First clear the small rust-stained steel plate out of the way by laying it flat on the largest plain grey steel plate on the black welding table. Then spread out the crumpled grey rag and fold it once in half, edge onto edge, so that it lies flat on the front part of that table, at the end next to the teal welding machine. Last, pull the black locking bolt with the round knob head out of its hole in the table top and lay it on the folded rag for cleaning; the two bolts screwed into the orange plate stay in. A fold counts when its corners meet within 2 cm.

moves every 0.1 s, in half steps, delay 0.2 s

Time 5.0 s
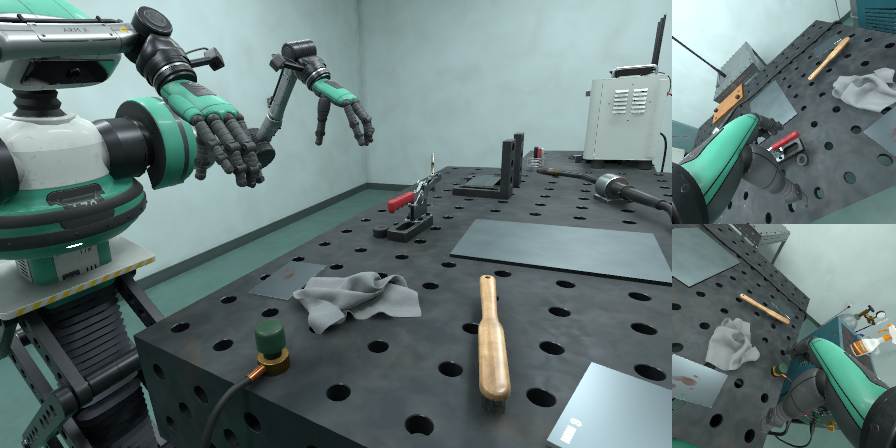C517 R463522393500600500583500444096t515488623i521606624m504606625r487607622l472604602e395485336 L505521474500600500417500556096t515512623i521394624m504394625r487393622l472396602e445529535

hold
Lm500502500
Li498500500m500519499r500511501l500502501
Li496500500m500544485r500542494l502524507
Li495500500m502555462r502563467l506554496
Lm502541456r503550448l507561468
Li498500500m502517469r502523457l505538455
Ll501510466
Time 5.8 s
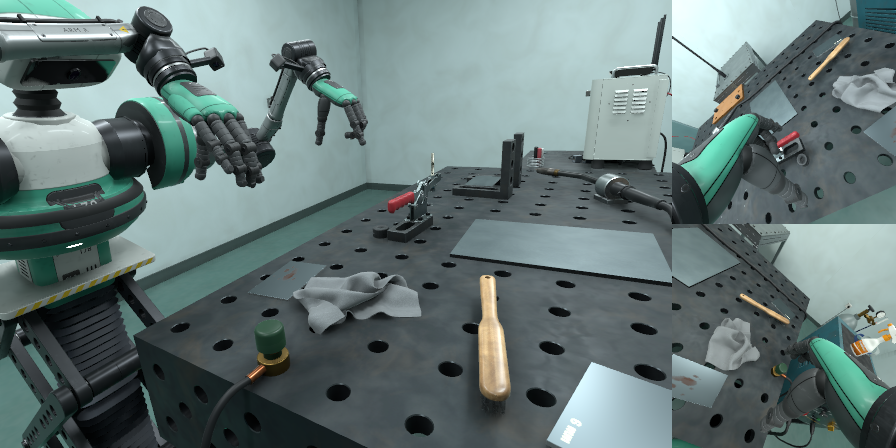C517 R463522393500600500583500444096t515488623i521606624m504606625r487607622l472604602e395485336 L505521474500600500417500555076t515512623i517395624m505448599r488450602l476438605e445529535

Lm500501494l500499484
Lm500500496r500500498
Lr500499496l501500496
Ri501500500r500489501l500498501
Ri502500500m501500500r500458494l502476507 Lr500500498
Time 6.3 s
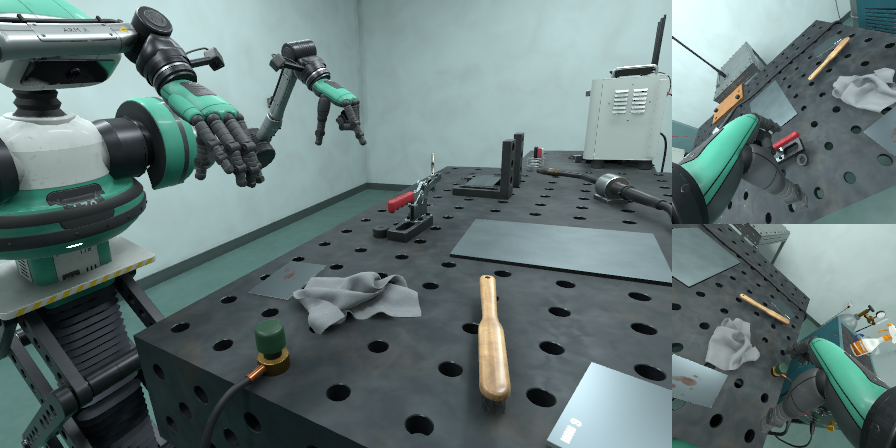C517 R463522393500600500583500444096t515488623i521606624m504606625r487607622l472604602e395485336 L505521474500600500417500555072t515512623i515394624m506456575r490461569l478461561e445529535

Ri502500500m502500500r502437467l506446496 Lr500500499
Rm502500500r503450448l507439468
Rl505462455
Rl501489465
Rl500500486
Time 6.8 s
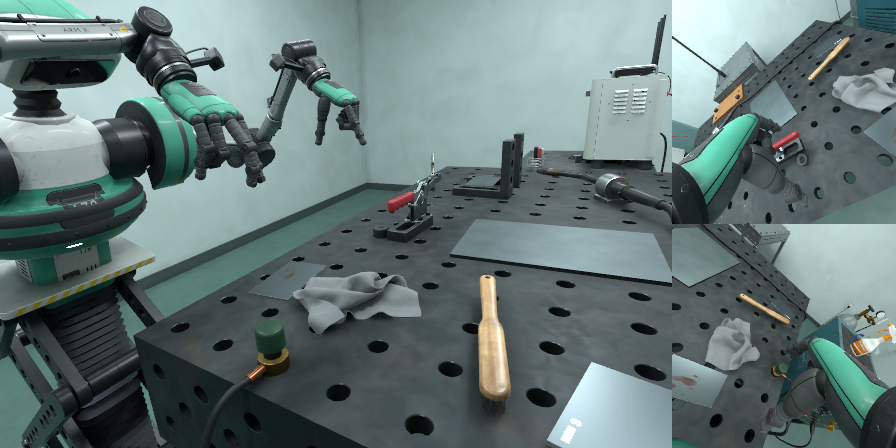C517 R463522393500600500583500444096t515488623i523606624m506606625r490540580l478541586e395485336 L505521474500600500417500556072t515512623i515394624m506456575r490460566l479461559e445529535

Ri500498501r500500495l500501494
R500510503t500506501i500491501m500494500
R501526506t500511501i500486501m500488500
R502550510t500511501i501488500m500488500
R504572514t500512500i501490500m500488500
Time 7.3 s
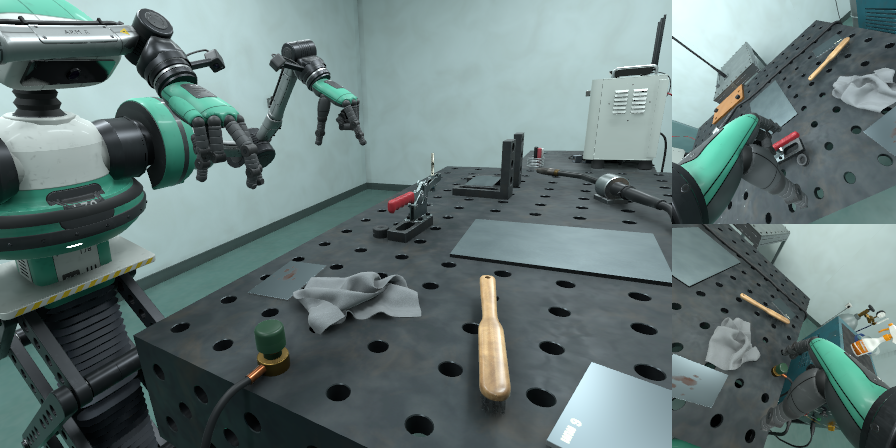C517 R463523393500600500583500444095t515491624i523599626m506603625r490540567l478539560e396486336 L505521474500600500417500556072t515512623i515394624m506456575r490460566l479461559e445529535

R503588518500498500500t500513500i500489500m500488500
R505592519t500512500i500488500m500488500e520534507
R503594521t500507500i500496500e521532509
R505592519t500509500i500497500r500501499l500500499e523534514
R505594519500498497500t500501500i500498500m500498500e523538514
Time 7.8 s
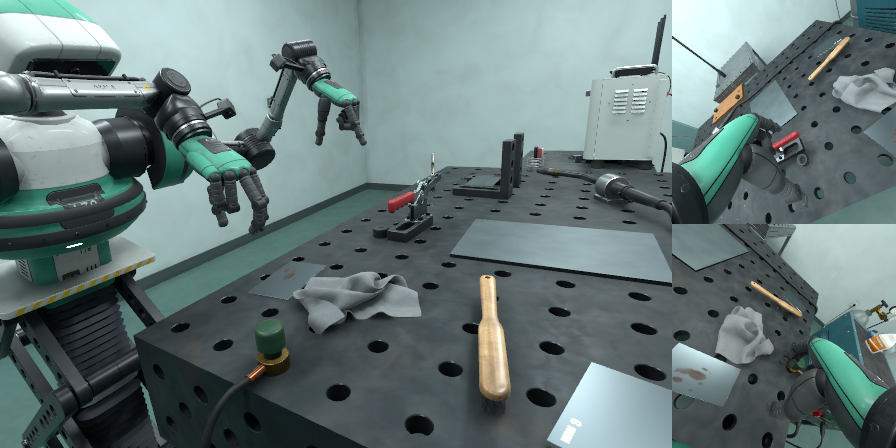C517 R465544397500600500583500445056t515510624i524580626m506583625r490540566l478539560e400493337 L506521474500600500417500555072t515512623i515394624m506456575r490460566l479461559e445529535

R505592519t500503500i500497500m500496500
R502586517t500508499i500495499m500494499
R503572513t501519497i499490499m500490498r500500497l501501498
R501558508t500502500i500499500m500498500r500500501l501500500
R502544504t500494501i500504501m500503501
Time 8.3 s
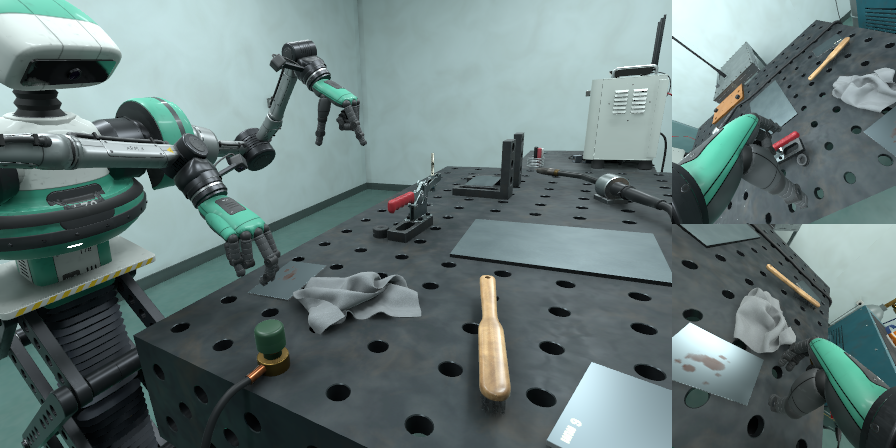C517 R466569402501600499584499446036t515523623i524574625m506574624r490541565l479539559e406505341 L506521474500600500417500556072t515512623i515394624m506456575r490460566l479461559e445529535

R499530502r500500502e503508503
R500520500l500500501
R500510500t500498500
hold
hold
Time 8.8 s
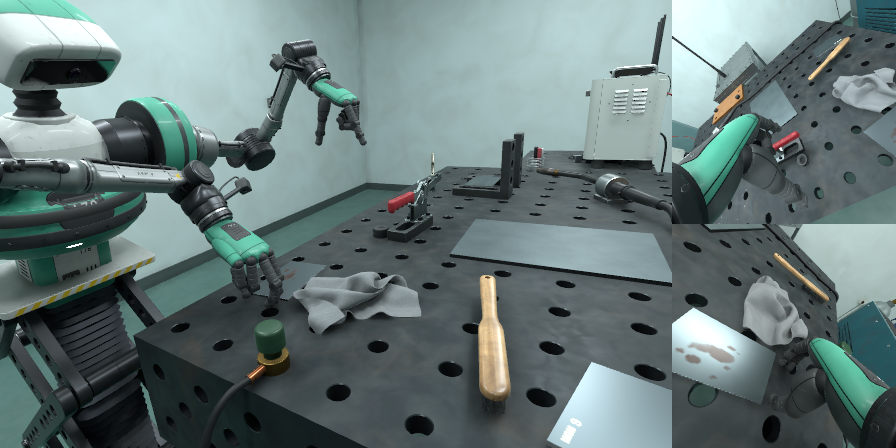C517 R466577403501600499584499446045t515517624i524577626m506577625r490541566l479539559e408508342 L505521474500600500417500556072t515512623i515394624m506456575r490460566l479461559e445529535

Rt500499500i500500499
R503502505
R507502514
R512502526500502500500t501499500
R519500537
R523500545500504500500e525520545
R524500549500506500500e524534546
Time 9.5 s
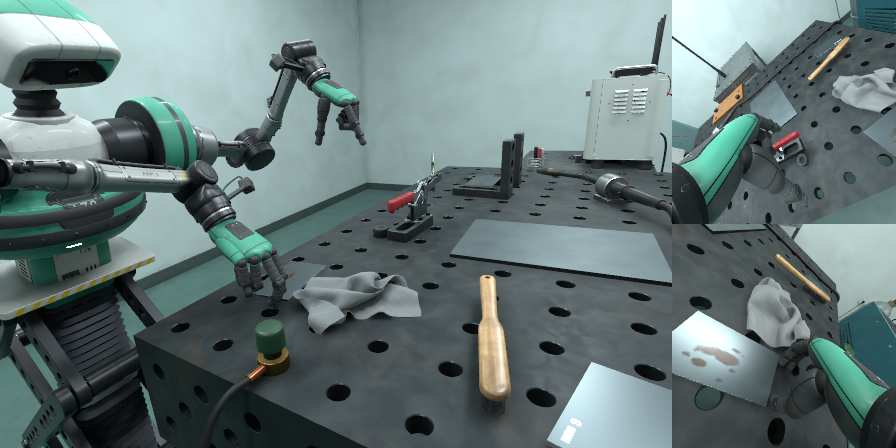C517 R467577405501600500584499445046t514517624i523577625m506577625r490541566l479539560e409509345 L505521474500600500417500556072t515512623i515394624m506456575r490460566l479461559e445529535

R524500549500508500500t502499501i501500501e523542548
R523500548500508500500e520544548
R521500546500506500500e517542551
R521500544501506498500e513538547 L500498500
R517502535500506497500e508530540
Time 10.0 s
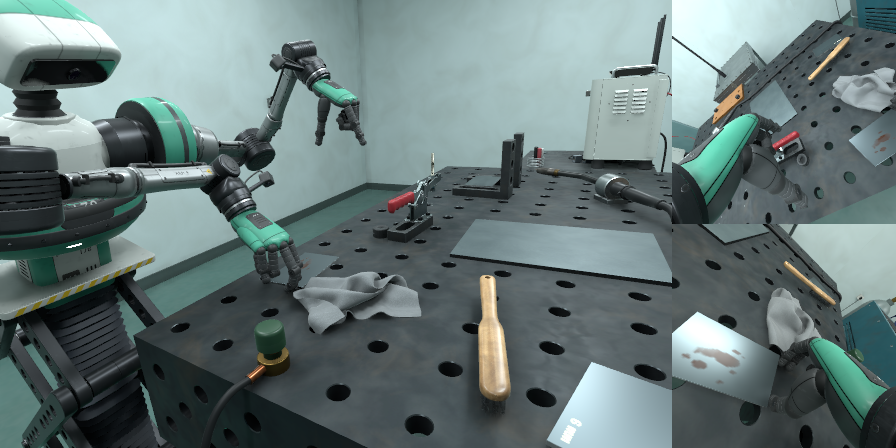C517 R473577417500600499580500441046t515516625i524577626m506577625r490541566l479539560e415517356 L505521474500600500417500556072t515512623i515394624m506456575r490460566l479461559e445529535

R514502524t501500500e506522531
R507500514500502500500e503512515
Rt506500500
Rt508500500
Rt509500500
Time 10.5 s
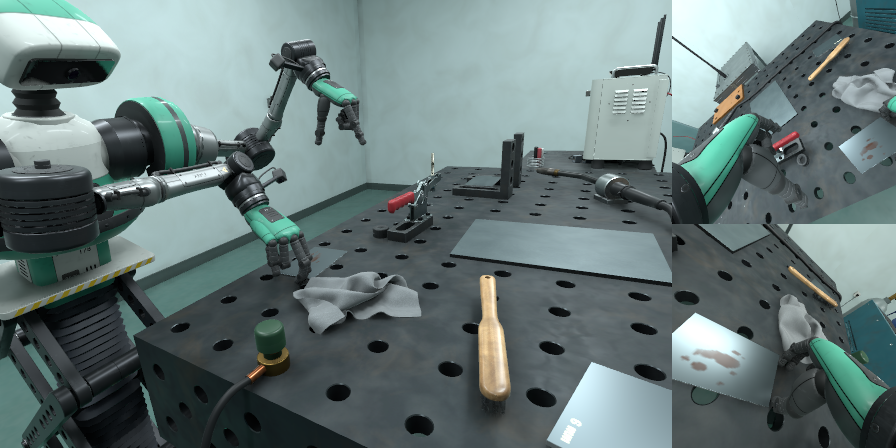C517 R477577424500600499578499437046t510516624i524577626m506577625r490541566l479539560e417524365 L505521474500600500417500556072t515512623i515394624m506456575r490460566l479461559e445529535

R500500503t506500500 Lt500497501i500502501
R498490493500498500500i499500500 Li500503501
R495478481500494500500 L498500499t500487503i500513503m500500498r500499498l500500499
R491464458500486500500t499500500 L495510491t500497501i500502501m500500499r500500499l500500501
R487452437500476500500t497500500 L491524482499500502500l500500501
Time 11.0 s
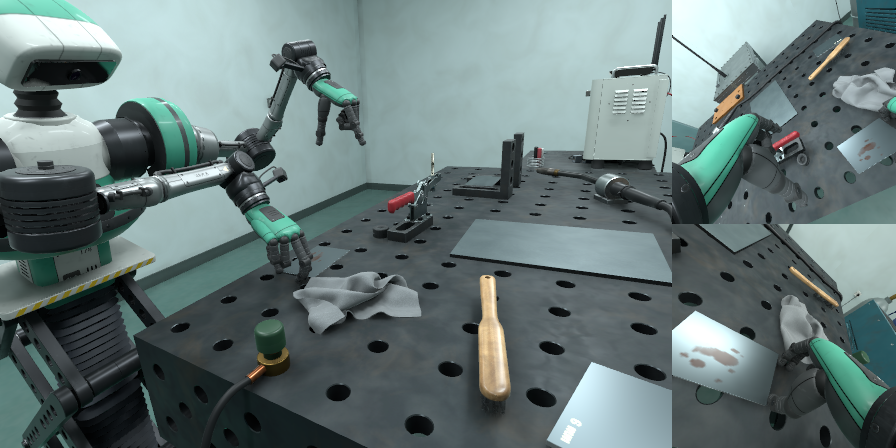C517 R477576425500600499578499438046t518516624i524577626m506577625r490541566l479539560e417524365 L505521474500600500417500555069t515510624i515397625m506456575r490460566l479461559e445529535

R487446422500468500500 L484548469496500502500t500504499m500500501r500500501
R485446415500464500500t498500500e450470398 L476566457495500503500
R485448412500462500500e438470399 L473578451495500503500
R485448412502462501500 L471582450493500502500
R485448412502462501500 L471584450493500502500
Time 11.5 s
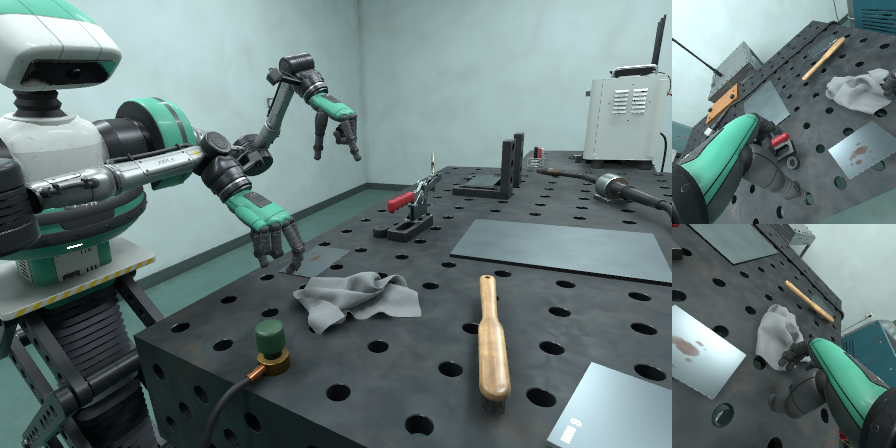C517 R474565409501600499590499457046t516516624i523577626m506577625r490541566l479539560e409518345 L502530468499600498417500555064t515507624i515401626m506456574r490460566l479461560e442534535

R486448410500462500500 L473582449495500503500
R488446412500462500500 L473582449495500503500
R488448412500462500500 L473584449493500502500e478512505
R486448413499462502500 L471582450493500502500
R487450416499464502500 L472578453493500502500
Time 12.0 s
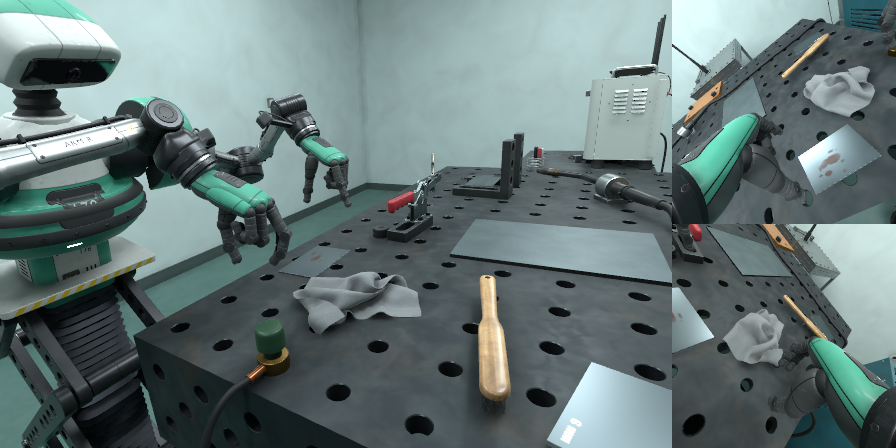C517 R470551385501600500600499490046t515516624i523577626m506577625r490541566l479539560e390514323 L495552454496600493417500556064t515508624i515401626m506456574r490460566l479461560e436541536

R490460434502472501500e452490476 L480562462
R492472454502480501500 L486544473496500502500
R496486476500490500500 L493522486
hold
hold
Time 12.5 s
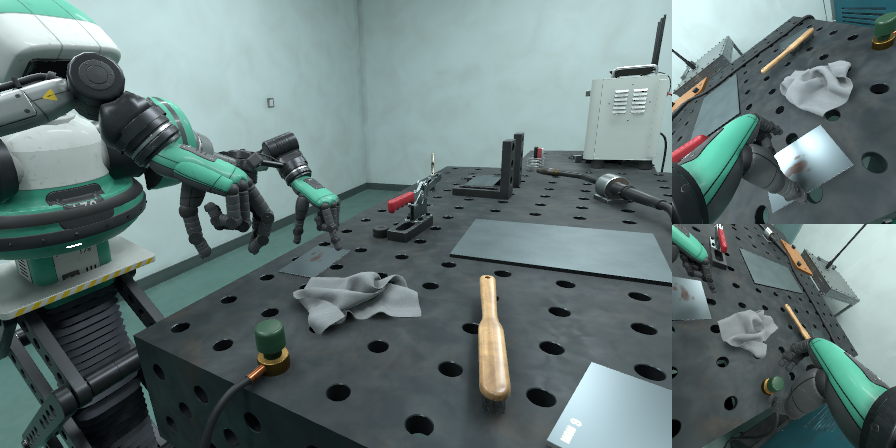C517 R467539366501600500598499519046t515516624i523577626m506577625r490541566l479539560e375512314 L489570443494599488417502556064t515508624i516401626m506456574r490460566l479461560e434542536

hold
hold
L498506499
L497516497
L498526496
L498530496
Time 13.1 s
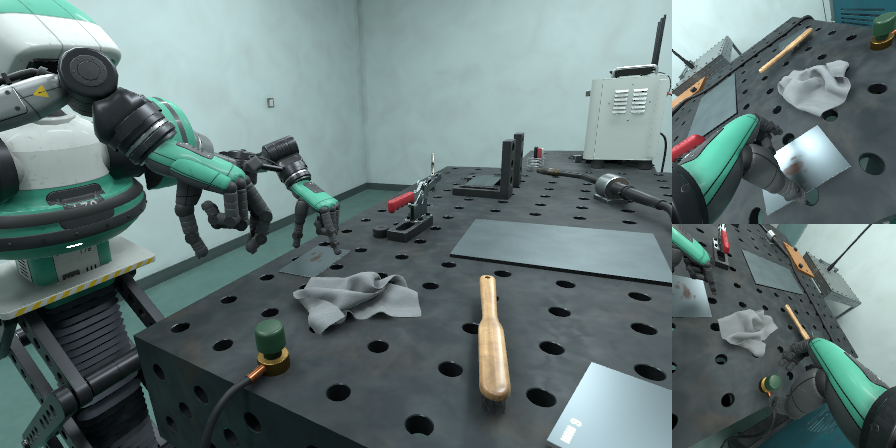C517 R467540366501600500598499519046t515516624i523577626m506577625r490541566l479539560e375512314 L489571442494599487417502556064t515508624i516401626m506456574r490460566l479461560e433542536

R500498500 L498530496
L498526499
L500518500
L502512501
L502506501t500497501
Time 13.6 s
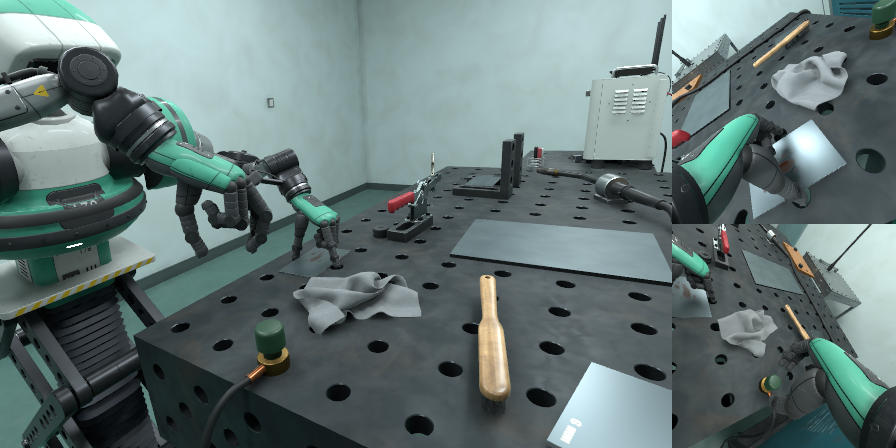C517 R467539366501600500598499519046t515516624i523577626m506577625r490541566l479539560e375512314 L488578441494599487417502556066t515510624i516401626m506456574r490460566l479461560e433543537

Lt499496501
R500500500
Lt499496501
Lt499496501
hold
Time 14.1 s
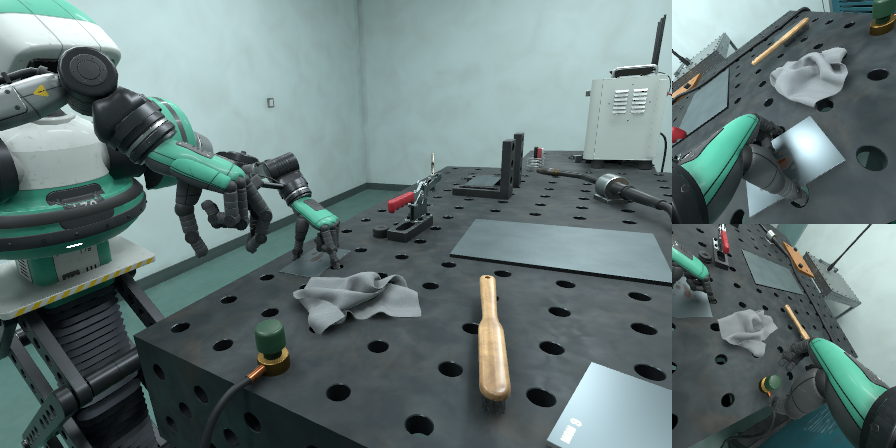C517 R467539366501600500598499519046t515516624i523577626m506577625r490541566l479539560e375512314 L488579442494599487417502556065t515509624i516401626m506456574r490460566l479461560e432543537

L500504500
L500508500
L500508500
L501508498
Le503492503
Li500498499
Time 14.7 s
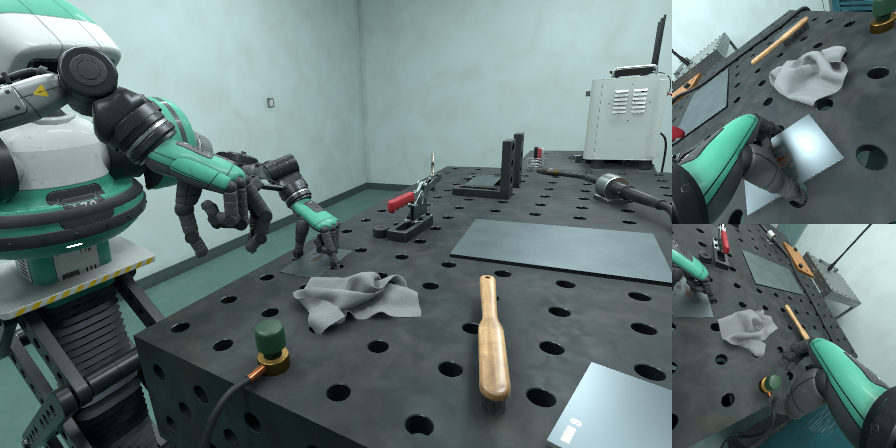C517 R467539366501600500598499519046t515516624i523577626m506577625r490541566l479539560e375512314 L488580442494599487417502556064t515508624i515400626m506456574r490460566l479461560e432543537

Li499498499
L500502500
Lt500493502i500502501
Lt500482503i500514503m500500498r500500498l500500498
Lt501471503i501525503m500500497r500500497l501500497
Lt501468502i501529502m500500497
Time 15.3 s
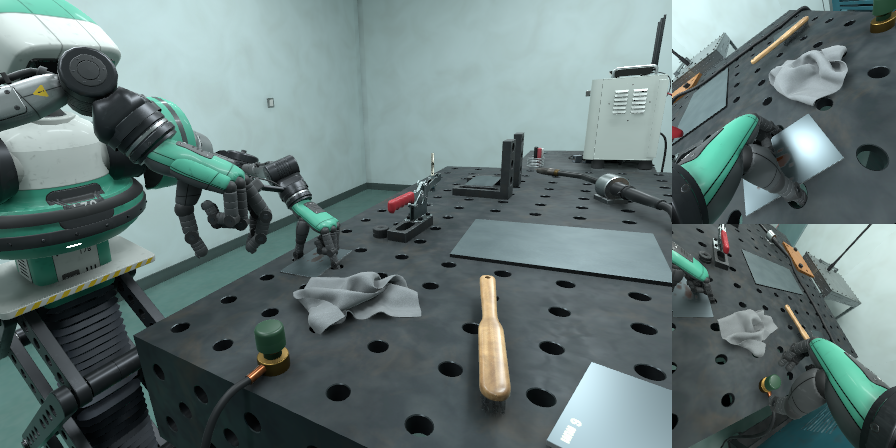C517 R467539366501600500598499519046t515516624i523577626m506577625r490541566l479539560e375512314 L488581441494599487417502555065t515508624i515401626m506456574r490460566l479461560e432542537

Lt500470502m500500497r500500497l501499497
Lm500500497r500500497
Lm500500497l500500498
Lm500500497r500500497l500500498
hold
Lm500500497r500499497l500499498
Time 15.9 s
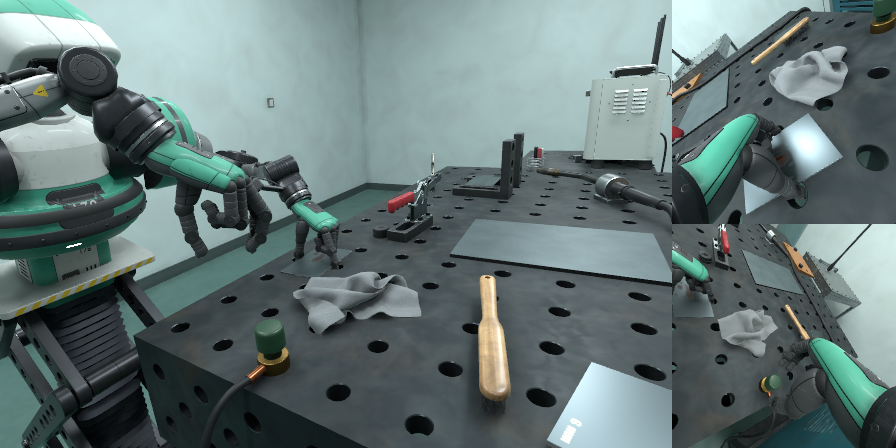C517 R467539366501600500598499519046t515516624i523577626m506577625r490541566l479539560e375512314 L488581441494599487417503555058t515504625i515406627m506456568r490460561l479460555e432542537

L500500500
L500496500m500500497r500499498l500499498
L500490500
L500482500
L503474500m500499499r500499499l500499499
L507468498
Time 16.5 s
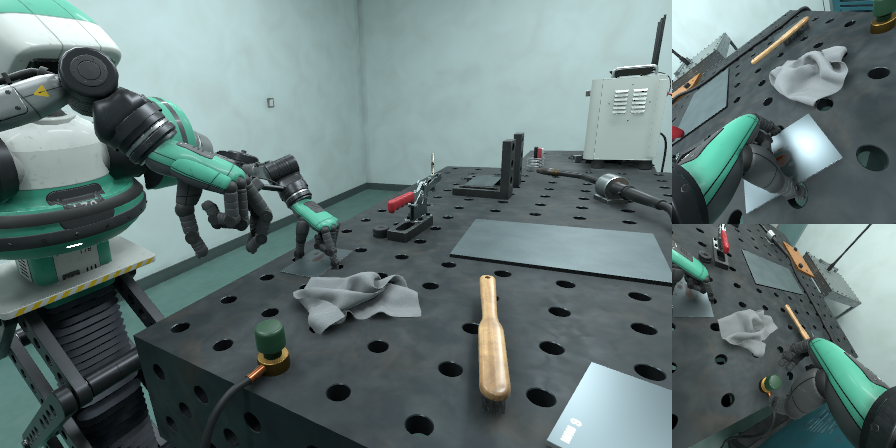C517 R468539366501600500598499519046t515516624i523577626m506577625r490541566l479539560e375512314 L489580441494599487417502555058t514503625i515405627m506456564r490459557l478459552e432542537

L513462497
L514460499r499499499
L511466499
L508476499
L504486498
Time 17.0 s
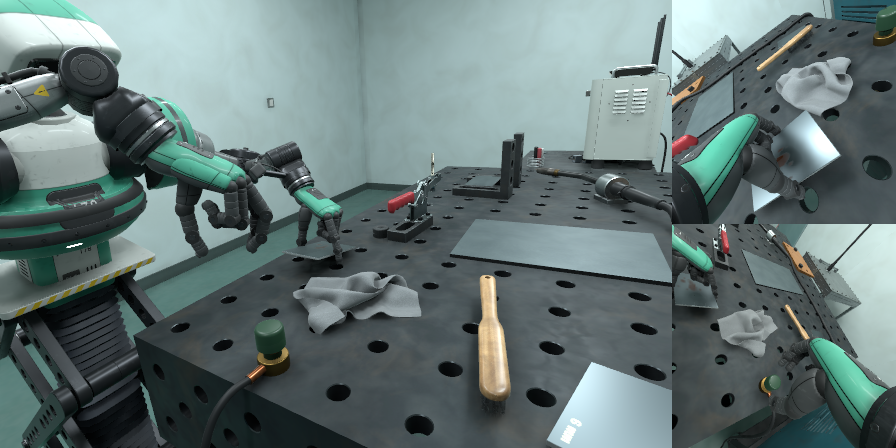C517 R468539366501600500598499519046t515516624i523577626m506577625r490541566l479539560e375512314 L491573441494599487417502556058t514503625i515405627m506455563r490458556l478458551e435541536

hold
hold
hold
L499498502
Le495526491
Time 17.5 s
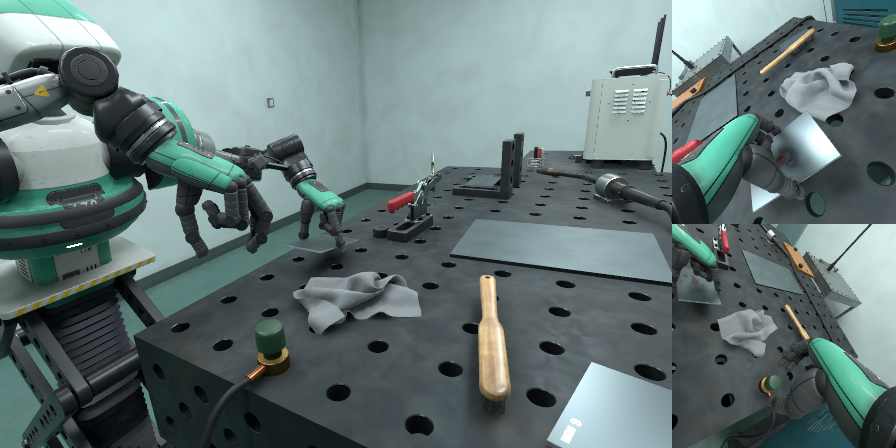C517 R468539366501600500598499519046t515516624i523577626m506577625r490541566l479539560e375512314 L492570441494599487417502556058t514503625i515405627m506455563r490457556l478458551e437539536

Le493546484
Le492552478
Le494550476
L508492496e504530480
L521490494
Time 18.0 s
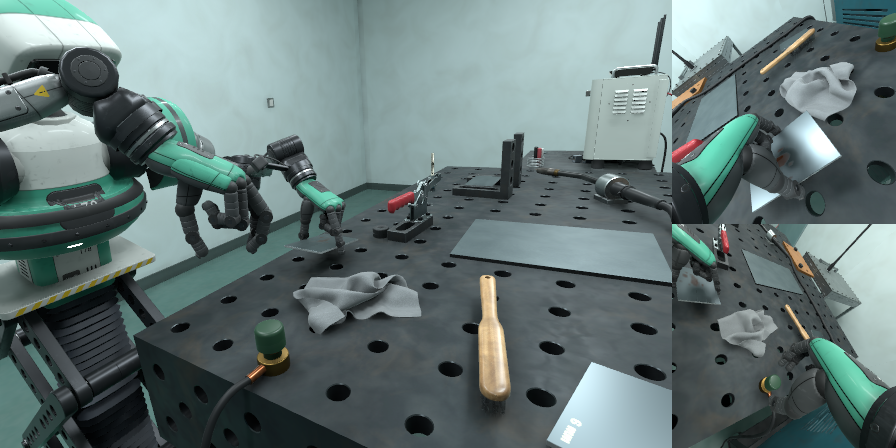C517 R468540366500600500598500519046t515516624i523577626m506577625r490541566l479539560e375512314 L492570441494599487417502556058t514503625i515405627m506455563r490457556l478458551e436547533

L542480491
L560474487
L572468485
L577470486
L580476489
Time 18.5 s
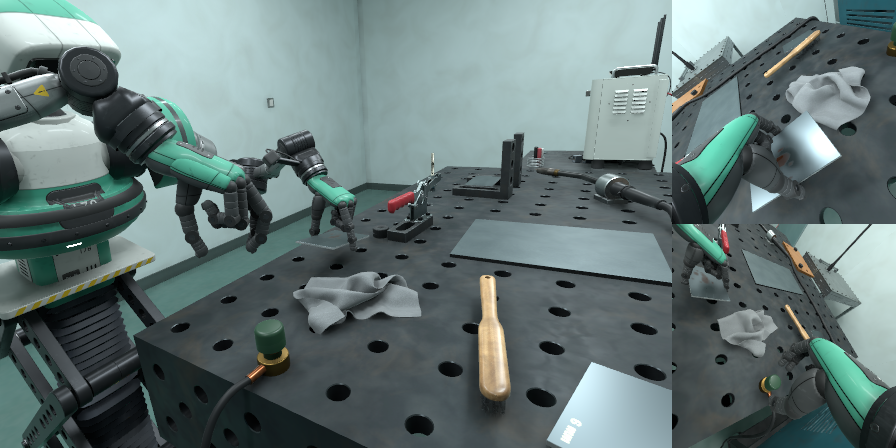C517 R467539366501600500598499519046t515516624i523577626m506577625r490541566l479539560e375512314 L500567439493599488417502556058t514503625i515405627m506455563r490457556l478458551e443546530

L587482492e549462476
L590488495e543506458
L590492492e540542440
L589492491e539544434
L587494492
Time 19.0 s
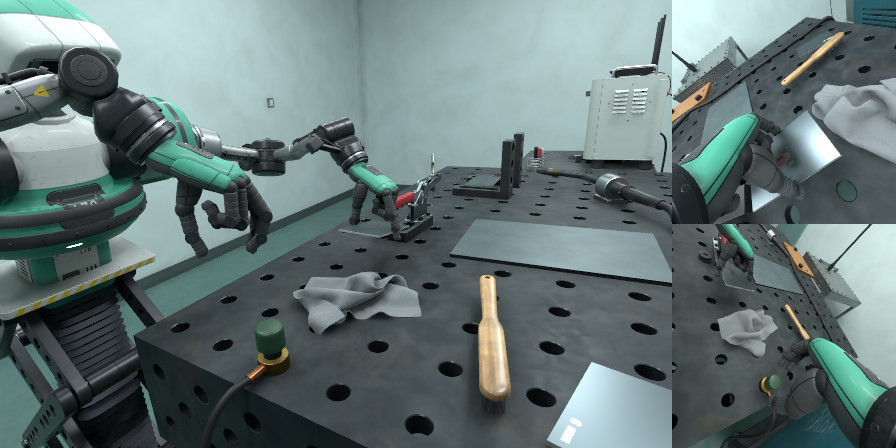C517 R467539366501600500598499519046t515516624i523577626m506577625r490541566l479539560e375512314 L522562437493599488417501556058t514503625i515405627m506455563r490457556l478458551e457536523

L587494502503498497500
L585494511504498495500
L584494521505496494500
L582496527508496494500
L581496531509496492500
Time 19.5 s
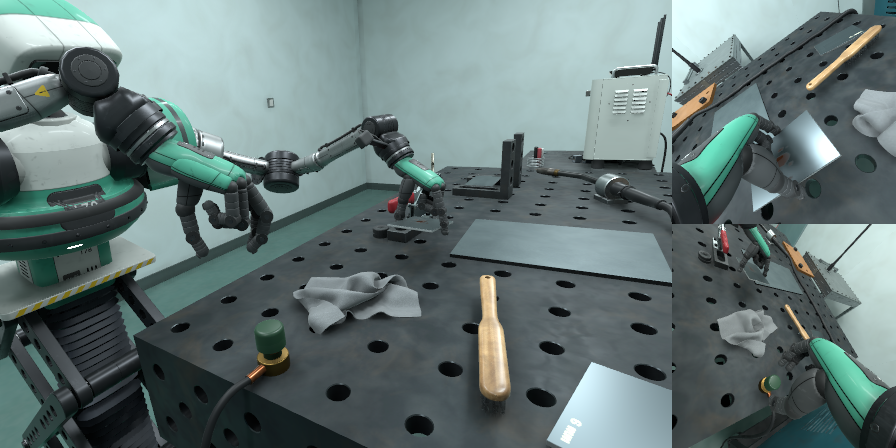C517 R468539366501600500598499519046t515516624i523577626m506577625r490541566l479539560e375512314 L545561437494599489417501555058t514503625i515405627m506455563r490457556l478458551e467542507

L581498531509496492500
L581498531509496492500
L578500528508496494500
L566512521507498495500
L554524514
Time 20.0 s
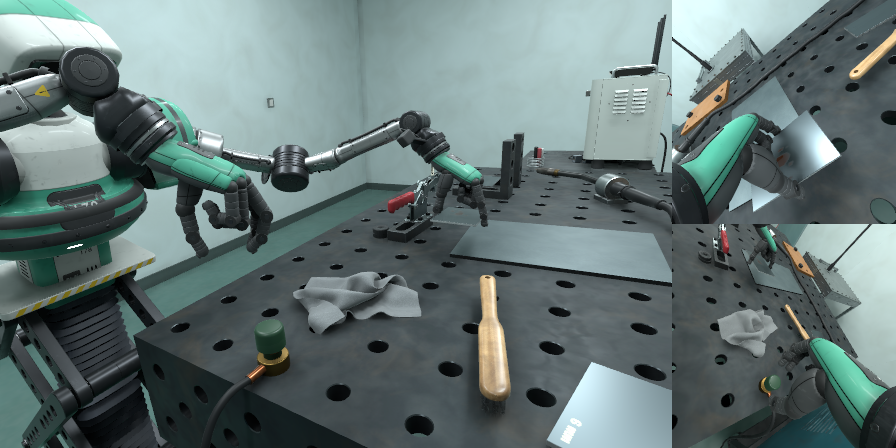C517 R468539366501600500598499519046t515516624i523577626m506577625r490541566l479539560e375512314 L567561445498600496415501552058t514503625i515405627m506455563r490457556l478458551e475538494

L542536506504500495500
L531540503
L521540499
L513532497
L505522497
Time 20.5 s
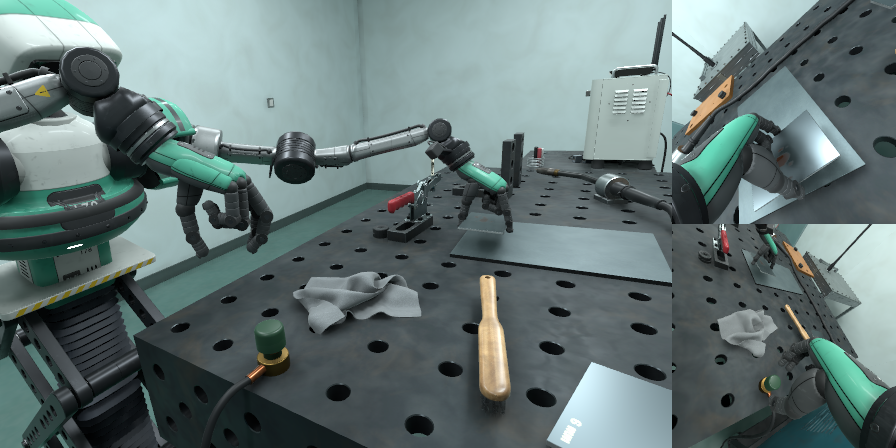C517 R468540366501600500598499519046t515516624i523577626m506577625r490541566l479539560e375512314 L581568449501600499414501552058t514503625i515405627m506455563r490457556l478458551e479529480

L500514500
L498506499500500500500
hold
hold
hold
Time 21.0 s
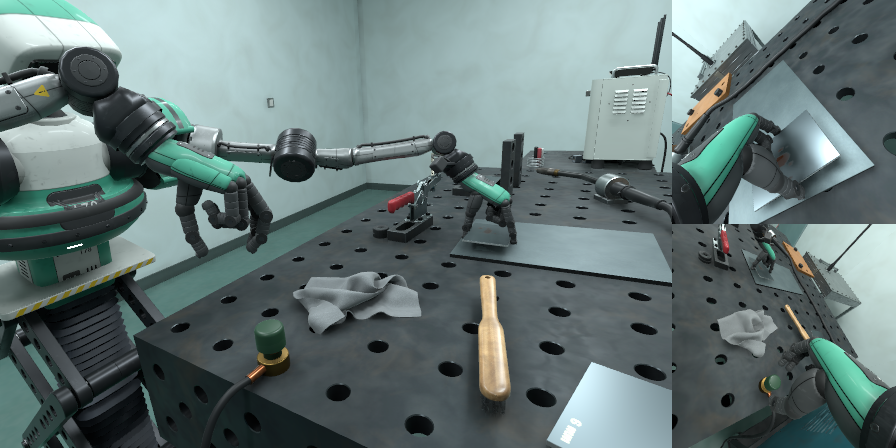C517 R467539366501600500598499519046t515516624i523577626m506577625r490541566l479539560e375512314 L583574449501600499414501552058t514503625i515405627m506455563r490457556l478458551e480527475

Lt502476502i501522502
Lt502483502i501515502
Lt502488502i501510502
Lt502492501i500506501
Lt501495501i500504501
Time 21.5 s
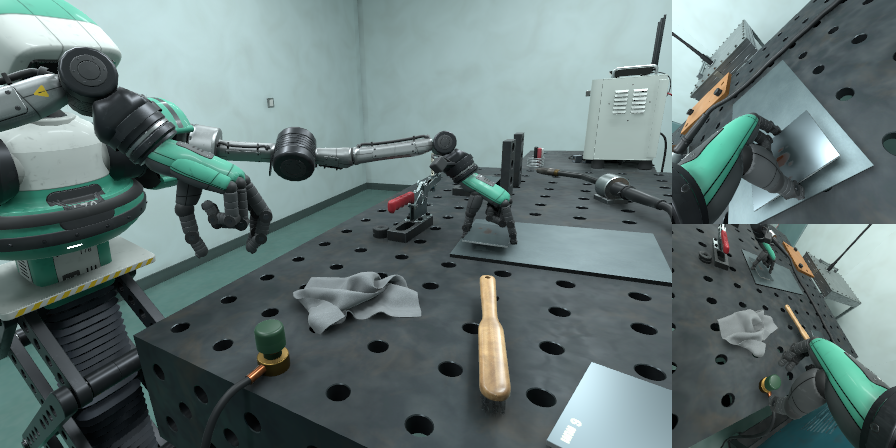C517 R467539366501600500598499519046t515516624i523577626m506577625r490541566l479539560e375512314 L583574449501600499414501552057t514503625i515405627m506455563r490457556l478458551e480527475

L500504500t501497501i500502501
L500506500t501498500i500501500
Lt500499500i500501500
Lt501500500i500499500
Lt500501500i500498500
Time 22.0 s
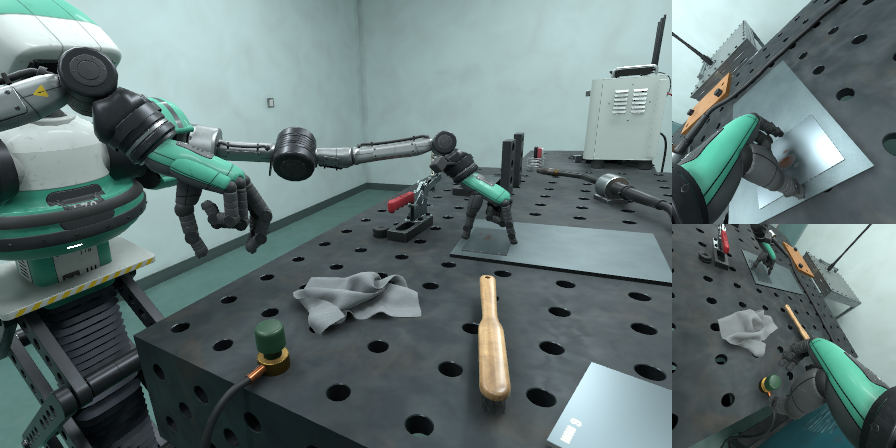C517 R467539366501600500598499519046t515516624i523577626m506577625r490541566l479539560e375512314 L583574449501600499414502552058t514503626i515405627m506455563r490457556l478458551e480527475

Lt500501500i500497499
Lt500502500
Li500497499
hold
Lt501502500i501496499
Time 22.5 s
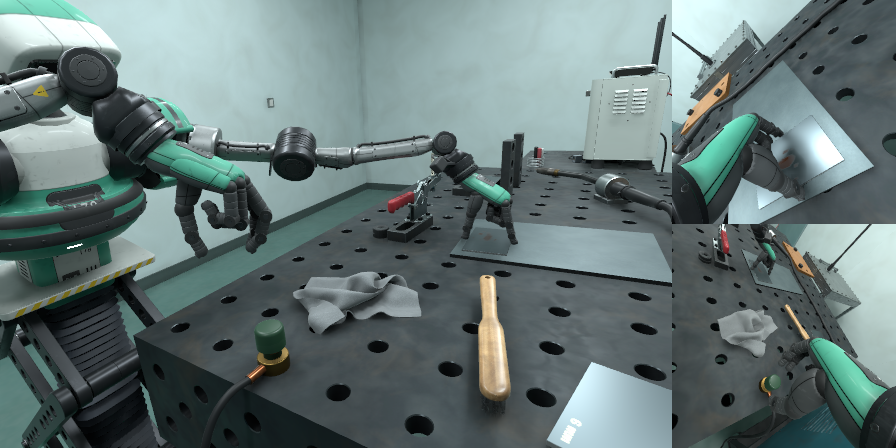C517 R467539366501600500598499519046t515516624i523577626m506577625r490541566l479539560e375512314 L583574448501600499414502552060t514504625i515405627m506455563r490457556l478458551e480527475

Li501495499
hold
Li500495499
Lt501502500
hold
Li500499500
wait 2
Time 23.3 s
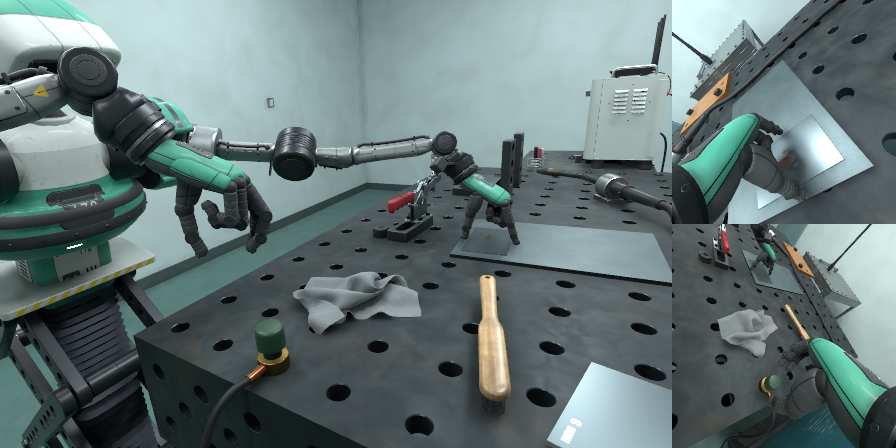C517 R467539366501600500598499519046t515516624i523577626m506577625r490541566l479539560e375512314 L583574449501600499414501552063t514506625i515400626m506455563r490457556l478458551e480527475

Li500501500
hold
hold
Li499501500
hold
Li500502501
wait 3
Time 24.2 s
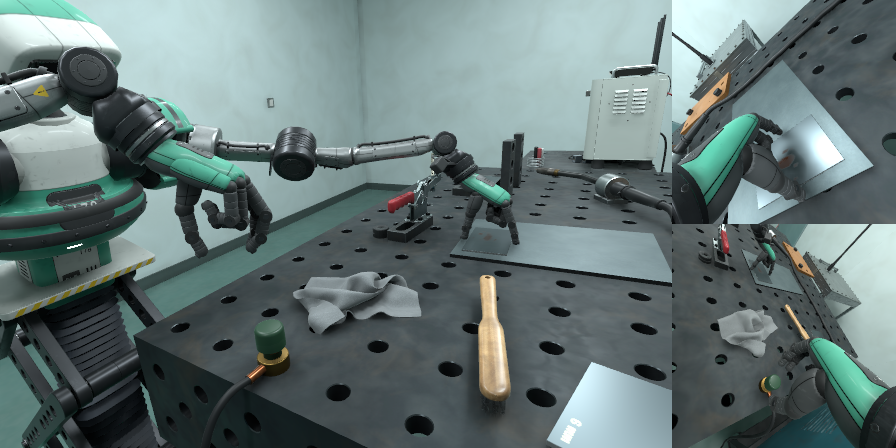C517 R467539366501600500598499519046t515516624i523577626m506577625r490541566l479539560e375512314 L583574449501600499414501552063t514506625i515401626m506455563r490457556l478458551e480527475

Lt502501499
hold
hold
Lt501500499
Lt501497500
Lt501495501
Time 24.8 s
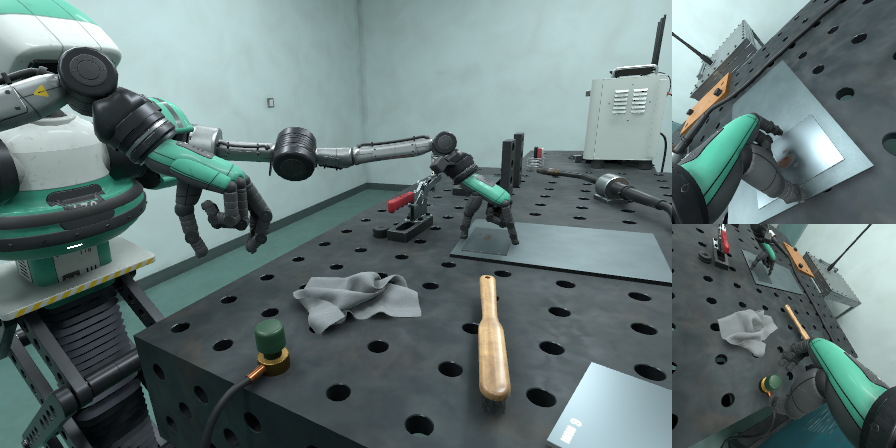C517 R467539366501600500598499519046t515516624i523577626m506577625r490541566l479539560e375512314 L583574449501600499414501552063t515506624i515402626m506455563r490457556l478458551e480527475

hold
hold
Lt500496501
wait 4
Lt499497500
hold
hold
Lt499497501i500501500
hold
hold
hold
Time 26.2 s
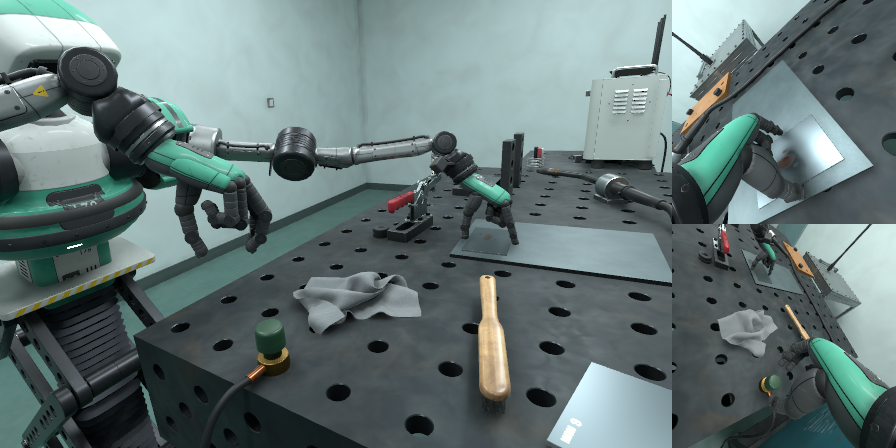C517 R467539366501600500598499519046t515516624i523577626m506577625r490541566l479539560e375512314 L583574449501600499414501552060t515504624i515402626m506455563r490457556l478458551e480527475

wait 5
Lt499498500
hold
hold
L502502501
L499488502
L494470498i500502500
L476456491t500503500i500499500m500500502r500501501l500501501
L457452480t501506499i500496499m500501505r501503503l500500503
L433458471500502500500t501507499i500495499m500502507r500502506l500501504
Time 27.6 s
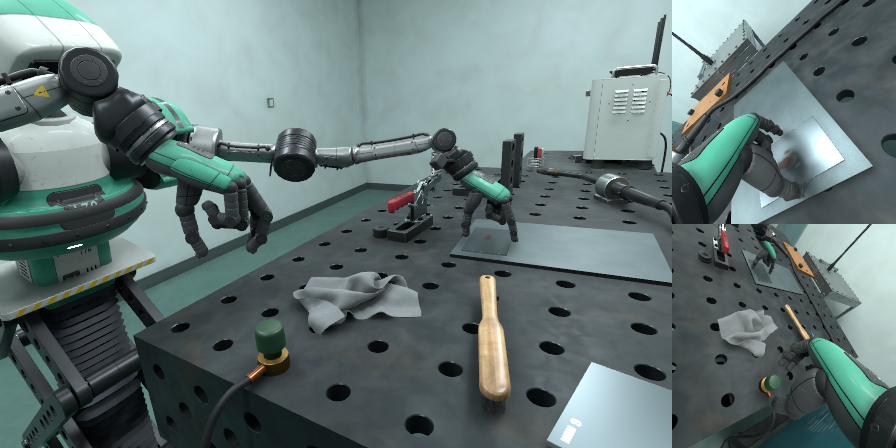C517 R468539366500600500598499519046t515516624i523577626m506577625r490541566l479539560e375512314 L582570448501600499414501551057t514502625i515404626m506455563r490457556l478458551e479530479

L414466462499504502500t501505499i500496499m500501507r500501504l501502506e474538572
L402472458499504502500i500497499m500500506r500500503
L401472456500504503500r500499504l500500502
L402474455500504503500t500501500m500500502r500500504l500500502
L404474456499504504500m500500501
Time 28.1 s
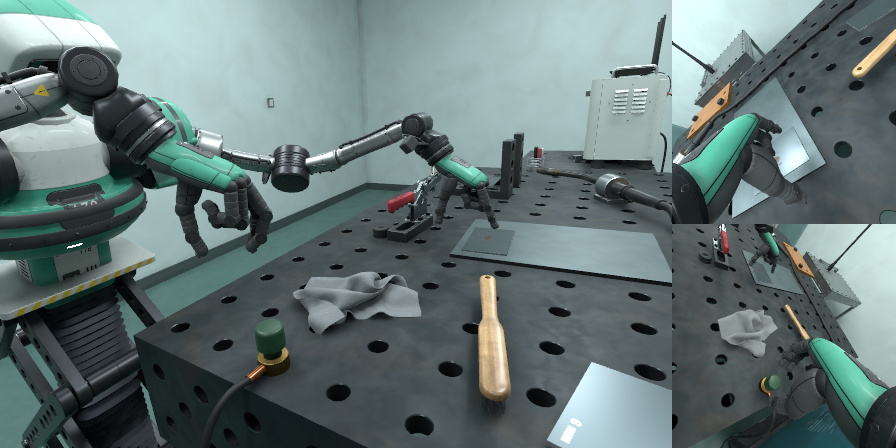C517 R467539366501600500598499519046t515516624i523577626m506577625r490541566l479539560e375512314 L565562441502600500415502553067t515509624i515397625m506457572r490460561l478460557e474539494

L420478465499504504500i500497499r500500502
L441482474
L466490485499502502500l501501501
hold
hold
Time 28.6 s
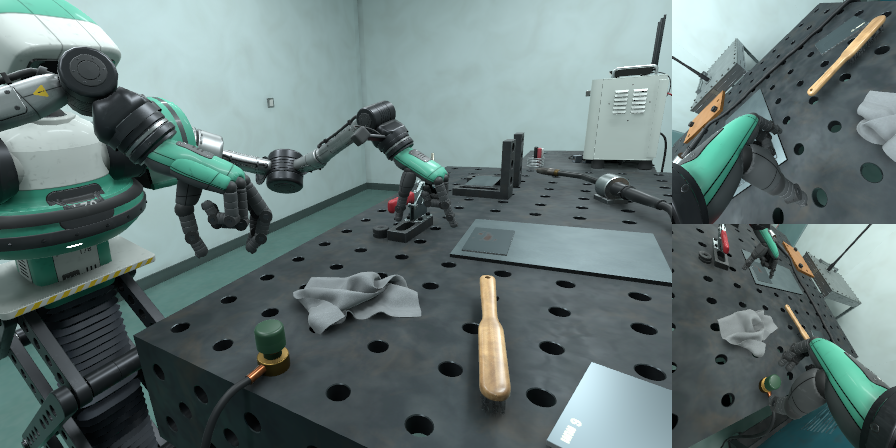C517 R467539366501600500598499519046t515516624i523577626m506577625r490541566l479539560e375512314 L542556431501600500417501555068t515510624i515398625m506457574r490460566l478460559e469541503

hold
hold
Li501498499m500500502
Lt500501500i503497500m499498516
Li506496499m499483537
Lt500501499i507496499m500451546
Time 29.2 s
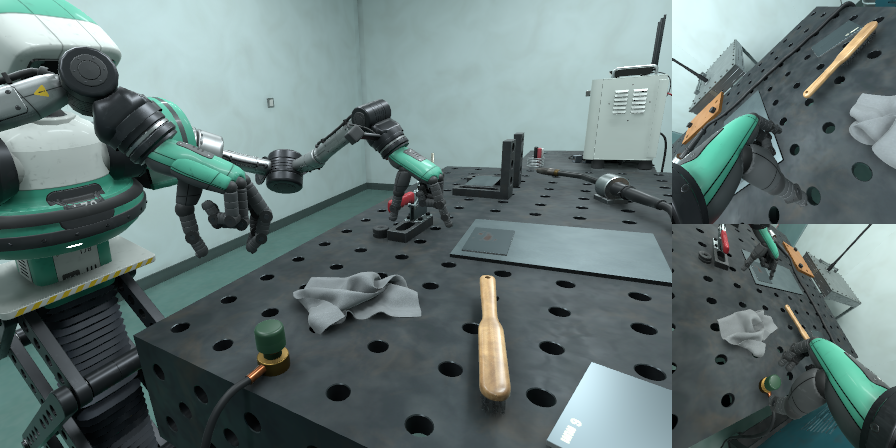C517 R467539366501600500598499519046t515516624i523577626m506577625r490541566l479539560e375512314 L541556430501600500417501556068t515510624i515398625m506457574r490460566l479461560e469541503

Lt500501500m501442533
Lm501460512
Li501500500m501479501
hold
hold
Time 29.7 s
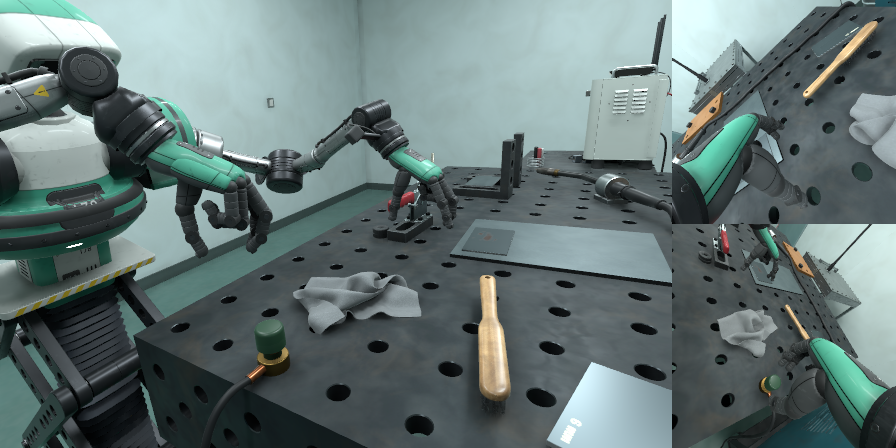C517 R467539366501600500598499519046t515516624i523577626m506577625r490541566l479539560e375512314 L541556430501600500417501556096t515512623i523394624m506401626r490460566l479461560e469541503

R498490480500494500500 L487502494500496500500t500494501i500504501m500501499
R498480459500490500500 L471506488500494500500t500488501i500511501m500508499
R497474448500488500500 L450512482500490500500t500485501i500515501m500512500
R496478452500488500500 L437516476500484500500t500487500i500512500m500513500
R497486469 L428518471502482501500t500487500i500512500m500513500
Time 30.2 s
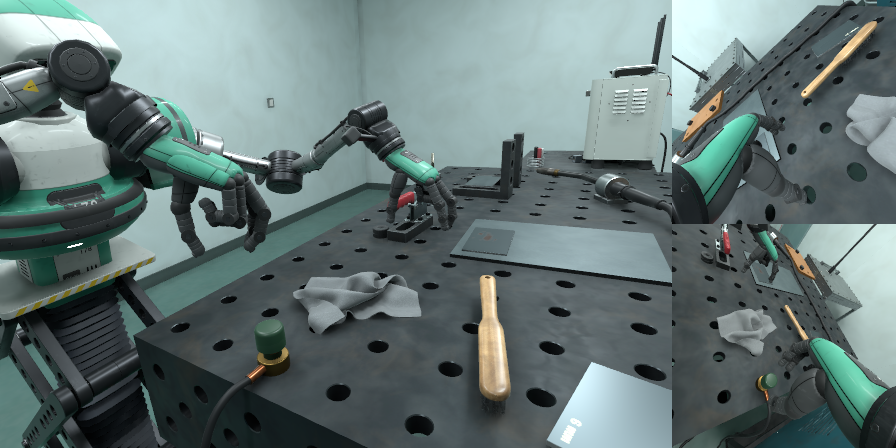C517 R467537362501600500597499523046t515516624i523577626m506577625r490541566l479539560e374512314 L538556429501600499416501554093t515506624i523400625m506397625r490460566l479461560e469542504

L425520471502482501500t500486500i500512500m500512500
L425520471502482501500t500485500i500512500m500512500
L427520473500482500500i500511500m500512500
L426520470500482500500t500498500i500505500m500511500e497516487
L426522470502482501500t500498500i500504500m500505500
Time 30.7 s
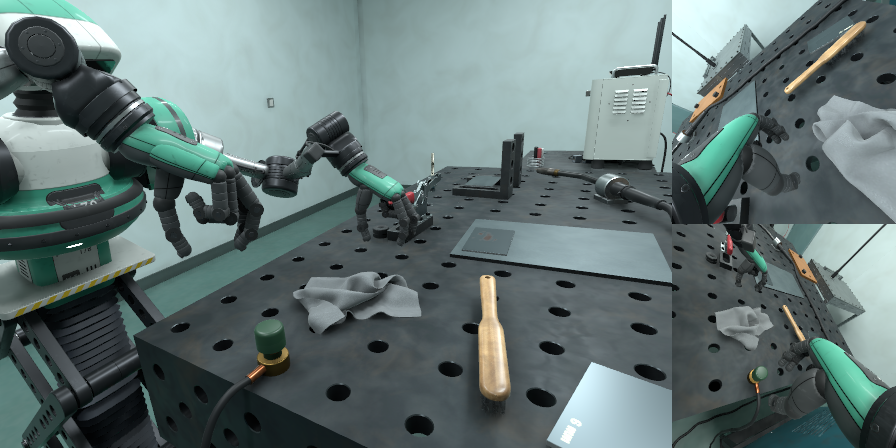C517 R467535355500600500596499528046t515516624i523577626m506577625r490541566l479539560e371512313 L520561422501600500408501540050t515484624i523421625m506417625r490460566l479461560e466546505

L426520470502484501500t500501500i500501500m500499500
L429520472502484501500t500494499i500504499m500501499r500500499l500500499
L443516478502486501500t500499500i500501500m500502500r500501500l500499500
L460510485502490501500t500497500i500502500r500500499
L480504493t501492499i500504500m500504500r500500498l500499498
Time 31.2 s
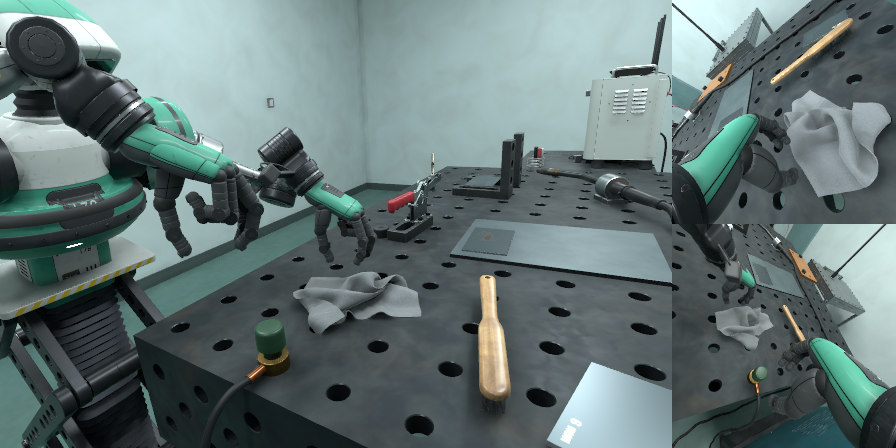C517 R467535355500600500596500528046t515516624i523577626m506577625r490541566l479539560e371512313 L501567415501600500403501525037t515479624i523428625m506425625r490460566l479461560e466551500

Lt500501500i500499500m500501500r500499500l500501500
L500500500r500500501
Ll500500501
R500498500 L500502500
L500512500
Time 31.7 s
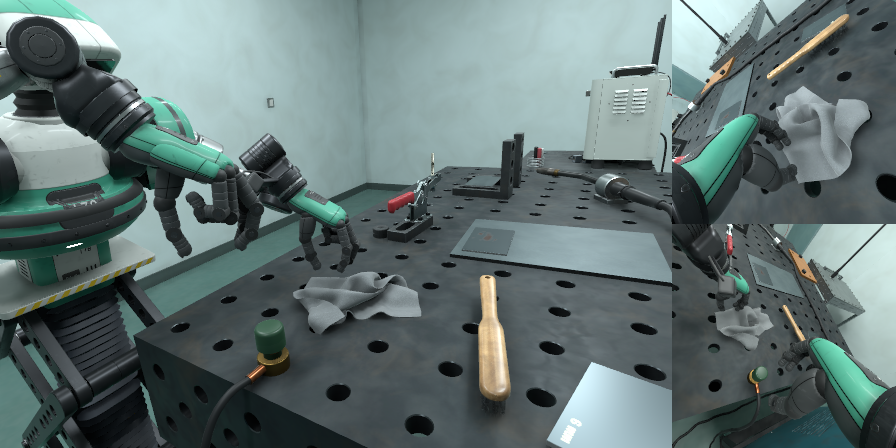C517 R467535355501600500596499528046t515516624i523577626m506577625r490541566l479539560e371512313 L496568413501600500402501520033t515477624i523428625m506429625r490460566l478461559e465553497

L500526503l501500500
L500536503
L500538503
L499530502
L499520502
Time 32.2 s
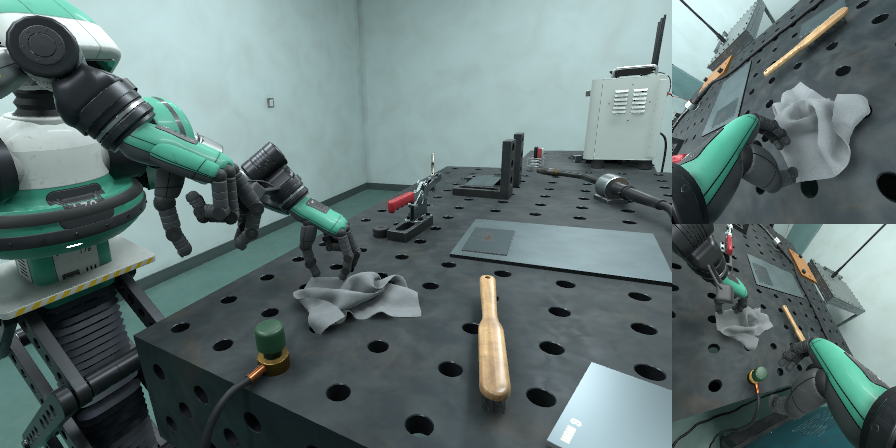C517 R467534355500600500596499528046t515516624i523577626m506577625r490541566l479539560e371512313 L496573413500600501402500520035t515478624i523428625m506429625r490460566l479461560e464554498

L497512500
Lm500499501
L500512500
Li501501500
Lt501500501m500498501
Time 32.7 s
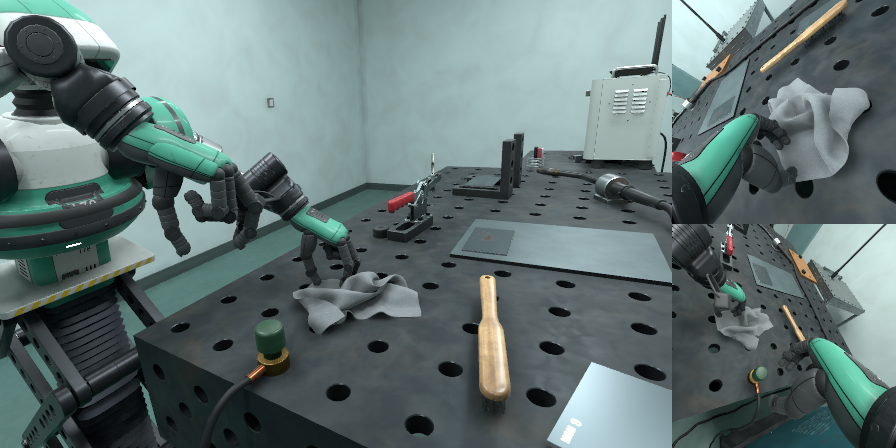C517 R467534355501600500596499528046t515516624i523577626m506577625r490541566l479539560e371512313 L496576413501600500402501520034t514478624i524428625m506429625r490460566l479461559e463555499

L500508500
L500506500
Lt502501501
Lm500497501
L499506502i499499500
hold
Lt502501500m501498501
Lt501493499i500504500m500504500
Lm500505500
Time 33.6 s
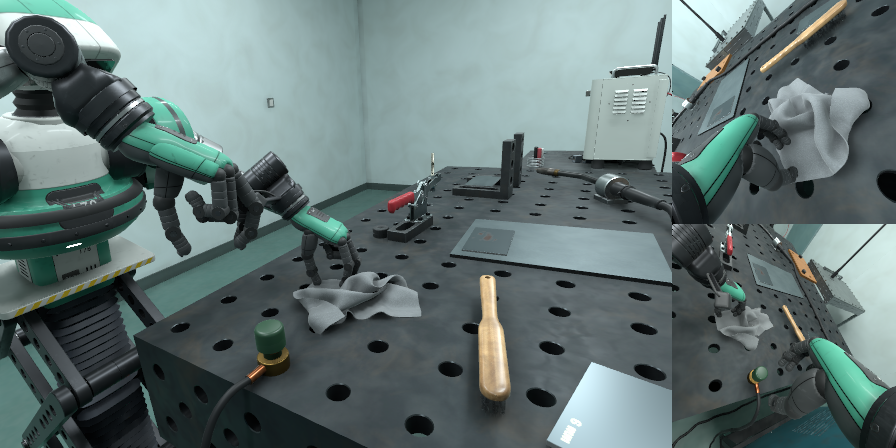C517 R467534355501600500596499528046t515516624i523577626m506577625r490541566l479539560e371512313 L496576413501600500402501521035t515478625i523428625m506428625r490460566l479461559e463555499

L500506500t500494500i500504500m500505500
Lt500496500i500504500m500504500
Lt500497500i500504500m500504500
Lt500496500i500504500m500504500
Lt500496500i500504500m500504500
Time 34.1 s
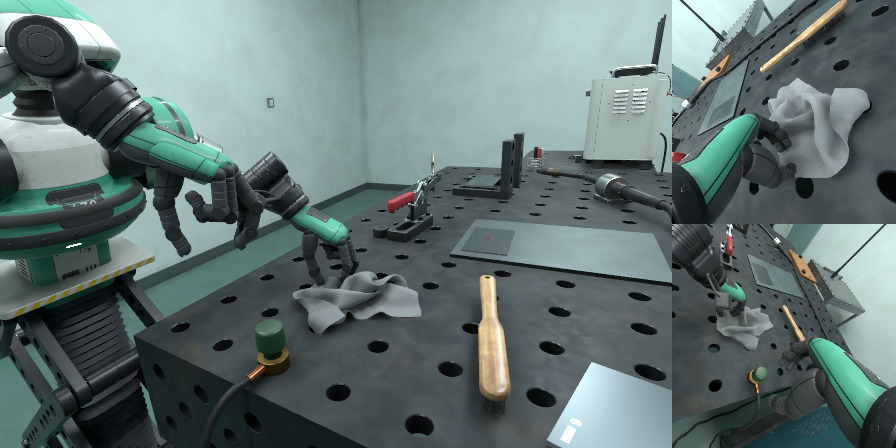C517 R467534355501600500596499528046t515516624i523577626m506577625r490541566l479539560e371512313 L496576413501600500402501521021t515471624i523434625m506435625r490460566l479461559e463555499

Li500504500m500504500
Lt501496500i500504500m500504500
Lt501496500i500504500m500504500
Lt501496500i500504500m500504500
Lt500496500i500505500m500504500
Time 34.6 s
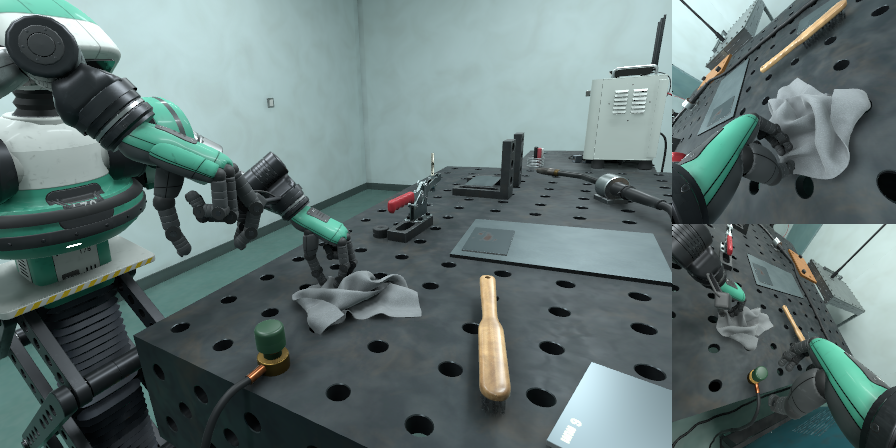C517 R467534355501600500596499528046t515516624i523577626m506577625r490541566l479539560e371512313 L496576413501600500402501521011t515466624i523440625m506440625r490460566l479461559e463555499

Lt500496500i500505500m500504500
Lt500496500i500505500m500504500
Lt500495500i500505500m500504500
Lt500494500i500505500m500505500
Lt500499500i500506499m500505500
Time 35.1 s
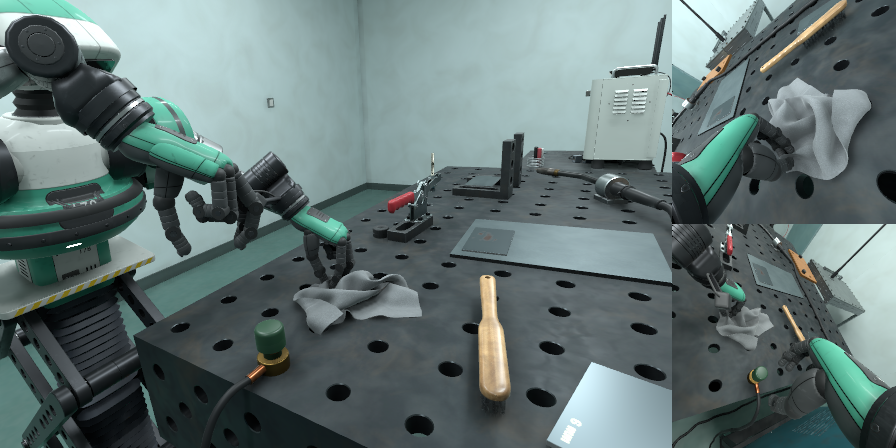C517 R467534355501600500596499528046t515516624i523577626m506577625r490541566l479539560e371512313 L496576413501600500402501521001t515462625i524446626m506445625r490460566l479461559e463555499

Lm500504499
Lt501491497i498505498
Lt501485496i498505498m499505497r500500497l500500498
Lt501483495i498506498
Lm499506497r500500497l501500497
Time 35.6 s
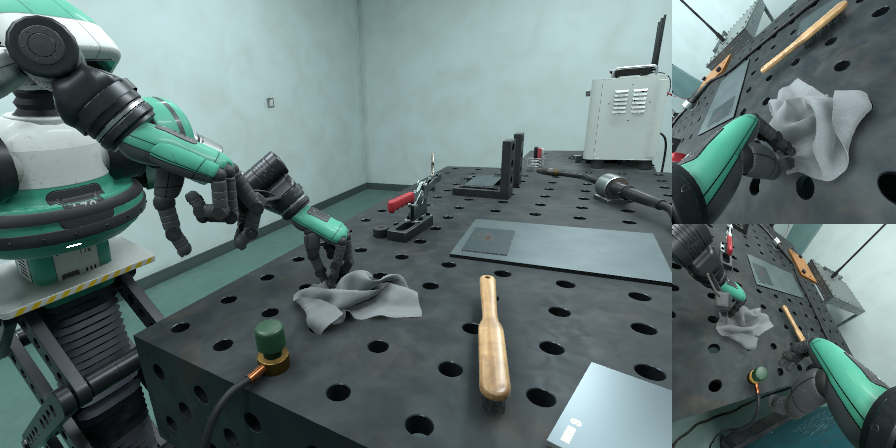C517 R467534355501600500596499528046t515516624i523577626m506577625r490541566l479539560e371512313 L496576413501600500402501520000t515463625i524449626m507447626r490460566l479461559e463555499

Lr500500497
Lr500500497l501500498
Lr500500497l500500498
Lr500500497l500500498
Ll500500498
Rt500501500i500499500m500499500 L500500500t502482494i497508497m499508496r500499497l500499498
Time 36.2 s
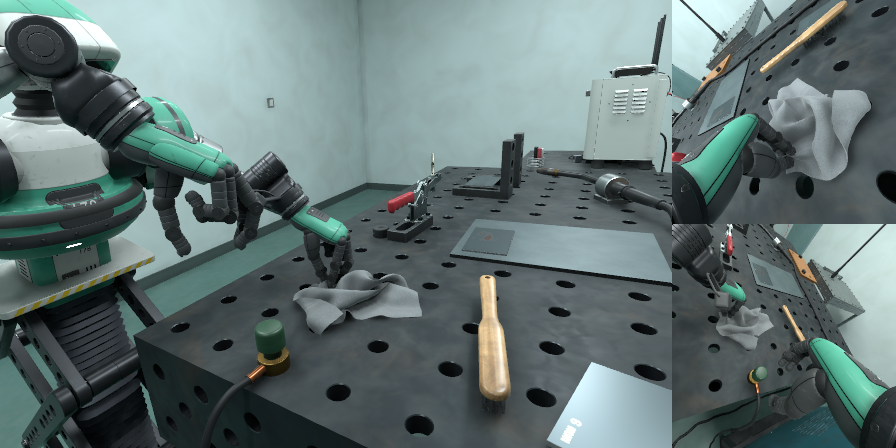C517 R467534355501600500596499528046t515516624i523577626m506577625r490541566l479539560e371512313 L496576413501600500402501521000t514462625i525449626m506447626r490460560l479461555e463555499

Rt500506499i500497499m500497499r500500499l500500499 L503488500t502481493l500499498
Rt500502500m500498500r500499500l500500499 L504464498500502500500
Rt500502500 L504438495497504500500r499499499l500499499e520480485
Rt500506500i500496500m500497500r500500498l500500499 L501418496497512500500l500499499
Rt500501500i500501500m500499500r500501500l500500501 L498406496500522500500r500498499
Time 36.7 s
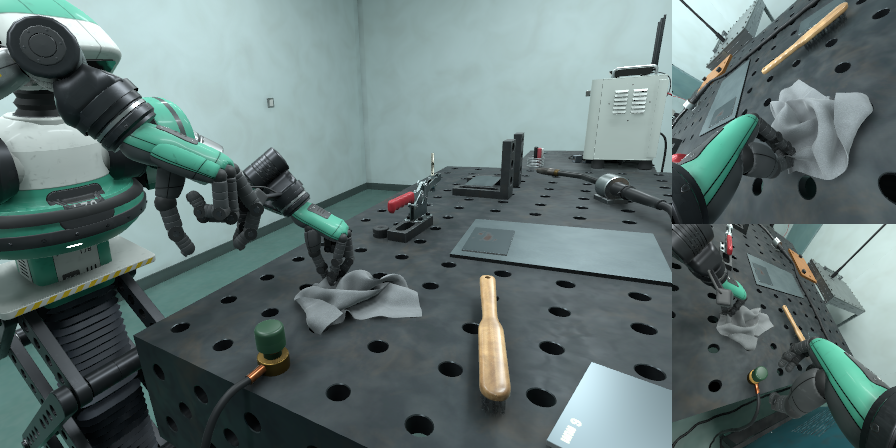C517 R467534355500600500596500528040t515520624i523575625m506575625r490540566l479539559e371512313 L497573413501600500402500521000t514461625i524450626m505447626r490459557l479460552e464555498

R503502503503498503500t500506499i500498500m500497499r500501499l501500500 L494400498500532500500
R508506506509496505500t500498500i501500500m501500500r500500501l500500501 L491398498500536500500e525452495
R515510513516494508500 L490398499500538500500e529430509
R523514519524492515500m500501501 L490398499499538502500r499499500e526426509
R529520524530488520500 L490400499499540502500e522434505
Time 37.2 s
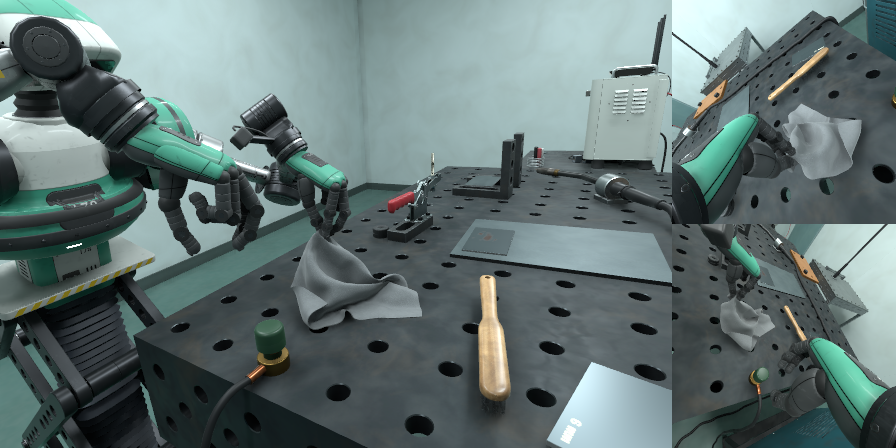C517 R468535356498600504596501530035t515523624i524573625m506573625r490540565l479539559e374513314 L495546412501600500410501544000t514461625i524450626m505447626r490457556l478459551e472542496

R532520527533488520500 L491400498499540502500e520438498
R532520527534488518500 L493412499499538502500e513440503
R531520526534488518500 L493432499499538502500e507458504
R529520527531488518500 L494456501497538500500
R529524527531490518500 L496476499499538502500
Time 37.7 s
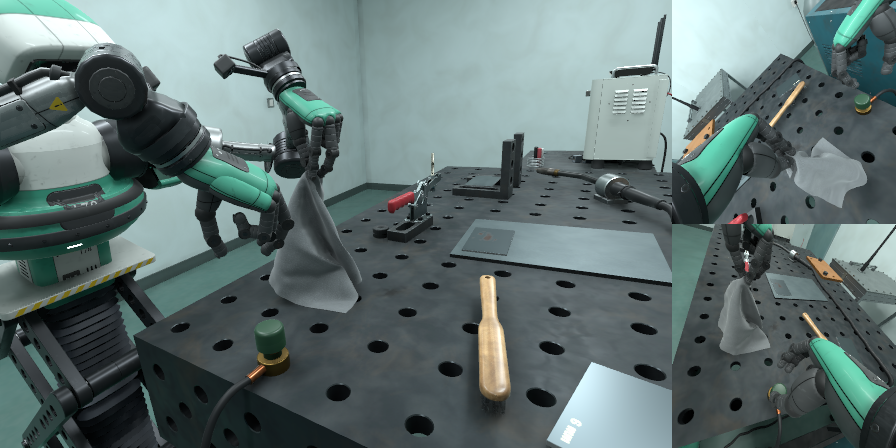C517 R474539363482594528592506539037t515521624i524573625m506574626r490540566l478539560e384518319 L493524412501600500429500570000t514461625i524450626m505447626r490457556l478459551e476528496

R528518523528492516500 L498484499499538502500
R522514518521494512500 L497488497500540500500
R511508512512496507500 L496488499498540499500
R503504505 L496488499498538499500
L496488499499538502500
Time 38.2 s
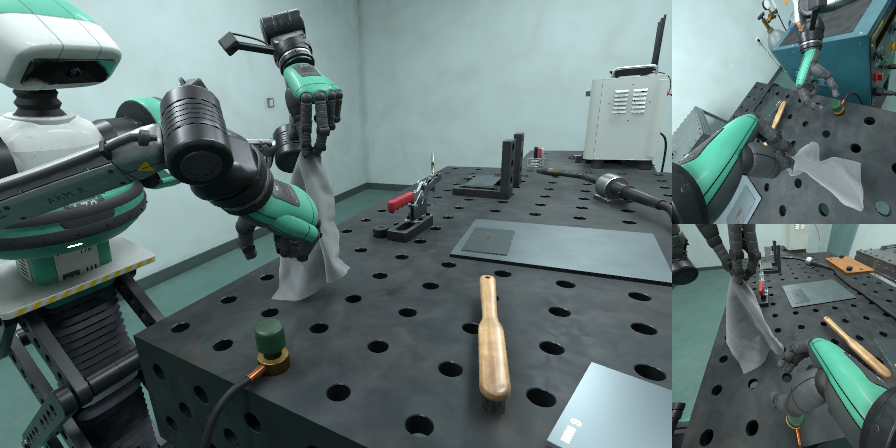C517 R481544370465580548587509549037t515521624i524573625m506574626r490540566l478539560e396523329 L492517412500600500457500591000t514461625i524450626m505447625r490457556l478459551e477526495

R500500500500500500500 L496488499499538502500
L496488499500538500500
L497488500500538500500
L496486499500538500500
R498498499 L496488499500538500500i497508497e505484488
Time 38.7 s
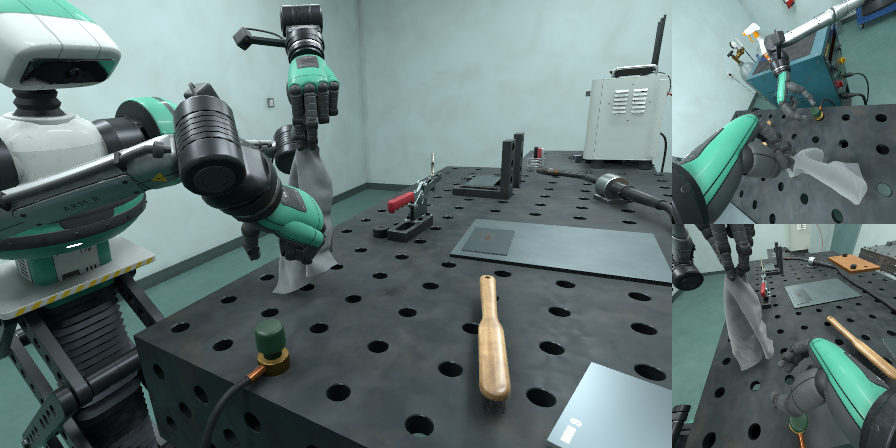C517 R481544371463578550586509550037t515521624i524573625m506574626r490540566l478539560e398523330 L491514411500600499491501600000t514460625i524450626m505447625r490457556l478459551e478526492

L496488499500538500500e505476494
L496486499500538500500e504472495
L496486499499538502500e505476488
L497486497497538500500e505474488
L496490499500538500500e504476485
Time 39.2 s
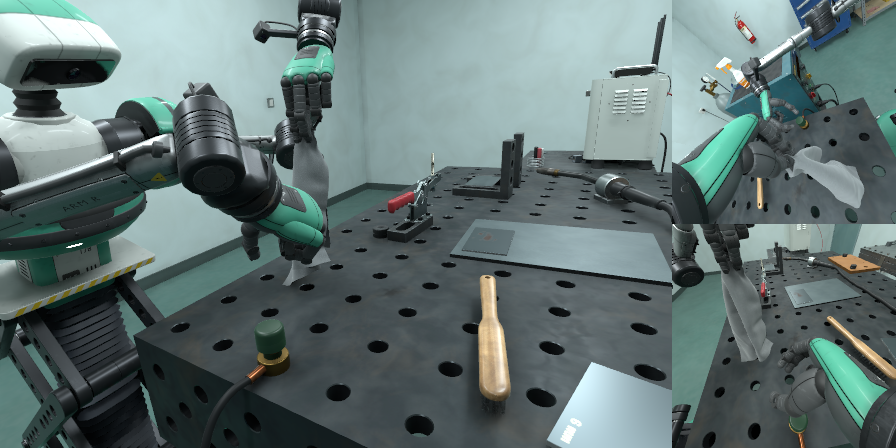C517 R481544371463578550586509550037t515521624i524573625m506574626r490540566l478539560e398523330 L490511411500600500526500597000t514460625i524450626m505448625r490457556l478459551e479522488

L496488499500538500500e504472485
L496486499500538500500e503466487
L496486499498538499500e502464488
L496486499498538499500e500462487
L496488499500538500500e499462486
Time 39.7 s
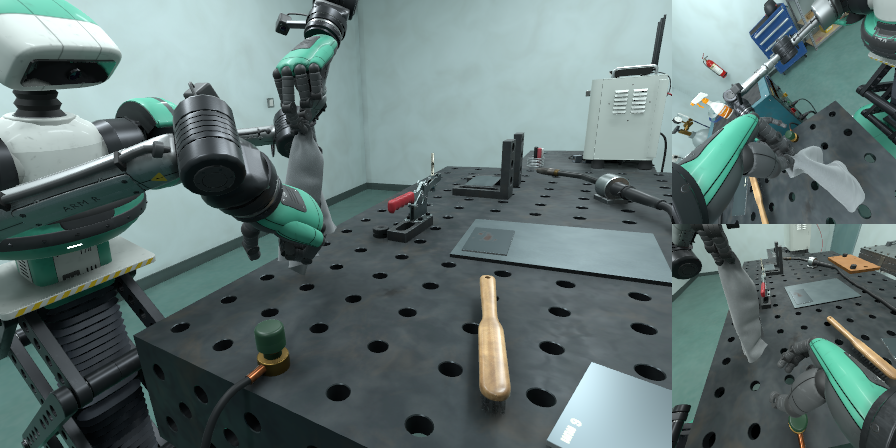C517 R481544371463578550586509550037t515521624i524573625m506574626r490540566l478539560e398523330 L489508411500600500558500582000t514460625i524450626m505448625r490457556l478459551e480515485

L496488499500538500500e498462483
L497488497500538500500e497462482
L497488497500538500500e498466475
L496486499500538500500e495456478
L494486498500540500500e488436490
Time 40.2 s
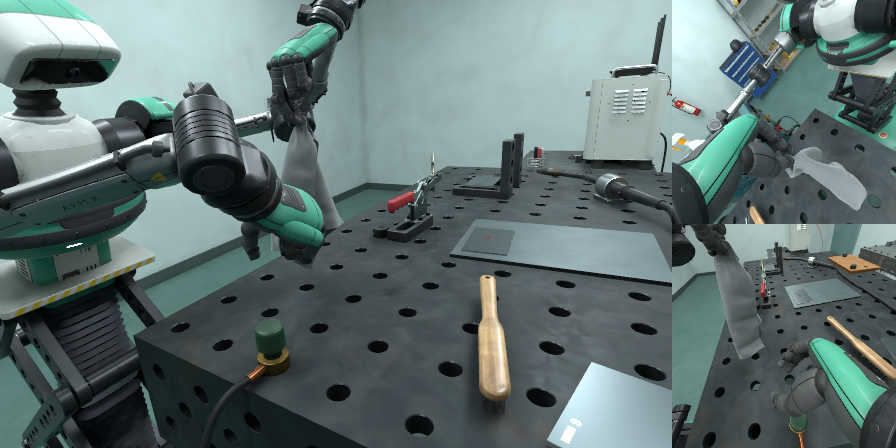C517 R481544371463578550586509550037t515521624i524573625m506574626r490540566l478539560e398523330 L488504410500600500582500557000t515460625i524449626m505448625r490457556l478459551e480505480

L496486499498538499500e477418496
L496488499498532499500e474416494
L497494500498524499500e475438495
L502494501500514500500e482458493
L502496501501506498500
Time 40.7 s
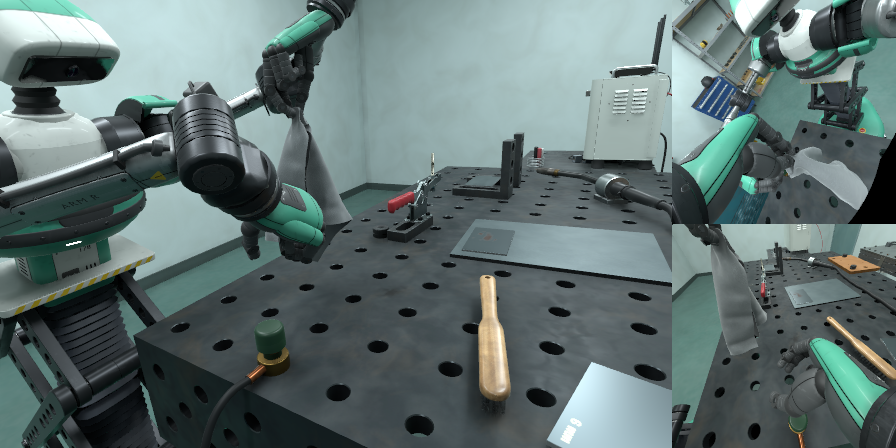C517 R481544371463578550586509550037t515521624i524573625m506574626r490540566l478539560e397523330 L487501410499600500597501526000t515460625i524449626m505448625r490457556l478459551e476488477

hold
hold
hold
hold
hold
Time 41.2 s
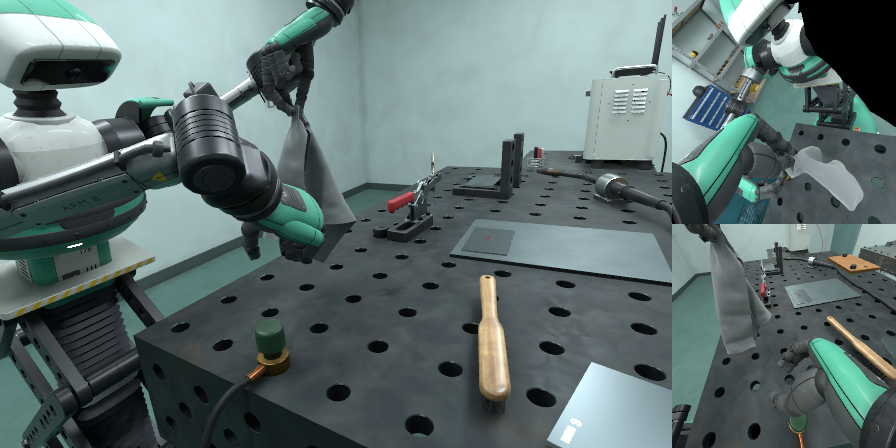C517 R481544371463578550586509550037t515521624i524573625m506574626r490540566l478539560e398523330 L487501410500600500598500519000t515460625i524449626m505448625r490457556l478459551e474483477

hold
hold
hold
hold
hold
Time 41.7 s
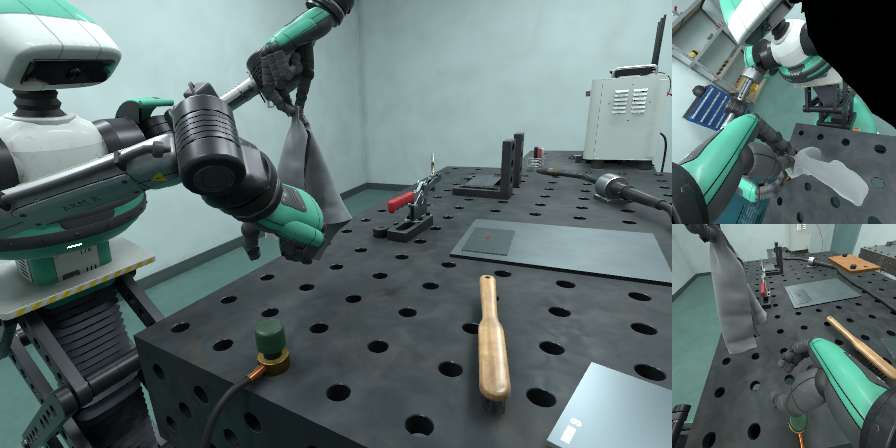C517 R481544371463578550586509550037t515521624i524573625m506574626r490540566l478539560e398523330 L487501410500600500598500519000t515460625i524449626m505448625r490457556l478459551e474483477

hold
hold
hold
hold
hold
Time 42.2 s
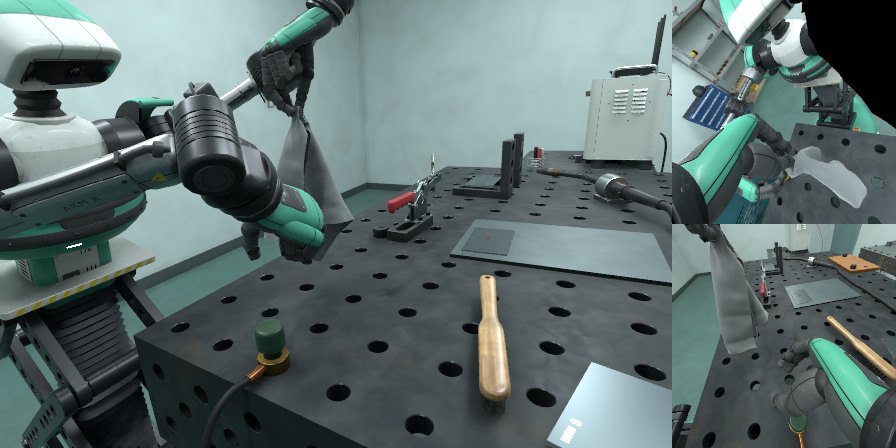C517 R481544370463578550586509550037t515521624i524573625m506574626r490540566l478539560e398523330 L487501410500600500598500520000t515460625i524449626m505448625r490457556l478459551e474483477

hold
hold
hold
hold
hold
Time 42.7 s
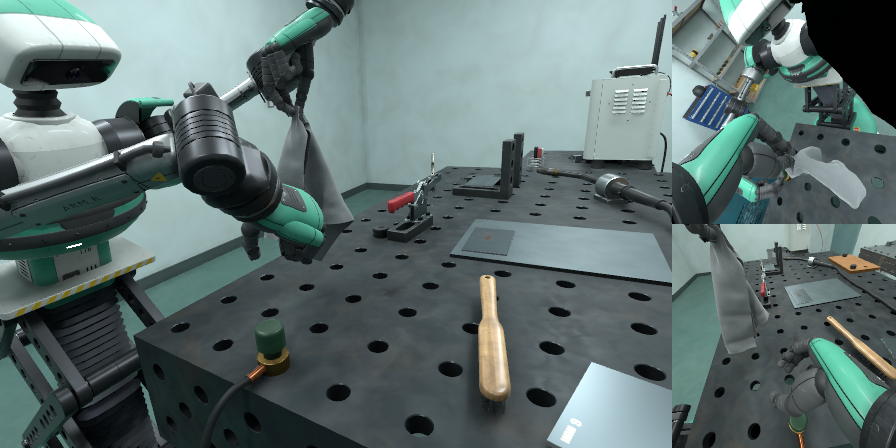C517 R481544370463578550586509550037t515521624i524573625m506574626r490540566l478539560e398523330 L487501410500600500598500520000t515460625i524449626m505448625r490457556l478459551e474483477

hold
hold
hold
hold
hold
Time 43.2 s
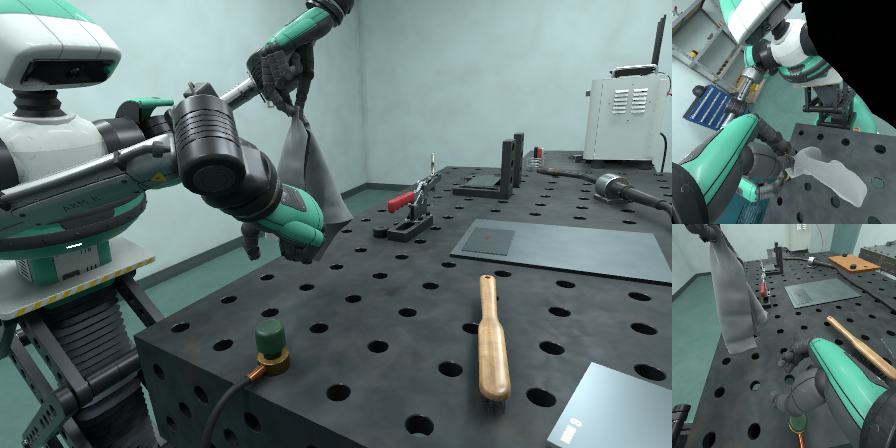C517 R481544370463578550586509550037t515521624i524573625m506574626r490540566l478539560e398523330 L487501410500600500598500520000t515460625i524449626m505448625r490457556l478459551e474483477

hold
hold
hold
hold
hold
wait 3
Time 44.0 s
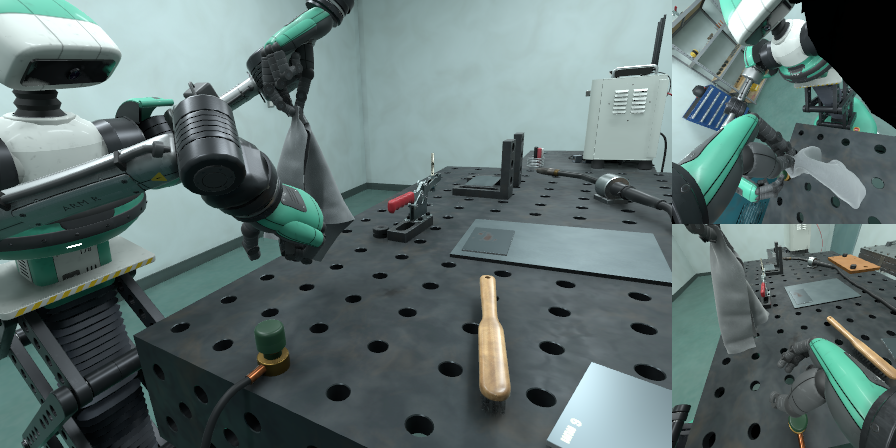C517 R481544370463578550586509550037t515521624i524573625m506574626r490540566l478539560e398523330 L487501410500600500598500520000t515460625i524449626m505448625r490457556l478459551e474483477

hold
hold
hold
hold
hold
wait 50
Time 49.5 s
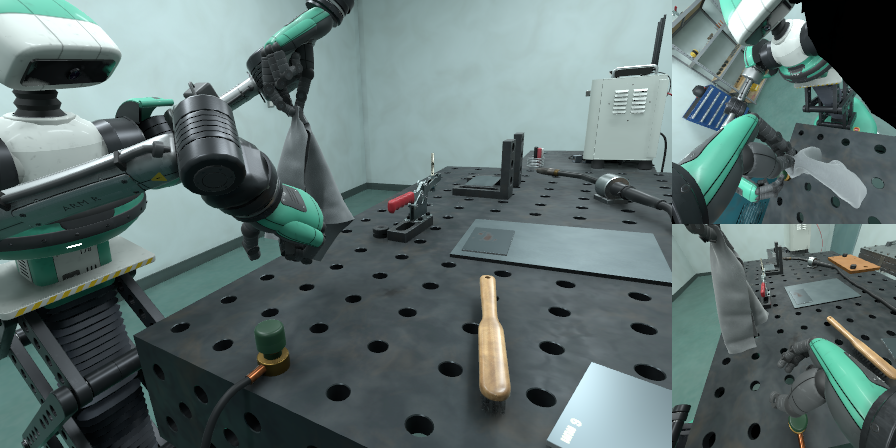C517 R481544370463578550586509550037t515521624i524573625m506574626r490540566l478539560e398523330 L487501410500600500598500520000t515460625i524449626m505448625r490457556l478459551e474483477

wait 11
R507502516502496501500
R517506535502492501500
R531512560503486503500
R540516577505482504500
R539518585506480505500e566478596
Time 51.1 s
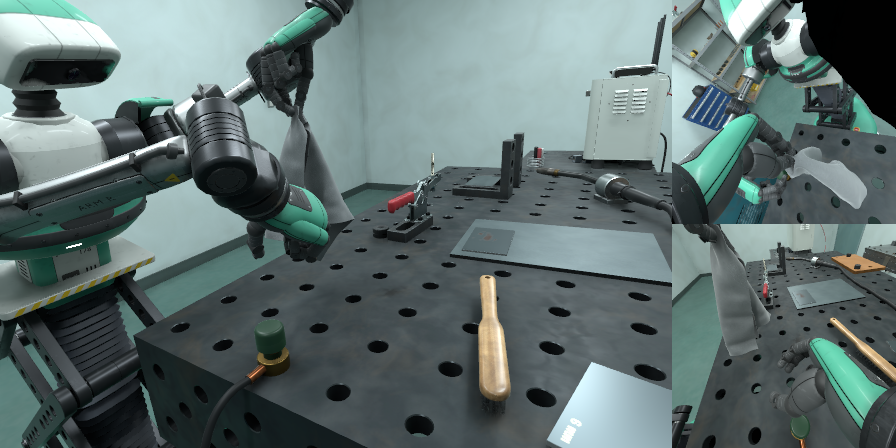C517 R483545374461578550585509552037t515521624i524573625m506574626r490540566l478539560e400523333 L487501410500600500598500519000t515460625i524449626m505448625r490457556l478459551e474483477

R530516580505482504500e554470595
R511508561503488500500e527482551
R492502548e500496497 L498498499
R479500535e485504464
R473500529502500501500e482506462
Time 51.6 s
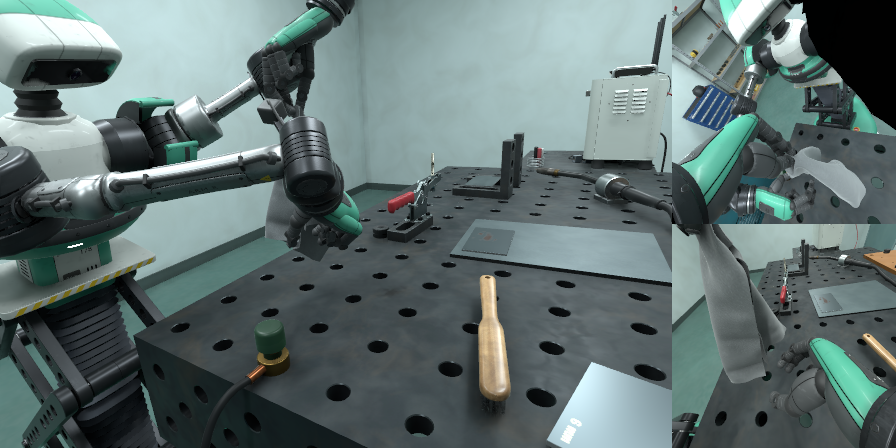C517 R490549393451574546575509565037t515521624i524573625m506574626r490540566l478539560e414518354 L487501410500600500598500519000t515460625i524449626m505448625r490457556l478459551e474483477

R474500528
R477500528
R482498522
R486498514
hold
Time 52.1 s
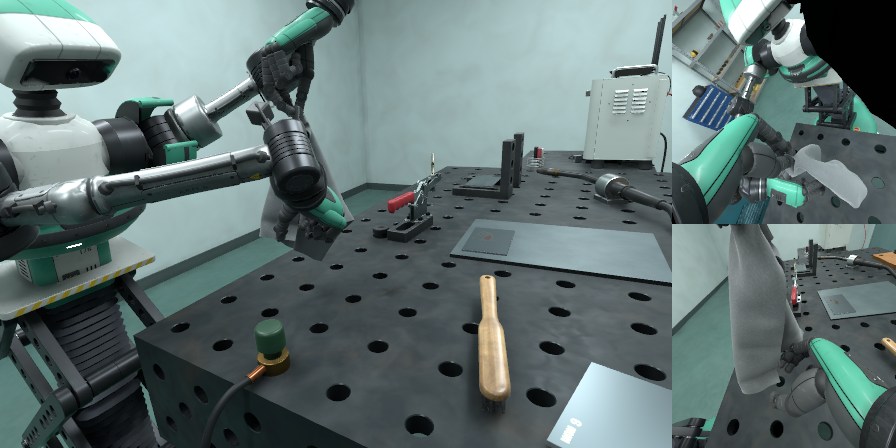C517 R484549402451574546575509566037t515521624i524573625m506574626r490540566l478539560e409520345 L487501410500600500598500520000t515460625i524449626m505448625r490457556l478459551e474483477

R496500502
R500500500
hold
hold
hold
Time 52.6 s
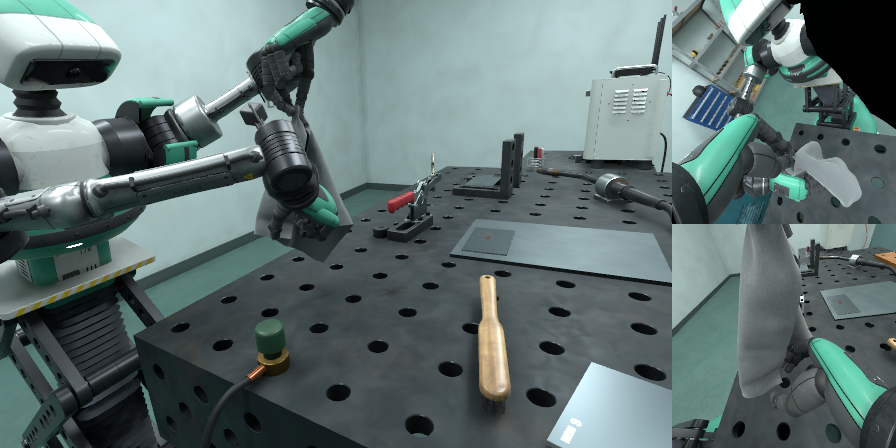C517 R483549403451574546575509566037t515521624i524573625m506574626r490540566l478539560e409521344 L487501410500600500598500520000t515460625i524449626m505448625r490457556l478459551e474483477

hold
hold
hold
hold
hold
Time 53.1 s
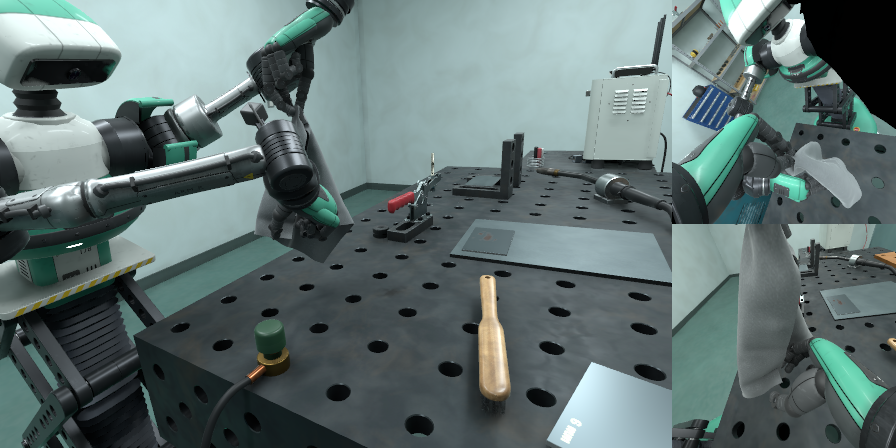C517 R483549403451574546575509566037t515521624i524573625m506574626r490540566l478539560e409521344 L487501410500600500598500520000t515460625i524449626m505448625r490457556l478459551e474483476

hold
hold
hold
hold
hold
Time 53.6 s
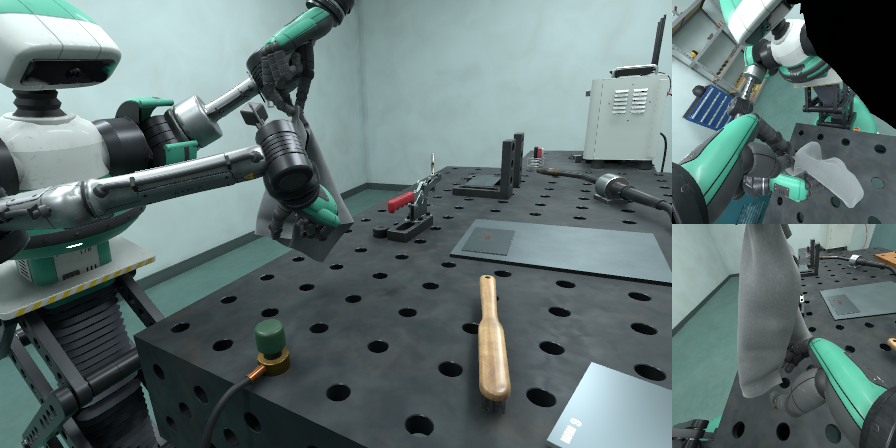C517 R483549403451574546575509566037t515521624i524573625m506574626r490540566l478539560e409521344 L487501410500600500598500519000t515460625i524449626m505448625r490457556l478459551e474483476

hold
hold
hold
hold
hold
hold
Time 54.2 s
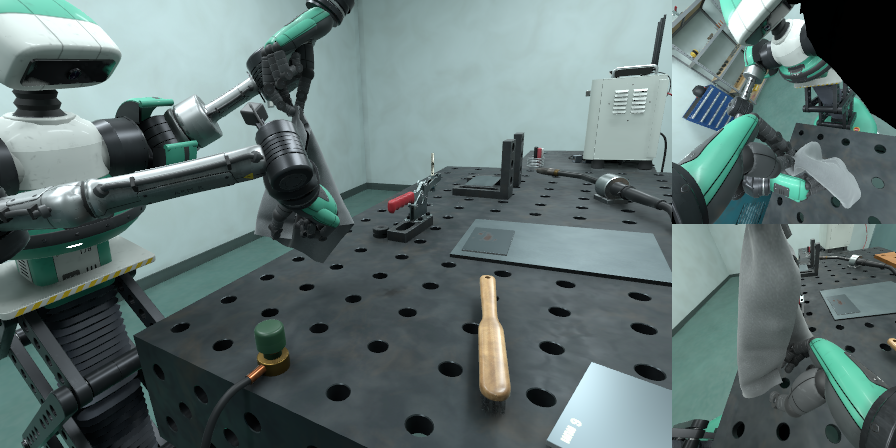C517 R483549403451574546575509566037t515521624i524573625m506574626r490540566l478539560e409521344 L487501410500600500598500519000t515460625i524449626m505448625r490457556l478459551e474483476

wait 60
R500502500505500504500
R500504500511502509500
R498508499518502515500
R498512499520502519500
R500510500520502517500
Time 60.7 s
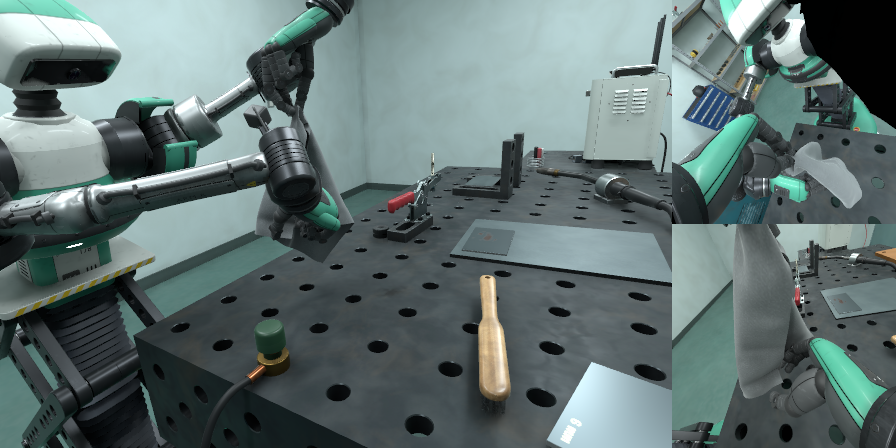C517 R483550403447567552575509566037t515521624i524573625m506574626r490540566l478539560e409523345 L487501410500600500598500520000t515460625i524449626m505448625r490457556l478459551e474483477

R500508500515502513500
hold
R497500500503500503500
hold
hold
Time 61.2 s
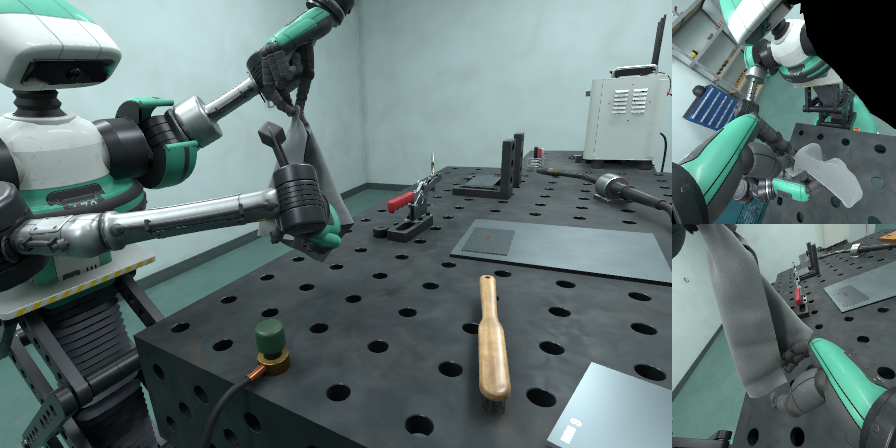C517 R482551403442556559575509566037t515521624i524573625m506574626r490540566l478539560e410527348 L487501410500600500598500520000t515460625i524449626m505448625r490457556l478459551e474483477

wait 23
Rt500502500i500499500m500497499
Rt500504500i500496500m500494499
Rt500504500m500495500
Rt500504500i500496500m500496500
Rt500503500i500496500m500496500
Rt499503500m500495500
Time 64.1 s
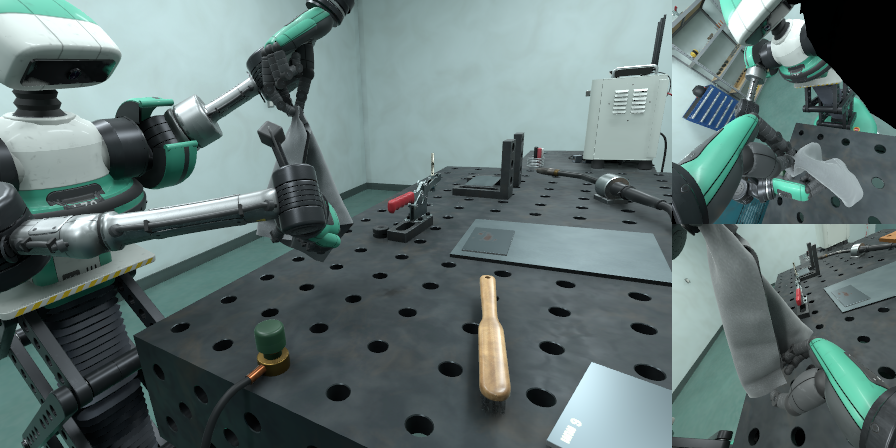C517 R482551403442556559575508566030t515524624i524570625m506569625r490540566l478539560e410527348 L487501410500600500598500520000t515460625i524449626m505448625r490457556l478459551e474483477

Rt499503500i500496500m500496500
Rt500504500i500496500m500496500
Rt500504500m500495500
Rt500504500i500496500
Rt500504500i500496500m500495500
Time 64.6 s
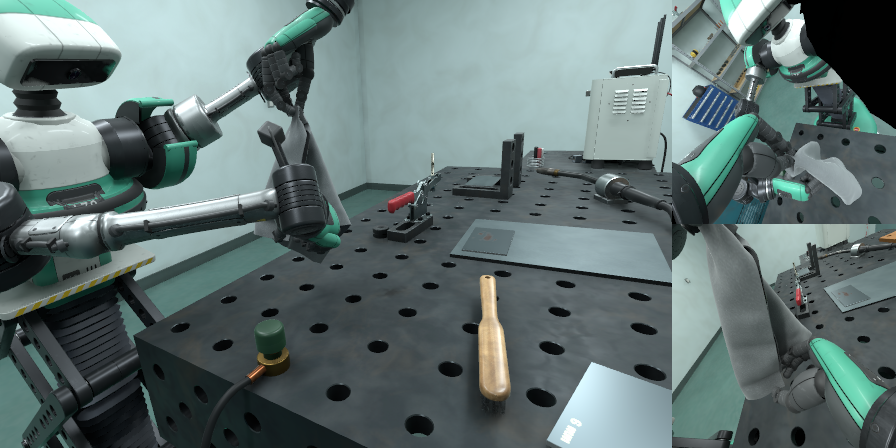C517 R482551403442556559575508566020t515529624i524564625m506563625r490540566l478539560e410527348 L487501410500600500598500520000t515460625i524449626m505448625r490457556l478459551e474483477

Rt500504500i500496500m500495500
Rt500504500i500496500m500495500
Rt500504500i500496500m500495500
Rt500504500i499496500m500495500
Rt500504500i499496500m500495500
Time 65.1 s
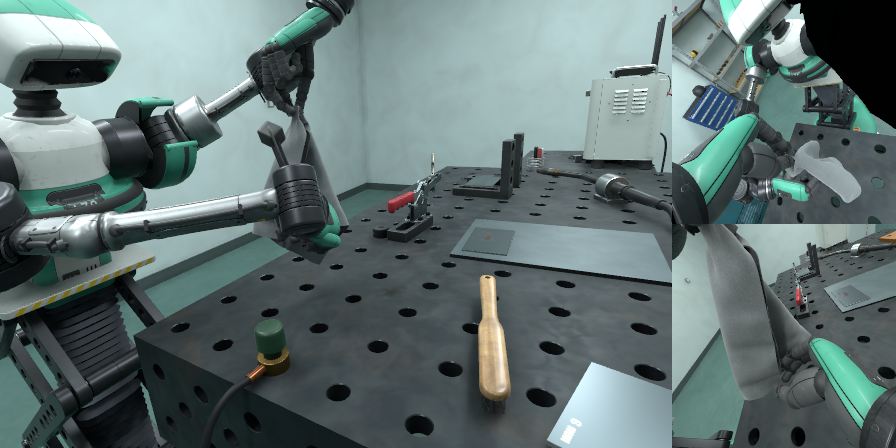C517 R482551403442556559575508566007t515535624i524558625m506555625r490540566l478539560e410527348 L487501410500600500598500520000t515460625i524449626m505448625r490457556l478459551e474483477

Rt500504500i500496500m500495500
Rt500504500i500496500m500496500
Rt500505500i500495500
Rt499506499i500495499
Rt499507499i500495498
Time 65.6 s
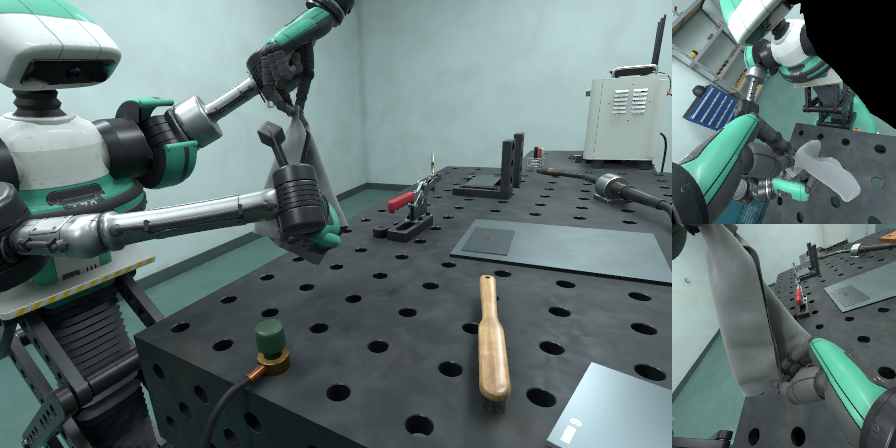C517 R482551403442556559575508566000t516539625i524553626m506549626r490540566l478539560e410527348 L487501410500600500598500520000t515460625i524449626m505448625r490457556l478459551e474483477

Rt500507499
Rt500506498i498497499m500497498
Rt501511496i497495499m499494497r500500498l501500498
Rt501515494i497492498m499492496r500500497
Rm499492496l501501497
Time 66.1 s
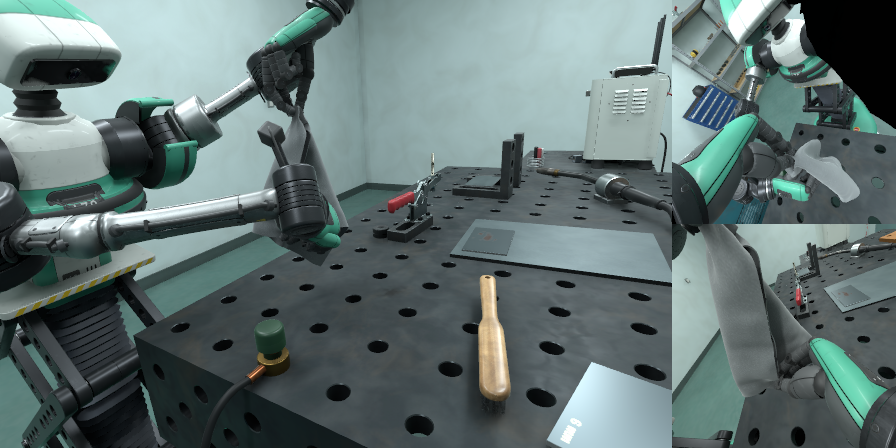C517 R482551403442556559575508566000t515541626i525550625m506548626r490540566l478539560e410527348 L487501410500600500598500520000t515460625i524449626m505448625r490457556l478459551e474483477

Rr500500497
Ri497493497r500500497l501500498
Rl500500498
Rr499500497l500500498
Rt501516494l500500498
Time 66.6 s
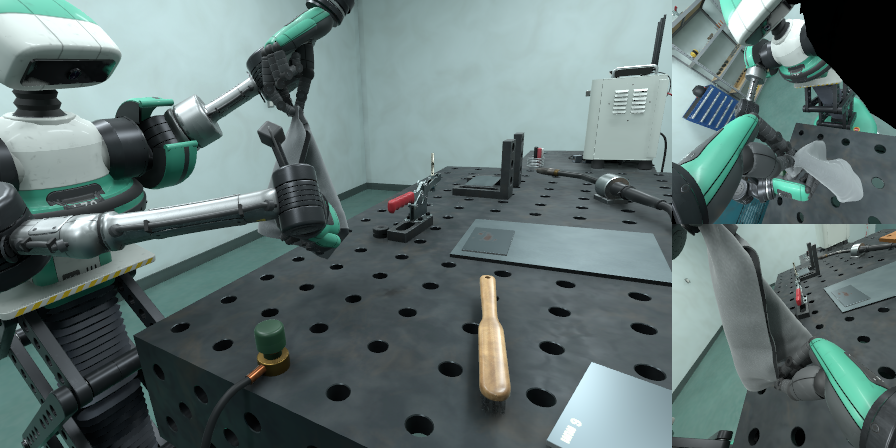C517 R482551403442556559575508566000t515541625i524549625m506546625r491540562l479540556e410527348 L487501410500600500598500520000t515460625i524449626m505448625r490457556l478459551e474483477

Rr500501497l500501498
Rl500501498
Rr500501498l500501498
Rr499501499
Rr499501499l500501499
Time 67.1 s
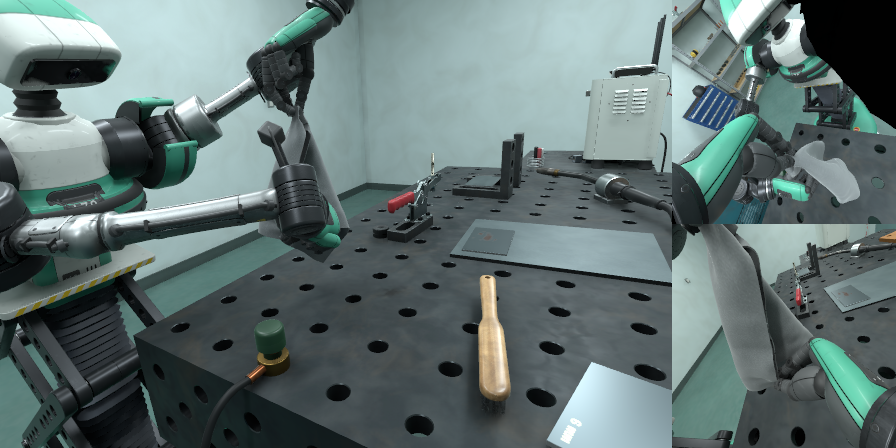C517 R482551403442556559575508566000t515541625i523549625m506546625r490541558l479541552e410527348 L487501410500600500598500520000t515460625i524449626m505448625r490457556l478459551e474483477

Rr500501499
Rr500502499
hold
hold
hold
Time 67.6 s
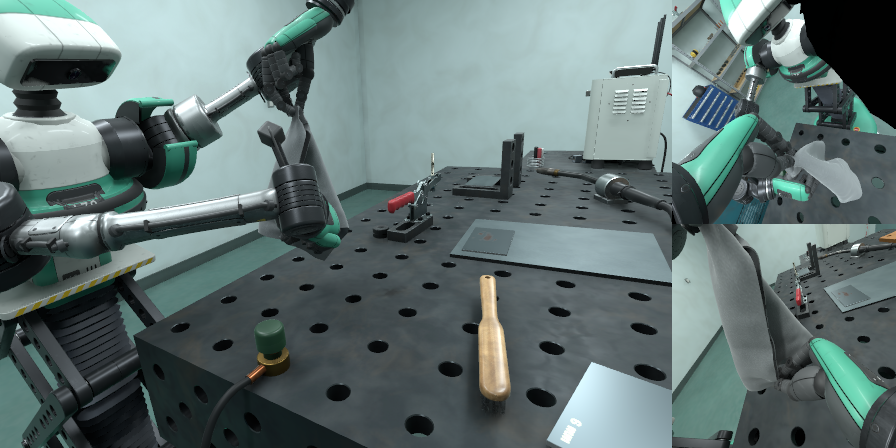C517 R482551403442556559575508566000t515541625i523549625m506546625r490543556l478542551e410527348 L487501410500600500598500520000t515460625i524449626m505448625r490457556l478459551e474483477

hold
hold
hold
hold
hold
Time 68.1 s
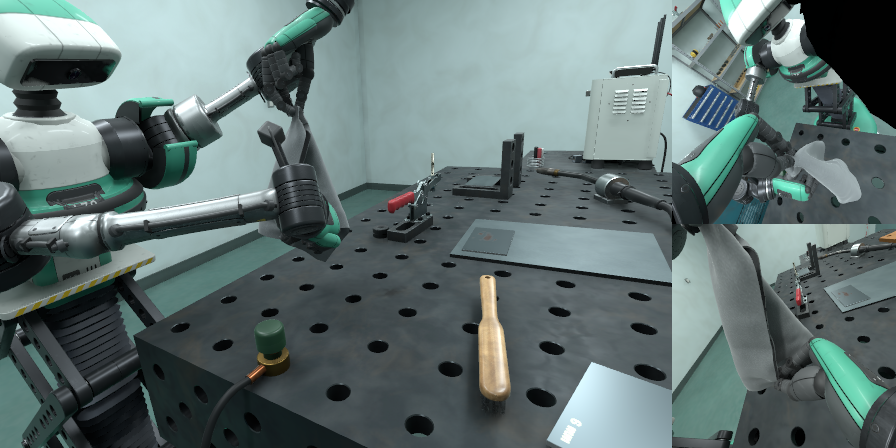C517 R482551403442556559575508566000t515541625i523549625m506546625r490543556l478542551e410527348 L487501410500600500598500520000t515460625i524449626m505448625r490457556l478459551e474483477

hold
hold
hold
hold
hold
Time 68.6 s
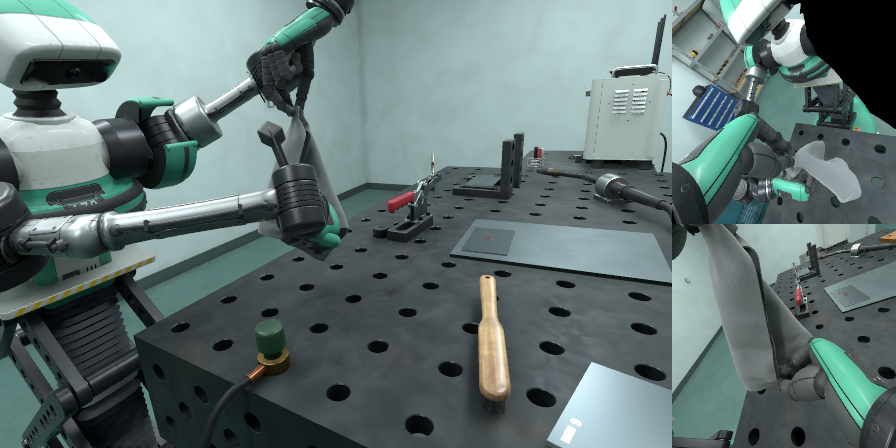C517 R482551403442556559575508566000t515541625i523549625m506546625r490543556l478542551e410527348 L487501410500600500598500520000t515460625i524449626m505448625r490457556l478459551e474483477

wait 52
R498496493497502497500 L503500503500498500500
R496490483494504495500 L506502505500494500500
R493482468491508492500 L512504507500490500500
R489476460489510488500e471480447 L515506510500486500500
R491470458486510486500 L521508512500482500500
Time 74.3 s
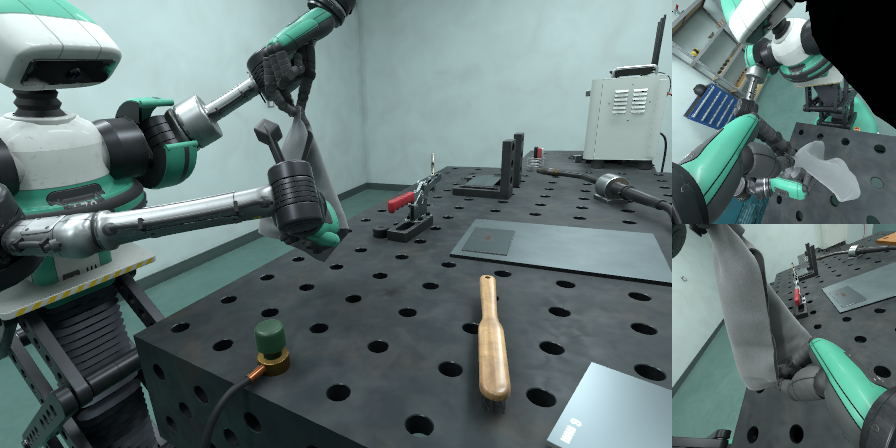C517 R482550402443558559576508565000t515541625i523549625m506546625r490543556l478542551e409526346 L488501411500600500598500521000t515460625i524449626m505448625r490457556l478459551e474483477

R491462461483510483500 L525510513500480500500
R493454468478512482500 L533512520500476500500
R493444474475514480500 L538516524500474500500
R495440478473514480500 L539518525500474500500
R497438482473514480500e472442474 L539520525500472500500
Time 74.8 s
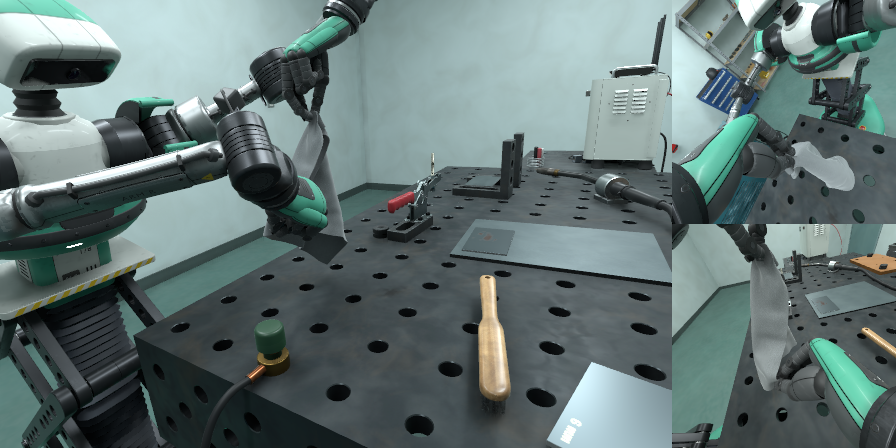C517 R480541391460574553583506555000t515541625i523549625m506546625r490543556l478542551e399517331 L495504414499600500592500540000t515460625i524449626m505448625r490457556l478459551e474486483

R502434488473514480500e479436485 L539522522498472499500e498508530
R504430495471514481500e484434494 L539526522498472499500e498508530
R506428499471512481500e491432505 L536526522500472500500
R506432499472512484500e492442509 L533528523500472500500
R506446499477510486500e498452512 L527520517500478500500
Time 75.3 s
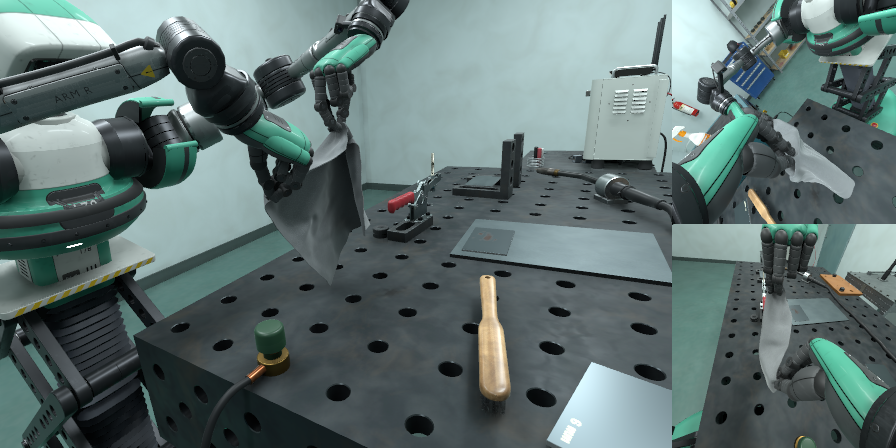C517 R481526387479590538590503543000t515541625i523549625m506546625r490543556l478542551e395504327 L504509419500600499581501559000t515460625i524449626m505448625r490457556l478459551e474488489

R504462501484506492500 L519514511501484498500
R502482501491504495500 L512506505
R500490500
hold
hold
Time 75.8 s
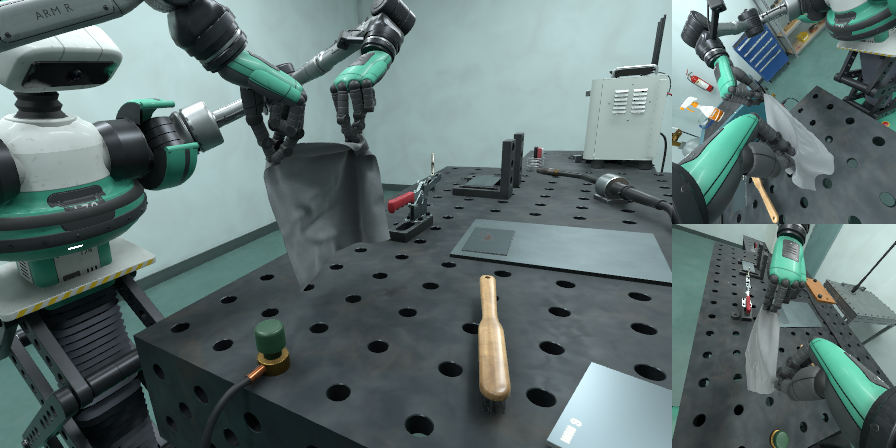C517 R483514386491597523593500536000t515541625i523549625m506546625r490543556l478542551e393493330 L511514423500600500569500572000t514460625i524449626m505447626r490457556l478459551e474491493

hold
hold
hold
hold
hold
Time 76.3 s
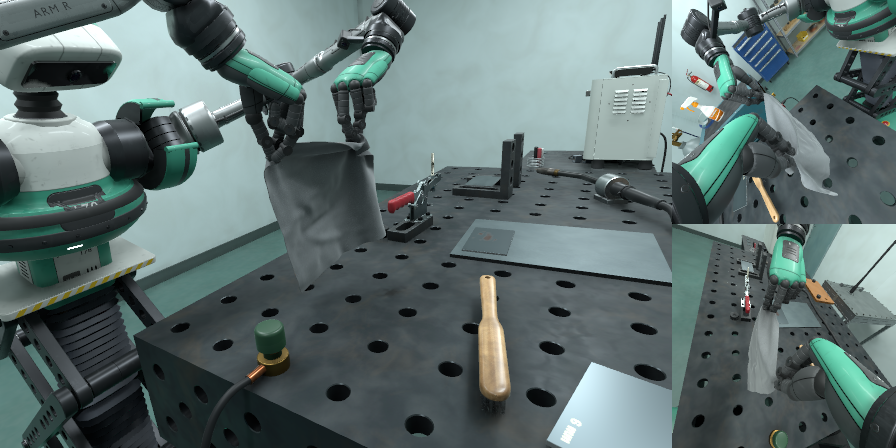C517 R483514386491597522593500536000t515541625i523549625m506546625r490543556l478542551e393493330 L511514423500600500569500572000t514460625i524449626m505447626r490457556l478459551e474491493

hold
L499500502
hold
hold
hold
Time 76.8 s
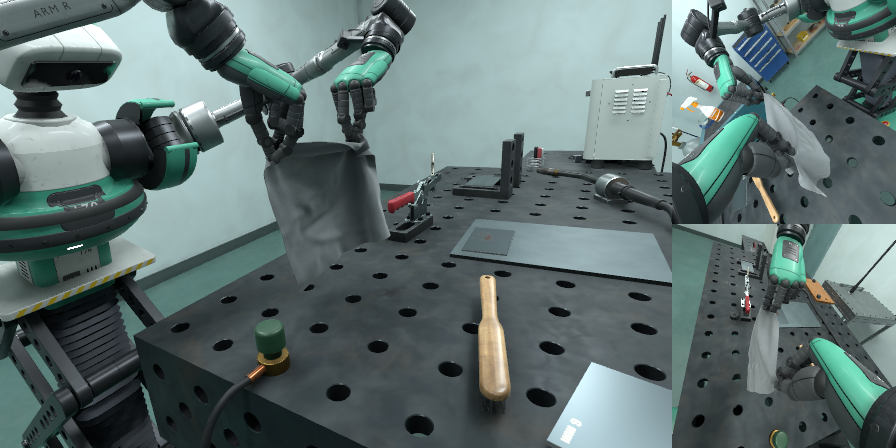C517 R483514386491597523593500536000t515541625i523549625m506546625r490543556l478542551e393493330 L511514423500600500569500572000t514460625i524449626m505447626r490457556l478459551e474491493

hold
hold
hold
hold
hold
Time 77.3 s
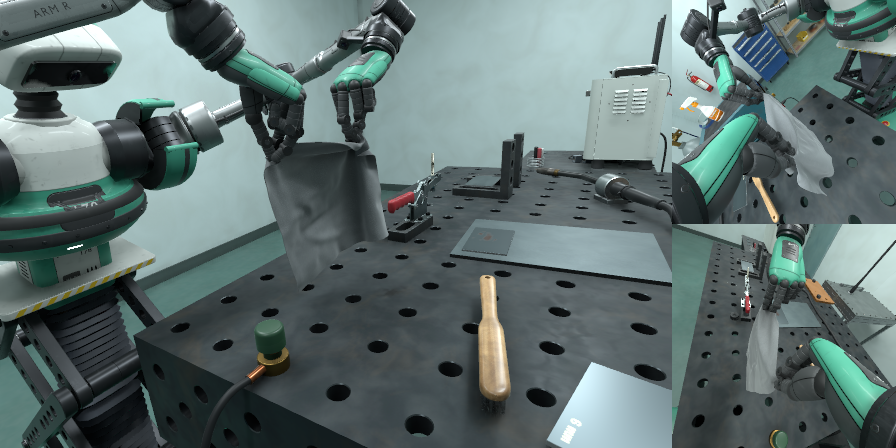C517 R483514386491597523593500536000t515541625i524549625m506546625r490543556l478542551e393493330 L511514423500600500569500572000t514460625i524449626m505447626r490457556l478459551e474491493

hold
hold
hold
hold
hold
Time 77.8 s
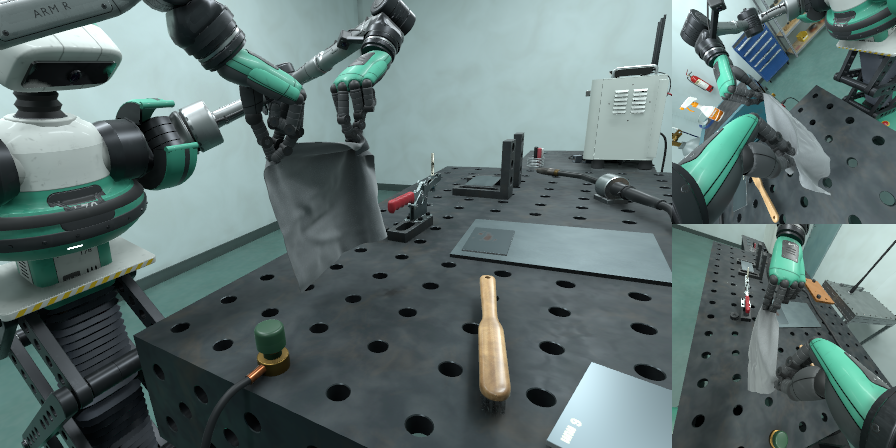C517 R483514386491597523593500536000t515541625i524549625m506546625r490543556l478542551e393493330 L511514423500600500569500572000t514460625i524449626m505447626r490457556l478459551e474491493

hold
hold
hold
hold
hold
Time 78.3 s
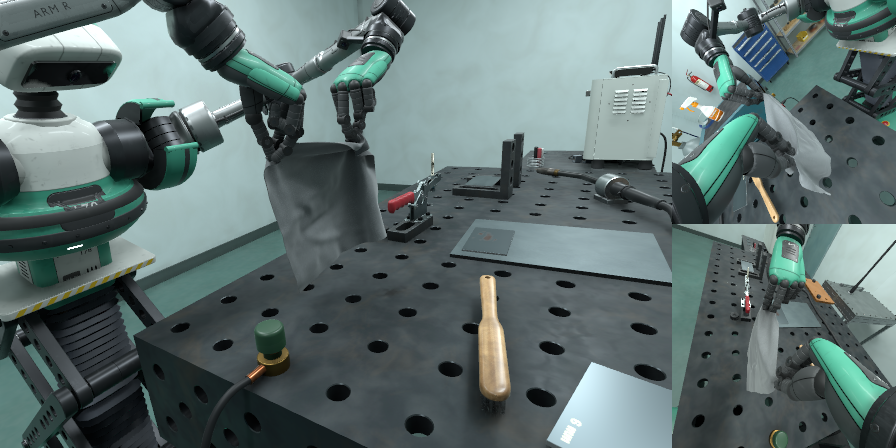C517 R483514386491597523593500536000t515541625i524549625m506546625r490543556l478542551e393493330 L511514423500600500569500572000t514460625i524449626m505447626r490457556l478459551e474491493

hold
R500492500498500499500 L501506496495496503500
R501484498494500498500 L501514493491494508500
R504474501490500497500 L502524488484490513500
R506468502488500495500 L503532484477488518500
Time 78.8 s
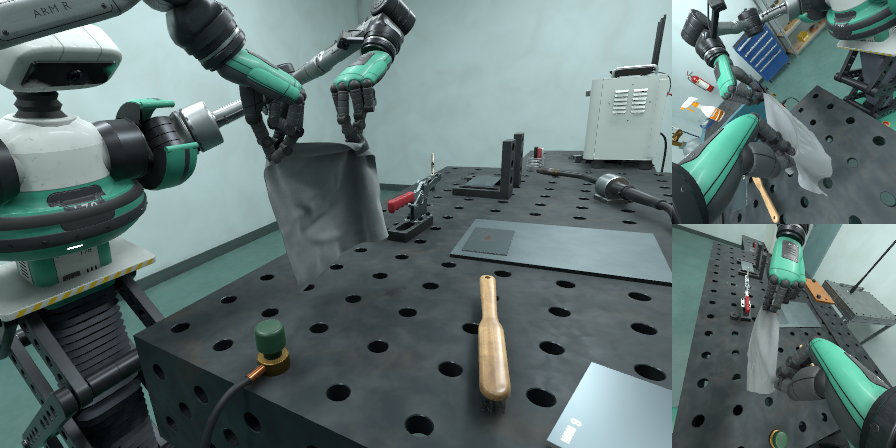C517 R483513386492597522593500536000t515541625i524549625m506546625r490543556l478542551e393493330 L511515423498600498568503573000t514460625i524449626m505447626r490457556l478459551e474492494

R506464502488498495500 L503538481476486519500
R506462499487500494500 L501540480476486519500
R506466499488500495500 L495538475477486518500
R504468501488500495500 L492538470479488516500
R504472501490500497500 L487536466480488515500e500542516
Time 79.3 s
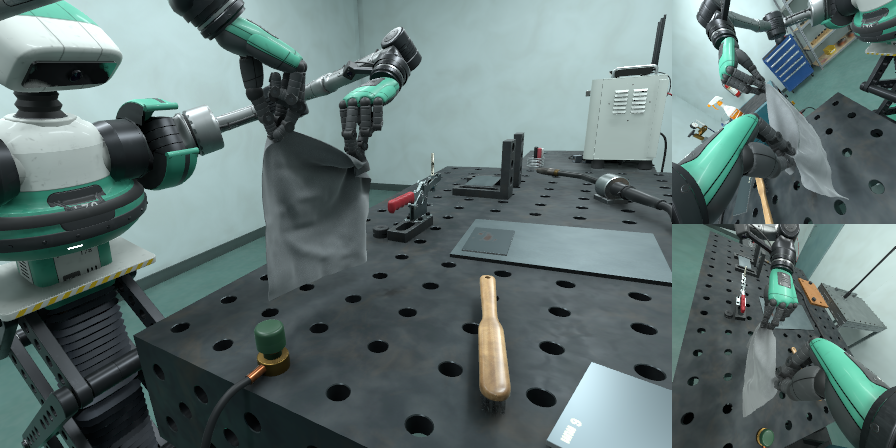C517 R485506386495599512593500536000t515541625i524550625m506546625r490543556l478542551e395488334 L511523418485597480559525577000t514460625i524449626m505447626r490457556l478459551e475499498

R503474500490500497500 L484538463480488512500e499548517
R504476498493500496500 L483538465481488510500e499546517
R503482500493500496500 L483538465484490510500e498540512
R504484498494500498500 L487530471487492510500e498534509
R503480500494500498500 L493516481488494505500e498520506
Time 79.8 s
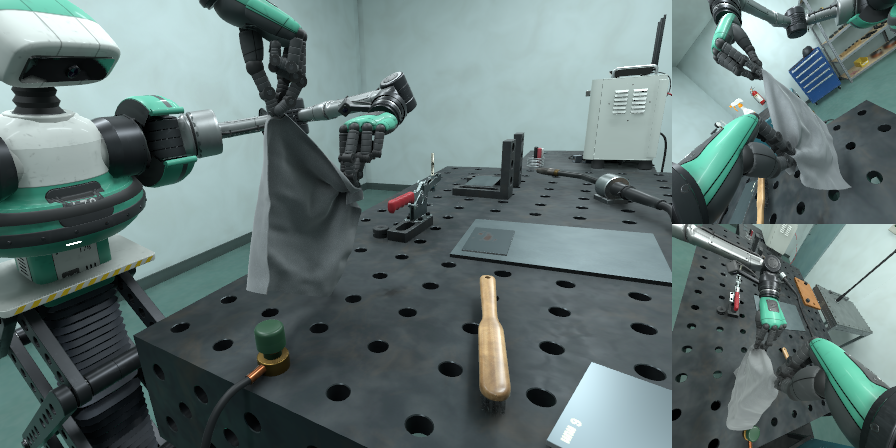C517 R486499386499600503593500536000t515542625i524550626m506546625r490543556l478542551e396482338 L507532408477589461547545576000t514460625i524449626m505447626r490457556l478459551e475510502

L494514492
L498506499
hold
hold
hold
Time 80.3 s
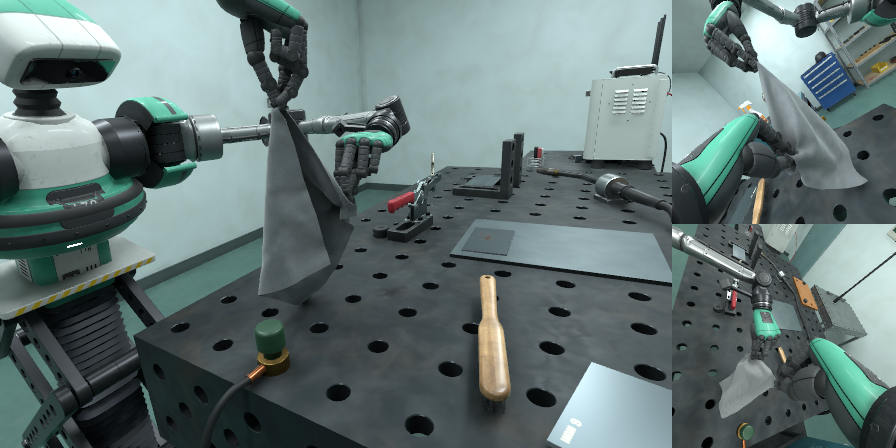C517 R487497386500600499593500536000t516542625i524550626m506546625r490543556l478542551e396481340 L504536403474584453541553574000t514460625i524449626m506446626r490457556l478459551e475515503

hold
hold
hold
hold
hold
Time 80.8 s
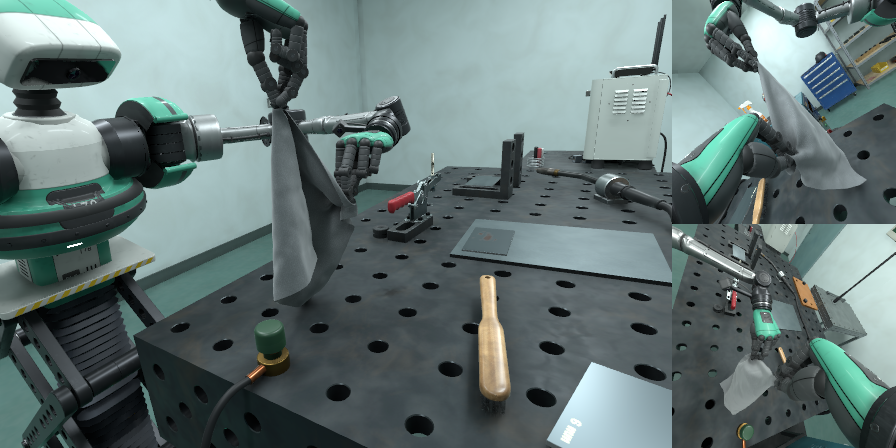C517 R487497385500600499593500536000t516542625i524550626m506546625r490543556l478542551e396481340 L505536403474584453541554574000t514460625i524449626m506446626r490457556l478459551e475515503

hold
hold
hold
hold
hold
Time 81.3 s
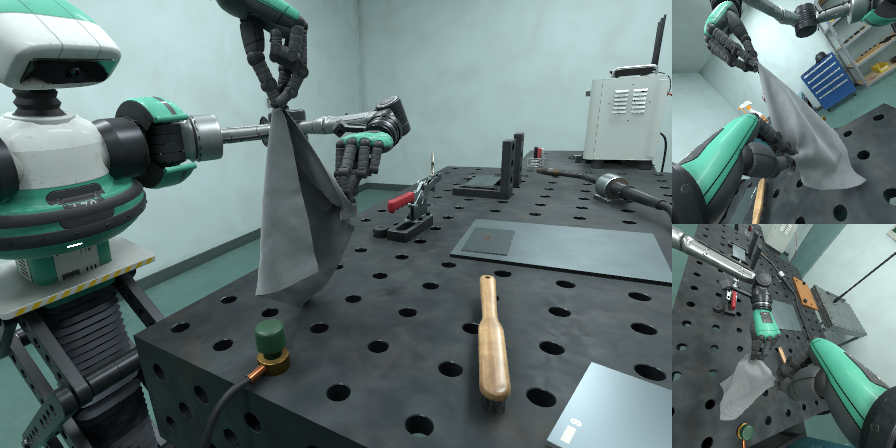C517 R487497385500600499593500536000t516542625i524550626m506546625r490543556l478542551e396481340 L505536403474584453541554574000t514460625i524449626m506446626r490457556l478459551e475515503

hold
hold
hold
hold
hold
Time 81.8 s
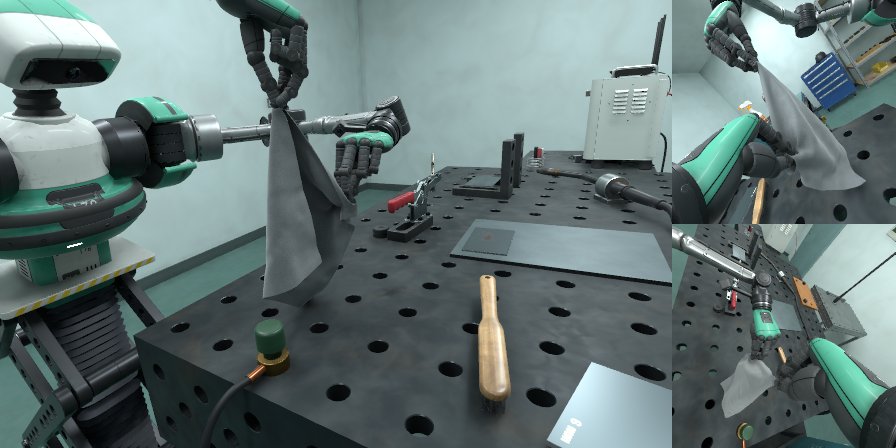C517 R487497385500600500593500536000t516542625i524550626m506546625r490543556l478542551e396481340 L505536403474584453541554574000t514460625i524449626m506446626r490457556l478459551e475515503

hold
hold
hold
hold
hold
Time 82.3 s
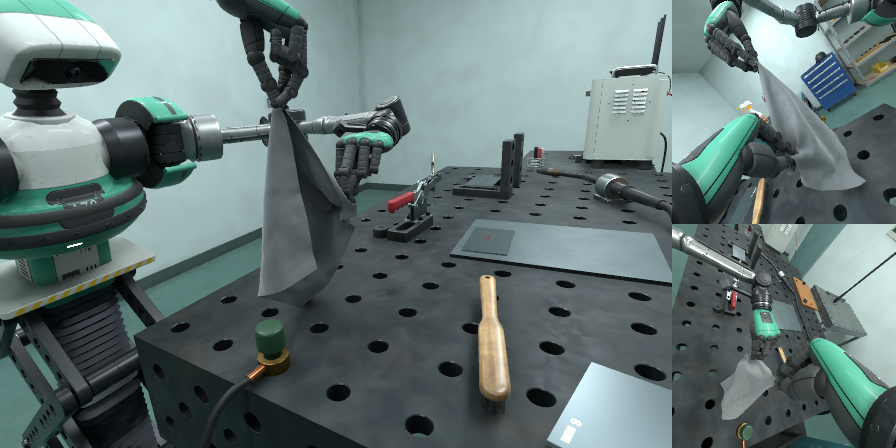C517 R487497385500600500593500536000t516542625i524550626m506546625r490543556l478542551e396481340 L505536403474584453541554574000t514460625i524449626m506446626r490457556l478459551e475515503

hold
hold
Lt502484494i498508497m500508496
Lt502494497i500497500m501500498r500502502l500501501
Lt501510499i500487501m501487499r500501503l501501503
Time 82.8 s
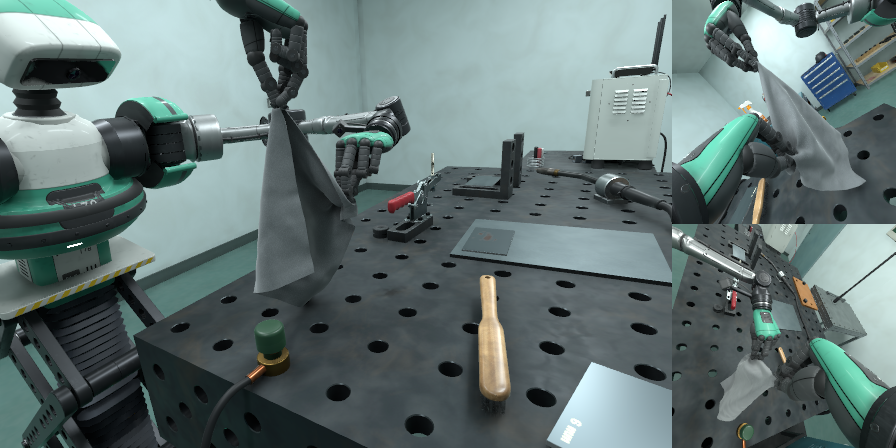C517 R487497385500600500593500536000t516542625i524550626m506546625r490543556l478542551e396481340 L505536403474584453541554574000t514460625i524449626m506446626r490457556l478459551e475515503

Lt500520500i500479500m500482500r500502508l501501505
Lt500522501m500483501r500502507l500501504
Lt500513500i500488499m500491500r500501505
Lt500504500i500496499l500500502
Lr500500502
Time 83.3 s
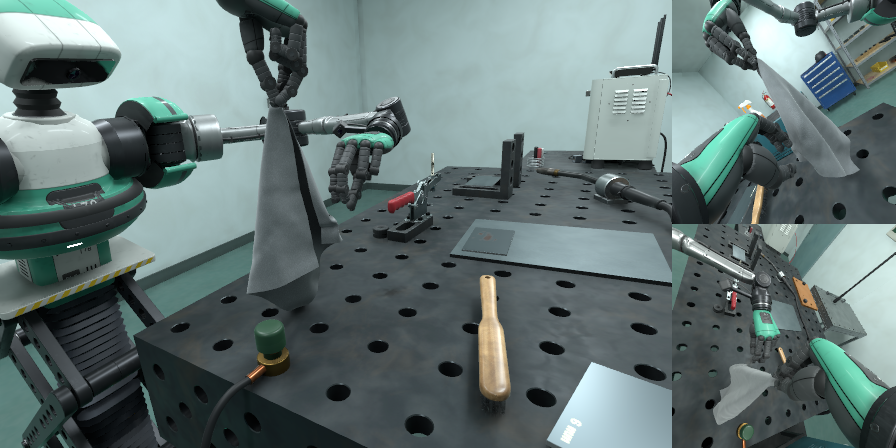C517 R487496385500600500593500536000t516542625i524550626m506546625r490543556l478542551e396481340 L505537403475585453541553574031t515476625i524431626m506429626r490459563l478460556e475515503

Ll501500502
hold
hold
Ll500500501
hold
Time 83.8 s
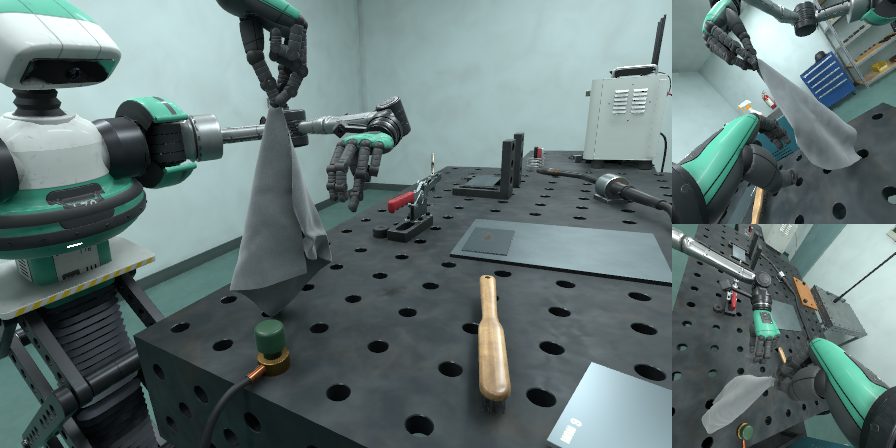C517 R487496385500600500593500536000t516542625i524550626m506546625r490543556l478542551e396481340 L505537403475585453541553574038t515480625i524427625m507426625r490460566l479460558e475515503

hold
hold
L503500503502498501500
L508500506506498502500
L514502514510494503500e501506498
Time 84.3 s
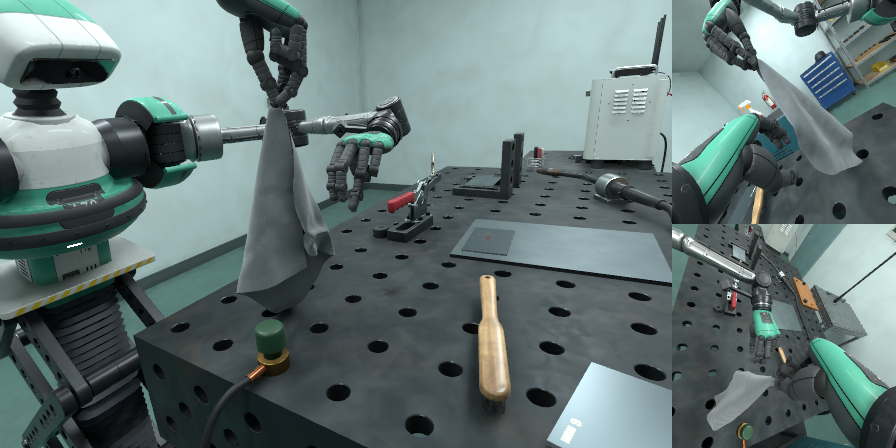C517 R487496385500600500593500536000t516542625i524550626m506546625r490543556l478542551e396481340 L505537403475585453541553574038t515480625i524427625m507426625r490460566l478460559e475515503

L520504519515492504500
L523508522518490507500
R500498500 L522506518519488508500
L518508513521484512500
L515508507522482518500
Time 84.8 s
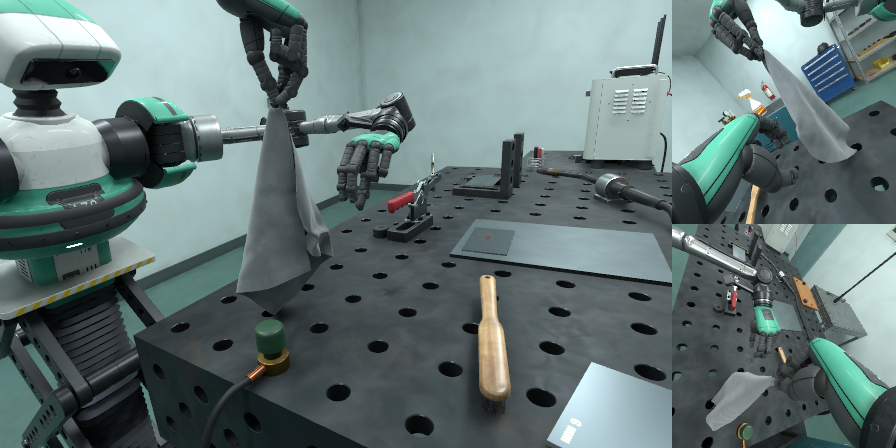C517 R487496385500600500593500536000t516542625i524550626m506546625r490543556l478542551e396481340 L510538408474589462533545583038t515480625i524427625m507426625r490460566l478460559e475515503

L512510505522480521500
L513512503522480521500
L513510503522480521500
L512512502523480519500
L512512502523478519500
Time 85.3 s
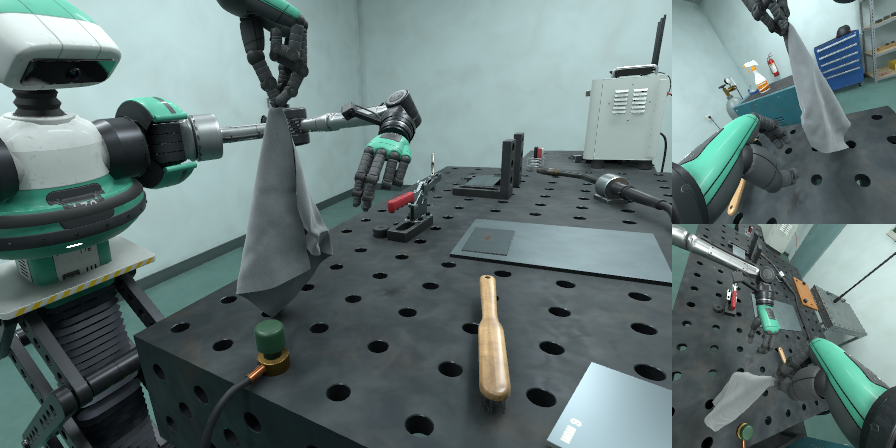C517 R487496385500600500593500536000t516542625i524550626m506546625r490543556l478542551e396481340 L513541410465590473514533593038t515480625i524427625m507426625r490460566l478460559e476514501

L513510503522478521500
L513510503522480521500
L513512503523480519500e506486484
L513512503523480519500
L512510502520480519500
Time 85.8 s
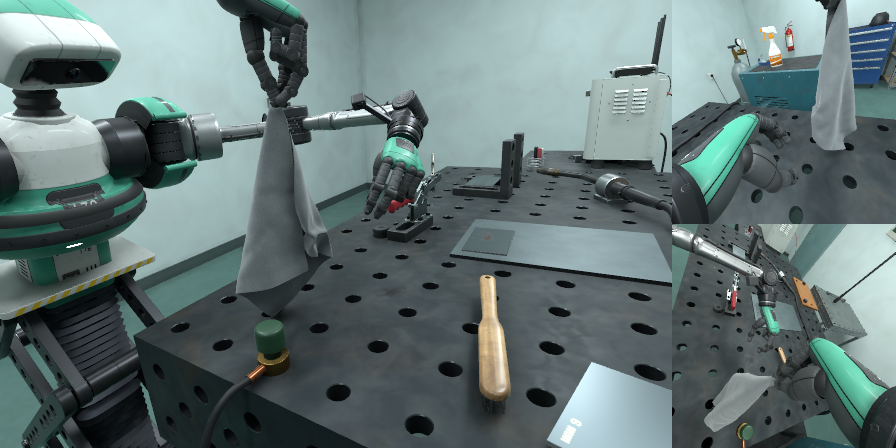C517 R487496385500600500593500536000t516542625i524550626m506546625r490543556l478542551e396481340 L516544411452586484491514599038t515480625i524427625m507426625r490460566l478460559e477513497

L507508501514486514500
L506506502511490509500
hold
hold
hold
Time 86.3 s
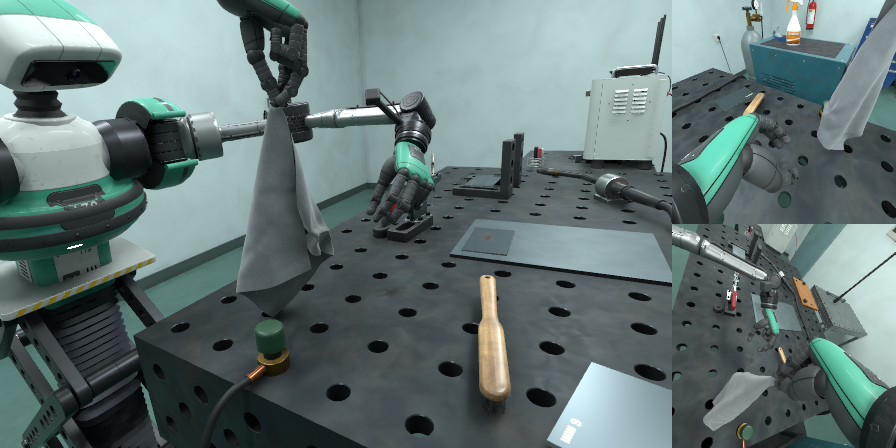C517 R487496385500600500593500536000t516542625i524550626m506546625r490543556l478542551e396481340 L518546412442581490476495597038t515480625i524427625m507426625r490460566l478460559e478511494

hold
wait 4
R497498500500498500500
R496496502500492500500t501516494i498491497m499494496
R493494502500486500500
R488490505500476500500
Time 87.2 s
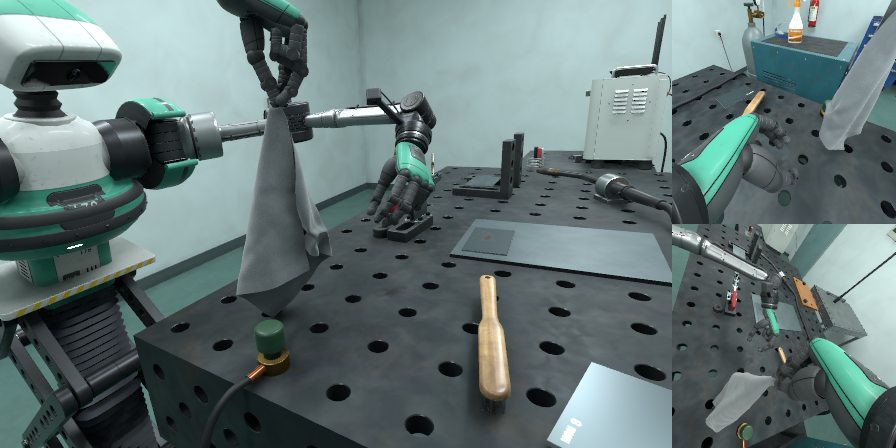C517 R487496385500600500593500536000t516542625i524550626m506546625r490543556l478542551e396481340 L518546412442581490476495597038t515480625i524427625m507426625r490460566l478460559e478511494

R484488507500466500500e503504500
R482488509502462501500
R482492509502460501500
R482496509500460500500
R485498506500460500500 L498500499
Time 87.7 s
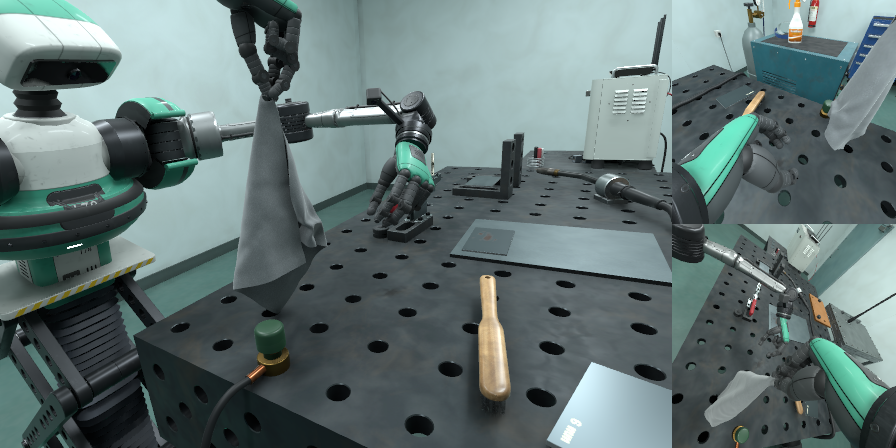C517 R484494387500600500582500557000t516542625i525550626m506546625r490543556l478542551e397482340 L518546412442581490476495597038t515480625i524427625m507426625r490460566l478460559e478510494

R485498506502460501500 L494498498500506500500
R484498507500460500500 L490498494502510501500
R484498507500462500500 L485500490500516503500
R484498507500462500500 L480500486502518504500
R484498507502460501500e515502520 L479500485502520504500
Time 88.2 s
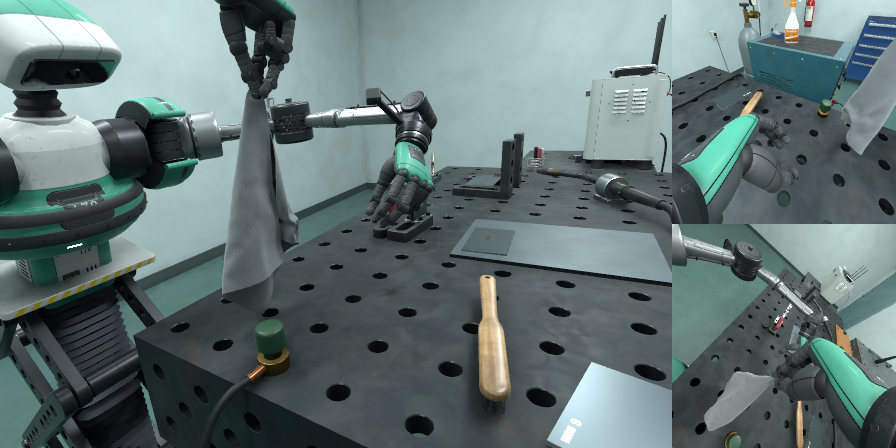C517 R479493389500600500553500585000t516542625i525550626m506546625r490543556l478542551e401487343 L517546411441581493480494598038t515480625i524427625m507426625r490460566l478460559e479511491

R484500507502460501500e513496522 L479498485502520501500
R484498507500460500500e514498524 L479498485502520501500
R484500507500460500500 L479500485500520503500
R484498507500460500500 L479498485500522503500
R484500507499462502500e511492530 L479500488502522504500
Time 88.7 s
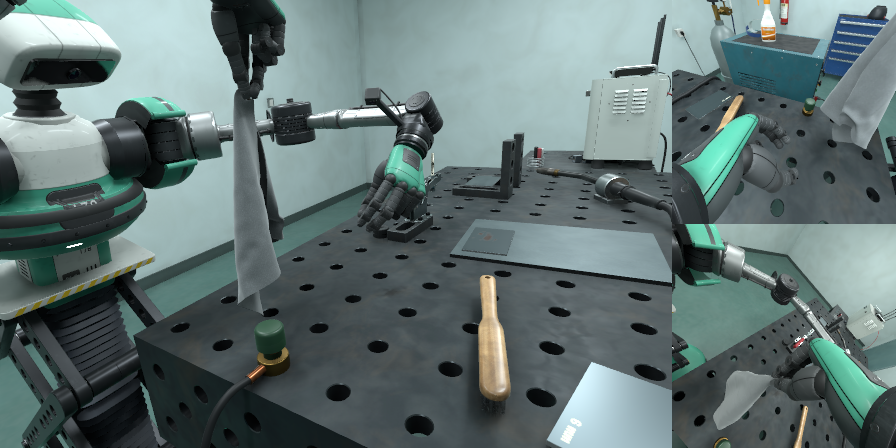C517 R475493390500600500523500597000t516543625i525550626m506546625r490543556l478542551e404487347 L512546408439579504496493600038t515480625i524427625m507426625r490460566l478460559e480511485

R484498507499462502500e504482532 L479500488503520503500
R484498507500462500500e503478531 L479500485503520503500
R486498507500470500500e504484527 L479500485502520501500
R490498502500480500500e502492517 L480500486500518503500
R494500501500490500500 L485500490500514503500
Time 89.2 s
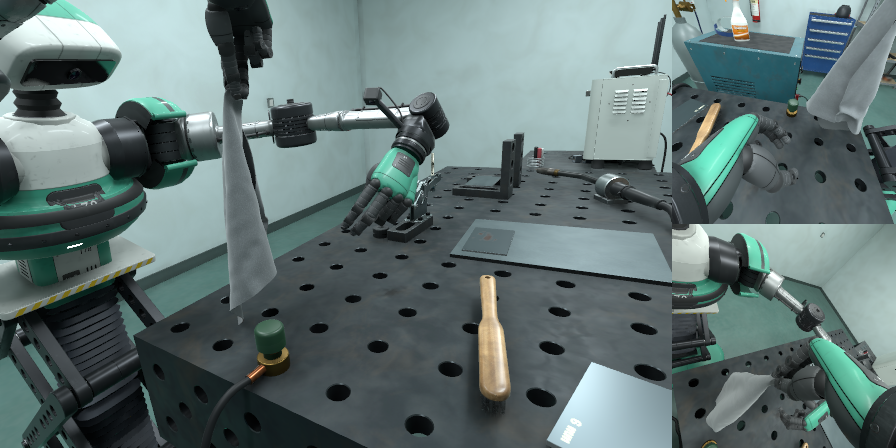C517 R471493392500600500485500599000t516543625i525550626m506546625r490543556l478542551e407483355 L506546404439577518517491598038t515480625i524427625m507426625r490460566l478460559e481511474

L488500493502512501500
R500500500499500502500
hold
L499498502
R499498502
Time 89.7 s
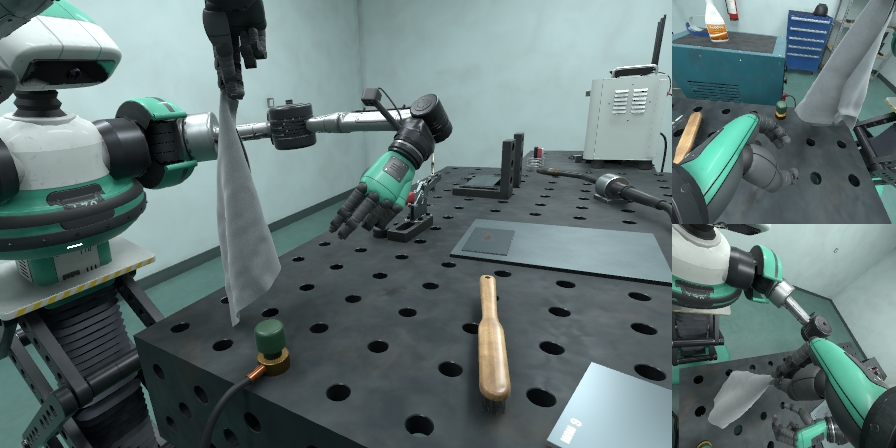C517 R470493392500600500479500598000t516543625i525550626m506546625r490543556l478542551e407483357 L504546403440577524527491596038t515480625i524427625m507426625r490460566l478460559e481511470

hold
hold
hold
hold
hold
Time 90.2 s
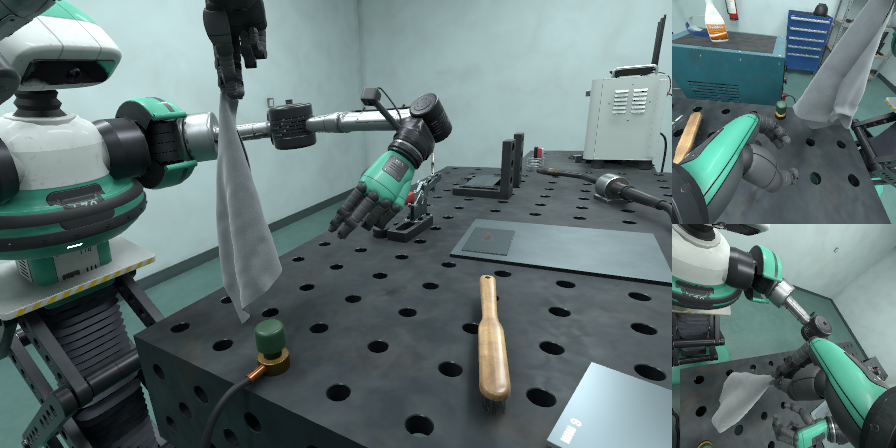C517 R470493393500600500479500598000t516543625i525550626m506546625r490543556l478542551e407483357 L503546403440577524527491596038t515480625i524427625m507426625r490460566l478460559e481511470

hold
hold
hold
hold
hold
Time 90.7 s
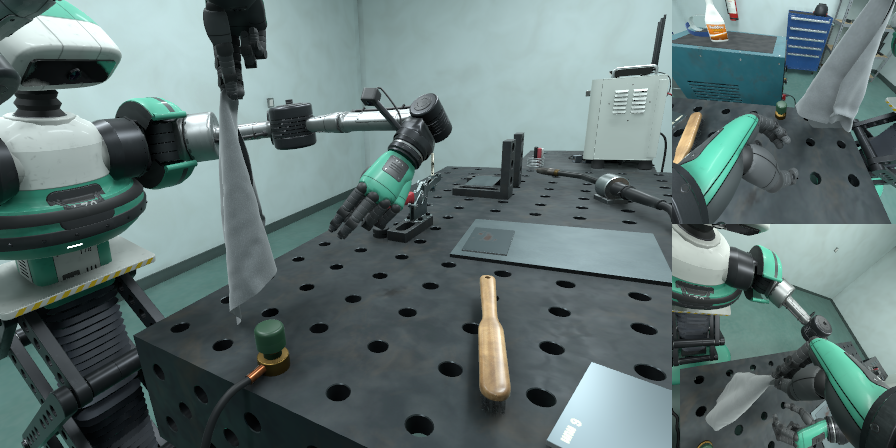C517 R470493393500600500479500598000t516543625i525550626m506546625r490543556l478542551e407483357 L503546403440577524527491596038t515480625i524427625m507426625r490460566l478460559e481511470

hold
hold
hold
hold
hold
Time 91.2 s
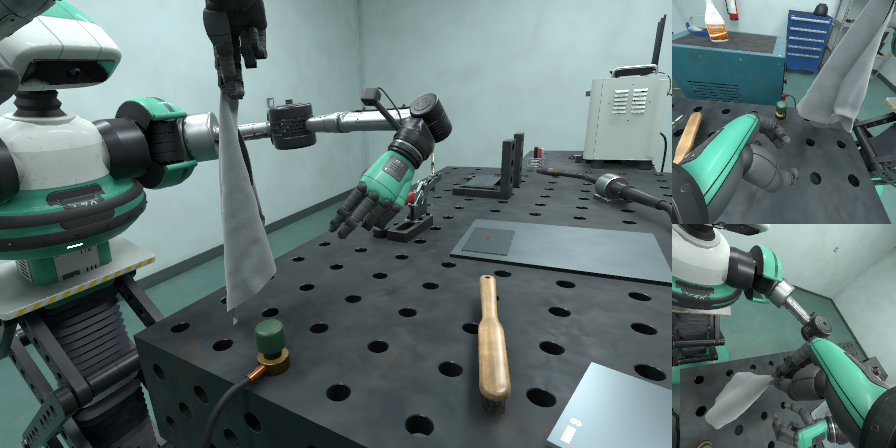C517 R470493393500600500479500598000t516543625i525550626m506546625r490543556l478542551e407483357 L503546403440577524527491596038t515480625i524427625m507426625r490460566l478460559e481511470

hold
hold
hold
hold
hold
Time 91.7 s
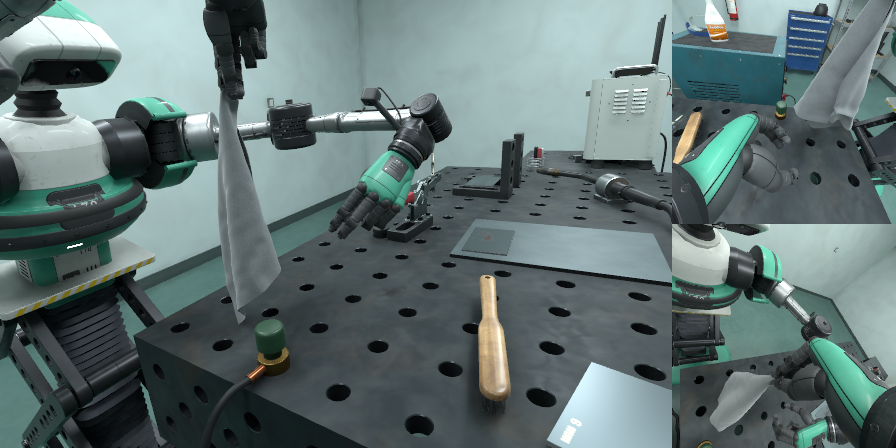C517 R470493393500600500479500598000t516543625i525550626m506546625r490543556l478542551e407483357 L503546403440577524527491596038t515480625i524427625m507426625r490460566l478460559e481511470

hold
hold
L491502498502496504500t500494500i500505500m500505500
L484504494506490508500
L474506494511484515500i500505500m500505500
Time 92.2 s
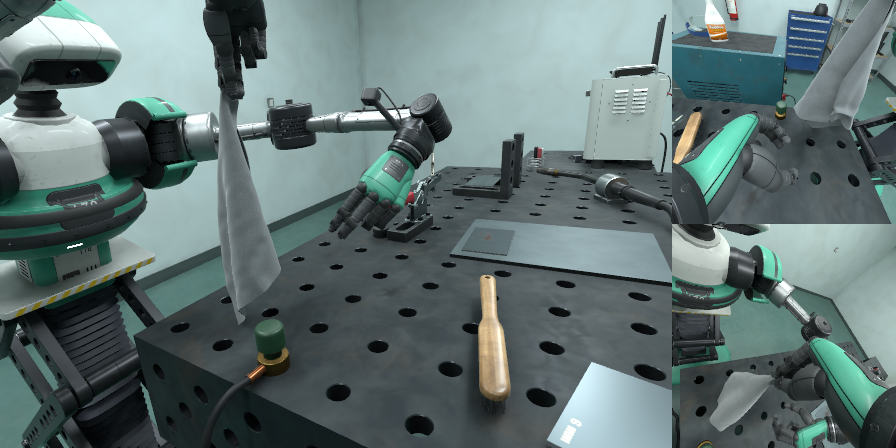C517 R470493393500600500479500598000t516543625i525550626m506546625r490543556l478542551e407483357 L503546403440576524527491596038t515480625i524427625m507426625r490460566l478460559e481511470

L465508492516480518500t500496499i499501500m500501500r500500499
L461510491516476521500t501492498i499503499m500503499r500500498l501500499
L458512491516474521500t500501500i500501500m500501500r501500500l501501500
L460510492516474521500t500502500r500500501
L460510492517476520500t499504501i500499501r500500501
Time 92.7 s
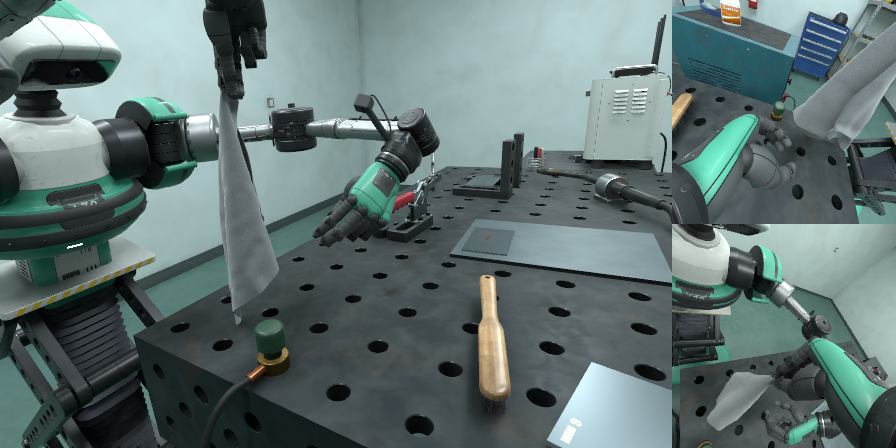C517 R470493393500600500479500598000t516543625i525550626m506546625r490543556l478542551e407483357 L495548401426564521513482598022t515470623i523433625m506433625r490460565l479460559e481513476

L457510493516478518500
L455508494513480516500
L453506497507488511500
L450504500502494504500
L453502503
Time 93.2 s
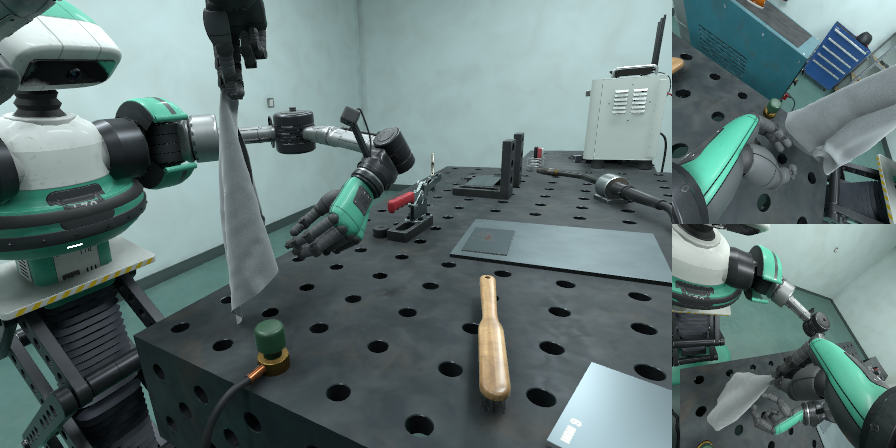C517 R470493393500600500479500598000t516543625i525550626m506546625r490543556l478542551e407483357 L483550398414549513497470595026t515474624i523433626m507433625r490460566l479461559e480515485

L458500507500500500500
L462498508
L468496510
L474494509
L480492509
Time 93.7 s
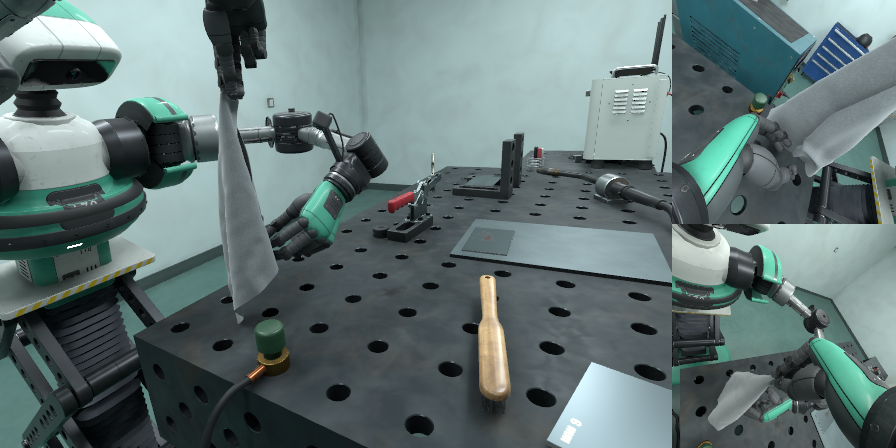C517 R470493393500600500479500598000t516543625i525550626m506546625r490543556l478542551e407483357 L472551400413548512497469595026t515474624i523433626m507433625r490460566l479461559e478516493

L486492507
L491494505
hold
hold
hold
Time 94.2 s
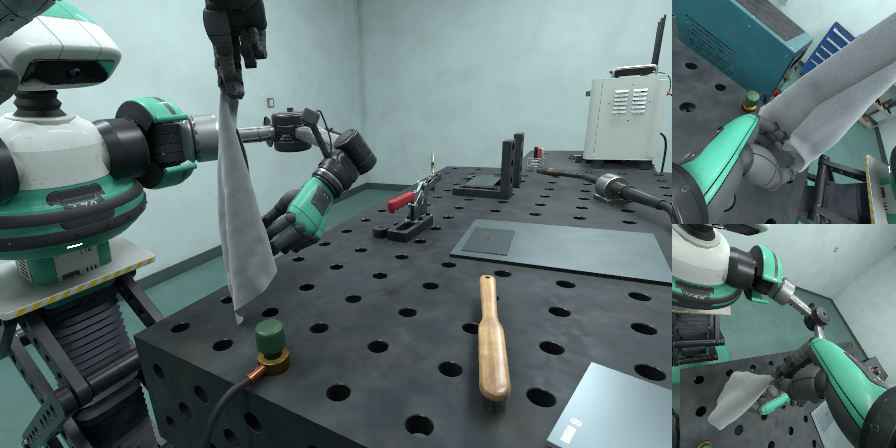C517 R470493393500600500479500598000t516543625i525550626m506546625r490543556l478542551e407483357 L467549402413548512497469595026t515474624i523433626m507433625r490460566l479461559e477516497

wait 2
L498498499503500500500t500494500i500506500m500505500
hold
L498498496506500499500i500506500m500505500
L499498494507500501500t500495500i500506500m500505500
L499496494509500502500t500496500i500506500m500505500
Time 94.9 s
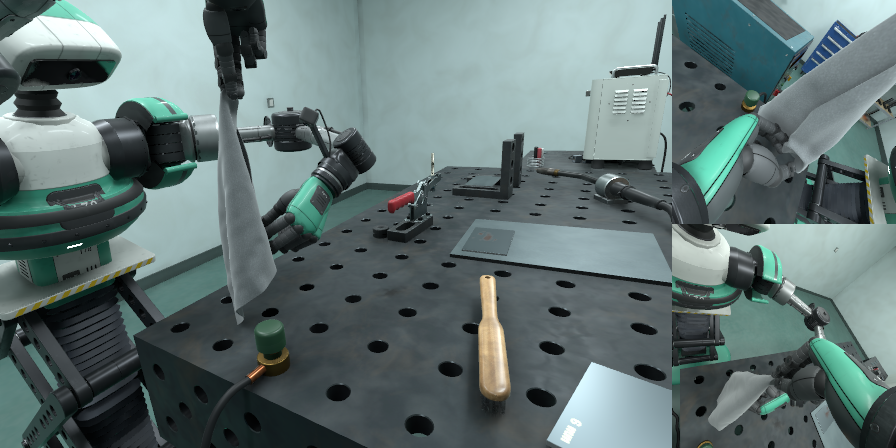C517 R470493393500600500479500598000t516543625i525550626m506546625r490543556l478542551e407483357 L467549401413548513496467594016t515469624i523438626m507437625r490460566l479461559e477515496

L499498494510500501500t500496500i500507499m500505500
L499498494508500499500t500495500i500507499m500505500
L499496494507500501500t500495500i500506500m500505500
L498496496507500501500t500495500i500505500m500505500
Lt500495500i500505499m500505500
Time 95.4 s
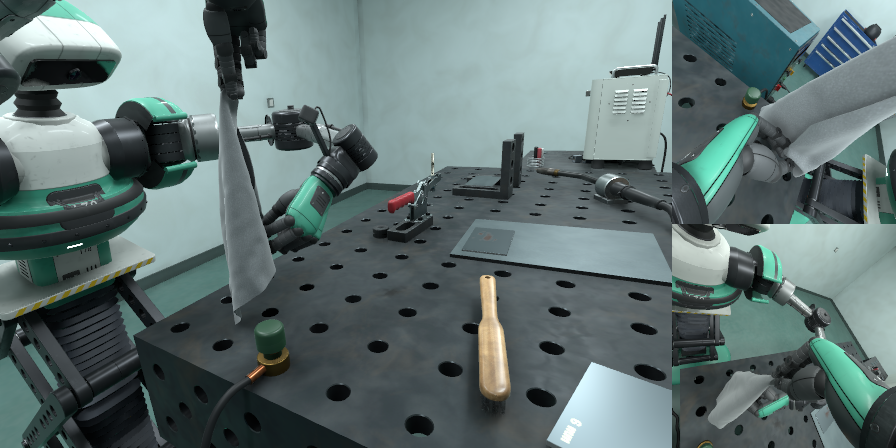C517 R470493393500600500479500598000t516543625i525550626m506546625r490543556l478542551e407483357 L467549400413546517497460592000t515462625i524448626m507445625r490460566l479461559e478514493

L498500499t500494500m500505500
Lt500493500m500505500
Lt501493499
Lt501492497i498505498m499504498r500500499
Lt502485495i497508497m499508496r500500497l500499498
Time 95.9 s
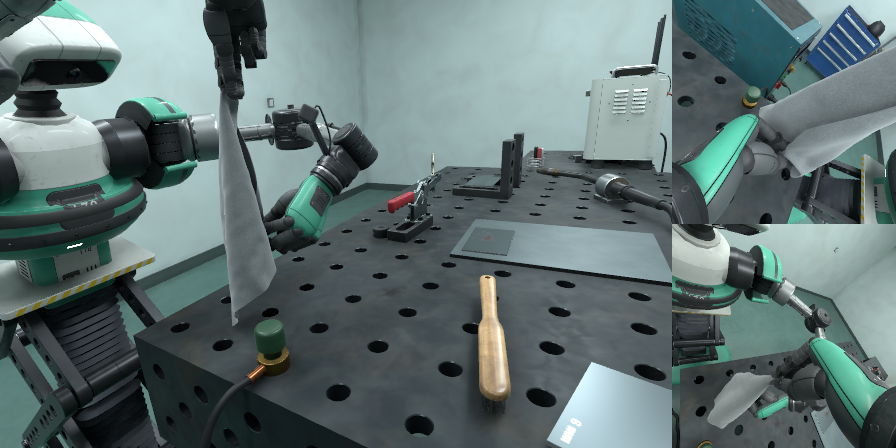C517 R470493393500600500479500598000t516543625i525550626m506546625r490543556l478542551e407483357 L467548400413545518497458591000t514460626i525450626m507450627r490460566l479461559e479514492

Lt502481493i497509496m499510495l500500497
Lt502481494r500500497
Lr500500497l501500498
Lr500500497l501499498
Lr500500497l501499498
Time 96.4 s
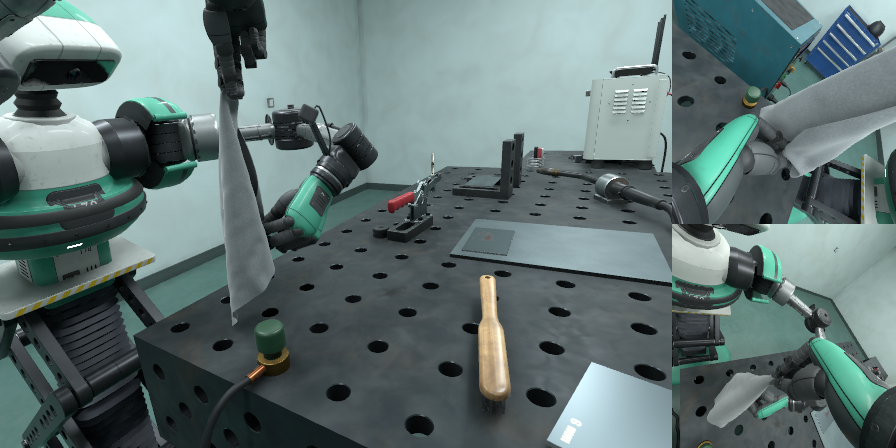C517 R470493393500600500479500598000t516543625i525550626m506546625r490543556l478542551e407483357 L467548400413545518497458591000t515458626i525450625m508451626r490460562l479461556e479514492

Lr500500497l500500498
Ll500500498
Lr500499497l500500498
L500498500l500499498
R501500498500506500500 L506496505500498497500
R503498497500514500500 L512490510497498495500r499499499l500499499
R505498494500524500500e482494472 L520484517492496488500l500499499
R506496492500532500500 L527480520490494484500r500498499
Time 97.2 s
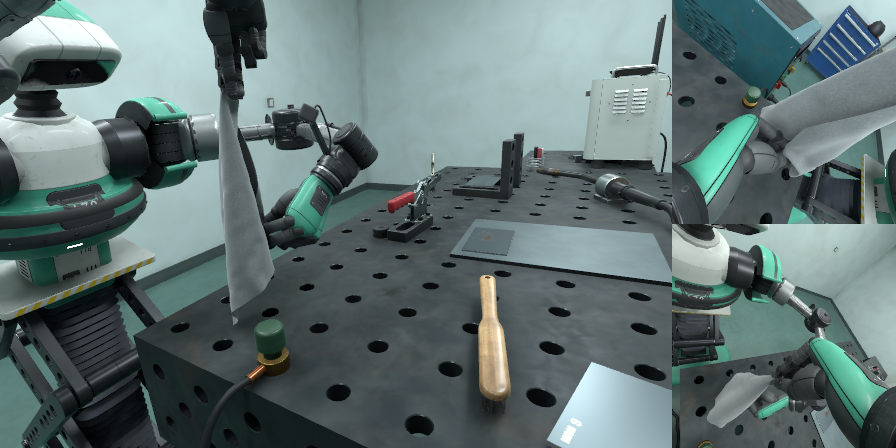C517 R470493393500600500480500598000t516543625i525550626m506546625r490543556l478542551e407483357 L468548400413546517496458591000t515458626i525450625m508451626r490459557l479460552e479514492

R508496491501538498500 L532478524488492483500
R508496491501538498500 L534480525488492483500e487488534
R509496489500538500500 L534478525488492483500e485490537
R509496489500538500500 L533478523490490484500r499499500e485488534
R510498488501538498500 L533474520491490482500e486490530
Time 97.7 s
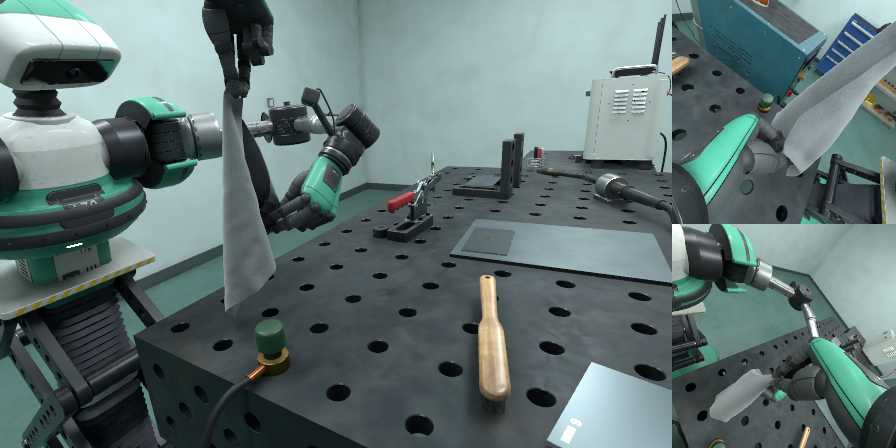C517 R472493391500600500509500600000t516543625i525550626m506546625r490543556l478542551e402482348 L475544405419558508486468594000t515458626i525450625m508451627r490457556l478459551e476512500

R511500483503538497500 L534470515494490479500
R512502479504538495500 L537466512494488476500
R512502479504538495500 L538464511494486476500
R512500479504538495500e471492473 L536464509494488479500
R514500480505538497500e471488478 L536464509495488478500
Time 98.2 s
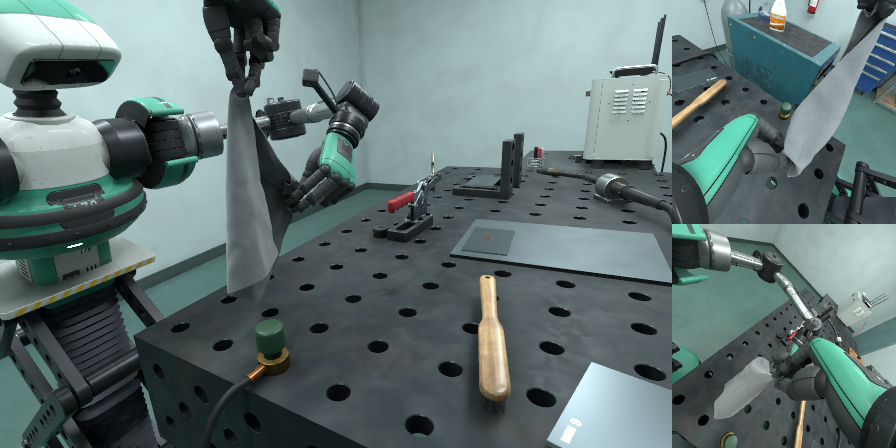C517 R475492387501600501542498591000t516543625i525550626m506546625r490543556l478542551e396481340 L485538409431572496472479594000t515458626i525450625m508451627r490457556l478459551e472509508

R514502480505538497500 L536466509495486478500
R514504480503538497500 L536466509494486476500
R514502480503538497500 L535466511494488476500
R514502480504538495500 L535466511494488476500
R514502480504538495500 L536466509495486478500
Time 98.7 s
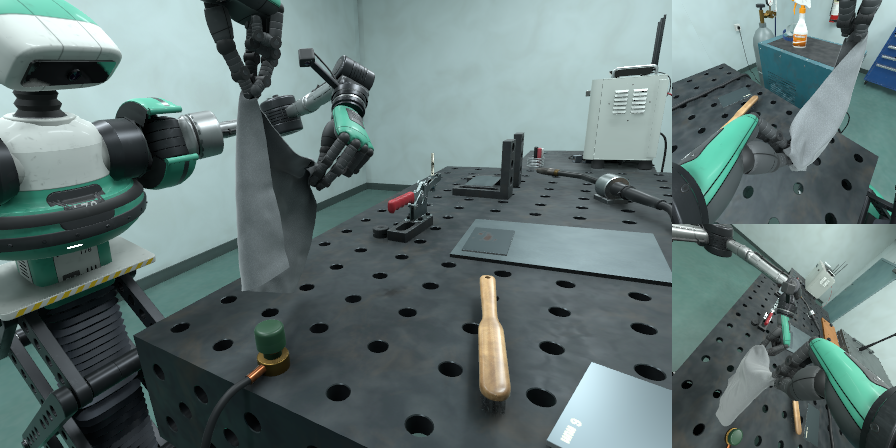C517 R479493381505600504570494571000t516543625i525550626m506546625r490543556l478542551e389479335 L495529411448584484458491590000t515458626i525450625m508451627r490457556l478459551e470507512

R512504479504538495500 L535468505497484479500
R515510479502536494500e475482495 L533472501498484477500
R518512478501536493500 L531474500499482479500
R518514478501538490500 L528476497501482480500
R518516478501538490500 L528478497502480478500
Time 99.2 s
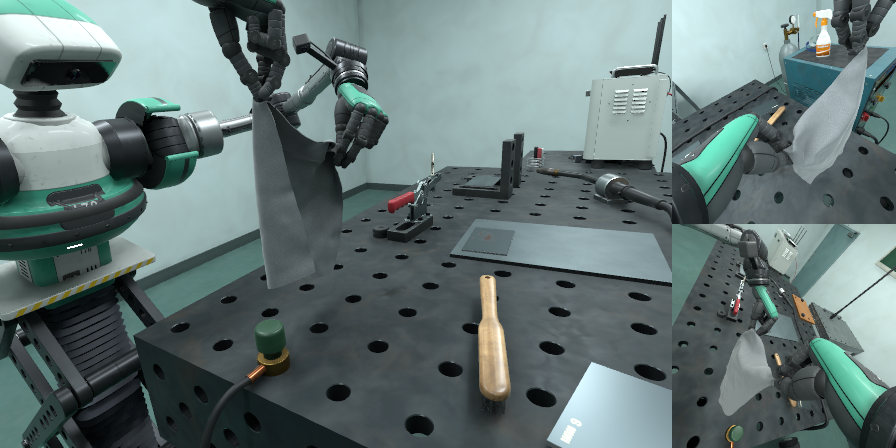C517 R483495376510599505590488543000t516542625i525550626m506546625r490543556l478542551e384476332 L505522412468592475446504584000t515458626i525450625m508451627r490457556l478459551e468506514

R518516478501536490500 L528478495502480478500
R519516480501536490500 L528478495502480478500
R519516480499538492500e492474516 L528478495502480478500
R519516480499538492500e495472522 L528480495502480478500
R519514480501538490500e498474524 L528480495501480480500
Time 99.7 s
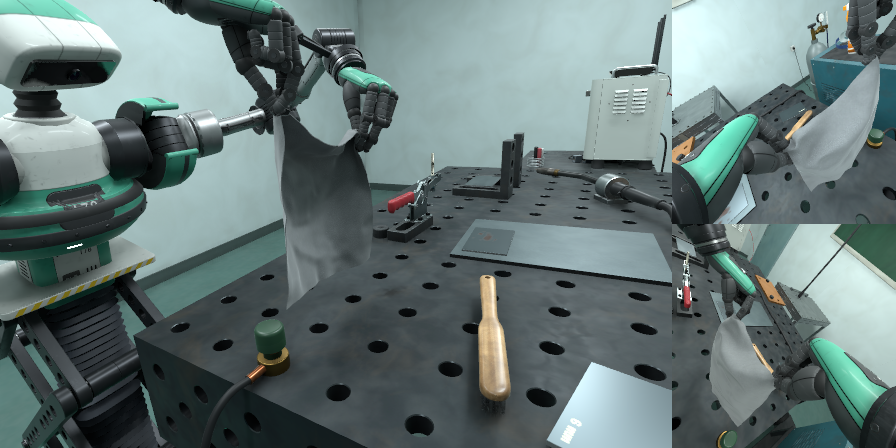C517 R489499370520598501597480511000t516542625i525550626m506546625r490543556l478542551e379472333 L514516411491596473434514574000t515458626i525450625m508451627r490457556l478459551e468504514

R518518481501538490500e504478527 L528482495501480480500
R518516481499538492500e508478530 L526484493501480480500
R518518484498536490500e513480534 L523488491501482480500
R517518486496536489500e517484535 L519494490501484483500
R517518488493536489500e524494530 L516496490501484483500
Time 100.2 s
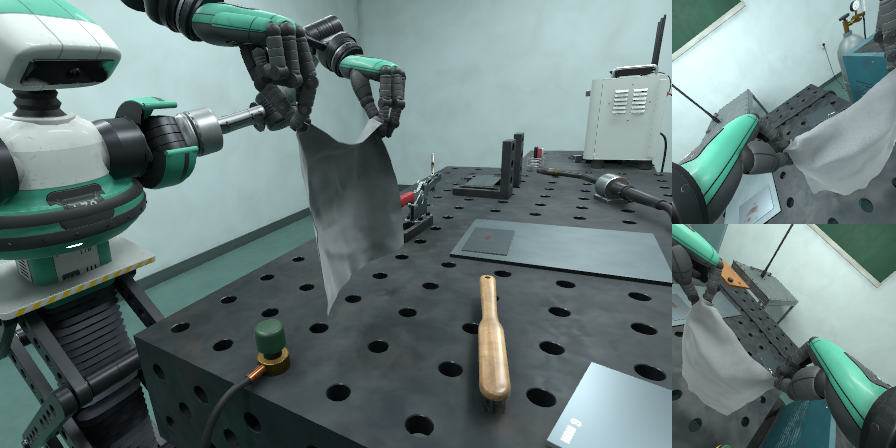C517 R494503365526596494594473478000t516542625i525550626m506546625r490543556l478542551e380466339 L523511410513596474425527561000t515458626i525450625m508451627r490457556l478459551e469501512

R517516488493536489500e531504526 L517496488500484484500
R516518490495534488500e536512519 L517498488500484484500e505490488
R512514492495528491500e530514514 L514500493502488488500
R509506495495520493500e522510511 L508498494501492493500
R504504498498510496500e513508506 L504500498500496497500
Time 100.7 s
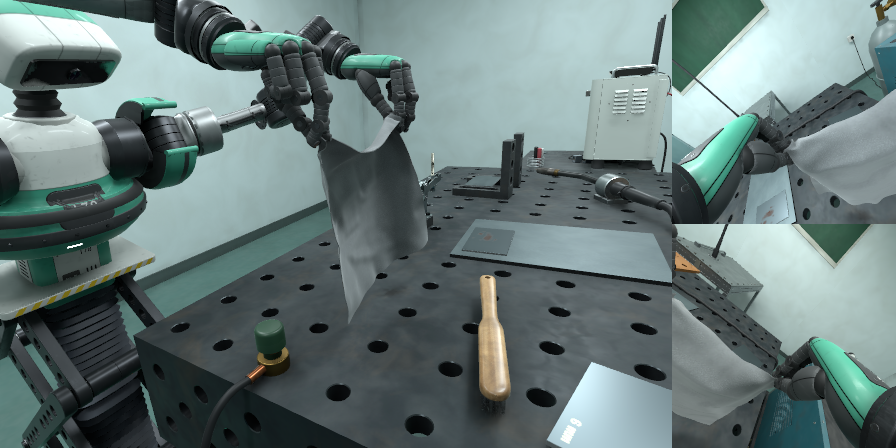C517 R499508361532592479578462450000t516542625i525550626m506546625r490543556l478542551e388466347 L529510407532592478422539549000t515458626i525450625m508451627r490457556l478459551e470499508

L500498500500498497500
hold
hold
hold
L500500500
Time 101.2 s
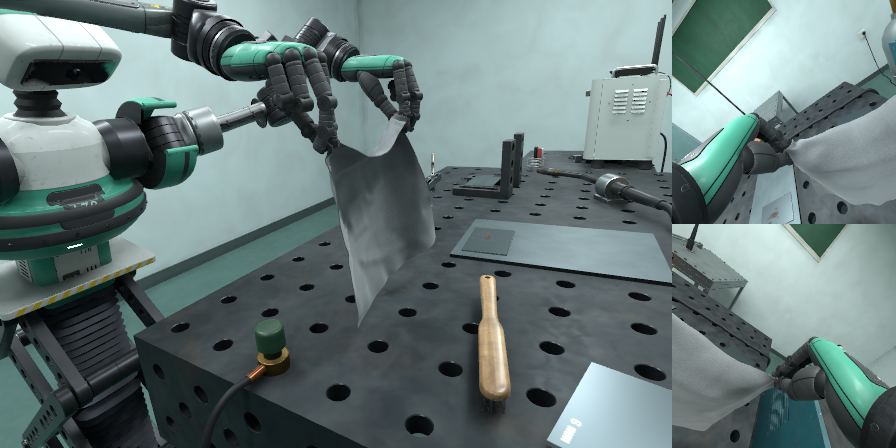C517 R500509360533591476573459445000t516542625i525550626m506546625r490543556l478542551e389467347 L530510406535591479422541547000t515458626i525450625m508451627r490457556l478459551e471499508

hold
hold
hold
hold
hold
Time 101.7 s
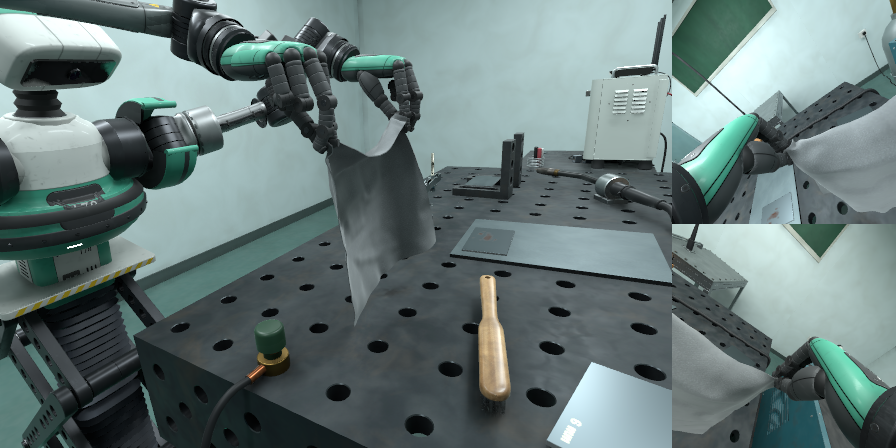C517 R500509360533591476573459445000t516542625i525550626m506546625r490543556l478542551e389467347 L530510406535591479422541547000t515458626i525450625m508451627r490457556l478459551e471499507

hold
hold
hold
hold
hold
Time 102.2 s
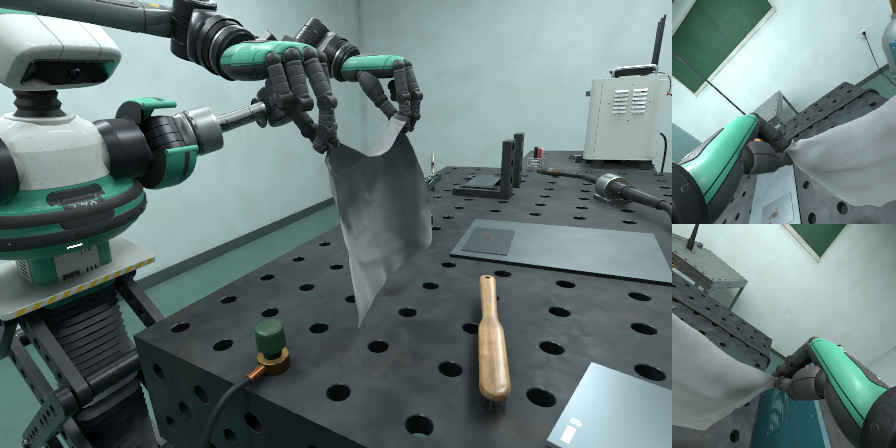C517 R500509360533591476573459445000t516542625i525550626m506546625r490543556l478542551e389467347 L530510406535591479422541547000t515458626i525450625m508451627r490457556l478459551e471499507

hold
hold
hold
hold
hold
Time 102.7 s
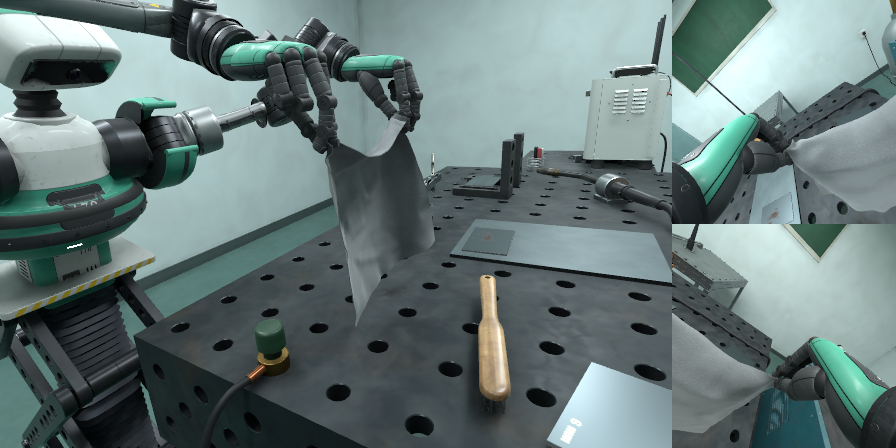C517 R500509360533591476573459445000t516542625i525550626m506546625r490543556l478542551e389467347 L530510406535591479422541547000t515458626i525450625m508451627r490457556l478459551e471499507

hold
hold
hold
hold
hold
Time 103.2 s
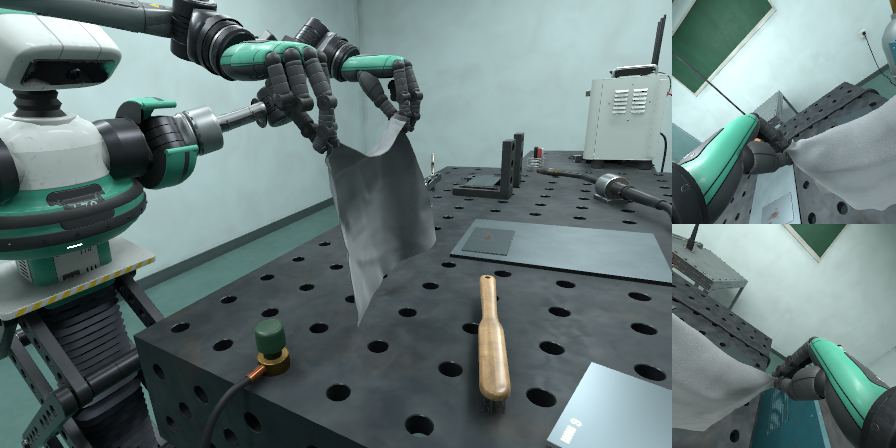C517 R500509360533591476573459445000t516542625i525550626m506546625r490543556l478542551e389467347 L530510406535591479422541547000t515458626i525450625m508451627r490457556l478459551e471499507

hold
hold
R501502498498502499500 L502508501
R503504497 L503518500498498499500
R504506495497504497500 L508530499498494496500
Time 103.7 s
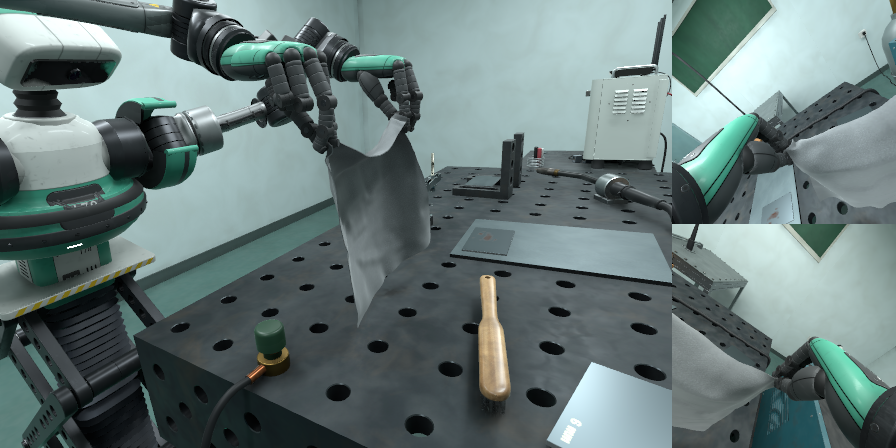C517 R500509360533591476573459445000t516542625i525550626m506546625r490543556l478542551e389467347 L530510406535591479422541547000t515458626i525450625m508451627r490457556l478459551e471499507

R505506494495504496500e508510496 L511540499497492495500
R505508494497504495500e511516491 L510546498497492495500
R504508493497506495500e509514492 L508544499498492493500
R504508493497504495500 L507534498498494493500
R503504497497502497500 L504524498498496496500
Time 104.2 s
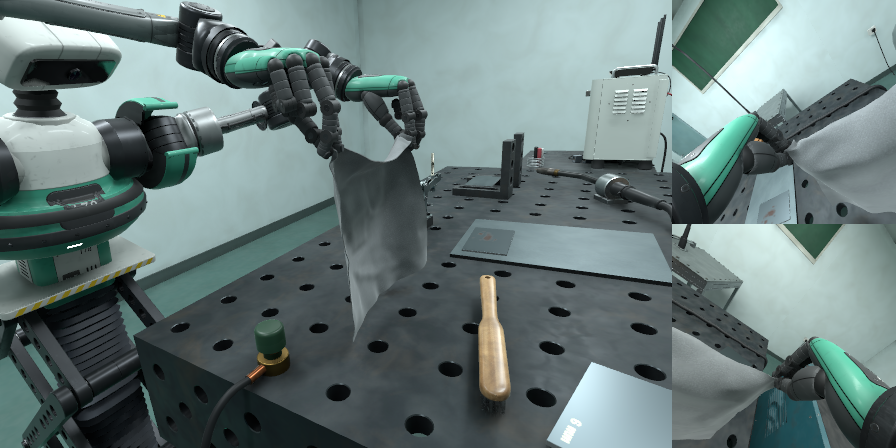C517 R501510359535590473570456444000t516542625i525550626m506546625r490543556l478542551e391468347 L532518406539590479421544542000t515458626i525450625m508451627r490457556l478459551e471502508

R501502498498502499500 L503512500
L500504500500498500500
hold
hold
hold
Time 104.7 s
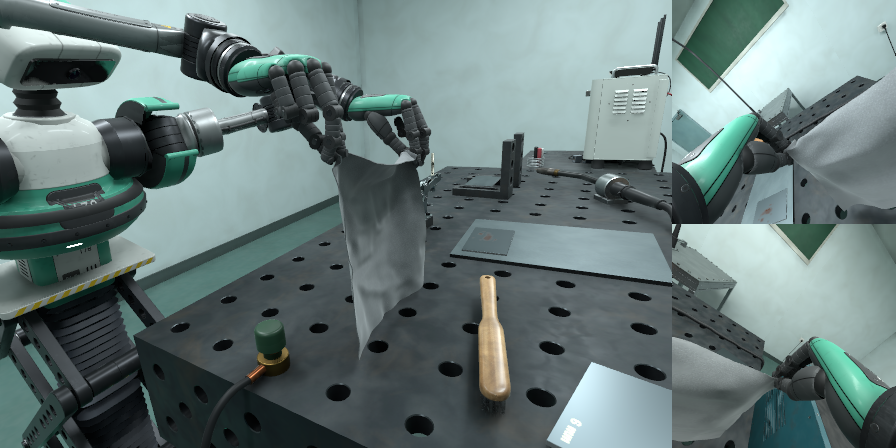C517 R502511358536588470568453443000t516542625i525550626m506546625r490543556l478542551e392470347 L533523406542588479421547539000t515458626i525450625m508451627r490457556l478459551e471504508

hold
hold
hold
hold
hold
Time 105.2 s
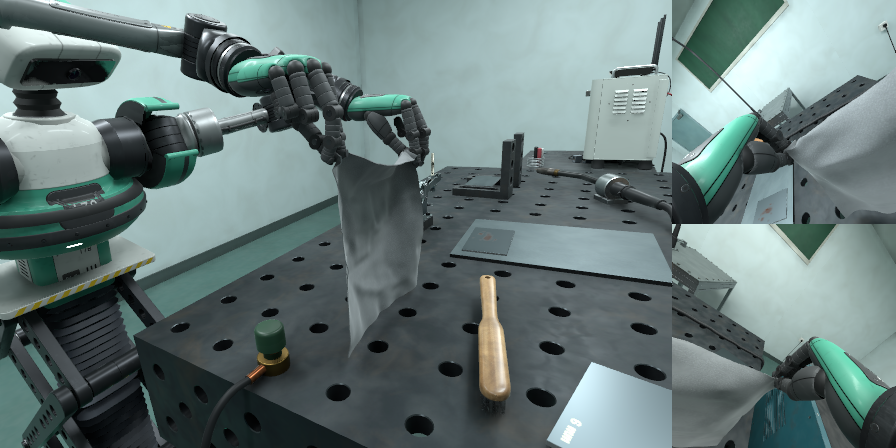C517 R502512358536588470568453443000t516542625i525550626m506546625r490543556l478542551e392470347 L533523406542588480421547538000t515458626i525450625m508451627r490457556l478459551e471504508

hold
hold
hold
hold
hold
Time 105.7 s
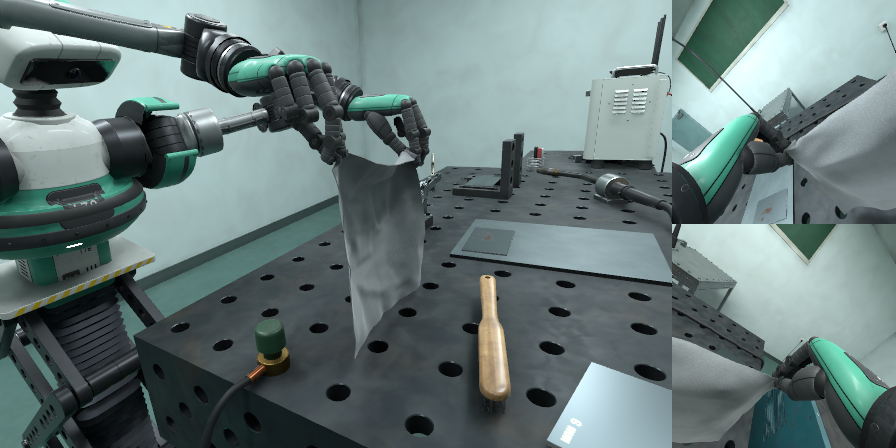C517 R502512358536588470568453443000t516542625i525550626m506546625r490543556l478542551e392470347 L533523406542588480421547538000t515458626i525450625m508451627r490457556l478459551e471504508

hold
hold
hold
hold
hold
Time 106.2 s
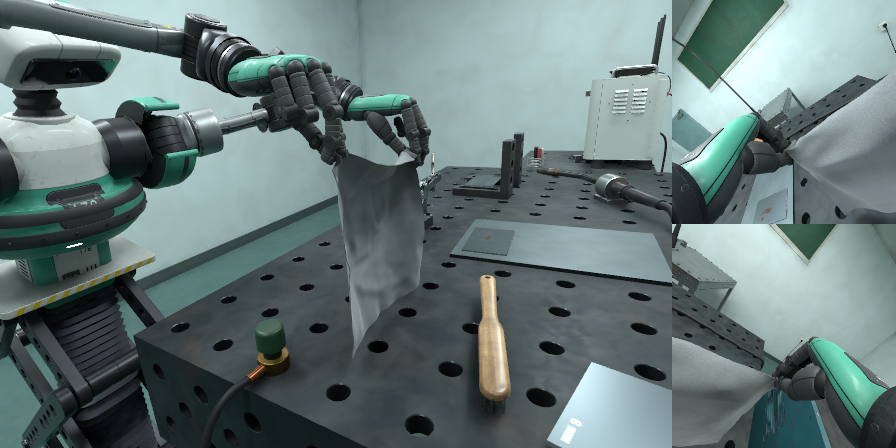C517 R502512358536588470568453443000t516542625i525550626m506546625r490543556l478542551e392470347 L533523406542588480421547539000t515458626i525450625m508451627r490457556l478459551e471504508

hold
hold
hold
R493512505498500499500 L495510503498500499500
R483528512497500497500 L487522510498500496500
R468544520497500497500 L475538518
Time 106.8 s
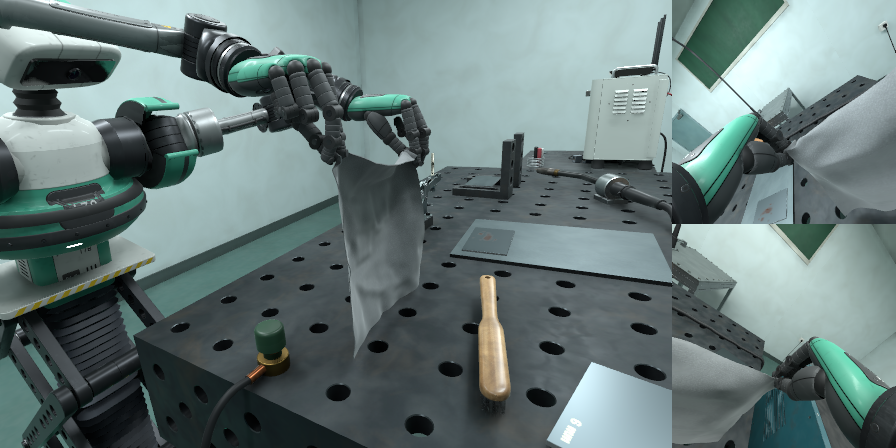C517 R502512358536588470568453443000t516542625i525550626m506546625r490543556l478542551e392470347 L533523406542588480421547538000t515458626i525450625m508451627r490457556l478459551e471504508

R454550530497500497500e491506482 L463546526
R442552538e495514478 L453548531502500504500
R437548541500500500500e496510483 L451544534502502507500
R437546541503500503500e495500493 L451542534505502509500
R439546542e499498502 L449542533507504514500
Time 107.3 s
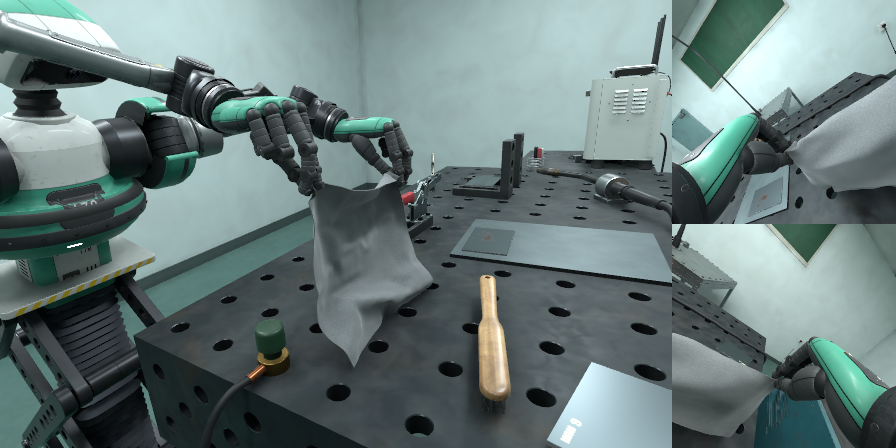C517 R493522364538587468567450445000t516542625i525550626m506546625r490543556l478542551e391471344 L526533411543588479421548538000t515458626i525450625m508451627r490457556l478459551e468508515

R439548542503500505500e502500501 L449542533510504516500
R440552541506500508500e506504502 L451544534509504518500
R442554538508500509500e509508502 L455546532510504519500
R444558536507500511500e513512503 L457552529512506520500
R448562535508500512500e517516504 L459554528512506520500
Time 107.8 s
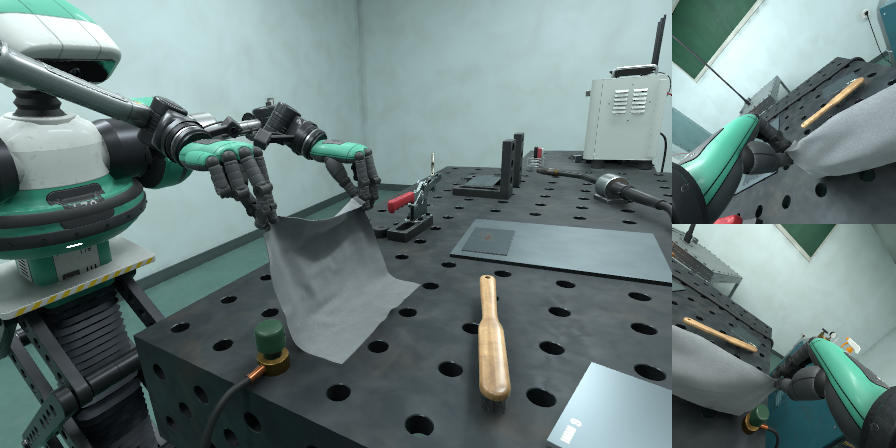C517 R476537375535589471569455443000t516542625i525550626m506546625r490543556l478542551e391472343 L511546421531594484417535544000t515458626i525450625m508451627r490457556l478459551e460512525

R452564533510502513500e520518507 L460556526509506520500
R453568531510502513500e522520505 L463560526512506520500
R456568528511500515500 L464562525512508520500
R460570526511500515500 L467562524512508520500
R464570525511500515500 L469562521512506517500
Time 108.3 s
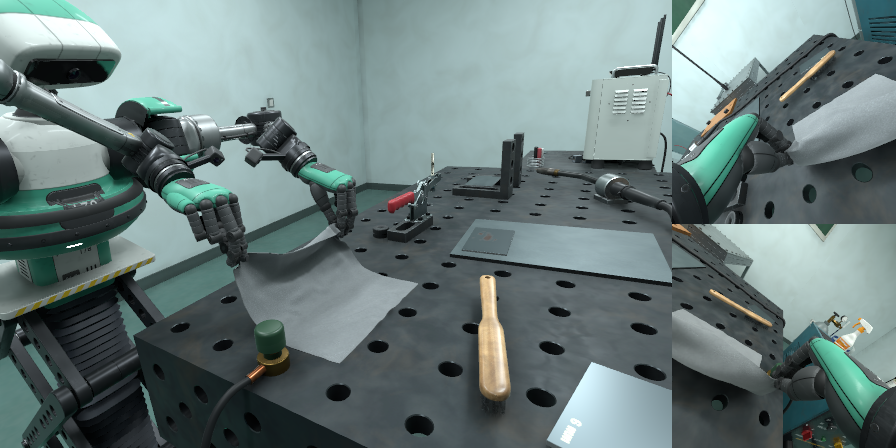C517 R463552384527594478572465440000t516543625i525550626m506546625r490543556l478542551e395476344 L501559428515599491415517550000t515458626i525451625m508451627r490457556l478459551e456515529

R472556518509500511500 L476550516510504513500
R481538513506500508500e510512501 L483536512505504509500
R489518507505500504500 L491518505
hold
L500498500502500501500
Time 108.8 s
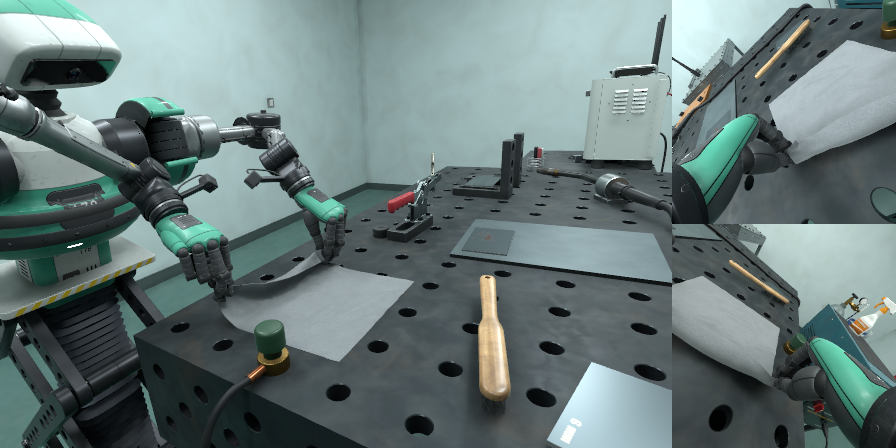C517 R455568389517598486575478437000t516543625i525550626m506546625r490543556l478542551e400483344 L494573433501600499417501555000t515458626i525451625m508451627r490457556l478459551e454516530

R500500500
hold
L500500500
hold
hold
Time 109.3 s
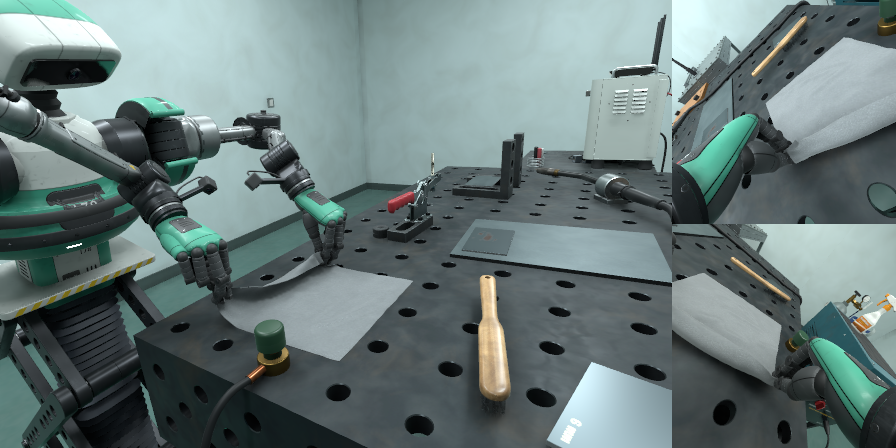C517 R454568390516598487575479437000t516543625i525550626m506546625r490543556l478542551e400483344 L493574433500600500417500556000t515458626i525451625m508451627r490457556l478459551e454516530

L497500500500502500500t501489496i498503499m498504497r500501502l500501501
L496500502500504500500t500504499i500493501m499493499r500501503l501502505
L495498503498506499500t501510499i498490499m500487499r500502508l501503506
L493498505498508499500t501512499i500486499r500502507l501501506
L492498506500510500500t500512499i499487500m499490500l500500504
R497500500500500503500 L492500506500510500500t500506500i500493501r500501503l500500503
R493504502503500505500 L492500506500510500500
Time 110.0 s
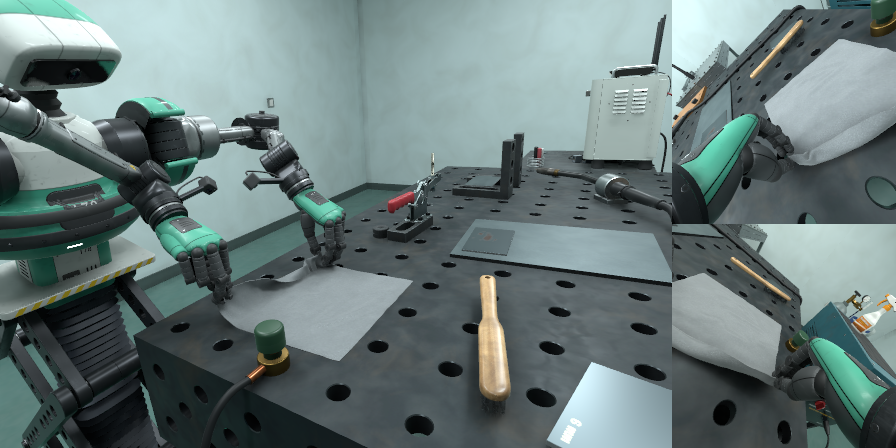C517 R454568390516598487575479437000t516543625i525550626m506546625r490543556l478542551e400483344 L492574434500600500419501559010t515466625i524441625m508440625r490459563l479461557e452517531

R489510504508500509500 L491500508500510500500
R486514504511500512500 L491498508500516500500
R485514506513500513500 L489500509500522500500
R488512505509500511500 L488500511500528500500
R490508502506500508500 L487502513500532500500
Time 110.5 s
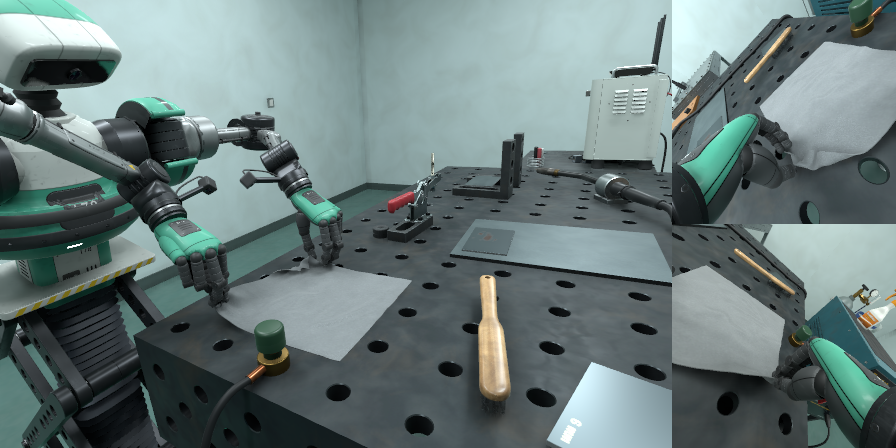C517 R452570390510599491576487436000t516543625i525550626m506546625r490543556l478542551e400484342 L490574435500600500426500567022t515472625i524434626m506435625r490460566l479461560e449517534

R496504502503500505500 L487502513498534499500e473508514
L487500513498534499500e475508511
L491500511500528500500e485508506
L494500508500520500500
hold
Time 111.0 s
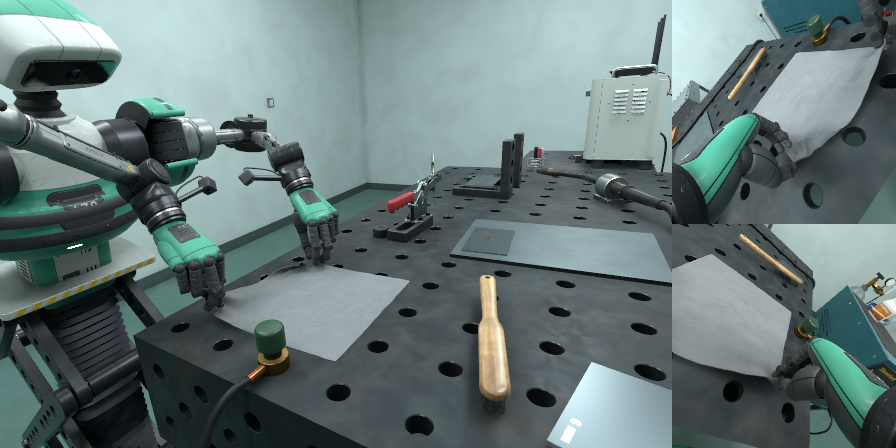C517 R450573392504600497577495436000t516543625i525550626m506546625r490543556l478542551e399486340 L487575438501600500448501585022t515472625i524434626m506435625r490460566l479461560e442519538

hold
hold
L499498494506498505500
L499498489514496509500
L500496482521494512500
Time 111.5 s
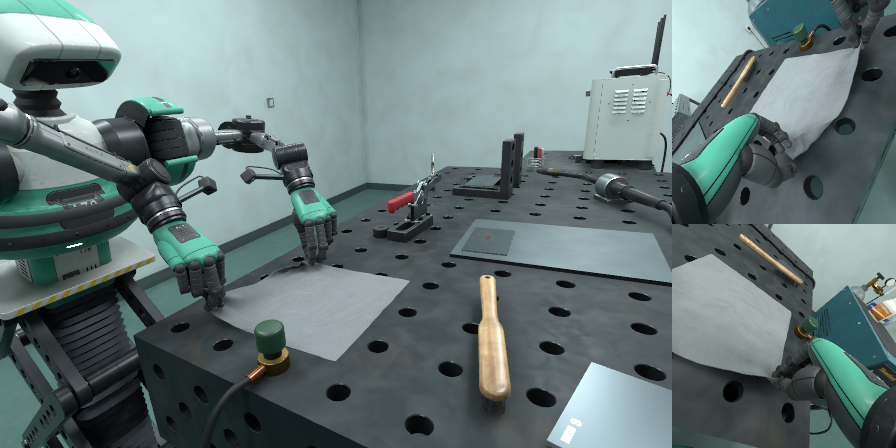C517 R450572392504600497577495436000t516543625i525550626m506546625r490543556l478542551e399486340 L486575439501600499456501590022t515472625i524434626m506435625r490460566l479461560e441519538

L498496477528492516500
L498496475533492517500
L495496475534492518500
L492500478533490520500
L490502481530490520500
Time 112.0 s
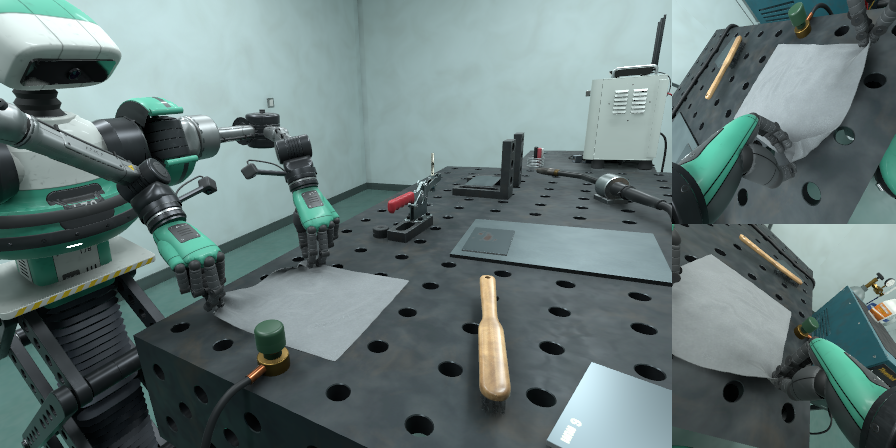C517 R450572392504600497577495436000t516543625i525550626m506546625r490543556l478542551e399486340 L485574436489597519452478585022t515472625i524434626m506435625r490460566l479461560e456515529

L490502484524492515500
L493500489518494510500
L497500495
hold
hold
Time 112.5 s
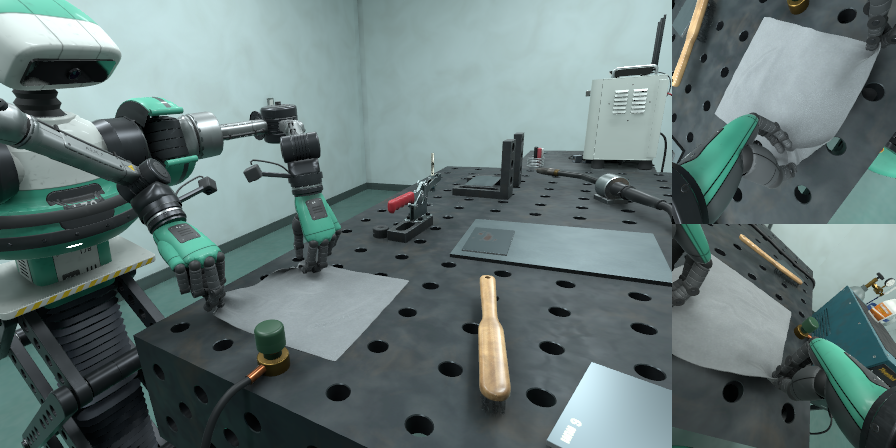C517 R450572391504600497577495436000t516543625i525550626m506546625r490543556l478542551e399486340 L483574432472587541451450572022t515472625i524434626m506435625r490460566l479461560e469511513

hold
L499498502
L498498506
L495498509
L495496512
L495494512
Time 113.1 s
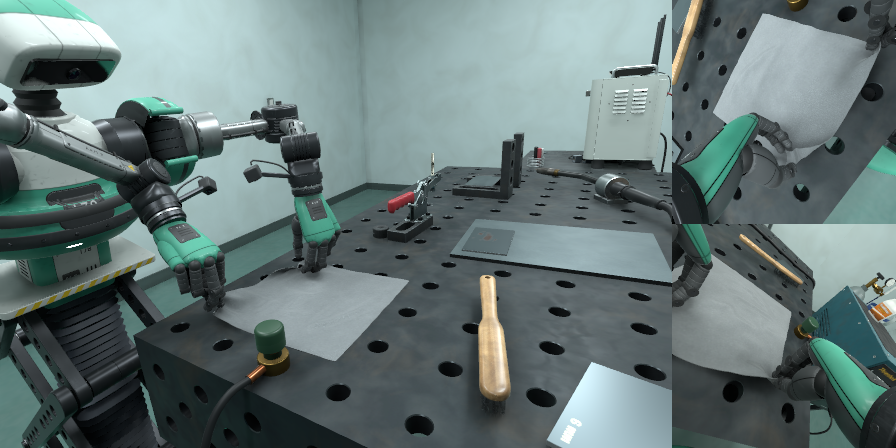C517 R450572391504600497577495436000t516543625i525550626m506546625r490543556l478542551e399486340 L482574433472587541451450572022t515472625i524434626m506435625r490460566l479461560e469511514

L494492510
L492494509
L495496506
L497498503
hold
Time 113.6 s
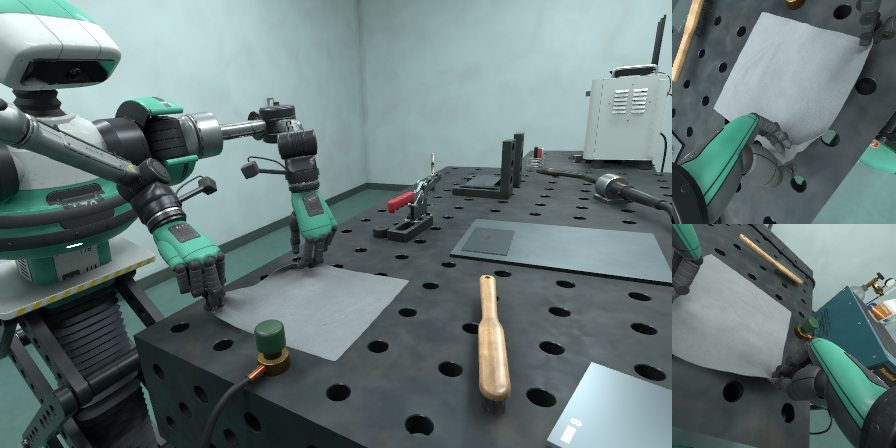C517 R450572392504600497577495436000t516543625i525550626m506546625r490543556l478542551e399486340 L481573436473587541451450572022t515472625i524434626m506435625r490460566l479461560e467512517

hold
Lt500496500i500504500m500503500
L498500499t500493500i500506500m500505500
L498502499i500506500m500505500
L500506497t500494500i500506500m500505500
Lt500495500i500506500m500505500
L500506500t500495500i500506500m500505500
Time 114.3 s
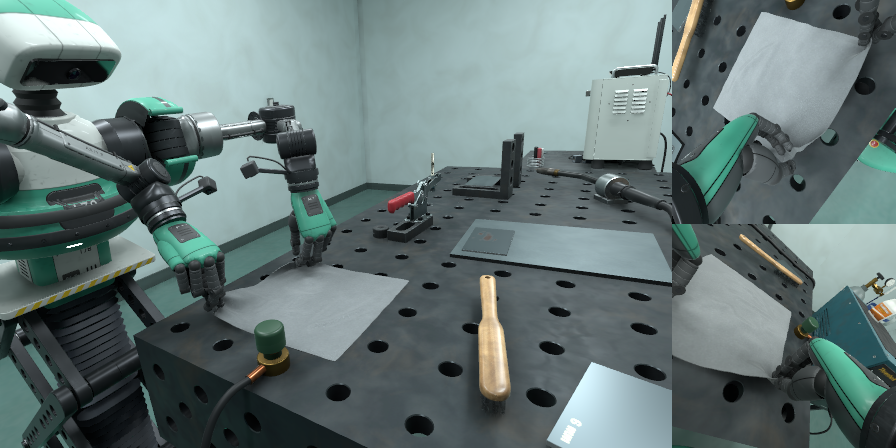C517 R450572392504600497577495436000t516543625i525550626m506546625r490543556l478542551e399486340 L480573436472587541451450572012t515466625i524440626m506439625r490460566l479461560e467512517

L500504500t499495500i500507500m500505500
L498504499t499495500i500507499m500505500
L500504497t500494500i500507499m500506500
Lt500494499m500506499
Li499503499m500502499
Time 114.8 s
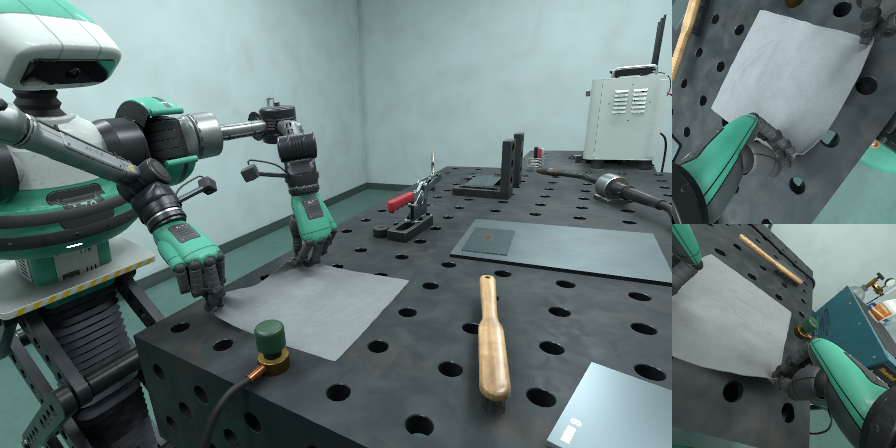C517 R450572392504600497577495436000t516543625i525550626m506546625r490543556l478542551e399486340 L481574435472587541451450572000t515460625i524448626m506447626r490460566l479461560e467512516

Lt501490497i498505498m499504498r500500499l500499499
Lt502485495i497507497m499506497r500500497l501500497
Lt502483494i497508497m499507496l501499497
Lr500500497
Lr500500497l501499497
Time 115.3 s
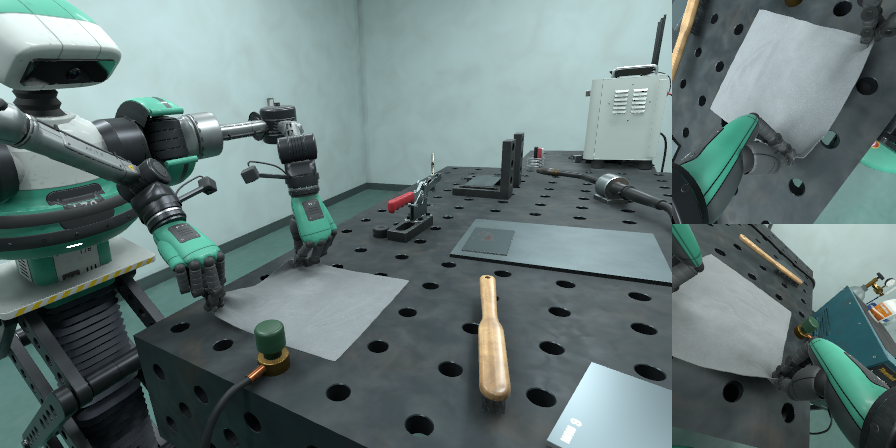C517 R450572392504600497577495436000t516543625i525550626m506546625r490543556l478542551e399486340 L481575435472587541451450572000t513458625i524453625m506450625r490460564l479461557e467512516

hold
Lr500500497l500500498
Lr500499497l500500498
Ll500500498
Lr500499497l500499498
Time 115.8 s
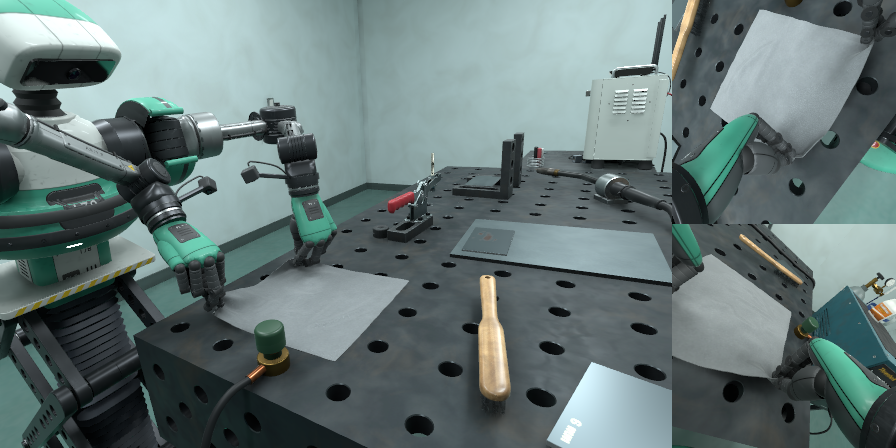C517 R450572392504600497577495436000t516543625i525550626m506546625r490543556l478542551e399486340 L481575435472587541451450572000t514457625i524453625m506450625r490460560l479460554e467512516

hold
Lr500499498l500499499
Ll500499499
Lr500499499
Lr500498499
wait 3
R501494498502500501500 L503494503496496499500
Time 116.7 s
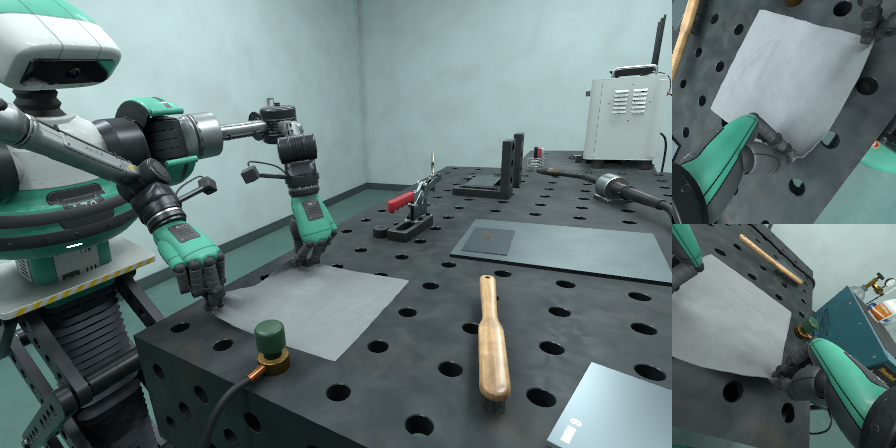C517 R450572392504600497577495436000t516543625i525550626m506546625r490543556l478542551e399486340 L481575435472587541451450572000t513457625i524453625m506450625r490457556l478458551e467512516

R505488497503500503500 L508486506490492494500
R511478493503500505500 L512474510485488487500
R515472492503498505500 L518466513478484482500
R522466487506498505500 L525460508477482481500
R528464482506498505500 L529458503477480478500
R535462477503496505500e484488492 L531456497478480479500
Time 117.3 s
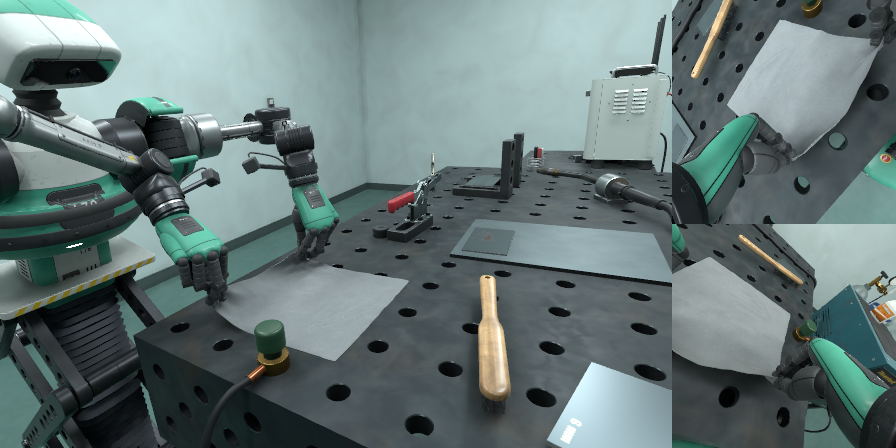C517 R452569390501600499577499436000t516543625i525550626m506546625r490543556l478542551e397485338 L483570436477593530442462572000t514457625i524453625m506450625r490457556l478458551e462513523

R535464477503496505500 L531458494480480481500
R528470482 L527468496483484483500
R519480487502498501500 L518478497487490487500
R511488493 L508488499495494493500
hold
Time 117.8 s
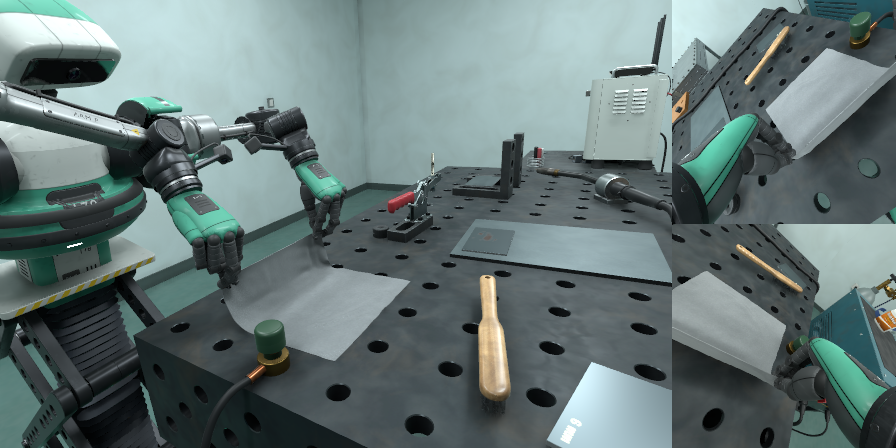C517 R460560385496600503579505438000t516543625i525550626m506546625r490543556l478542551e393483335 L491560435491599508426488566000t514457625i524453625m506450625r490457556l478458551e455514529

hold
hold
hold
R507494495503498503500 L509494495502500501500
R520488488503496505500 L522488487503498505500
R536480478505494507500 L538480477508494509500
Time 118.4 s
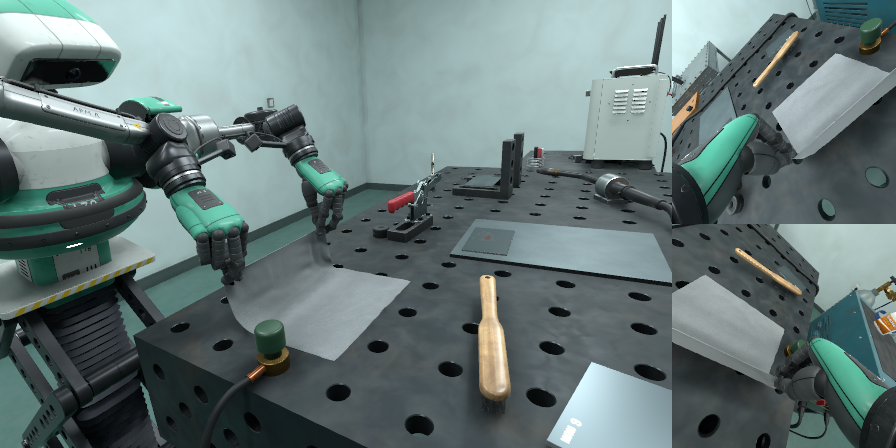C517 R461558385496600503579505439000t516543625i525550626m506546625r490543556l478542551e392483334 L493559434493600506424491564000t514457625i524453625m506450625r490457556l478458551e454514530

R547474474508492509500 L550474469510494513500
R555476468509492511500e506510499 L556476464513494516500e555466434
R556486464510494513500 L558486462513496516500
R558498462511496515500 L559496461514498517500
R559506461511498515500 L560508459515500520500
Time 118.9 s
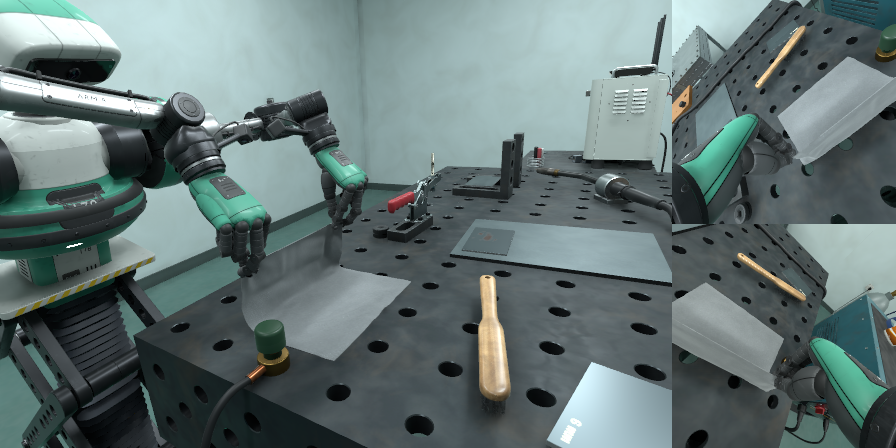C517 R470553379489599508581514444000t516543625i525550626m506546625r490543556l478542551e393485333 L502554429483598512423479560000t514457625i524453625m506450625r490457556l478458551e465509519

R558518462510500513500 L559520461514500517500
R554528464508500512500 L554530464513500516500
R548536467507500511500 L550538469511500512500
R547542469505500507500e534536528 L546544470508500509500e521504429
R541550472503502505500e531536528 L541550472506498508500
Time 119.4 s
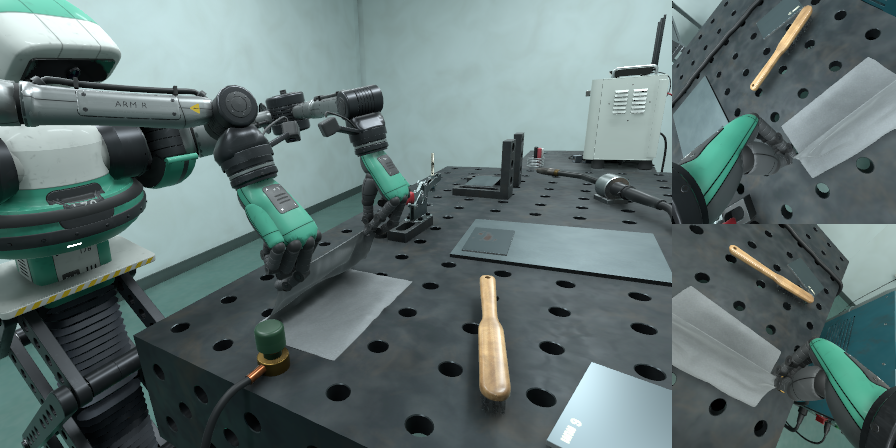C517 R486557369474595517579531448000t516543624i525550626m506546625r490543556l478542551e402496338 L518558418466590526428457555000t514457625i524453625m506450625r490457556l478458551e478506492

R536550475503502505500e528538529 L538550477506498505500
R528540482 L528542482503500503500
R517528488502500501500 L517528488
R507514495 L508514496
hold
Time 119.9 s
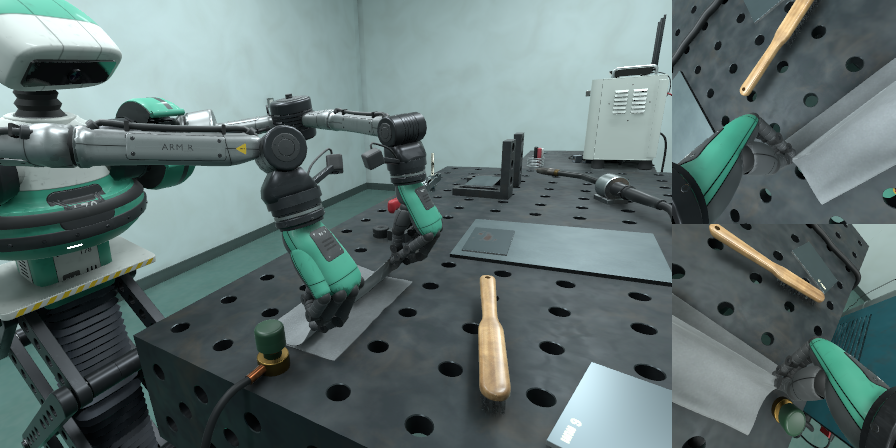C517 R495568363469593521577538448000t516543624i525550626m506546625r490543556l478542551e408504344 L527569412460587530431450552000t514457625i524453625m506450625r490457556l478458551e481508479

hold
hold
R505506497 L504504498
R508512494 L509510495
R512518492 L514518493
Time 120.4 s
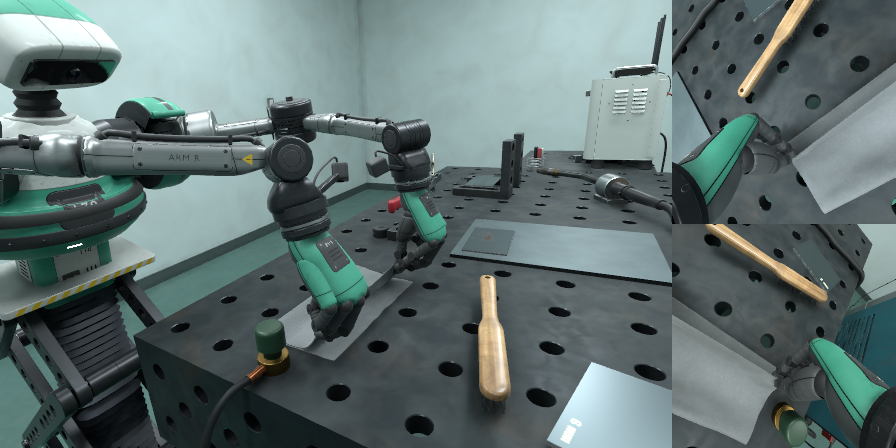C517 R496570362469593521577538448000t516543624i525550626m506546625r490543556l478542551e409506345 L528571411460587530431450552000t514457625i524453625m506450625r490457556l478458551e481509478

R513520490 L515520492
R511518493 L511516493
R507510495 L508510496
R501504498
hold
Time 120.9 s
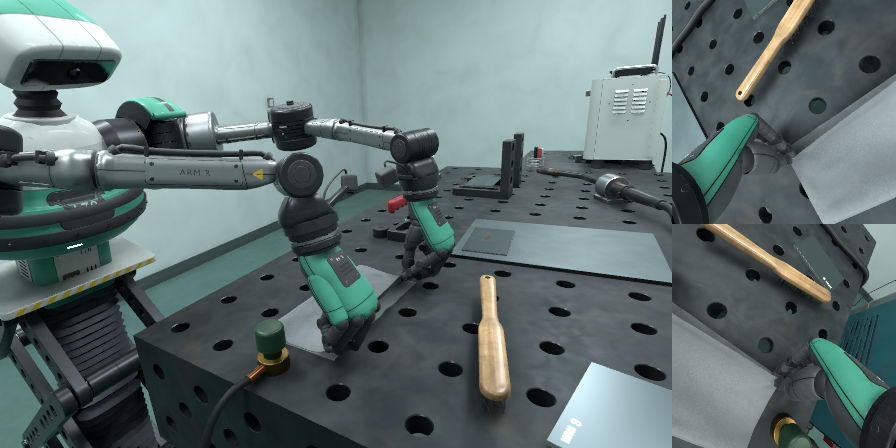C517 R499574360468592521577538448000t516543624i525550626m506546625r490543556l478542551e411509348 L531575410460587530431450552000t514457625i524453625m506450625r490457556l478458551e481512474

R500500500 L500500500
L500500500
hold
L500498500502500501500i497506498
Rt500508496i497496498m500500498r500499502l500499501 Lt502492497i499501499m500502498r499501502l500501501
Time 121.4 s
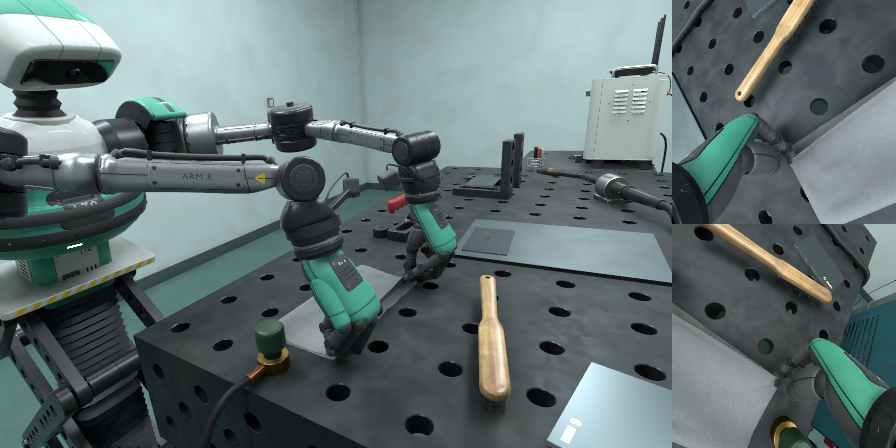C517 R499575360469593521577538448000t516543624i525550626m506546625r490543556l478542551e412510349 L532575409460587530431450552000t514457625i524453625m506450625r490457556l478458551e481512473

Rt499496499i499506500m501511501r500499504l501498505 Lt502505499i501490502m500493500r500501504l500501503
R500498500t499487500i500513501m500515501r500496507 Lt502512500i501485501m500489501r500502508l501503506
Rt499485501i500513500m500513501r500498507l501498506 Lt502514500i501483501m500488500r500501505l501502507
Ri499509499m499509500r500499505l500499504 Lt501511500i499487499m500492500
Rt500496500i499503499r500501503 Lt500505500i499492499m500495500r500500502
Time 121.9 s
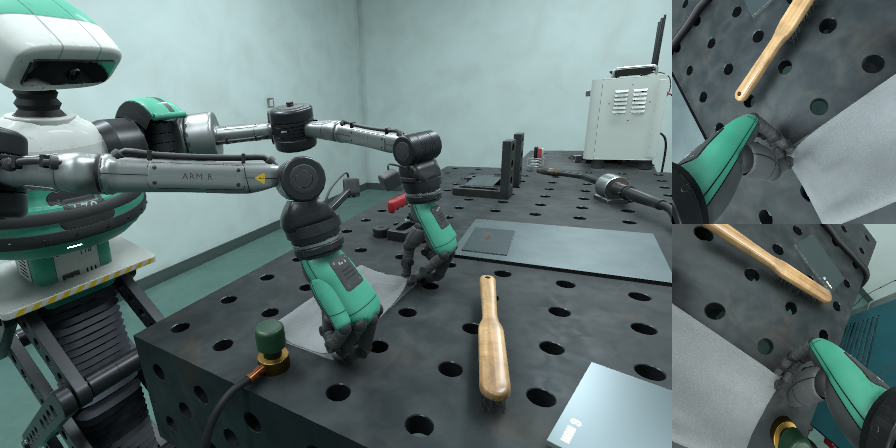C517 R499575360469593521577538448008t515536624i525559626m507558625r490540562l479540556e412510349 L532575409460586530431450552006t515464624i524444627m506442625r490459562l478461556e481512472

Rr500500502l500500501 Lt500501500i499494500
Rm500501500 Li500495500r500500502
R500498500 L500500500m500498501
L502498501r500501501
L503498500i501497501m501498501r500501501
R500498500 L501498498
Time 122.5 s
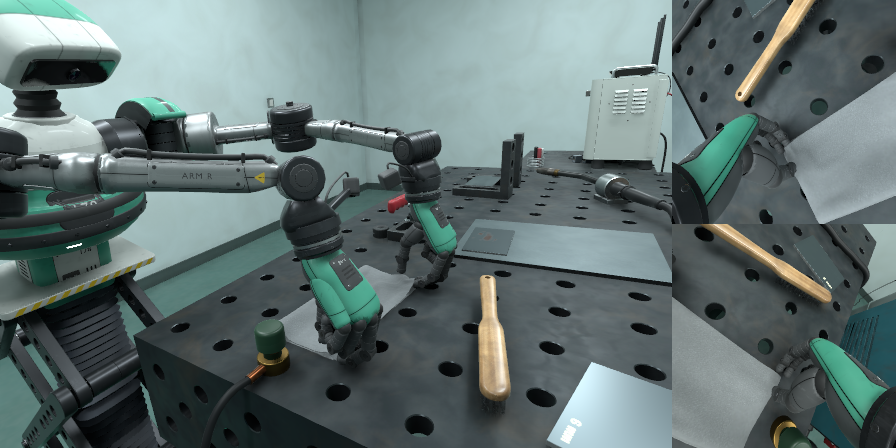C517 R499575360469593521577538448020t515529624i524565625m506564625r490540566l479539559e412510349 L532575409460587530431450552020t515471624i523435624m506436625r490459565l479461559e481512472

R501496498 L501498498i501499501
R501494498 L501496498m500499500
R503494497 L505494497498500499500i500500501m499500500
R505490497498498499500e499506502 L508488496497502497500
R504480495495496493500 L510476498494504492500i500502500m500501500
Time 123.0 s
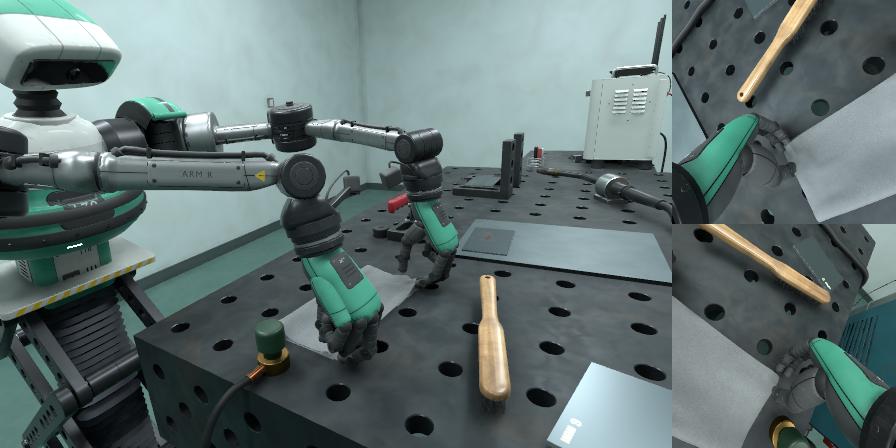C517 R500574360469593521577538448020t515529624i524564625m506564625r490540566l479539559e412510349 L533574409460586530431450552022t515471624i524433625m507435626r490460566l479461559e481512472

R501466496493496489500 L509464502489508485500
R498452496492494485500 L504454508484512479500i500502500
R496448499490492484500 L499450510481514476500i500501500
R496458499492492485500 L498458509483512480500
R497472500493496489500 L499470507487508487500
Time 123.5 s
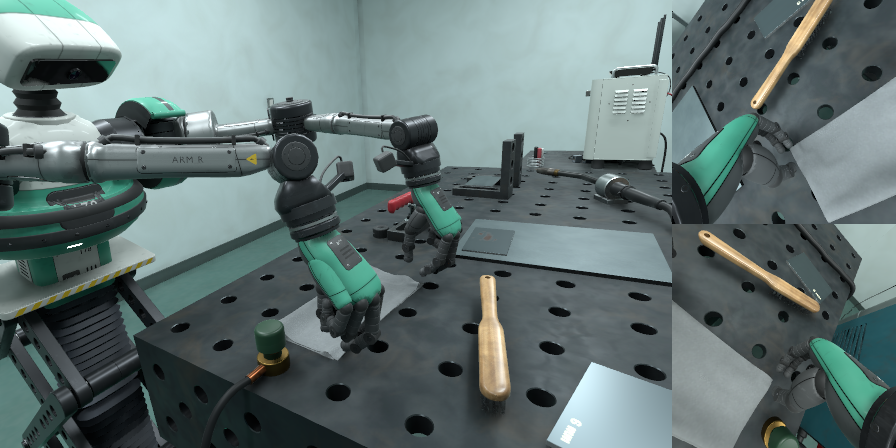C517 R501568359475595516581530449020t515529624i524564625m506564625r490540566l479539559e409507345 L535568409470592525430461559021t515471624i524435626m507435626r490460566l479461559e481509478

R498486499497498495500 L499486504494504495500
hold
hold
hold
R490484499500498497500 L491492508500506497500t500502500i500498500m500498500e496492515
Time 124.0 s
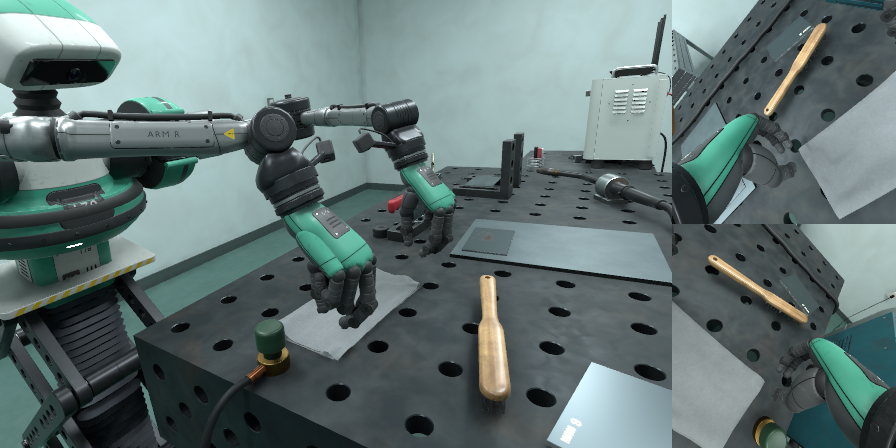C517 R500561358482598510585520451020t515529624i524564625m506564625r490540566l479539559e406502341 L535562410481597518430474567021t515471624i524436626m507435626r490460566l479461559e479508488

R480464496497496495500 L481484520497514495500t500508500i500492500m500492500e488494542
R467438493495492491500 L466474537493522489500t500513500i500487500m500487500e479498571
R454424493495488488500e448454456 L455470548492530485500t500517500i500484500m500484500e471502588
R445414494493488486500e438450453 L448462553490534484500i500488500m500488500
R437420497495486488500e434454458 L447460555490534484500
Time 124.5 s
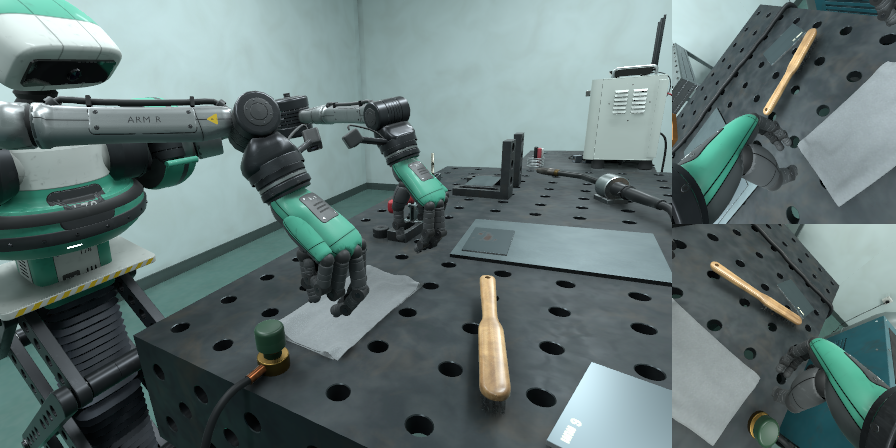C517 R497555357485599508587516454020t515529624i524564625m506564625r490540566l479539559e402498336 L532559414487598517436479574035t515478625i524428626m507428626r490460566l479461559e477508496

R427436504496484489500 L447462557490534484500
R417448509496482492500 L450464557490536484500
R412456515498482493500 L454468558492536485500
R412460515499482494500 L459472562493536486500
R427470512498484496500 L469482568496536486500
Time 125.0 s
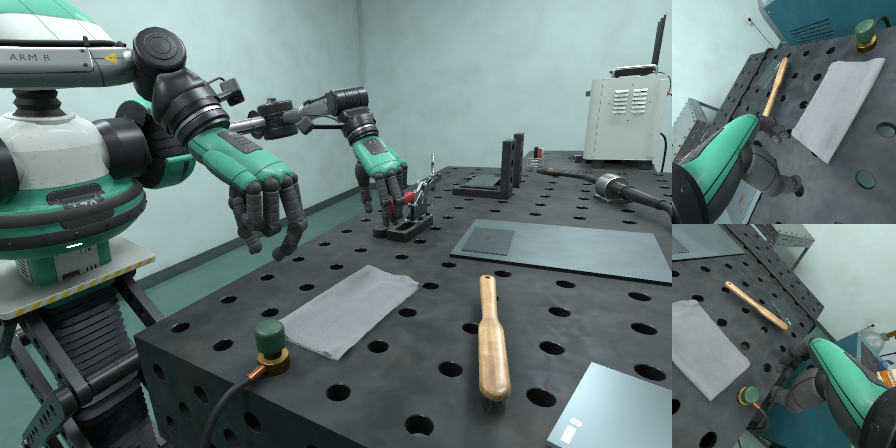C517 R480536357497600501594504465020t515529624i524564625m506564625r490540566l479539559e383488324 L519550428507599509459495591059t515490625i524416626m507416626r490460566l479461559e465510519

R451480509498490499500 L478490573500536484500
R475490505500494500500 L486498577502536486500
L490502578502536486500
L496508577500536484500
L501516574500536484500
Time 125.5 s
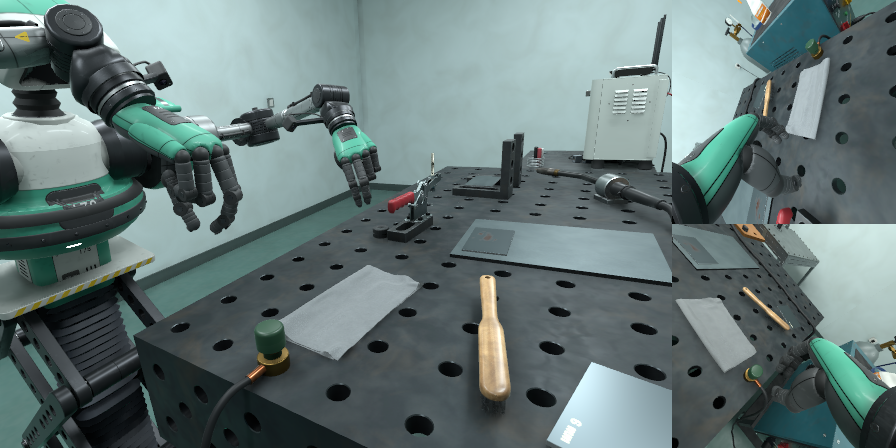C517 R464529360501600500597499476020t515529624i524564625m506564625r490540566l479539559e369487317 L512546447524597500494501600059t515490625i524416626m507416626r490460566l479461559e447516535

L509532570500536484500e468518520
Re500494503 L519544565497536485500e477518512
L526552563496536486500
L528552563497536485500
L526558563497536485500
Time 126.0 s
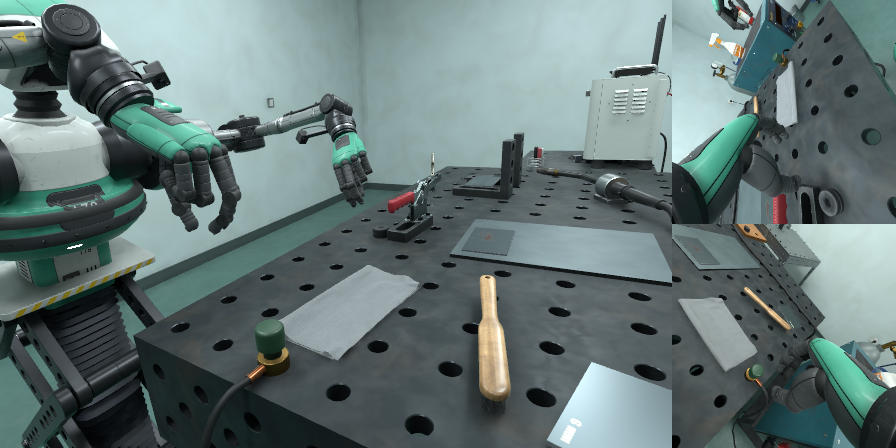C517 R464530360501600500597500476020t515529624i524564625m506564625r490540566l479539559e369488318 L513552463535593490523501597059t515490625i524416626m507416626r490460566l479461559e439519539

L524552559496536486500
L518540547496528489500
L514528533498520490500
L507514516
hold
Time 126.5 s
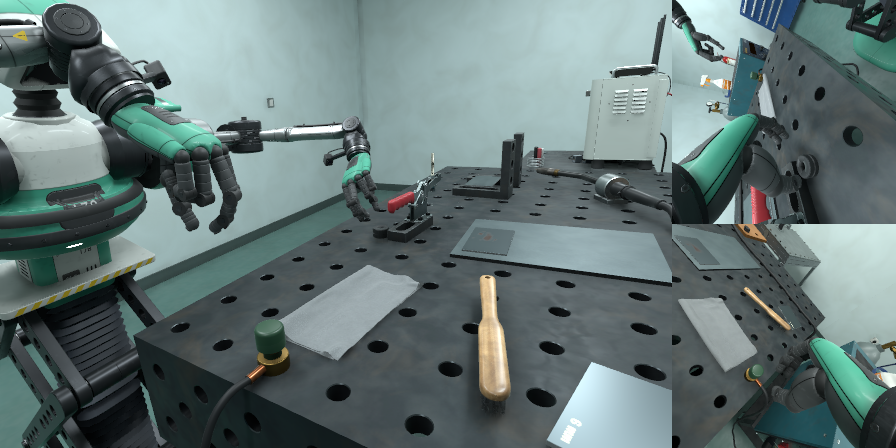C517 R464529360501600500597499476020t515529624i524564625m506564625r490540566l479539559e369487318 L521565478541587473553501585059t515490625i524416626m507416626r490460566l479461559e440520539

hold
hold
hold
L504506498
L507512495
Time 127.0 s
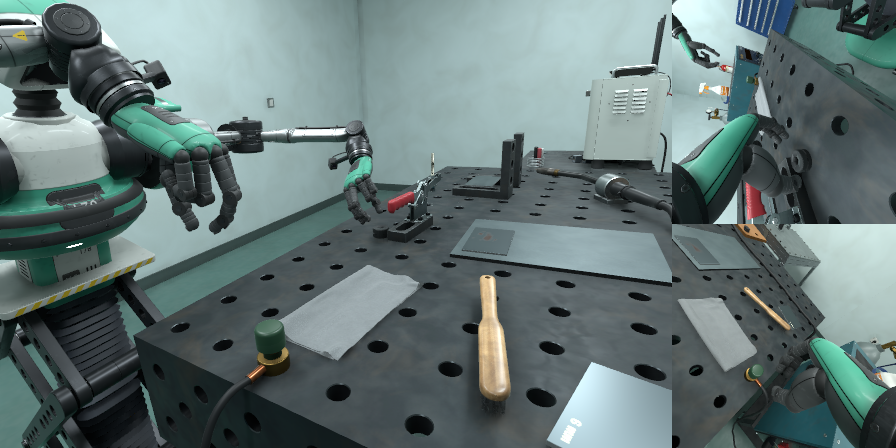C517 R464529360501600500597499476020t515529624i524564625m506564625r490540566l479539559e369487318 L521566479542587472556500583059t515490625i524416626m507416626r490460566l479461559e440520539

L509522492
L512530489
L515534489
L513532490
L511526491
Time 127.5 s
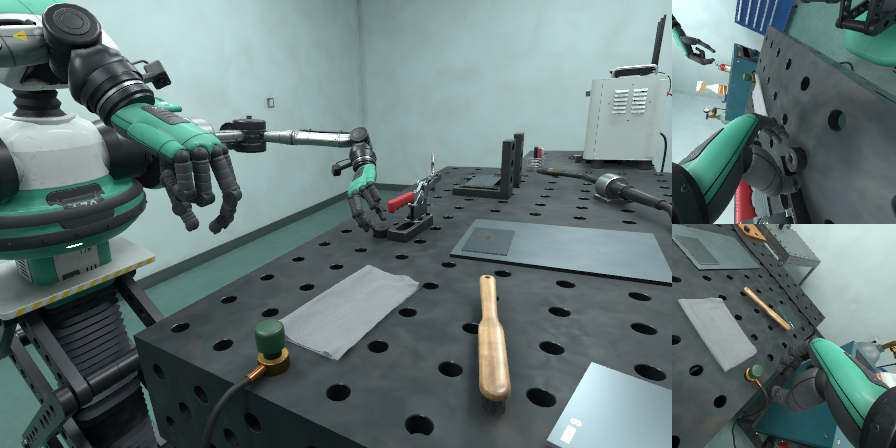C517 R464529360501600500597499476020t515529624i524564625m506564625r490540566l479539559e369487318 L524573477541587472556500583059t515490625i524416626m507416626r490460566l479461559e443519537

L506518492
hold
Li500499500
hold
L502506501503500500500
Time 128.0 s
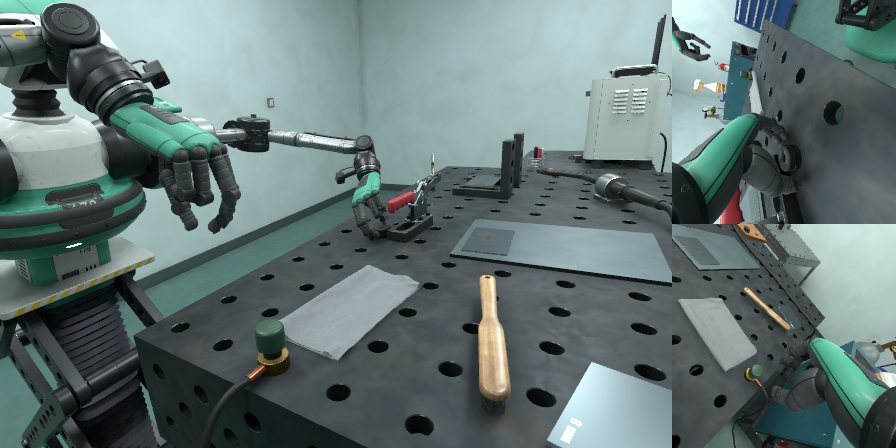C517 R464529360501600500597499476020t515529624i524564625m506564625r490540566l479539559e369487318 L525576476541586471556501583059t515490624i523417625m507416626r490460566l479461559e446519536

Li501498500
hold
Lt500497500i501502500m500503500
Lt500495500i501505500m500505500
Lm500506500
L502506501t500496500i501505500m500506499
Lt500496500i501505500m500506499
Lt500496500m500506500
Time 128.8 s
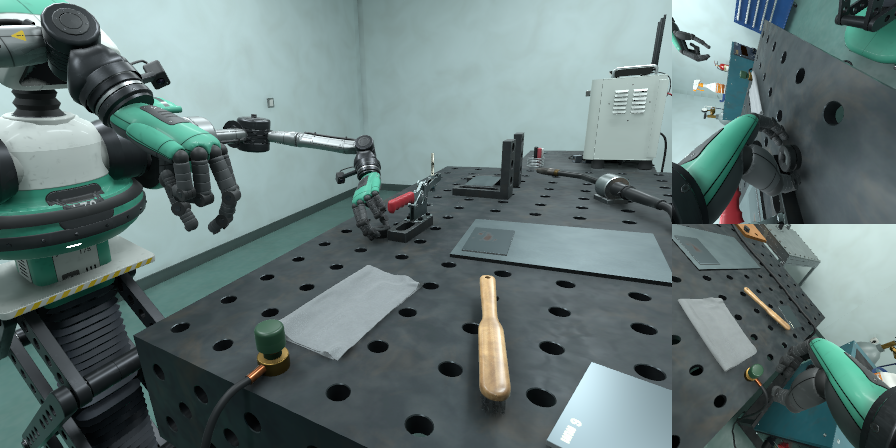C517 R464529360501600500597499476020t515529624i524564625m506564625r490540566l479539559e369487318 L525576476541587472556501583053t515487625i523417625m507421626r490460566l479461559e446519536

Lt500496500
Lt500496500m500505500
Lt500501500m500505500
Lm500505500
Li501500500m500505500
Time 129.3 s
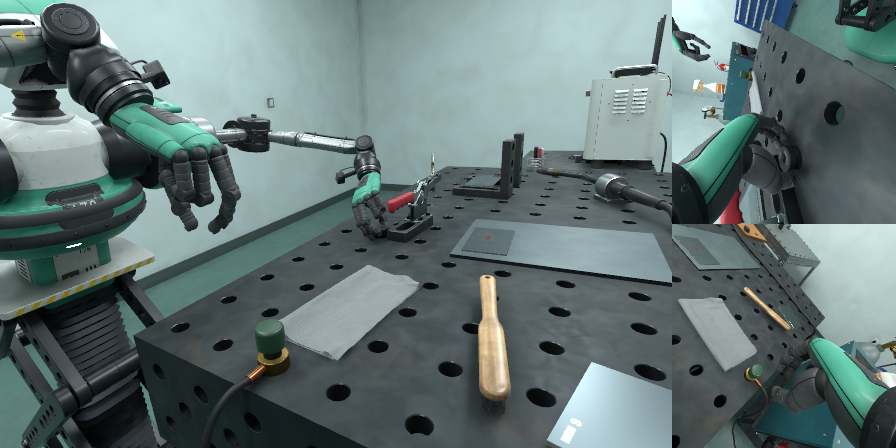C517 R464529360501600500597499476020t515529624i524564625m506564625r490540566l479539559e369487318 L525576475541587472556501583044t515482625i523418625m507429625r490460566l479461559e446519536

Lt501488498i500505500m499505498r500500499
Lt502476495i500511499m499509496r500500497l501499498
Lt502467491i499517498m499514494
Lt502471491m500515493r500500497l501500497
Lt502470491m500521492r500500497l500500498
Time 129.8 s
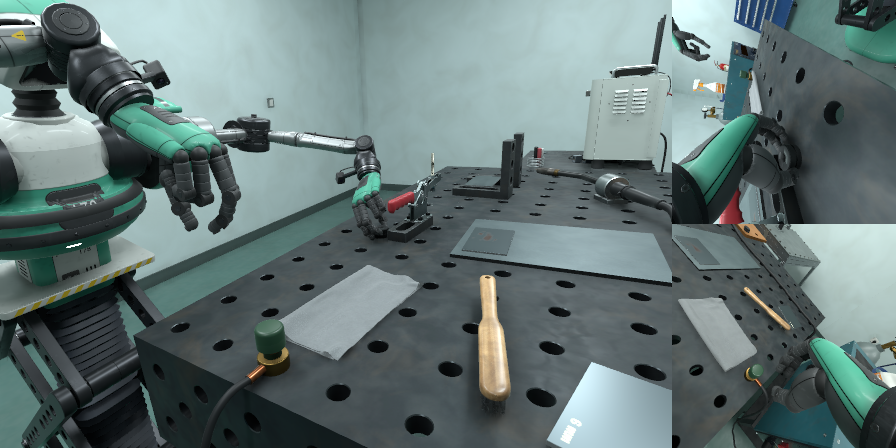C517 R464529360501600500597499476020t515529624i524564625m506564625r490540566l479539559e369487318 L526576476541587472556501583034t516478624i522426624m506431625r490460563l479460558e446519536

Lt502470490i500506499l500500498
Lr500500497l500500498
Ll500499498
Lm498521491r500499497l500499498
L498500499
L498494499r500499498l500499498
L498484499
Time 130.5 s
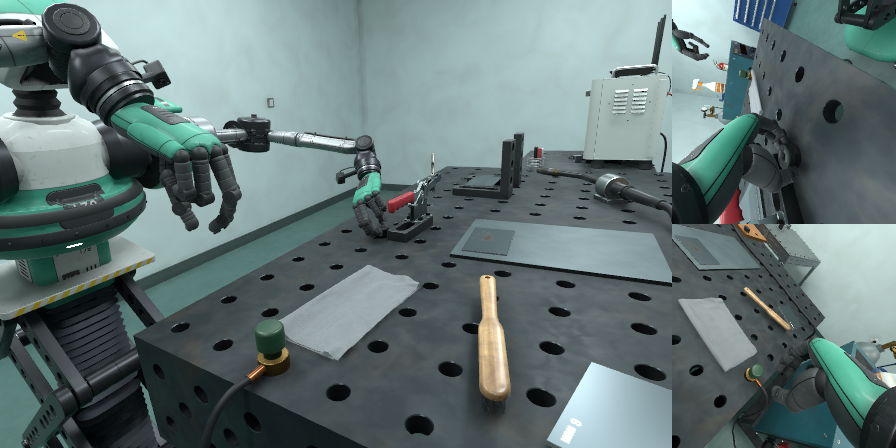C517 R464529360501600500597499476020t515529624i524564625m506564625r490540566l479539559e369487318 L526576476542586472555500583032t516477624i523429624m507431626r490460559l479460554e446519536

L498470499
L498456499t500470490r499499499l500499499
L498448499
L497440497
L495438493499500502500
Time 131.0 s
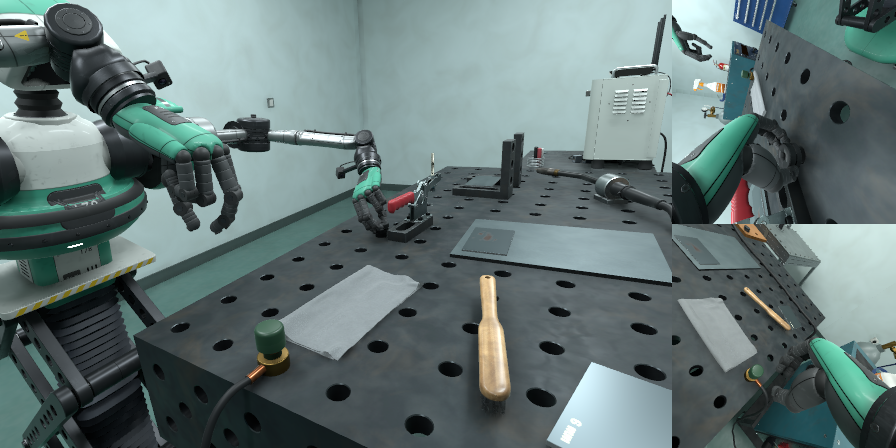C517 R464529360501600500597499476020t515529624i524564625m506564625r490540566l479539559e369487318 L526571476542587473556500583032t517477624i523428624m505431626r490459557l478458552e445518536

L485444477501494506500
L475456461504486511500t499471490m500522491r500499499
L462470442507480519500e498502499
L452480429509474523500e504502495
L448484422511472525500e509500495
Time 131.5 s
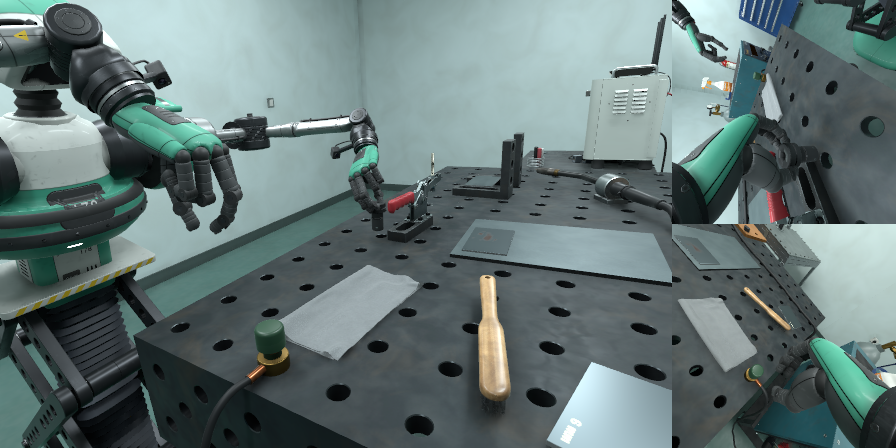C517 R464529360501600500597499476020t515529624i524564625m506564625r490540566l479539559e369487318 L523558472539589476552500586032t517477624i523428624m505431626r490458556l478458551e444518537

L449484421508472525500
L455490426505474525500t498471490i500506499
L467492433502474525500
L479496444497474526500
L493500452491472526500
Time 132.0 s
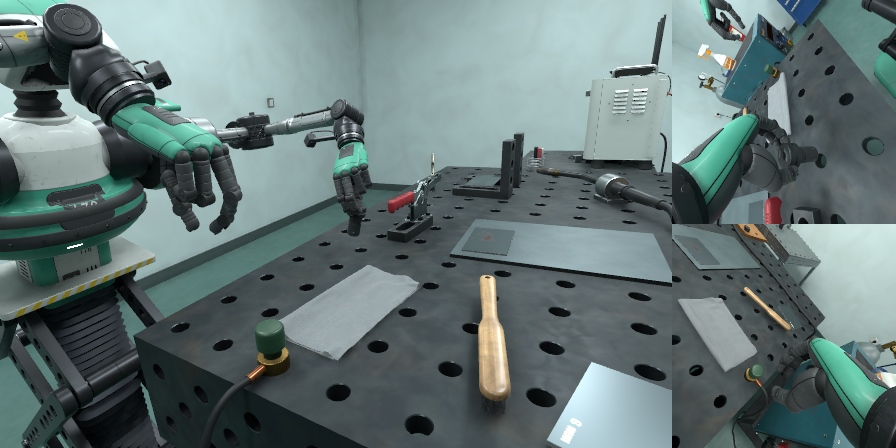C517 R464529360501600500597499476020t515529624i524564625m506564625r490540566l479539559e369487318 L510555454523597491530501596032t516477624i523428624m505431626r490457556l478458551e448517535

L500502456488474527500
L502504457488474527500
L502504457488474524500
L502504457488474524500
L501504459487474525500
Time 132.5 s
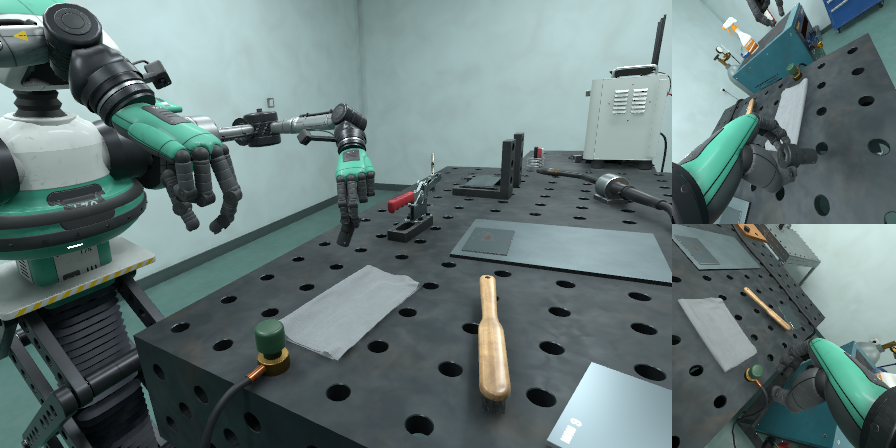C517 R464529360501600500597499476020t515529624i524564625m506564625r490540566l479539559e369487318 L507556440501599489505511599032t514477624i524429624m505430626r490457556l478458551e454515530

L502504460487474525500
L501504459488474527500
L501506459489474525500
L501506459488474524500m500523489
L501506459487472525500
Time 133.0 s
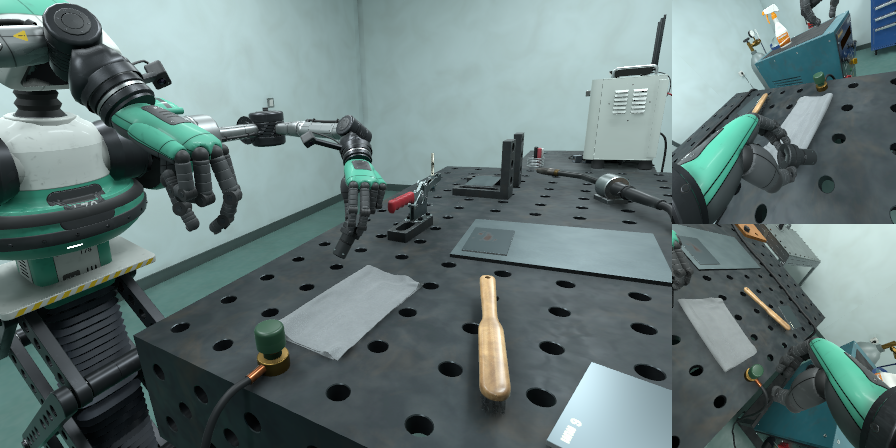C517 R464529360501600500597499476020t515529624i524564625m506564625r490540566l479539559e369487318 L507558428481595475475520595032t514477624i524429624m505430626r490457556l478458551e459515526

L501504459487472525500
L501504459489474525500
L501506459489474525500
L501506459487474525500t503471490e514492486
L498506459487474525500e512494486
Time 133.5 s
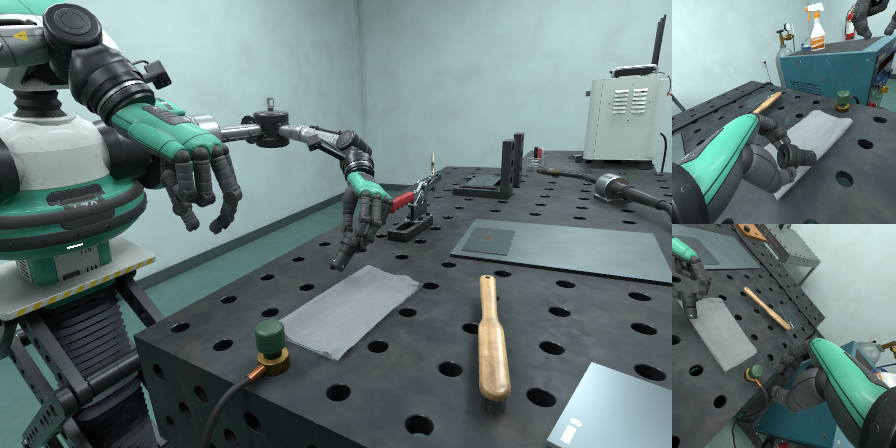C517 R464529360501600500597499476020t515529624i524564625m506564625r490540566l479539559e369487318 L507560417469587461451520585032t513477624i524429624m506430626r490457556l478458551e461515524

L499504460487474525500
L498508459488474527500
L501506459488474524500
L498506459488474524500
L496508461488474524500
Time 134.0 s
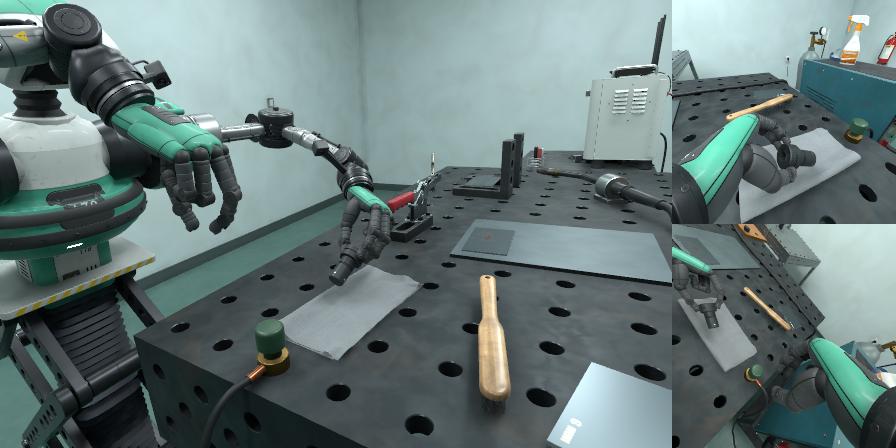C517 R464529360501600500597499476020t515529624i524564625m506564625r490540566l479539559e369487318 L506562405461573444428514569032t513477624i524429624m506431626r490457556l478458551e465514519

L498510462488476524500
L498514467491478521500
L500528482493484515500t504471490i499504499
L501536493496492507500
L502540501
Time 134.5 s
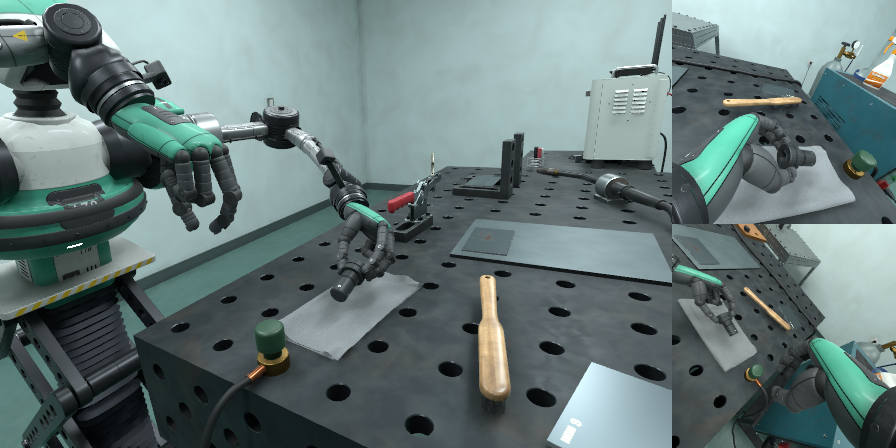C517 R464529360501600500597499476020t515529624i524564625m506564625r490540566l479539559e369487318 L506565394461558428413502549032t513477624i524429624m506431626r490457556l478458551e469514513

L502532507
L504522508
L502512507
hold
hold
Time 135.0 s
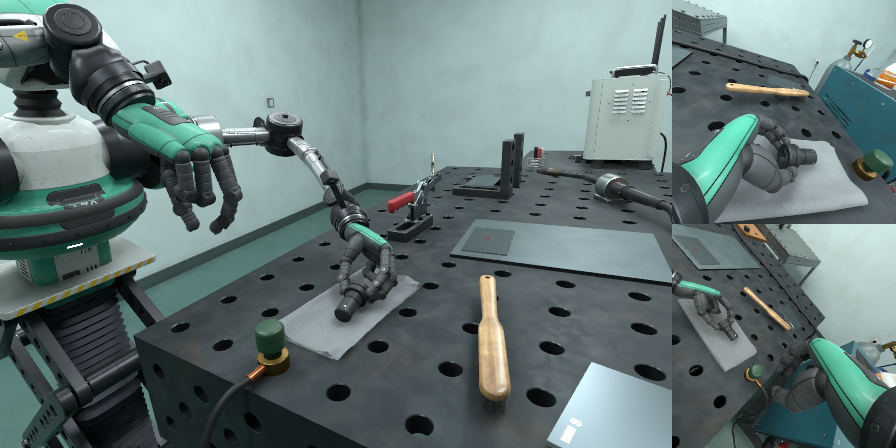C517 R464529360501600500597499476020t515529624i524564625m506564625r490540566l479539559e369487318 L507573394461556427412500547032t515477624i523429624m506431626r490457556l478458551e470519512

hold
L500502500t501478494i499504500m500518493
Lt500492499i500501500m500506498
Lt500501500i500499500m500499500
Lt500501500i500499500
Lt500501500i500498500m500498500
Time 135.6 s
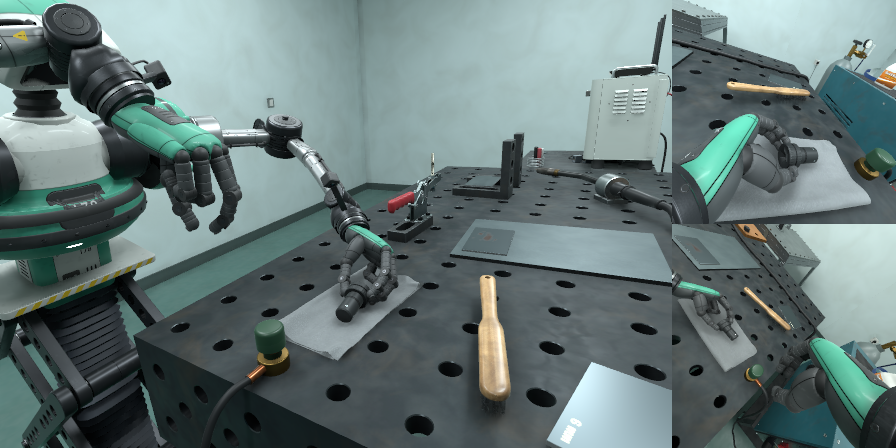C517 R464529360501600500597499476020t515529624i524564625m506564625r490540566l479539559e369487318 L507574394461556427412500547033t516477624i523428625m506431626r490457556l478458551e469520513

Lt500501500i500497500m500498500
Lt500506499i500494500m500493499r500501502l500501501
Lt499511500i500489501m500489500l500500503
Lt499508500i500491501m500491500r500500505l500501504
Li500496501r500501504l501502506
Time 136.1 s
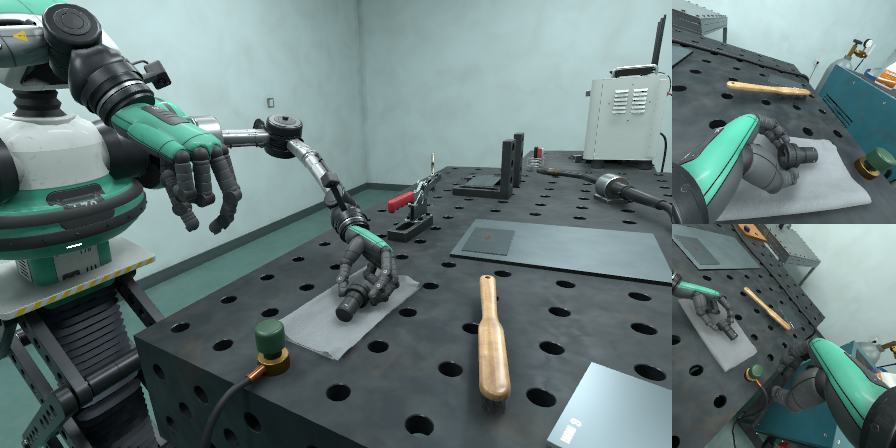C517 R464529360501600500597499476020t515529624i524564625m506564625r490540566l479539559e369487318 L507574394461556427412500547041t516481624i523424625m506426626r490458556l478458551e469520513

Li500501500r500501507l501502503
Ll500500502
Lr500501503l500500502
Lr500500502
hold
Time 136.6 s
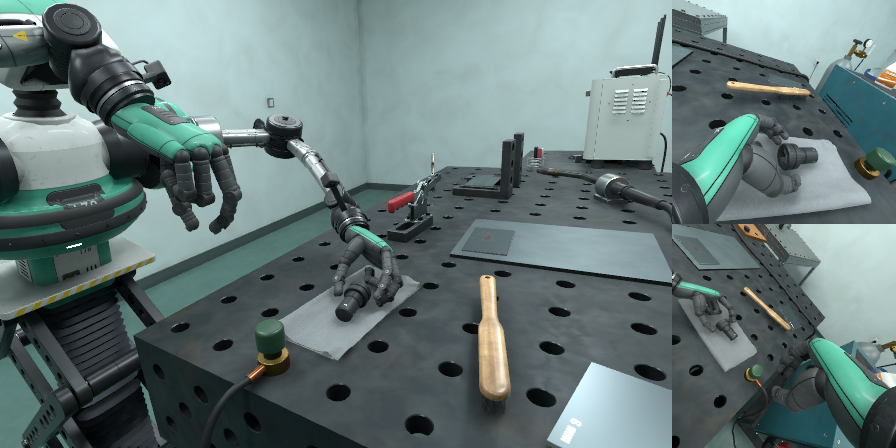C517 R464529360501600500597499476020t515529624i524564625m506564625r490540566l479539559e369487318 L507574394461556427412500547057t515489624i523417626m506417626r490459564l478460557e470520513

Lr500500501
Ll501501501
L499498502
L501490506
L504480511
L509466518
L510454522
L504444527
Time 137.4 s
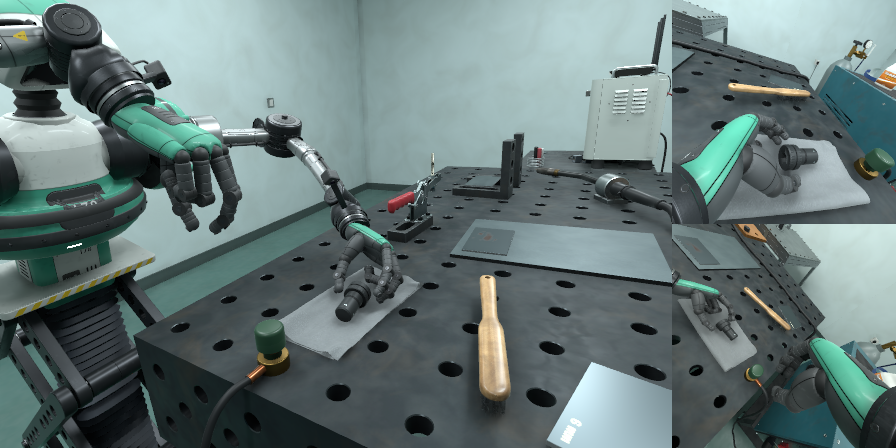C517 R464529360501600500597499476020t515529624i524564625m506564625r490540566l479539559e369487318 L507572395461556427412500547057t515489624i523418625m506417626r490460566l479461560e469519514

L491438529
L473432532
L462426533
L456424534499500502500
L456428531
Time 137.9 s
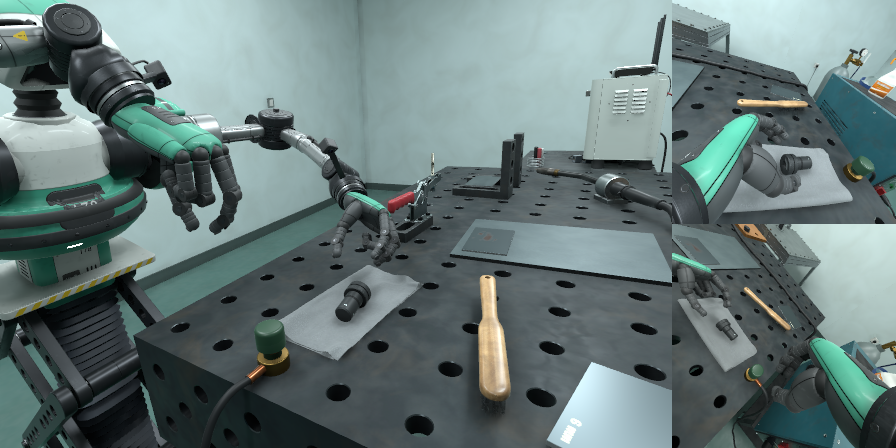C517 R464529360501600500597499476020t515529624i524564625m506564625r490540566l479539559e369487318 L505556404462556427412500547057t515489624i523418625m506417626r490460566l479461560e460515524

L464444525
L475460518
L487478510
hold
L498498499
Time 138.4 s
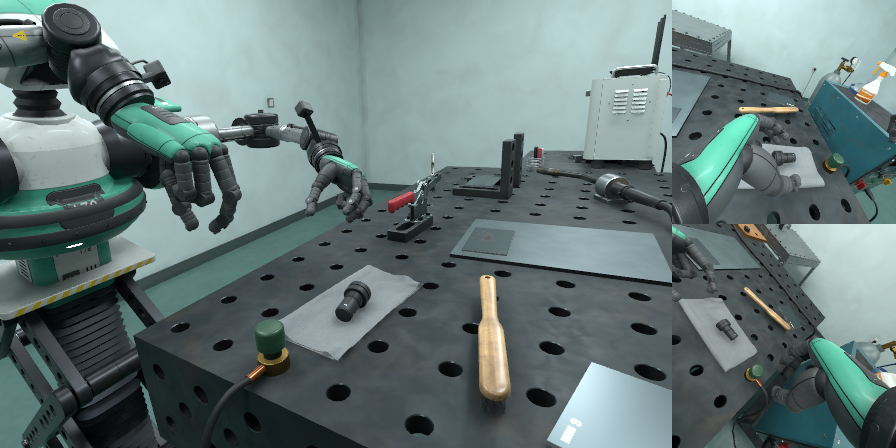C517 R464529360501600500597499476020t515529624i524564625m506564625r490540566l479539559e369487318 L497542410462556426411500546057t515489624i523418625m506417626r490460566l479461560e452516532

hold
Rt500497500i500503500m500504500 Lt500502500i500497500m501498499
Rt500491500i500509500m500509500 L499496504504502498500t500508500i500492500m501492499
Rt500486500i500514500m500514500 L499490510509502495500t500513500i500487500m500487500
Rt500483500i500517500m500516500 L500480516515504492500t500514500i500487500m500486500
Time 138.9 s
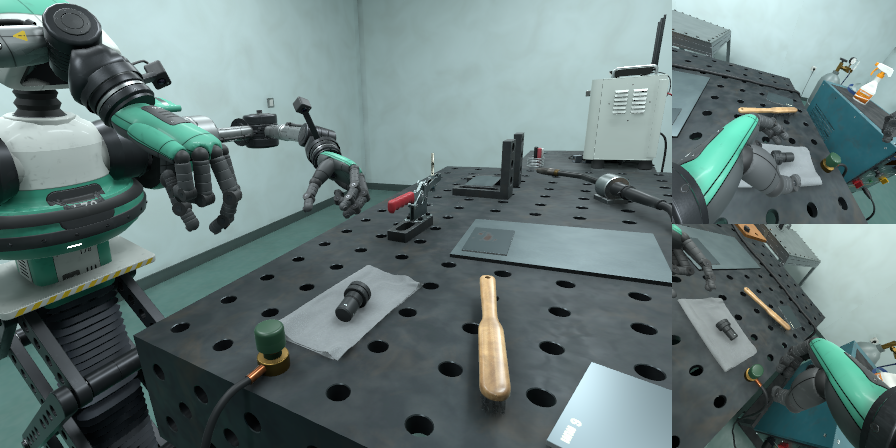C517 R464529360501600500597499476022t515529624i524565625m506565625r490540566l479539559e369487318 L497542410462556427411500547057t515489624i523417625m506417626r490460566l479461560e452516532

Rt500486500i500513500m500513500 L499476520519506490500i500491500
Rm500508500 L499474523522506487500
Ri500503500 L498474524522506487500
L496472523522506487500
L499474523523506488500
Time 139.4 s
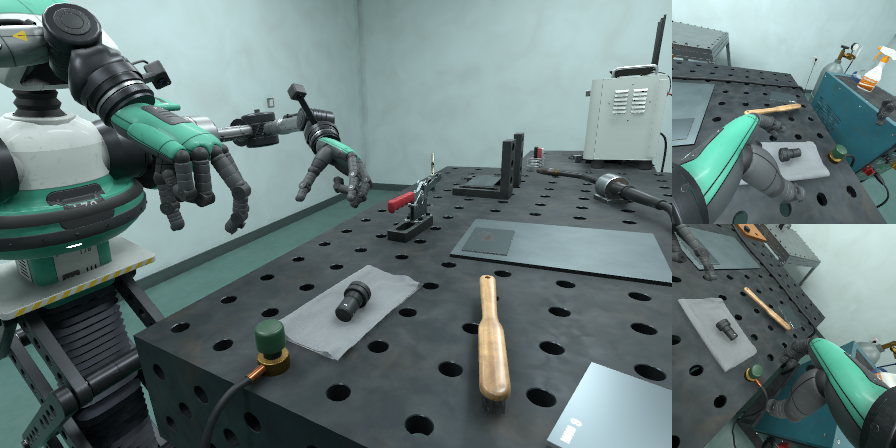C517 R464529360501600500597499476062t515508624i524585625m506585625r490540566l479539559e369487318 L497538415464568436413501550090t515505624i524400626m506401625r490460566l479461560e451515532

L498474522523508488500
L498476522522506487500
L497480516516506490500
L498486512511504493500
L501494506507502498500
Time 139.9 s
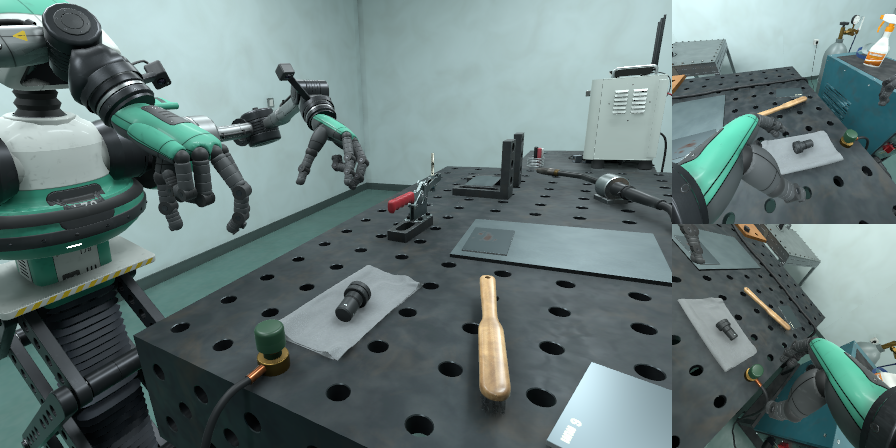C517 R464529360501600500597499476064t515507624i524586625m506586625r490540566l479539559e369487318 L497532422470583453416500554090t515506624i524400626m506401625r490460566l479461560e452514532

hold
L500498500
hold
hold
hold
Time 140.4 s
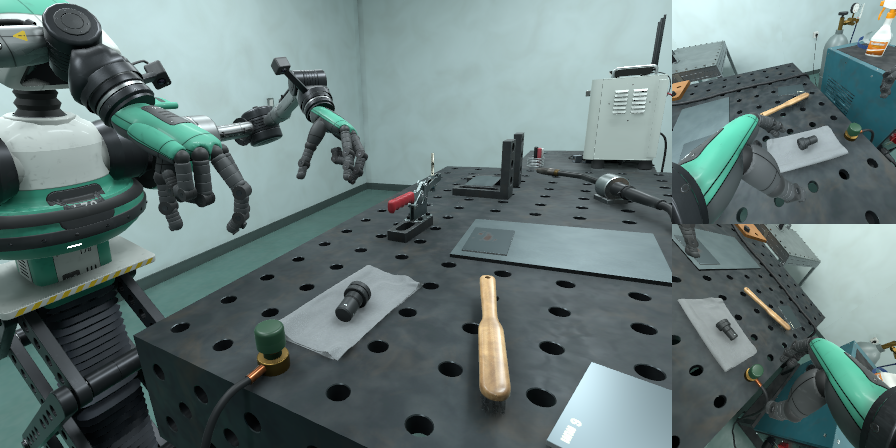C517 R464529360501600500597499476064t515507624i524586625m506586625r490540566l479539559e369487318 L497530424472586459417500556090t515506624i524400626m506401625r490460566l479461560e453513531

hold
hold
hold
hold
hold
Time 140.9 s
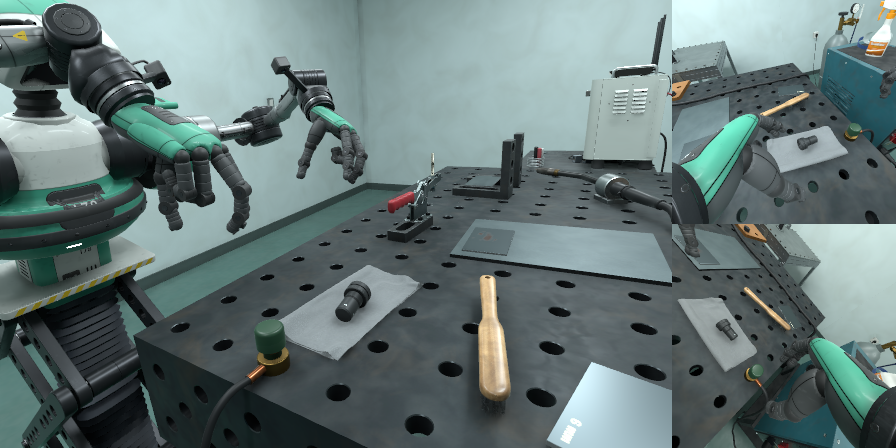C517 R464529360501600500597499476064t515507624i524586625m506586625r490540566l479539559e369487318 L497530424472586458417500556090t515506624i524400626m506401625r490460566l479461560e453513531

hold
hold
hold
hold
hold
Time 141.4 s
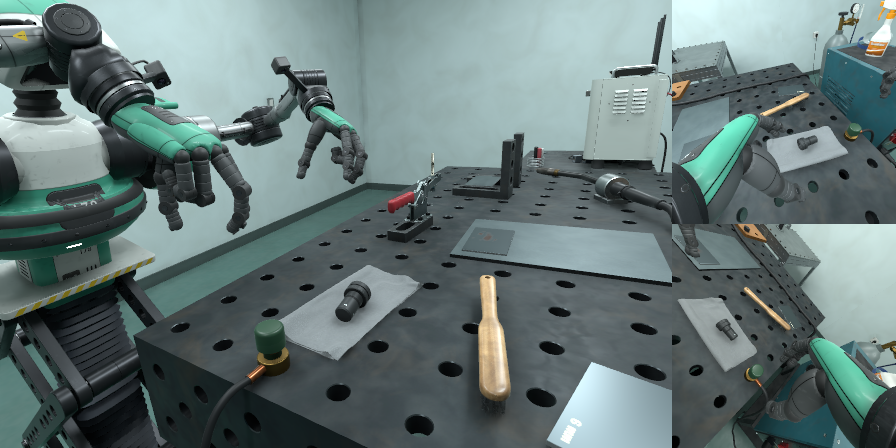C517 R464529360501600500597499476064t515507624i524586625m506586625r490540566l479539559e369487318 L497530424472586458417500556090t515506624i524400626m506401625r490460566l479461560e453513531

done
